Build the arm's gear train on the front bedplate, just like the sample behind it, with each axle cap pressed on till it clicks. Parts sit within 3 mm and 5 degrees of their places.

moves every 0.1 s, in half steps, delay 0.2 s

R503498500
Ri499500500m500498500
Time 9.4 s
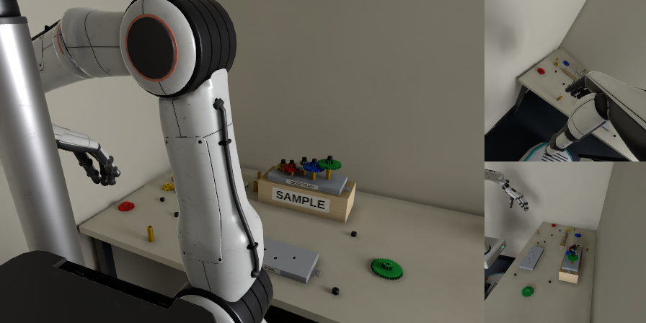C524 R401596422500600500541500591136t521485675i530648677m506649678r482650673l460647646e483509345

Ri497500500m500473498r500485502l500497502
Ri494500500m501437479r501441491l502469509
Ri493500499m502424446r502417458l509424494
Rm503448440r503433425l510416454
Rm502480459r502472437l506449436
Rm501496485r501496469l501488453
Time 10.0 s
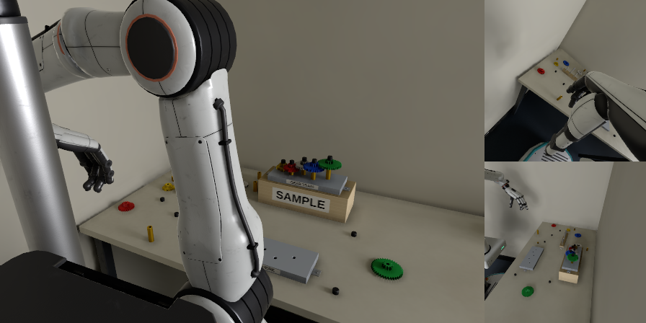C524 R401596422500600500541500591102t521484675i523645677m507571637r484570644l467584648e483509345

Rm500499492r501500493l500502480
Ri500501500m500500494r500500497l501502492
R506496500t500506501i500496500r500500498
R511492503t500511501i500490500
R526490508t500514501i500488500
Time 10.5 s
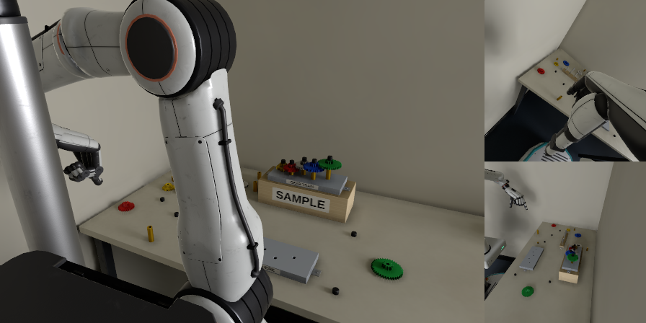C524 R402595422500600500541500591094t522486676i522642678m509562606r486557594l470556585e484509345

R541488515t500513500i500489500
R561488520t500512500i500488500
R578488526t500512500i500489500
R592490529t500512500i500489500
R601490531t500511500i500488494
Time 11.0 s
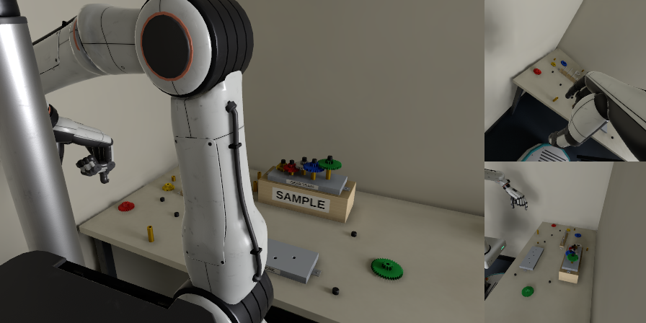C524 R412593426499600500541500591065t522506677i522623678m509562606r486557594l470556585e492509341

R605492530t500509498i500488488
R608494530t500509492i501489480
R609496528t500510485i501490485
R606496526t500506488i502490492
R608496524t500504490i501490498
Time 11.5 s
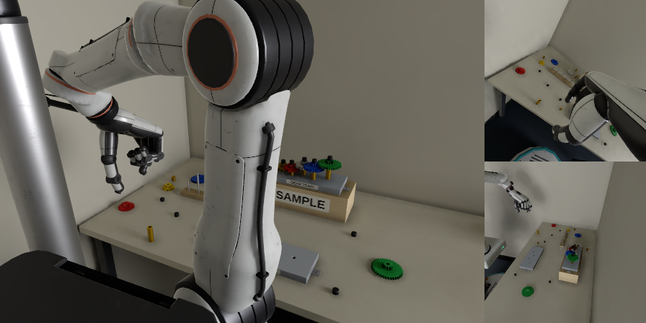C524 R439591434499600499540501591037t522524671i523602660m509562606r486557594l470556585e504510328

R609496523t502508492i501494500
R609496523t502512494i501495500
R611498521i501495500
R611500518t501507499i500496500
R611500516t501503500
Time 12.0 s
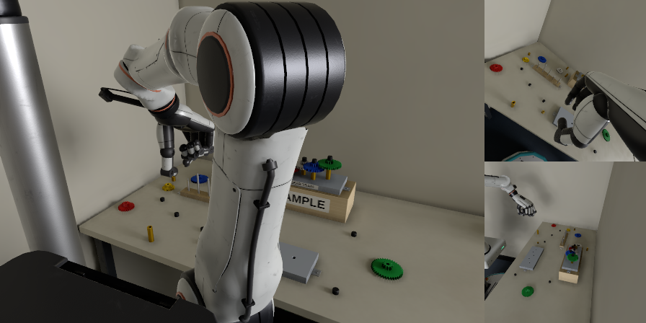C524 R468591441498600499540501592017t524538655i525591657m509562605r486557594l470556585e504513315

R611500516
R611500516t500502500
R610502513t499499499
R610502510t500503498i501495498m500500498r500500498l500500499
R612502508t500503500i500499500m500501500r500501500l500499500
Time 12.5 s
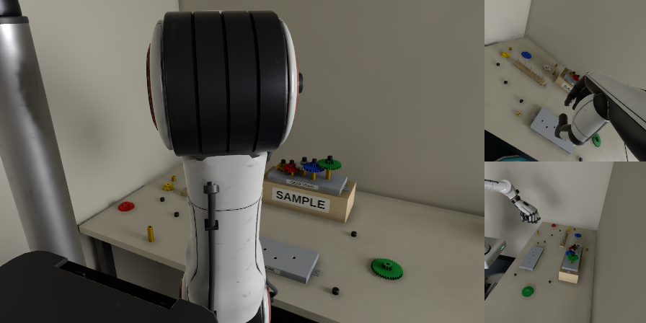C524 R498591446499600500540501592011t525543655i525588657m509562605r486557594l470556585e493513311

R612504508t500504500i500497499m500501500r500500499l500500499
R605508507t500501501i500502501m500500501r500500501l501500500
R599508504i500501500m500500501
R585508502
R568508502
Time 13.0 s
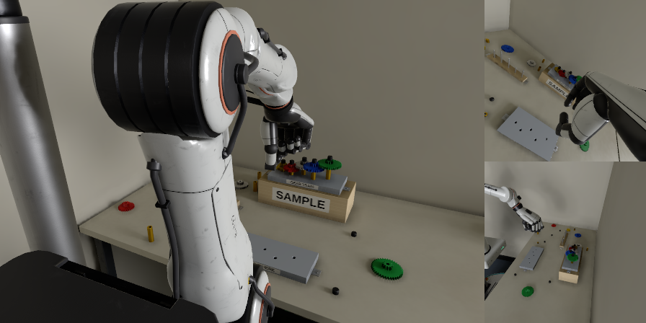C524 R527592448499600500540500591007t524546655i525587657m509562605r486557593l470556584e485511320

R547510501
R528510500
R514506500
hold
hold
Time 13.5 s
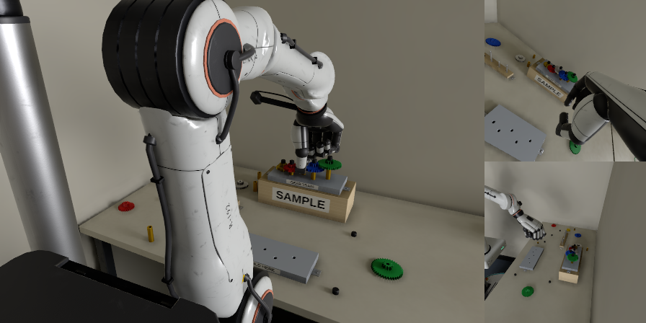C524 R541595448500600500541500591008t524546655i525587657m509562605r486557594l470555584e485510326

hold
hold
B500501500
B500506500
B500516500
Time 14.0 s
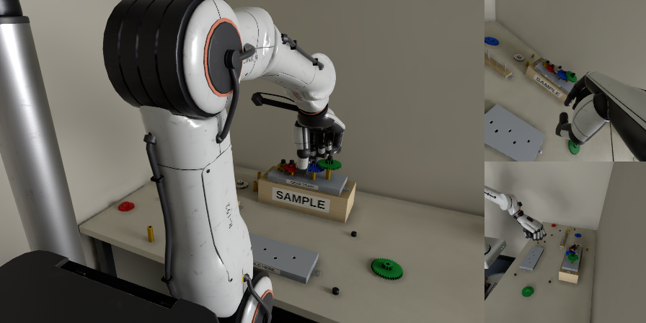C524 R541595448500600500541499591008t524546655i525587657m509562605r486557594l470555584e485510326

R497500500 B501528500
B501539500
B501547500
B501553500
B501559500
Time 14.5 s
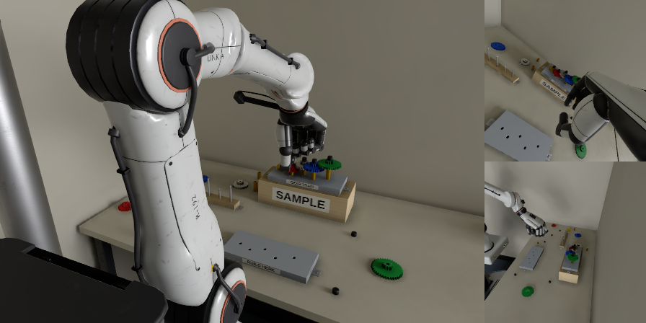C524 R526595455500600501541500591008t524546655i525587657m509562605r486557594l470555584e470510333

B501564499
B501566499
B501568500
B501564500
B501561500
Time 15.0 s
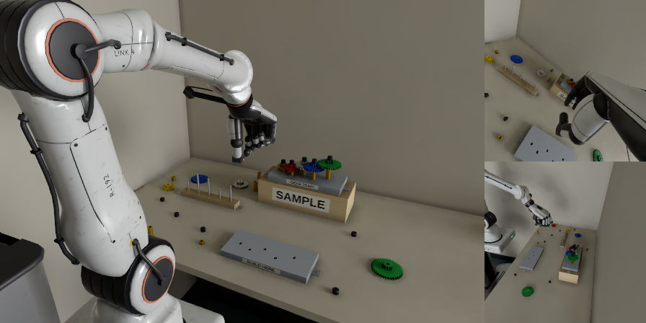C524 R495595470500600500541500591008t524546655i525587657m509562605r486557594l470555584e439510348

B501555500
B501549500
B501539500
B501530500
B501519500
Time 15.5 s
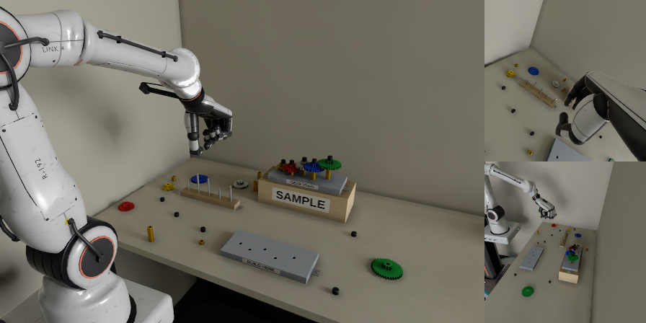C524 R467595483501600500541499591008t524546655i525587657m509562605r486557594l470555584e413510360

B500508500
hold
hold
hold
hold
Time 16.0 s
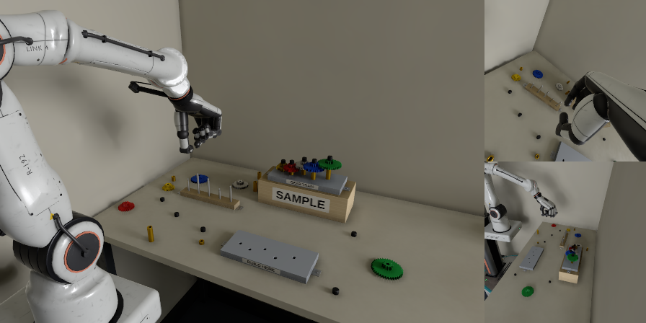C524 R465595484500600500541499591008t524546655i525587657m509562605r486557594l470555584e409510362

R503500503500498500500
R506502508500494500500
R510506518500488500500
R513510527503484500500
R519514535503478500500
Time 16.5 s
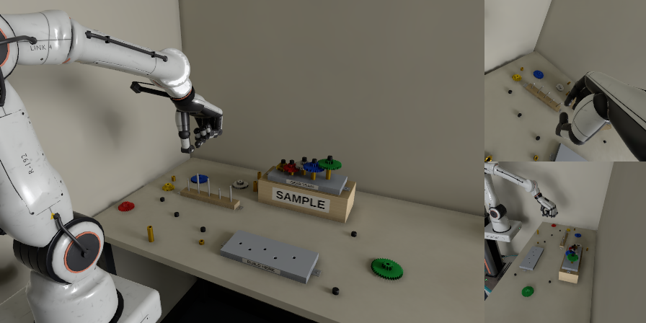C524 R466596486500600500537500593008t524546655i525587657m509562605r486557594l470555584e410510365

R523516542503472500500
R526518551504466501500
R529520556504464501500
R529520559506464500500
R528520558506464500500
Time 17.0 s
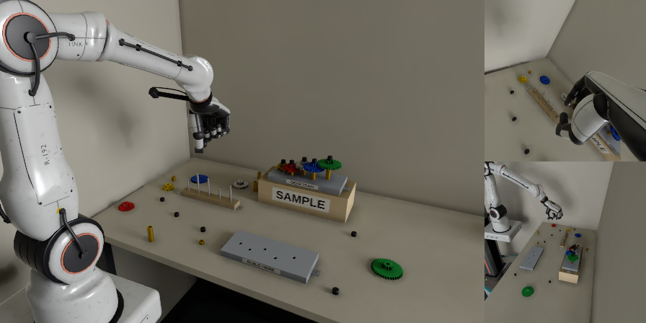C524 R472600499500600502510498600008t524546655i525587657m509562605r486557594l470555584e420509381

R526520553506466500500
R525518546506470500500
R519514538504476501500
R516510529504482501500
R510506518503488500500
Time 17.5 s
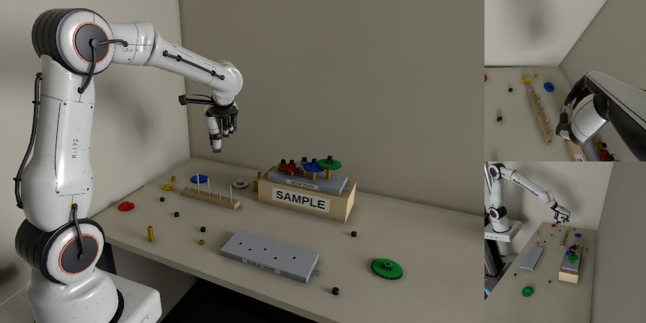C524 R478606513499600504479496598008t524546655i525587657m509562605r486557594l470555584e433513399

R506502508503492500500
hold
hold
R499498499
hold
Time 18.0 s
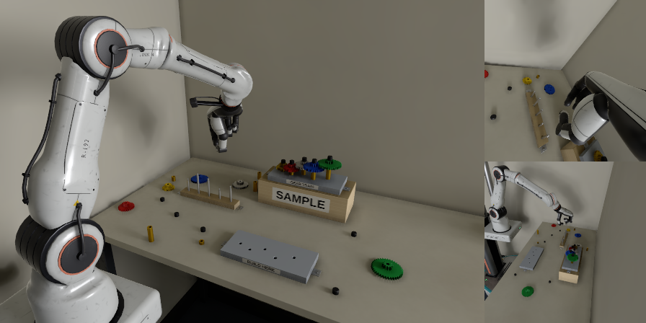C524 R480607516499600506473494596008t524546655i525587657m509562605r486557594l470555584e436515403

hold
hold
hold
R499496496
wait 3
R500502497
R500512497e501514501
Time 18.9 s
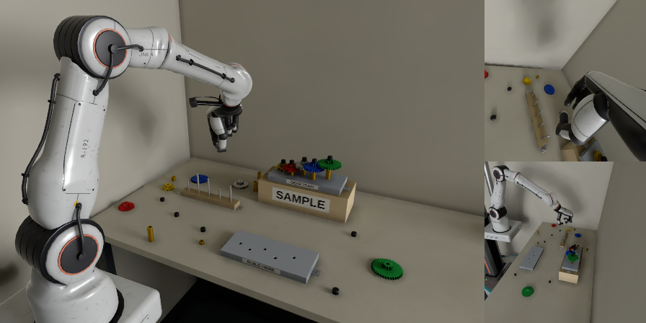C524 R480607516499600506473494596008t524546655i525587657m509562605r486557594l470555584e436515402

R500524497e501530501
R500538497e501540501
R499546499e503542503
R499550499e503544503
R500544497500500500500e501544501
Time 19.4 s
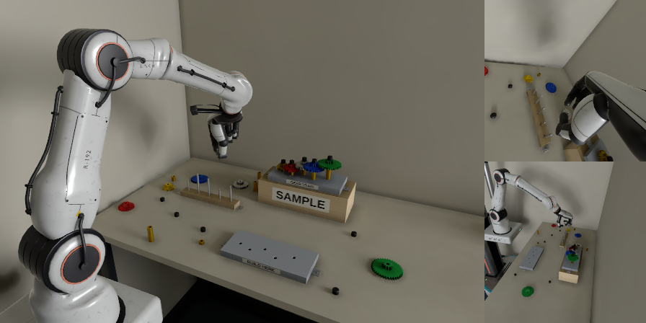C524 R480615516499600506473494596008t524546655i525587657m509562605r486557594l470555584e436522403

R500542497e500542500
R500540497e500540500
R499538499e500540500
R500536497e500540500
R500536497e500540500
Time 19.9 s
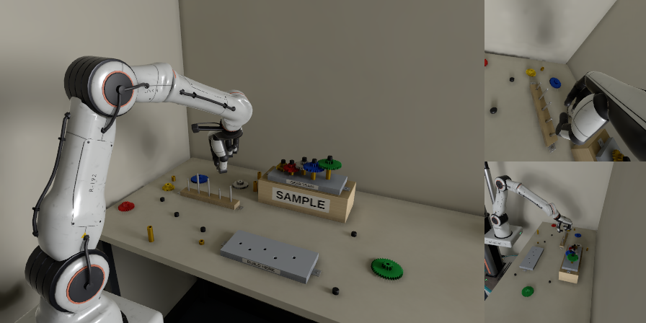C524 R480627516499600505473495596008t524546655i525587657m509562605r486557594l470555584e436534403

R500538497e500540500
R499536499e500540500
R499534499e499540499
R500528497e497540497
R500514497e497528497
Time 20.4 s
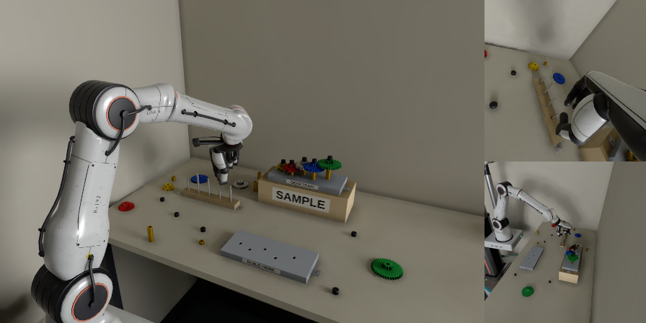C524 R480638516499600505473495596008t524546655i525587657m509562605r486557594l470555584e436545403

hold
hold
hold
hold
hold
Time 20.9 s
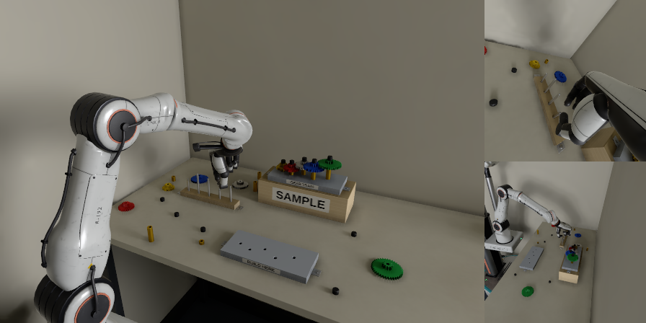C524 R480640516499600505473495596008t524546655i525587657m509562605r486557594l470555584e436548402

R500506500
R501516501t500503500i500497500
R500526503503500500500t500502499i500498499m500500499
R500530500t500504498i500496498m500500496r500501497l500501497
R500534497t500499500i500499500m500500501r500501500l500500501
R500534497t500501500i500498500m500500501r500500499l501500500
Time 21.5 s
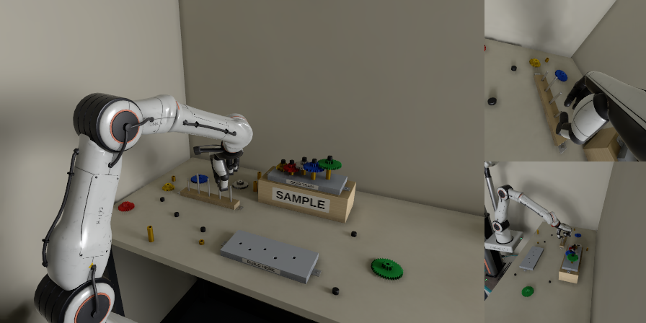C524 R480645517499600506473494596004t525548654i525585656m509562604r486557593l470556583e437549404

R500526500t500503499i500497499m500500496r500500496l500500497
R499518499t500500501i500500501m500500501r500500501l500500501
Rt500500501i500501501
R500500497t500499501r500500503l500500502
Rr500500501
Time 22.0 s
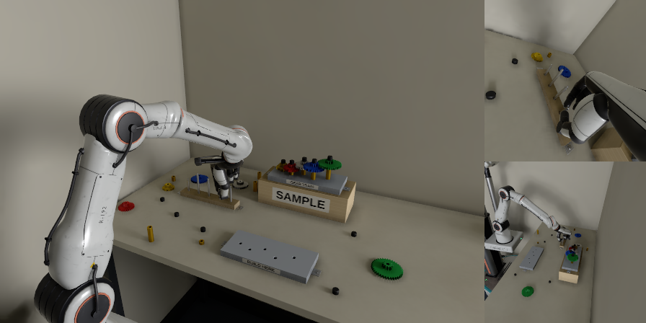C524 R480652517499600506473494596002t524550654i526584656m509561603r486557592l470556583e438550406

Rt500503500i500497500l501500500
Rt500505500i500495500
Ri500495500
Rt500504500i501495500
Rt500499500i500499500
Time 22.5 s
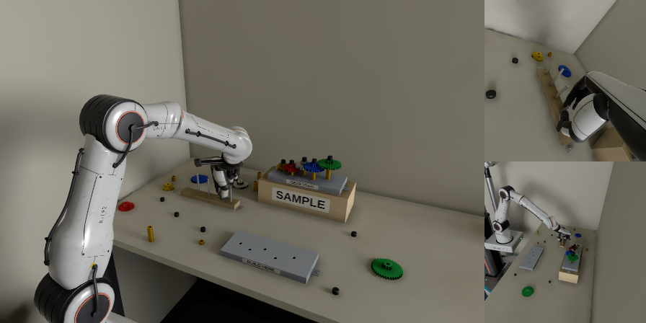C524 R480651517499600507473493596000t525553655i526581657m509562605r486557594l470556585e438550406

Rt500501498i500498498m500500499r500500499l500500499
Rt501503497i501496497m500500495r500500496l500500496
Rt501504497l501500496
Rt501504498i501496498m500500495r500500496l501501496
Rt500504499m500500495r500500496l501501496
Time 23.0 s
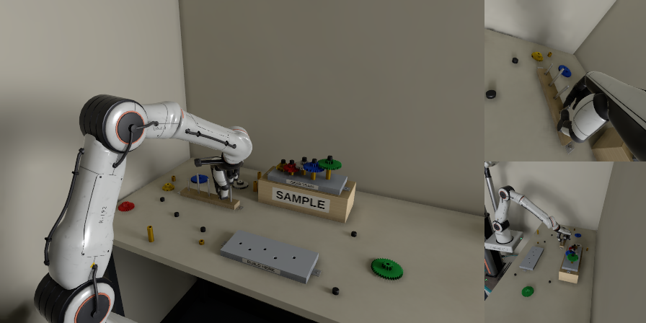C524 R480651517499600507473493596000t525554653i526579656m509562601r486557590l470556581e438550406

Rr500500496
Rm500500496r500501496l500501497
Rm500500496r500501496l500501497
hold
R499492499t501503499i500497499m500501496r499501496l500501497
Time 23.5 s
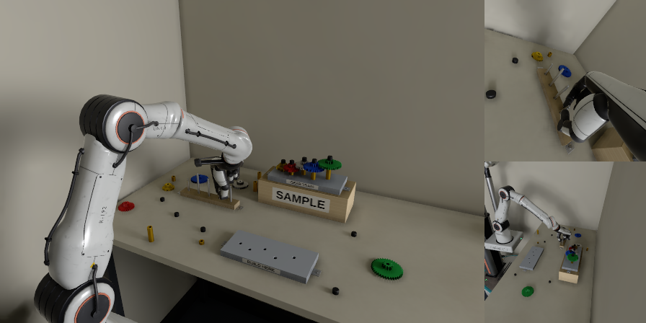C524 R480651517499600507473493596000t524554654i526579656m509562593r486558584l470558575e438550406

R499486499
R500474497t501502499m500502498r499502498
R500464497m500501500
R501456493500502500500m500500501r500502501l501500501
R503456486500504500500i500498499m500499502r500501501
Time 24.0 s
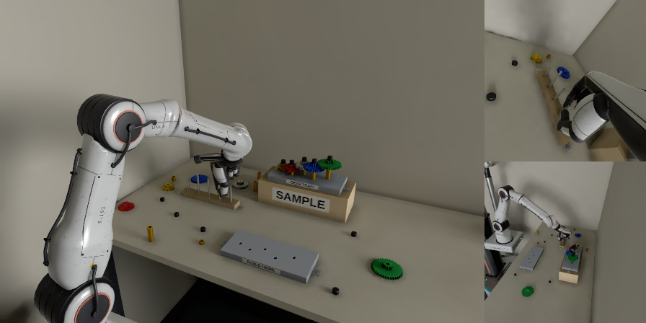C524 R480646517499600507473493596000t525554654i526579656m509564590r486559580l469559573e437549404

R509462467500512500500r500500501l501499502
R515470445500518500500m500500502r500500501
R519476426500524500500
R523482416499528501500r500500501
R523488413499528501500
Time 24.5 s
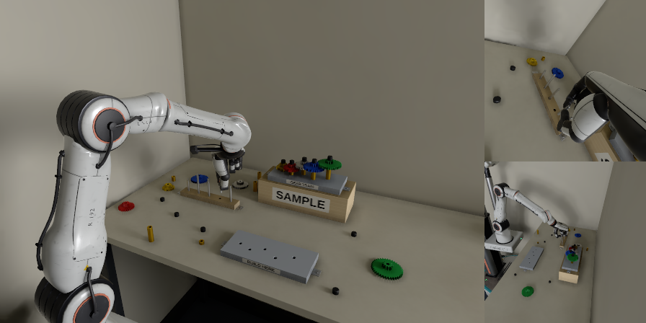C524 R483637506500600508486493599000t525554654i526579656m509563593r486560583l470558575e430545393

R523492411499528501500
R523498411497528500500
R526500411497528500500
R524502412497528500500
R524506412497528500500
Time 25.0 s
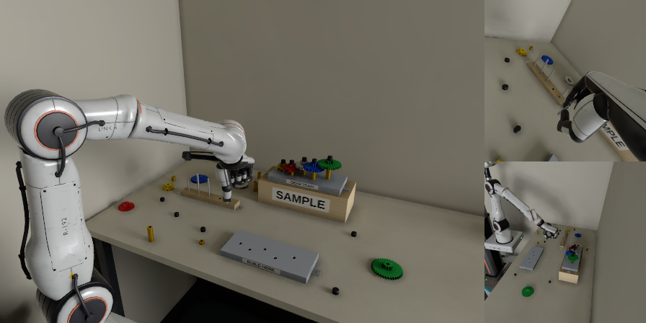C524 R490636482501600508513492599000t525554654i526579656m509563593r486560583l470558575e418542378

R524508412496528501500
R523510413496528501500
R522512421496526499500
R519514432496522499500
R516516446496516501500
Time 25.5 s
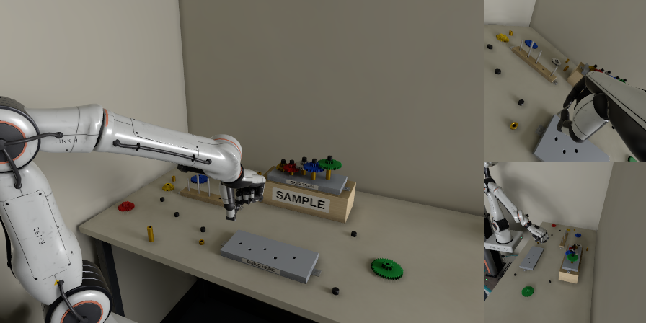C524 R496638459502600508539492592000t525554654i526579656m509563593r486560583l470558575e405543369

R512516459497512500500
R508514474497508500500
R504510487497506500500
R503508494
hold
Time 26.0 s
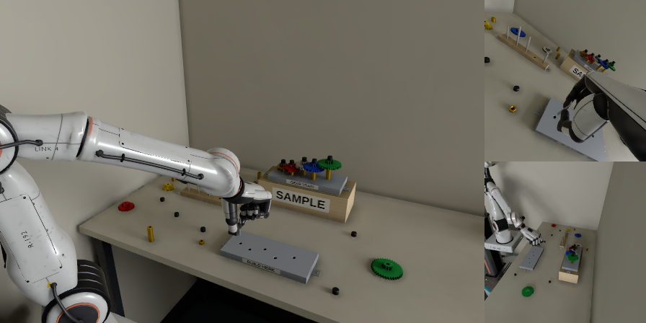C524 R499642450502600507549493587000t525554654i526579656m509563593r486560583l470558575e401544368

R500500500
R500498500499500499500
hold
R500500500
hold
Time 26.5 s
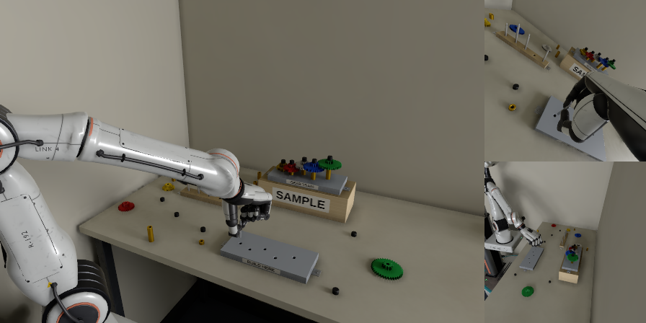C524 R499642449502600506549494587000t525554654i526579656m509563593r486560583l470558575e401544368

R500506500501500499500
R500514500
R499520501504500499500
R500522503
R500520500
R500518500
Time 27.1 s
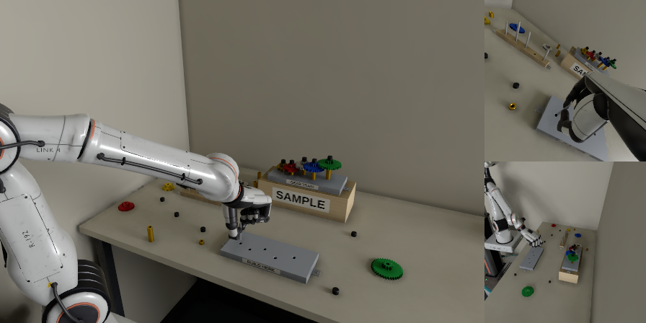C524 R499645450503600508549491587000t525554654i526579656m509563593r486560583l470558575e402543369

R500516500
R499516499
R499514499
R500512500
R500508500
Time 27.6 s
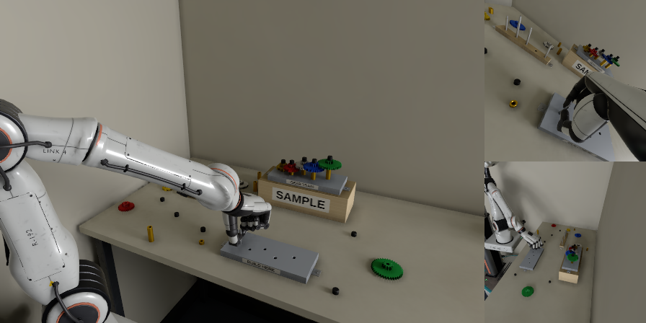C524 R499650450503600508549491587000t525554654i526579656m509563593r486560583l470558575e404543370

hold
hold
hold
hold
hold
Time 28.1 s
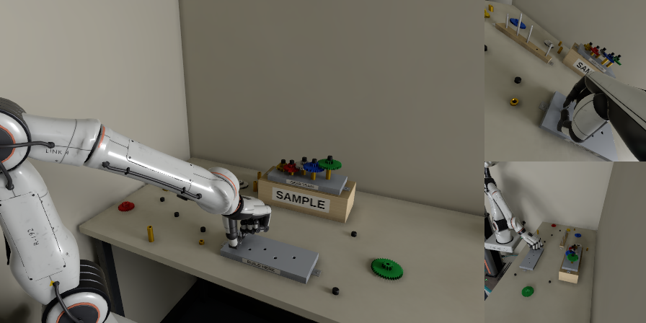C524 R499652450503600508549491587000t525554654i526579656m509563593r486560583l470558575e405543370

R501500501
hold
R501502501
hold
R500500500
Rt500501500m500500501
Ri500499500
Rt500499500i500501500m500500499
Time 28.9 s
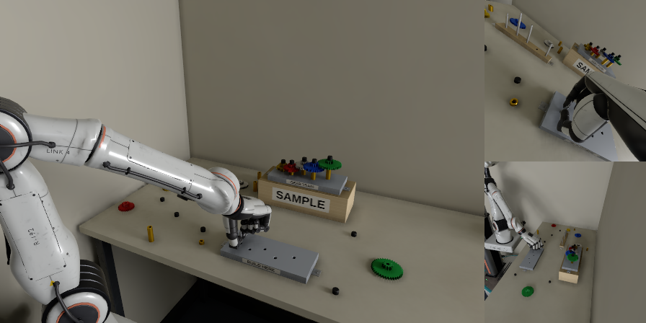C524 R499652450503600508549491587000t525553654i526580656m509563593r486560583l470558575e405543370

Rt500499500m500500499
Rt500498500i500502500
Rt500497500i499503500
hold
Rt500499500i500502500m500500503r500499502l500499502
R500498500t500498500i500503500m500501505r500497504l501497504
R500492500t500496501i500504500m499499508r500497505l501497504
R500482500m499499507r500498505l501498504
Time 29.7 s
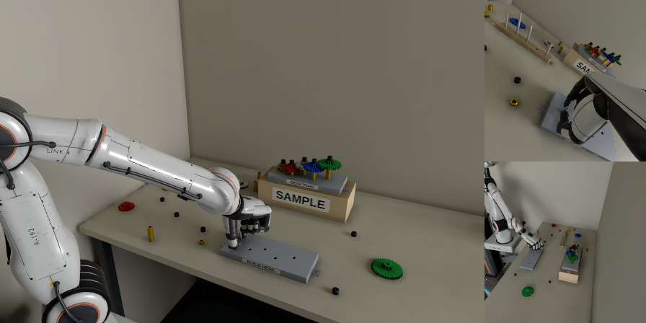C524 R499652450503600508549491587002t525550654i526583656m509563594r486559584l469557577e405543370

R500466500m500498506
R497452503500498500500m500500503r500500503l500500502
R480452520500488500500m500501503r500500503l500501502
R459460539497478500500m500501502
R437480545494470500500r500501502l500501502
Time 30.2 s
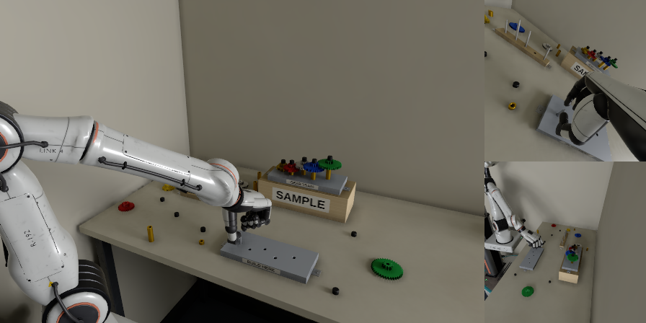C524 R499644451504600509547491588007t524546655i525587657m509561604r486556591l470554582e401544368

R420494542496466501500
R414510522497466503500
R415520501497468503500
R433526488499474501500
R453528485500480503500
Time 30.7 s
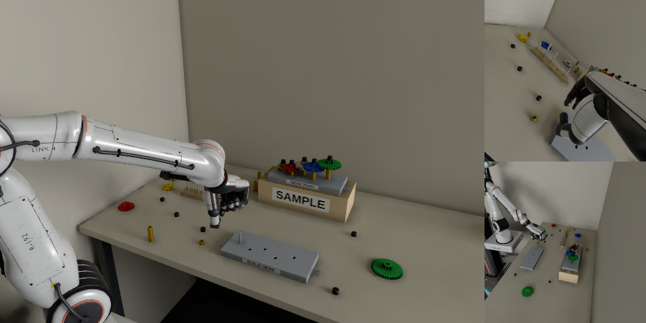C524 R480641460502600505521495598008t525546655i525587657m509562605r486557594l469555584e399545363

R474526489499488504500
R489520494500494503500
R496512499500496503500
hold
hold
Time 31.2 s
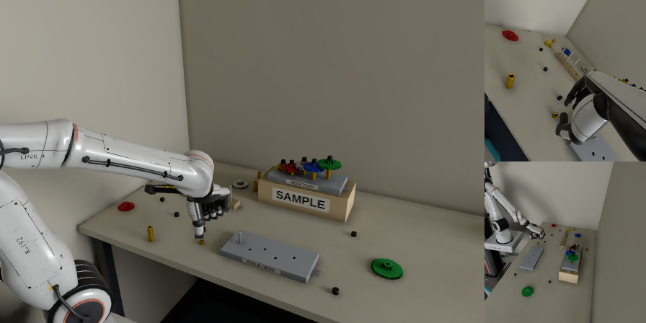C524 R470648457501600504507496600008t525546655i525587657m509562605r486557594l469555584e398545362

hold
R499504499
R501512499
R501522499
R500532500500502500500t500503500i500497500
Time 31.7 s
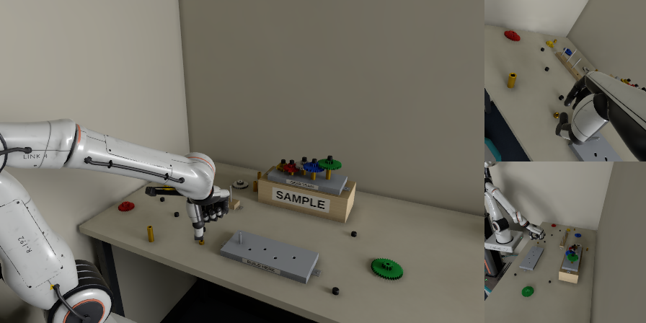C524 R470649457501600504507496600008t525546655i525587657m509562605r486557594l469555584e399545363

R500534500t500502499i500498499
R499532499t500504498i500496498m500500496r500501497l501501497
R500524497500500500500t500499500i500499500m499500500r499500500l501500500
R501514499t500501500i500498500m500500499r500500499l501500500
R500506500t500503499i500497499m500500496r500500496l500501497
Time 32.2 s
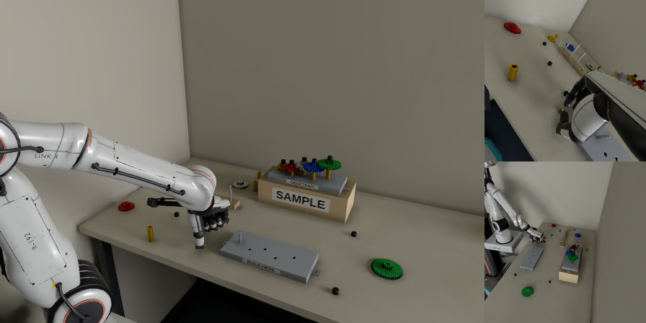C524 R470657457500600503508497600003t525549654i526584655m509562603r486557592l470556583e403544365

Rt500500501i500500501m500500502r500500501l500500501
Rt500500501m500500503
Rt500501501m500500504
Rt500505500
hold
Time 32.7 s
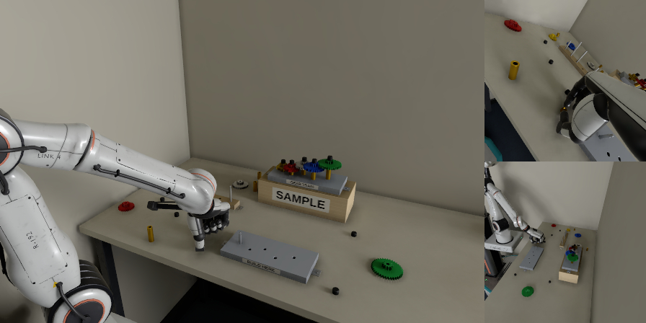C524 R470658457500600504508496600002t525550655i526584657m509562605r486557594l470556584e403544366

Rt499500500
Rt500500499i500497498m500500499r500500499
Rt500502499i500495498m500500496r500500496l500501497
Rm500499495l501500496
Rt501503499m500500495r500500496l501501496
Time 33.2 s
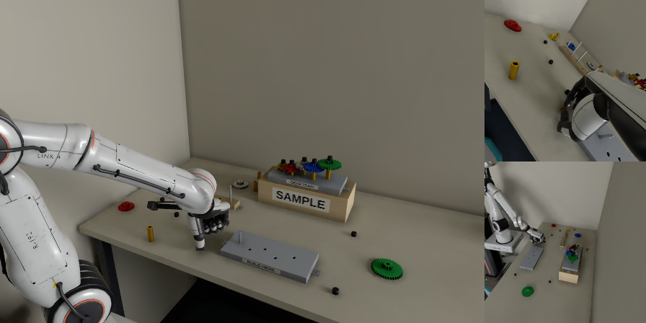C524 R470658457500600504508496600000t524552654i525583656m509562604r486557592l470556583e403544366

Rm500500495r500500496l501501497
Rm500500496r500501496l500501497
Rm500501497r500501497l500501497
Rm500501498r500501497
R500496500m500501498r499502498
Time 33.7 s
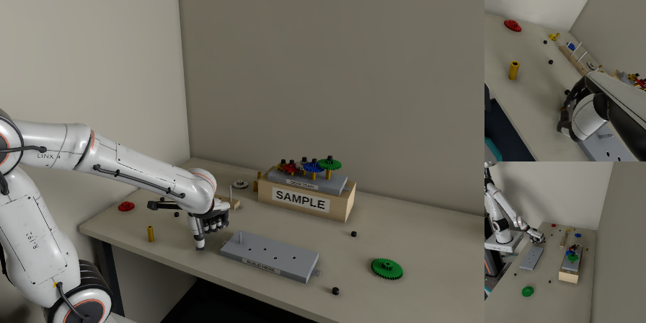C524 R470658457500600504508496600000t524552654i526583656m509562596r486558586l470557577e403544366

R500490500m500501498r499502498l500500499
R501480499500502500500m500501498r499501498l500500498
R504472499500504500500m500500498r500501498
R511462497500508500500
R518454496500510500500
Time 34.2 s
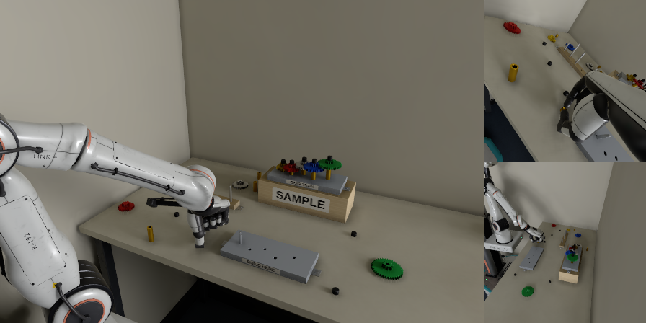C524 R471654457501600504509496600000t525552654i526582656m509563593r485560583l469558575e401544364

R530450493500514500500
R541450490500518500500m500500501l501500501
R552454487500522500500r500500501
R559460485500524500500
R562470485499524501500
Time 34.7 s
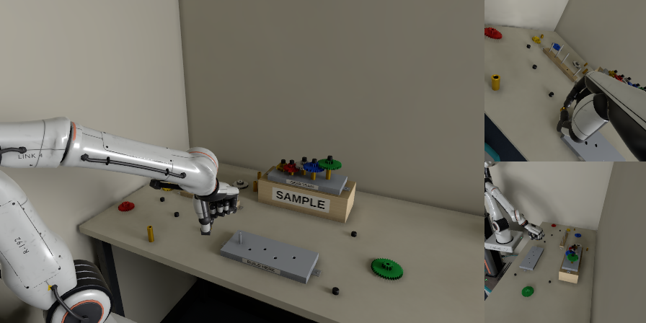C524 R480641455501600504524495597000t525552654i526582656m509563593r486560583l469558575e396545362

R562476485500524500500
R555484487499522499500
R547494487499518499500
R538502490499514499500
R527508493499510499500
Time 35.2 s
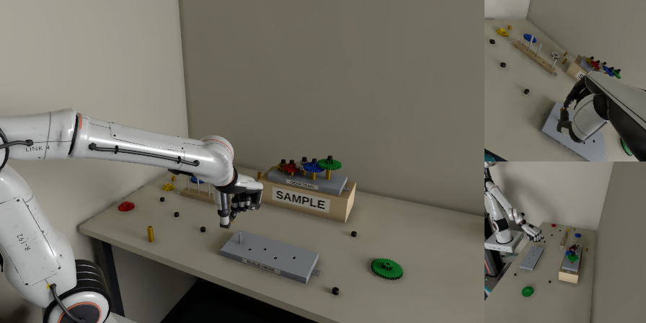C524 R496636450500600504545496589000t525552654i526582656m509563593r486560583l469558576e399544366

R517508497500506497500
R507508498500504497500
hold
hold
hold
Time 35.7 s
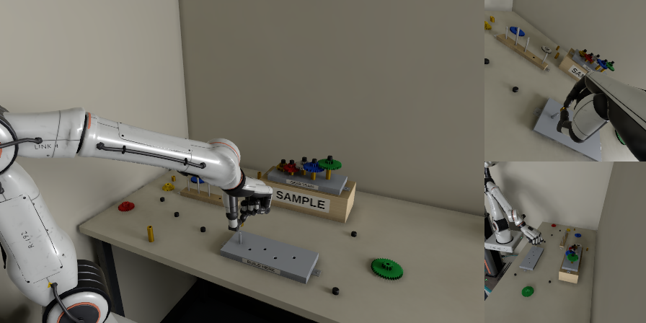C524 R499638450501600504549496587000t525552654i526582656m509563593r486560583l469558576e401544368

R500506500
R499514499501500499500
R499520499
R499520499501500499500
R499520499
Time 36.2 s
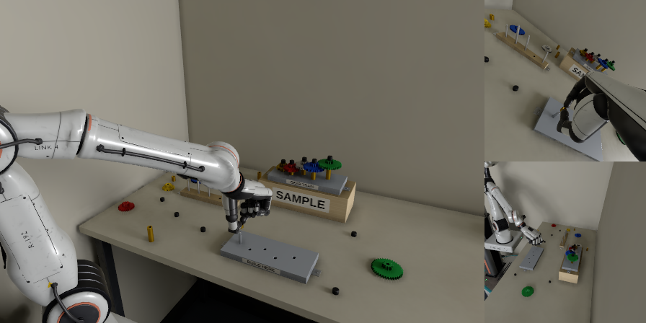C524 R499640450502600504549495587000t525552654i526582656m509563593r486560583l469558576e401544368

R500518500
R500516500
R500516500
R500518500
R500522500
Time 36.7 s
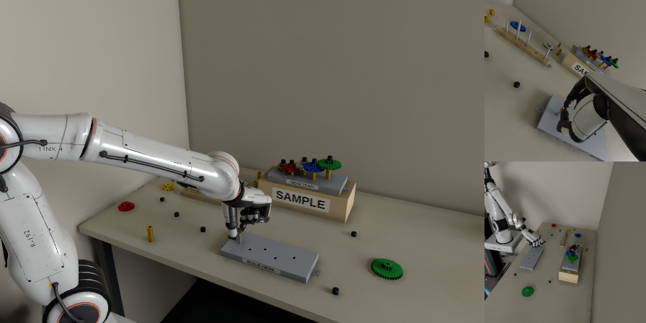C524 R499646450502600505549495587000t525552654i526582656m509563593r486560583l469558576e403543369

R500526500
R501528499
R500524500
R500516500t500502499i500499500m500500502r500499501l501500501
hold
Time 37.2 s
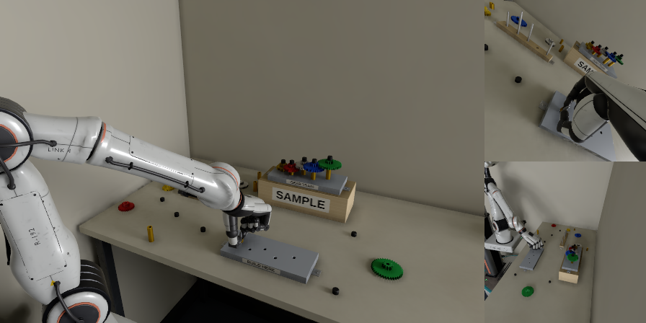C524 R499652450502600505549495587000t525552654i526582656m509563593r486560583l469558576e406543371

Rm500500502r500499502l500499502
Rm500500502
hold
Rt500502499
Rt500501500m500500499
Rt500499500i500501500
Rt500498500i500502500
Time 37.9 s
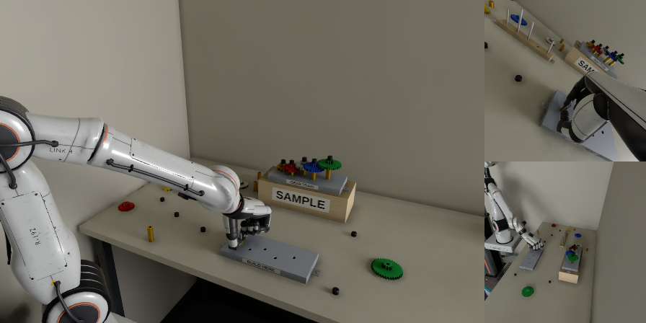C524 R499653450503600505549494587000t525552654i526582656m509563596r486559586l469557578e406543371

Rt500497500i500503500
hold
Rt500498500m500500501
Rm500499505r500500503l500500502
Rt500497500i499502500m499499507r500501504l500500504
R500492500m499500507r500501504
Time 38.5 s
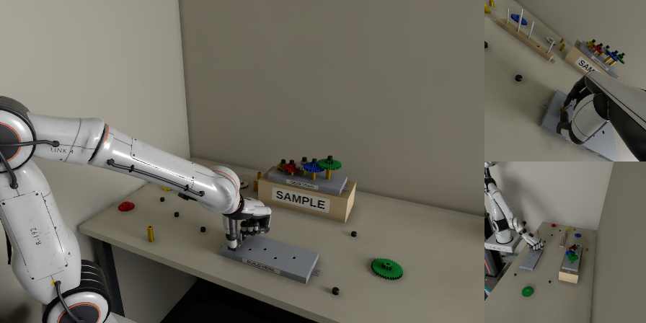C524 R499653450502600505549495587004t524549654i526585656m509562596r486559586l469557578e406543371

R500482500m500500503r500500503l501500502
R500466500m500501503l501500502
R500456500r500499502
R496452504500498500500l500499502
R485460513501496501500t500497500i500503500m500500501r500499502
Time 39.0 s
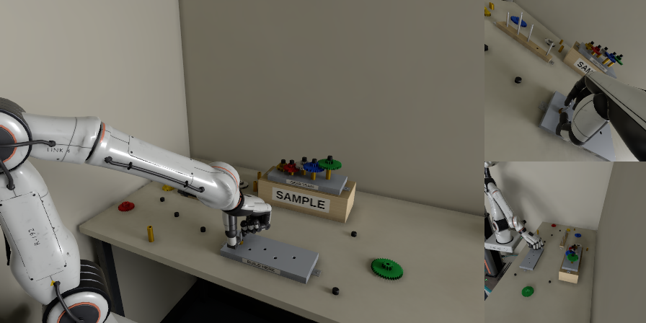C524 R499648450503600505549494587007t524546654i525588656m509562604r486559591l469557583e403543369

R468470530500492500500t500493500i499506500l501499501
R451482544500488500500t500494500r500499501
R437490559500486500500
R430492569501484501500i500501500
R427494574501482501500
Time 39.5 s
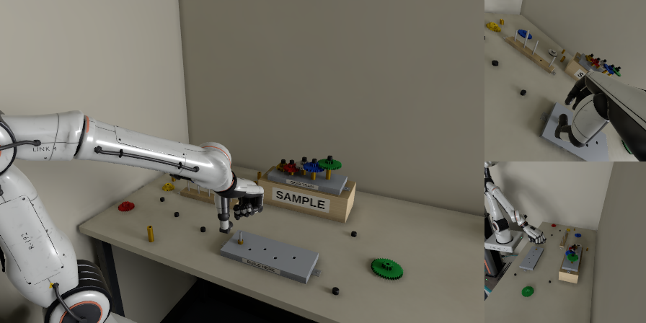C524 R491640457503600505543494590016t524540654i524593656m509562605r486557593l470555584e401544364

R429496576501482501500
R429498579501482501500
R430498580501482501500
R432498581503482503500
R435500581503482503500
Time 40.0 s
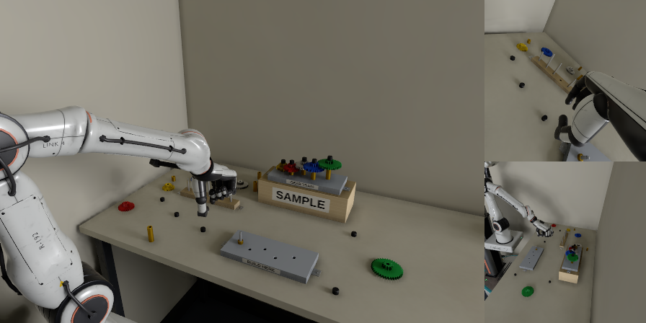C524 R471639478502600504527495596017t524539654i524594656m509562605r486557593l470555584e408543365

R436500583503482503500
R437500584504482501500
R437502587504482501500
R440504587503482503500
R443504590503484503500
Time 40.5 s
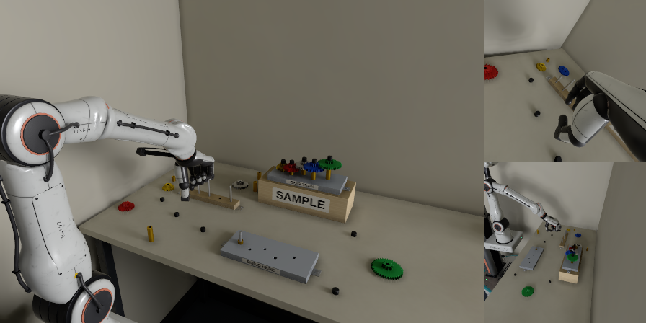C524 R454639501501600504511496599017t524539654i524594657m509562605r486557593l470555584e417542377

R446504590504484501500
R447506591504482501500
R449508590504482501500
R454510584504484501500
R461510577504486501500
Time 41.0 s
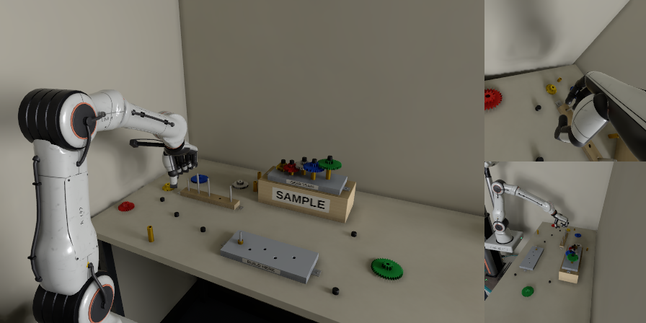C524 R438641526500600504494496600017t524539654i524594657m509562605r486557593l470555584e421545398

R470512563503488503500
R477512547503490503500
R489510528
R496508516504498501500
R500504506
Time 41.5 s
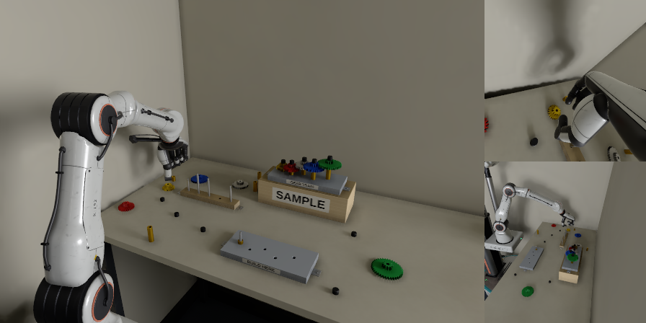C524 R429645544500600503482496598017t524539654i524594657m509562605r486557593l470555584e423550413

hold
hold
hold
hold
hold
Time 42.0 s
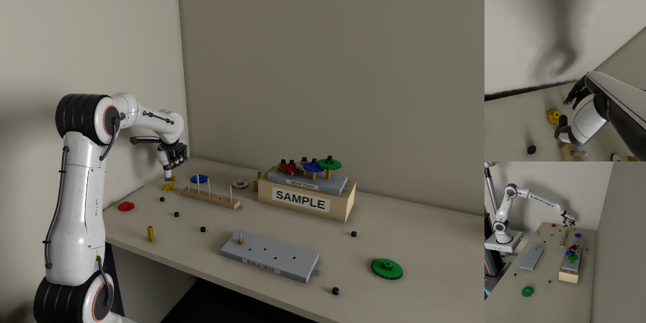C524 R429645545499600505482495598017t524539654i524594657m509562605r486557593l470555584e423550413

R501498496
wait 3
R501504496
R501512496
R500526497
R499536499t500503500i500497500
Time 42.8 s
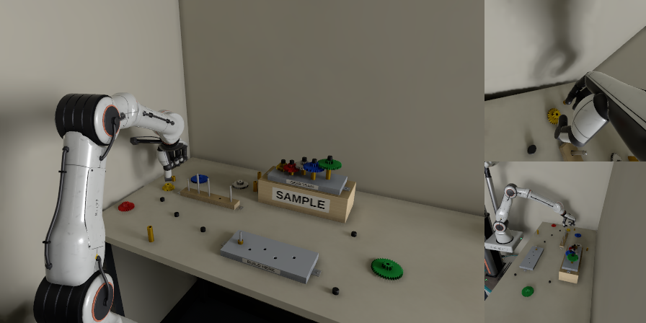C524 R429646544499600505482495598017t524539654i524594657m509562605r486557593l470555584e423550413

R499538499503498500500i500498499
R500532497i500498500
R501524496i500498500
R501516499t500503499i500496499m500500496r500500497l500501497
Rt500499500i500499500m500500501r499500500l500500501
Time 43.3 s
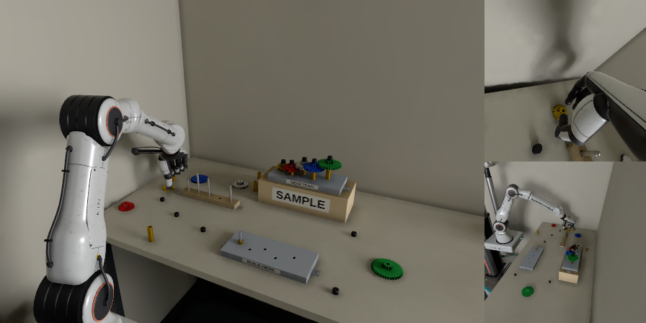C524 R429656545499600506481494598014t524542654i524592656m509562605r486557593l470555584e424552416

R500500497t500499500i500501500m500500502l500500501
R500498497t500499501r500500502
Rt500504500i501495500
Rt500505500i500495500
Ri500499500
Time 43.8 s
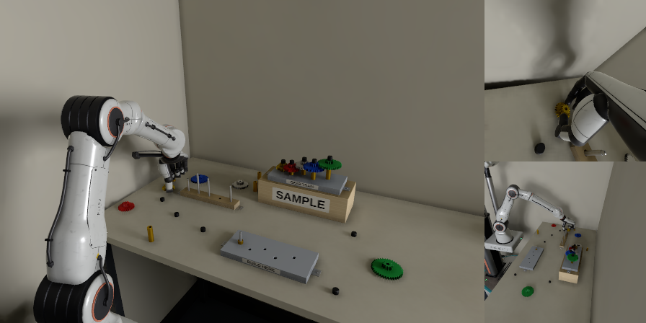C524 R429657545499600506481494598013t524542654i525591656m509562606r486557594l470555585e424552417

Rt500500499i500499499m500500499
Rt501502499i501496498m500500497r500500497l501500498
Rt501503499i501494498m500499495r500500496l501501496
Rm500500495r500500496
Rt500505499m500500495r500500496l501501496
Rm500500495r500500496l501501497
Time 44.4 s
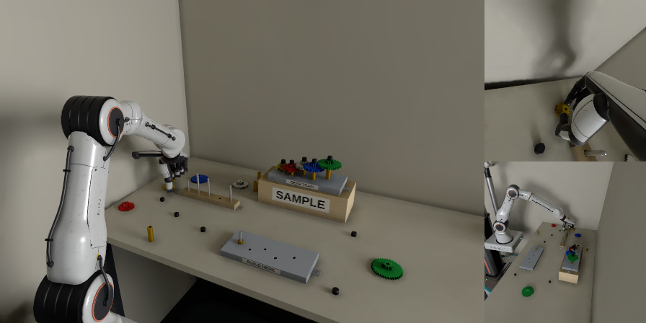C524 R429657545499600506481494598009t525544654i525588656m509561601r486557590l470556581e424552417

Rm500500496r500501496l501501497
Rm500500496r500501496l500501497
R501496499t500504499m500500496r500501496l500500497
R501490499m500500496r499501496l500501497
R503478494500502500500t500503499i500496499m500501497l500501497
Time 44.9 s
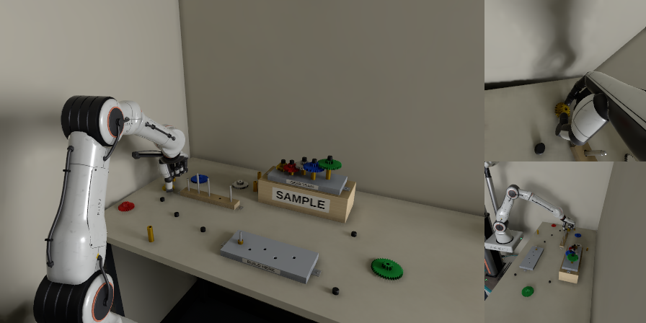C524 R429657545499600506481494598009t524545654i525588656m509561593r486558584l470558576e424552417

R504466490i500497499m500502498r499502498
R510458476500502500500t500502499i500498499m500501500r500502500l501500500
R518454462500504500500m500500503r500501502l501499502
R528454446500508500500m500500504r500500503l501499503
R532458433499508501500m500500504r500499503l500499503
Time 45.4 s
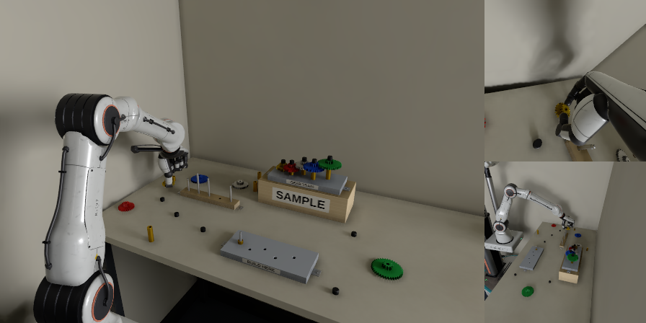C524 R431649540499600506484494598010t524544654i525588657m509563591r486560582l470558574e423549410

R537464425499508501500
R541468423499510499500
R544472420497510500500t501503499
R546474422497508500500i501497499m500500499r500500499l501500499
R547478423497508500500m500500498r500501498
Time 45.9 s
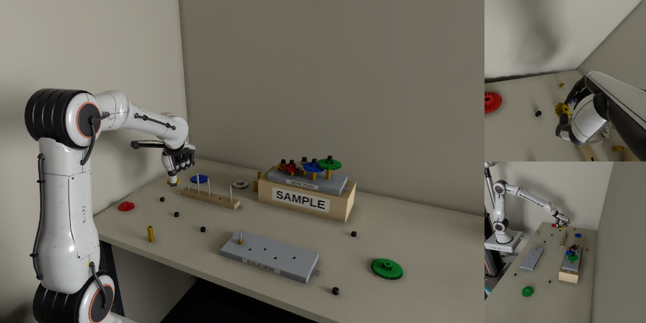C524 R442639519499600507494493600010t524544654i525588656m509563595r486559585l469557577e421543390

R547480423496510499500
R550482423496510499500i500497499l500501499
R553484423496510499500
R554486424497510500500
R554486427497508500500
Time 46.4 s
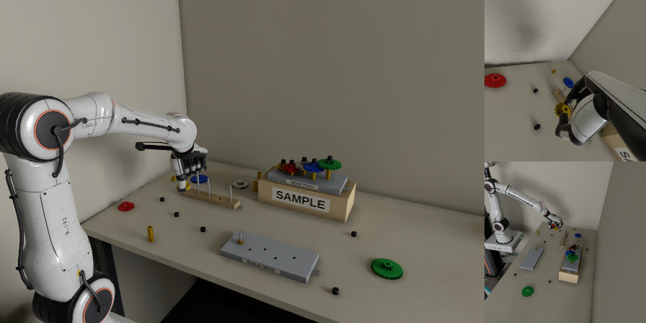C524 R454634500500600507502493600010t525544654i525588657m509563593r486560583l469558575e415542374

R556488429496508499500
R557488427496510499500
R560490427497510500500
R560490430497510500500
R563492430496510499500
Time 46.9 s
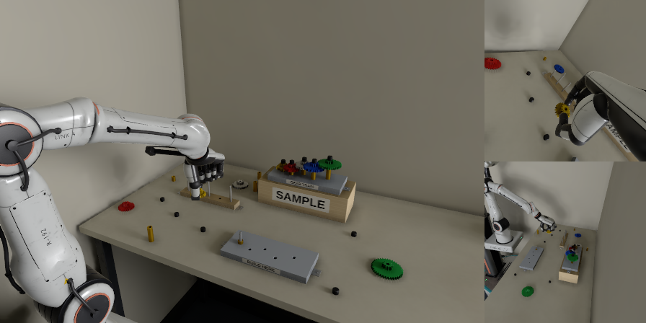C524 R469631480500600507511493599010t525544654i525588657m509563593r486560583l469558575e407543365

R561494431496510499500
R563496433497510500500
R564496434497510500500
R563498438496508499500
R560500444496508499500
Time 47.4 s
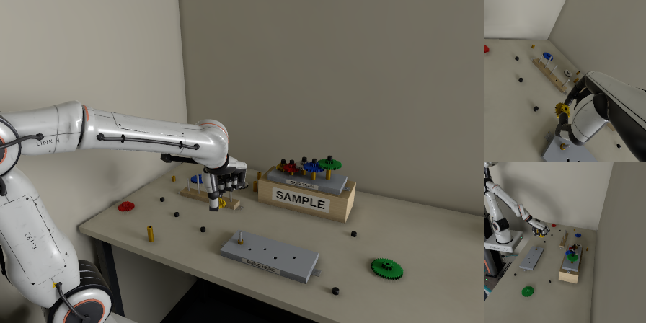C524 R486629462501600507520493598010t525544654i525588657m509563593r486560583l469558575e402544366

R552502453497506500500
R539506463497506500500
R528508474
R517506486
R510504493499502499500t500503499
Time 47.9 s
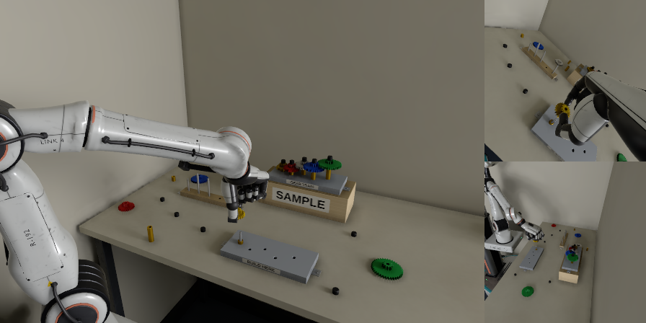C524 R498630450501600506525494597010t525544654i525588657m509563593r486560583l469558575e403543370

Rt500502499i501498499m500500501r500500501l501499501
Rm500500502r500499502
R500500500i500498499l501499502
Rm500500502
hold
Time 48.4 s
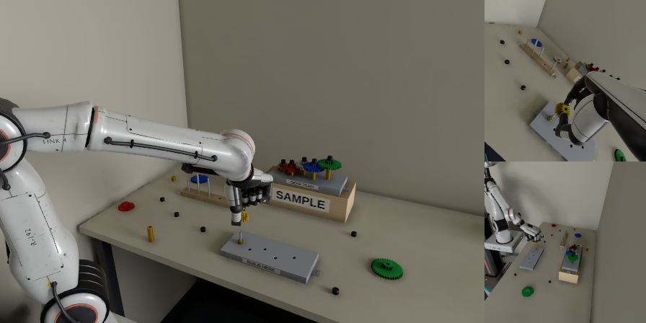C524 R499631449502600506526494596010t524544654i525588656m509563595r486559585l470557577e404543370

hold
R499500501
hold
hold
hold
R500506500
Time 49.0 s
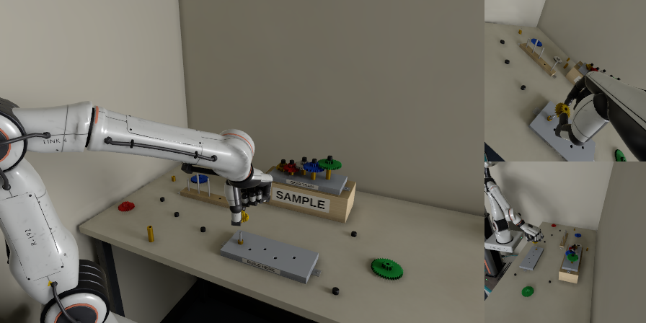C524 R499631450502600505526494596010t524544654i525588656m509563596r486559585l470557577e404543370

R499514501
R499528501499500501500
R500538503
R500538503
R499532501
R500522500
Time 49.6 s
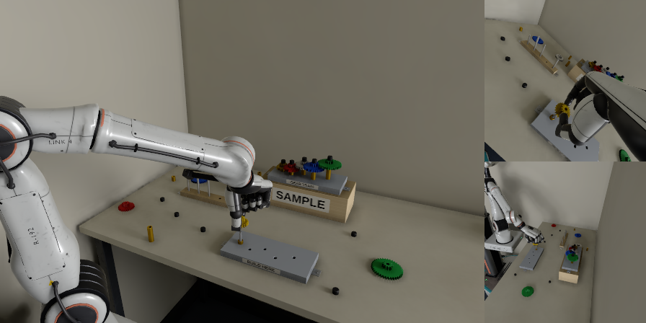C524 R499638450501600505526495596010t524544654i525588656m509563596r486559585l470557577e407543372

R500518500
R499514499
R499514499
R500516497
R499518499
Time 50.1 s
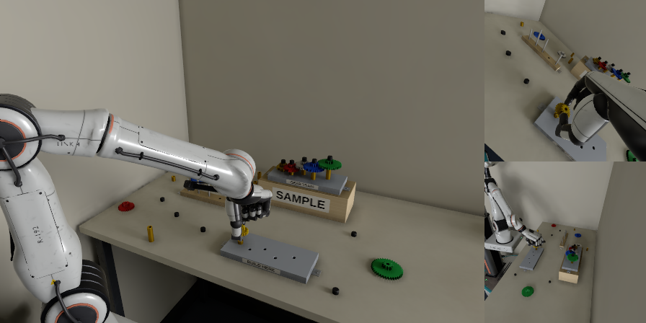C524 R499644450501600505526495596010t524544654i525588656m509563596r486559585l470557577e409542373

R499518499
R500516500
R500514500
R500512500
hold
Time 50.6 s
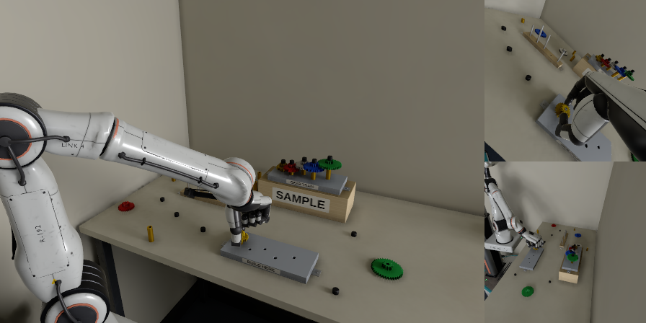C524 R499649450501600505526495596010t524544654i525588656m509563596r486559585l470557577e411542373

R499502499
hold
hold
hold
Rr500500501
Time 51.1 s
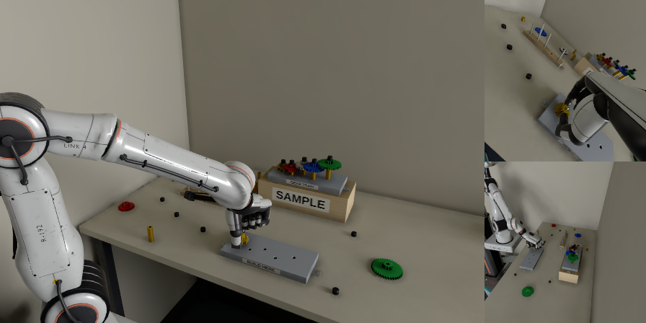C524 R499650450501600505526495596010t524544654i525588656m509563596r486559585l470557577e411542374

Rt500501500i500499500r500500501
Rt500499500i500501500r500500499
Rt500498500i500502500r500500499
Rt500498500i500502500
Rt500498500i500502500
Rt500498500
Rt500498500i499502500
R500498500t500497500i499503500
R500492500i499503500
R500482500t500499500r500500501
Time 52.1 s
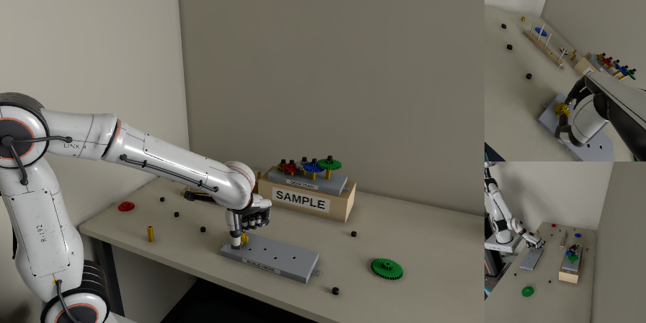C524 R499650450501600505526495596016t524540654i524592656m509563596r486559585l470557577e411542374

R501466499m500499504r500500503l500499502
R506454494t500504501i500497500m500499509r499498508l500499507
R528460480500506500500t500506501i500495500
R550474463500512500500t500504500
R571484447500514500500t500498500i500499500
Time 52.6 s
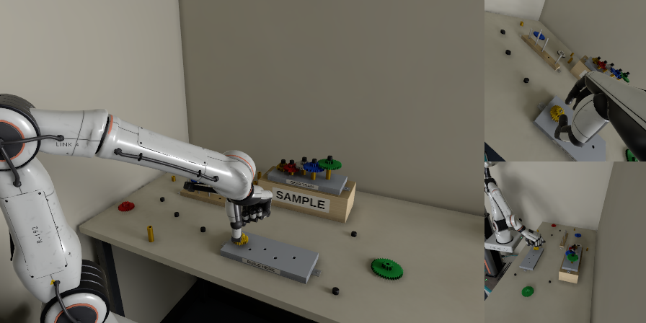C524 R501641448502600505528495596013t524543655i524592656m509561604r486557592l469556583e408543372

R581492437500516500500t500500499i500498499m500500499r500500499l501500499
R585498432500518500500t500501500i500498500m500500501r500500501l501500500
R588500432499518499500t500501499i500497499m499500500r501500500
R587502434499518499500t500501500i500499500m499500501r500500501
R587506434499518499500t500502500i500498500m500501500r500500499
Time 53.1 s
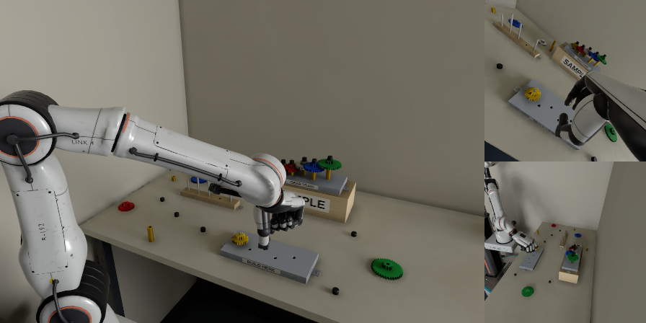C524 R523639432502600506542494590010t524544654i525589656m509561605r486557593l470556584e417542376

R587510434497518497500t500501501i500500501r500500501
R587512434497518497500t500501500i500498500r500500499
R580514438499518499500i500501500m500500501r500500501
R573516443500516497500
R557520455499512496500t500499500i500501500
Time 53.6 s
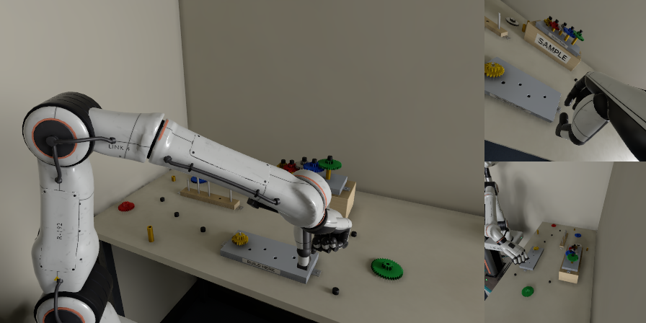C524 R548642412502600506558494581008t524545654i525588657m509562605r486557594l470556584e434544377

R542520468497510497500
R525520480
R511514491500504497500
R503508500
hold
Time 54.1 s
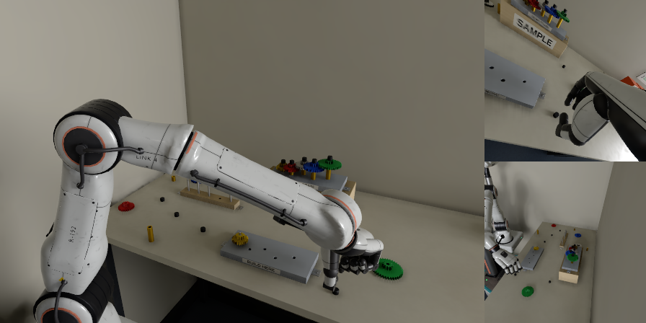C524 R557647405503600505563494578010t524544654i525589657m509562606r486557594l470556584e442546376

hold
R499498499499500499500
hold
R499500501
R499506501
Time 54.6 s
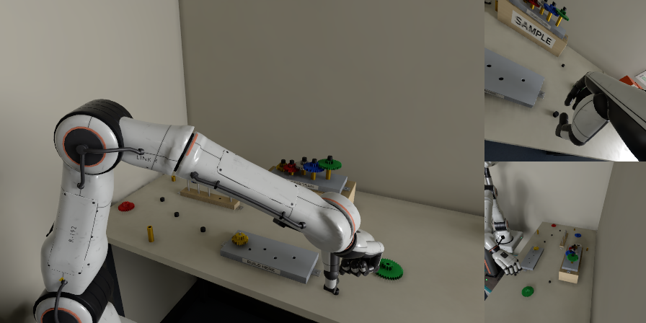C524 R557647405504600505563494577010t524544654i525589657m509562606r486557594l470556584e442546376

R499514501
R499528504
R500538506t500503500i500497500
R500540503t500502500i500498499m500500499r500500499
R499534501i500498500m499500500
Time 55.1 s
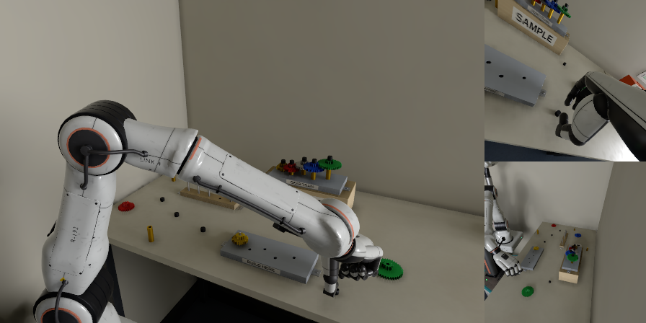C524 R557653406504600504563494577009t524545654i525588657m509562606r486557594l470556584e445547376

R499524501t500501500i500498499m500500499
R497518500i500499500m500500501
Ri500498500m500501500
R497502500t500500501i500500501m500500501
Rt500501501i500498500
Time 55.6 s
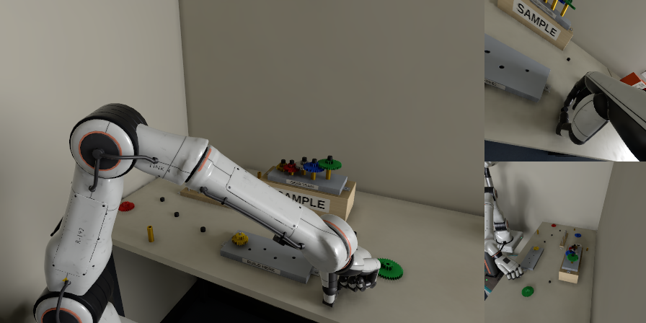C524 R557659406504600505563494577005t524548654i525586656m509562605r486557593l470556584e447548376

Rt500504501i501495500
hold
Rt500499500i499500500
Rt500500499i500499499m500500499
Rt501503498i501497498m500500495r500500496l500500496
Rl501500496
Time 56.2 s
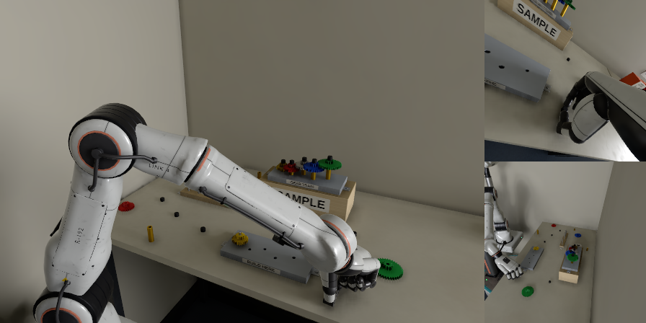C524 R557659406504600504563494577002t524549654i525584656m509561606r486557593l470556584e447548376

Ri500496499m500500495r500500496l501501496
Rm500500495r500500496l501501496
hold
Rm500500496r500501496l500501497
Rt500503500i500498499m500500496r500501496l500501497
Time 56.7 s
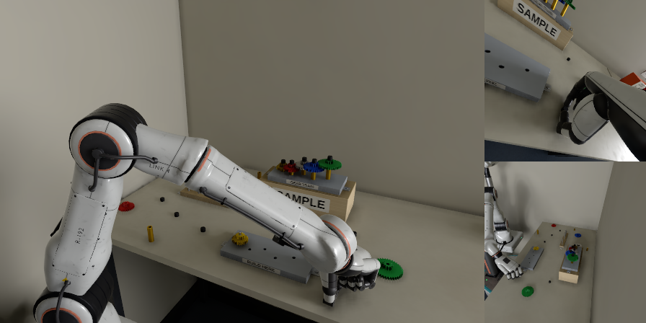C524 R557660406504600505563494577001t524550653i526582656m509562597r486557587l470557578e447548376

R500498500t500502500m500500496l500501497
R500492500i500499500m500502498r499502498
R497484500t500501500m500501500r499502500l500500501
R494474503m500500502r499501501
R487468507499498499500m500499503r500500502l501499503
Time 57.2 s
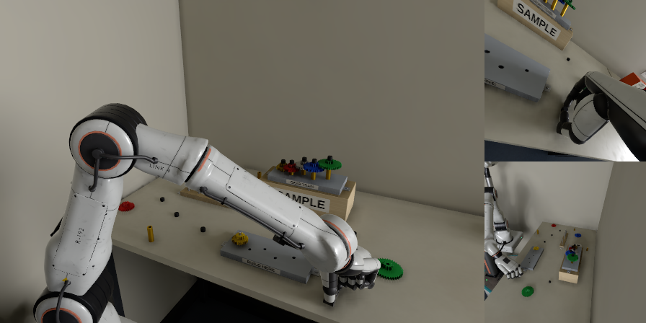C524 R557659406504600505563494577002t524549654i525583656m509563592r486558582l470558574e447547376

R480464514m500500504r500500503
R471462522500496500500l501499502
R464464526i500499500m500500502r500500502l500499502
R458466532500496500500m500500502
R451470536500496500500i500499499
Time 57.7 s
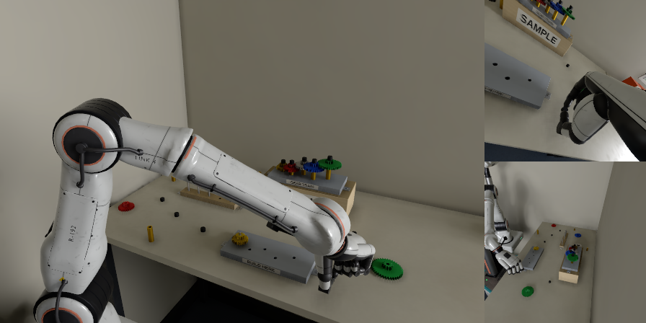C524 R552650410505600504561494579002t524549654i525583657m509562597r486559586l470557578e438545377

R450474537500496503500r500500501
R448478539500494503500l501500501
R450482537m500500501
R448482539501496501500
R447484537501494501500
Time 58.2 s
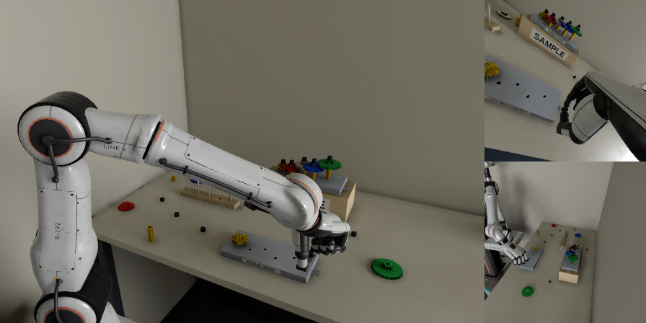C524 R539643420504600504558494581002t524549654i525584656m509562598r486558588l470556580e425542377

R447486537
R448486539501496501500
R447488540501494501500
R448490539500494503500
R448492539
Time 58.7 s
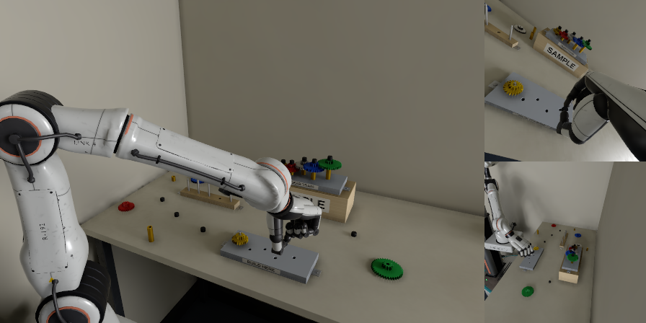C524 R525639431504600505555494583002t524549654i525584656m509562599r486558588l470556580e413542375

R448494539501496501500
R448494539500494500500
R450496537500494500500
R451498536501496501500
R455500532501496501500
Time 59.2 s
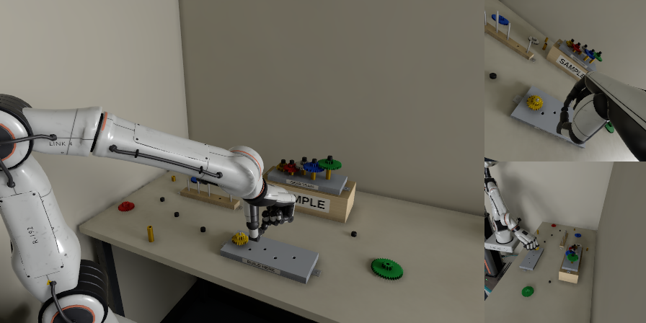C524 R511637441504600504552494585002t524549654i525584656m509562599r486558588l470556580e404543371

R462502527501496501500
R472504520
R480506514501498501500
R487508510
R493508504
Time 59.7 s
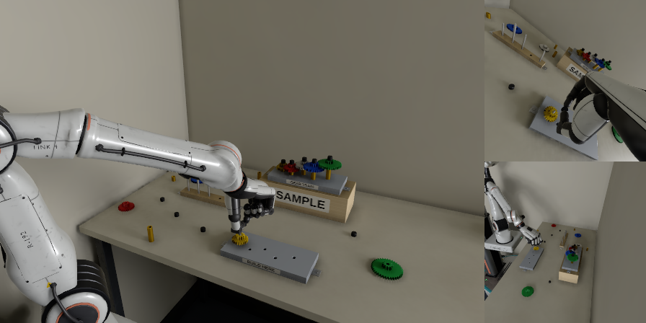C524 R501638449503600504549494587002t524549654i525584656m509562599r486558588l470556580e401544368

hold
hold
hold
R500506500
R500512500500500503500
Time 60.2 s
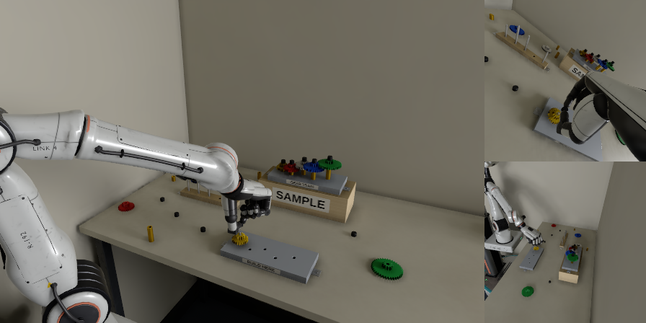C524 R499639450503600505549494587002t524549654i525584656m509562599r486558588l470556580e401544367

R499518501
R500520500500500503500
R499520499
R500516500
R501514499
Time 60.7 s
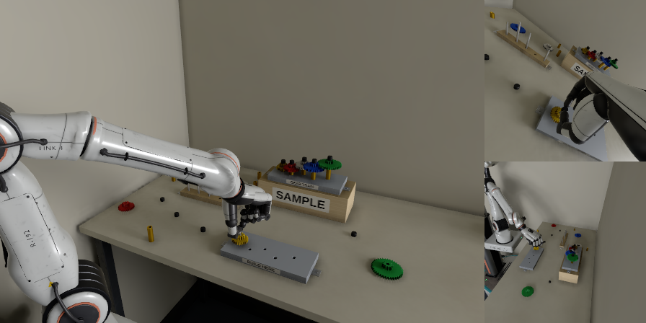C524 R499644450501600505549495587002t524549654i525584656m509562599r486558588l470556580e403543369

R501512499
hold
hold
hold
Rt500501500i500499500
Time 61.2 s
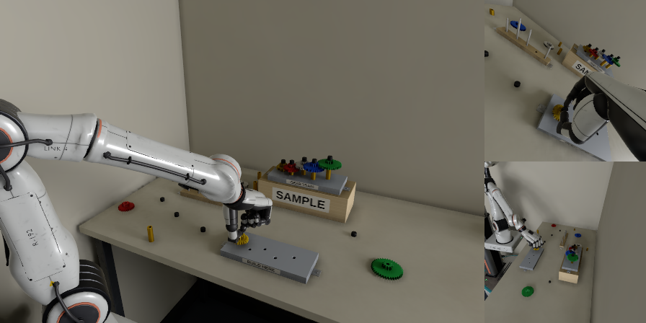C524 R499646450501600505549495587002t524549654i525584656m509562599r486558588l470556580e404543370

Rt500500499i500499500
Rt500499500i500501500
Rt500498500i500502500
Rt500497500i500503499
hold
Ri499502500m500500503r500499502l500500502
Rr500500503
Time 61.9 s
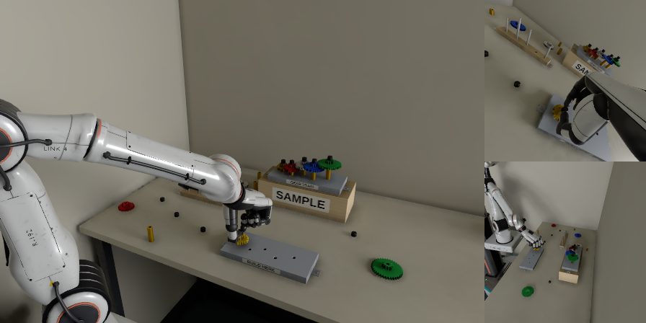C524 R499646450501600505549495587006t524547654i525586656m509562599r486558588l470556580e404543369

R501496501m499500503r500500503l500500502
R501488501t500500501m499500503r500500503l500500502
R500482500m500500503l500500502
R499478499r500499502
R499484499m500500502l501499501
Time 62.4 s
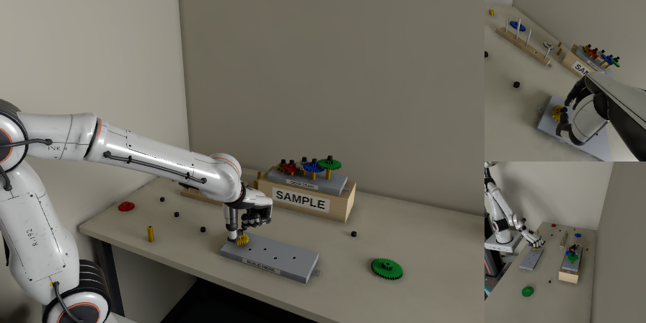C524 R499645450501600505549495587008t524546654i525588656m509562603r486558592l469556583e403543369

hold
hold
Rt500503500i500497500
Rt500505500i500495500
hold
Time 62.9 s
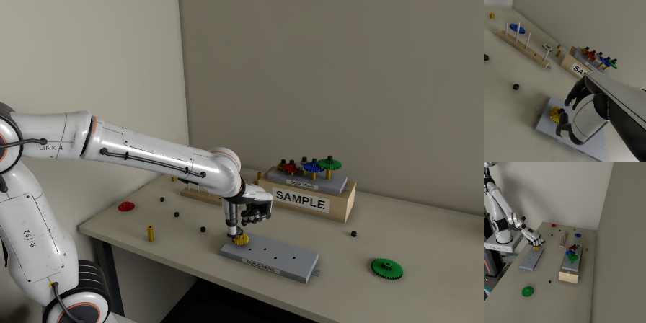C524 R499642450501600505549495587007t524546655i525588657m509561605r486557594l470555584e403543369

Rt500503500i500495500
Rt500502500i500495500
Rt500503500i500495500
Rt501503500i501495500
Rt501504500i501495500
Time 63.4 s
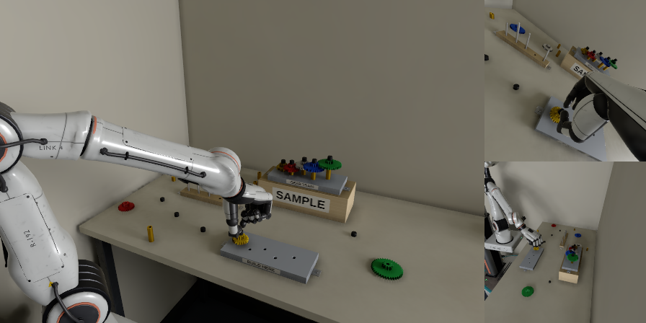C524 R499642450501600505549495587000t524552655i526581657m509561605r486557594l470555584e403543369

Rt500504500i501494500
Rt500504500
Rt500504500
R500504500t500502498i500497498m500501499r500500499
R500510500t500502498m500500496r500501497l500501497
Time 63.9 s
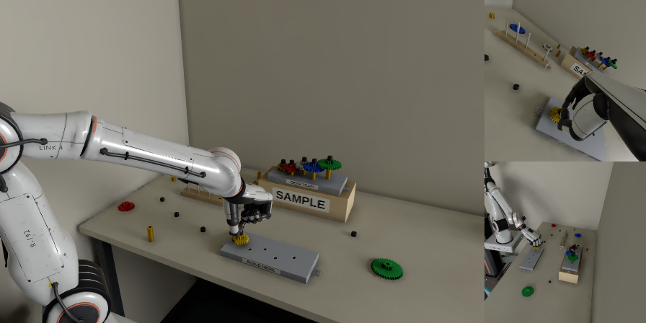C524 R499642450501600505549495587000t525557655i527575658m509561605r486557594l470555584e403543369

R501516499m500500495r500500496
R500518497m500500495r500500496l501501496
R500522497t501505498i501495498m500500496r500501496l501501497
R499524496t501508497i501493497m500500496r500500496l500501497
R499524496m500500496r500501496l500501497
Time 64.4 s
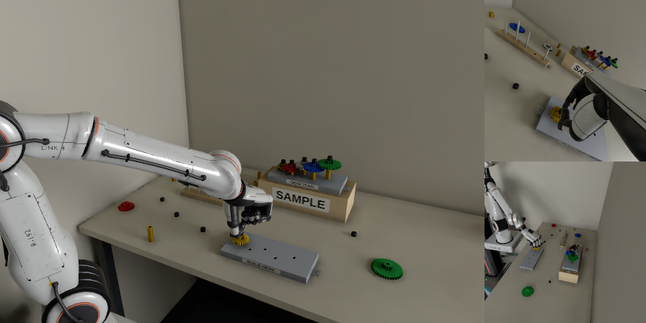C524 R500644450501600506549495587000t525557653i527573655m509562599r486557588l470557580e404543369

Rm500500496r500501496l500501497
Rm500500496r499501496l500501497
Rm500500496r499501496l500501497
Rm500501496l500501497
R497514500r500502498
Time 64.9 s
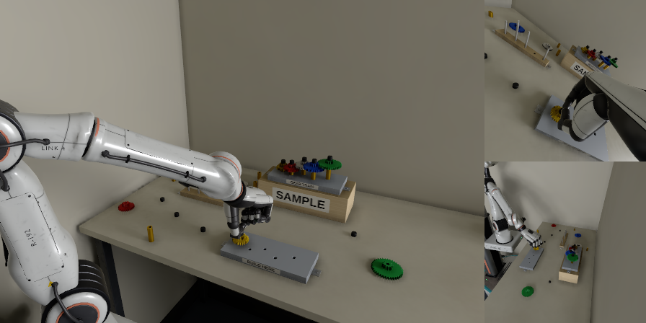C524 R500644450501600506549495587000t525557653i527573654m509562592r486559582l469559575e404543369

R497504500i501494499m500501499
R494488506499498501500t500503500i500499500m500500503r500500502l501499502
R489470514500494500500t500495501i499508501m500500506r500496505l502496505
R476460538500486497500t500489501i498513501m499500509r500498507l501497510
R463460561500480500500i498512501m499499507r500499506
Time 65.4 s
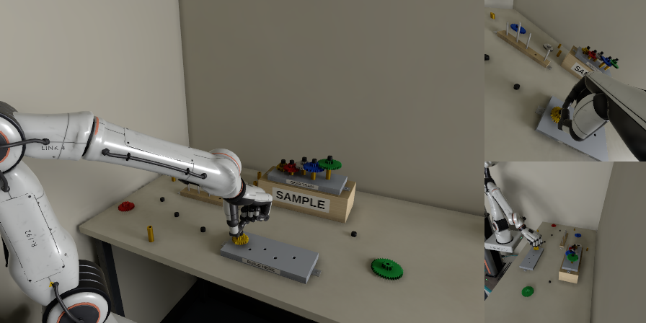C524 R498641451501600505547495588000t524556654i526576656m510563593r486558583l470557575e403544369

R453470580500476500500m500500504r500500504l500500505
R449474587500474500500i500502500m500500503r500500503l500500503
R446478590501474501500m500500503r500500503
R446480593504472501500m500500503r500500503
R446484593504472501500m500500503r500500503
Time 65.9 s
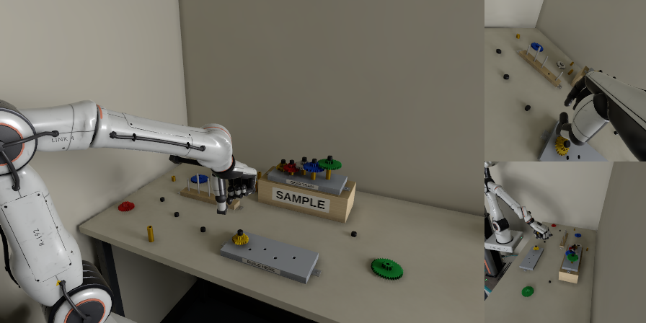C524 R486633472501600504527496596008t524546655i525588657m509562602r486557591l469556585e408543369

R445486591501472501500m500500503
R445490591501472501500
R446492593504472501500
R446494593504472501500
R445496591504474501500
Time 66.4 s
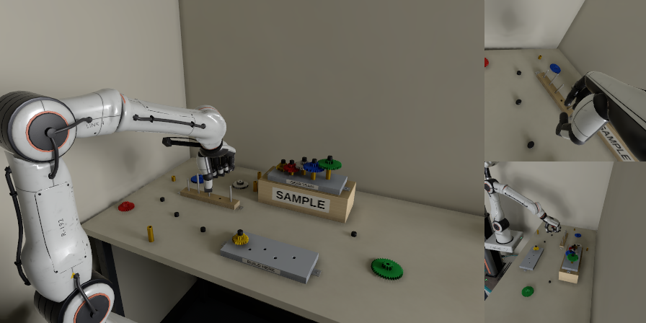C524 R470629500500600504498496600007t524546655i525588657m509562605r486557594l469556585e419542380

R443500593504474501500
R445506591504472501500
R450512585504474501500
R456518574503478503500
R465526556503482503500
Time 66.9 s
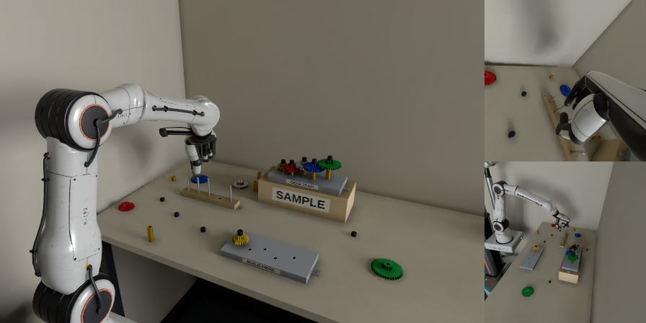C524 R456631523500600504475496597007t524546655i525588657m509562605r486557594l469556585e427545398

R476530538504488501500
R489526520504494501500
R496518507504496501500
R500508500
hold
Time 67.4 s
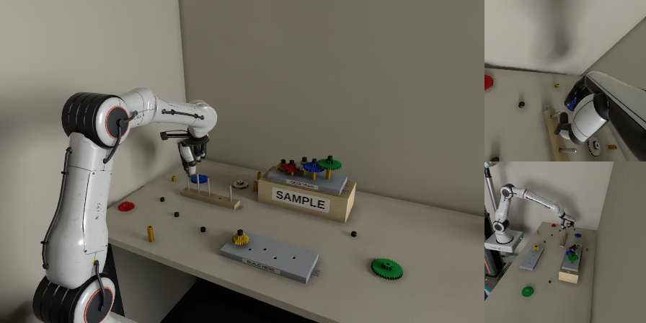C524 R450638532499600504464495593007t524546655i525588657m509562605r486557594l469556585e430549408

hold
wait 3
R501498496
hold
hold
hold
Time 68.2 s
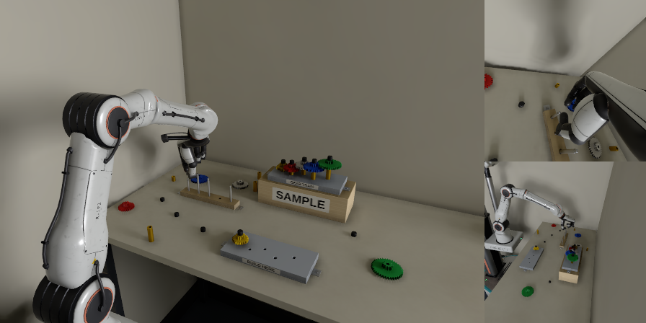C524 R451638532498600505464495593007t524546655i525588657m509562605r486557594l469556585e430549408

R499504499
R497512500503500500500t500503500i500497500
R497522500t500502499i500497499m500500499r500500499l501500499
R499528499t500502500i500498500m500500501r499500500l501500500
R500532497t500501499i500498499m499500500r500500499l500500499
R500530497t500503499i500496499m500500497r500500497l500500497
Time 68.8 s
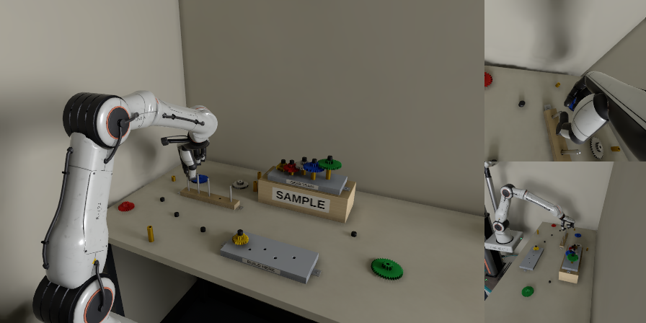C524 R450642533498600506464494593004t524548654i525585657m509562605r486557593l470556584e430549409

R500524497t500499500i500499500m500501500r500500501l501500500
R500516497t500501499i500498499m500500499r500501500l501500500
Rt500499501i500501501m500500502r500500502l500500502
Rm500500502
R500498497i500501500
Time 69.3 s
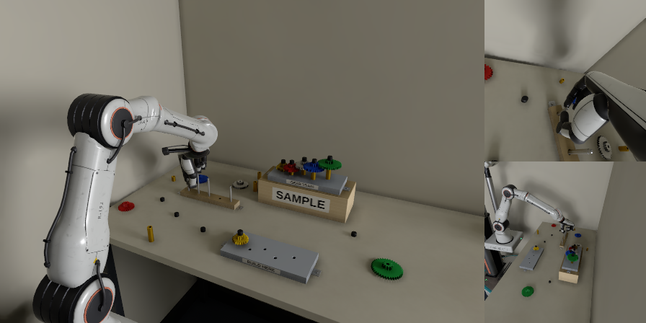C524 R450649533498600506464494593002t524550654i525583656m509562604r486557593l470556584e431550410

Rt500505500i501495500
Ri500495500
Rt500505500i500495500
Rt500503500i500494500
Rt500499499i500498498m500500499l501500499
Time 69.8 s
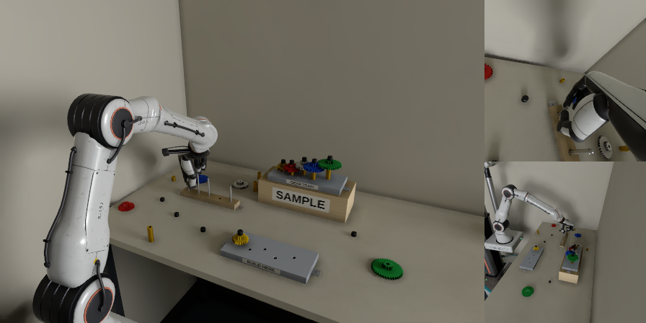C524 R450649533498600506464494593000t524553655i526580657m509562605r486557594l469556585e431550410

Rt501502498i501496497m500500496r500501497l501500497
Rt501504497i501496497m500499495r500500496l501501496
Rm500500495r500500496l501501496
Rt500505498m500500495r500500496l501501496
Rm500500496r500500496l501501497
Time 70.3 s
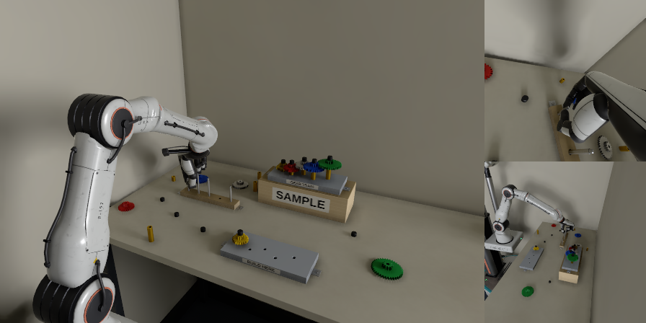C524 R450649533498600506464494593000t525553654i526578656m509561600r486557590l470556581e431550410

Rm500500496r500501496l500501497
Ri501496498m500500496r500501496l500500497
Rm500500496r500501496l500501497
R500494497t500503499m500500496r499501496l500501497
R499488499i500497499m500501497l500501497
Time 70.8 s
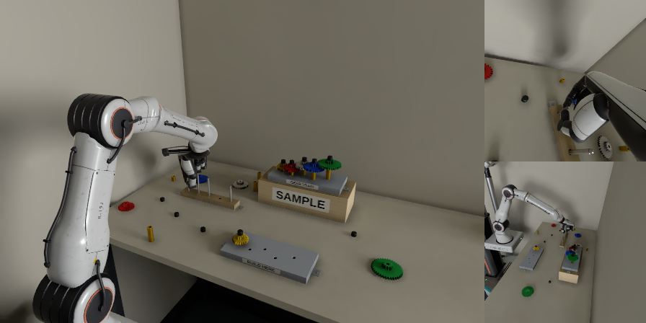C524 R450649533498600506464494593000t524554654i527578656m509562593r486558583l470558575e431550410

R500476500m500502498r499502498
R501466499l501500500
R503456494500502500500t501502499m500501501r500501500
R503452489500504500500m500500502r500501501l501500501
R507448476500508500500r500500501l500500501
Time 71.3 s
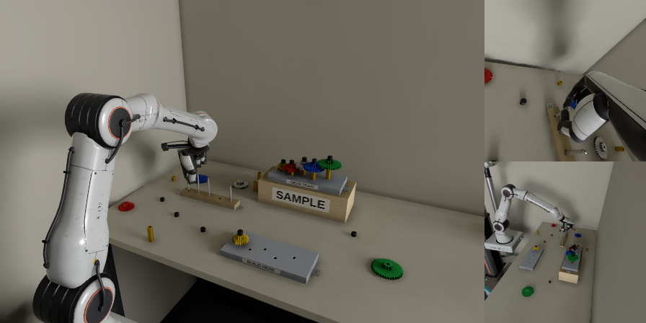C524 R450642532498600506465493593000t524554654i526579657m509564590r486560581l469559573e430549408

R515448456500512500500m500499502r500500501l500499501
R523450436500516500500r500500501l501499501
R529456425500520500500
R532462419499522501500t500502499l501500501
R536466415499522501500
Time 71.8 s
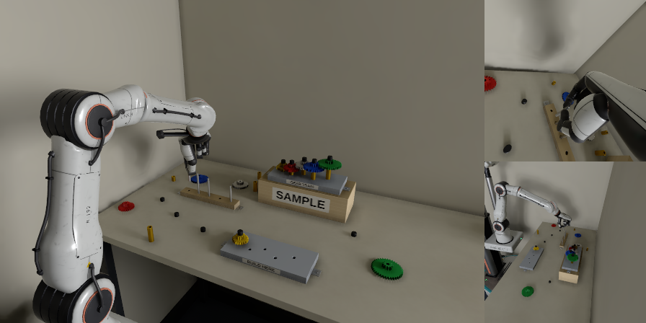C524 R455629520499600508478492597000t525553654i526579657m509563593r486560583l470558575e424544393

R539472415497522500500
R541476415497522500500
R543480416497522500500
R544484415497522500500
R547486415496524499500
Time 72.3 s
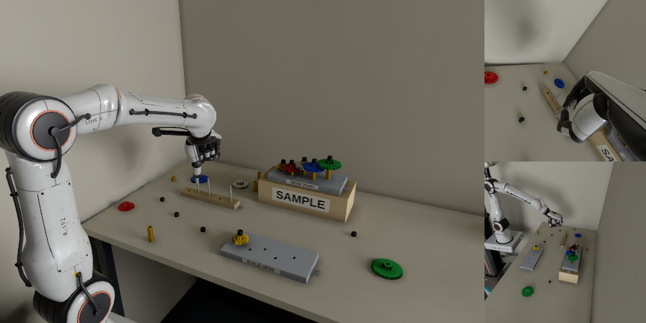C524 R466621497500600509499491600000t525553654i526578657m509563593r486560583l470558575e415542374

R550490415494524500500
R551492419496522501500
R556496420497522500500
R556502420496524499500
R557506421496524499500
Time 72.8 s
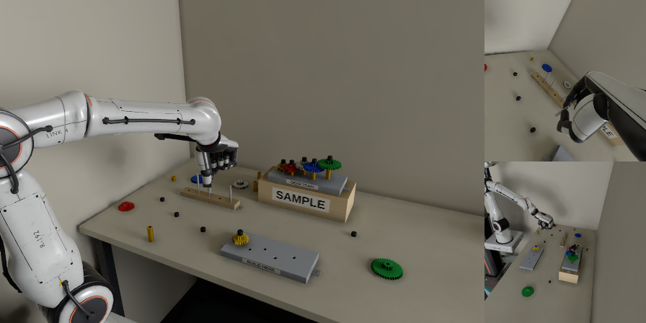C524 R479619475501600509521491597000t525553654i526578657m509563593r486560583l470558575e404544364

R557510424497524500500
R561516426497522500500
R563524427496522499500
R560536433494522500500
R553546443497520500500
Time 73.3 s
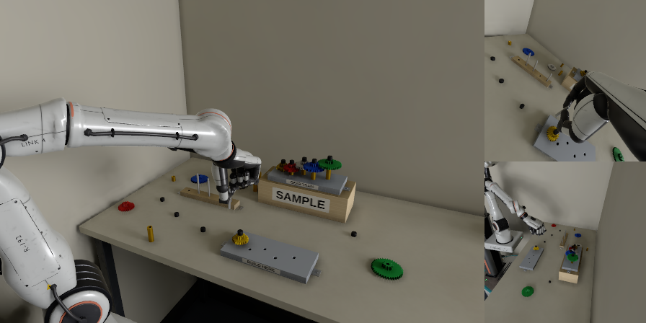C524 R495622454502600508542492591000t525553654i526578657m509563593r486560583l470558575e397545365

R543554453497518500500
R529554467496514499500
R518552481497510497500
R510540490499506499500
R504528496499504499500
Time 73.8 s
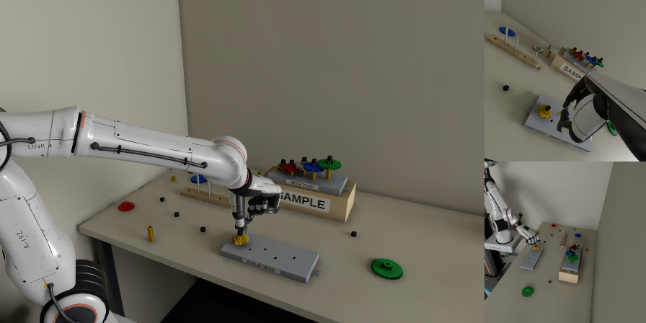C524 R505635443502600507555493583000t525553654i526578657m509563593r486560583l470558575e400544369

R501514499
hold
hold
hold
hold
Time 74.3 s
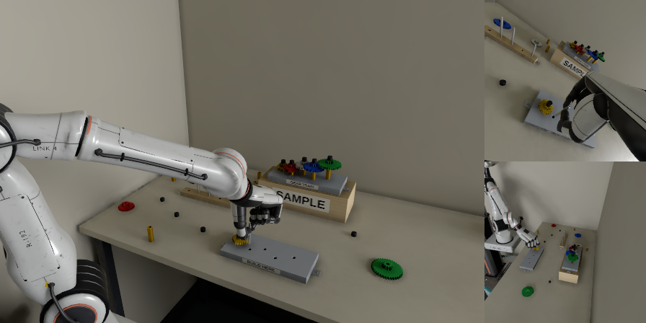C524 R506639442503600506556494583000t525553654i526578657m509563593r486560583l470558575e400544369

R500500500
hold
R499500501
hold
R500500500
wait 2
R500506500501500499500
R500514500
R500520500503500497500
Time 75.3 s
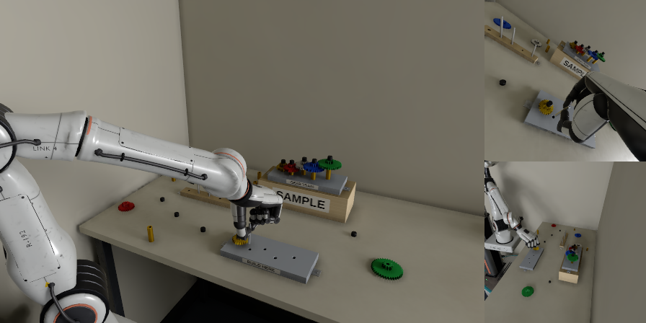C524 R506640443503600506556493583000t525553654i526578657m509563593r486560583l470558575e401544369

R500520500
R499520499
R500516500
R500516500
R500516500
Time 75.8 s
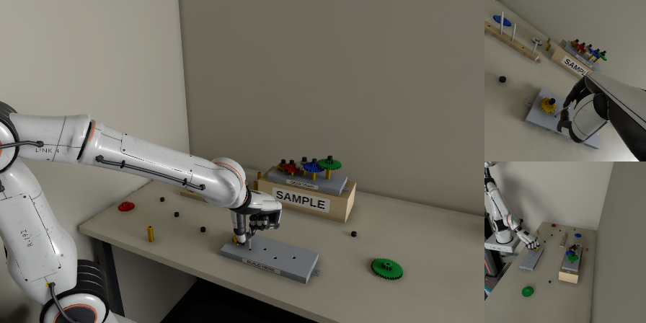C524 R506645443504600507556491582000t525553654i526578657m509563593r486560583l470558575e402543370

R500514500
R500512500
hold
hold
hold
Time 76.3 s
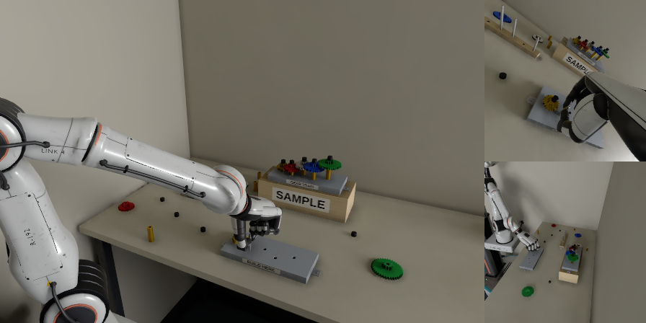C524 R506649443504600507556491582000t525553654i526578657m509563593r486560583l470558575e404543371

R500500500t500501500i500499500
Rt500501500i500499500
Rt500499500i500501500
Rt500498500i500502500
Rt500497500i500503500
Rt500497500
Ri499503500m500500503r500499503l500499502
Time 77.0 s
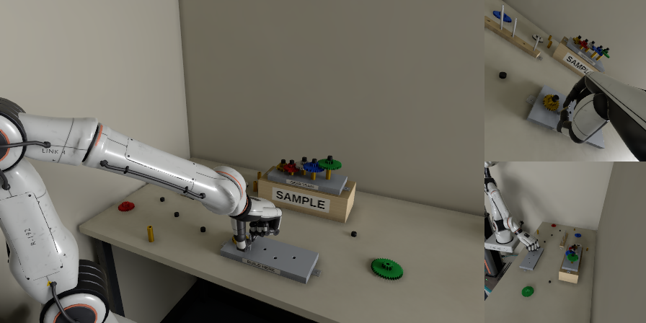C524 R506649443504600508556491582000t525551654i526580657m509563593r486560583l470558575e404543371

Rm500499508l499500504
Rm499499509l500499505
Rm499500507r500500503l500500504
R499496499t500497500i500503499
R499488499i500503499m500501503r500500503l501500502
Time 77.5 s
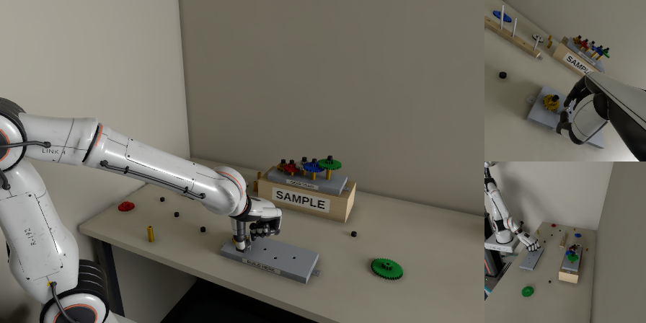C524 R506649443504600508556491582003t525549654i525584657m509561601r486559586l469557580e404543371

R500476500r500500503l501500502
R501460499r500500503
R497454506m500500501r500500503l500499501
R488460519500498500500r500499502
R478470537500496500500t500499500i500501500l501499501
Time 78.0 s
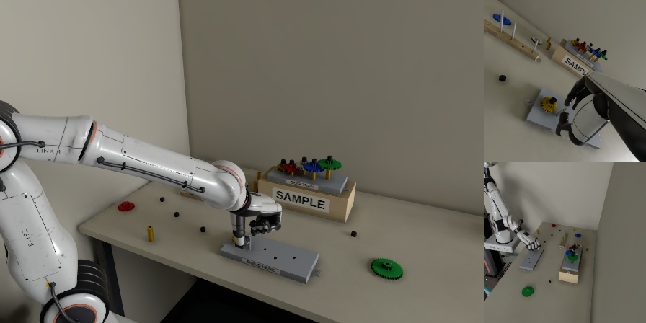C524 R506642443505600508556491582008t524546654i525587656m509562605r486559591l469557583e400544369

R465476556500494500500r500499501l501499501
R456480571500492500500r500499501
R447480583500490500500
R443482587500490500500
R443484587501490501500
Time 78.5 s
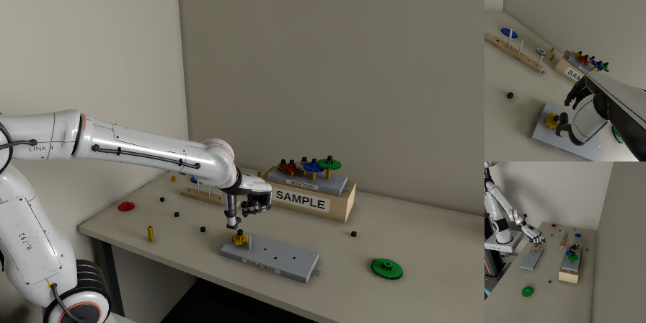C524 R497635457505600507552491585009t524545654i525588656m509562605r486557593l470555584e401544365

R445486588501490501500
R445486588501490501500
R442488588501490501500
R443490590503490500500
R443492590504490501500
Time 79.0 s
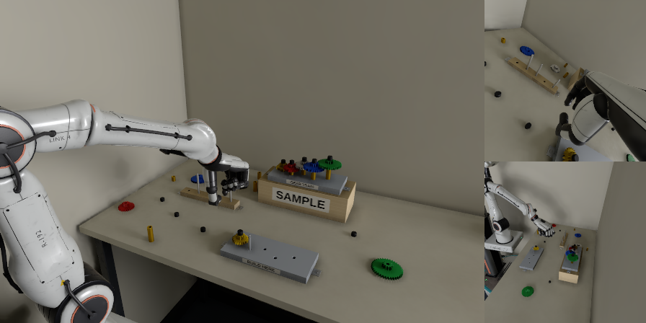C524 R482631481504600506544493590009t524545654i525588656m509562606r486557594l470555584e410543367

R442492591503490503500
R440494590501490501500
R442496588501492501500
R443498590504490501500
R445498588504490501500
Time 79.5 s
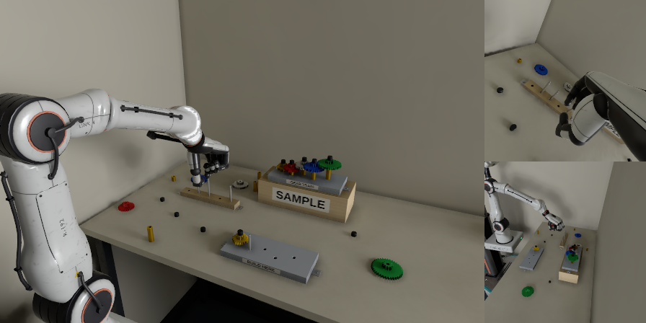C524 R466629506503600506536494593009t524545654i525588656m509562606r486557594l470555584e417542379

R443500590501490501500
R443504587501490501500
R443508587503490503500
R445510588504490501500
R445514588503490500500
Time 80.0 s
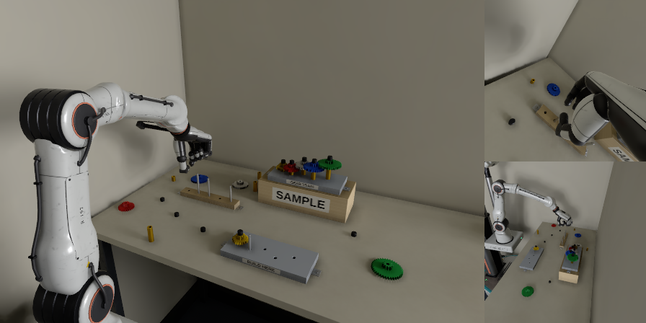C524 R450630530502600505527494596009t524545654i525588656m509562606r486557594l470555584e421545398

R445520588501490501500
R450526580503492503500
R457536570504492501500
R465540553504494501500
R478544537503496500500
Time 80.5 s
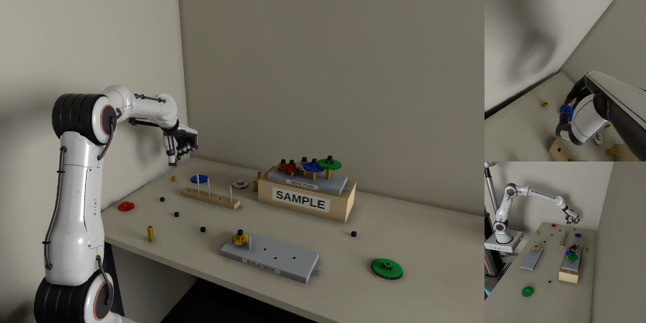C524 R435635554501600505519495598009t524545654i525588656m509562606r486557594l470555584e421553418

R490536519
R497528506504498501500
R501514499
hold
R503498497500500500500
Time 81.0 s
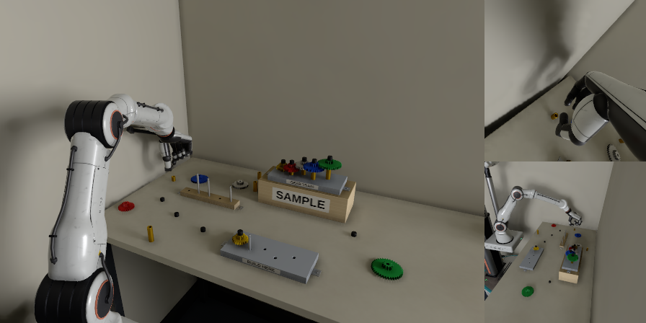C524 R430645561501600506516494599009t524545654i525588656m509562606r486557594l470555584e421556424

hold
hold
R501506499
R501516499
R503530500
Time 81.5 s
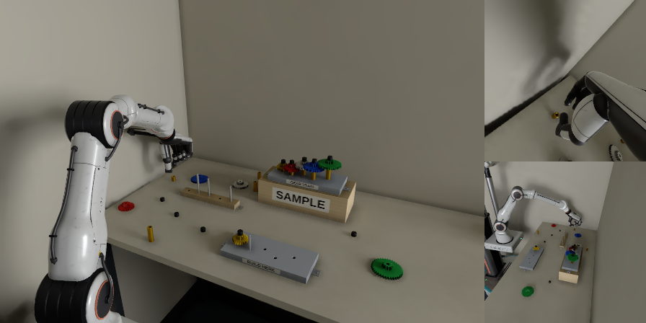C524 R431645561501600506516494599009t524545654i525588656m509562606r486557594l470555584e421556425

R503538500t500502500i500498500
R501540499i500498499m500500499r500500499
R501536499i500498500m500499500r500500501
R501524499t500501500i500499500m500500499r499500500
R501516496t500503499i500497499m500500497r500500497l500501497
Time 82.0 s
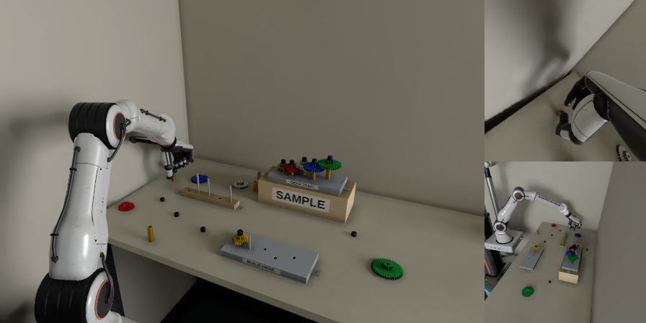C524 R431655562501600506516494599007t525547654i525587656m509562605r486557593l470555584e421559428

R501508496t500499500i500499500m500501500r499500500l501500500
Rt500499501m500500502r500500501l501500501
Rt500499501i500501501
Rt500502500i500498500
Rt500505500i500495500
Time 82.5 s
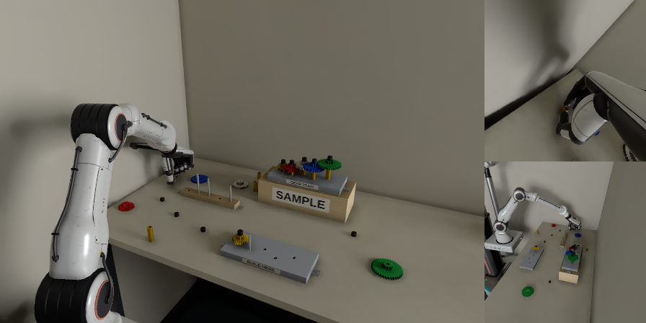C524 R431658562501600506516494599006t524547655i525586657m509562605r486557594l470555584e421559428

Rt500505500
Rt500499500i500499500
Rt500501499i500498499m500500499r500500499l500500499
Rt501503498i501496497m500500496r500500496l500500497
Rt501505498i501495497m500499495l501500496
Rt501505498i501495498m500500495r500500496l501501496
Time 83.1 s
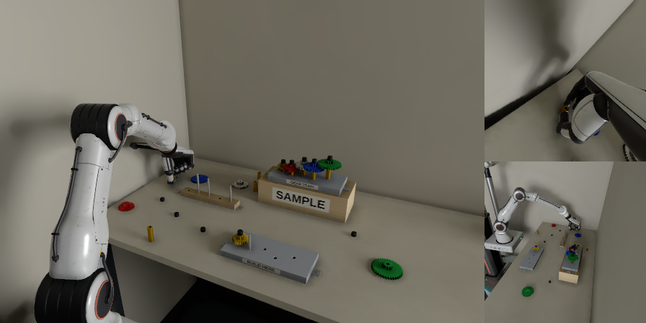C524 R431658562501600506516494599002t524549654i525583657m509562605r486557593l470556584e421559428

Rt500505498m500500495r500500496l501501496
Rm500500496r500501496
Rm500500496r500501496l501501497
Rm500500496r500501496l500501497
Rm500500496r500501496l500501497
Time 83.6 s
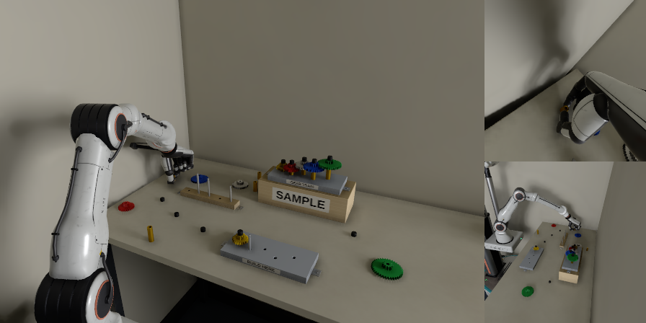C524 R431658562501600506516494599000t524550654i526582656m509561597r486557586l470557578e421559428

Rm500501496r500501496l500501497
R501496496
Rm500502498r499502498l500501498
hold
hold
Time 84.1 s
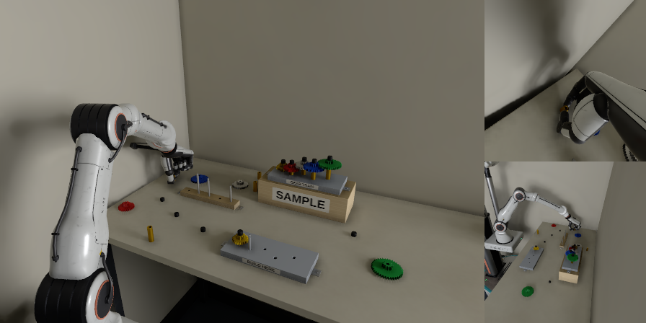C524 R431658562501600506516494599001t524550654i526582656m509562591r486559581l469559573e421559428

R501490499t501504499i501496498m500501499r500502499
R501480499t501503499
R503466494i500497499r500501500l500500501
R506454489m500499501r500500501
R515440476501502501500t500503499m500499502r500499502l501500502
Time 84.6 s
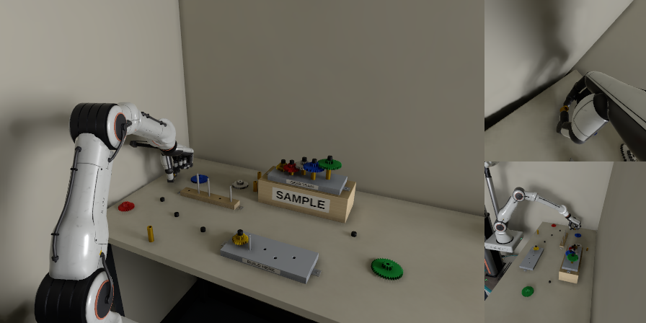C524 R431655561501600506516494599002t525550654i526582656m509564589r486561579l469559572e421558427

R524434462500504500500m500499503l501499501
R536436443500506500500l501499501
R543446430500506500500r500499501l501499501
R549454422499506501500m500500501
R548464419497506500500i500498499
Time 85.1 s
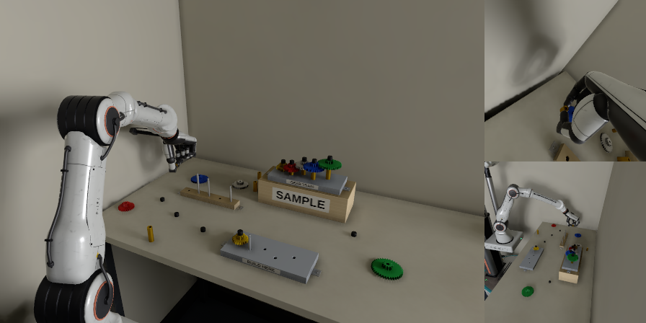C524 R439639550501600508520492598002t525550654i525582657m509563592r486560582l469558574e422550413

R551470416497508500500m500500501l500500501
R554476413497508500500
R554480413497506500500
R554484413497506500500
R554486413497508500500
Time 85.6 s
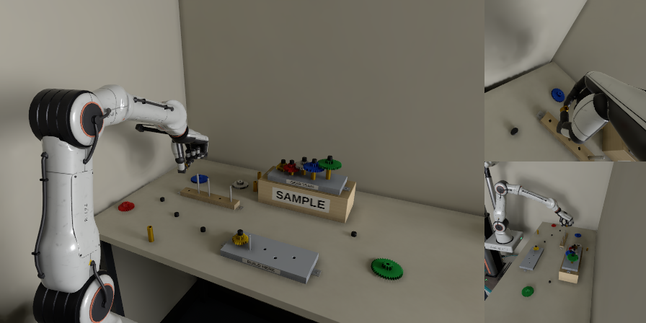C524 R452632528501600508526492596002t524550654i525583657m509563593r486559583l469558575e421544393

R553490414497506500500
R554492413499506499500
R554494413499508499500
R555496412496508499500
R555498412496506499500
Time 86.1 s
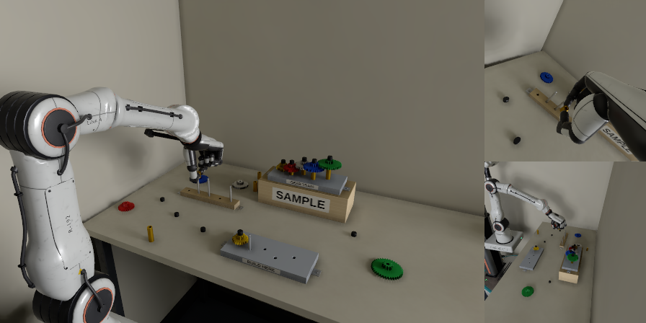C524 R467629504502600509533491594002t524550654i525583657m509563593r486559583l469558575e416542376

R554500413497506500500
R554502413497508500500
R555504414497508500500
R557504413497506500500
R554504413496506499500
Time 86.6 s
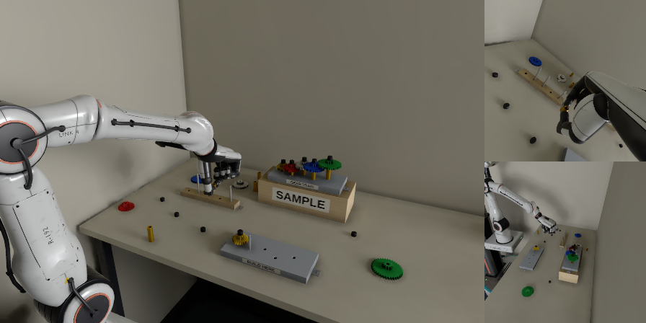C524 R482629481502600508539491592002t524550654i525583657m509563593r486559583l469558575e408543366

R555508412496508499500
R554510413497508500500
R555512414497508500500
R551512419497506500500
R544514429497506500500
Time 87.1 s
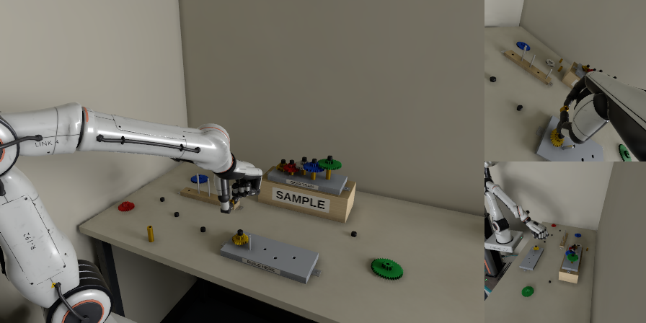C524 R496631458503600508545491589002t524550654i525583657m509563593r486559583l469558575e401544366

R537514442
R531514454496504499500
R519514471
R510512484
R504508493
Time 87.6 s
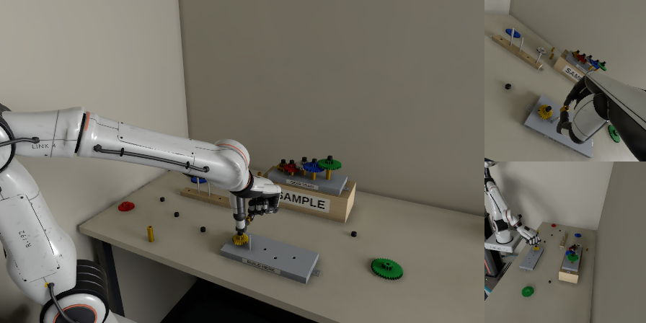C524 R505635443503600508548492587002t524550654i525583657m509563593r486559583l469558575e400544370

hold
hold
hold
hold
hold
R499500501
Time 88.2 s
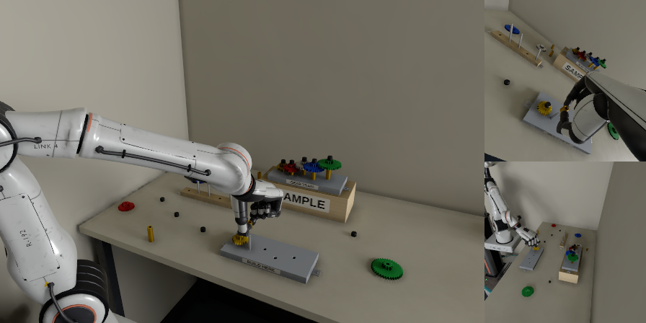C524 R506636443503600507548493587002t524550654i525583657m509563593r486559583l469558575e401544370

hold
hold
hold
R500506500501500499500
R499514499
R499520499503500497500
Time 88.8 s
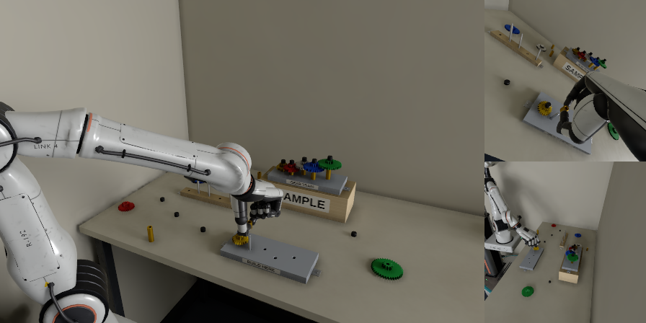C524 R506637443504600507548492587002t524550654i525583657m509563593r486559583l469558575e401544370

R501520499
R499520499
R500518500
R500516500
R500518500
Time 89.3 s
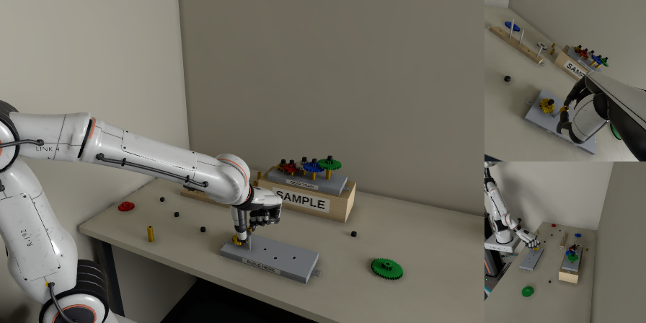C524 R506642443505600508548491587002t524550654i525583657m509563593r486559583l469558575e402543371

R500522500
R501528499
R500534500
R500536500
R499530499
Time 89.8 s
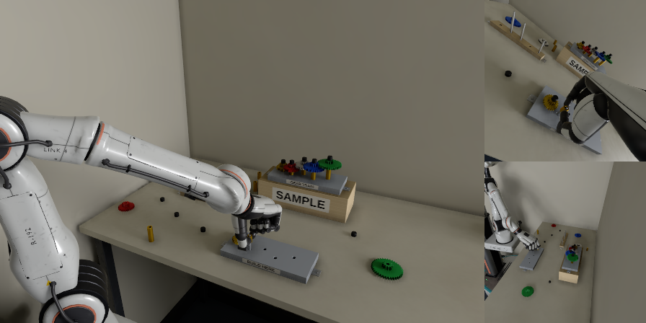C524 R506649443505600508548491587002t524550654i525583657m509563593r486559583l469558575e405543372

R500518500
R500506500
hold
hold
Rt500501500i500498499
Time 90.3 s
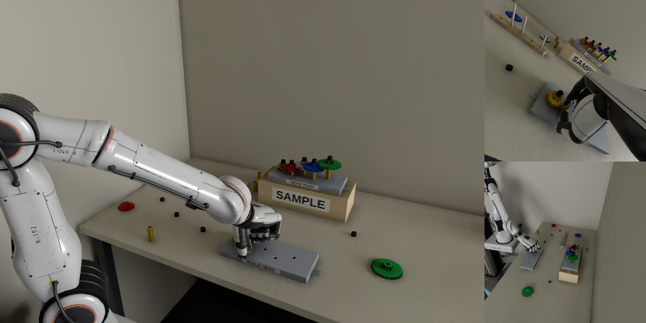C524 R506653443505600508548491587002t524550654i525583657m509563593r486559583l469558575e408543373

Rt500500499i500499500
Rt500499500i500501500
Rt500498500i500502500
Rt500498500i500503500
Rt500498500
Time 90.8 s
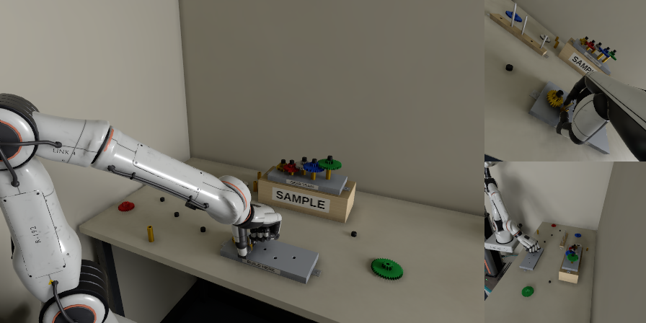C524 R506653443505600508548490587004t524549654i525584657m509563593r486559583l469558575e408543373

Rt500499500m500499503r500499503l500499502
Rm500499507r500497504l501498505
R500496500t500498500i499502499m500500508r500497505l501499506
R499488499m500500507r500498505l501499505
R499474499m500500503
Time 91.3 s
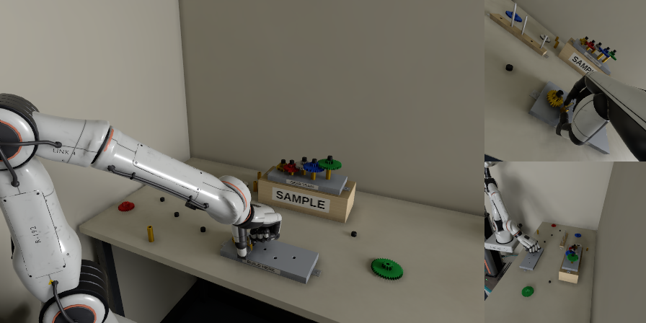C524 R506653443505600508548491587007t524547654i525587657m509562600r486557587l469556580e408543373

R500460500m499500503r500500503l500500502
R500448500r500500503l500500502
R499444501m500500502r500501502
R489454511500498500500t500494500i499505500r500501502
R472470529499494499500m500500501
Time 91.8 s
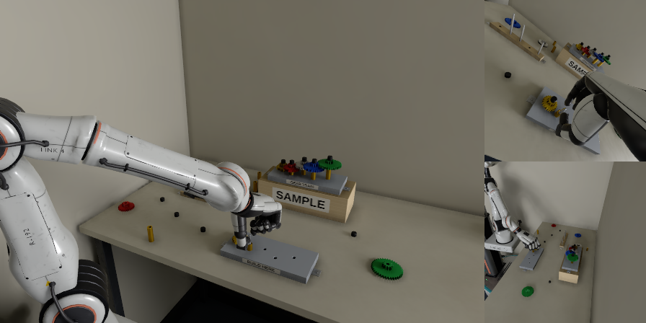C524 R506642443505600508548490587009t524545654i525589656m509562604r486556592l469555584e402543370

R451484544497490500500
R436488555499488501500i500501500
R426492562501486501500
R420494565501484501500
R416496566499484501500
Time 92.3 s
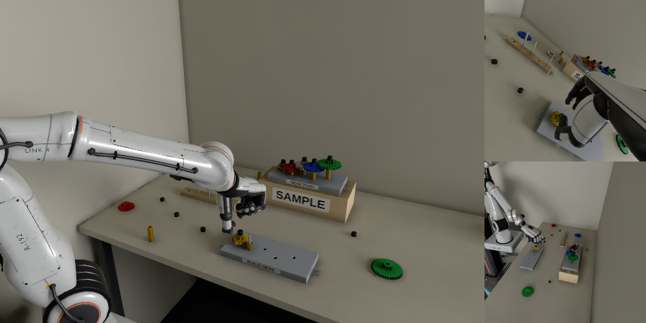C524 R492637455505600507540491591018t524539654i524594657m509562605r486557594l469555584e398545364

R416498566499484501500
R416498563501484501500
R413498563503484503500
R410500561503484503500
R410500558503484503500
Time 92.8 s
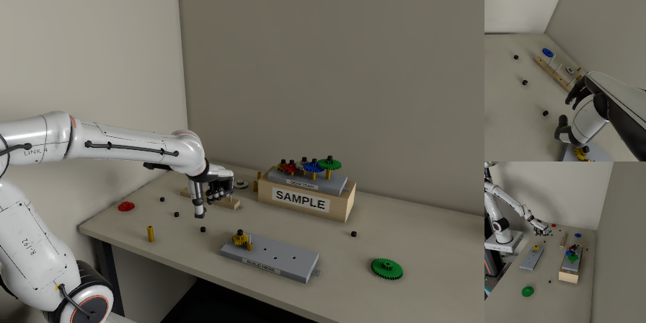C524 R466637474504600506525493597017t524539654i524594657m509562605r486557594l469555584e402545358

R410502555501484504500
R409502556500484503500
R407504555500484503500
R404504552503484503500
R404506549503484503500
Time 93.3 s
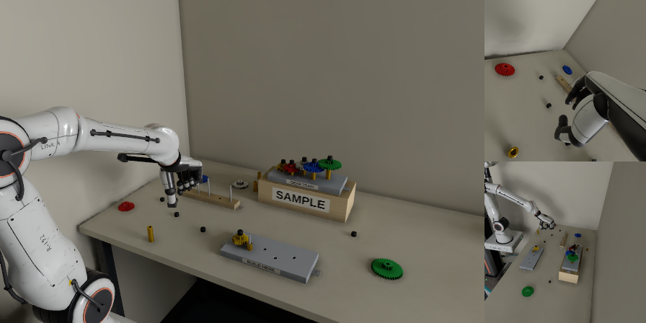C524 R442637490503600505511494599017t524539654i524594657m509562605r486557594l469555584e410544359

R406506548501484504500
R404508546501484504500
R404510544501484504500
R404512541501484504500
R414514536501486504500
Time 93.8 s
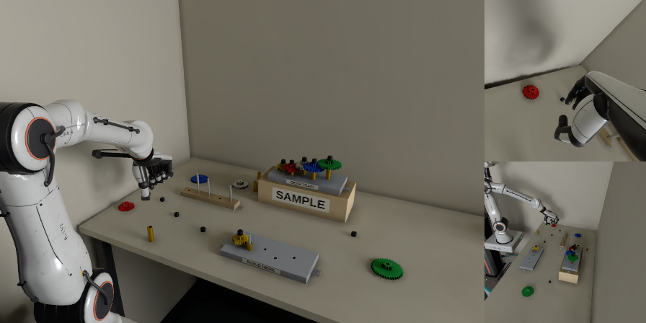C524 R418639501501600505498495600017t524539654i524594657m509562605r486557594l469555584e416542368

R425516531501488504500
R441516523501490504500
R459516513501492501500
R477514506
R490508502
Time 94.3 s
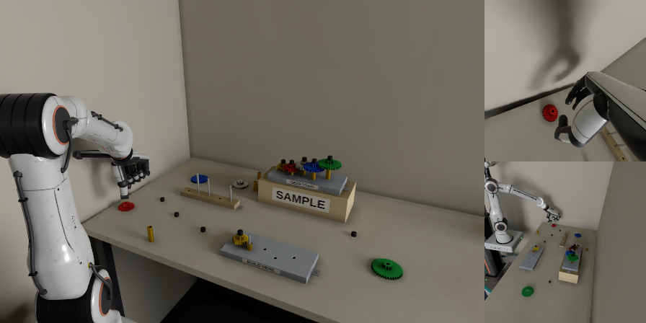C524 R400644509501600505487495599017t524539654i524594657m509562605r486557594l469555584e416542378

R497504500
hold
hold
hold
hold
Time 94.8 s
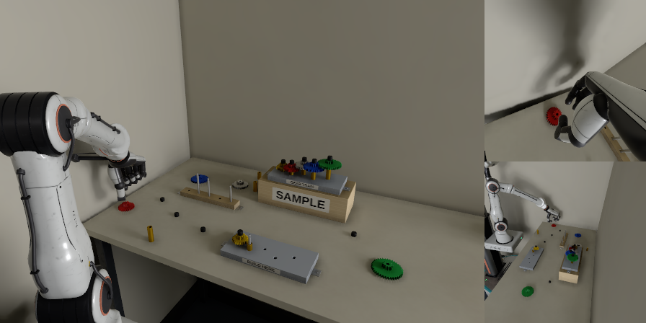C524 R398645509500600505487495599017t524539654i524594657m509562605r486557594l469555584e416542379

hold
R503498497
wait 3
R500504500
R500514500500498503500
R500528500
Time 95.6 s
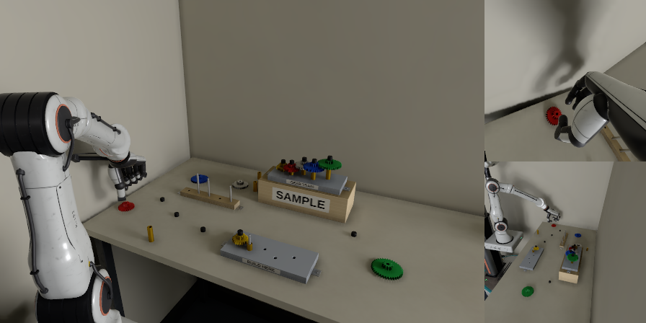C524 R398645509500600505487495599017t524539654i524594657m509562605r486557594l469555584e416542379

R501538501t500503500i500497500
R500540500i500498499m500500499
R501534499i500498500m500500501
R501524499i500498500m500501500
R501516499t500503499i500496499m500500497r500501497l501501497
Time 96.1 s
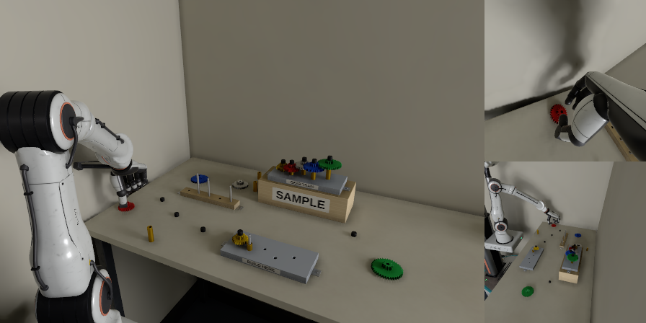C524 R398654510499600505486495599014t524541654i524592656m509562605r486557594l469555584e416542384

R501508499t500500501i500499500m500500501r499500500l501500500
R501502499i500501500m500500502
Rt500499501r500500502
Rt500498500i500497500
Ri500495500
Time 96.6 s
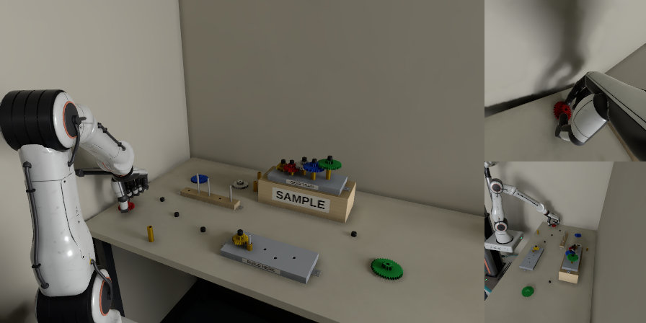C524 R398657510499600505486495599012t524543654i525592656m509562606r486557593l470555584e416543386

hold
Ri501495500
Rt500502500i500499499m500500499r500500499
Rt501505499i501497498m500500496r500500496l500501497
Rt501506499i501497498m500499495l501500496
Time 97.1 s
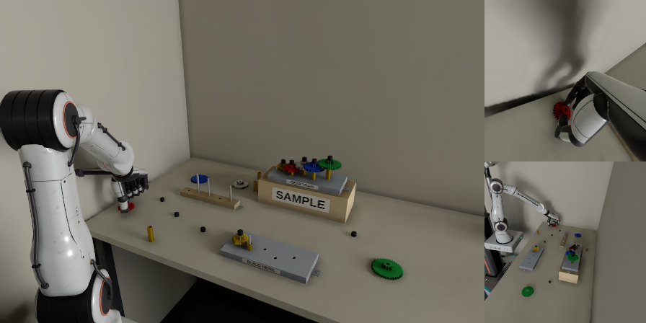C524 R398657510499600505486495599012t524541654i525587657m509562605r486557594l470555584e416543386

Rm500500495r500500496l501501496
Rt500505499i500495498m500500495r500500496l501501496
Rm500500496r500500496
Rm500500496r500501496l500501497
R501498499t500503499i500497499m500500496r499501496l500501497
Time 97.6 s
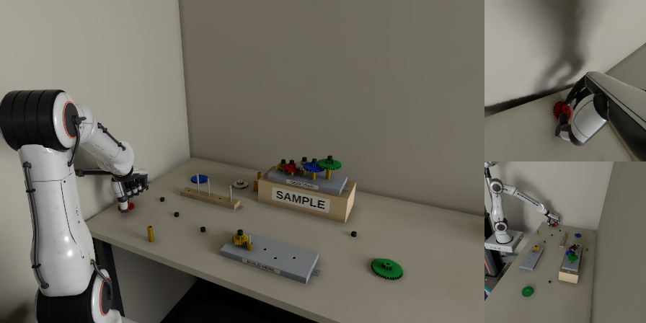C524 R398657510499600505486495599009t524544654i525587656m509562597r486557587l470557578e416543386

R501494499t500501500i500499500m500501496l500501497
R501486499m500501499r499502499l500500499
R504474499i500498499m500501502r500501501l500499501
R511464497500502500500m500500503r500501502l501499502
R528458494500506500500
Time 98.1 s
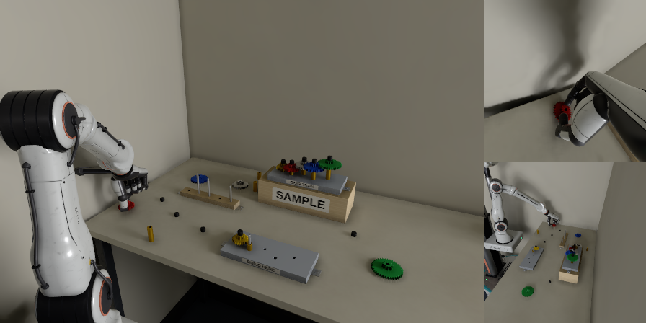C524 R398655510499600505486494599011t524543654i525587657m509563594r486559584l469558575e416542384

R545454494500508500500
R561456489500508500500
R572458486500508500500
R578464483500510500500
R582468482499512499500t500503499l500500501
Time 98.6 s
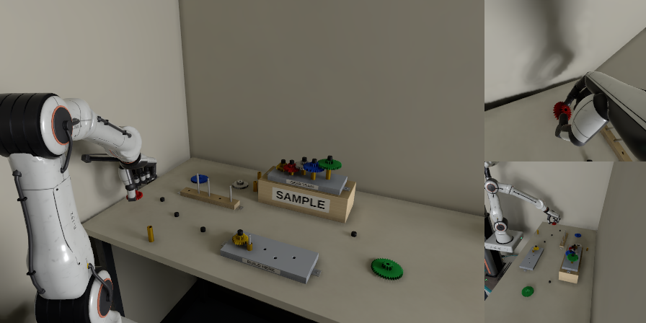C524 R411643508498600506493494600011t524543655i525587656m509562596r486559585l470557577e416542376

R583472478499512499500i500497499
R582474474499510499500t501504499m500500499r500500499l500500499
R582476471497510497500m500500498r500500498
R583480469497512497500r500501498l501501498
R582480468499512499500i501496499m500501498
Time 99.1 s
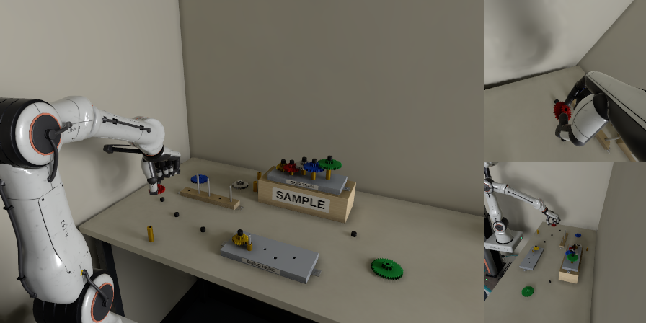C524 R435635501499600506504494600010t525544654i525587656m509562594r486559584l469557576e414542369

R579482465499512499500
R577484461499512496500
R577484458499510496500
R577486455499510499500
R577486452499512499500
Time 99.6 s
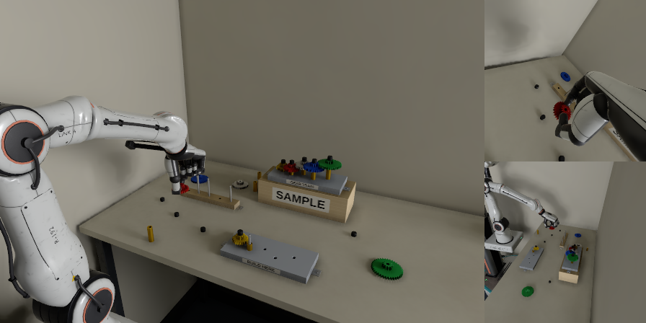C524 R457630491500600507515494599010t525544655i525587657m509563593r486560583l470558575e411543365

R573488448497512497500
R571488447497512497500
R570490445497512500500
R569490444497512500500
R566492441497512497500
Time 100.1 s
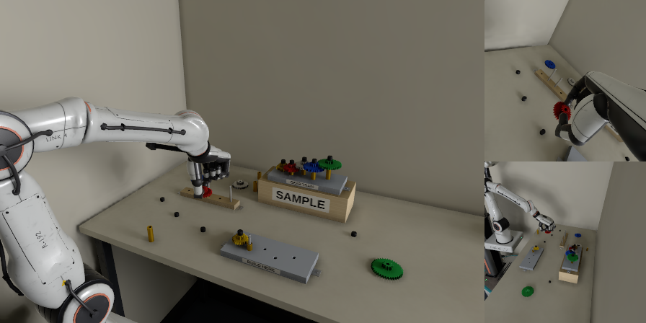C524 R474628478501600506524494597010t525544655i525587657m509563593r486560583l470558575e406544364

R563492438497510497500
R561494434497510500500
R560494436497512500500
R559496431497512497500
R554498433497512497500
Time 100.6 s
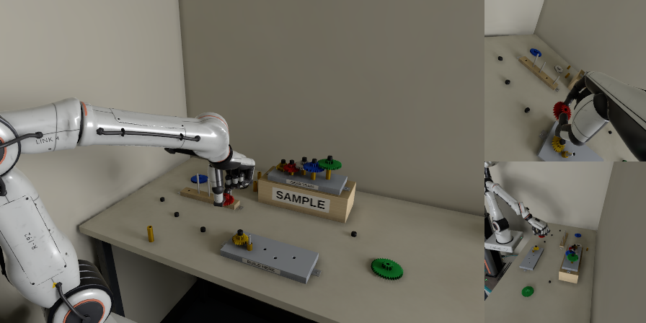C524 R491625461501600506534494594010t525544655i525587657m509563593r486560583l470558575e401544366

R547500437497510500500
R540502444497508500500
R532504456497508500500
R524506464497506500500
R514508477
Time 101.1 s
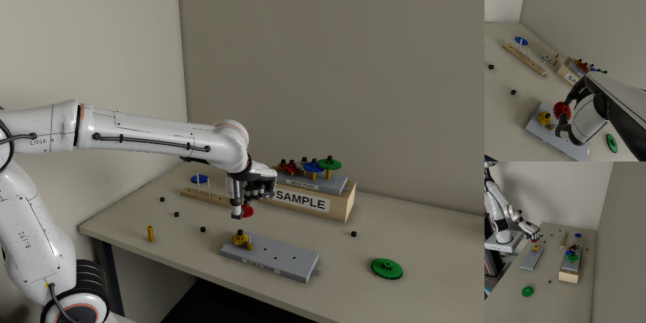C524 R503625446502600506543494590010t525544655i525587657m509563593r486560583l470558575e400544369

R507508487499502499500
hold
R501500499
R501500499497500500500
R500500500
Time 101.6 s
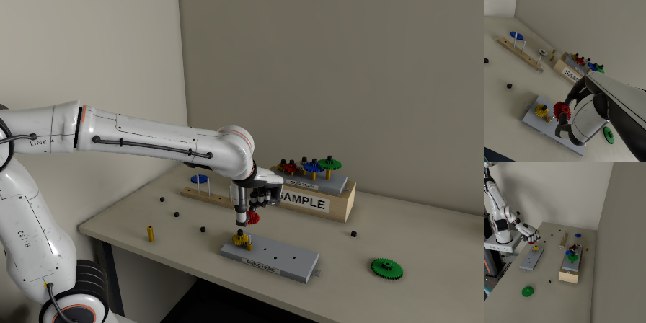C524 R505627442503600505544494589010t525544655i525587657m509563593r486560583l470558575e400544370

hold
R500500500
R500506500
R500516500
R500530503500502500500
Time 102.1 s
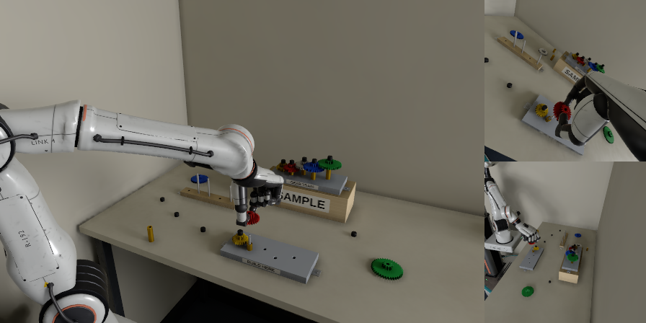C524 R505628442502600504544495589010t525544655i525587657m509563593r486560583l470558575e400544370

R501540504
R500542503499502501500
R500536503
R499526501
R499520499
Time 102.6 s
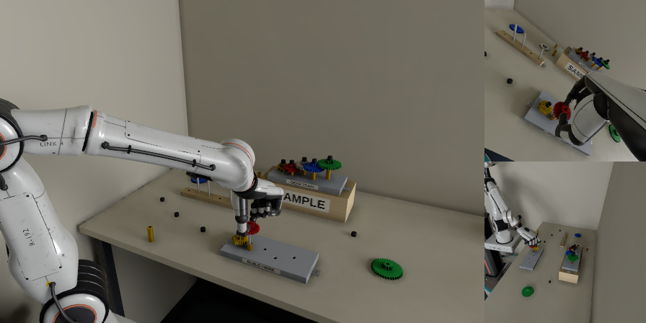C524 R506637443501600503546496589010t525544655i525587657m509563593r486560583l470558575e404543371

R499516499
R500516500t500504498i500497499r499500499
R500516500
R500516500
R500516500t500503499i501498499
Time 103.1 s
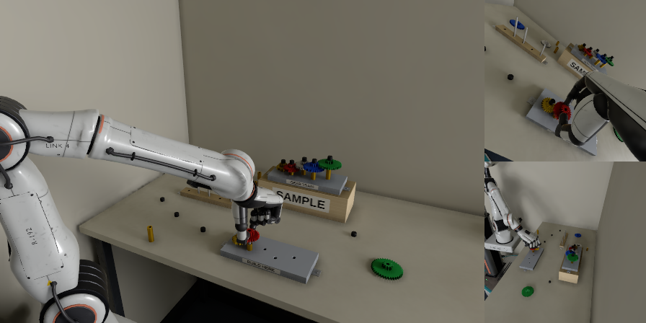C524 R505642443501600504546496589010t525544654i525587657m509563593r486560583l469558575e405543372

R500516500t500502499m500499502r500500501l501499501
R500516500r500500502
R500514500i500497499m500499503r500499502l501499502
hold
hold
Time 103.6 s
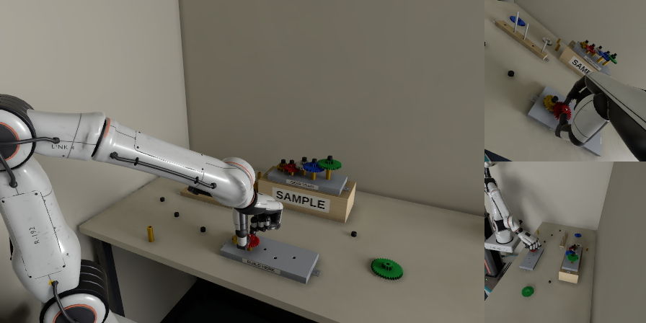C524 R506647443501600504546496589010t524544654i525588657m509562595r486559585l470557577e407543372

hold
hold
hold
R500500500
hold
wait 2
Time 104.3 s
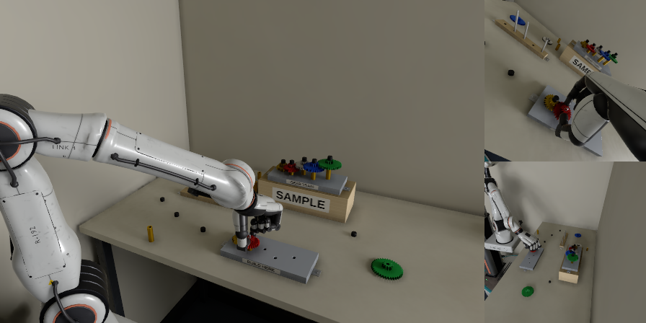C524 R506647443502600504546496589010t524544654i525587657m509562596r486559585l470557577e407543372

Rt500501500i500499500
Rt500501500i500499500l500500501
Rt500499500i500501500l500500501
Rt500498500i500502500l501500500
Rt500497500i500503500l501500499
hold
Rt500499500
Rt500501500
R500496500t500498500i499503500
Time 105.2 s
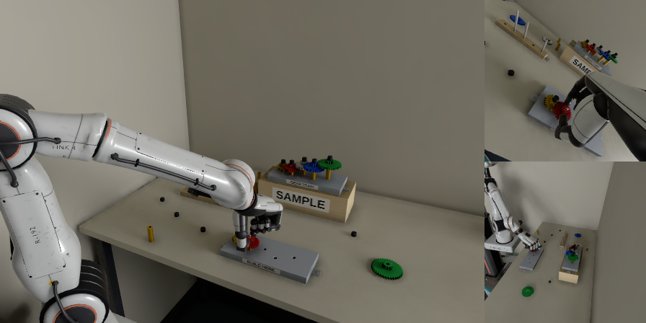C524 R506647443502600504546496589015t524540654i525591657m509562596r486558585l469557577e407543372

R499488499t500498500
R497474500i499503500m500500501r500500501l500500501
R499460501i500501499m500500505r500500503l501499503
R485458513500496500500t500502500i500498499m500500509r500499509l501499507
R459466533500490500500t501505500i501496499m500500506r500499506l501499505
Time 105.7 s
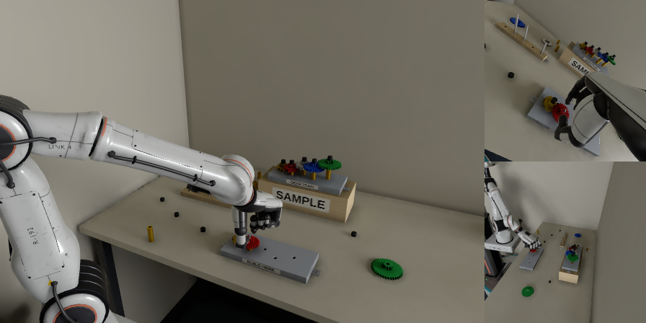C524 R505642443502600504546496589018t524539654i524594657m509562598r486558586l469557578e405543371

R438480552500484500500t500503500i500498500m500500504r500499505l500500504
R424492563503480500500t500503500i500496500
R419502566503480500500i500497500r500500501
R420510565503480500500t500498500i500499500
R422516563501480501500t500502499i500497498m500500498r500500498l501500498
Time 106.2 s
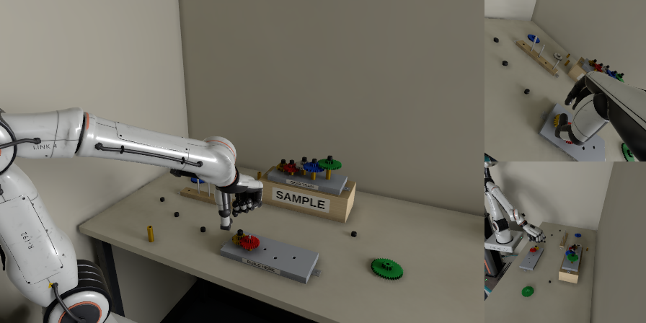C524 R489637457502600504533495594011t524543654i525589657m509561605r486557594l469556585e401544365

R427522557503482503500t500501500i500499500m499500500r500501500l501500500
R443526547504486501500i500498500r500501500
R458530534504488501500t500503499i500496499m500500498r500500498l500500498
R472528520t500501500i500501500m500501501r500499500l500499500
R486524509503496503500t500500501i500501501l500500501
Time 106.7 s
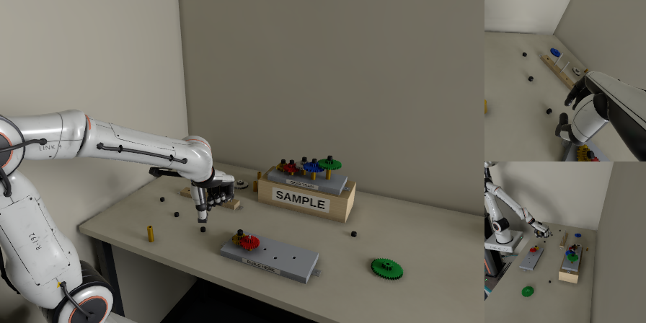C524 R472643471502600505518495598008t524545654i525587656m509561604r486558593l470556584e405544364

R496514504
R500506500m500500501
hold
hold
hold
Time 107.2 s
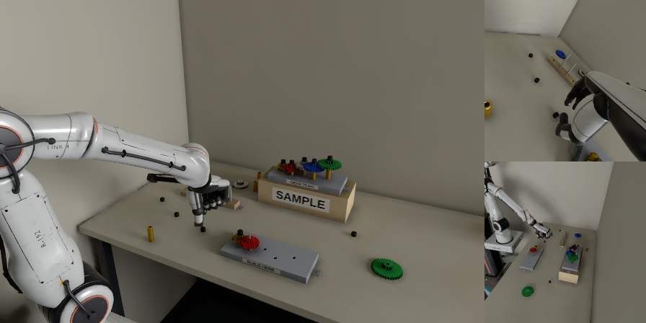C524 R470647473501600506516494599009t524545655i525589657m509562605r486557594l469556585e406543365

R500506500
R501516501
R501530501501500499500
R501540501t500502500i500498500
R500540503t500503499i500497499m500500499r500501499l501500499
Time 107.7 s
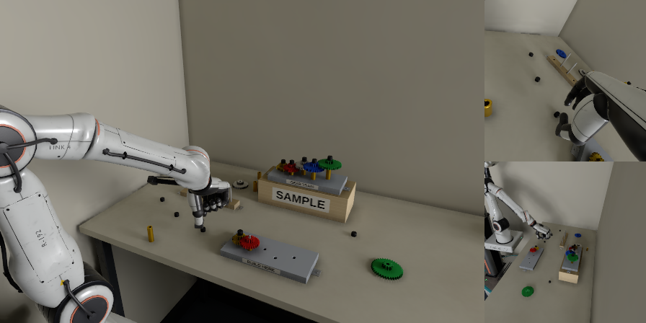C524 R470651473501600506516494599009t524545655i525589657m509562606r486557594l469556585e408543367

R500536500t500502500m500501500r500501500l501500500
R500526500t500501499i500498499m500500499l500500499
R501518499t500500501i500499500m500500501r500500501l500499500
R499510499
hold
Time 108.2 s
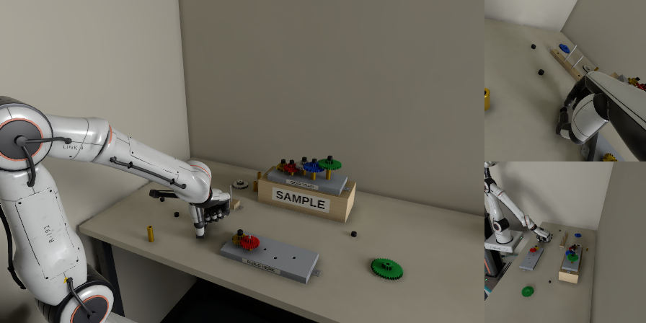C524 R470659474501600506516494599005t525547654i525586656m509562605r486557594l470556584e411542371

Rt500499501
Rt500501501i500497500l500501500
Rt500504500i500495500
hold
Rt500499500i500499500
Rt500500499i500498498m500500499r500500498l501500499
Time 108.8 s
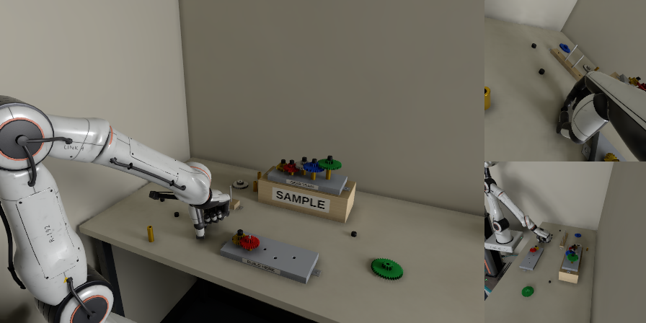C524 R470659474501600507516493598001t524550654i525584657m509561605r486557594l469556585e411542371

Rt501502499i501496498m500499495r500500496l501501496
Rt501503499r500500496
Rm500500495r500500496l501501496
Rm500500495r500500496l501501497
Rr500500496l501501497
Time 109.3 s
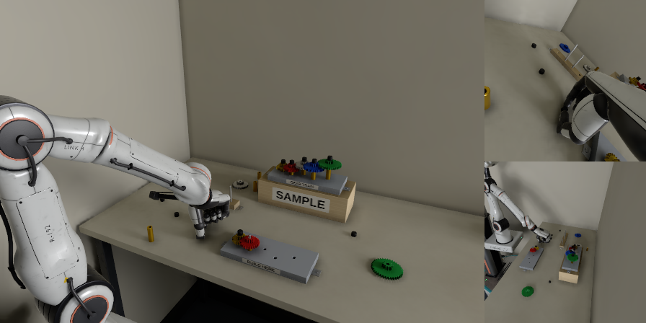C524 R470660474501600507516493598001t524550653i526583656m509561600r486557589l470557580e411542371

Rt501503500m500500496r500501496l500501497
Rm500500496r500501496l500500497
R500498500t501502500i500498499m500501496r499501496l500501497
R500494500i500498500m500502498r499502498
R501484499t501501500m500502501r499502500l500500501
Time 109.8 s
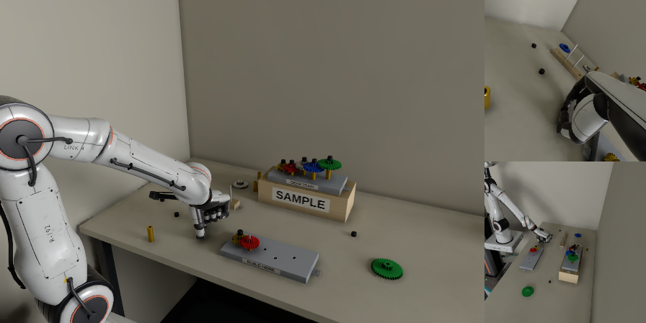C524 R470659474501600507516493598001t524550654i526583656m509562592r486558582l470558575e411542371

R503474497500502500500t500501500i500499500m500501503r500501502
R506466494500504500500m500500503r500500503l501499502
R510462490500506500500m500499503r500499503l501499502
R520456483500508500500m500499503l501499502
R529454476500510500500i500498499r500499502
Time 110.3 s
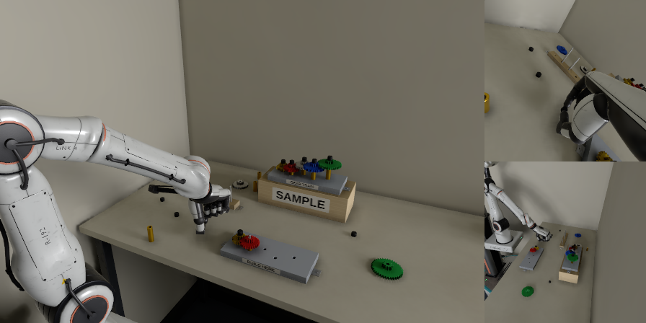C524 R471653472502600507519493598002t525549654i525583657m509562596r486559585l470558577e408543367

R535458470499512501500m500500502l500499501
R539462466499514501500l500500501
R543468464497516500500r500500501
R546470461499516499500m500500501l501500501
R548476460499514499500
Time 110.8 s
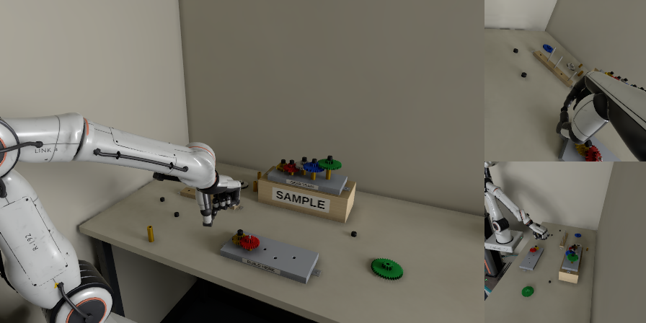C524 R481641464502600507531493595002t525549654i525583657m509562598r486558587l469557579e401544363

R549478458497516500500
R550482460497516500500
R549484458497516500500
R548488460497516500500
R546492461499514499500
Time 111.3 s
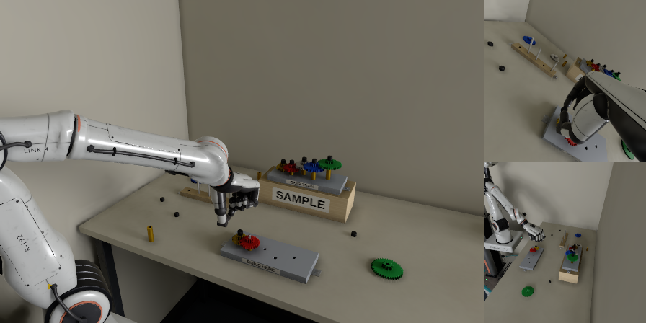C524 R495635452502600506546493589002t525549654i525583657m509562599r486558588l470556580e398545365

R542498466499512499500
R535500470497512500500
R527504476497510500500
R520508483499506499500
R513510490499504499500
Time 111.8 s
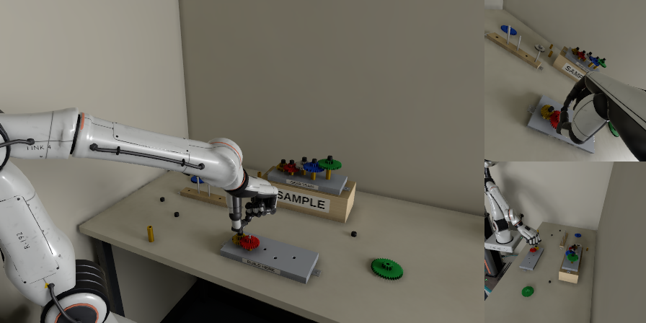C524 R504635444502600506554494584002t525549654i525583657m509562599r486558588l470556580e399544368

R506506497
R501504499
hold
hold
hold
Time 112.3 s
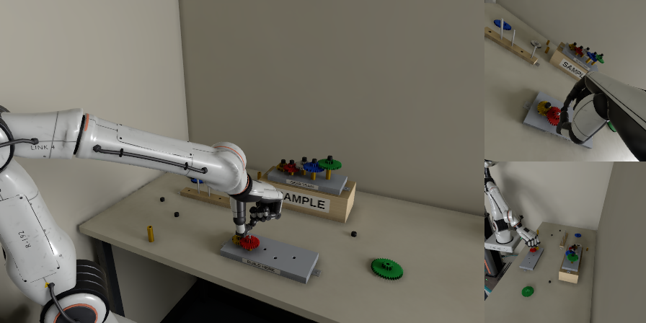C524 R506637443503600505556494583002t525549654i525583657m509562599r486558588l470556580e400544369

R500504500
R500512500
R500518500
R500520500501500501500
R500520500
R500518500
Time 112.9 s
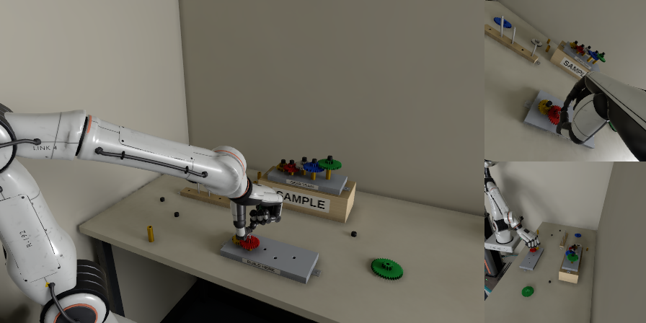C524 R506640443503600505556494583002t525549654i525583657m509562599r486558588l470556580e401544370

R500514500
R500510500
hold
hold
hold
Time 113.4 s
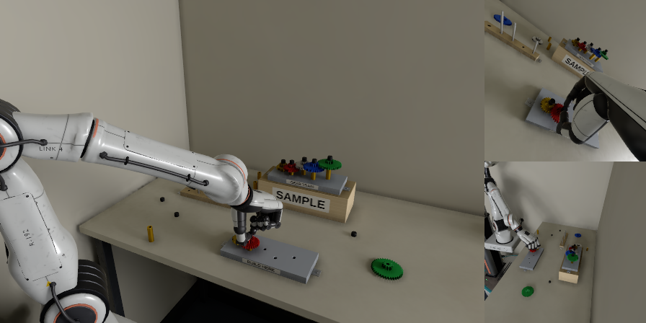C524 R506644443502600506556494583002t525549654i525583657m509562599r486558588l470556580e403543370

Rt500501500i500499500
Rt500501500i500499500
Rt500499500i500501500
Rt500498500i500502500
Rt500497500i500503500
hold
Rt500499500m500500502r500500502l500500502
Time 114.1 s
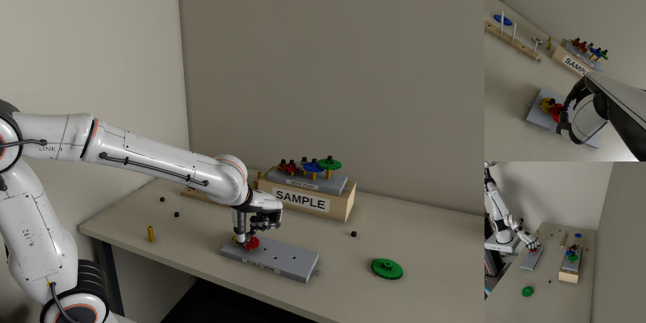C524 R506644443502600506556494583004t524548655i525585657m509562599r486558588l470556580e403543370

Rm500500503r500500503
R500496500m500500503r500500503l500500502
R500488500i500500499m500500503r500500503l500500502
R500482500m499500503l500500502
R500480500m499500503r500499502
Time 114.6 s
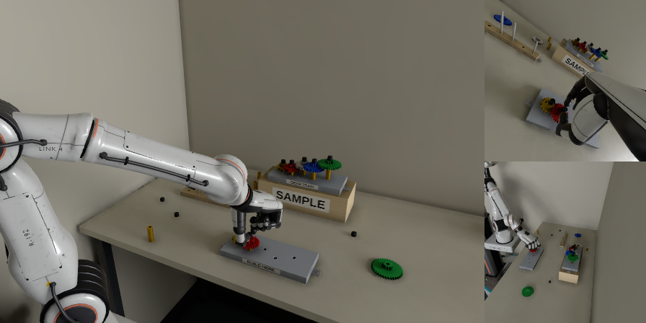C524 R506643443502600505556494583007t524546655i525587657m509562602r486558591l469556582e402543370

R500484500l501499501
Rl501499501
hold
hold
Rt500505500i500495500
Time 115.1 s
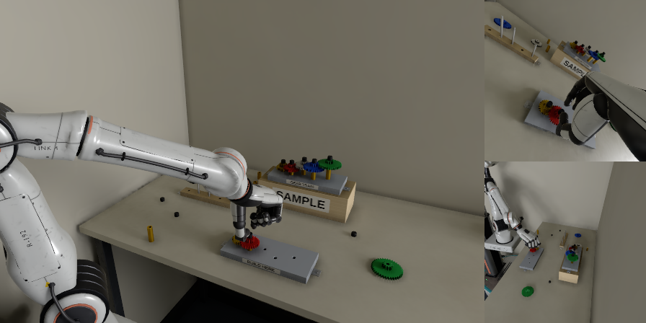C524 R506640443502600506556494583007t524546655i525587656m508561605r486557594l470555584e401544369

hold
Rt500504500i500495500
Rt500503500i501495500
Rt500503500i501495500
Rt500503500i501495500
Rt500504500i500495500
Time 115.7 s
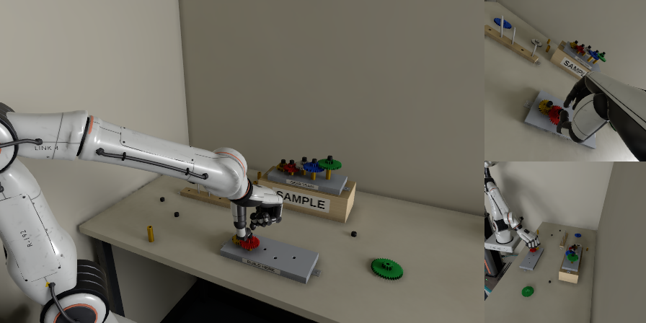C524 R506640443502600506556494583000t524552655i526581657m508561605r486557594l470555584e401544369

Rt500504500i500495500
Rt500504500
Rt500500499i500499499
R500502500t500502498i500496498m500501499r500500499l500500499
R500508500t501505497i502493496m500500496r500500496l500501497
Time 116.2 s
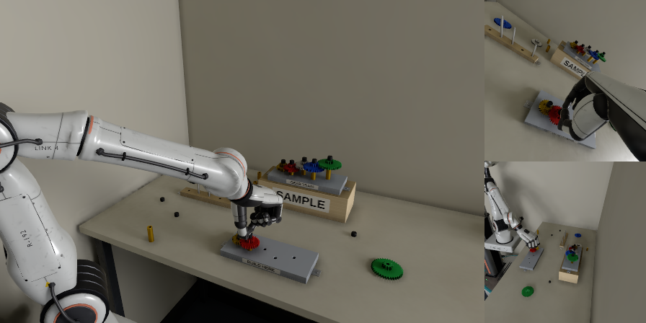C524 R506640443502600506556494583000t524556655i526575657m509561605r486557594l470555584e401544369

R499514499t501508497i502491496m500500495r500500496l501501496
R499516499t500503499i501497498m500500495r500500496l502501496
R500518497i500498499m500500495r500500496l501501497
R500524497t501505498i500495498m500500496r500500496l500500497
R500524497t501507498i500493498m500500496r500501496l500500497
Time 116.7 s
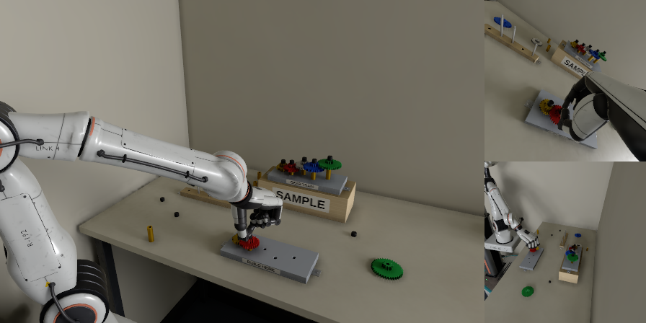C524 R506642443503600506556494583000t524557653i528574655m509562598r486557588l471557579e402543370

Rm500500496r500501496l500501497
Rm500500496r499501496l500501497
Rm500501496r499501497l500501497
Rr499501497
Rm500502498r500502498l500501498
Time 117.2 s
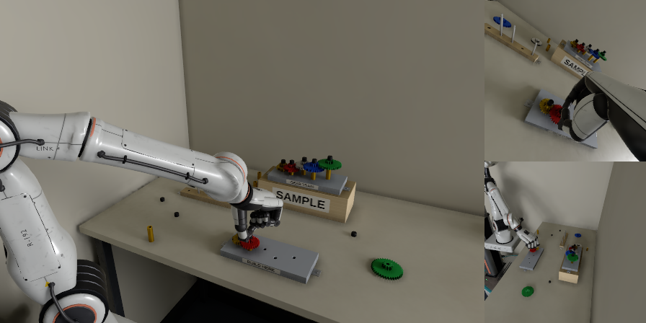C524 R506642443503600506556494583000t524557653i527573654m509562591r486558582l469558574e402543370

R499518499l500501499
R499512499r500502499
R499498501t501505499i501496499m500500501r500501500l500500501
R497480506t501498500i500503500m500501505r500498503l501497503
R495466526500496500500t500491501i498511501m500498508r500498507l502496507
R488462552500492500500t500489502i498513501m500498513r500498512l501498506
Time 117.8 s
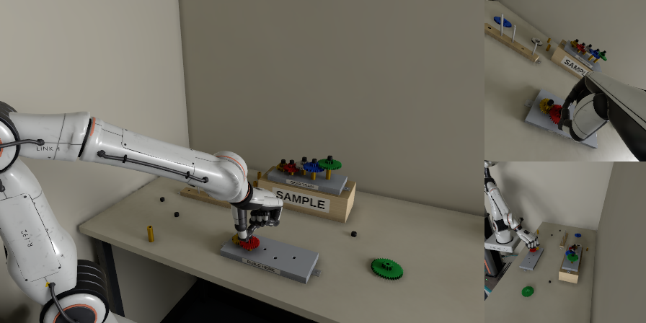C524 R506640443502600505556494583000t524557654i527574656m509564591r486559581l469558574e401544369

R484472574499488499500t500492501l500499504
R480478589500486500500t500496500m500500507r500500506l500500502
R479484596500486500500l501500502
R477488601501486499500l501500502
R477492601503486500500l500500503
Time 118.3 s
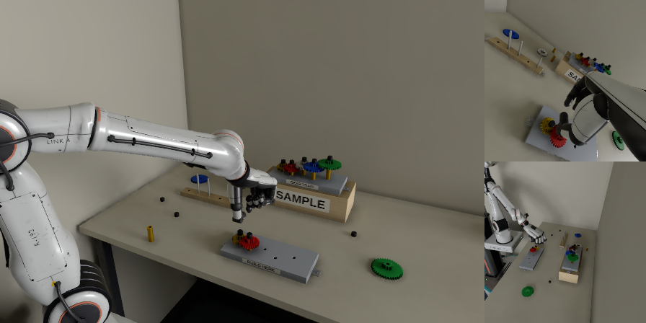C524 R501633464502600504547496588007t524546655i525587657m509562605r486557593l470555581e409543371

R477494601503486500500
R479496599503486500500l500500502
R477498601506486500500
R477502595506486500500
R480504587503486500500
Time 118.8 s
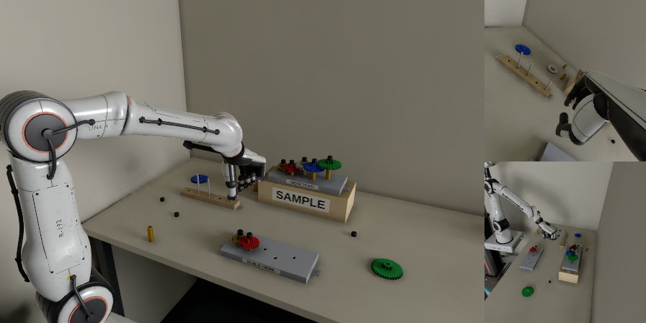C524 R496632488502600503536496593008t524545655i525587657m509562605r486557594l469555584e421542382

R484506574503488500500
R487510557504492499500
R491510538504494499500
R496510521
R500508508
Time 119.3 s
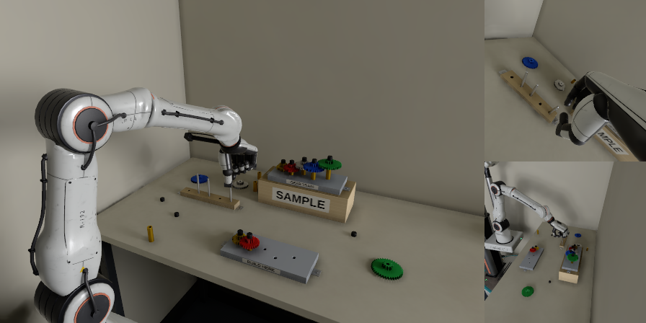C524 R491634510502600504525496597008t524546655i525587657m509562605r486557594l469555584e428544393

hold
hold
hold
hold
hold
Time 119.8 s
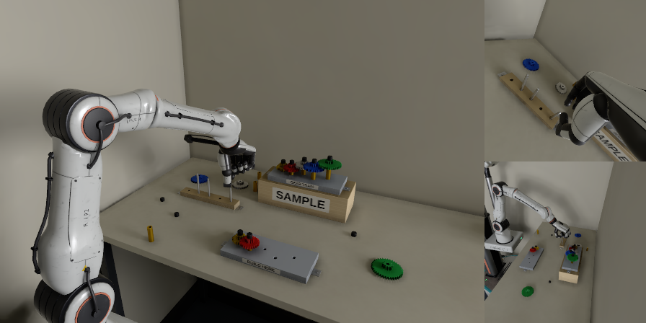C524 R491635511502600505525495597008t524546655i525587657m509562605r486557594l469555584e429545393

R500498497
hold
R500498497
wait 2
R499504499501500501500
R499512499t500503500i500497500
R500524500t500502499i500498499m500500499
R500530500503498500500t501504499i501496498m500500496r500500496l501501497
R499534499t500499500i500499500m499500500r500499500l501500500
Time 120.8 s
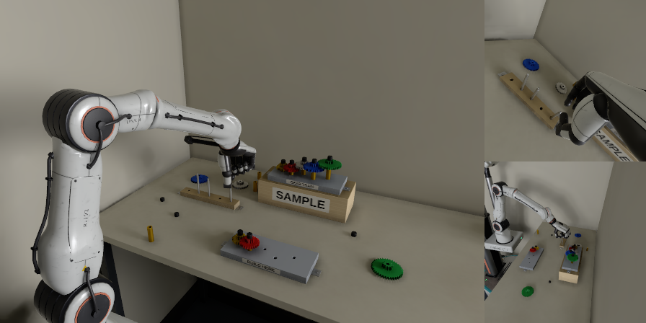C524 R491638511501600506525494597005t524547654i525586657m509562605r486557594l469555584e429545394

R500530497500500500500t500501500i500498500m499500500r499500500l501500500
R500524497t500500501i500500501m500500502r500500502l500500502
R499516499t500501500i500499500
R499508499t500501500i499500500
hold
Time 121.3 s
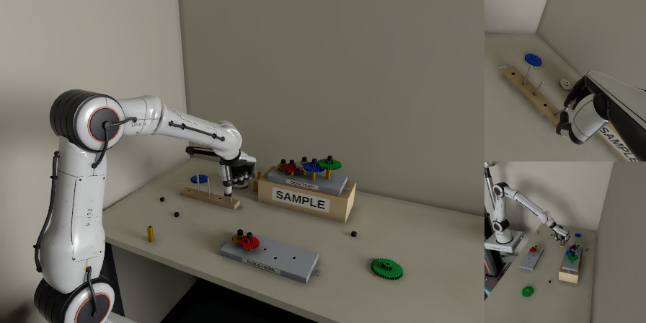C524 R491645511501600506524494597003t525548654i526584657m509561604r486557593l470556584e431546396

hold
Rt500502500i501497500
Rt500504500i501495500
Rt500504500i501495500
Rt500504500i500495500
Rt500503500i500495500
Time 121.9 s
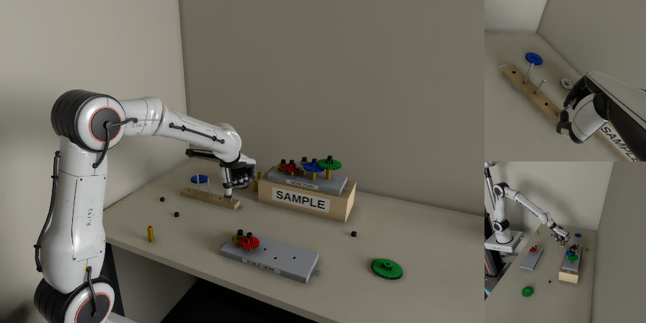C524 R490646511501600506524494597000t525552654i526581657m509561605r486557594l470556585e431546396

Rt500500499i500498498
Rt500502498i500497497m500500497r500500496l500500497
Rt501504498i501496497m500500495l501500496
Rr500500496l501501496
Rt501505498m500500495r500500496l501501496
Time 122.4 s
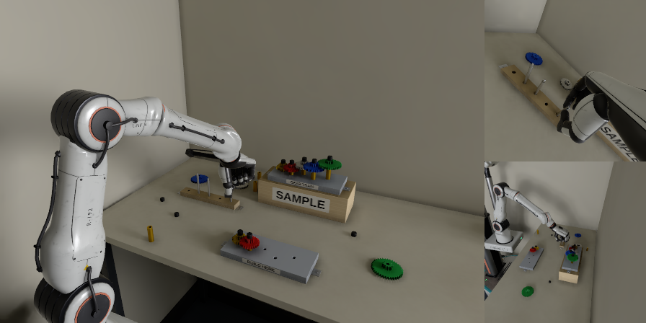C524 R490646511501600506524494597000t525553654i526578656m509562601r486557590l470556581e431546396

Ri500496498m500500496r500500496
Rm500500496r499501496l500501497
Rm500500496r499501496l500501497
Rt500504499m500500496r500501496l500501497
R500492497t500503499i501496499m500500496r500501496l500501497
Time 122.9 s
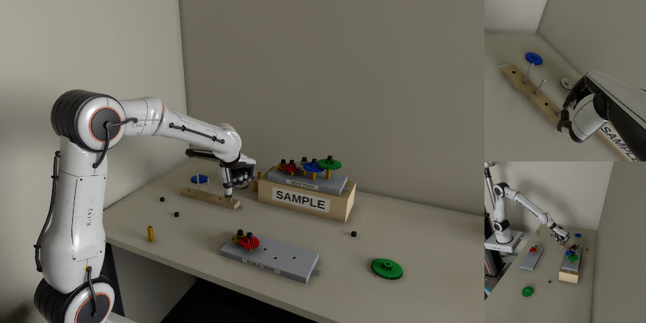C524 R490646511501600506524494597000t525554654i526578656m509562595r486558585l470558576e431546396

R500484497i500497499m500501497l500501497
R501472499m500502498r499502499l500501499
R501462499t501502499m500501500
R501454493l501500501
R504454482m500500502r500500501l501499501
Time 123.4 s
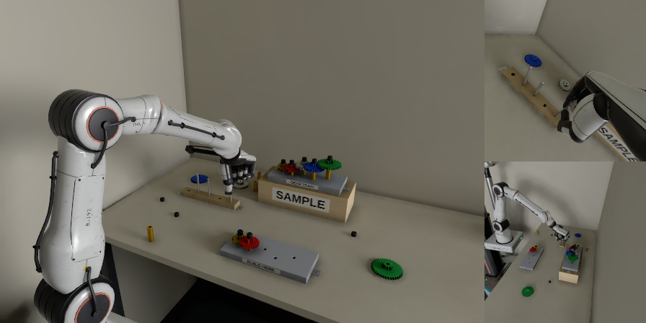C524 R491641511501600506524494597000t524553654i526578657m509563590r486560581l469559573e430545395

R512458462l501499501
R522464440r500500501
R529472425i500498499m500500501l501500501
R531480416
R531486413m500500501
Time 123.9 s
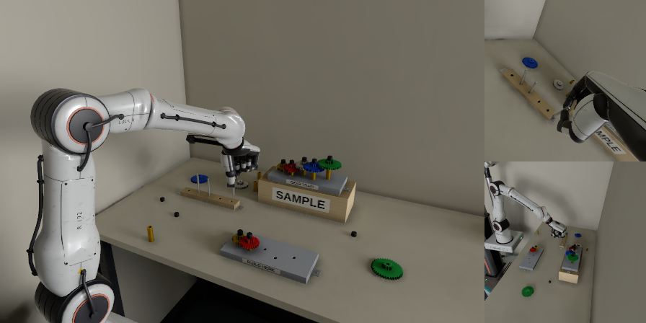C524 R495631499502600507524493597000t525553654i526578657m509563592r486559582l469558575e425543386

R533492412499500501500
R534496410
R534498410
R533500409
R531504410
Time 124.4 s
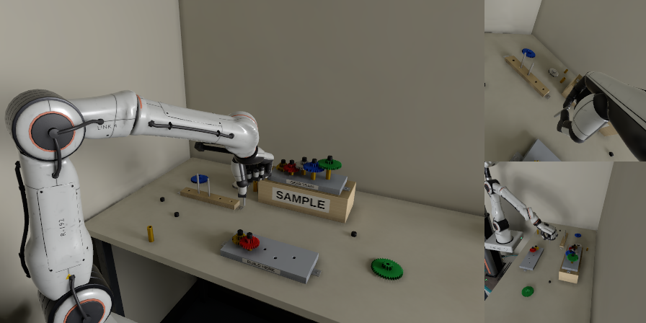C524 R505629473501600508524492597000t525553654i526579657m509563593r486560583l470558575e419542378

R533510412
R533512415
R530516420
R526518430
R521524445
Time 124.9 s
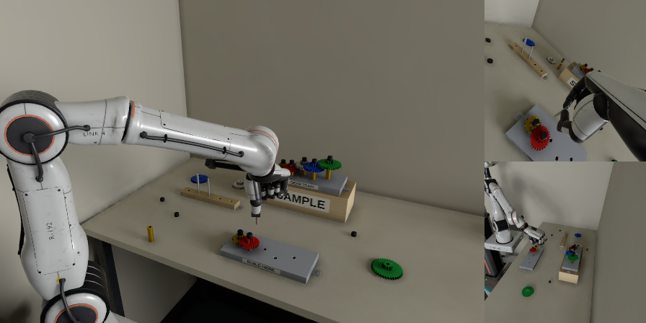C524 R513631452502600508524492597000t525553654i526579657m509563593r486560583l470558575e417542376

R515526462497500503500
R508522477
R503514491
R500508497
hold
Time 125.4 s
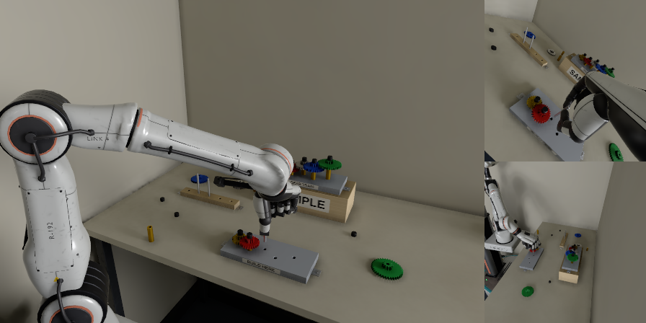C524 R516637443500600507524493597000t525553654i526579657m509563593r486560583l470558575e420542377

R500500500499500499500
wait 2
R499498499
hold
R497498500
hold
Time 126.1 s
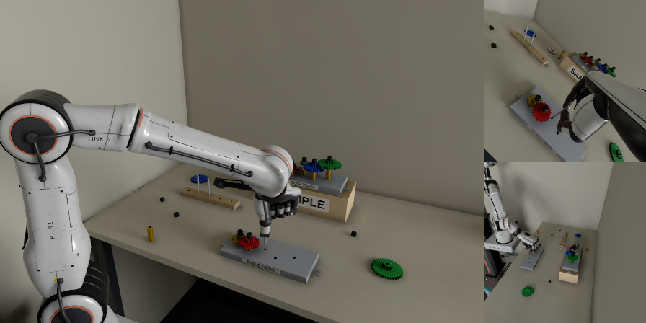C524 R516637443501600506524494597000t525553654i526579657m509563593r486560583l470558575e420542377

hold
hold
R499506501
R499514501503500500500
R499520501
R500520500
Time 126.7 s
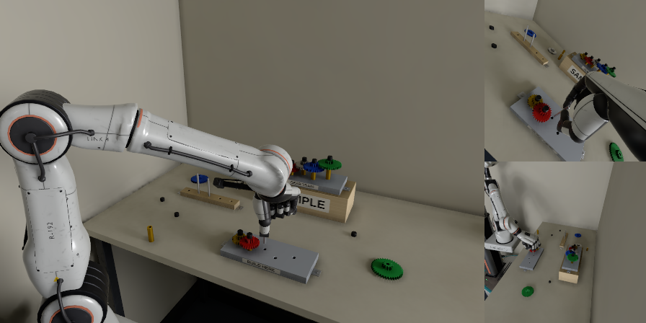C524 R516638443501600506524494597000t525553654i526579657m509563593r486560583l470558575e420542377

R500518500
R500516500501500499500
R499516499
R499516499
R499516499
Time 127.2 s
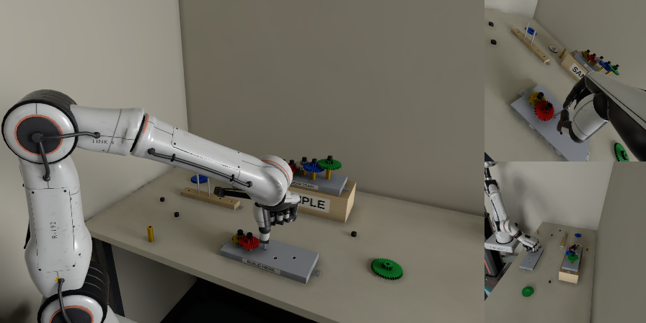C524 R516644443501600508524492597000t525553654i526579657m509563593r486560583l470558575e422542378

R500512500
hold
hold
hold
R499500499t499501499i500499499
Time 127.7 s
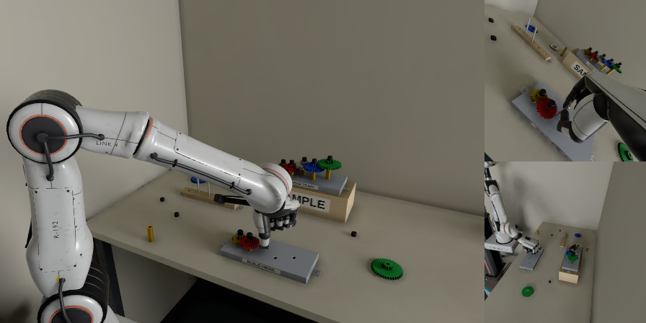C524 R516646443501600508524492597000t525553654i526579657m509563593r486560583l470558575e423542378

Rt500501500i500499500
Rt500499500i500501500
Rt501498500i500502500
Rt501497500i500503500
Rt500497500i499503500
Ri499503500m500500503r500499503l500499502
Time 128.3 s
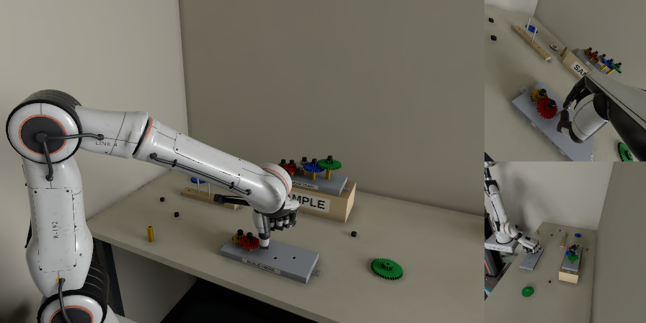C524 R516646443501600508524492597000t525551654i526580657m509563593r486560583l470558575e423542378

Rm500498506r500498507l499500504
R500494500t500497501i500504500m500498506l501498507
R500488500m500498506r500499506l501498505
R499474501t500497500m499499504r500500503l501498504
R499458501m499500503r500500503
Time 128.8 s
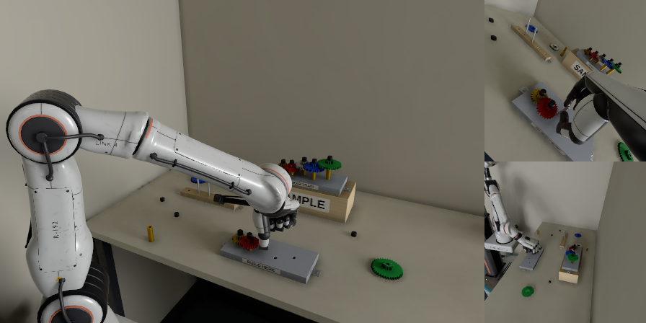C524 R516646443501600508524492597004t525548655i525586657m509561599r486558590l469557581e422542378

R494450509500502500500t499498500i499502500m500501503l500500502
R486454526499508501500
R478462551499514501500t500499500m500501502r500500501
R468470575500518500500l501500500
R463476590500520500500
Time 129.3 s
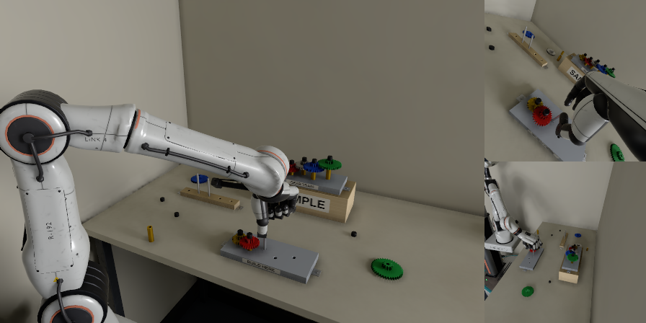C524 R514635447501600507528493596009t524545655i525589657m509561604r486557593l469556584e416542376

R462482597501522499500
R466484601501524499500
R472488601501522499500
R479490599501522499500
R483494601501522499500
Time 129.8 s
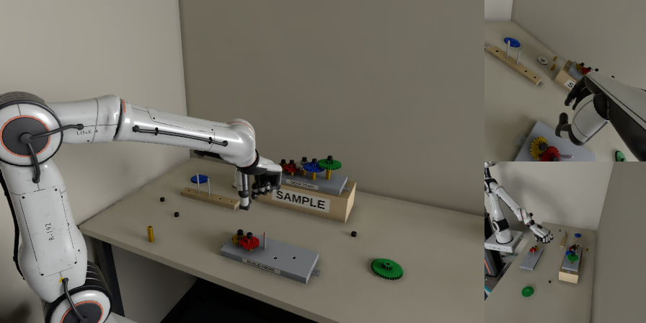C524 R505630473501600506547494588010t525544654i525589657m509561605r486557594l470556584e416542376

R487496605503522497500
R491498606503522497500
R494498606501522499500
R500500609501524499500
R507504607501524499500
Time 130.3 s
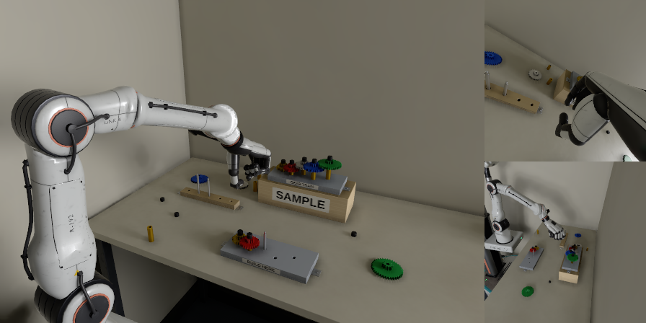C524 R502628504503600505567495574010t525544654i525589657m509561605r486557594l470556584e425543389

R514506606501524499500
R520508606503524497500
R524510604503522497500
R527514599501522499500
R529516593500522497500
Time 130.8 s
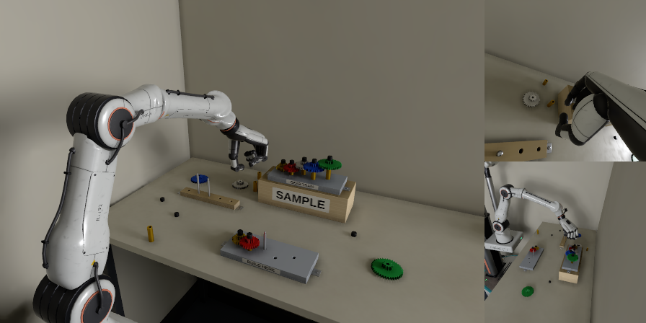C524 R506630533504600504582495558010t525544654i525589657m509561605r486557594l470556584e435553415

R532518584500520497500
R531522575503518497500
R531528566503516497500
R528530555501514499500
R522534544500510497500
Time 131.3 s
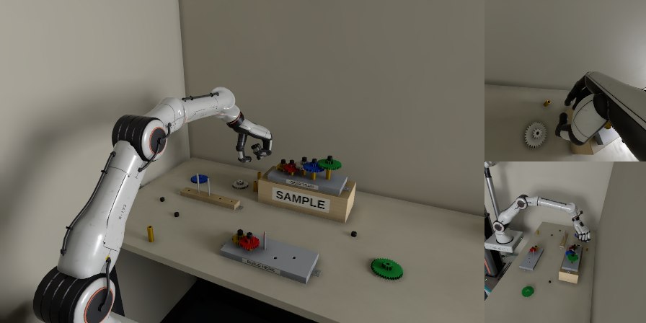C524 R513634554504600503590495543010t525544654i525589657m509561605r486557594l470556584e443575440

R513532527501506499500
R506524511501504499500
R504510501
hold
R500500497
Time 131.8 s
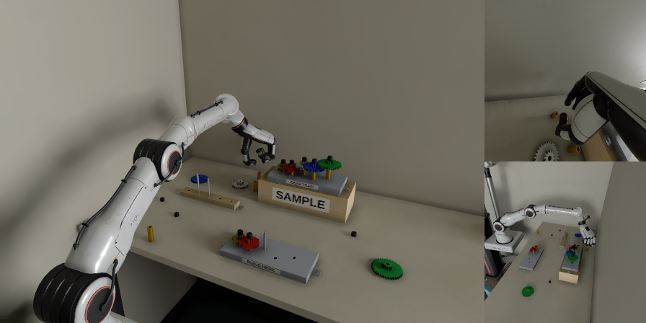C524 R517642562505600502593494536010t525544654i525589657m509561605r486557594l470556584e446588448

hold
hold
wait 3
R503498497
hold
R500498497
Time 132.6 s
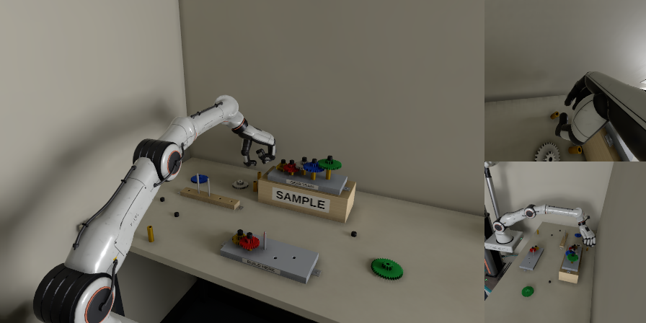C524 R517643562506600502593494536010t525544654i525589657m509561605r486557594l470556584e446588448

hold
hold
R500506497
R500516497
R501530499
R501540501t500503500i501497499
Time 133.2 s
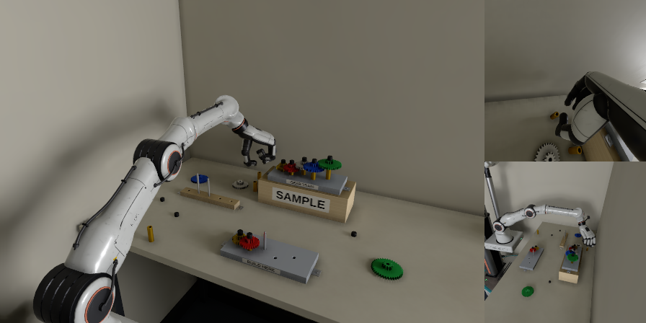C524 R517644562505600502593494536010t525544654i525589657m509561605r486557594l470556584e446588448

R500540500m500500499r500500499
R500534497501500499500t500502500m500500501r500499500
R500524497i500498499m500501500r500500499
R500516497t500503499i500496499m500501497r500501497l500500497
R501510499t500504498i500495498m500499495r500500496l501500496
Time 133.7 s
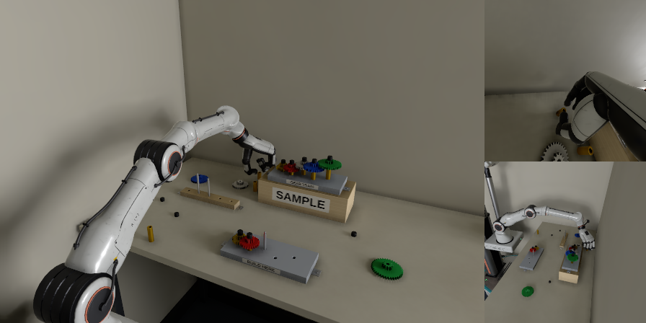C524 R518654563506600502593494536006t525547654i526587656m509561605r486557594l470556584e445588448

Rt500499501i500501501m500500502r500500501l500500501
Rm500500503
Rt500499501i500501501m500501503l500500503
Rt500503499i500496499m500500498r500500499l500500499
Rt500505498i500494498m500500495r500500496l501500496
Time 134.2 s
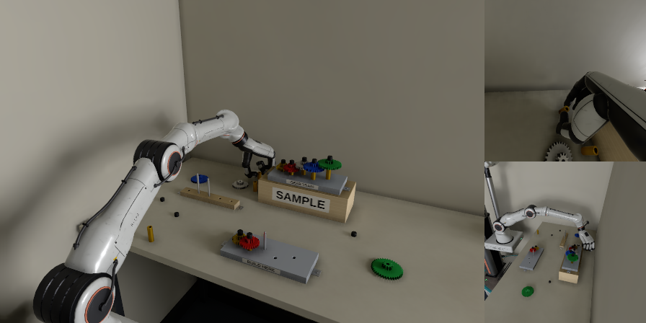C524 R518656563506600502593493536005t525547655i526586657m509562605r486557593l470556584e446588449

Rt500505498r500500496l501501496
Rt500503499m500500495r500500496l501501496
Rm500500496r500500496l501501497
Rt501503499i501497499m500500496r500501496l500501497
Rt501504498i501496498m500500496r500501496l500501497
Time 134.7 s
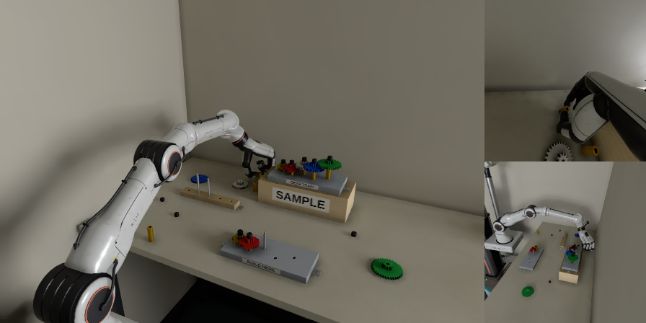C524 R518656563506600502593493536001t524550654i526583656m509562598r486557588l470556579e446588449

Rm500500496r499501496l500501497
R500496497t500502499i500497499m500501496r499501496l500501497
R500488497t500501500i500499500m500501499r499502498l500501499
R500478497m500501502r500501501l500500501
R497462494500496500500m500500503r500500503l501499503
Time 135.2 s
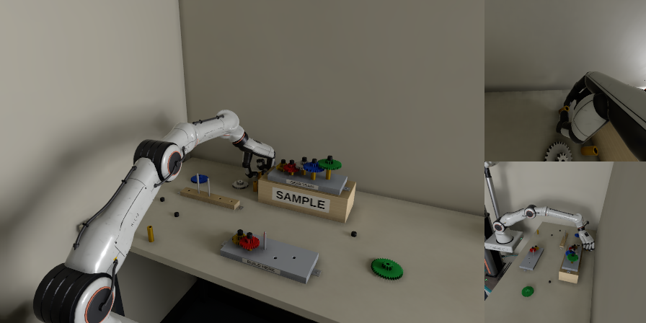C524 R518655563506600503593493536002t525550654i526583656m509562592r486558582l469558574e446588448

R494448486500492500500i500498499m500500503
R487434470501488501500
R480430455501484501500
R474434438500480500500
R469446428500478500500
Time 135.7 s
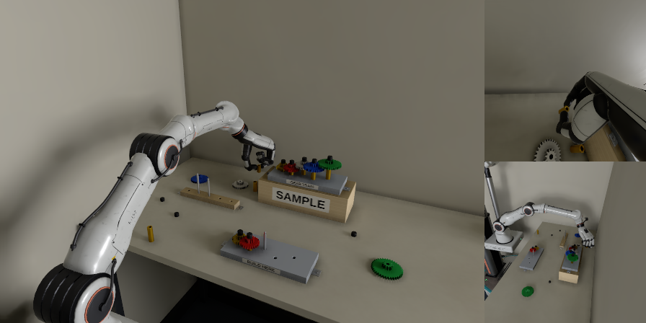C524 R516643558506600503590493542002t525549654i525583656m509563595r486559585l470558577e443575440

R468454416499476501500
R469458408499474501500t500502499m500500501r500500501
R470466401500472503500t500503499i501497499
R475474400500472503500m500500499r500501499
R480478397497472503500l500500499
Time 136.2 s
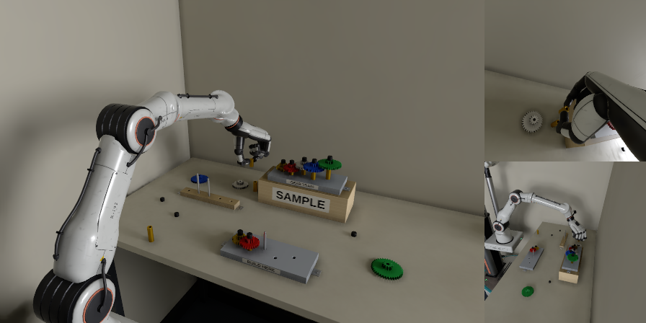C524 R507630537506600505578492562002t525550654i525583656m509563596r486559585l470558577e435553414

R485480396497472503500i500497499
R489486394499472504500
R493490393499472504500
R499492393499472501500
R503492394499472501500
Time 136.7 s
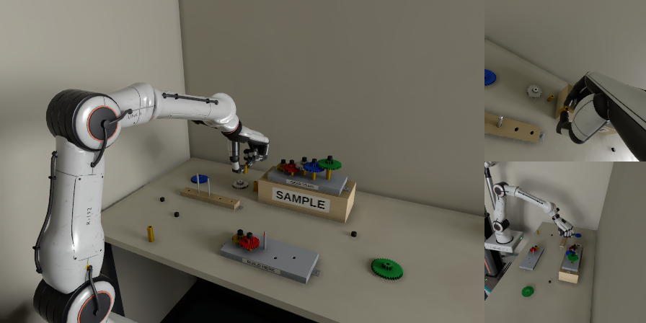C524 R502625510504600507559492580002t525550654i526583656m509563595r486559584l469558576e426544390

R509496394499472504500
R513498395499470504500
R517502397497470503500
R523504396497470503500
R528506396497470503500
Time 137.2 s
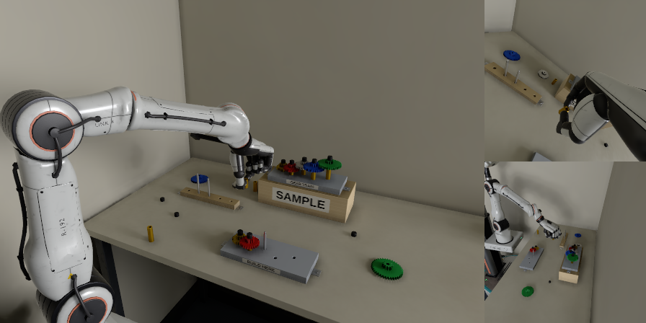C524 R504625481503600508535491593002t525550654i526583656m509563595r486559584l469558576e418542377

R533508398497472503500
R533510406497474503500
R534512416497474503500
R530514432497478503500
R525514446497484503500
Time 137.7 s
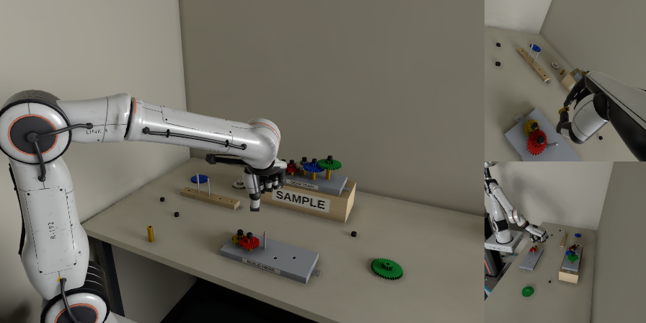C524 R511627454502600509510491599002t525550654i526583656m509563595r486559584l469558576e420542378

R518512464497490503500
R512512479496494501500
Rt500502499
R501500499499498501500i500498499l501500501
Rm500500501r500500501
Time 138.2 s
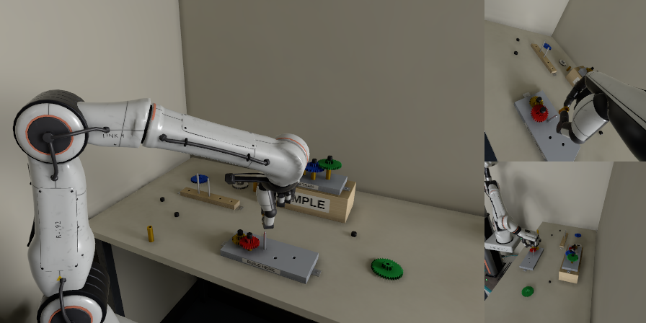C524 R516631443500600508499492600002t525550654i526583656m509563595r486559584l469558576e426543379

hold
Rm500500502r500499501
hold
R499500501
hold
R499500501
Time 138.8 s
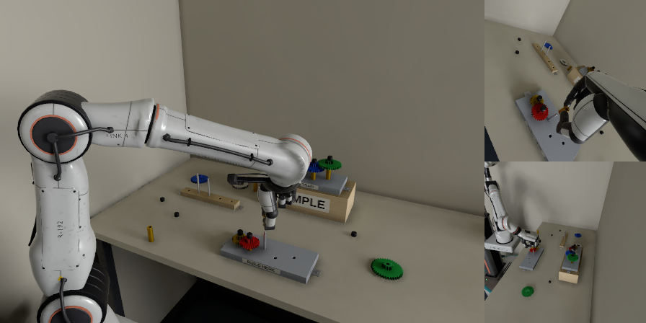C524 R516631443499600507498493600002t525550654i525583656m509562596r486559585l470557577e426543379

hold
hold
R499508499500500497500
R496516499
R496518499
R499518499
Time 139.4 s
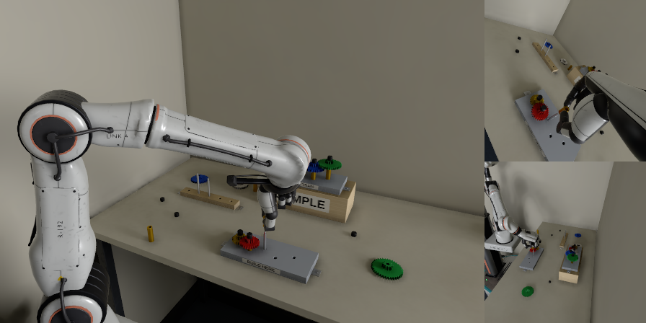C524 R516633443500600507498493600002t525550654i525583656m509562596r486559586l470557577e426543379

R499520499
R497518500499500499500
R500516500
R500520500
R500528500
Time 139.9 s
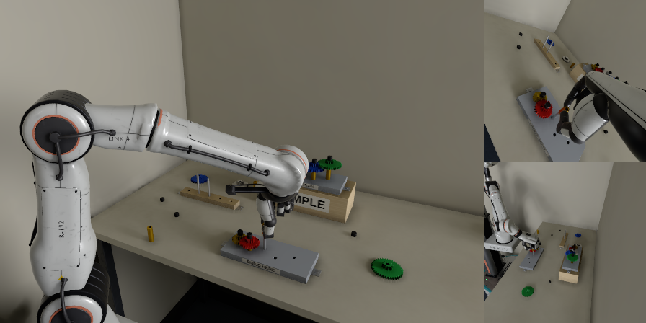C524 R516639443501600507498493600002t525550654i525583656m509562596r486559585l470557577e427543379

R499536501
R497542500
R499542499
R499534499
R500518500
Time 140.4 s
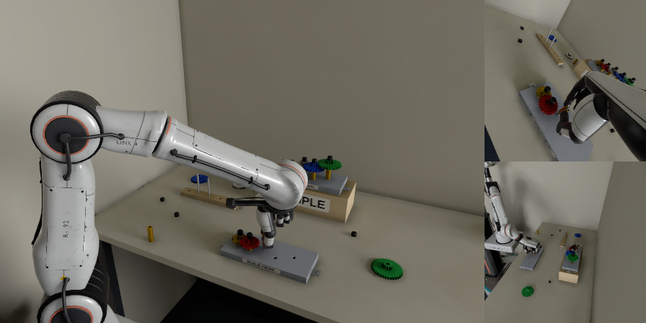C524 R516648444501600506498494600002t525550654i525583656m509562596r486559586l470557577e431543380

hold
hold
R499500499
hold
Rt499501500
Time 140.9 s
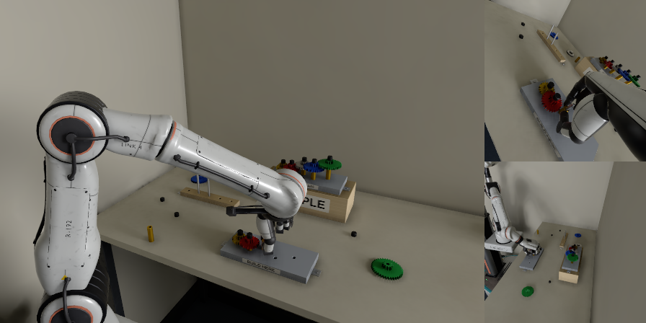C524 R516651444501600507498493600002t525550654i525583656m509562596r486559586l470557577e432544381

Rt500501500i500499500
Rt500499500i500501500
Rt500499500
Rt500498500i500502500
Rt500498500i499502500
hold
Ri500502500m500500503r500500503l500499502
R500498500t500498500i500502500m500498505l500500504
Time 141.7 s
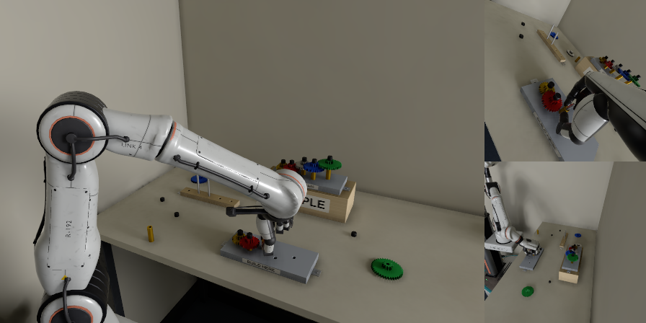C524 R516651443501600507498493600006t524547654i525586657m509563597r486559586l470557577e432544381

R500492500i500502500m500498505r499501504
R500482500m499499504r500500503l500500502
R499466499m499501503r500500503l500500502
R497450500
R497438503m500501502r500499502l501499502
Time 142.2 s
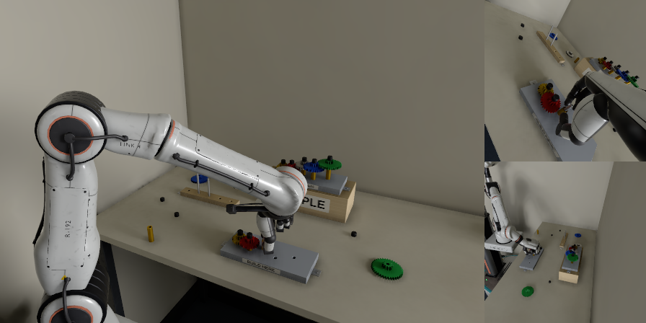C524 R516647443501600507498493600008t524545654i525589657m509561603r486559591l469557582e431543380

R494440511t500497500i499502500
R485452538500502500500t500494500i499505500r500499502
R474468567500504500500l500499501
R469480587500504500500
R467488597500504500500
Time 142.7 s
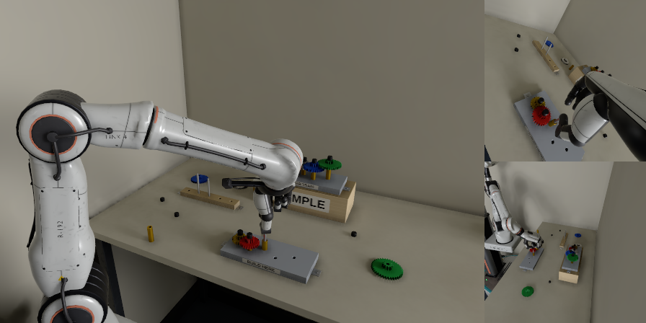C524 R513634452501600506500494600016t524540654i524593657m509562605r486557594l470556584e425543379

R466496601501504501500
R467498602503504500500
R472500604503504500500
R474502604503504500500
R479504605504504499500
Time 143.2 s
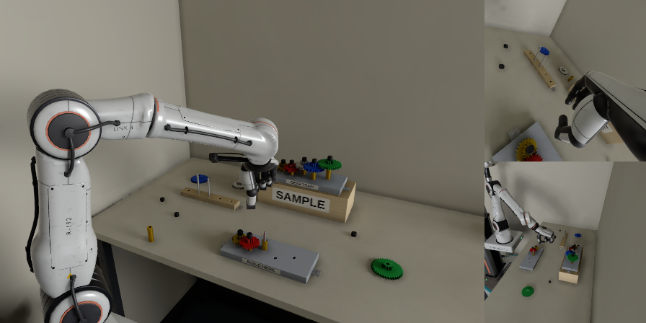C524 R504633479500600505504495600017t524539654i524594657m509562605r486557594l469555585e427543384

R479506605504506499500
R482508605
R486510603504504499500
R490512605504504499500
R491512606503504500500
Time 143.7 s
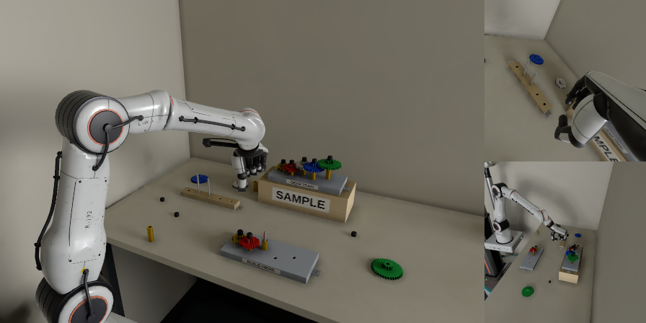C524 R499634508500600505508495600017t524539654i524594657m509562605r486557594l469555585e435547397

R493516608501506499500
R496518602
R497520598504504499500
R501522585504504499500
R502524569504504499500
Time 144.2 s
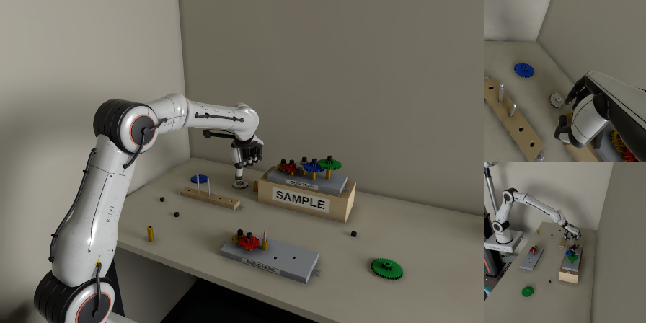C524 R498639536500600503512497599017t524539654i524594657m509562605r486557594l469555585e443556416

R503522551
R503518531
R502516513
R500510503
hold
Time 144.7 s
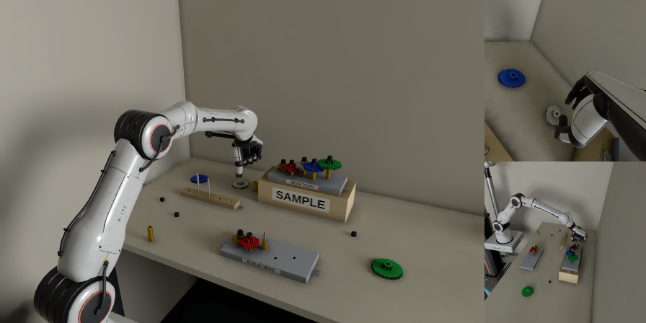C524 R498645548500600504513496599017t524539654i524594657m509562605r486557594l469555585e446563425

hold
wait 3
R500496497
hold
hold
hold
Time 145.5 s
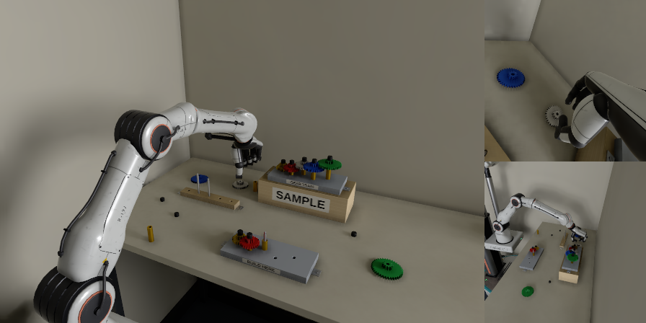C524 R498645548501600505513495599017t524539654i524594657m509562605r486557594l469555585e446563425

R501506499
R501514499
R500528500
R499536501501502499500t500503500i500497499
R499540501
R499534499i500498500
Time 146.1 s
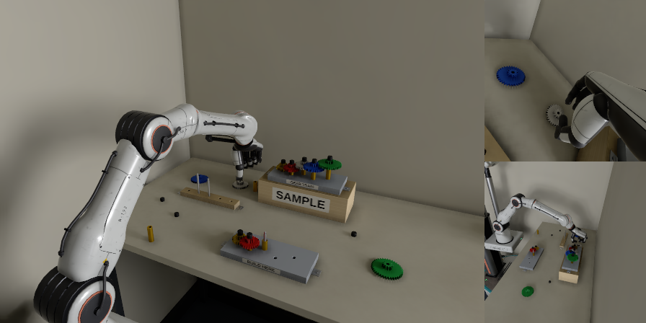C524 R499650549501600505514495599017t524539654i524594657m509562605r486557594l469555585e447564426

R500526497
R500516497
R501506499
hold
Ri500498499
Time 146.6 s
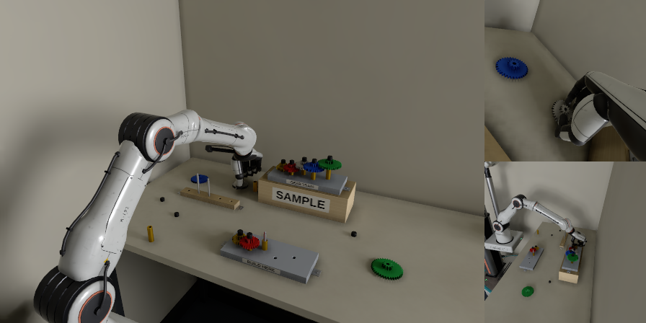C524 R499657549501600505514494599013t524542654i524592657m509562605r486557594l469555585e447565427

Rt500502499i501496498m500500497r500500497l501501497
Rt500503499i501494498m500500495r500500496l501501496
Rt501503499r500500496l501501496
Rt500503499m500500495r500500496l501501496
Rt500503500m500500496r500500496
Rt500501500i500499500m500500496r500501496l500501497
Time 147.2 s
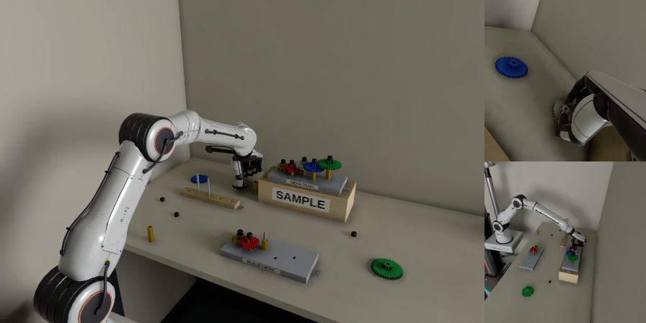C524 R499657549501600505514495599010t525544653i525588655m509562599r486557589l470557580e447565427

Rm500501496r499501496l500501497
R499494499m500501498r499502498l500500499
R500486497m500500501
R500472494i500498500r500501501l500499501
R498462490500502500500
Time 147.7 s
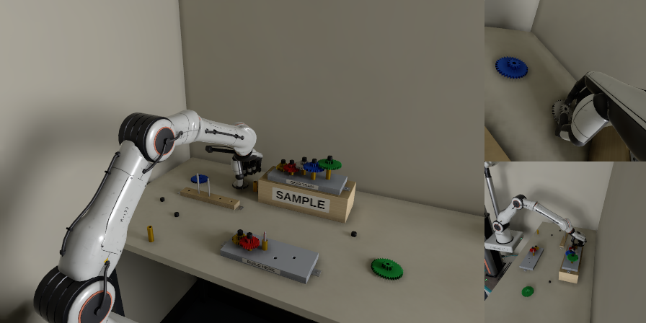C524 R499656549501600505514494599010t524544654i525589656m509562595r486559584l469557576e447565427

R497452477500504500500
R497448463500506500500
R498448445500508500500
R498450434499510501500
R499454424499510501500t500502500i500497499l501500501
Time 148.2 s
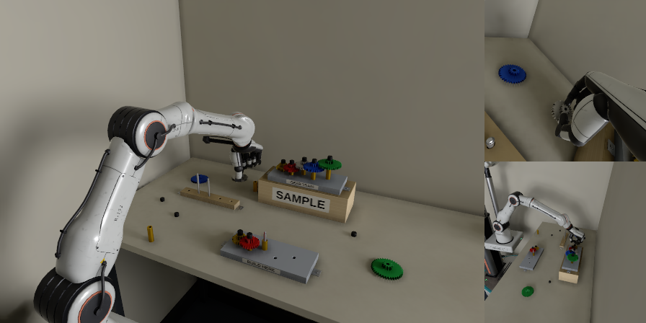C524 R498645541502600506519494598010t524544654i525588657m509562596r486559585l469557577e443557419

R500460419497510500500t500503500i501497499l501501500
R500466417497512500500i501496499m500500499r500500499l501501499
R502466418499512501500t500504499m500501498r500500498
R505470415499512501500l500500499
R506474414496512501500m500500498r500500498l500500499
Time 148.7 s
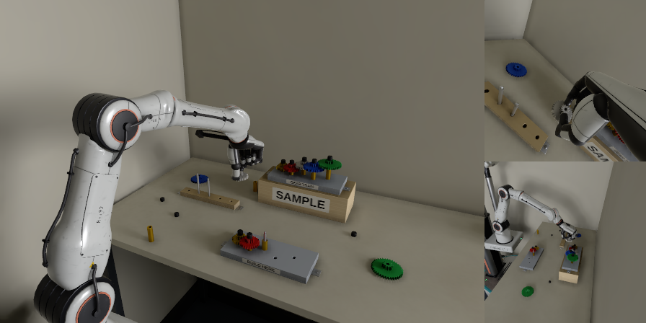C524 R498634520502600507529493595010t524544654i525588657m509562595r486559584l470558576e434547401

R509476414496512501500m500500499
R510476415497510500500
R510478412497510500500
R512482414496512501500
R514482414496512501500
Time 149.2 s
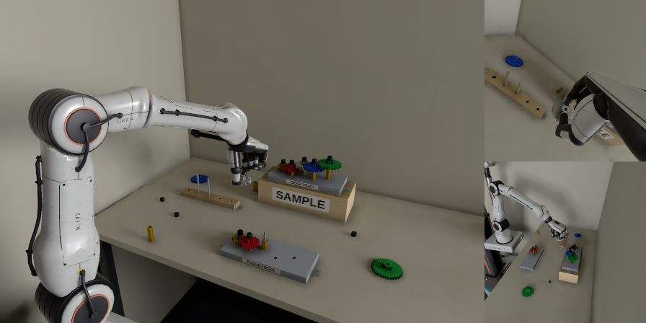C524 R501627497503600507540493592010t524544654i525588657m509563593r486559583l469558575e424543385

R516484415496512501500
R519484412497512500500
R520486413497512500500
R523488413497512500500
R524490415496512501500
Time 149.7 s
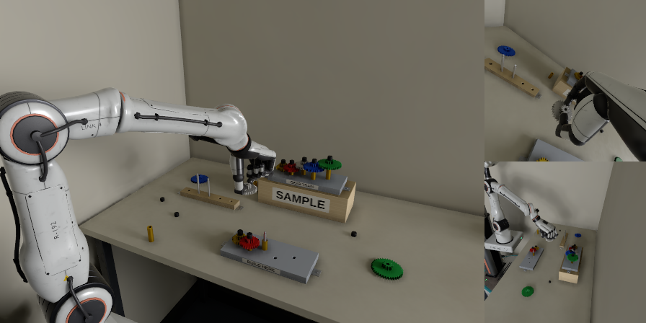C524 R505623474503600506550493586010t524544654i525588657m509563593r486559583l469558575e413542374

R526490416496512501500
R527492418497512500500
R526496425497512500500
R522500435496510501500
R521502447496508501500
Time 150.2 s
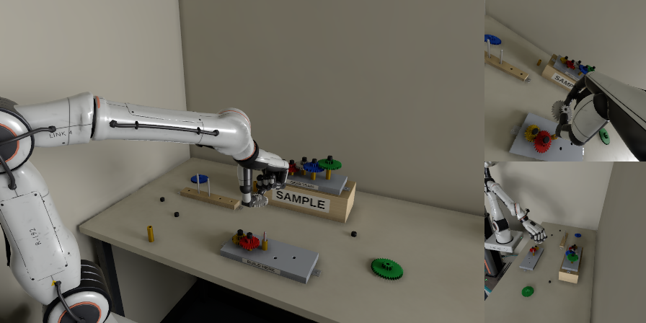C524 R512621450503600506560493579010t524544654i525588657m509563593r486559583l469558575e404543370

R516504460497506500500
R511506474
R505506486497502500500t501502500i500497499
Rm500500502r500500501l501500501
R500502497r500500502l501500502
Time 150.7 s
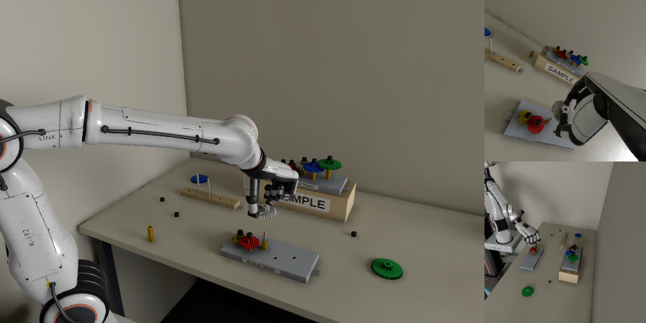C524 R515622442503600505563494577010t524544655i525588657m509563593r486559583l469558575e403543370

Rm500499502
R500500500
hold
hold
hold
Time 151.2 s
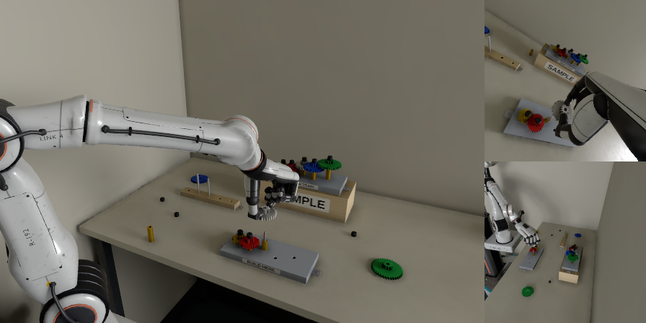C524 R515623442503600504564495577010t525543655i525587657m509562596r486559585l470557577e403543370

R499500501
hold
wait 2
R500506500
R500516500
R503532500
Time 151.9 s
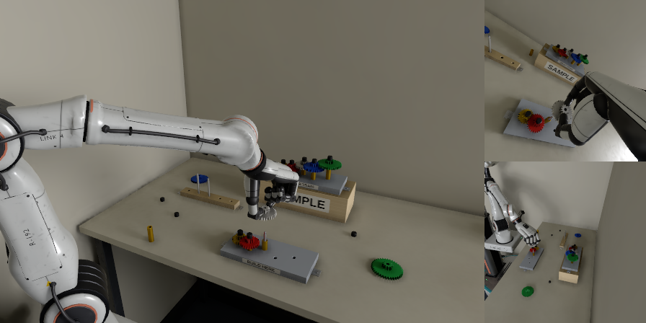C524 R515623442503600504564495577010t525543655i525587657m509562596r486559585l470557577e403543370

R504544501500500503500
R501546501
R501540501501500501500
R500530500
R500522500500500500500
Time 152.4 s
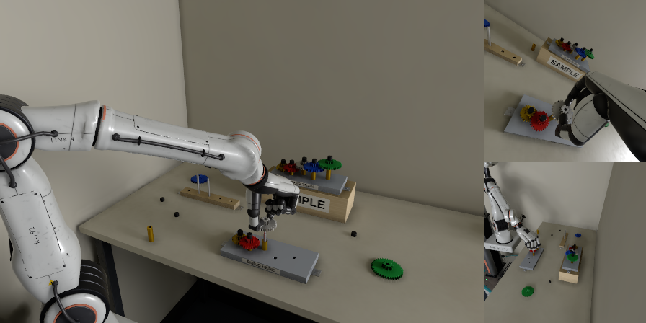C524 R516634443501600504564496577010t525544655i525587657m509562596r486559585l470557577e407543372

R500516500
R499516499
R499516499
R500516500
R500518500
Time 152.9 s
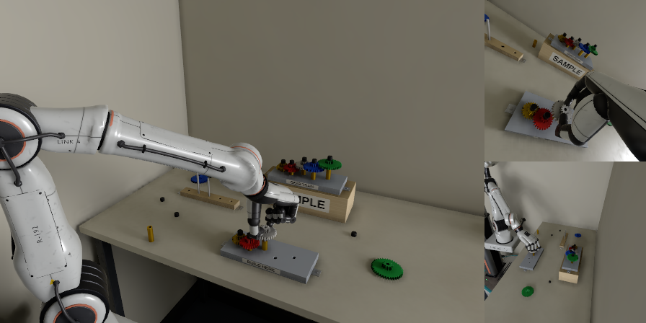C524 R516640443501600504564496577010t525544655i525587657m509562596r486559585l470557577e409542373

R500518500
R500514500
R500512500
R500508500
hold
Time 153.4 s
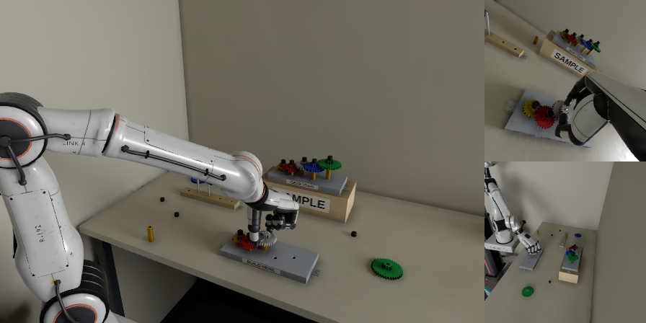C524 R516644443501600504564496577010t525544655i525587657m509562596r486559585l470557577e411542374

hold
Rt500502499i500498499m500500501r500500501
Rt500501500i500499500r500500501
Rt500499500i500501500m500500499r500500499
Rt500498500i500501500m500500499r500500499
Rt500498500i500502500
Rt500498500i500502500
hold
Rt500500499i500502500m500500504r500499503l500499502
R499498499t500499500i500502500m500500507
R499492499t500498500i500503500m500500508l500499502
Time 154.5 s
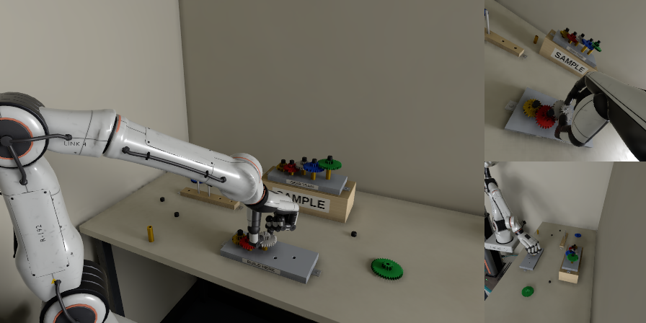C524 R516645443501600504564496577014t525541655i525591657m509562596r486559586l470557578e411542374

R500482500r499500503l500500502
R501466501m500500503l500500502
R509456503t500505500i500496500m500500502r500499505l501499505
R535460509t500504499i500497499m500500501
R564476520500502500500t500505498i500496498m500500498r500499500l501500500
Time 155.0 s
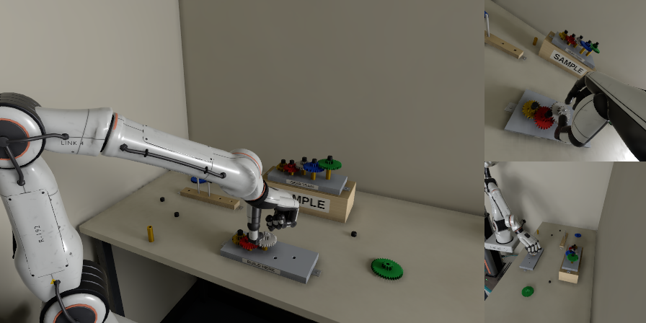C524 R516639443502600504564496577017t524539655i525594657m509562605r486558590l469556581e409542373

R588490527500504500500t500502500i500498500m500501500r500500501l500500501
R598498531t500499500i500497500r500500501l501500500
R605502533500504497500t500502499i501495498m500500497r500501497l500501497
R604504531501504496500t500499500i500499500m500500501r500500501l501500500
R601506531t500502500i500498500m499500500r500499500l500500501
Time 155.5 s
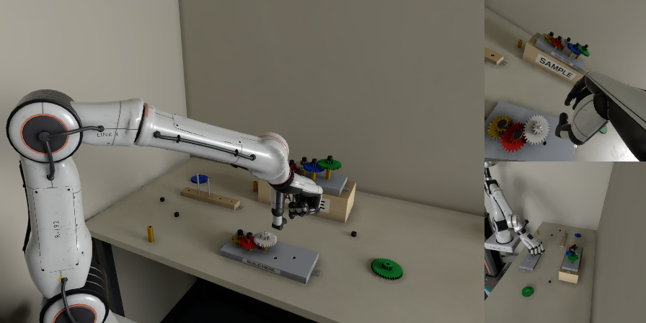C524 R537635449501600503565497576010t525544654i525589656m509562605r486557593l470555584e430543382

R601510531503504494500t500500501i500502501m500500503r500500502
R604516531503506494500r500500501l500500501
R602518530
R594520530501504496500
R584524526503504494500
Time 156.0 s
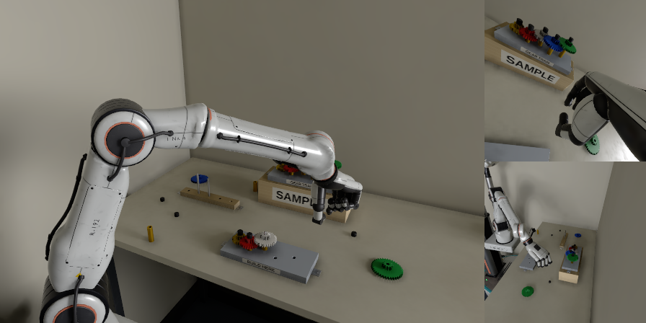C524 R566638458502600503568496574009t525545654i525588656m509562605r486557594l470555584e455552391

R565528522503504494500
R548528514
R526522508
R510516501
R500506500
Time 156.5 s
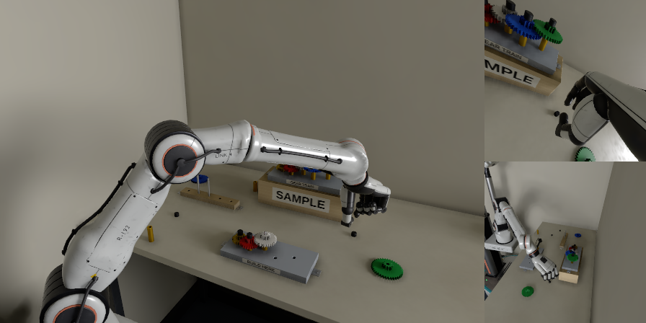C524 R585646464503600504569495572009t525545654i525589656m509562606r486557594l470555585e469563397

hold
hold
R499498499
hold
hold
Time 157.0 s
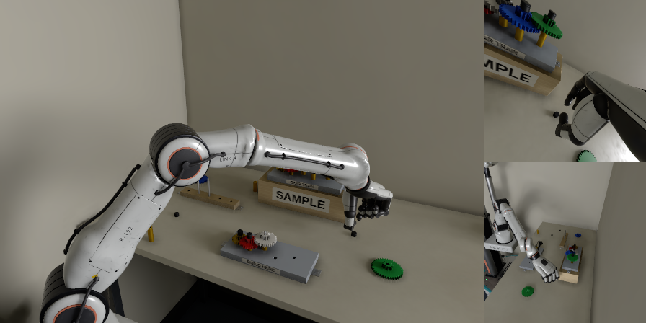C524 R585647464504600504569494572009t525545654i525589656m509562606r486557594l470555585e469563397

R497496497
hold
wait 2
R497504500
R497512500
R499526501
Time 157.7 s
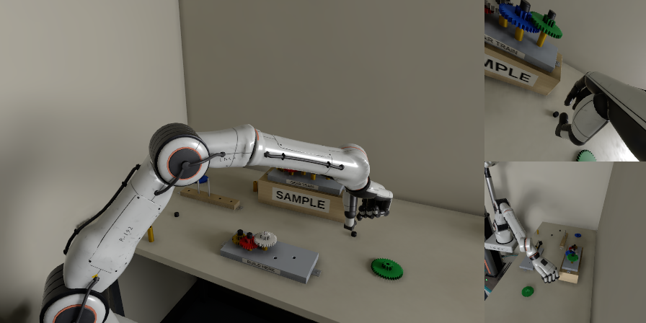C524 R585648464504600504569494572009t525545654i525589656m509562606r486557594l470555585e469563397

R500536503501500499500t500502500i500498500
R500538503m500500499r500500499l500500499
R497534500m499500500r499500500l501500500
R497526500t500501500
R497516500t500503499i500497499m500500496r500501497l500501497
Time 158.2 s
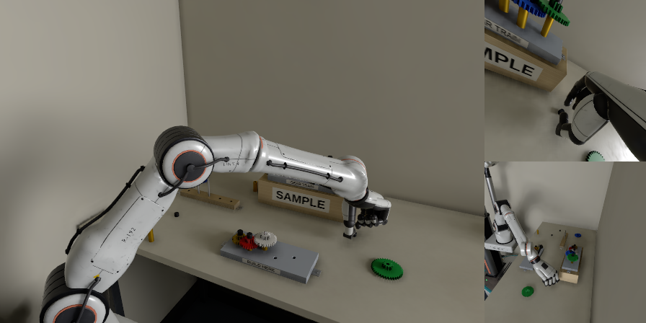C524 R586657464504600505569494572007t525546654i525587656m509562605r486557593l470555584e471565398

R499506499t500499500i500499500m501500500r501500500l500501500
Rt500501500i500497499m500500499r500500499l500500499
Rt500499501i500501500m500500503r500500502l500499502
Rt499501501i500498500
Rt499503501i500496501l501500501
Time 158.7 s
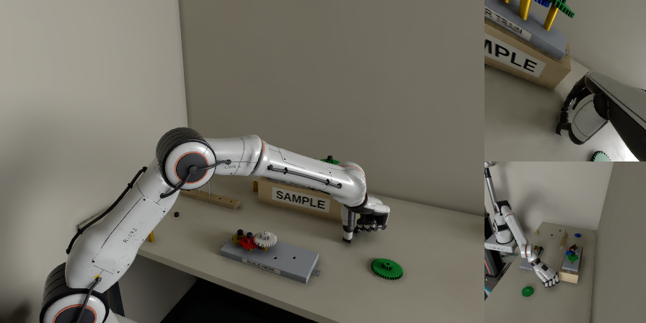C524 R586659465505600505569493572004t525548654i526585656m509561604r486557593l469556584e472565398

Rt499504501
Rt500499500i500500499
Rt500501499i500499498m500500498r500500498l500500498
Rt501503498i501497498m500499495r500500496l501500496
Rr500500496
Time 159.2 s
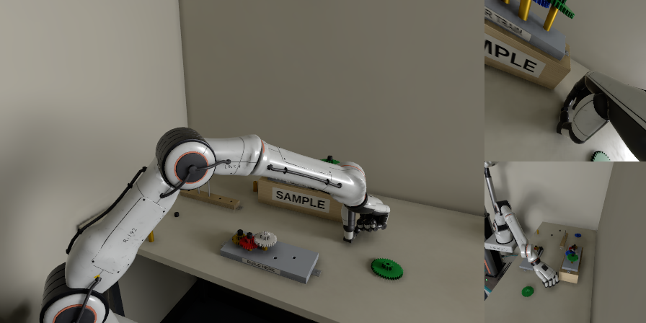C524 R586659465505600505569493572002t524549654i525584656m509561605r486557593l470556584e472565398

Rm500500495r500500496l501501496
Ri500497499m500500495r500500496l501501496
Rm500500495r500500496
Rm500500496r500501496l500501497
R497498500m500500496r499501496l500501497
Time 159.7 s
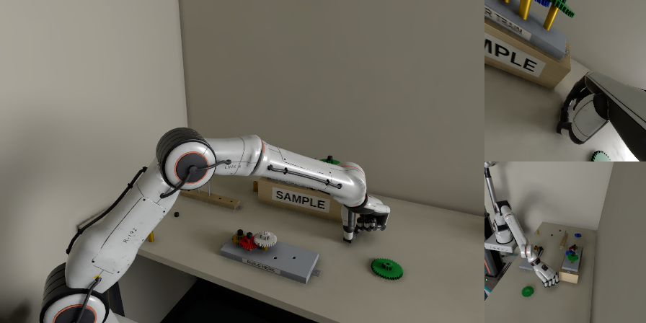C524 R586659464505600505569493572001t524550653i526583656m509561596r486557586l470557577e472565398

R497494500t500502500m500501497l500501497
R497490500i500498499m500502498r499502498l500501499
R496480499t500501500i500499500m500502501r500502500l500500501
R494472497m500501502r500501502
R489464494m500500503r500500503l501499502
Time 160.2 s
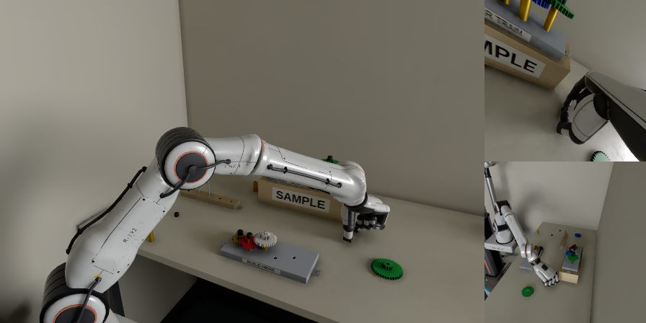C524 R585658465505600505569493572002t524549654i525583656m509563592r486559582l469558575e471565398

R479458493m500499503l501499502
R466454489m500499503r500499502l501499502
R457456486m500500503r500499502l501499502
R449460484
R442464482499500501500r500500501l500500501
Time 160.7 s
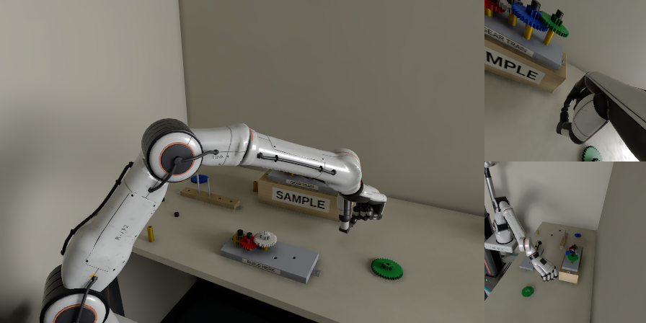C524 R579647462505600505569493572002t524549654i525584656m509562597r486558586l470557578e464558395

R438466481m500500501
R438472481r500500501l500500501
R439476480
R436478480
R436478480
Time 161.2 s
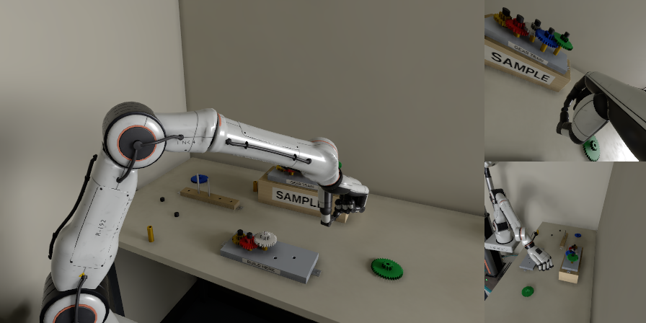C524 R563640457506600505570493571002t524549654i525584657m509562598r486558588l469556580e448549389

R435480481
R435484481
R435486481
R435486478
R435488478
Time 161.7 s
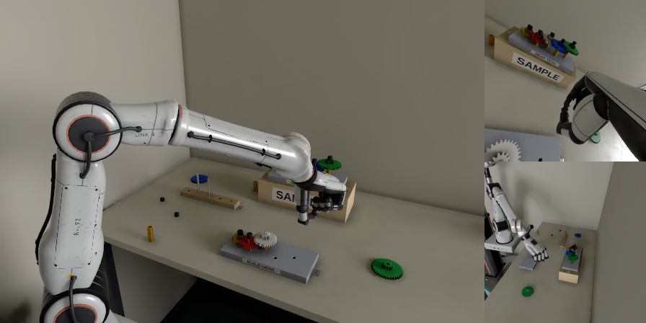C524 R546635452506600505570492571002t524549654i525584657m509562598r486558588l469556580e432544383

R436490480
R436492480
R436492480
R438494481
R446498484
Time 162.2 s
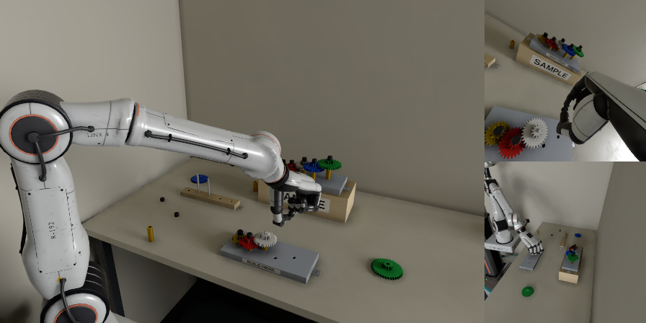C524 R527632446506600505570492571002t524549654i525584657m509562598r486558588l469556580e415542376

R455502486
R463506489
R472506492497500503500
R483506495
R494506497
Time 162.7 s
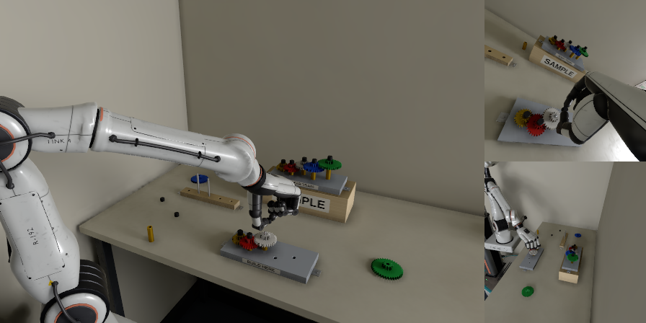C524 R516633443505600504570494571002t524549654i525584657m509562598r486558588l469556580e404543371

R499504499
hold
hold
R500500500
hold
hold
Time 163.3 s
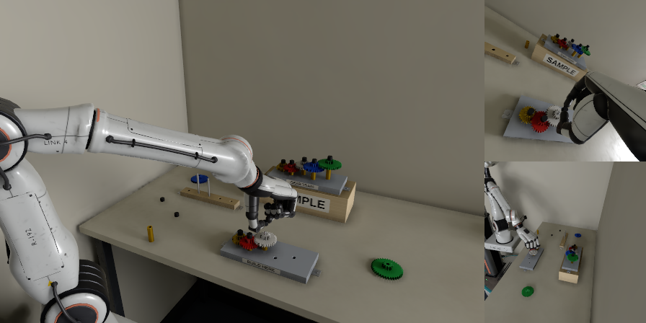C524 R516634443504600504570494571002t524549654i525584657m509562598r486558588l469556580e404543370

R500500500
hold
R500500500
hold
R500500500
hold
R500500500
R500502500500500497500
R499508501498500493500
R499512501496500490500
R497514500496500490500
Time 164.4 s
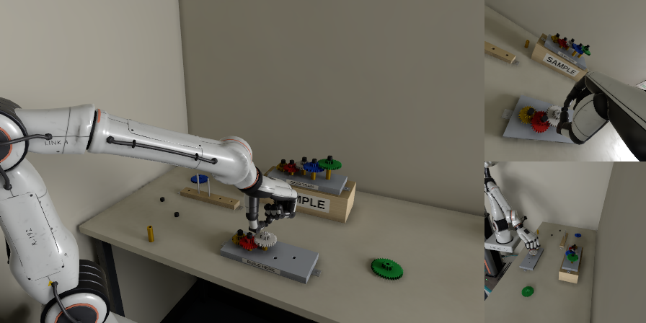C524 R516635443507600503570493571002t524549654i525584657m509562598r486558588l469556580e404543370

R497514500497500492500
R500514500
R500516500
R500514500
R500512500
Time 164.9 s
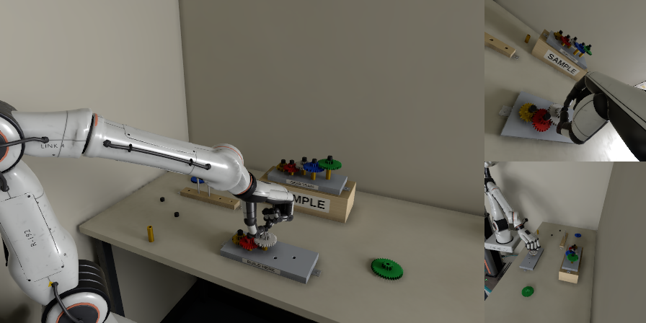C524 R516639443512599501569491572002t524549654i525584657m509562598r486558588l469556580e403543369

R500510500
hold
hold
hold
Rt501500500i500499500
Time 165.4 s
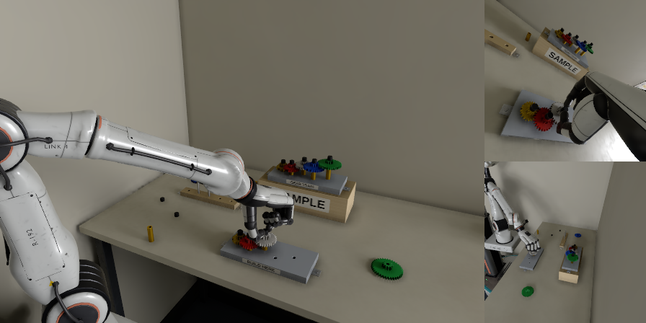C524 R516641443512599501569491572002t524549654i525584656m509562598r486558588l469556580e404543370

Rt500500499i500499500
Rt500499500i500501500
Rt500498500i500502500
Rt500497501i500503500
Rt500498500
Rm500500503r500499502l500500502
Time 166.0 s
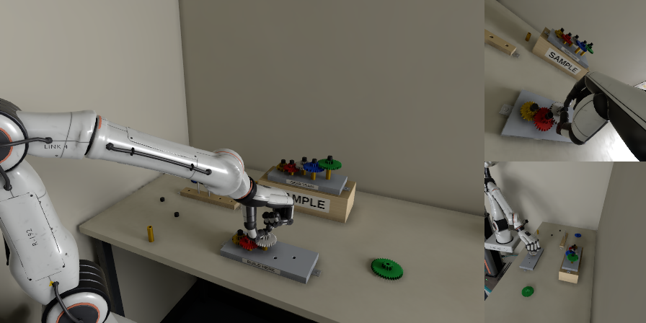C524 R516641443512599501569491572005t524548654i525585657m509562599r486558588l469556580e404543370

Rr500500503
R500494500t500499501m500500503r500500503l500500502
R499488501m499500503r500500503l501500502
R499482501m499500503l501500502
R500480500m500500503r500499502
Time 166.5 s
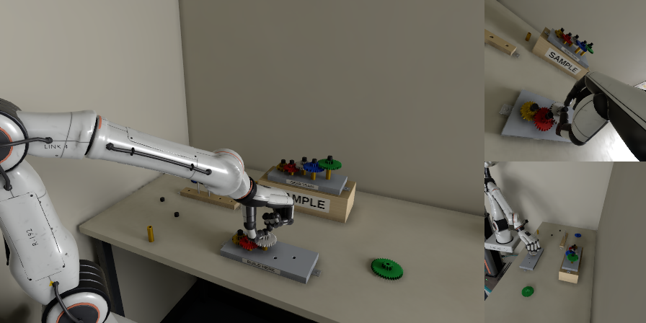C524 R516641443512599501569491572008t524546654i525587657m509562602r486558591l469556582e404543370

R501484499m500500502l500499501
R500492500
hold
hold
Rt500505500i500495500
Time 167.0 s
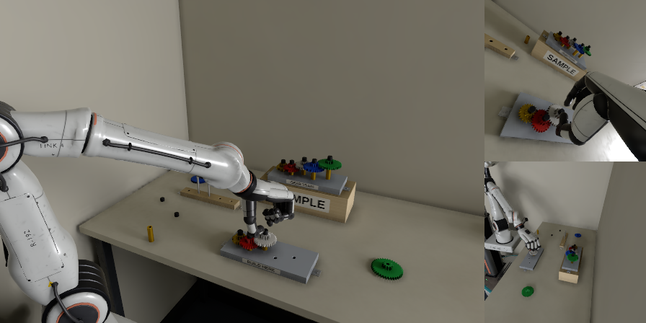C524 R516637443512599501569491572008t524545655i525587657m509562605r486557594l469555584e403543369

hold
Rt500505500i500494500
Rt500503500i501494500
Rt500503500i501494500
Rt500503500i501494500
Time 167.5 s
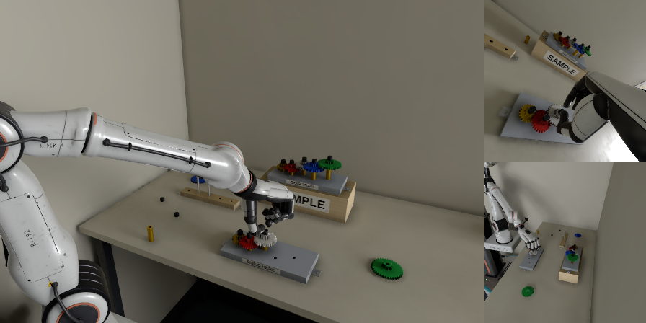C524 R516637443512599501569491572000t524551655i526580657m509562605r486557594l469555584e403543369

Rt500504500i500495500
Rt500504500i500496499
R500502500t500504500i500498499
R500508500t500501499
R500514497t500502498i500496498m500500499r500501499
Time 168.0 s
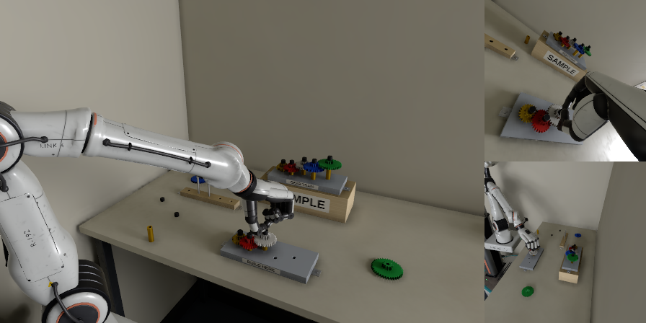C524 R516637443512599501569491572000t524556655i526575657m509562605r486557594l469555584e403543369

R500516497m500500496r500501497l501501497
R499522496t501504498i501495498m500500496r500500496l501501496
R497524497t501507497i501493497m500500495r500500496
R497526497m500500495r500500496l501501496
Rm500500496r500500496
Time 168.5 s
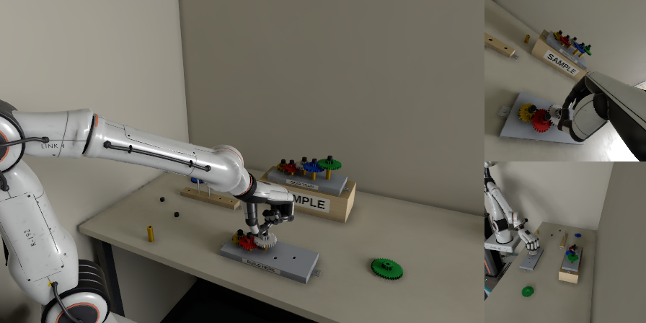C524 R516639443513599501569490571000t524557653i527573654m509562601r486557589l470556581e403543369

Rm500500496r500501496l501501497
Rm500500496r499501496l500501497
hold
R499518499m500500496r499501496l500501497
R499510499
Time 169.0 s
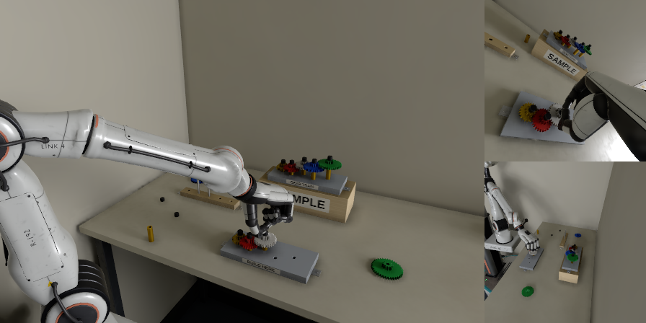C524 R516639443513599501569490571000t524557652i527572654m509562594r486558583l470558575e403543370

R496496501t501505499i500496499r500501499l500500499
R493478510t501499500i500504501m500500503r500500504l501498503
R482466530t500492501i498512501m500500510r500499506l501498505
R467464557500500500500t500489502i498514501m500500509r500499511l501498509
R453474577500500503500t500491501r500499508
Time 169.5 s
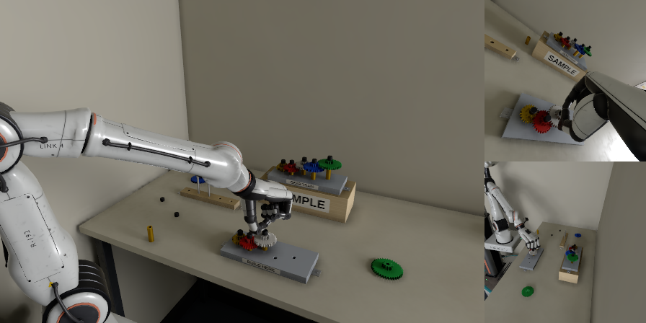C524 R514635446512599501569491572000t524554653i526578655m509561595r486558585l470557577e402544368

R449480590501498504500t500496500m499500503r500500505l500499505
R445486594m499500503r500500502l500500502
R443490595503500503500m500500503
R443492595504500504500m500500503
R443494595
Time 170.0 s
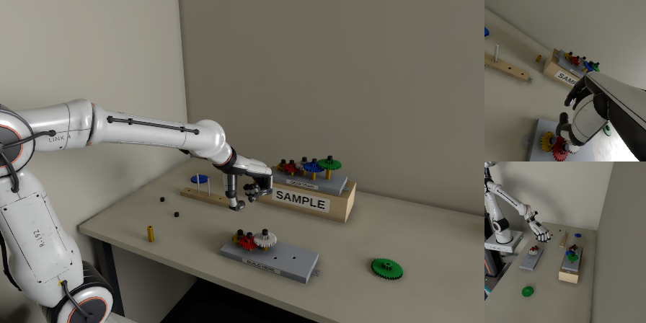C524 R500630469510599501569492572008t524546654i525588657m509561603r486557594l470555585e408543367

R445496594501500504500
R443498595503500506500
R443500595
R443500593504498504500
R446502590
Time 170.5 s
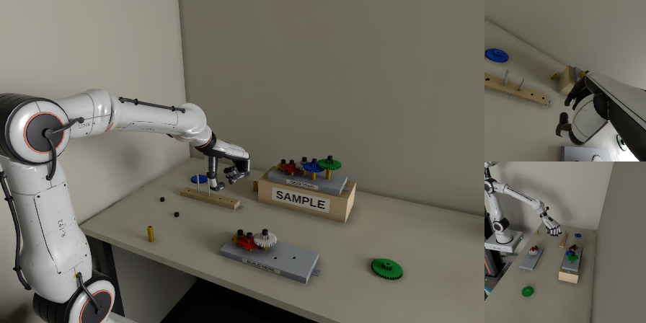C524 R485629496507600502570494571008t524546654i525588657m509561605r486557594l470555585e417542377

R452506584504500504500
R456508574
R467510557503498503500
R476510538503498503500
R488510521
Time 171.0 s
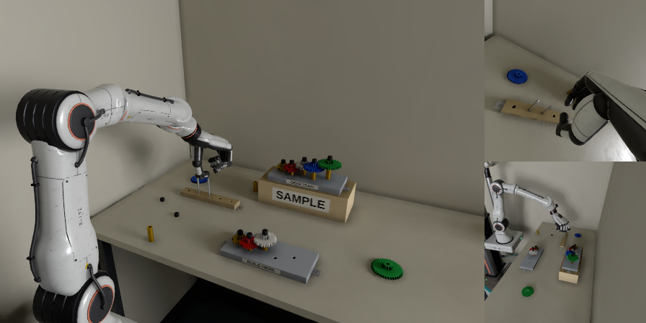C524 R472631517505600503570495572008t524546654i525588657m509561605r486557594l470555585e421544392

R494506509
R499502501
hold
hold
hold
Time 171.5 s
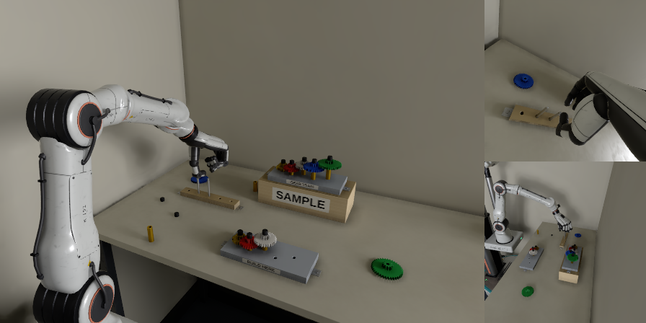C524 R470633521504600504569495572008t524546654i525588657m509561605r486557594l470555585e421544395

hold
R501498496
hold
hold
R500498497
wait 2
R501506499
R501514499t500503500i500497500
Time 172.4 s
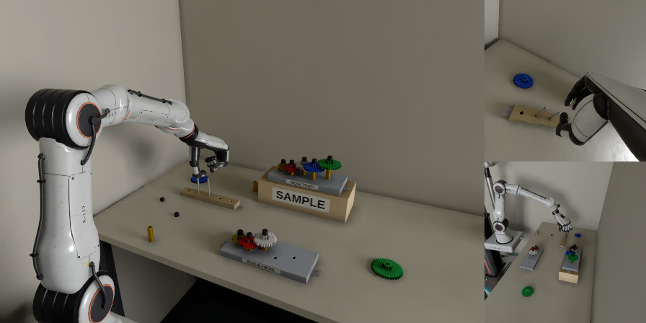C524 R470633521503600504569495572008t524546654i525588657m509561605r486557594l470555585e421544394

R501524499t500501500i500498500r500500499
R501528499501500499500t501503499i501496498m500501497r500500497l500500497
R501532499t500499500i500499499m500501501r500499500l501500500
R499530499t500501499i500498499m500501500r500500499l501500500
R499524499t500503499i500496499m500500497r500501497l500501497
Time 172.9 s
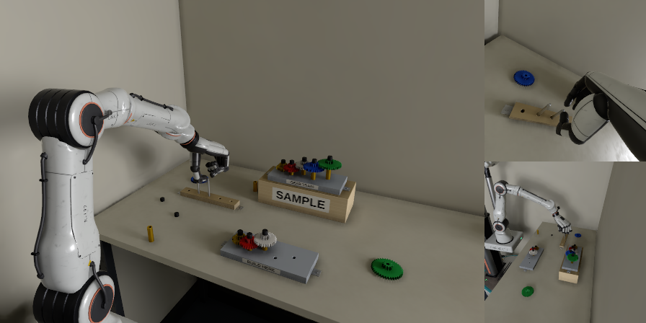C524 R470640521504600504569494572004t525548654i525585656m509562603r486557592l470555583e422545396

R501516499r500500496l501500496
Rt500499501i500501501m500500503r500500502l500500502
R500502497t500501501i500500501m500500503r500500503l500500503
Rt500499501i500501501m500500503r500500503l500500503
Rt500504501i500496501m500500502
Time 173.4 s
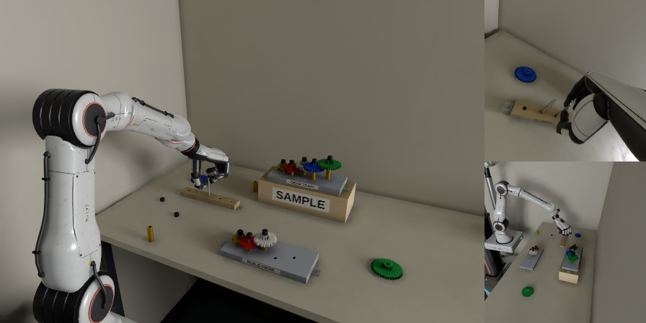C524 R470644521504600504569494572002t524549654i526584656m509562604r486557592l470556583e422545398

Rt500505500i500496500r500500501
Ri501495500
Rt500504500i501495500
Rt500499499i500499499
Rt500502498i500498497m500500497r500500498l500500498
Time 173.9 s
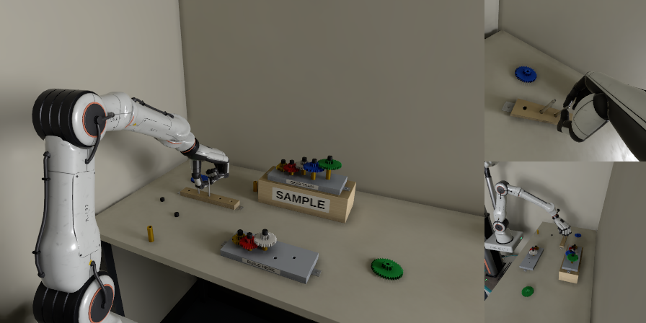C524 R470644521504600504569494572000t525554655i526579658m509561606r486557594l470556584e422545398

Rt501504497i501496497m500499495r500500496l501500496
Rr500500496l501501496
Rm500500495r500500496l501501496
Rm500500495r500500496l501501496
Rm500500495r500501496
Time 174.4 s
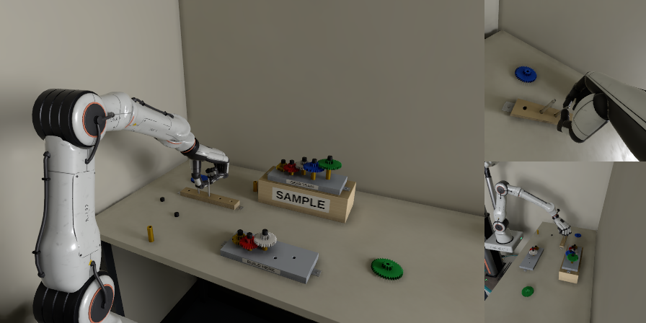C524 R470644521504600504569494572000t525554653i527579656m509561600r486557589l470556580e422545398

Rm500500496r500501496l500501497
Rm500500496r499501496l500501497
R500494497t500503499i500497499m500500496r499501496l500501497
R500488497m500501497l500501497
R501476499m500502498r500502498
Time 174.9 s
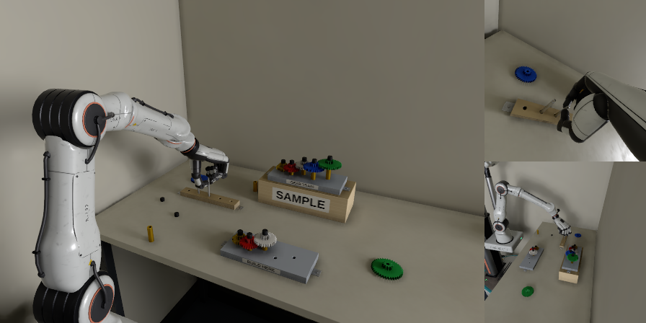C524 R470644521504600504569494572000t525554654i527579656m509561592r486558582l470558574e422545398

R501466499t500502499i500498499m500502499r500502499l500501500
R503456494m500501500r500502500l500500501
R507454484m500500501
R515454470m500500502r500500501l501499501
R526458453l501499501
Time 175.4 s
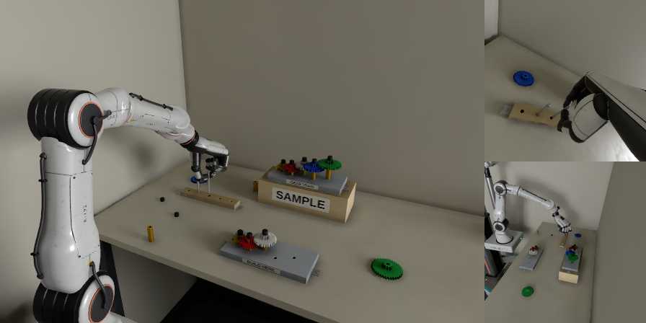C524 R471635520504600505569494572000t525554654i526579656m509563591r486560581l469559574e421544394

R537456439r500500501
R543456430m500500501l500500501
R544458426
R546462422
R546464422
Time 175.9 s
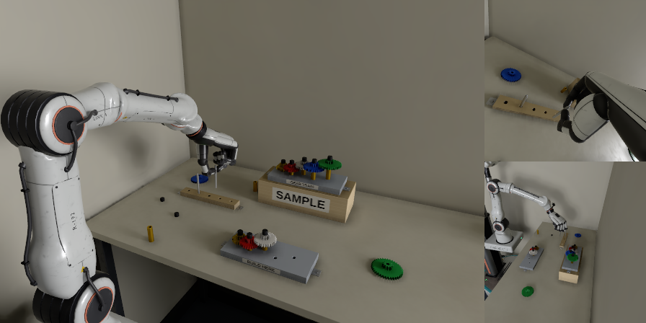C524 R481623504504600505569493572000t525554654i526579656m509563593r486560582l469558575e418542380

R546466422
R547470420
R547472420499500501500
R547474420t501502500m500500501r499499501
R548478419
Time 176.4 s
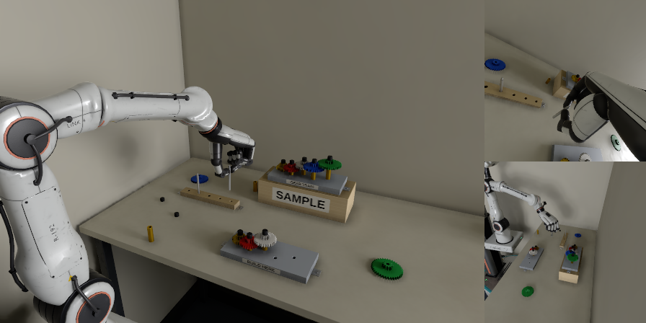C524 R493615482504600506569493572000t525554654i526579656m509563593r486560582l469558575e411543369

R548482419
R548486419
R548492419
R548498419
R548508419
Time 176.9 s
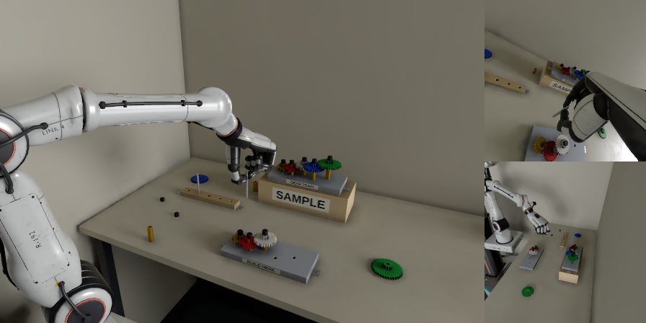C524 R506610460504600506569493572000t525554654i526579656m509563593r485559583l469558575e403544366

R547518420
R544532423
R540548430500502500500
R533562443
R524566462
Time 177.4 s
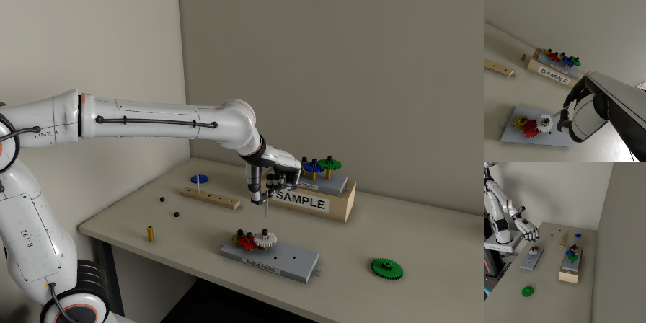C524 R519617439503600506569493572000t525554654i526579656m509563593r485559583l469558575e402543371

R514562477
R507554487
R503538494
R499526499
R499514499
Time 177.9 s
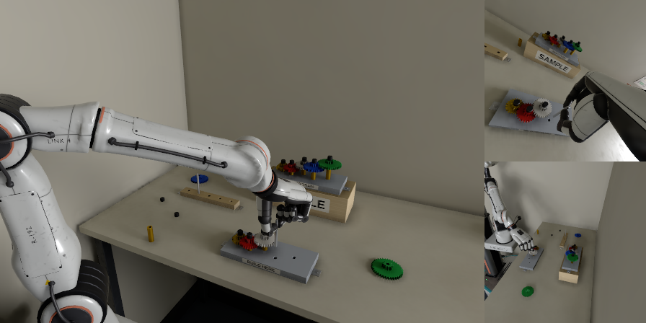C524 R523633433503600506570494572000t525554654i526579656m509563593r485559583l469558575e406543373

hold
hold
hold
hold
R499498501
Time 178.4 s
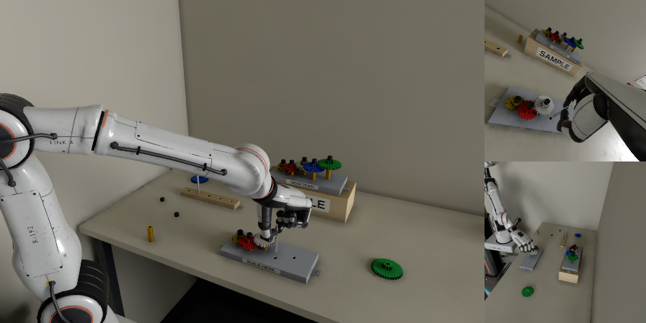C524 R523634433504600505570494571000t525554654i526579656m509563593r485559583l469558575e407543373

R499498504
hold
hold
hold
R499508499
R500514500497500500500
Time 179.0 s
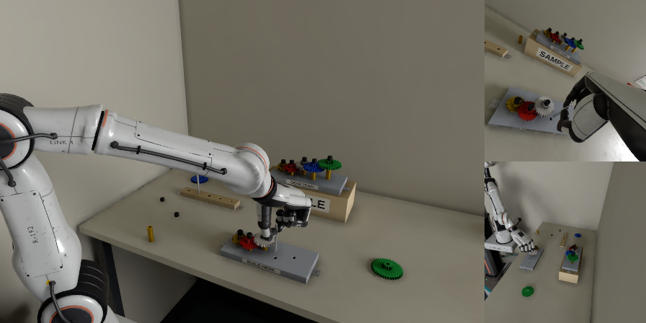C524 R523634433504600505570494571000t525554654i526579656m509563593r485559583l469558575e407543373

R500520500
R501520499499500501500
R500520497
R499518499
R499518501
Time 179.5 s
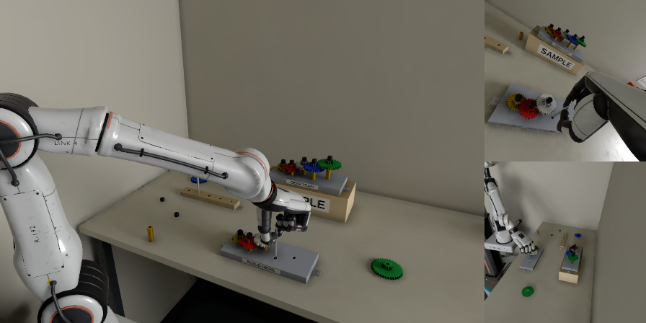C524 R523639433503600504570495572000t525554654i526579656m509563593r485559583l469558575e409542374

R500516500
R500514500
R499510499
R499506499
R500502500
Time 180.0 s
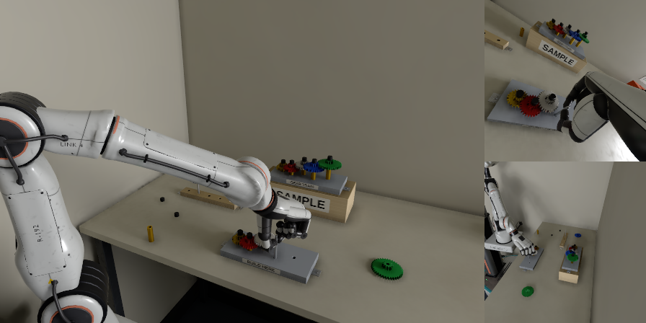C524 R523644433503600504570495572000t525554654i526579656m509563593r485559583l469558575e410542374

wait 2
Rt500502499i500498500
Rt500501500i500499500
Rt500499500i500501500
Rt500498500
Rt500498500i500502500
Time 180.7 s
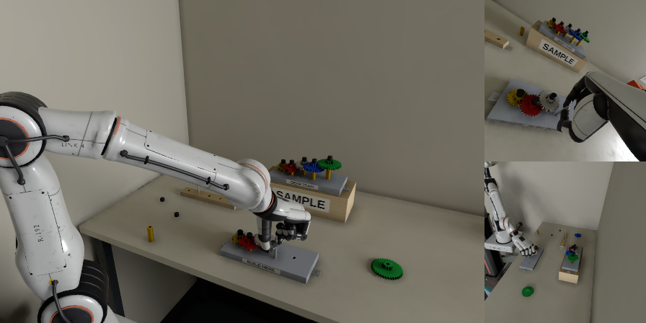C524 R523644433503600504570495571000t525552654i526580657m509563594r485559583l469558575e411542374

Rt500497500i499503500
Rm500500501r500500501l500500501
Ri500502500m500500503r500498504l501498504
Rt500498500i500502500m499502505r501497505l501498505
R500490500t500496500i500504500m499502505r501497505l500500504
R500480500m500500503r500500503l500500504
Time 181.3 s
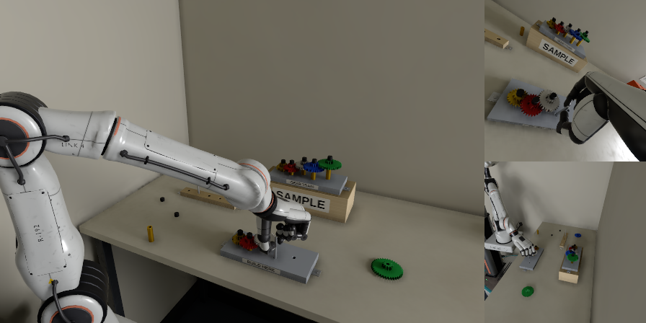C524 R523644433503600504570495571003t525549654i525584657m509563597r486557587l469556579e411542374

R499464499m500500503r500500503
R497450503499498499500t499498500i499501499m500500503
R490446524500494497500m500500503r500500503l501499502
R482452550499488496500t500499500i500501500r500501502
R474462575498482493500m500499502
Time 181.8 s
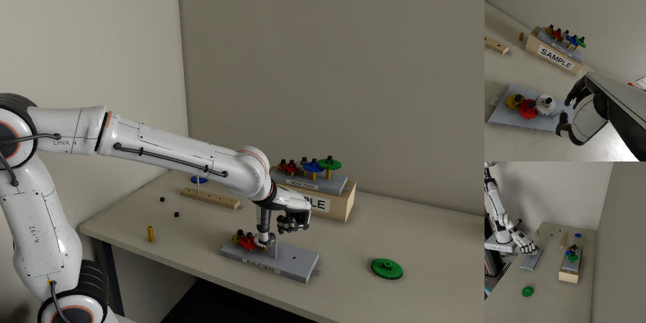C524 R522634435504600504568494573010t524545654i525588656m509564602r486556592l469556583e407543373

R469472595500478492500r500501501
R467482605501478490500m500499502
R469486609501476490500
R472490609501476490500
R476494608501478490500
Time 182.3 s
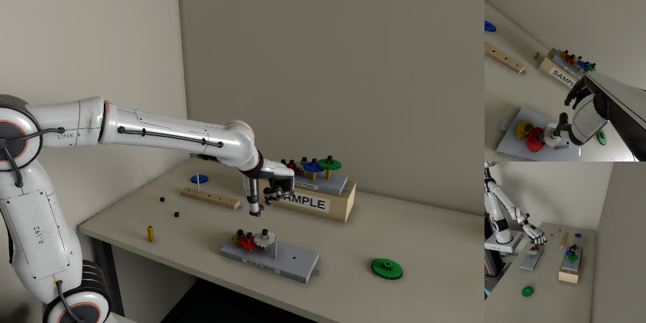C524 R514627460512599503552491585010t525545654i525589657m509562605r486557594l470555585e410542372

R477496609501476490500
R480498612501476490500
R484502613500476489500
R487504613500476489500
R490508613500476489500
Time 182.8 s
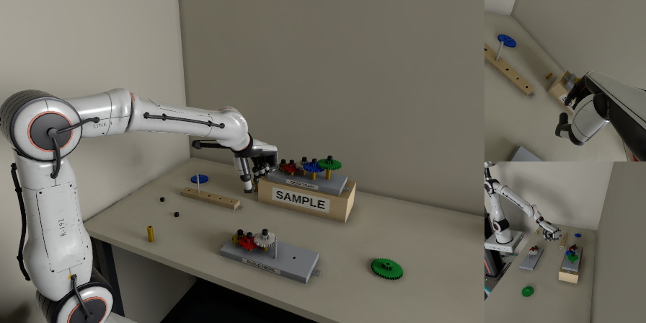C524 R510626490520598504532490594010t525545654i525589657m509562605r486557594l470555585e421542382

R492510612500476489500
R497516609498478490500
R500520609498478490500
R503528600498478490500
R504532588498480490500
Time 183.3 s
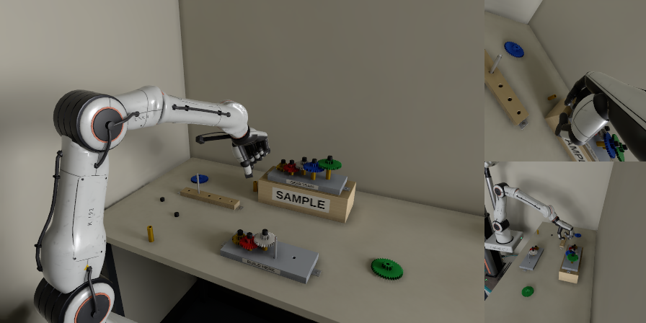C524 R508630524529595504508493599010t525545654i525589657m509562605r486557594l470555585e434548401

R504538568500484492500
R502540547503490494500
R503530523503494497500
R503522508
R503510500
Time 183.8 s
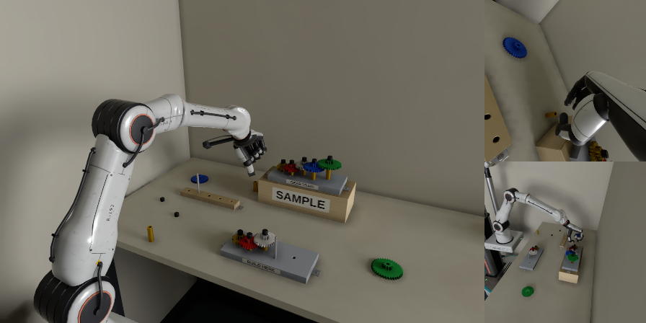C524 R509639537534594505497495600010t525545654i525589657m509562605r486557594l470555585e440555415

hold
R500498497501500499500
R500500497
hold
hold
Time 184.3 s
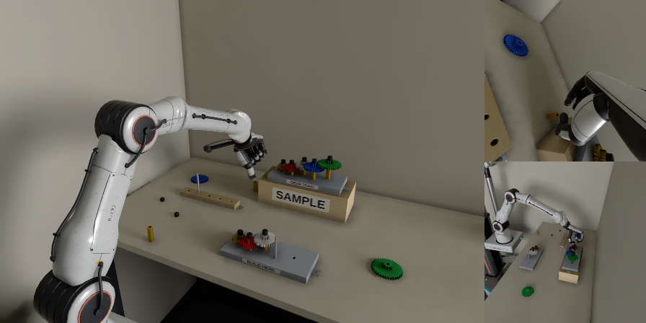C524 R510640538534594506497494600010t525545654i525589657m509562605r486557594l470555585e441555415

hold
R500498497
hold
R500498497
hold
R500498497
hold
R501502499
R506508500
R514518500
R521530501500498500500
R521538501t500501500i500499500
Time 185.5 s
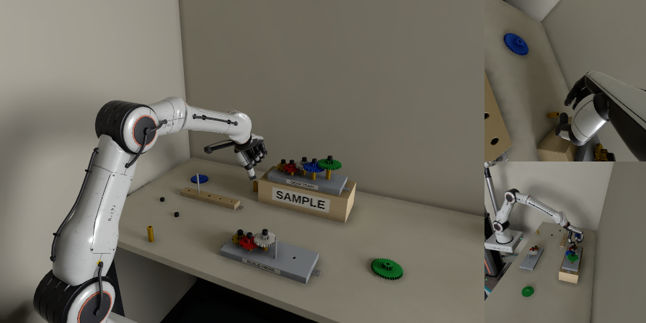C524 R511642538534594506497494600010t525545654i525589657m509562605r486557594l470555585e442556416

R511536500t500503499i500497499m500500499r500500498l500500498
R501528499t500501500i500499500m500500501r499500500l501500500
R499522499t500502500i500498499m500500499r500500499l500500499
R499514499t500500501i500499501m500500501r500500501l500500501
Rt500501500i500498500
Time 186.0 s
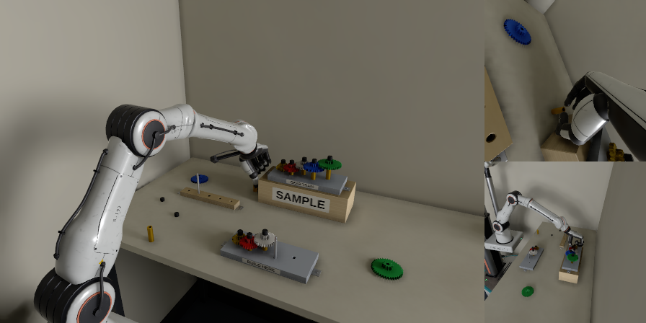C524 R514651538534594506496495600007t525546654i525587656m509562605r486557593l470555584e445559419

Ri500499500
hold
Rt500504500i501495500
Ri500495500
Ri500495500
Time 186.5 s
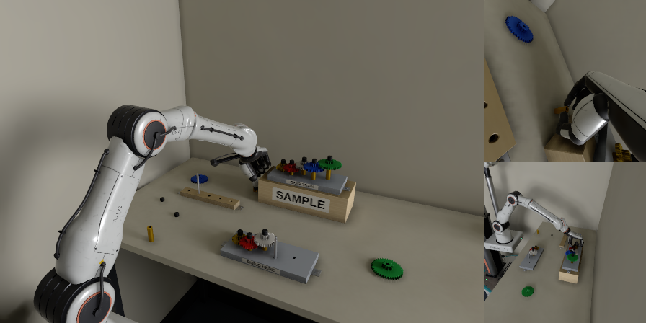C524 R514653538534594507496495600004t525548654i526585657m509562605r486557594l469555584e445559419

Rt500500499i500499499
Rt500502498i501497497m500500497r500500497l501500498
Rt500504498i501496497m500499495r500500496l501501496
Rr500500496
Rt501505499m500500495r500500496l501501496
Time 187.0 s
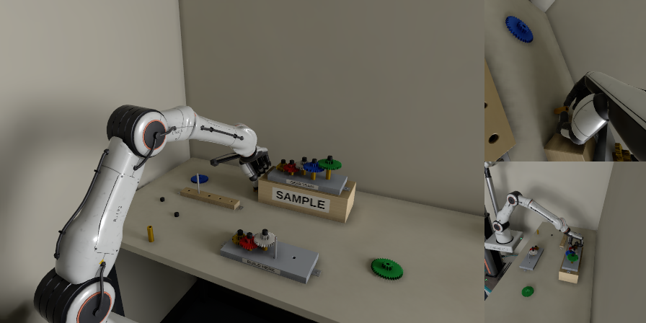C524 R514653538534594507496495600002t524549654i526582656m509562603r486557592l470556583e445559419

Rm500500495r500500496l501501497
Ri501496499m500500496r500501496l501501497
Rm500500496r500501496l500501497
R500494497i500496499m500500496r500501496l500501497
R500486497t500503499m500500496r499501496l500501497
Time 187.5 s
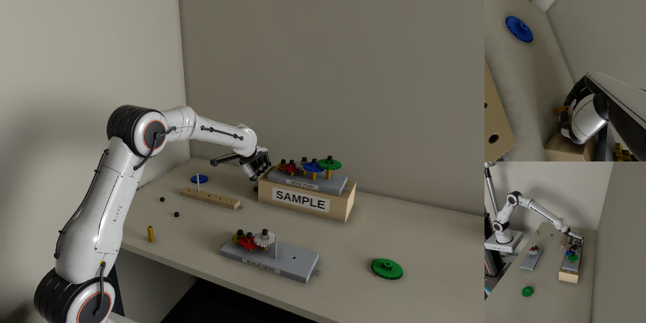C524 R514653538534594507496495600001t525550654i526582656m509561595r486558585l470558577e445559419

R500472497500502500500i500497499m500501497l500501497
R497458494500504500500m500502498r499502498l500501499
R490442485501508501500m500502500
R485432469500512500500r500501501l501499501
R480428452500516500500m500500502
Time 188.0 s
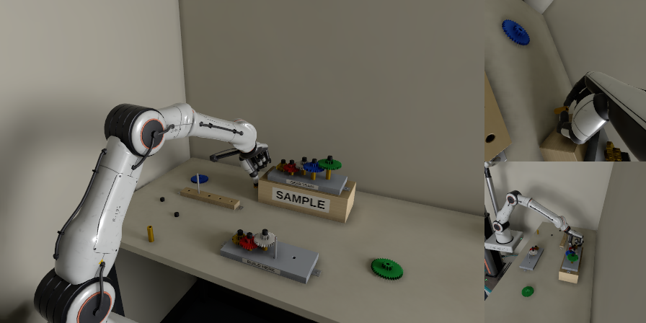C524 R514646537534594506498494600002t524550655i525583657m509563590r486559581l469559573e442556416

R474430435500518500500t501502499
R472440420500522500500r500500501l500500501
R472450411497524500500m500500501
R476460407497524500500
R479468404497524500500
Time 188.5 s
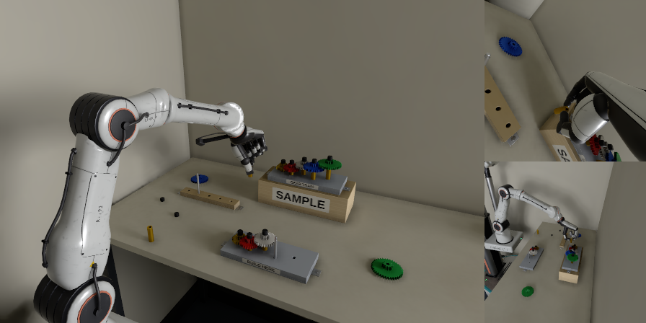C524 R507628521535594502515492599002t525549655i525582657m509563592r486559583l469558575e430546398

R483476400497524500500
R489480397496526501500
R496484395496526501500
R504488395496526501500
R510492395496526501500
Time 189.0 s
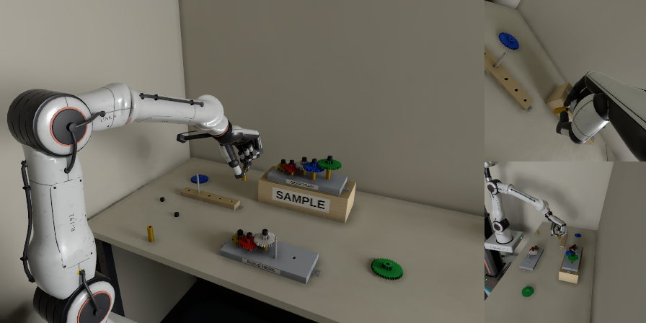C524 R503621491534594494539492592002t525549655i525582657m509563593r486559583l469558575e417542378

R516496395497526500500
R521498398496526499500
R527502398494526500500
R534504399496526501500
R540508402497526500500
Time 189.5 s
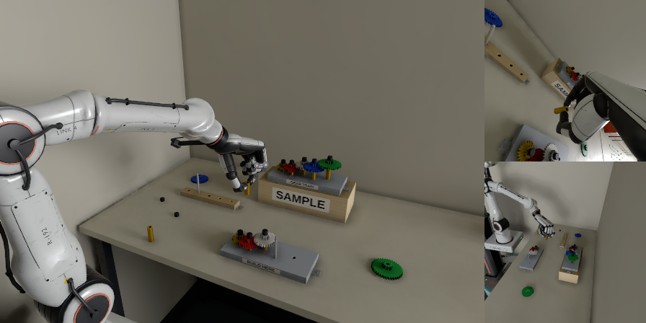C524 R506620466532594487557492581002t525549655i525582657m509563593r486559583l469558575e406543364

R543510408497526500500
R543512416497524500500
R541514426497520500500
R535514442496516499500
R525514460496512499500
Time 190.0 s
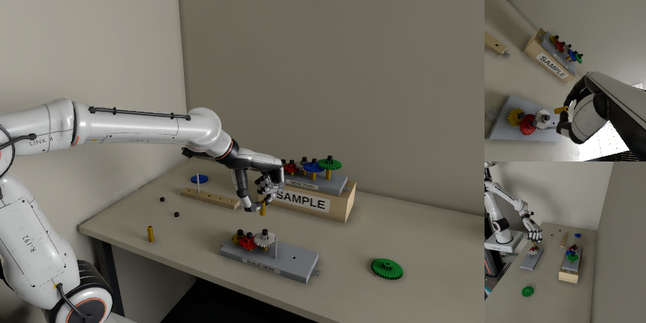C524 R517622441527594481574492566002t525549655i525582657m509563593r486559583l469558575e400545363

R515514476497508500500
R508510489
R504504496499502499500
hold
R499500499499500499500
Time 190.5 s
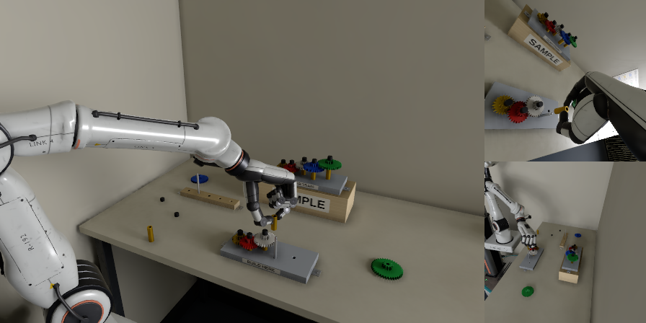C524 R522625433525594478579493561002t525549655i525582657m509563593r486559583l469558575e400544365

hold
hold
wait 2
R501498501
hold
hold
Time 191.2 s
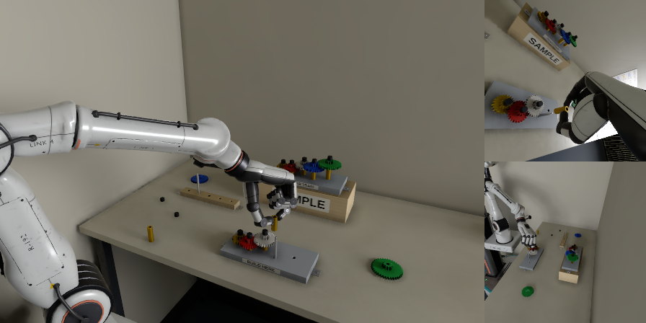C524 R522625433526594477579493560002t525549655i525582657m509563593r486559583l469558575e400544365

R500500500
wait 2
R501506499
R504512496499500499500
R504518493
R504518493t499503498i500498499m500500501l501499501
R503518497
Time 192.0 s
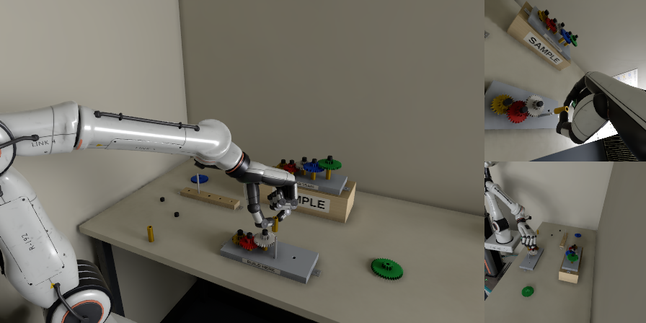C524 R523627433526594477579493560002t525549655i525582657m509563593r486559583l469558575e401544365

R501518499
R500516500
R500516500
R500520500
R500526500
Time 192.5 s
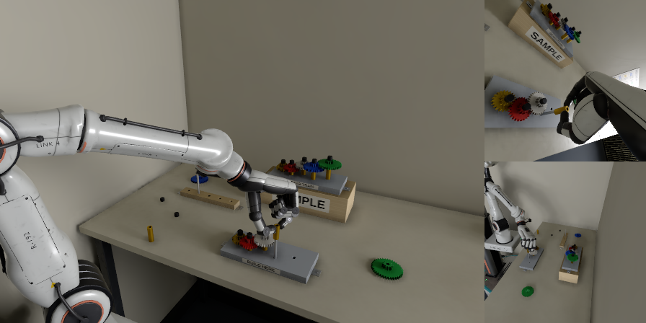C524 R523632432526594477579493560002t524550654i525583657m509563594r486559583l470557576e402544366

R499538499
R499548499
R499548499
R500540500
R500528500
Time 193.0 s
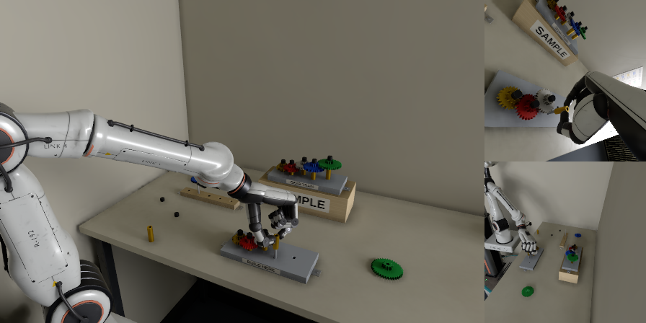C524 R523644432526594476579493560002t524550654i525583657m509563594r486559583l470557576e406543369

R500516500
hold
hold
hold
R500500497
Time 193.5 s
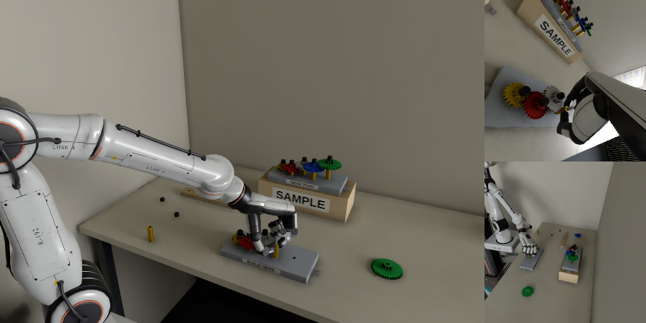C524 R523647433527594477579492560002t524549654i526582656m509564592r486559583l470557576e407543370

R500492497t501503499m500499502
R499480499
R500468500t501502500m500500501r500500501
R501462501m500500502r500500502l500500501
R500464500
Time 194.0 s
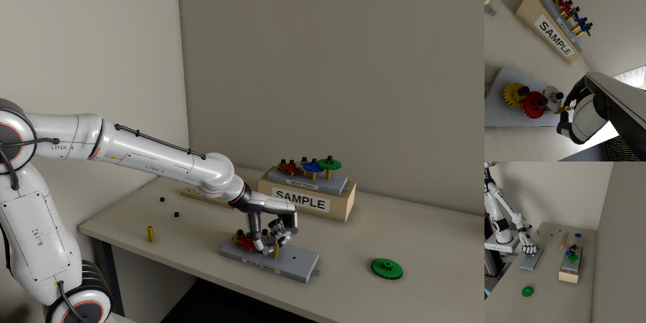C524 R523644432526594477579493560002t524550654i525583657m509563594r486559583l470557576e405543368

R500464500l501500501
R500464500
R500464500
R500466500
R499466501500500500500
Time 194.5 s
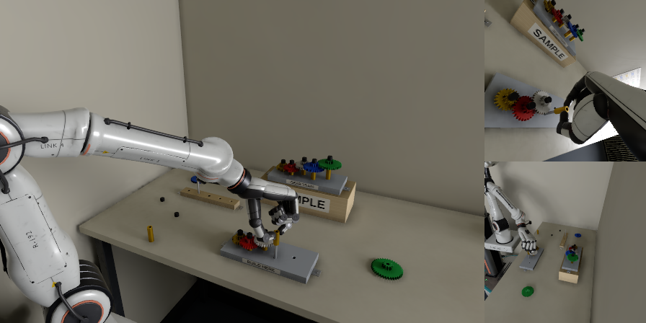C524 R523633433527594477579493560002t524549655i525583657m509562596r486559585l470557577e402544366

R500468500
R501472501
R500480500t501503498
R500488500r500500499
Rm500500499l500500499
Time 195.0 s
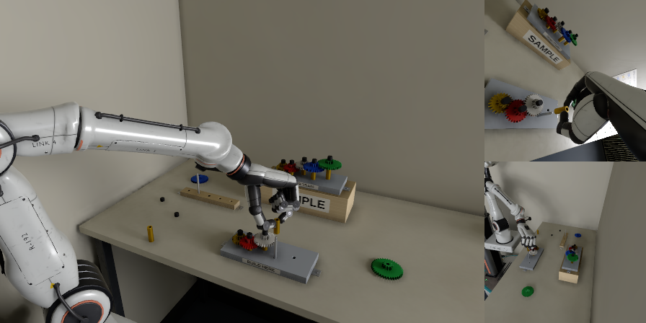C524 R523626433527594477579492560002t524549655i525583657m509562596r486559585l470557577e401544365

hold
hold
R499506499501500499500
R499512499503500497500
R500518497503500494500
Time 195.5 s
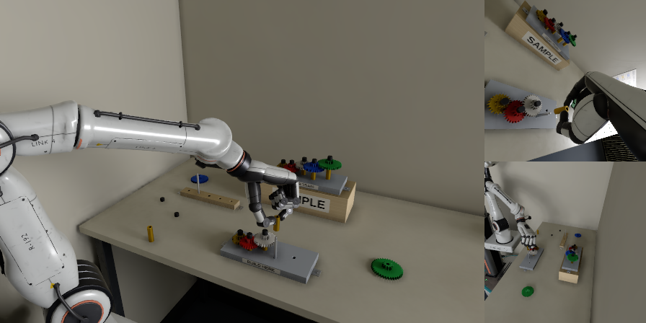C524 R523625433527594477579492560002t525550654i525583657m509562595r486559584l469557576e400544365

R499520496503500494500
R500520497
R500516500
R500516500
R499516499
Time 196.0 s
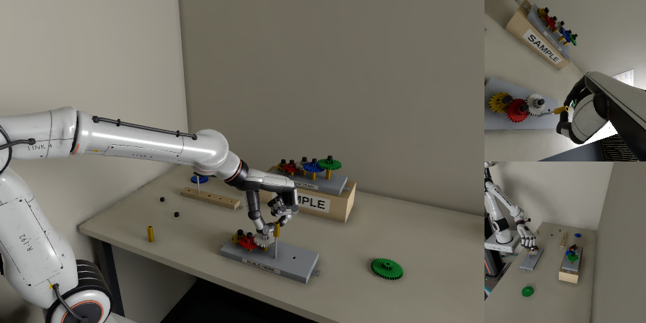C524 R523630432530593479579489560002t525550654i525583657m509562595r486559584l469557576e400544365

R499522499
R500528500
R501538501
R500546500
R499546499
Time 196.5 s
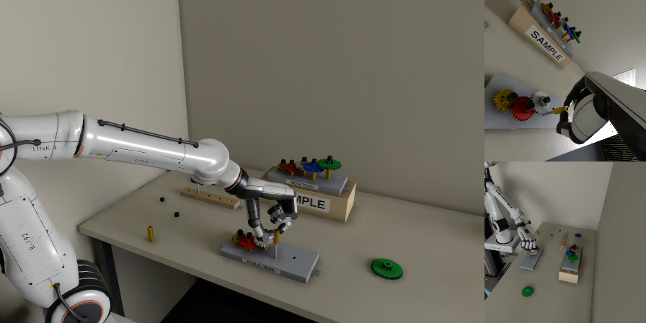C524 R523637432530593479579489560002t525550654i525583657m509562595r486559584l469557576e402544366

R499540499
R500528500
R500518500
hold
hold
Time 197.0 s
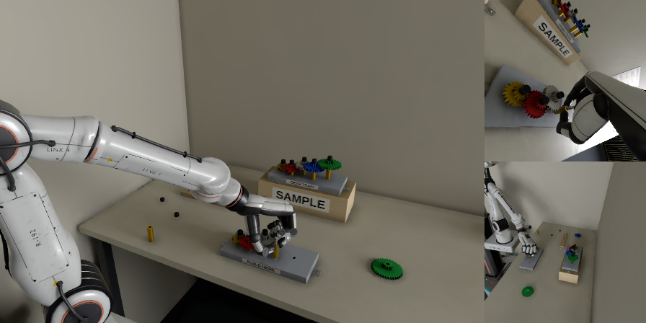C524 R523647433530593479579488560002t525549654i526582657m509563593r486559584l469557576e406543369

hold
R500502497
R500492497
R500480497
R500468500
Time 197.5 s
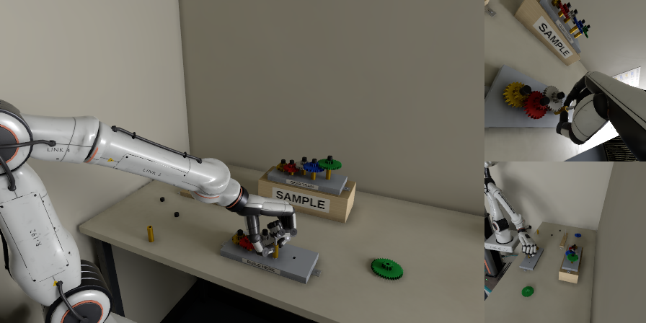C524 R523646432530593479579489560002t525549654i525582657m509563594r486559584l469557576e405543368

R500462500
R501462501
R500464500
R500466500
R500466500
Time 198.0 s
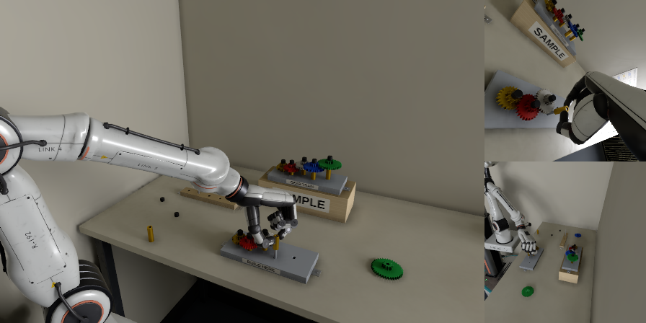C524 R523638432530593479579488560002t525549654i525583657m509562594r486559584l469557576e402544366

R500464500
R500464500t500503500i501497499
R500468500
R501472501
R500478500
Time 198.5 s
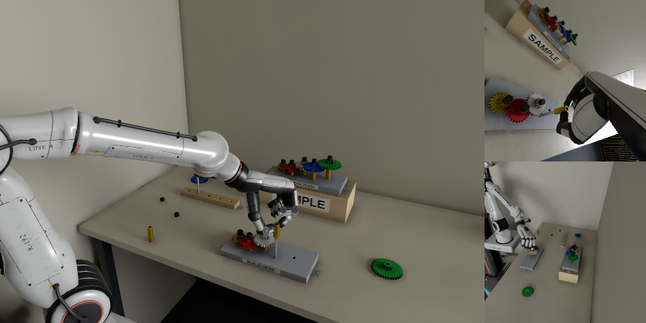C524 R523629432530593479579488560002t525550654i526583657m509562594r486559584l469557576e399545364

R500488500
hold
hold
R500506500
R499514499
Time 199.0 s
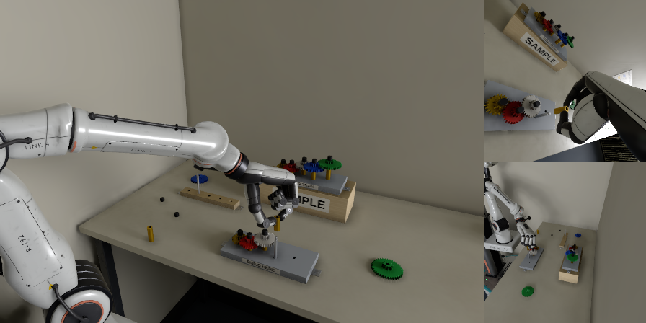C524 R523625433530593479579489560002t525550655i526583657m509562594r486559584l469557576e399545364

R499518499499500501500
R499520499
R500520500
R500518500
R500516500
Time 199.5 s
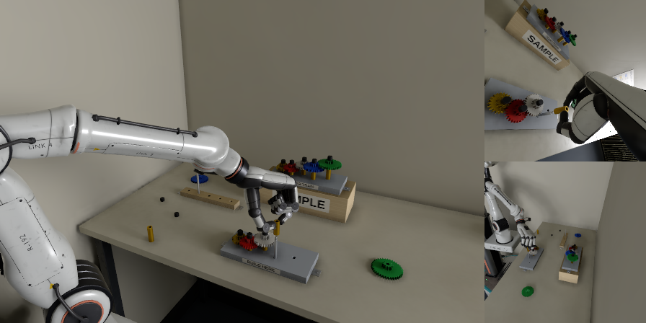C524 R523629432529593478579490560002t525550655i526583657m509562594r486559584l469557576e400544365

R499516499
R500520500
R500528500
R499538499
R499546499
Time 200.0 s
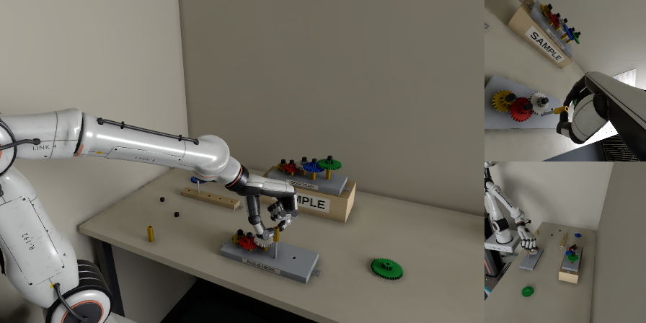C524 R523635432529593478579490560002t525550655i526583657m509562594r486559584l469557576e402544366

R500546500
R500538500
R499526499
R500518500
hold
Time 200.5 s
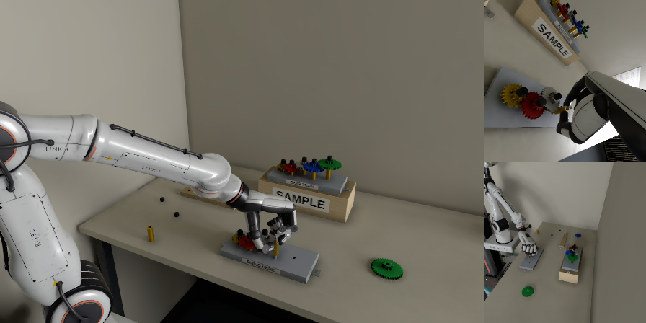C524 R523646432529593478579490560002t525550655i526583657m509562594r486559584l469557576e406543369

hold
hold
R500508497t501503499i500498499m500500501
Rt500501500i500499500
Rt500499500i500501500m500500501
Rt500499500i500502500m500500501
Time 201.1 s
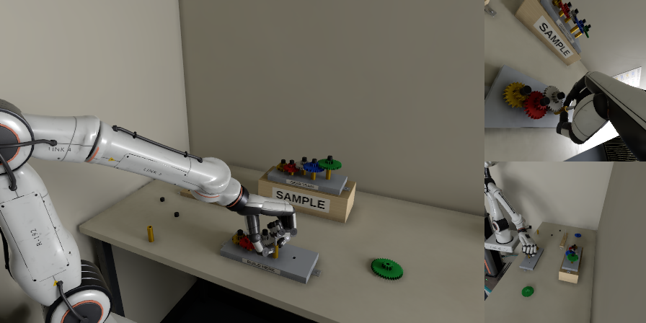C524 R523647433529593479579489560002t525549655i526582657m509563592r486559584l469557576e406543369

Rt500498500i500502500
Ri500502500
Rt500498500
hold
R499504499t500498500i500502500m500499502
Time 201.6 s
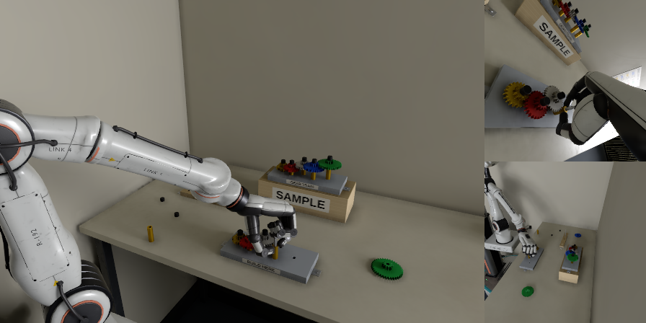C524 R523647433529593479579489560006t524546655i526585657m509564591r486559584l469557576e406543369

R499498499i500503500m500499503
R500488497
R500468497
R500448500i499501500m500500503r500499502l500499502
R496440507m500499506r500498504l501498504
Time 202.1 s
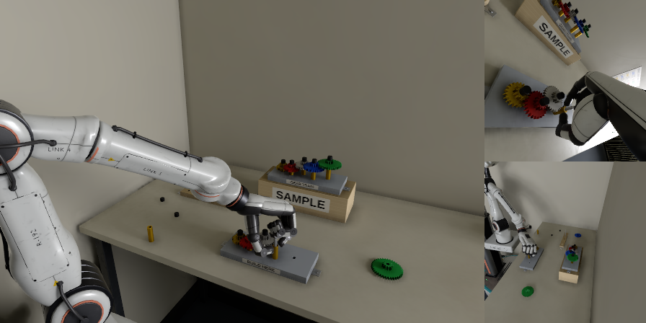C524 R523645432529593478579489560009t524544655i526588657m509563594r486559584l469557576e404543368

R492442517t500499500i499502500m500499508r500499507l501498504
R479456541501500504500t500495500i499506500m500500507r500499506l501499504
R467468565503500506500m500500503r500500503
R457480581504500504500m500500502r500500502l500500502
R452484593506498506500l500500502
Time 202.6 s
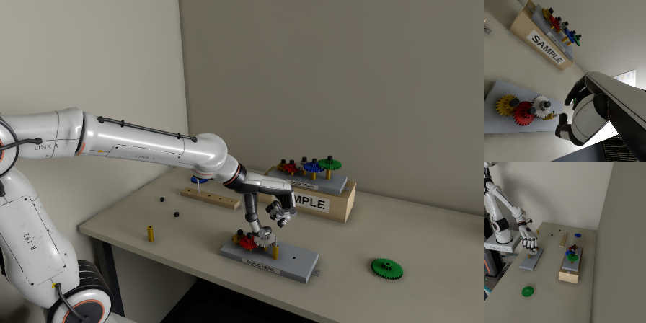C524 R520632439528594479579490560014t524541655i524592657m509562604r486557592l470555582e403544365

R452488595504498507500r500500502
R452490598506500508500m499500501
R450494597507500507500
R450496597507498507500
R450496597507498507500
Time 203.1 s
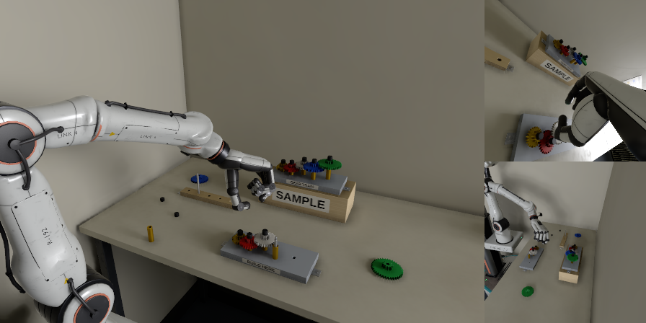C524 R506628465524596483580491560018t524539655i524594657m509561605r486557594l470555584e412542370

R450498597507500507500
R450500594507500507500
R449500595507498507500
R452502595507498507500
R452504595507500507500
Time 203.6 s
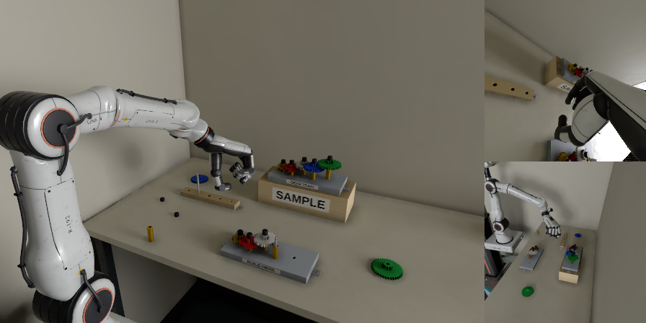C524 R492627491519598488580492560018t524539655i524594657m508561605r486557594l470555584e419542384

R453506594507500507500
R450504594509498506500
R450506594509498506500
R452510593509498506500
R453514594509498508500
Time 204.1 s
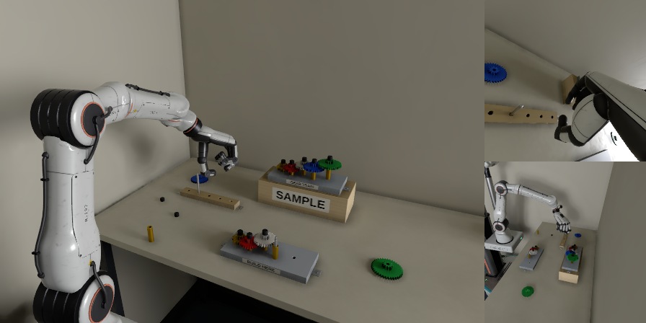C524 R478629518513599493580493560018t524539655i524594657m508561605r486557594l470555584e422546402

R453514594509500508500
R453518591509500506500
R453524591509498506500
R459530583509498506500
R463532573507500504500
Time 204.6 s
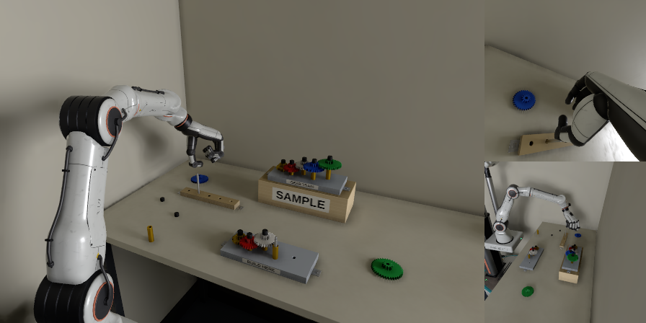C524 R464633545507600498580495560018t524539655i524594657m508561605r486557594l470555584e422556423

R472536554507500504500
R482536536
R493528518
R497518506
R501508499504500501500
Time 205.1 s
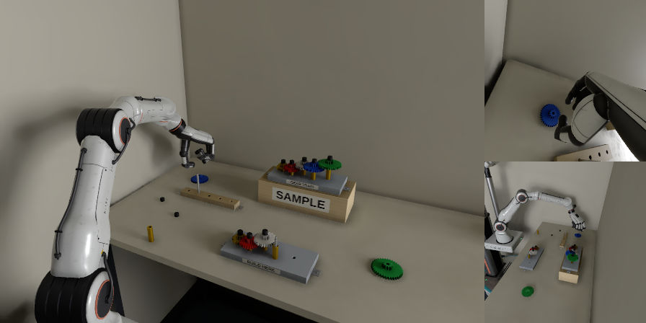C524 R456643561504600501580496560018t524539655i524594657m508561605r486557594l470555584e421564435

hold
R503498497
hold
hold
hold
R501496496
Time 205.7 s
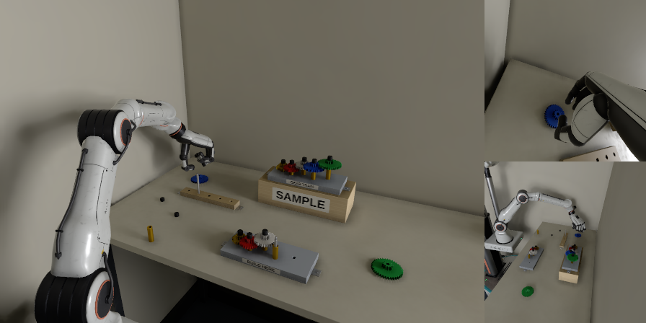C524 R456645562503600503580495559018t524539655i524594657m508561605r486557594l470555584e421564434

hold
hold
R503498497
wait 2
R500504497
R501512499
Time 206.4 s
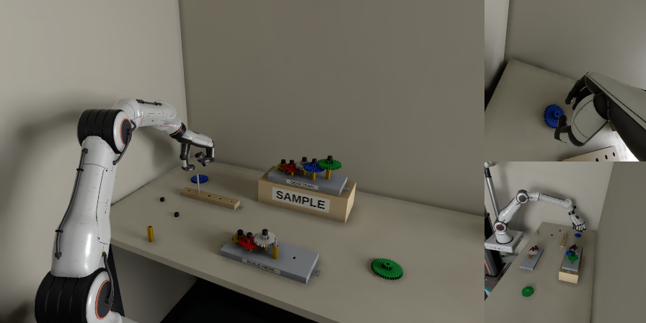C524 R456645562503600503580495559018t524539655i524594657m508561605r486557594l470555584e421564434

R503526500500498500500
R504536499t500503500i500497500
R503540497501500499500t500502499i500497499m500500499r499500499
R501534499501500499500t500502500m500501500r499500500
R500524497t500500499i500498499r500500499
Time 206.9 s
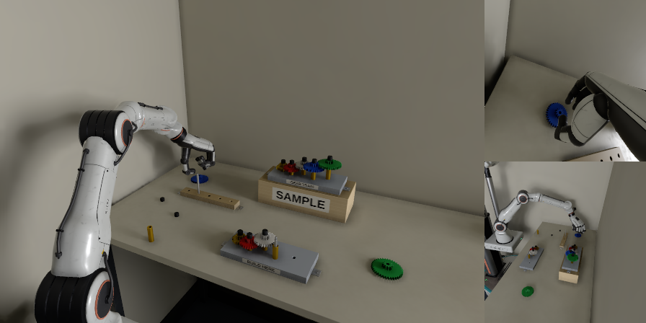C524 R457652562504600503580495560015t524541655i524593657m508561605r486557594l470555584e422565436

R503516497t500503499i501496499m500500497r500500497l501501498
Rt500499500i500499500m500500501r500499500l501500500
R500500497t500501500i500498499m501500500r500500499l501500500
R500498497t500501501i500498501m500500503r500500502l500500502
Rt500504501i500496501
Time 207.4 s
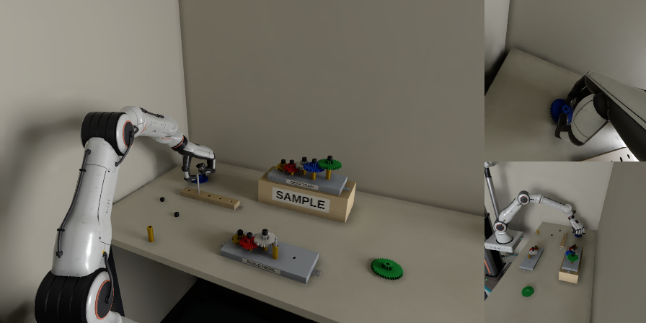C524 R457657562504600503580495560013t524542654i525591656m509561604r486557593l470555584e422566436

Rt500504500i500496500
Rt500499500i500499499
Rt500501499i500497498m500501499r500500499l500500499
Rt500503498i501495497m500500496r500500496l501500496
Rt501505498m500499495l501501496
Ri501495499m500500495r500500496l501501496
Rm500500495r500500496l501501496
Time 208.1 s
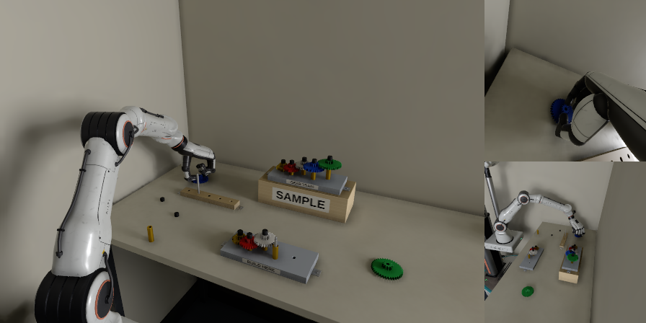C524 R457657562504600503580495560009t524544654i525588656m509561603r486557591l470556582e422566436

Rt500504499m500500496r500500496
Rm500500496r500501496l500501497
Rm500500496r500501496l500501497
R500492497t500503499m500500496r500501496l500501497
R500484497i500497498m500501496r500501496l500501497
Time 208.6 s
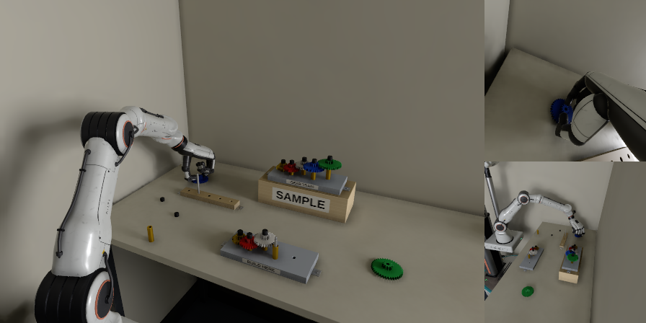C524 R457657562504600503580495560009t525544654i525588657m509561594r486558584l470558576e422566436

R503472497r499501497
R504462493m500502498r499502499l500501499
R507448484m500501500
R512440473i500497499l501500501
R522438460500498500500m500500501
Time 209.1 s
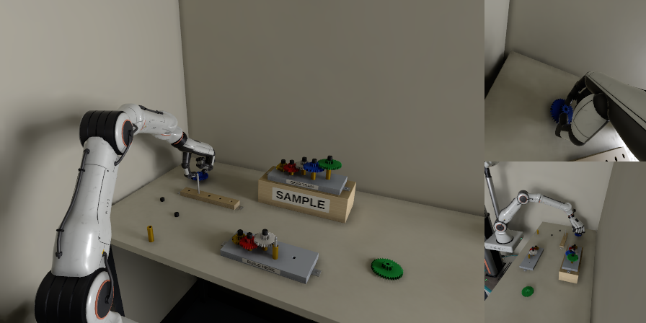C524 R457651561504600504580495560010t524544654i525588656m509563590r486559581l469559573e422563433

R528442446t500503499m500500501
R532446436
R535452433m500500501r500500501
R536458429499498501500
R536462426
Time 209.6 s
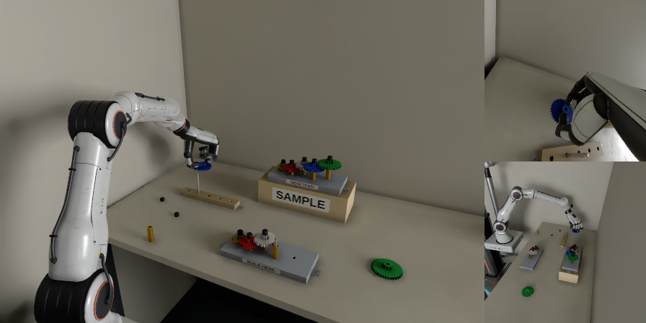C524 R464636548504600504579494561010t524544654i525588656m509563591r486560581l469559574e423553419

R537466425
R539470426
R537474425497498500500
R539476423
R539478420
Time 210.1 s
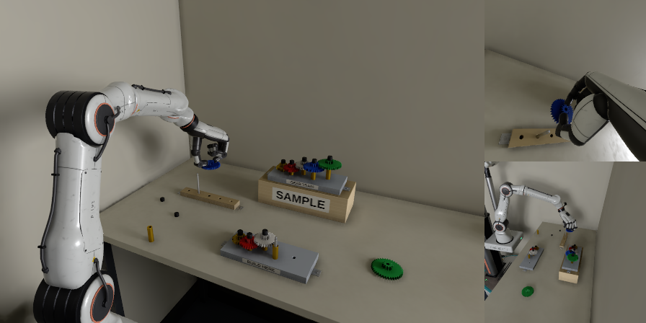C524 R474627528504600504578494562010t524544654i525588656m509563592r486560582l469559574e423546400

R539480420
R539480420
R540482422499498501500
R540484422
R540486422
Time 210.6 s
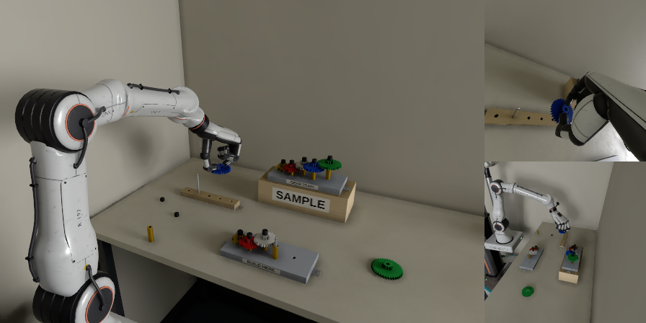C524 R484622507504600504578494563010t524544654i525588656m509563592r486560582l469559574e420542384

R539486420499500499500
R539488420499498499500
R539488420
R540490419
R540492422497500500500
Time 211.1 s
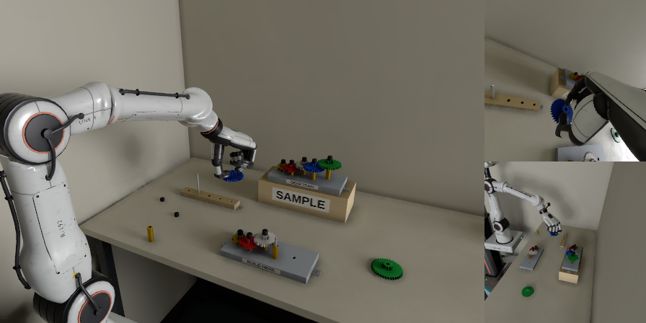C524 R496618484504600505576494565010t524544654i525588656m509563592r486560582l469559574e413542372

R540492422497498500500
R540492422
R539494420
R539496420
R539498420497498500500
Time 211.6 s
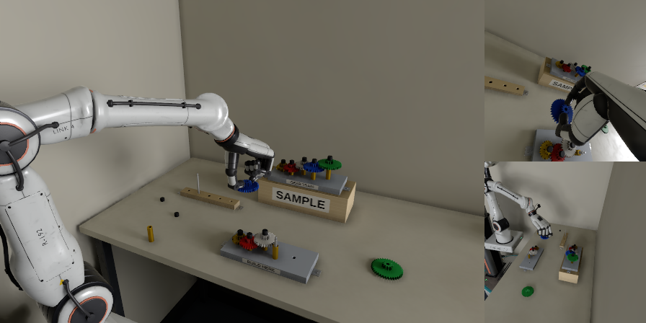C524 R507616462504600504575494565010t524544654i525588656m509563592r486560582l469559574e405543367

R539498423
R540500425
R536504432
R530506440499500499500
R525506452
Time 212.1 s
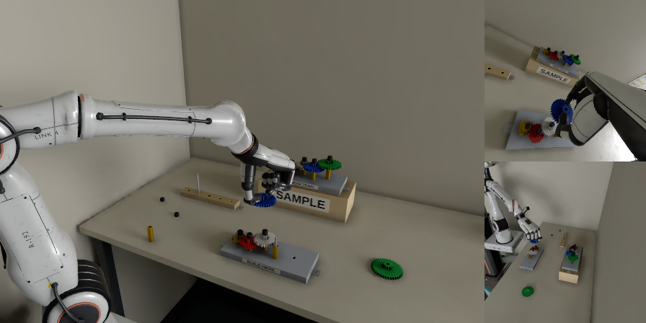C524 R516616443504600504575495566010t524544654i525588656m509563592r486560582l469559574e401544369

R518506462
R511508474499500501500
R505508486
R503504494497500500500
hold
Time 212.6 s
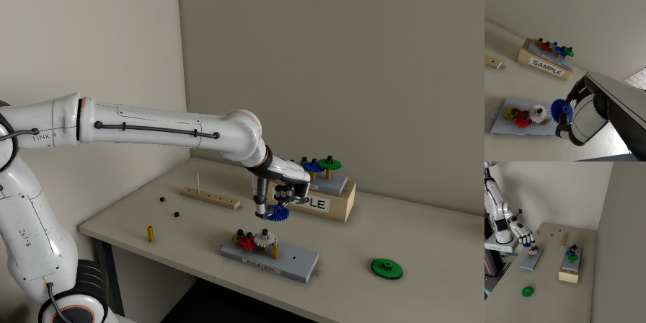C524 R522619432503600504574495567010t524544654i525588656m509563592r486560582l469559574e401543371

hold
hold
hold
hold
R497500503
hold
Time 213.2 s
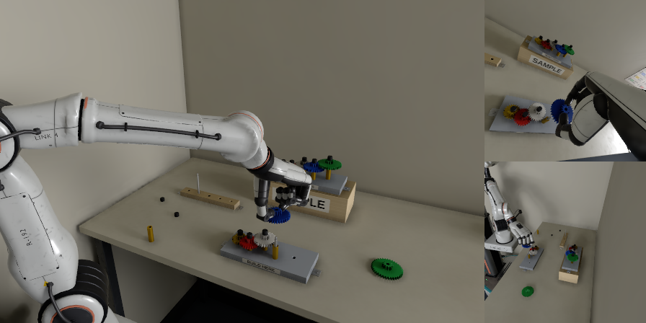C524 R522619432504600503574495567010t524544654i525588656m509563592r486560582l469559574e401543371

R499500501
hold
hold
R500508500501500499500
R500518500
R501534501
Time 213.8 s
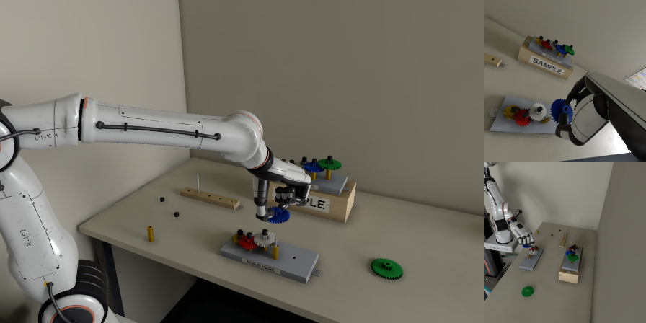C524 R522619433504600503574495567010t524544654i525588656m509563592r486560582l469559574e401543371

R501546501
R501552501501500499500
R501546501
R500536500501502499500
R500524500
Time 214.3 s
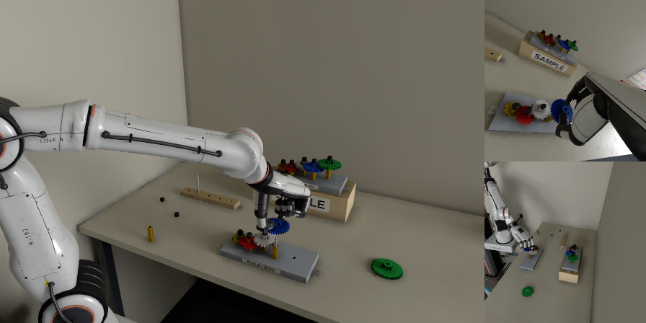C524 R522631433505600504574494567010t524544654i525588656m509563592r486560582l469559574e404543372

R500516500
R499518499
R499518499
R500516500
R500518500
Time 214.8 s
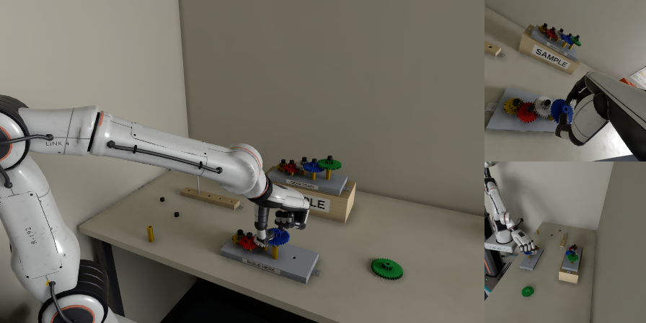C524 R522637433505600504575493566010t524544654i525588656m509563592r486560582l469559574e405543372

R500520500
R500518500
R500512500
hold
hold
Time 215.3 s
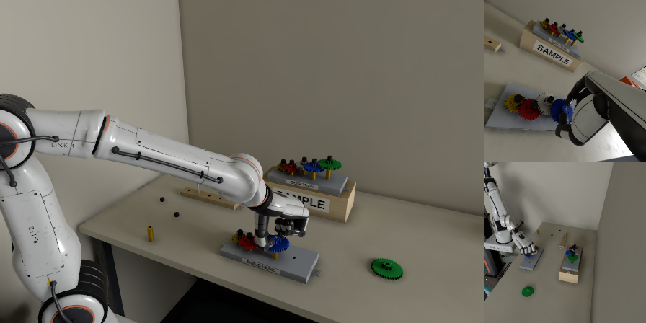C524 R522642433505600504575494566010t524544654i525588656m509563592r486560582l469559574e407543373

hold
R499500501t501501500i500499500
Rt500500499i500499500
Rt500499500i500501500
Rt500498500i500502500
Rt500498500i500503499
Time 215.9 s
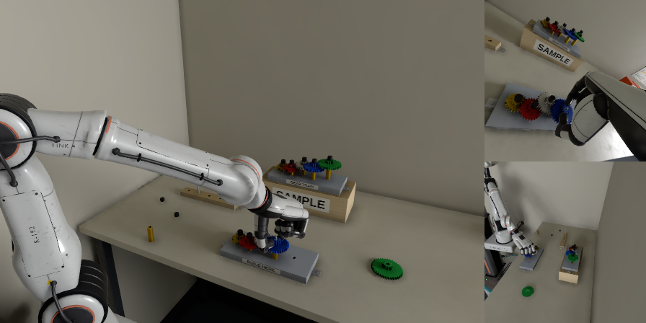C524 R522642433505600504575493566011t524543654i525588657m509563592r486560582l469559574e407543373

Rt500498500
Ri500501500
hold
R499496499t500498500i500502500
R499488499t500498500
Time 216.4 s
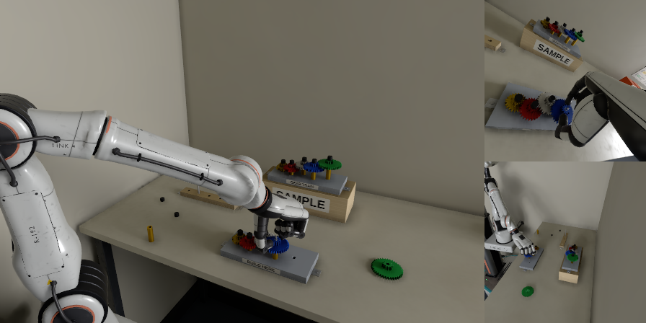C524 R522642433505600504575493566015t524541654i525591656m509563592r486560582l469559574e407543373

R501476499m500499503r500499502l500499502
R501462499i499501500m500499507r500500504l499499502
R492460511t500505501i500496501m500499513r501498511l500497510
R476470530r500498509l501497509
R460482550500498500500t500501500i500500499
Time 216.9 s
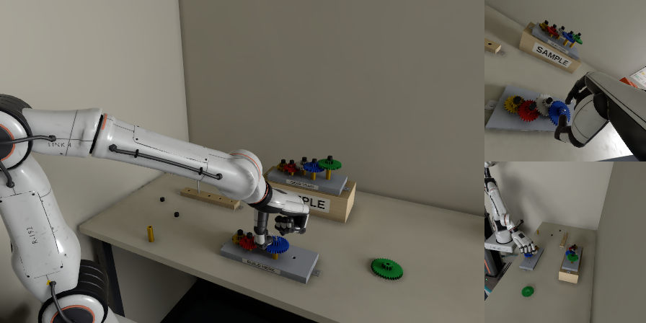C524 R522636433505600504575493566017t524539654i524593656m509562598r486559586l469558577e404543372

R446490564t500502499i500498499m500501500r499500500l501500500
R436496572500496500500t500499500i500498500m500501500r500500501l501500500
R429498576t500499500i500499500
R425500575501498501500t501503499i501496499m500500498r500500498l500501499
R425502572501498501500t500501500i500499500m500500501r499500500l500501500
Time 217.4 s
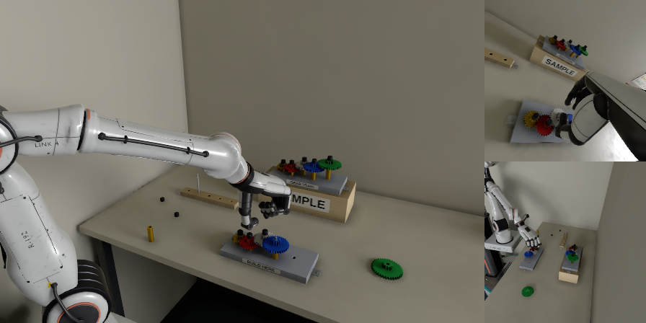C524 R509633449505600504574493567011t524543654i525590656m509562605r486557593l470555584e401544365

R422506569t500503499i500497499m500500499r500500499l500500499
R419506569503496503500t500500501i500501501m500500502r500500501l500500501
R416508566
R416510563500496503500r500500501
R416512560
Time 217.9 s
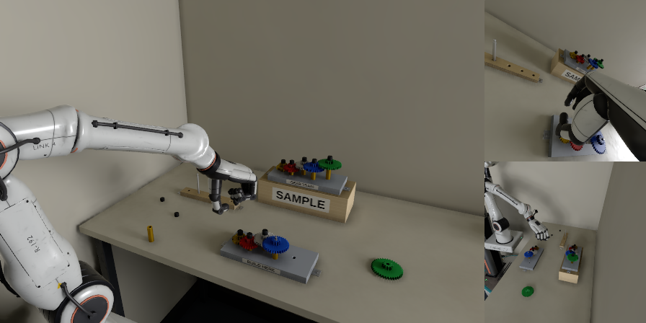C524 R488634468506600504572493569009t524545654i525588656m509562605r486557593l469556584e404544359

R414514556
R412518553503498503500
R410520552503496503500
R416522546
R421524541500498503500
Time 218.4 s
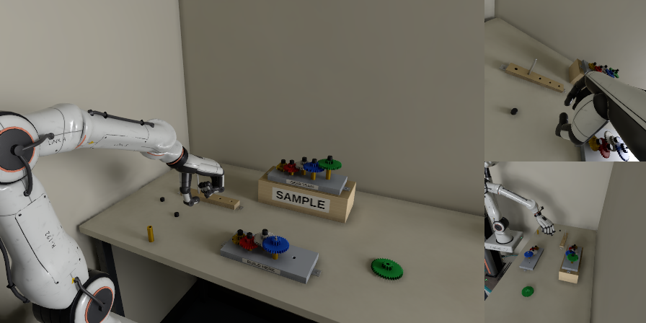C524 R464638484506600504571493570009t524545655i525589657m509562606r486557594l469556584e412543362

R434528533500498503500
R452530523
R469526512501498504500
R484520504
R494512500
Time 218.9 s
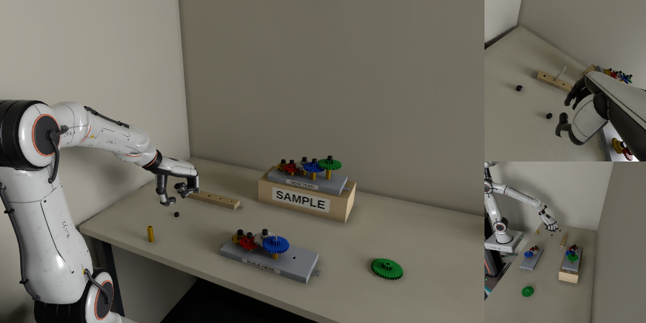C524 R446645494505600504570493571009t524545655i525589657m509562606r486557594l469556584e416542369

R500506500
hold
hold
hold
hold
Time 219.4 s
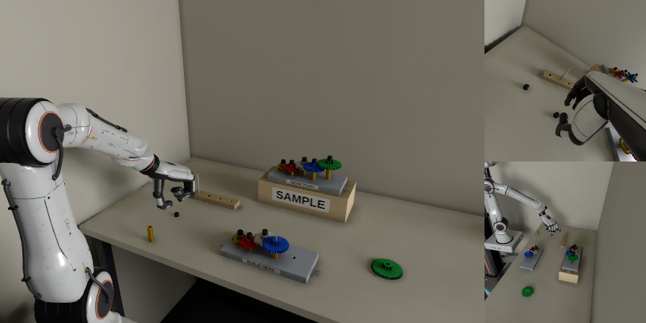C524 R444647495504600505570494572009t524545655i525589657m509562606r486557594l469556584e416542370

hold
R503500497
hold
hold
R500498497
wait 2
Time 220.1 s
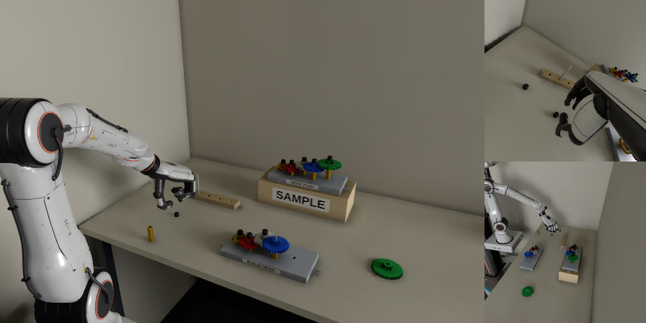C524 R445647494504600505570494572009t524545655i525589657m509562606r486557594l469556584e416542370

R500506500
R501514501
R501528501
R504538501500498500500t500502500i500498500
R503540500t500503499i500497499m500500499r500500499l501500499
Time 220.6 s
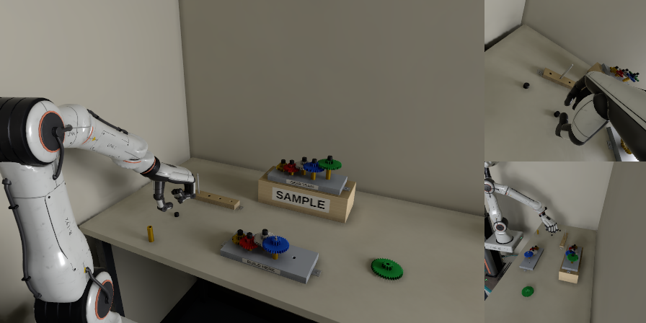C524 R445651495504600505570494572009t524545655i525589657m509562606r486557594l469556584e416542372

R501536499t500502500i500498500m499500500r500500501l501500500
R500526500t500501499i500498499m500500499r500500499
R500516500t500500501i500499500m500500501r500500501
R500508497
R500502497m500500501
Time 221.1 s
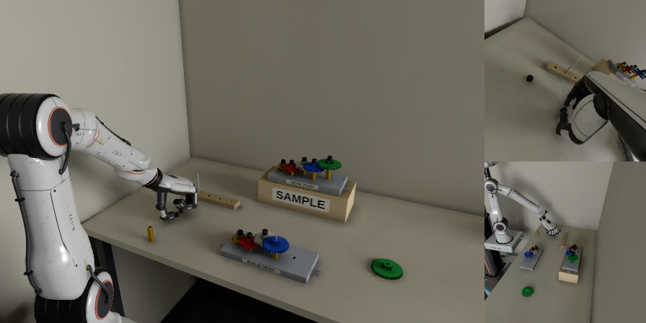C524 R445659495504600504569494572005t525547654i525586656m509562605r486557593l470556584e416542377

Rt500499500
R501502499t500501500i500497500
Rt499504500i500495500
hold
Rt500499500i500499500
Rt501500499i501498498m500500498r500500498l500500499
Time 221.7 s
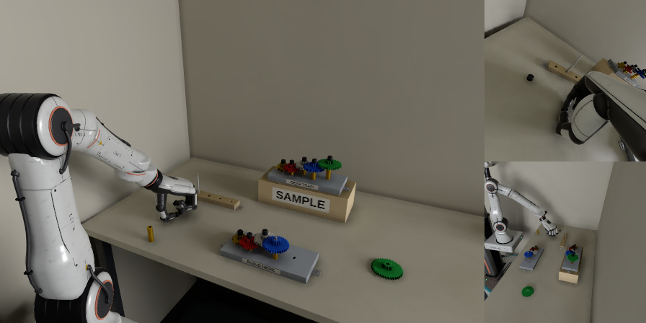C524 R445659495504600505569494572002t524550654i525584657m509562606r486557594l470556584e416542377

Rt501503499i501496498m500499495r500500496l500500496
Rt501503499r500500496l501501496
Rt501504499m500500495r500500496l501501496
Rm500500495r500500496l501501496
Rm500500495r500500496
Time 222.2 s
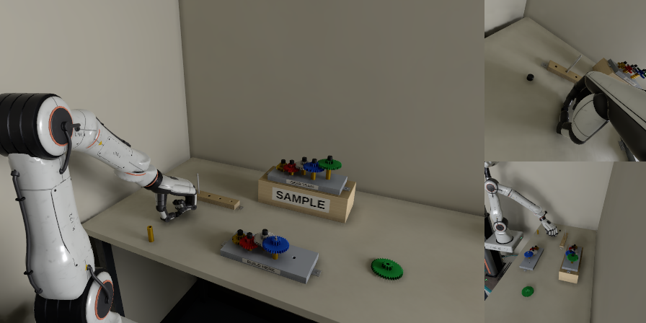C524 R445660495504600505569494572001t524550654i526583656m509561601r486557590l470556581e416542377

Rm500500496r500501496l500501497
Rm500500496r500501496l500501497
R501496499t501502500m500501496l500501497
R501492499i500498500m500502498r499502498
R501484499m500501501r499502500l500500501
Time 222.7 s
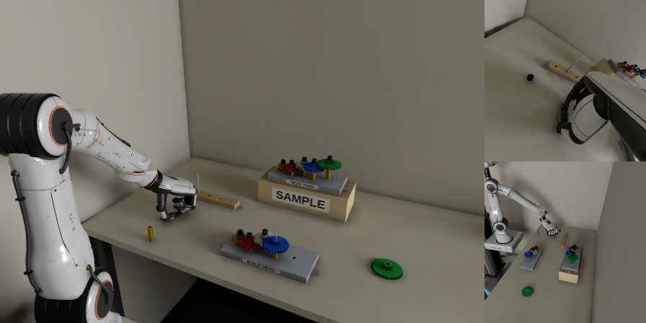C524 R445660495504600505569494572001t524550654i526583656m509561593r486558584l470558575e416542377

R503474497t500502499i500499499m500500503r500501501
R511468494m500500503r500500502l501499503
R520464491t500501499i500499499m500500503r500500503
R531460485t500501500m500500503l501499502
R539460480r500499502l500499502
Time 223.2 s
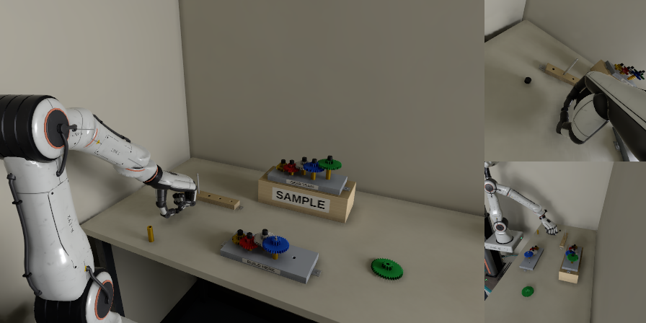C524 R446654494504600505569494572002t525550654i526583656m509562595r486559584l470558577e416542372

R546464475m500500502
R551468474
R553472471r500500501l501500501
R555474470499502499500m500500501
R556476468
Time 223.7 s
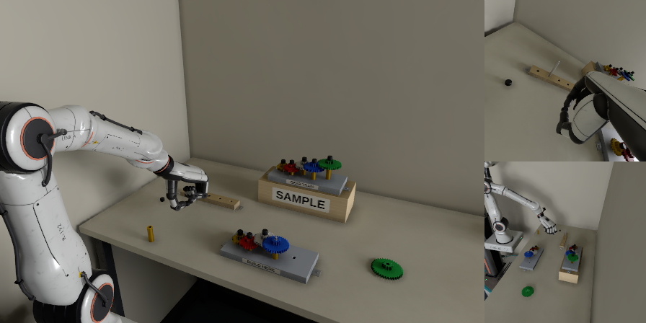C524 R458644488503600505569494572002t525549654i525583656m509562598r486558587l469556579e413543364

R555478467
R553480465
R553482465
R555482464
R555484461
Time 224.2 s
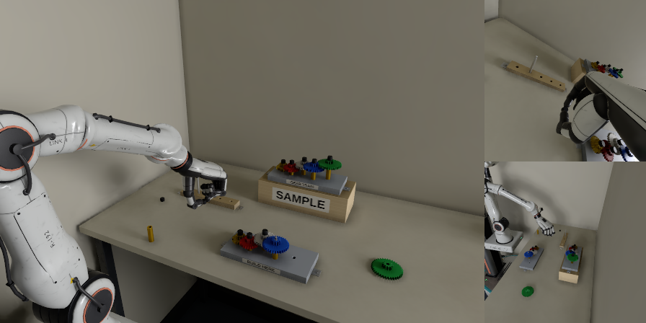C524 R474638479504600505569494572002t525549654i525583656m509562598r486558588l470556580e408544361

R553484460
R552486461
R553486460
R552488458
R550490457
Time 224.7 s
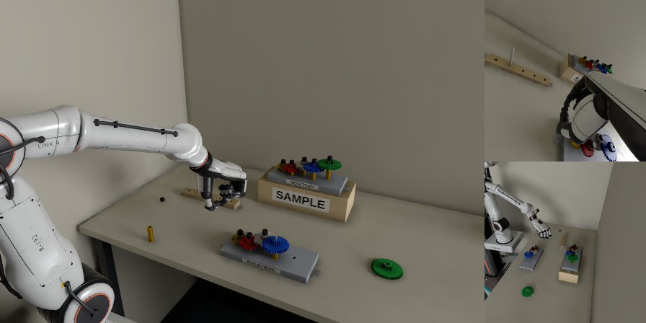C524 R487634469504600505569494572002t525549654i525583656m509562598r486558588l470556580e404544361

R549492456
R548492454
R548490454
R548492454
R546494453
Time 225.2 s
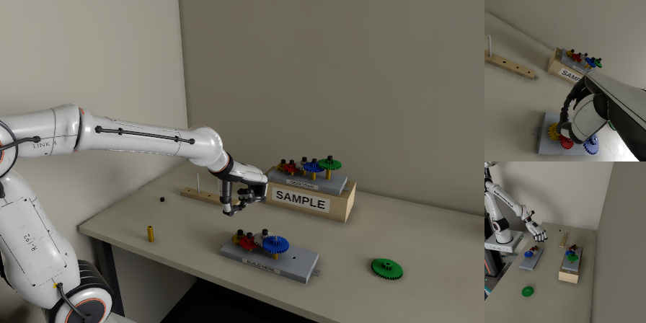C524 R501632457504600505569494572002t525549654i525583656m509562598r486558588l470556580e401544365

R546494450
R546494450
R543498453
R539500454
R533500460
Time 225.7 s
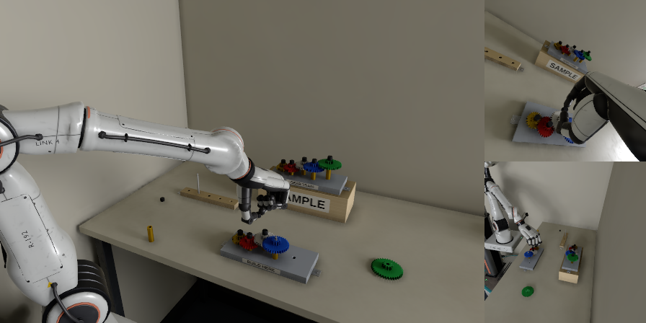C524 R515630443504600505569494572002t525549654i525583656m509562598r486558588l470556580e402543370

R529502464
R522504471
R515506479
R508506486
R504506493
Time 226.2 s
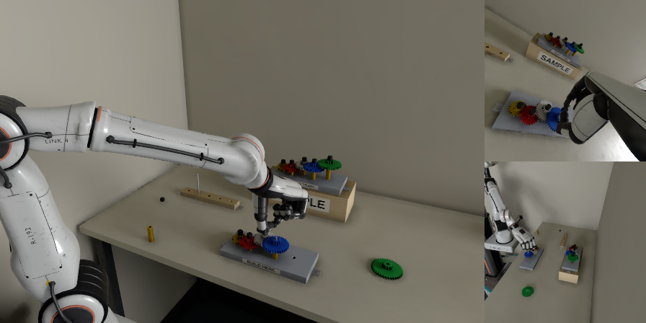C524 R522631434504600505569494572002t525549654i525583656m509562598r486558588l470556580e405543373

hold
hold
R500500500
hold
hold
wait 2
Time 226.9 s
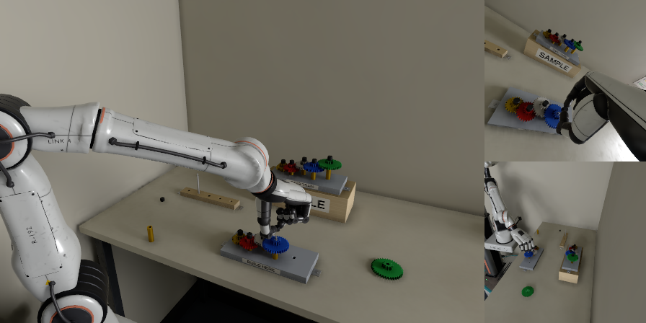C524 R523632433504600504569494572002t525549654i525583656m509562598r486558588l470556580e406543373

R497500500
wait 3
R499502501499500499500
R499504501497500497500
R499508501494500494500
R499512501491500492500
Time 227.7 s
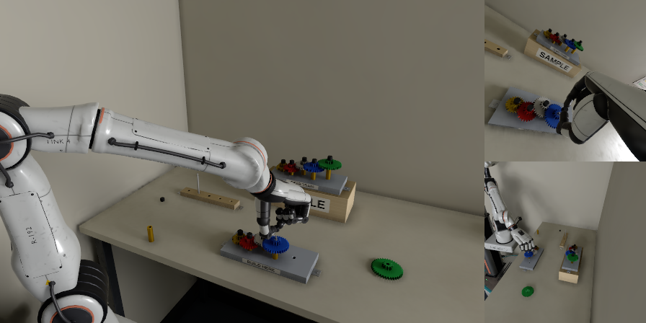C524 R522632433505600503569494572002t525549654i525583656m509562598r486558588l470556580e405543373

R499514501493500493500
R499514501497500494500
R497514500
R499514499499500499500
R500512500
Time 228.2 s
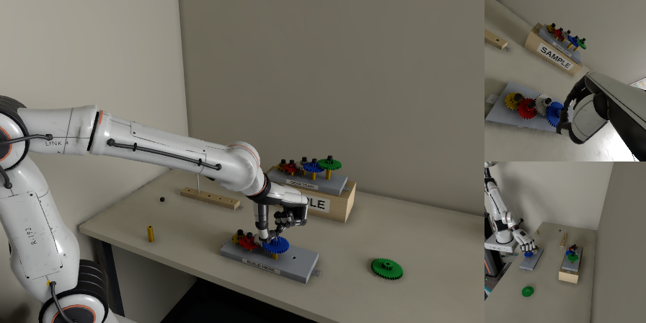C524 R522636433510599498569494572002t525549654i525583656m509562598r486558588l470556580e405543372

R501512501
hold
hold
hold
Rt500501500i500499500
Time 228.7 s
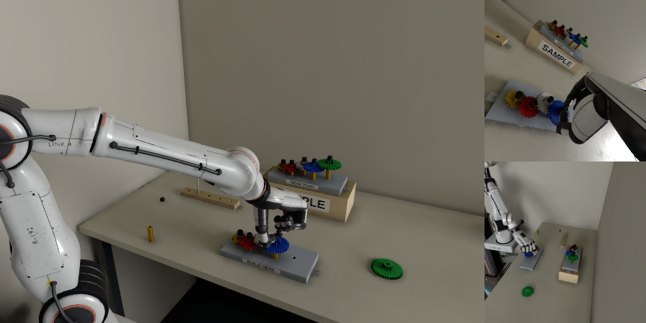C524 R523639433511599498569494572002t525549654i525583656m509562598r486558588l470556580e406543372

Rt500500499i500499500
Rt500499500i500501500
Rt500498500i500502500
Rt500497500i500503499
hold
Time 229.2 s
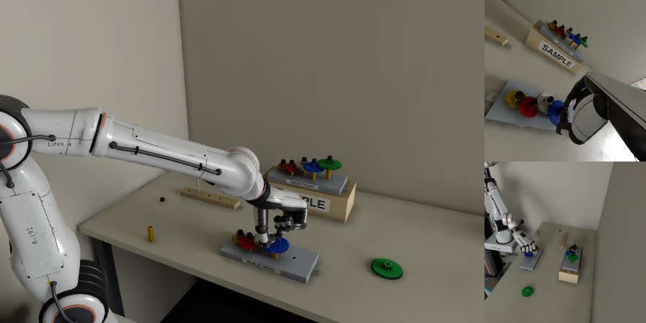C524 R523639433511599498569494572004t524548654i525585657m509562599r486558588l470556580e406543372

Ri499502500m500500503r500500502l500500502
Rr500500503
R500496500m500500503r500500503l500500502
R500488500m499500503r500500503l500500502
R500482500m499500503l500500502
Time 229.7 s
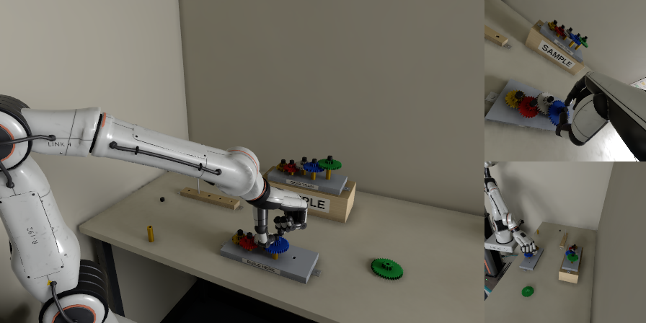C524 R523638433511599498569494572008t524545654i525588656m509562602r486558591l469556582e406543372

R500480500m500500503r500499502
R500484500l501499501
Ri500499500l501499501
hold
R500498500t500503500i500497500
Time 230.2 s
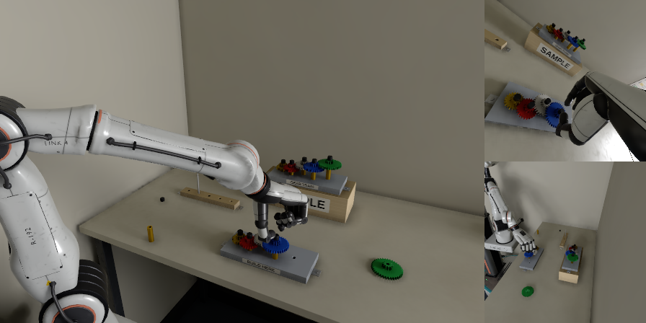C524 R523635433511599498569494572008t524545654i525588657m509561605r486557594l470555584e404543372

Rt500505500i501495500
Ri501495500
Rt500503500i501495500
Rt500502500i500495500
Rt500502500i500495500
Rt500503500i500495500
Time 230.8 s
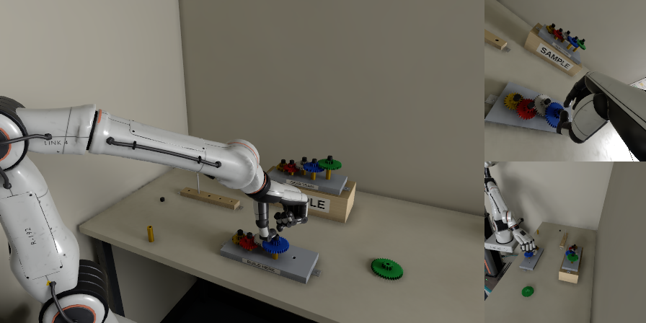C524 R523634433511599498569494572000t524551654i526582657m509562605r486557594l470555584e404543372

Rt500504500i501495500
Rt500504500i501496500
Rt500504500
R500500500t500504500
R500506500t500501500
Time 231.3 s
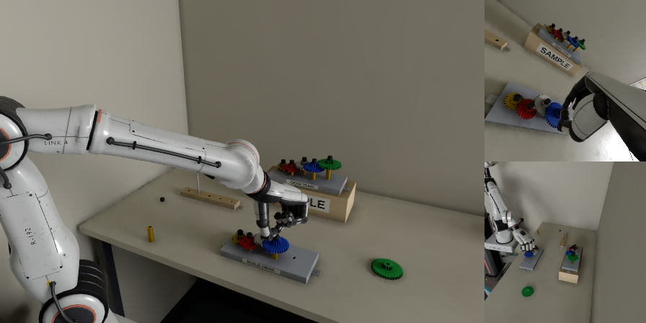C524 R523635433511599498569494572000t524555655i527575657m509562605r486557594l470555584e404543372

R500512500t500501499i500496498m500500499r500500499l500500499
R499516499t500501499m500500496r500500496l500501497
R499518496m500499495r500500496l501500496
R499522496t501505498i501496498m500500495r500500496l501501496
R499526499t501507497i501494497m500500495r500500496l501501497
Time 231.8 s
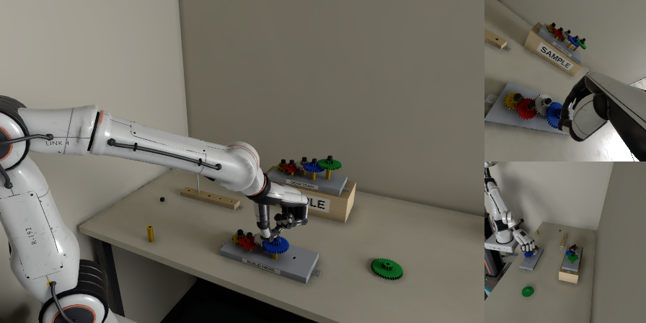C524 R523636433511599498569494572000t524556654i527573656m509562602r486557591l470556582e405543372

Ri501494498m500500496r500500496l500501497
Rm500500496r500501496l500501497
R497520497m500500496r500501496l500501497
Rm500500496r499501496l500501497
Rm500501496r499501497l500501497
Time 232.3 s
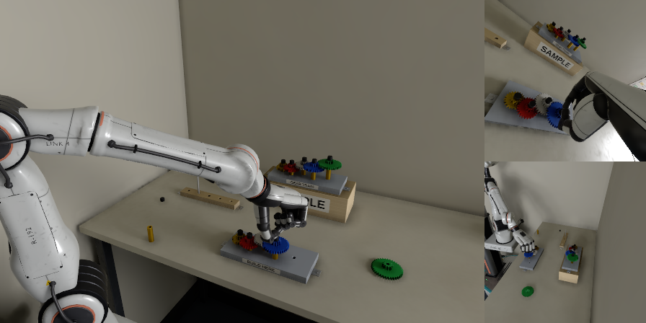C524 R523637433511599498569493572000t524557652i527573654m510562595r486557585l470557577e405543372

R499512499r499501497
R497504500
R494486506t501502499i500499500m500500503r500500502l501499502
R487470516500498500500t501495500i499508501m500496506r500499505l500499505
R474466539500496500500t500490502i498514501m499499508r500499512l501498509
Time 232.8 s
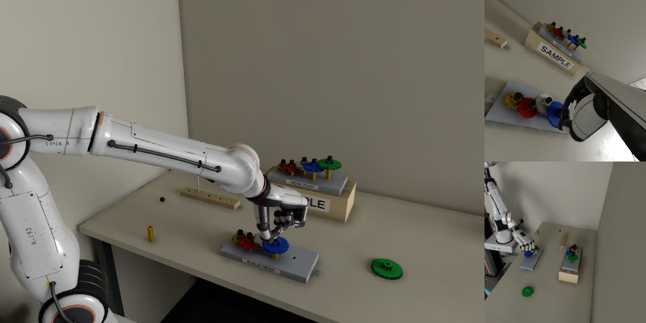C524 R522636433510599498569494572000t524557653i527573655m510563591r486558581l469559573e404543372

R460472561501494501500t500490502i498513501m499500506l501498508
R447480580500494503500t500494501i499507501m500500504
R442484586500494503500m500500503r500500502l500500502
R439488588503492503500m500500503l500500501
R440490587503492503500m500500503
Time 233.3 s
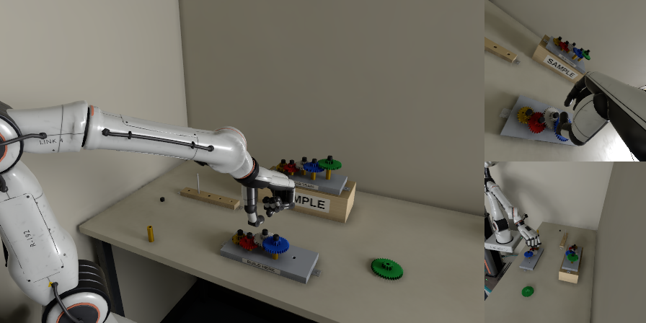C524 R512629448509600498566495575006t524546655i525587656m509560600r486557593l470556584e403543368

R440492590503492503500m500501503
R439494591504492504500
R440496590504492504500m500501502
R440496590504492504500
R439496588504492504500
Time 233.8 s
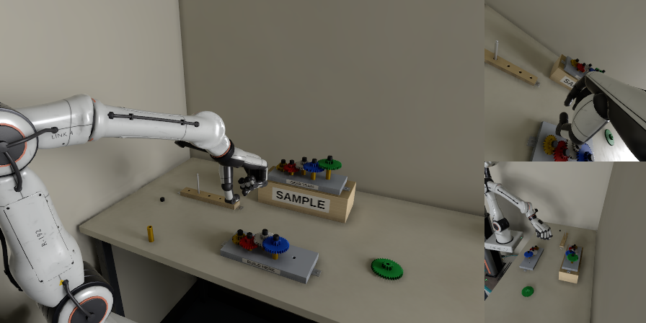C524 R496627473507600500561496579007t524546655i525588657m509561604r486557593l470556584e409543368

R439498588504492501500
R439500588504492501500
R440502590504492504500
R442502588504492504500
R442504586504492504500
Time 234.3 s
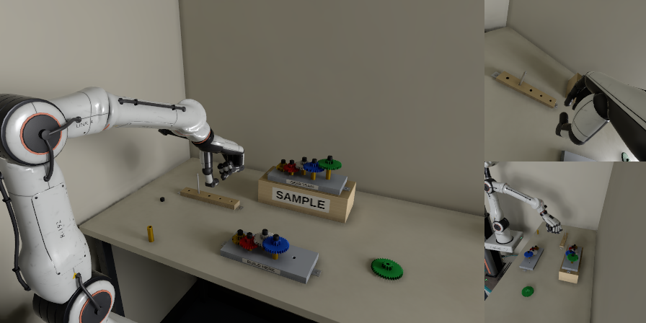C524 R479626498506600502555495583007t524546655i525588657m509561605r486557593l470556584e417542377

R444506583504492504500
R450508574504494504500
R460508561504494501500
R469508546504496501500
R481510529
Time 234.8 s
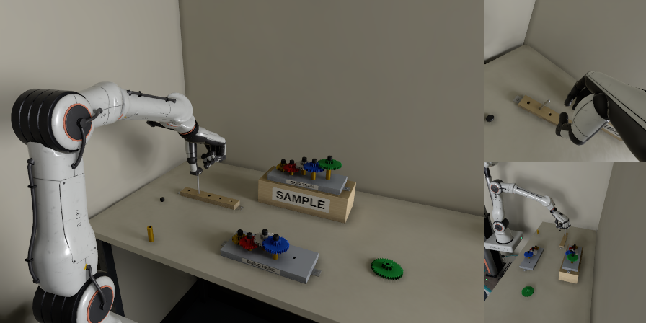C524 R464628520503600503550496586007t524546655i525588657m509561605r486557593l470556584e421543391

R492510514503498503500
R497504503
R501500499
hold
hold
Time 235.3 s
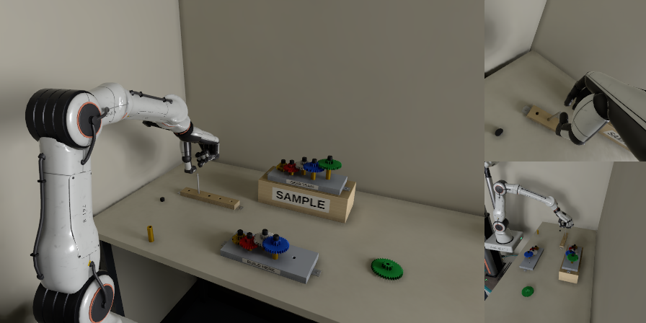C524 R460630526502600504548495587007t524546655i525588657m509561605r486557593l470556584e421544395

hold
hold
hold
R501498496
hold
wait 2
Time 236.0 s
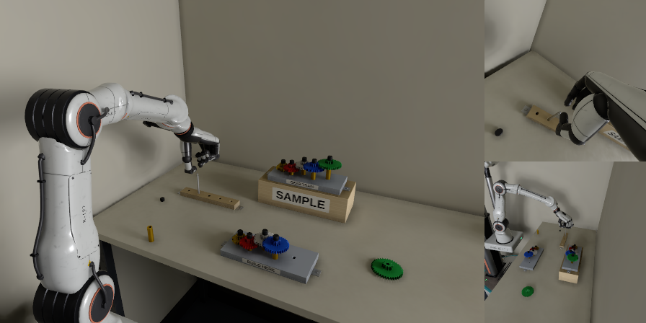C524 R460630526502600505548495587007t524546655i525588657m509561605r486557593l470556584e421544394

R500504500
R500512500501500499500t500503500i500497500
R500522500t500502499i500498499m500501500
R500528500t500504498i500496498m500500496r500501497l501500497
R501532499t500499500i500499500m499500500r500500501l501500500
R500532497t500501500i500498500m499500500r500500499l501500500
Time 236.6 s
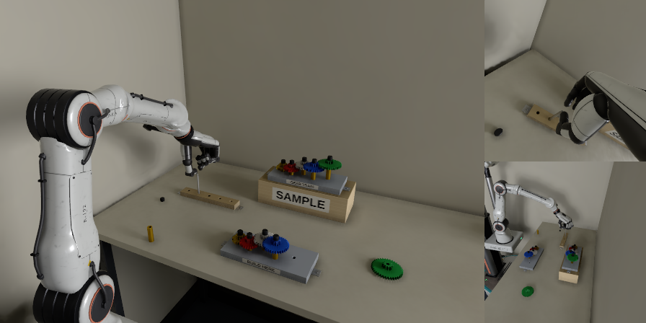C524 R460636527503600505548494587003t525549653i525584655m509562603r486557592l470556583e421544396

R500524497t500503499i500497499m500500496r500501496l500501497
R501516499t500500501i500499500m500501501r500500501l500500501
Rt500499501i500501501
R500502497r500500503l500500502
Rm500500502r500500501l500500501
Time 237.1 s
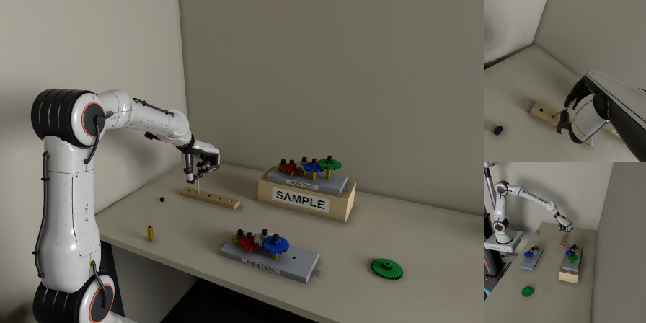C524 R460641527503600505548494587002t524549654i526584656m509562604r486557593l470556584e422545398

Rt500505500i500495500
hold
Ri501495500
Rt500503500i501495500
Rt500499500i500499499
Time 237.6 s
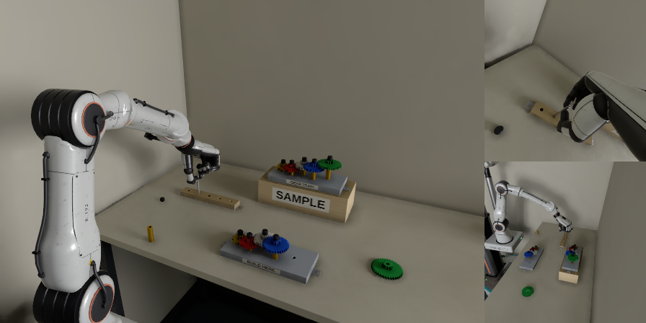C524 R460641527503600505548494587000t524553655i526581657m509562605r486557594l470556585e422545397

Rt500501499i500498498m500500498r500500498l501500498
Rt501504497i501496497m500499495r500500496l501500496
Rr500500496
Rt501505498i501496498m500500495r500500496l501501496
Rm500500495r500500496l501501496
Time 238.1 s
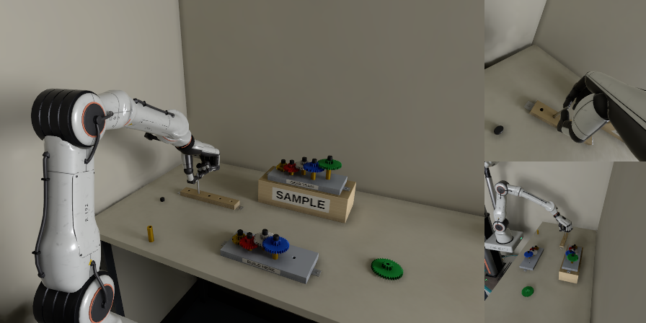C524 R460641527503600505548494587000t525554654i527579656m509561601r486557590l470556581e422545397

Rm500500496r500500496
Rm500500496r500501496l500501497
Rm500500496r500501496l500501497
R501494499t500503499i500496499m500500496r500501496l500501497
R501488499i500497499m500501497r499501497l500501497
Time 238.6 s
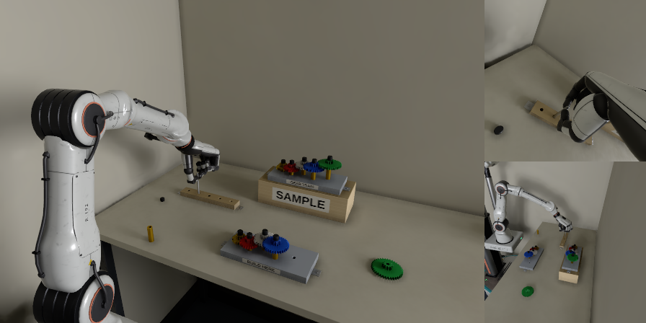C524 R460641527503600505548494587000t525554654i527579656m509561594r486558584l470558576e422545397

R500478497m500502498r499502498
R500466497t500502499m500502499
R504458496m500501500r500502500l500500501
R514456491i500498499m500500501
R529460484500498500500t501503499r500500501
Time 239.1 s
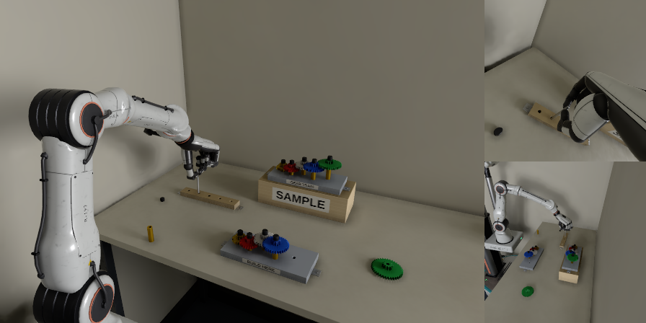C524 R461635526503600505548494587000t524553654i526579657m509563591r486560581l469559573e421544395

R548462474m500500502
R565462465500498500500l501499501
R572462458500496500500r500500501
R576464454t500502499m500500501
R576464451500498500500
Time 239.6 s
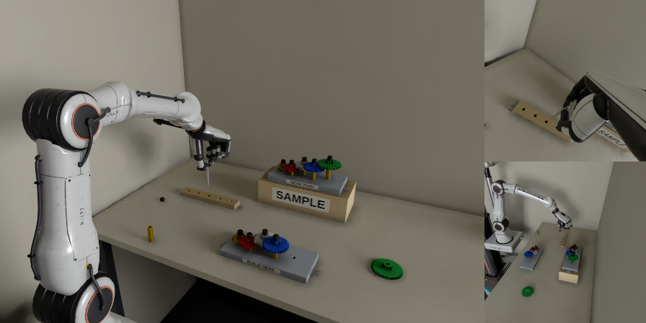C524 R474625519503600505546494588000t525554654i526579657m509563593r486559582l469558575e422543390

R573466448499496501500
R574470444
R573472440500498500500
R569472438500496500500
R566472436
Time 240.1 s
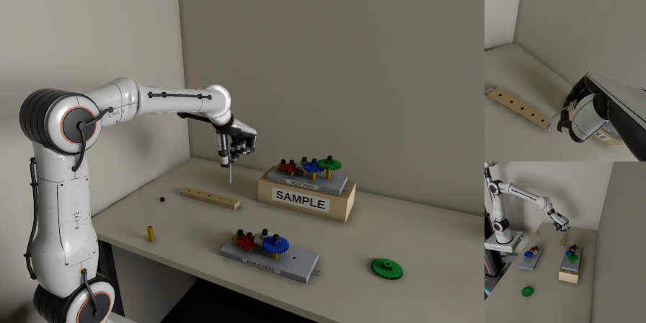C524 R496616503502600506543494590000t525554654i526579657m509563593r486559583l469558575e423543386

R563476433499498499500
R560480430499496499500
R557482427
R557484424499498501500
R553486420499496501500
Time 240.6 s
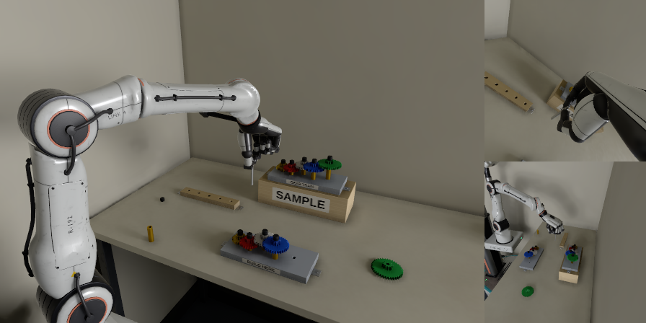C524 R513610484502600506540494591000t525554654i526579657m509563593r486559583l469558575e424543383

R548490419
R546494416497498500500
R543498416499496501500
R540504413499496501500
R536514412497496500500
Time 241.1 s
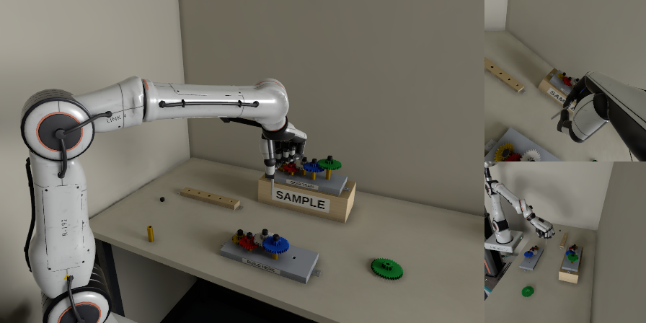C524 R525608464501600507537493593000t525554654i526579657m509563593r486559583l469558575e425543381

R531522413
R526534416499498501500
R522546421499496501500
R518558433
R511564452
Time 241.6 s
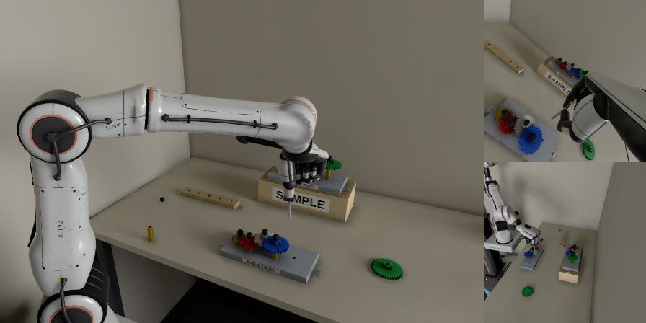C524 R534615441502600507534493594000t525554654i526579657m509563593r486559583l469558575e427543379

R504562470497498500500
R501552484
R501538493
R500526497
R499512499
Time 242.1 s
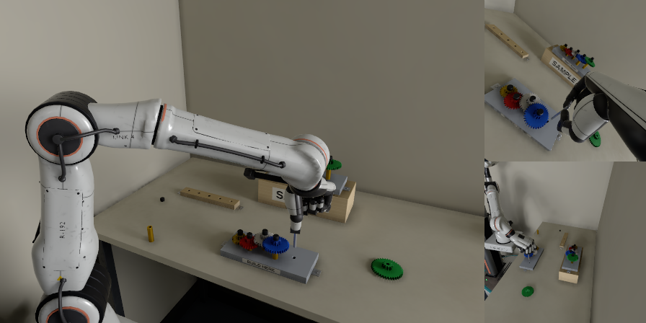C524 R536630434501600506533494594000t525554654i526579657m509563593r486559583l469558575e430543379

hold
hold
hold
hold
R497500500
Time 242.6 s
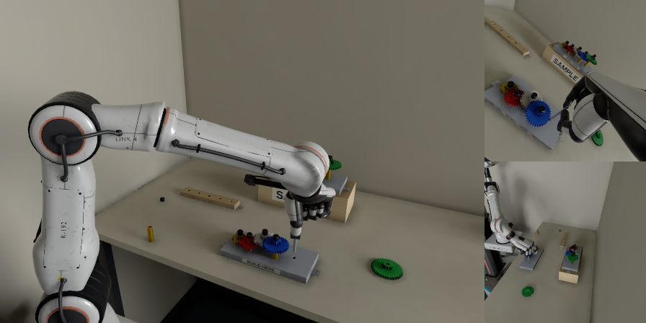C524 R536632433501600506533494594000t525554654i526579657m509563593r486559583l469558575e431543379

R496500501
hold
hold
hold
R500506500503500500500
R500512500506500500500
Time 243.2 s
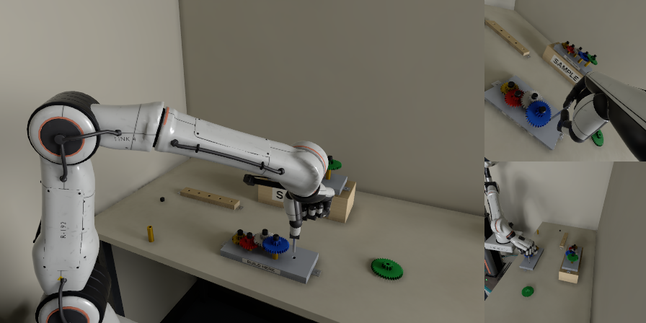C524 R535632434501600506533494594000t525554654i526579657m509563593r486559583l469558575e430543379

R501518499
R500520500503500500500
R497518500503500500500
R497516500
R499516499
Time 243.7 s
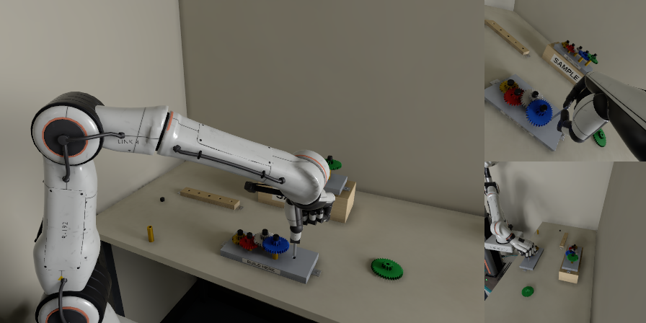C524 R536636434501600509533491594000t525554654i526579657m509563593r486559583l469558575e432544379

R500516500
R500514500
R497510500
R497506500
hold
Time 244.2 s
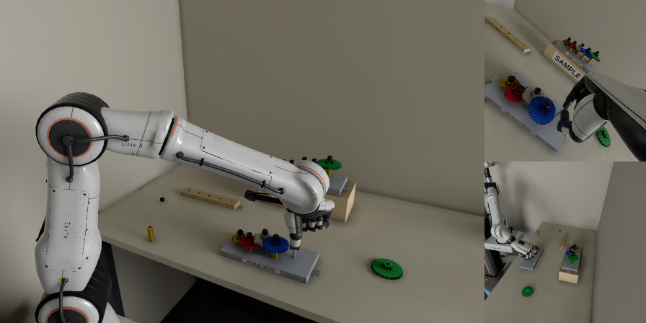C524 R536641434501600509533491594000t525554654i526579657m509563593r486559583l469558575e434544379

hold
Rl500500501
Rt500501500i500499500l500500501
Rt500499500i500501500l500500499
Rt500498500l500500499
Rt500498500i500502500
Rt500497500i499503500
Ri499504500l501500501
Rm500498505r500498504l500500503
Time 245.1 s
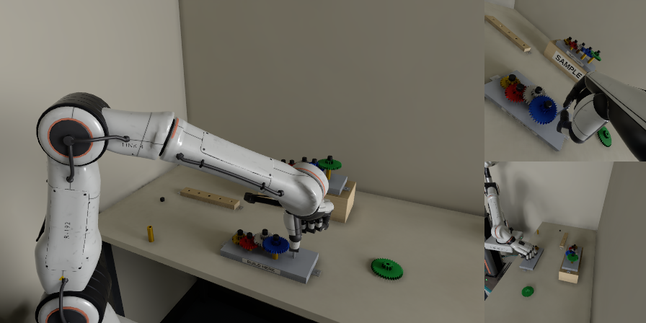C524 R536641434501600509533491594000t525551654i526582657m509563593r486560583l469558575e434544379

Rm500498506r500498507l500500504
Rm500498506l500500505
R499496499t500497500i500502499m500499505r500500506
R499490499t500496500i500503499m500500503r500500503
R500480500i500502500m500501503r500500503l501500502
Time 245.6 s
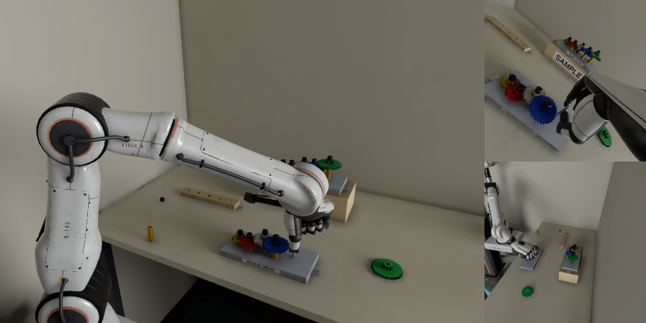C524 R535641434501600509533491594004t524548654i525586656m509560602r486557592l469557581e434544379

R500466500m500501502
R496454501500498500500t500499500i500501500m500501503l500499502
R479458510500494500500l500499501
R456470522500486500500
R434480533500480500500l501499501
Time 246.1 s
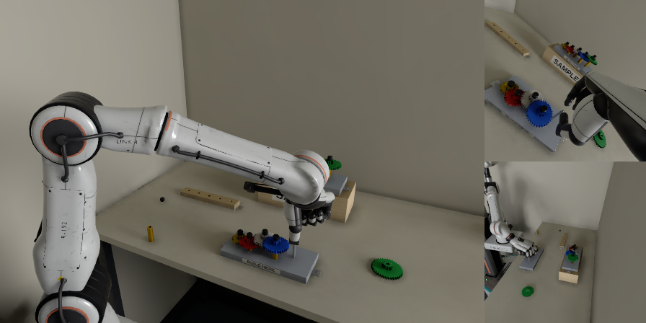C524 R534632435501600510531490595009t524545654i525588656m509561605r486557594l469557583e430543379

R417488539500474500500
R403492542500470500500l501499501
R396494544499468501500
R396496541499470501500
R394500537500470503500
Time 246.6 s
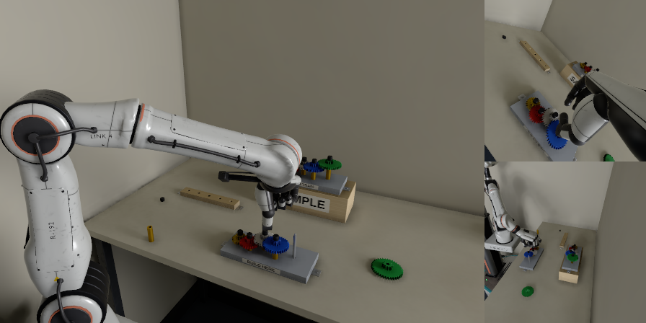C524 R511629445501600509507491599009t524545654i525589656m509561605r486557594l470555584e418542377

R393502535501468501500
R393502532500468503500
R391502528499468501500
R390504527500468503500
R389506525500468503500
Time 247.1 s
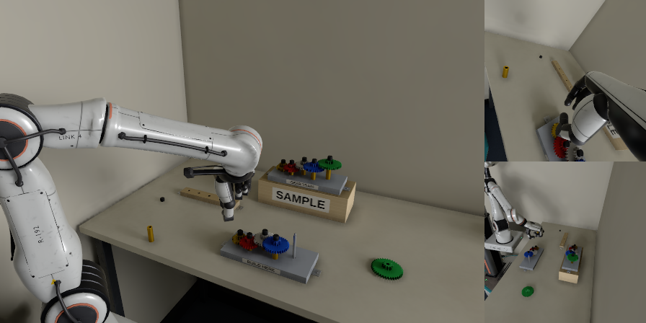C524 R482630455500600507478493597009t524545654i525589656m509561605r486557594l470555584e407543371

R390508521500468503500
R387508518500468503500
R390510516500470503500
R397512511500472503500
R403516508500472503500
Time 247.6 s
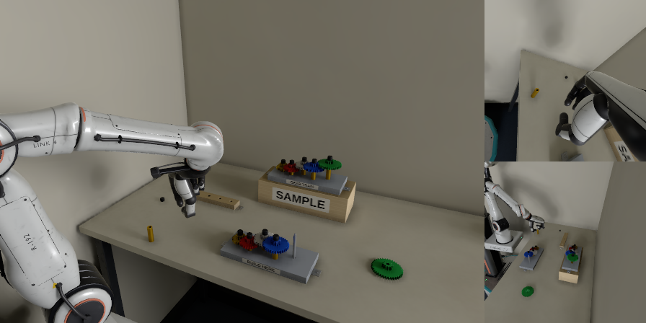C524 R452632460499600506451494587009t524545654i525589656m509561605r486557594l470555584e401545362

R421518504500476503500
R441518504500484503500
R465516502501490504500
R482514502501494504500
R494510500
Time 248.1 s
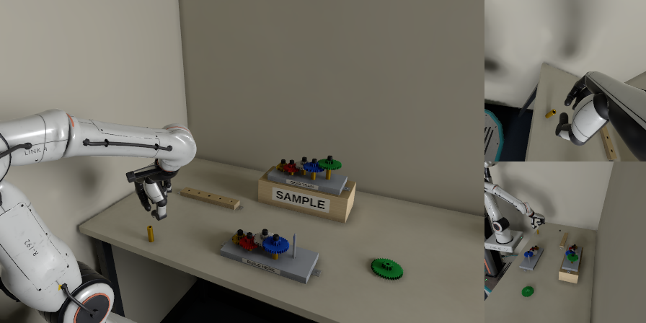C524 R433636462498600504435495576009t524545654i525589656m509561605r486557594l470555584e402545356

hold
hold
hold
hold
hold
hold
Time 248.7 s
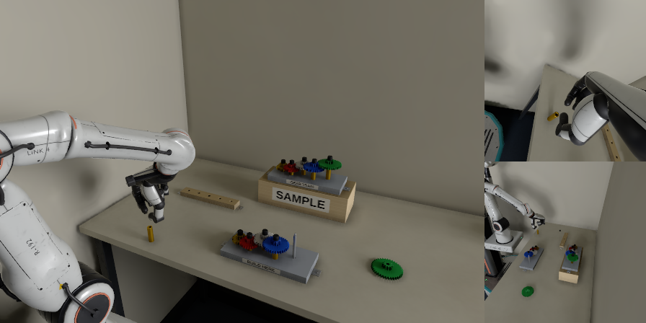C524 R432638462496600505435494576009t524545654i525589656m509561605r486557594l470555584e402545357

R503500500
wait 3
R499506499
R499516499
R497530500
R496542501500498500500t500502500i500498500
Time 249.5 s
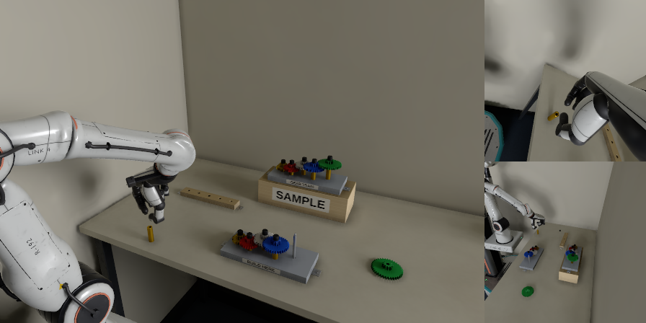C524 R432640462496600505435494576009t524545654i525589656m509561605r486557594l470555584e403545357

R497542500m500500499r500500499
R500536500m499500500r499500500
R501528499
R500520500t500503499i500497499m500501497r500500497l500501497
Rt500499500i500499500m500501500r501500500l501500500
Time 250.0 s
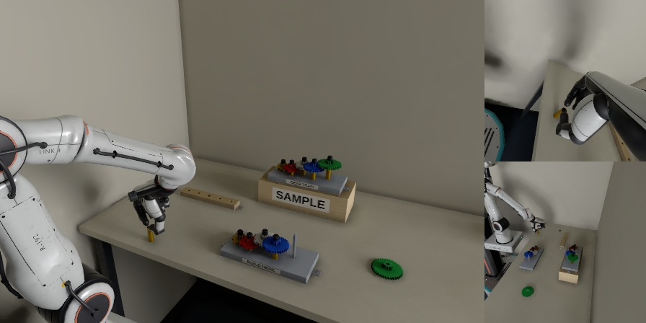C524 R431650462496600504434494575006t524547654i525587656m509561605r485557594l470555584e406544361

Rt500502499i500497499m500500499r500500499l500500499
Rt500499501i500501501m500500503r500500502l500500502
R501500499t500504501i500496501m500500502
Rt500504501
Rt500504500i501494500
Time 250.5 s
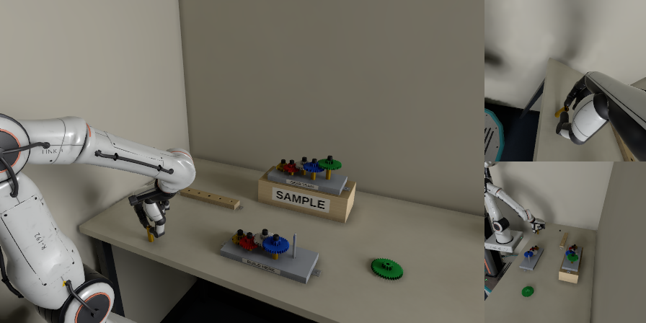C524 R431651462497600505434494575004t524548655i525585657m509562605r486557594l469556584e406544362

Rt500500499i500498498
Rt501502498i501496497m500500497r500500497l501500497
Rt501505497i501495496m500499495r500500496
Ri501496498r500500496l501501496
Ri500496498m500500495r500500496l501501496
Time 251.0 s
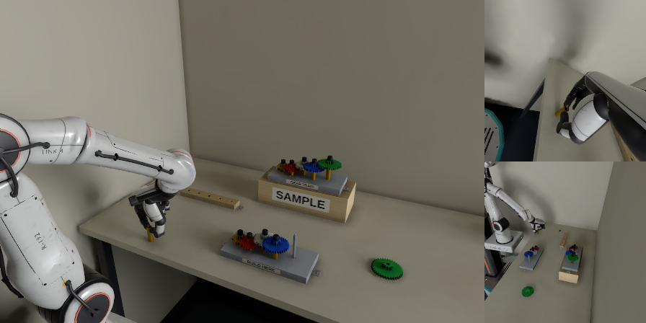C524 R431651462497600505434494575001t525550654i526582656m509561602r486557591l470556582e406544362

Rm500500495r500500496
Rm500500496r500500496l500501497
Rm500500496r500501496l500501497
R500496500t500504499m500500496r500501496l500501497
R500488500i500497499m500500496r499501496l500501497
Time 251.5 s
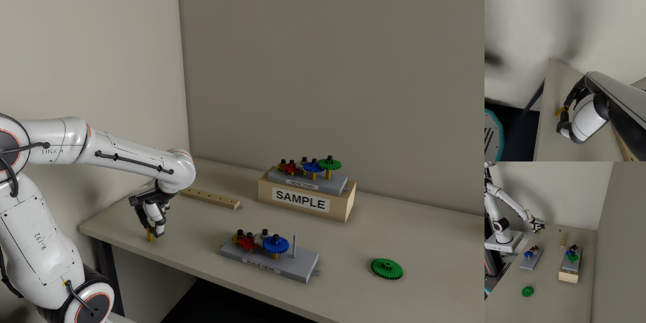C524 R431651462497600505434494575000t525550654i526582656m509561595r486557585l470558577e406544362

R504476499500502500500t500503499m500501497r499501497l500501497
R510464496500504500500m500502499r499502498
R524456493500506500500l501500500
R542448488500510500500m500501501r500501501
R561448484499512501500i500497499l501499501
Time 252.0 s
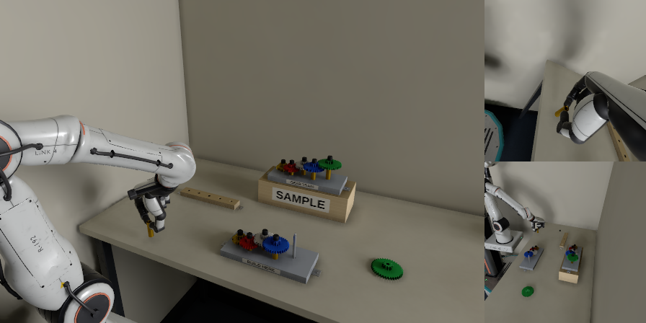C524 R434644461497600506436494577002t524550654i525583656m509563591r486559581l469559573e403545359

R578454481499514501500m500500501l500499501
R589460478497516500500m500500501r500500501
R592464475497518500500m500500501l500500501
R593468476499518499500m500500501l501500501
R594472475499518499500
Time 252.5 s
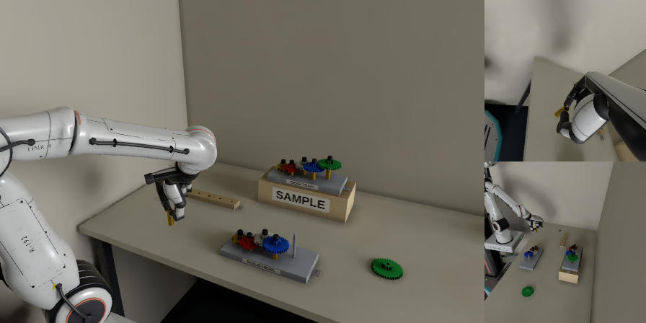C524 R454631456496600507448493585002t524550654i525583657m509563592r486559583l469558575e400544363

R594476475497518500500
R596478476496518499500
R596480476497518497500
R599482473499518499500
R596484473499518499500
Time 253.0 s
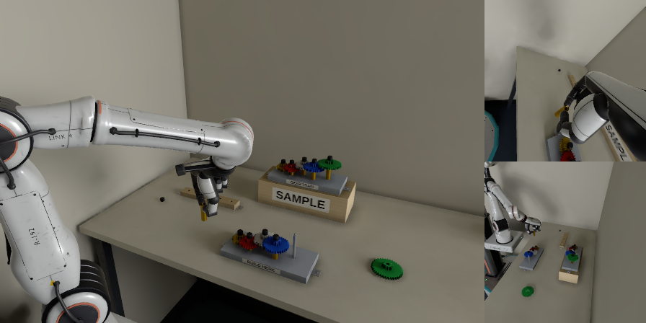C524 R479624449497600507463493593002t524550654i525583657m509563593r486560583l470558575e408543372

R596486473499518499500
R596488473499518499500
R597488475500518497500
R597490475499518496500
R596492473499518499500
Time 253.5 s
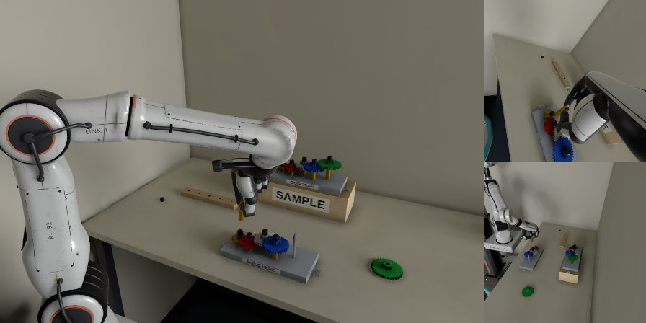C524 R506620442497600508479492597002t524550654i525583657m509563593r486560583l470558575e422542378

R592494475499518499500
R586498475500516497500
R570502479500514497500
R558504484500512497500
R541506490499508496500
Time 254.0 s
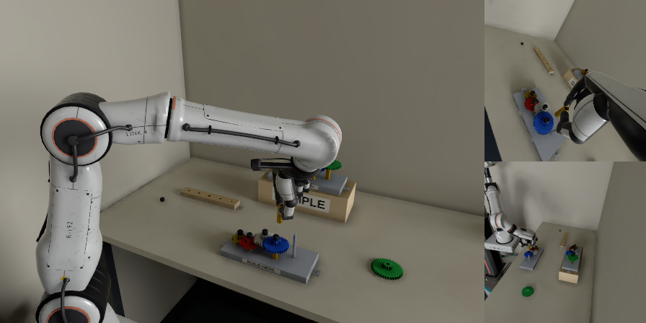C524 R529619436498600508494492600002t524550654i525583657m509563593r486560583l470558575e437545380

R524508493500506497500
R510506496
hold
hold
hold
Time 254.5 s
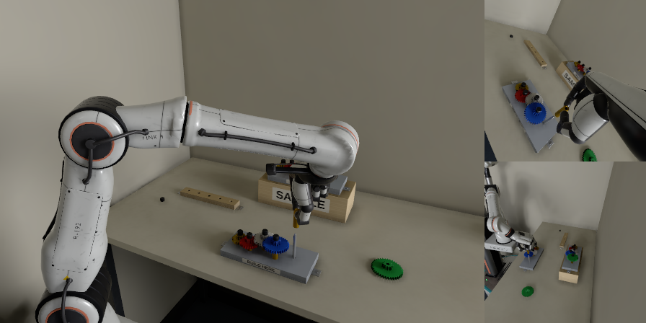C524 R536621434499600508498492600002t524550654i525583657m509563593r486560583l470558575e441546380

R499500501499500499500
hold
R499506499
R499512499
R497518500503500500500
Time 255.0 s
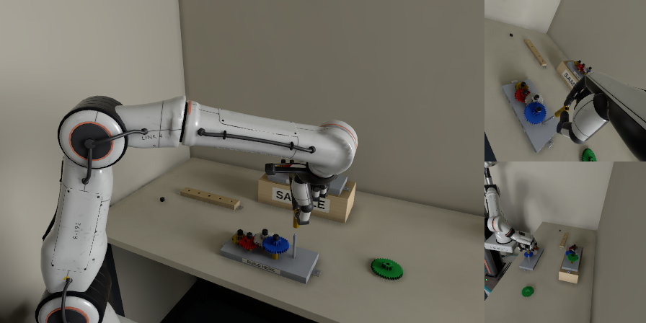C524 R536622434500600507498493600002t524550654i525583657m509563593r486560583l470558575e441546380

R497520500
R499518499
R499516499
R497516500
R497518500
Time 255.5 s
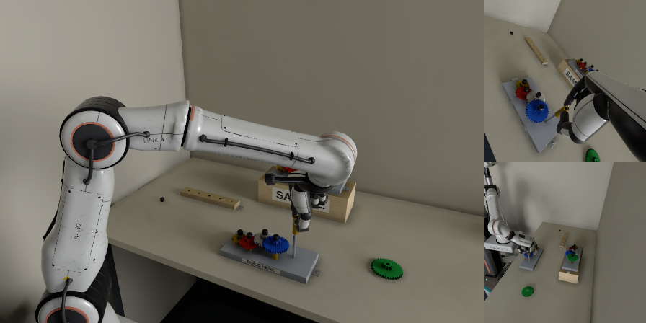C524 R535627434500600508498492600002t524550654i525583657m509563593r486560583l470558575e441546380

R500524500
R500532500
R499544499
R499552499
R499552499
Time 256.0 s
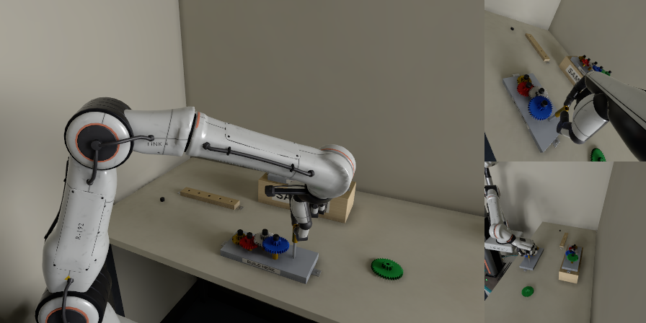C524 R536635434500600508498492600002t524550654i525583657m509563593r486560583l470558575e443546381

R499542501
R497530500
R497516500
R499506499
hold
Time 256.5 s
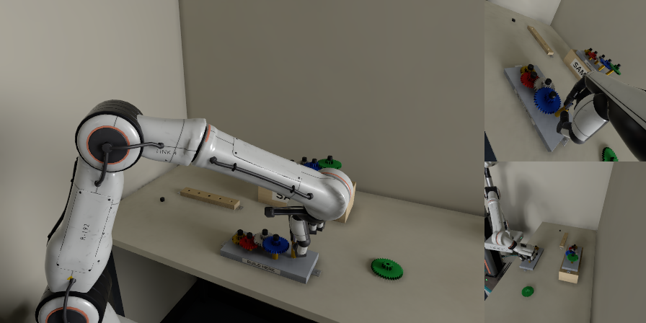C524 R536646434500600508498492600002t524550654i525583657m509563593r486560583l470558575e447548381

hold
Rt501502499i501498499m500500501
Rt500501500i500499500
Rt500499500i500501500m500500499
Rt500499500m500500499
Rt500498500i500502500
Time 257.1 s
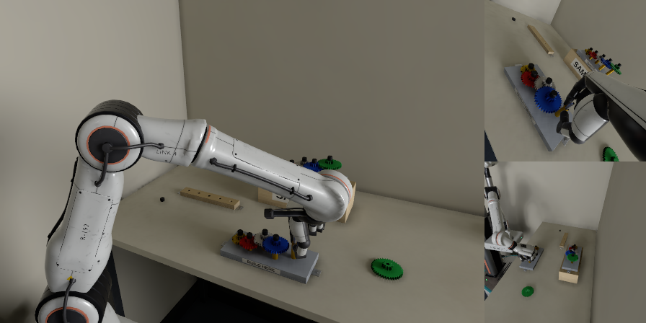C524 R536646434500600508498492600005t524548654i525585657m509563593r486560583l470558575e447548381

Rt500498500i500502500
hold
Ri500501500m500499504r500499503l500499502
Rt500498500i499502499m500499508
R499490499i499503499m500500508l500499502
R499480499i500502500m500500507r500500503l500500502
R499464501m500500503l500500502
R500452500m500500503r500500503l500500502
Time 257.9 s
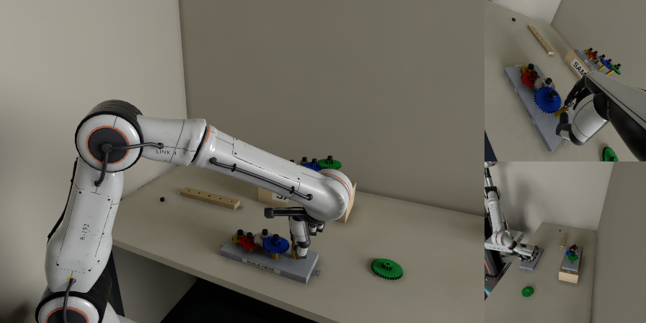C524 R536644434500600508498492600009t524546654i525589656m509562602r486558587l469557578e446547381

R506440500500502500500r500500503l501500502
R517440497499504501500t500497501i499502500m500500502r500500503l501500502
R545460494499510501500t500494501i499505500r500500503l501500502
R575482489499518501500t500495500l500500502
R595496486500524500500r500499502l500500502
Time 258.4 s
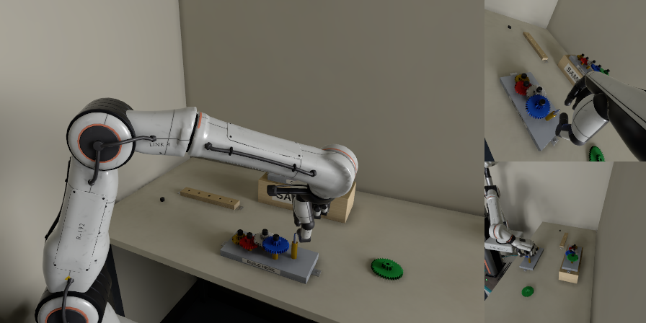C524 R540631434500600508502493600013t524542655i524591657m509562605r486558591l470557582e445547381

R603504486499526499500l500499502
R606510486499526499500r500499501
R604514485499526496500l501499501
R606520483499526496500
R604524485499526496500
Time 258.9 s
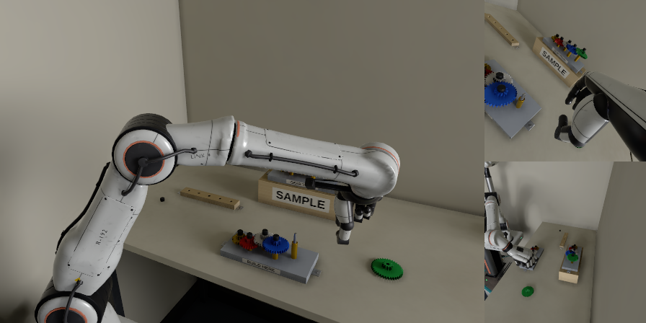C524 R568632430500600506525494597017t524539654i524594657m509562605r486557594l469555584e463556381

R596530487499524496500
R583532489500522494500
R562536491500518494500
R542536494500512494500
R523528497500508494500
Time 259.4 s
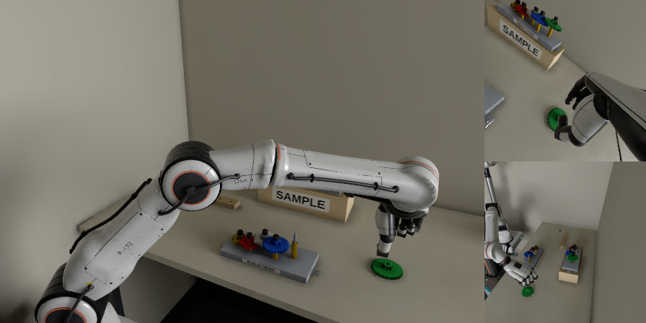C524 R592641426500600505545496589017t524539654i524594657m509562605r486557594l470555584e479568382

R510518498
R501508499
hold
hold
R497498500
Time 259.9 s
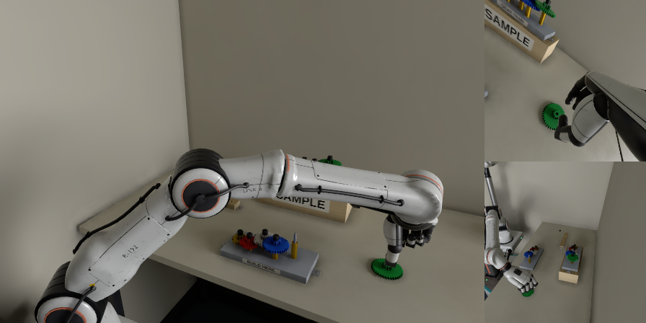C524 R596645426502600505548495588017t524539654i524594657m509562605r486557594l470555584e481570382

R497500500
R499504501
R499512501
R497526503
R497536503t500503500i500497500
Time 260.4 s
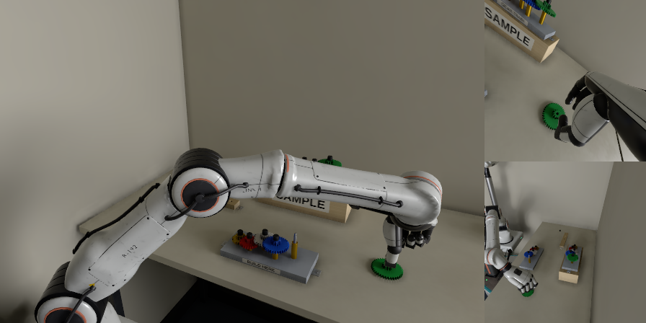C524 R596648426503600505548495588017t524539654i524594657m509562605r486557594l470555584e481570382

R497538503t500502500i500497499
R497532500i500498500
R497524500i500498499
R499516499t500503499i500496499m500500497r500500497l500501497
Rt500499500i500499500m499500500r499500500l500501500
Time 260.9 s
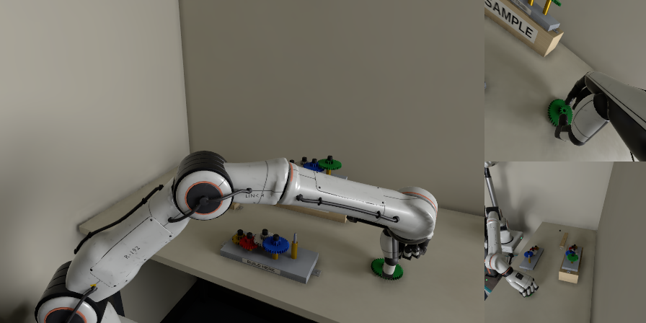C524 R596656426503600505548495588014t524542654i524591656m509562605r486557594l470555584e482572382

Rt500500501i500501500r500500501l500500501
R497500500499500499500t500499500i500500501m500500502
Rt500502499i500497499m500500499r500500499l501500499
Rt501504499i501494498m500500495r500500496l501501496
Rt501505499r500500496
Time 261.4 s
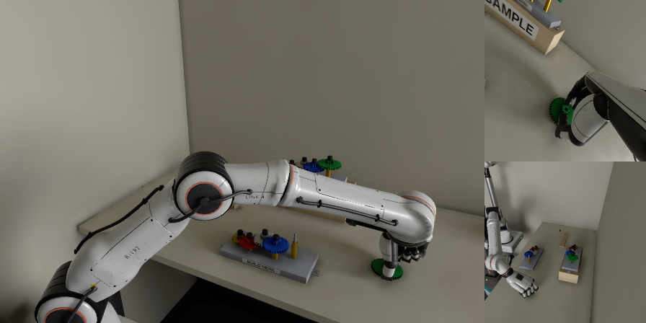C524 R596657426503600504548495588012t524543654i525590656m509561605r486557594l470556584e482572383

Rm500500495r500500496l501501496
Ri500496499m500500496r500500496l501501497
Rm500500496r500500496l500501497
Rt500504499m500500496r500501496l500500497
Ri501495498m500500496r500501496l500501497
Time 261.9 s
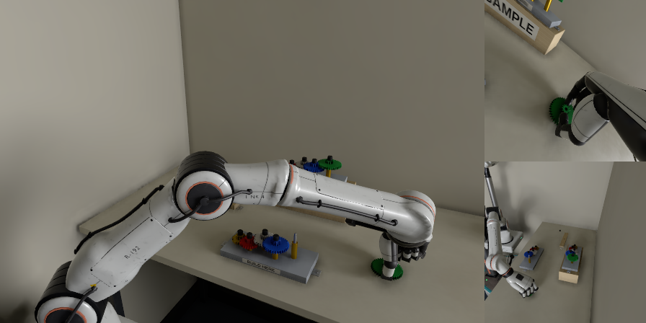C524 R596657426503600504548495588009t525545654i525588656m509562597r486557587l470557578e482572383

R499498499m500500496r500501496l500501497
R499492499i501496499m500501496r499501496l500501497
R497486500t500503499r499501497l500501498
R497472500m500502498r499502499
R494460500m500501500
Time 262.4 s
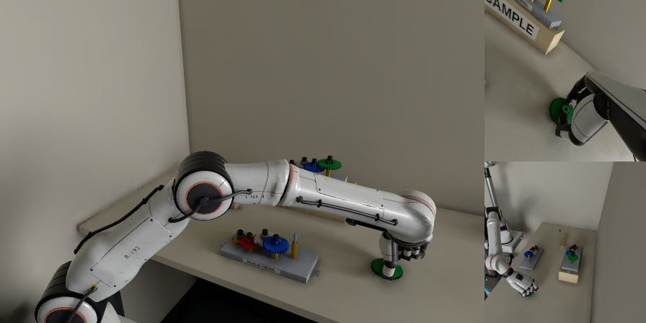C524 R596656426503600504548495588009t524544654i525588656m509563590r486559580l469559573e482571382

R487446502
R479436502500502500500i500497499m500500501l501499501
R466430503m500500501r500501501
R453428505m500500502
R444432506r500500501
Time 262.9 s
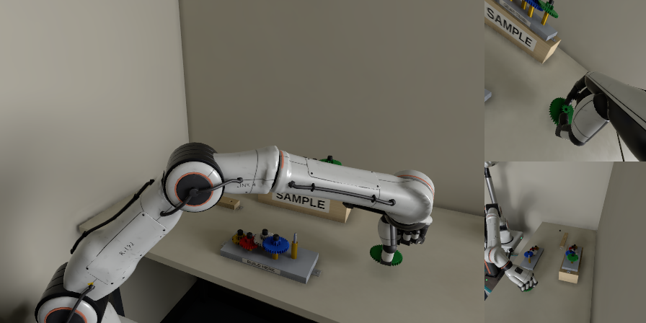C524 R592642427504600504549495587010t524544654i525588657m509563591r486560581l469559574e476565382

R436438505500502503500
R429444507
R425448508499502501500
R425454508
R422458508500502503500
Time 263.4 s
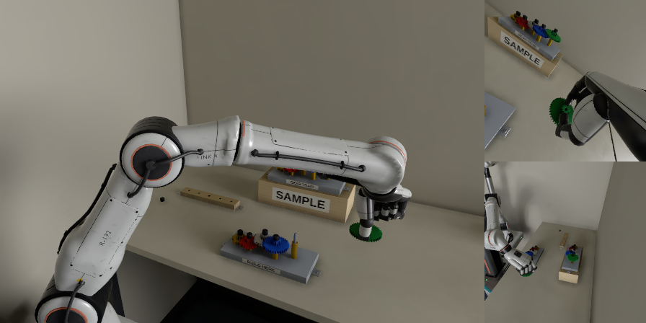C524 R574626429504600504550494586010t524544654i525588657m509564592r486560582l469558574e458553382

R419462508500502503500
R417464508
R417470508
R417474508500502503500
R422480508
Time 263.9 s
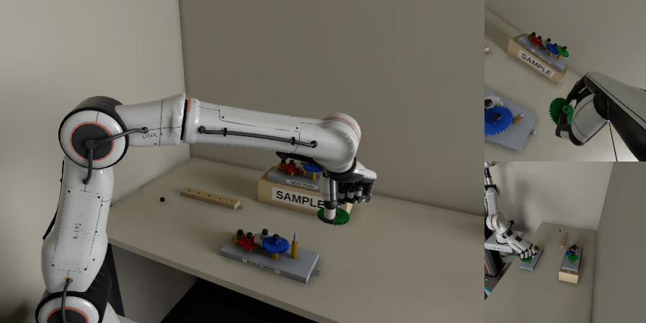C524 R553617431504600504552494586010t524544654i525588657m509564592r486560582l469558574e437544380

R431486508
R446494506500500503500
R459498505
R475504503
R484506502499500501500
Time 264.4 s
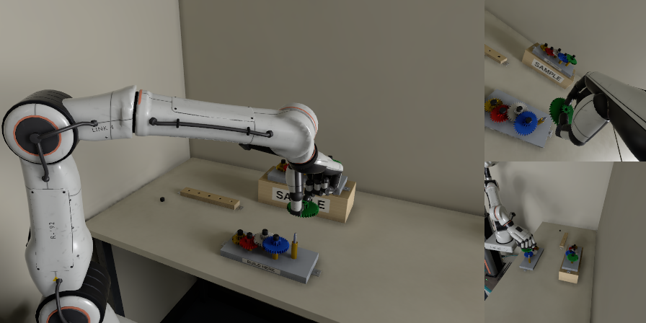C524 R537614433504600505553494585010t524544654i525588657m509564592r486560582l469558574e421542377

R494506500
hold
hold
hold
hold
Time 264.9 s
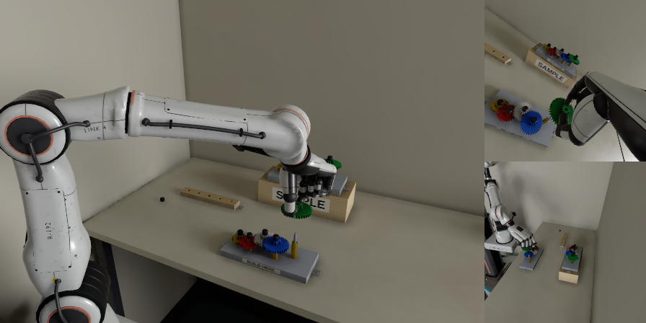C524 R535615433503600504553495585010t524544654i525588657m509564592r486560582l469558574e419542377

hold
R497498500
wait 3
R499506499
R500518500500502500500
R500536503501502499500
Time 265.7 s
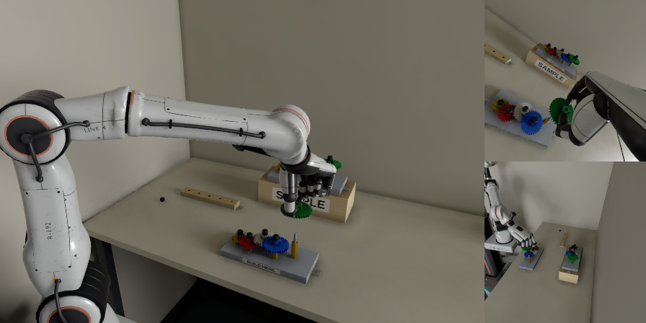C524 R535615433503600504553495585010t524544654i525588657m509564592r486560582l469558574e419542377

R499550504
R499554501500502497500
R500552503
R500538503
R500528500501500499500
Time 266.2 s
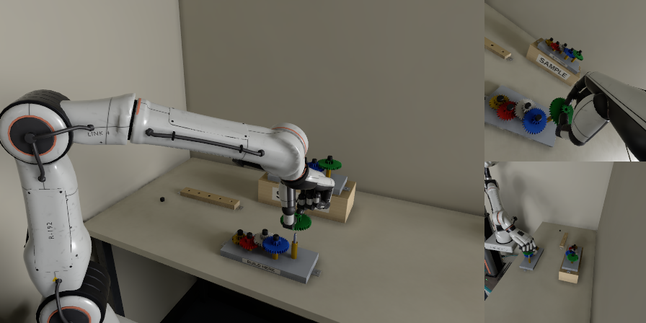C524 R535627433504600504554494584010t524544654i525588657m509564592r486560582l469558574e421542377

R499520499
R497518500
R499516499
R499516499
R499518499
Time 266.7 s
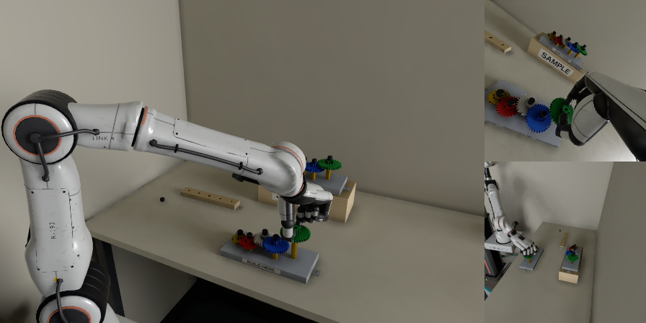C524 R535634434505600505554493584010t524544654i525588657m509564592r486560582l469558574e422542378

R497520500
R500516500
R500512500
R499506499t501502500l500500501
hold
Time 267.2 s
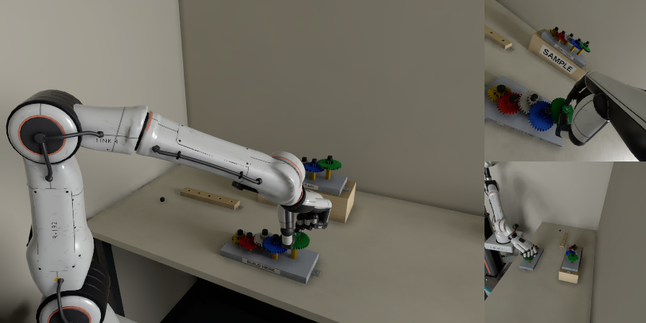C524 R535639434505600505554493584010t524544654i525588657m509564592r486560582l469558574e424542378

hold
hold
R500500500t500502499i500498499
Rt499500500i500500501
Rt500499500i500501500
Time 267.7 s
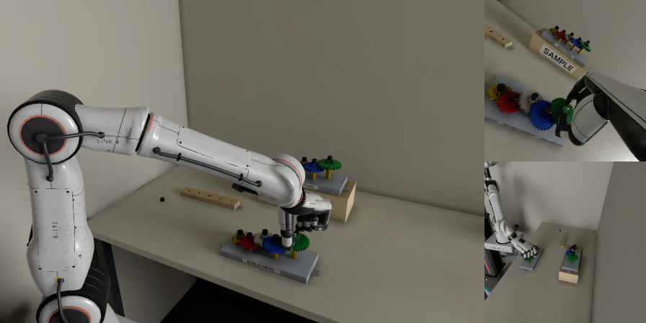C524 R535640433505600505554493584010t525544654i525588657m509564592r486560582l469558575e424542378

Rt500498500i500502500
Rt500497500i499503499
Ri500502500
Rt500498500
hold
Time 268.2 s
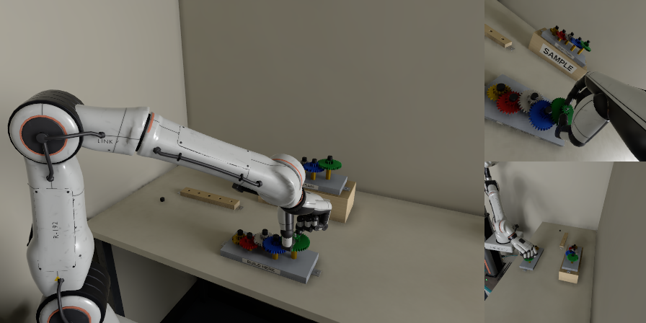C524 R535640433505600505554493584015t524541654i524591656m509564592r486560582l469558575e424542378

R497496500t500496500i499503500
R497488500
R500474500t500498501m500500501r500500501
R500460500t500501501m500499506r500499503l500499502
R489460509t500504500i500498500m500498513r500497511l501497510
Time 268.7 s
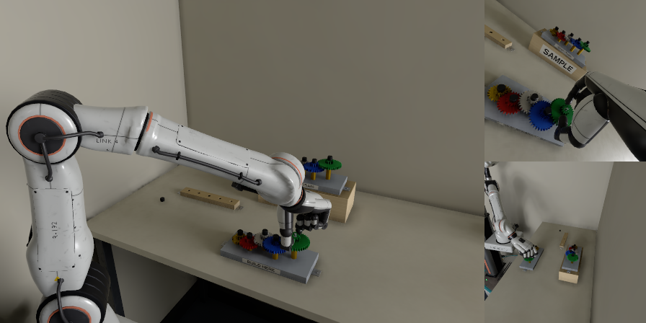C524 R535636434505600505554493584020t524537655i524594657m509563593r486560583l469558575e423542378

R471472522t500505499i500497499m500499510r500498509l501498508
R451484539t500503500i500498500m500500506r500499507l501499506
R436490552t500503500i500496500
R424494560
R419498563t500499500i500499500
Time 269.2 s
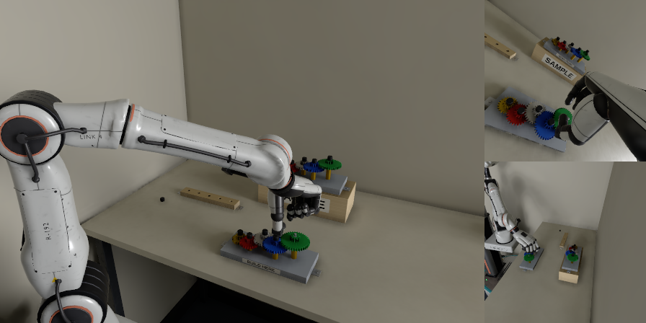C524 R525630441505600505554493584013t524542655i524591657m509562605r486557594l470555584e414542375

R415498568501500501500t500501499i500497499m500500499r500500499l500500499
R415500568t500501500i500499500m500500501r500500499l501500500
R415502568501500501500t500501500i500498499m500500501
R415504568t501504499i501496498m500500498r500500498l501500498
R415504568t500501500i500499500m500501500r500500501l500500501
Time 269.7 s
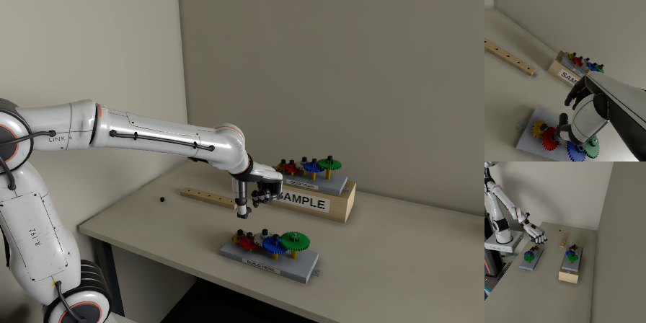C524 R503631460505600504555494583010t524544654i525589657m509561605r486557593l470555584e405543368

R415504568i500501501r500500501l500500501
R417504568
R417506568m500500501
R415510568
R416510566
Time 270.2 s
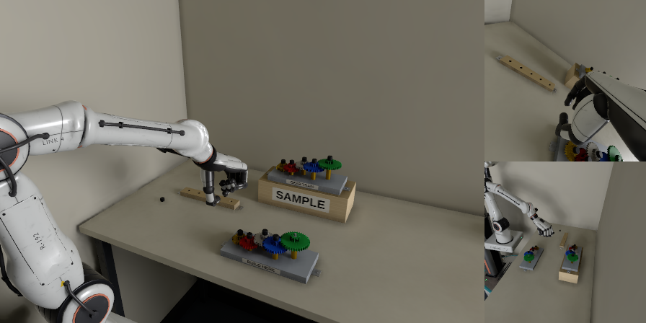C524 R480632478505600504555493583009t525545654i525589657m509562605r486557594l470555585e407544362

R416510566501502504500
R415510568
R416514566
R416514566
R419516566
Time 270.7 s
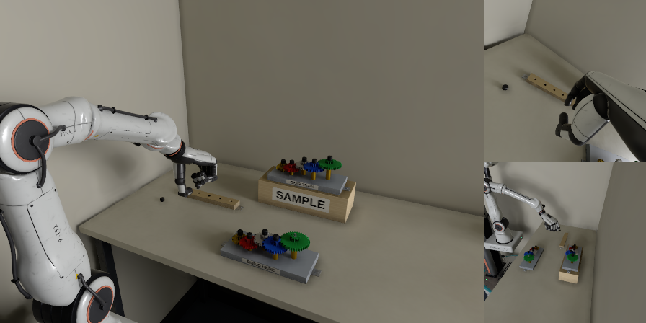C524 R456635497504600504556494583009t524545654i525589657m509562605r486557594l470555585e414542368

R419518566
R423524562
R427526557
R440526547
R455526535
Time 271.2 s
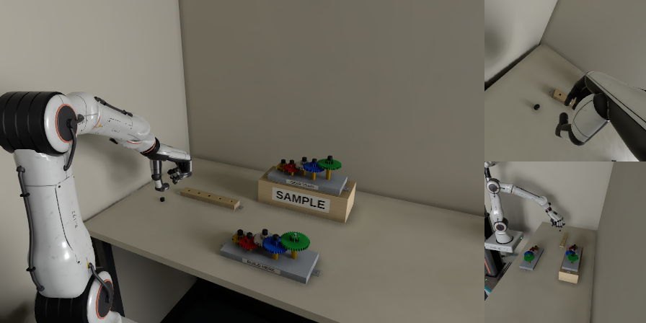C524 R435641514504600504556494583009t524545654i525589657m509562605r486557594l470555585e416542385

R471524522
R485520510
R496512501
hold
R503498497501500501500
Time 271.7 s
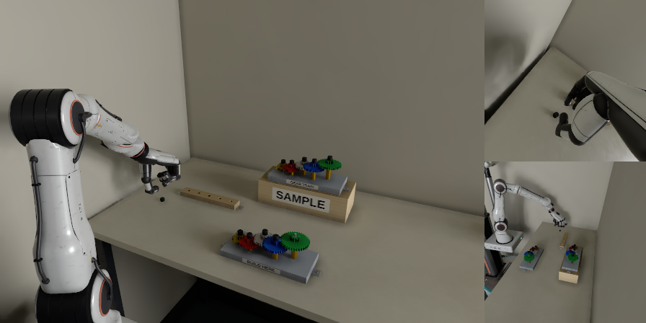C524 R427647520504600504556494583009t524545654i525589657m509562605r486557594l470555585e415544392

R501498499
hold
R501502499
R501508499
R503522500
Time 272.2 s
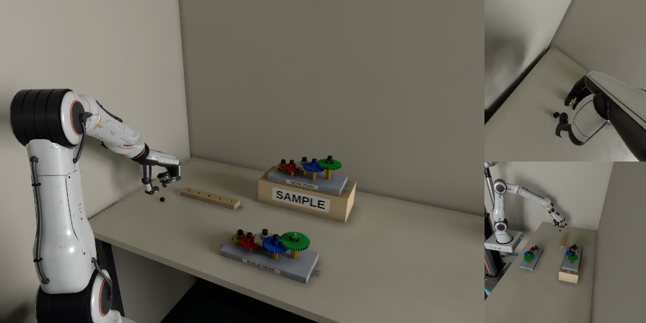C524 R427647521503600505556494583009t524545654i525589657m509562605r486557594l470555585e415544392

R504534499
R504540499t500501500i500499499
R503536500t500503499i500496498m500500498r500500498l500500498
R501530499t500501500i500499500m499500500r499500500l501500500
R501522499t500502499i500498499m500500499r500500499l500500499
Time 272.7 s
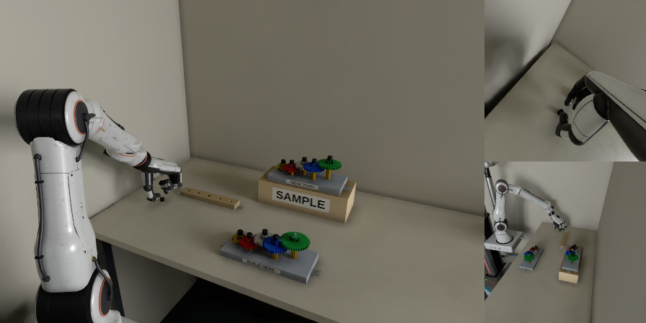C524 R428656521503600505556494583007t525546654i525587656m509562605r486557593l470555584e415544397

R501512499t500503499i500497499m500500495r500500496l501501496
Rm500500495l501501496
Rt500502500m500500495r500500496l501501496
Rt500498502i500502502m500499505r500500503l500500503
Rt500499501i500500501m500500506l500499504
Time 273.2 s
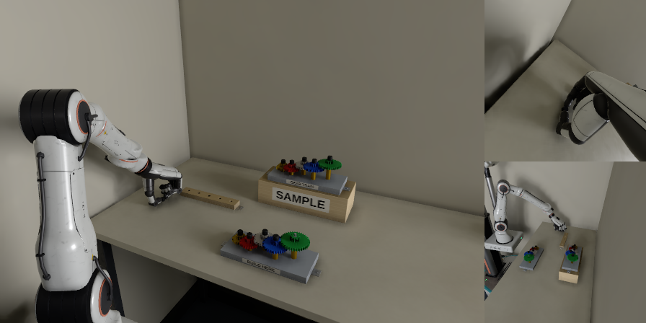C524 R428660521503600505556494583003t525549653i526584655m509562599r486557589l470556580e415545398

Rt500501500i500498499m500501501r500501501l500500501
Rt500503499i500496498m500500495r500500496l501501496
Ri500496499r500500496
Rm500500496r500500496l501501497
Rt500503500m500500496r500501496l500501497
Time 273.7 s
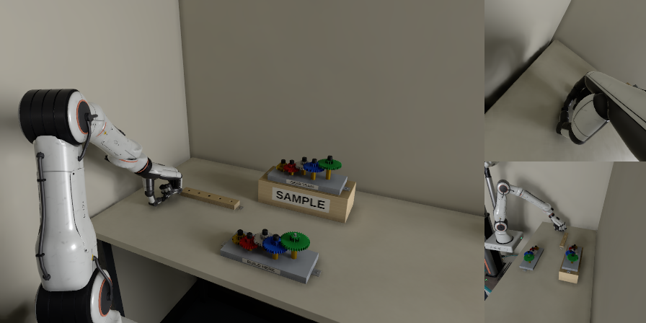C524 R428660521503600505556494583001t525550653i526583655m509561599r486557588l470557579e415545398

Rm500500496r500501496l500501497
R501498499t500502500m500500496r500501496l500501497
R501496499i500498500m500501497l500501497
R501488499t500501500i500499500m500502499r499502499l500500499
R503478497m500501501r499501501l500499501
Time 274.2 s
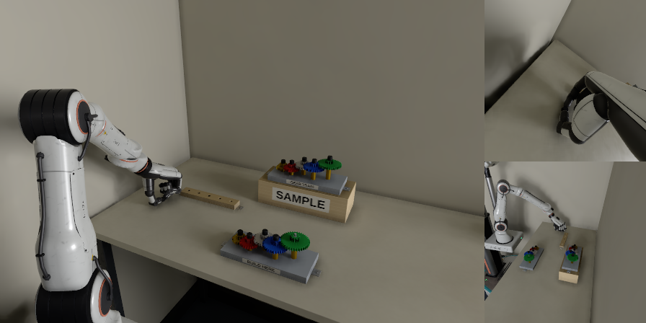C524 R428659521503600505556494583001t525550654i525583656m509562593r486558583l469559575e415545398

R507470493t500501500m500500503r500500502l501499503
R514464489501502501500m500500503r500500503l501499503
R522462480m500500503r500500502
R534464471500502500500m500500503r500500502l501499502
R542464466
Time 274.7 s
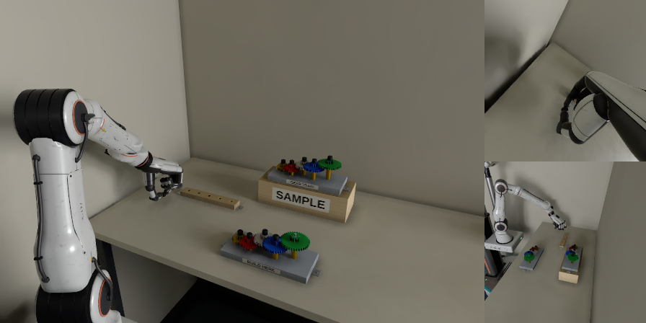C524 R430652519503600506557494582002t524549654i525584656m509562596r486559586l470557577e416544392

R545466463500502500500r500499501
R548472460m500500501r500499501l500500501
R548474460499502499500
R550476460499504499500m500500501
R550478460
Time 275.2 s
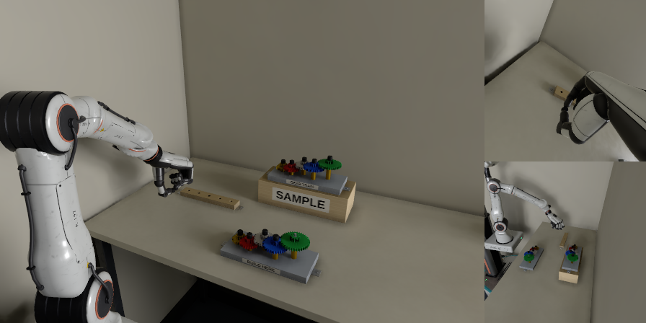C524 R443644509503600506558494581002t524549654i525584656m509562598r486558588l470556579e417542380

R549482458497502500500
R549482458
R552482458499504499500
R552484458
R549484458
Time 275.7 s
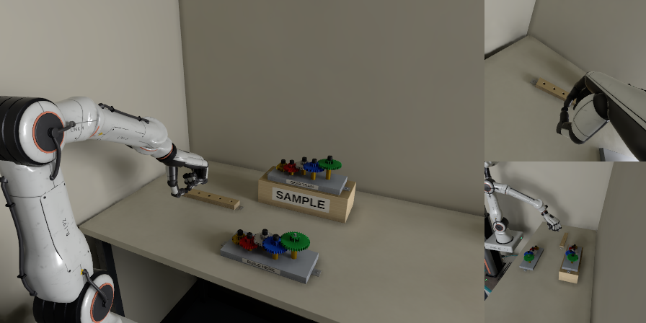C524 R456639498503600505560494580002t524549654i525584656m509562599r486558588l469556579e415542370

R549486458500502500500
R550486457499504499500
R552486458499504499500
R552488458
R553488457499502499500
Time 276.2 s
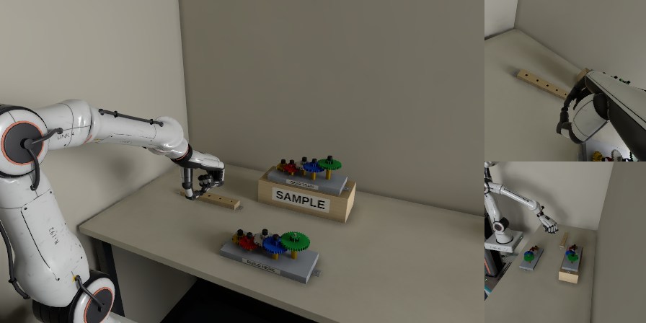C524 R470635486503600505561494579002t524549654i525584656m509562599r486558588l469556579e411543364

R552488458499504499500
R550488457
R550490457
R553492457499504499500
R552492458
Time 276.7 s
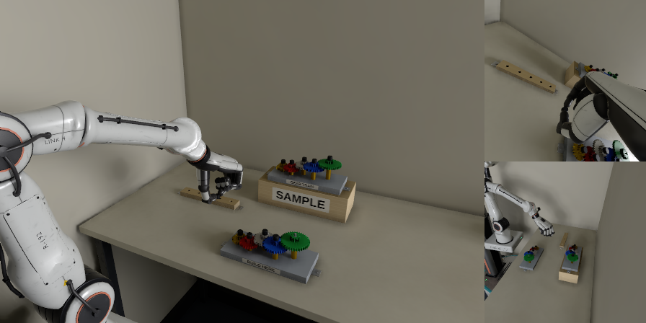C524 R484632475503600505563494578002t524549654i525584656m509562599r486558588l469556579e406544362

R552492458
R552490458499502499500
R553492457499504499500
R552492455
R552494455499504501500
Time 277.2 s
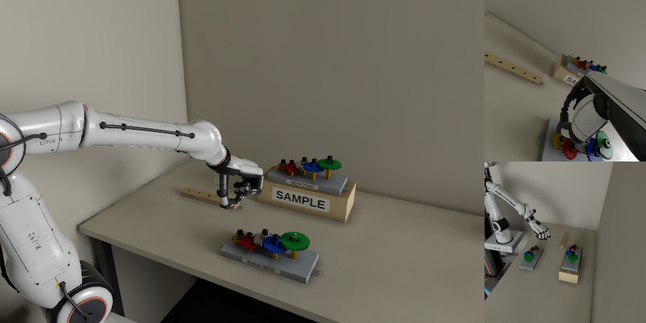C524 R498630464504600505565494576002t524549654i525584656m509562599r486558588l469556579e404544365

R552494458
R552494458499502499500
R552494458499502499500
R550496457499504499500
R553496457
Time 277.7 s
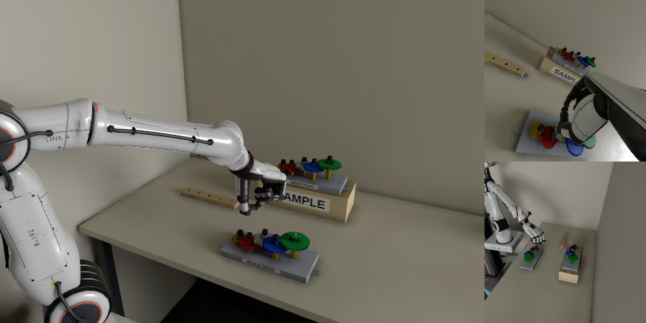C524 R512628452503600505566494575002t524549654i525584656m509562599r486558588l469556579e405543370

R550498457499502499500
R552498458499504499500
R548498460
R545500463
R538502467499502499500
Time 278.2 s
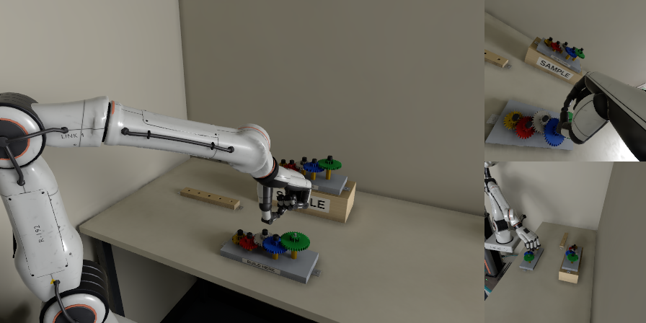C524 R526628440504600504568494573002t524549654i525584656m509562599r486558588l469556579e411542374

R531504474
R524504478500502500500
R517504486
R508504491499502499500
R504504496
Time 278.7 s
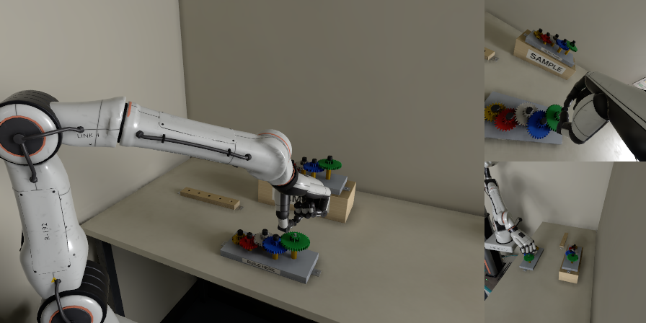C524 R534629434503600504569495572002t524549654i525584656m509562599r486558588l469556579e417542376

hold
hold
hold
R497502500500500497500
R497506500499500496500
R497510503497500492500
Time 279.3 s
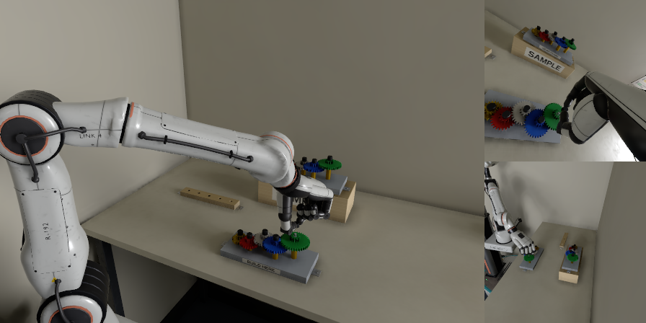C524 R535629433504600504570494572002t524549654i525584656m509562599r486558588l469556579e416542376

R497512503497500489500
R496514501497500492500
R497514500497500494500
R499516499
R500514500
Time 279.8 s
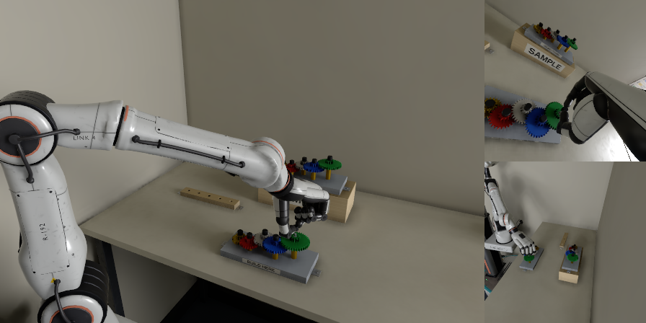C524 R535633433511599501569491572002t524549654i525584656m509562599r486558588l469556579e414542376

R500512500
R500510500
R501506499
hold
R499500499
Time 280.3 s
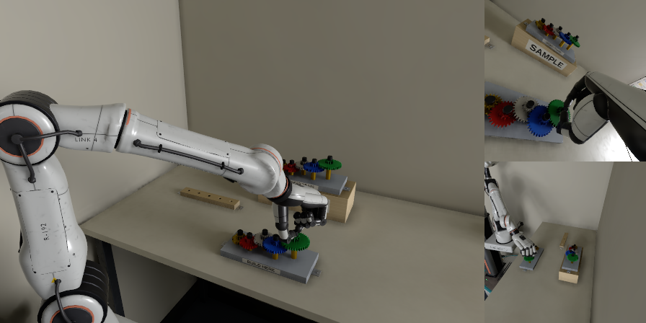C524 R535636433512599501569491572002t524549654i525584656m509562599r486558588l469556579e415542376

hold
Ri500499500
Rt500501500
Rt500499500i500501500
Rt500498500
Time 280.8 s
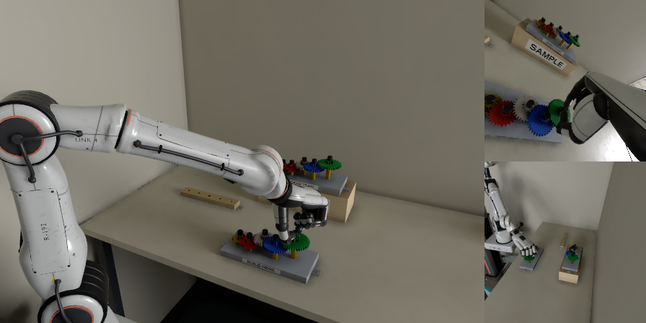C524 R535636433512599501569491572002t524550654i525584657m509562599r486558588l469556579e415542376

Rt500497500i500502500
Ri500502500
Rm500500501r500500501l500500501
Rt500499500i499502500m500500503r500500503l500500502
R500498500l500500502
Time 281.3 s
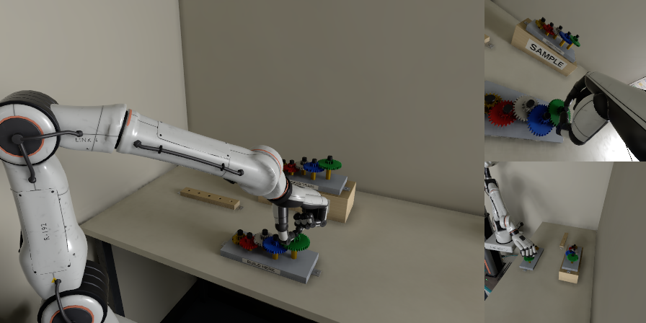C524 R535636433512599501569491572006t524547654i525587657m509562599r486558588l469556580e415542376

R500490500m500500503r500500503l501499503
R500484500m499500503r500500503l501500502
R499480501m499500503l501500502
R499482501i500499500r500499502
R500488500m500500502
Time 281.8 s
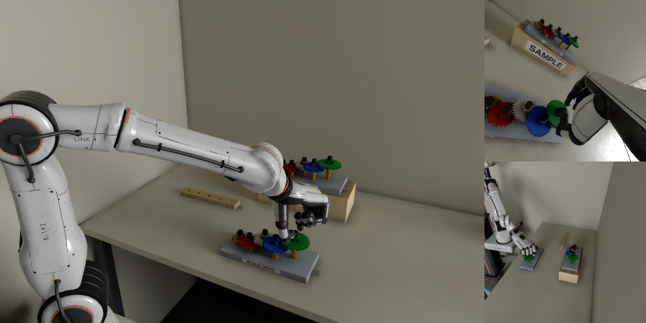C524 R535634433512599501569491572008t524546654i525588657m509562604r486558593l470556583e414542376

hold
hold
Rt500502500i500497499
Rt500504501i501494500
hold
Rt500503500i501495500
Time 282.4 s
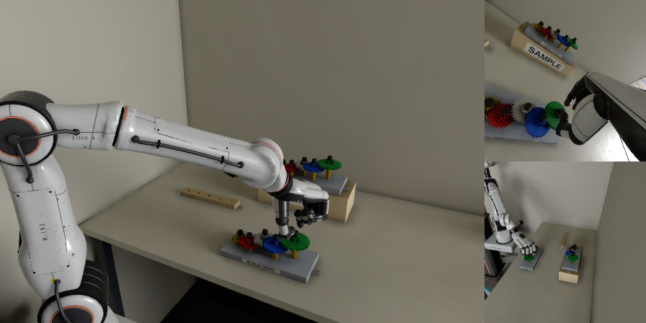C524 R535632433512599501569491572004t524548654i525586657m509561605r486557594l470556584e414542376

Rt500503500i500494500
Rt500503500i500494500
Rt500503500i500494500
Rt500504499i501495499
Rt500504499
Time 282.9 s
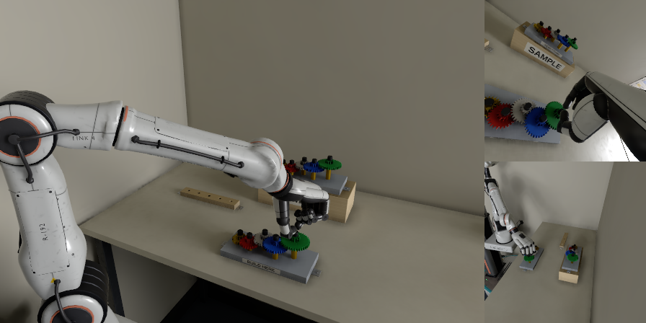C524 R535632433512599501569491572000t524552655i526577658m509561605r486557594l470556584e414542376

R499504499t500504500
R499510499t500504500
R499516499t501500500
R499520499t500501499i500497499m500500498r500501498l500500499
R499524499t501503498i501495498m500500496r500500496l500500497
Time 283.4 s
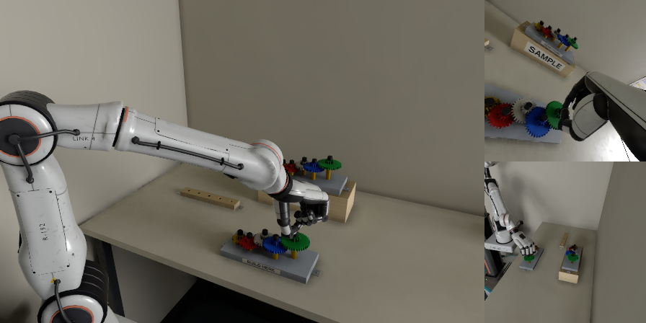C524 R535633433512599501569491572000t524557654i527575656m509561605r486557594l470556584e414542376

R497526497t501507497i501493497m500500495r500500496l501500496
R497526497m500500495r500500496l501501496
Rm500500495r500500496l501501496
Rm500500496r500500496
Rm500500496r500501496l500501497
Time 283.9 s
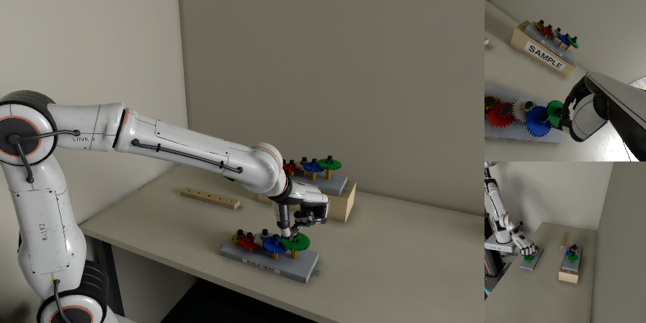C524 R535634433512599501569491572000t524557652i527573654m509562597r486557587l470557578e415542376

R499520499m500500496r499501496l500501497
R499514499m500500496r499501496l500501497
R499506499t502506499
R499486499t501498501i500503502m500500501r500500501l501499501
R499464499t499484505i497518504m500500503r500499506l500499502
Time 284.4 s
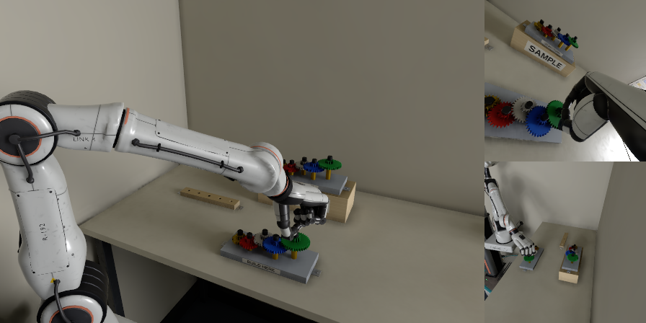C524 R535634433512599501569491572000t524557653i527573654m509562592r486558582l470558574e415542376

R500438500t499477504i497523502m500500510l501498508
R500424500t499478504i497521502m500501507r500500509l500499505
R500418500i498513500m499500509r500501506
R500420500t500496499r500500503l500500503
R500430500m500500503r500500502
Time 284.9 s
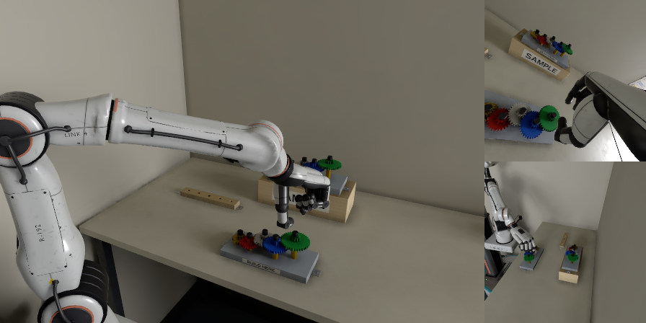C524 R535618433512599501569491572028t523532658i523599658m509562602r486557592l469556581e411542374

R500448500i500501500
R500464500l501499502
R500478500
R500490500
hold
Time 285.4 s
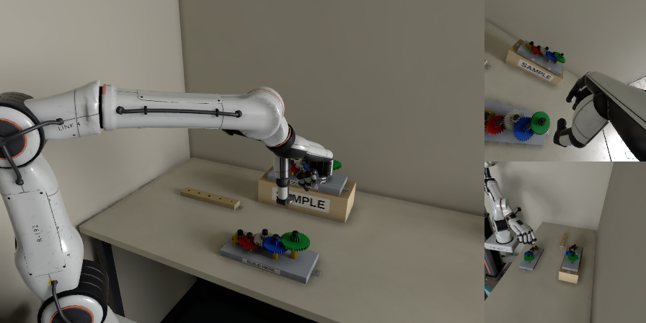C524 R535605433512599501569491572030t523531657i523602658m509562605r486557594l470555585e410542374

hold
hold
hold
hold
hold
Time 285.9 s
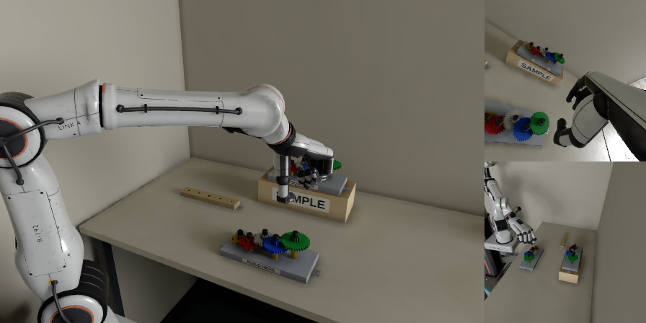C524 R535605433512599501569491572030t523531657i523602658m509562605r486557594l470555585e410542374

hold
hold
hold
hold
hold
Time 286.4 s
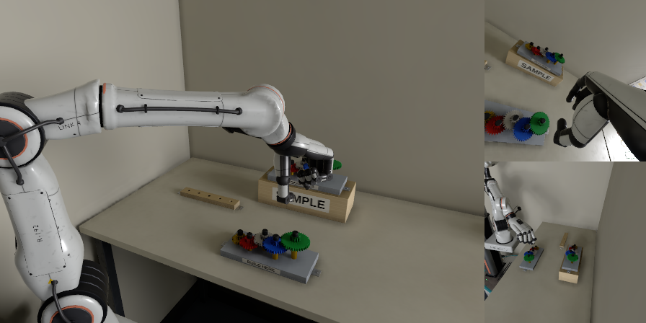C524 R535605433512599501569491572030t523531657i523602658m509562605r486557594l470555585e410542374

done
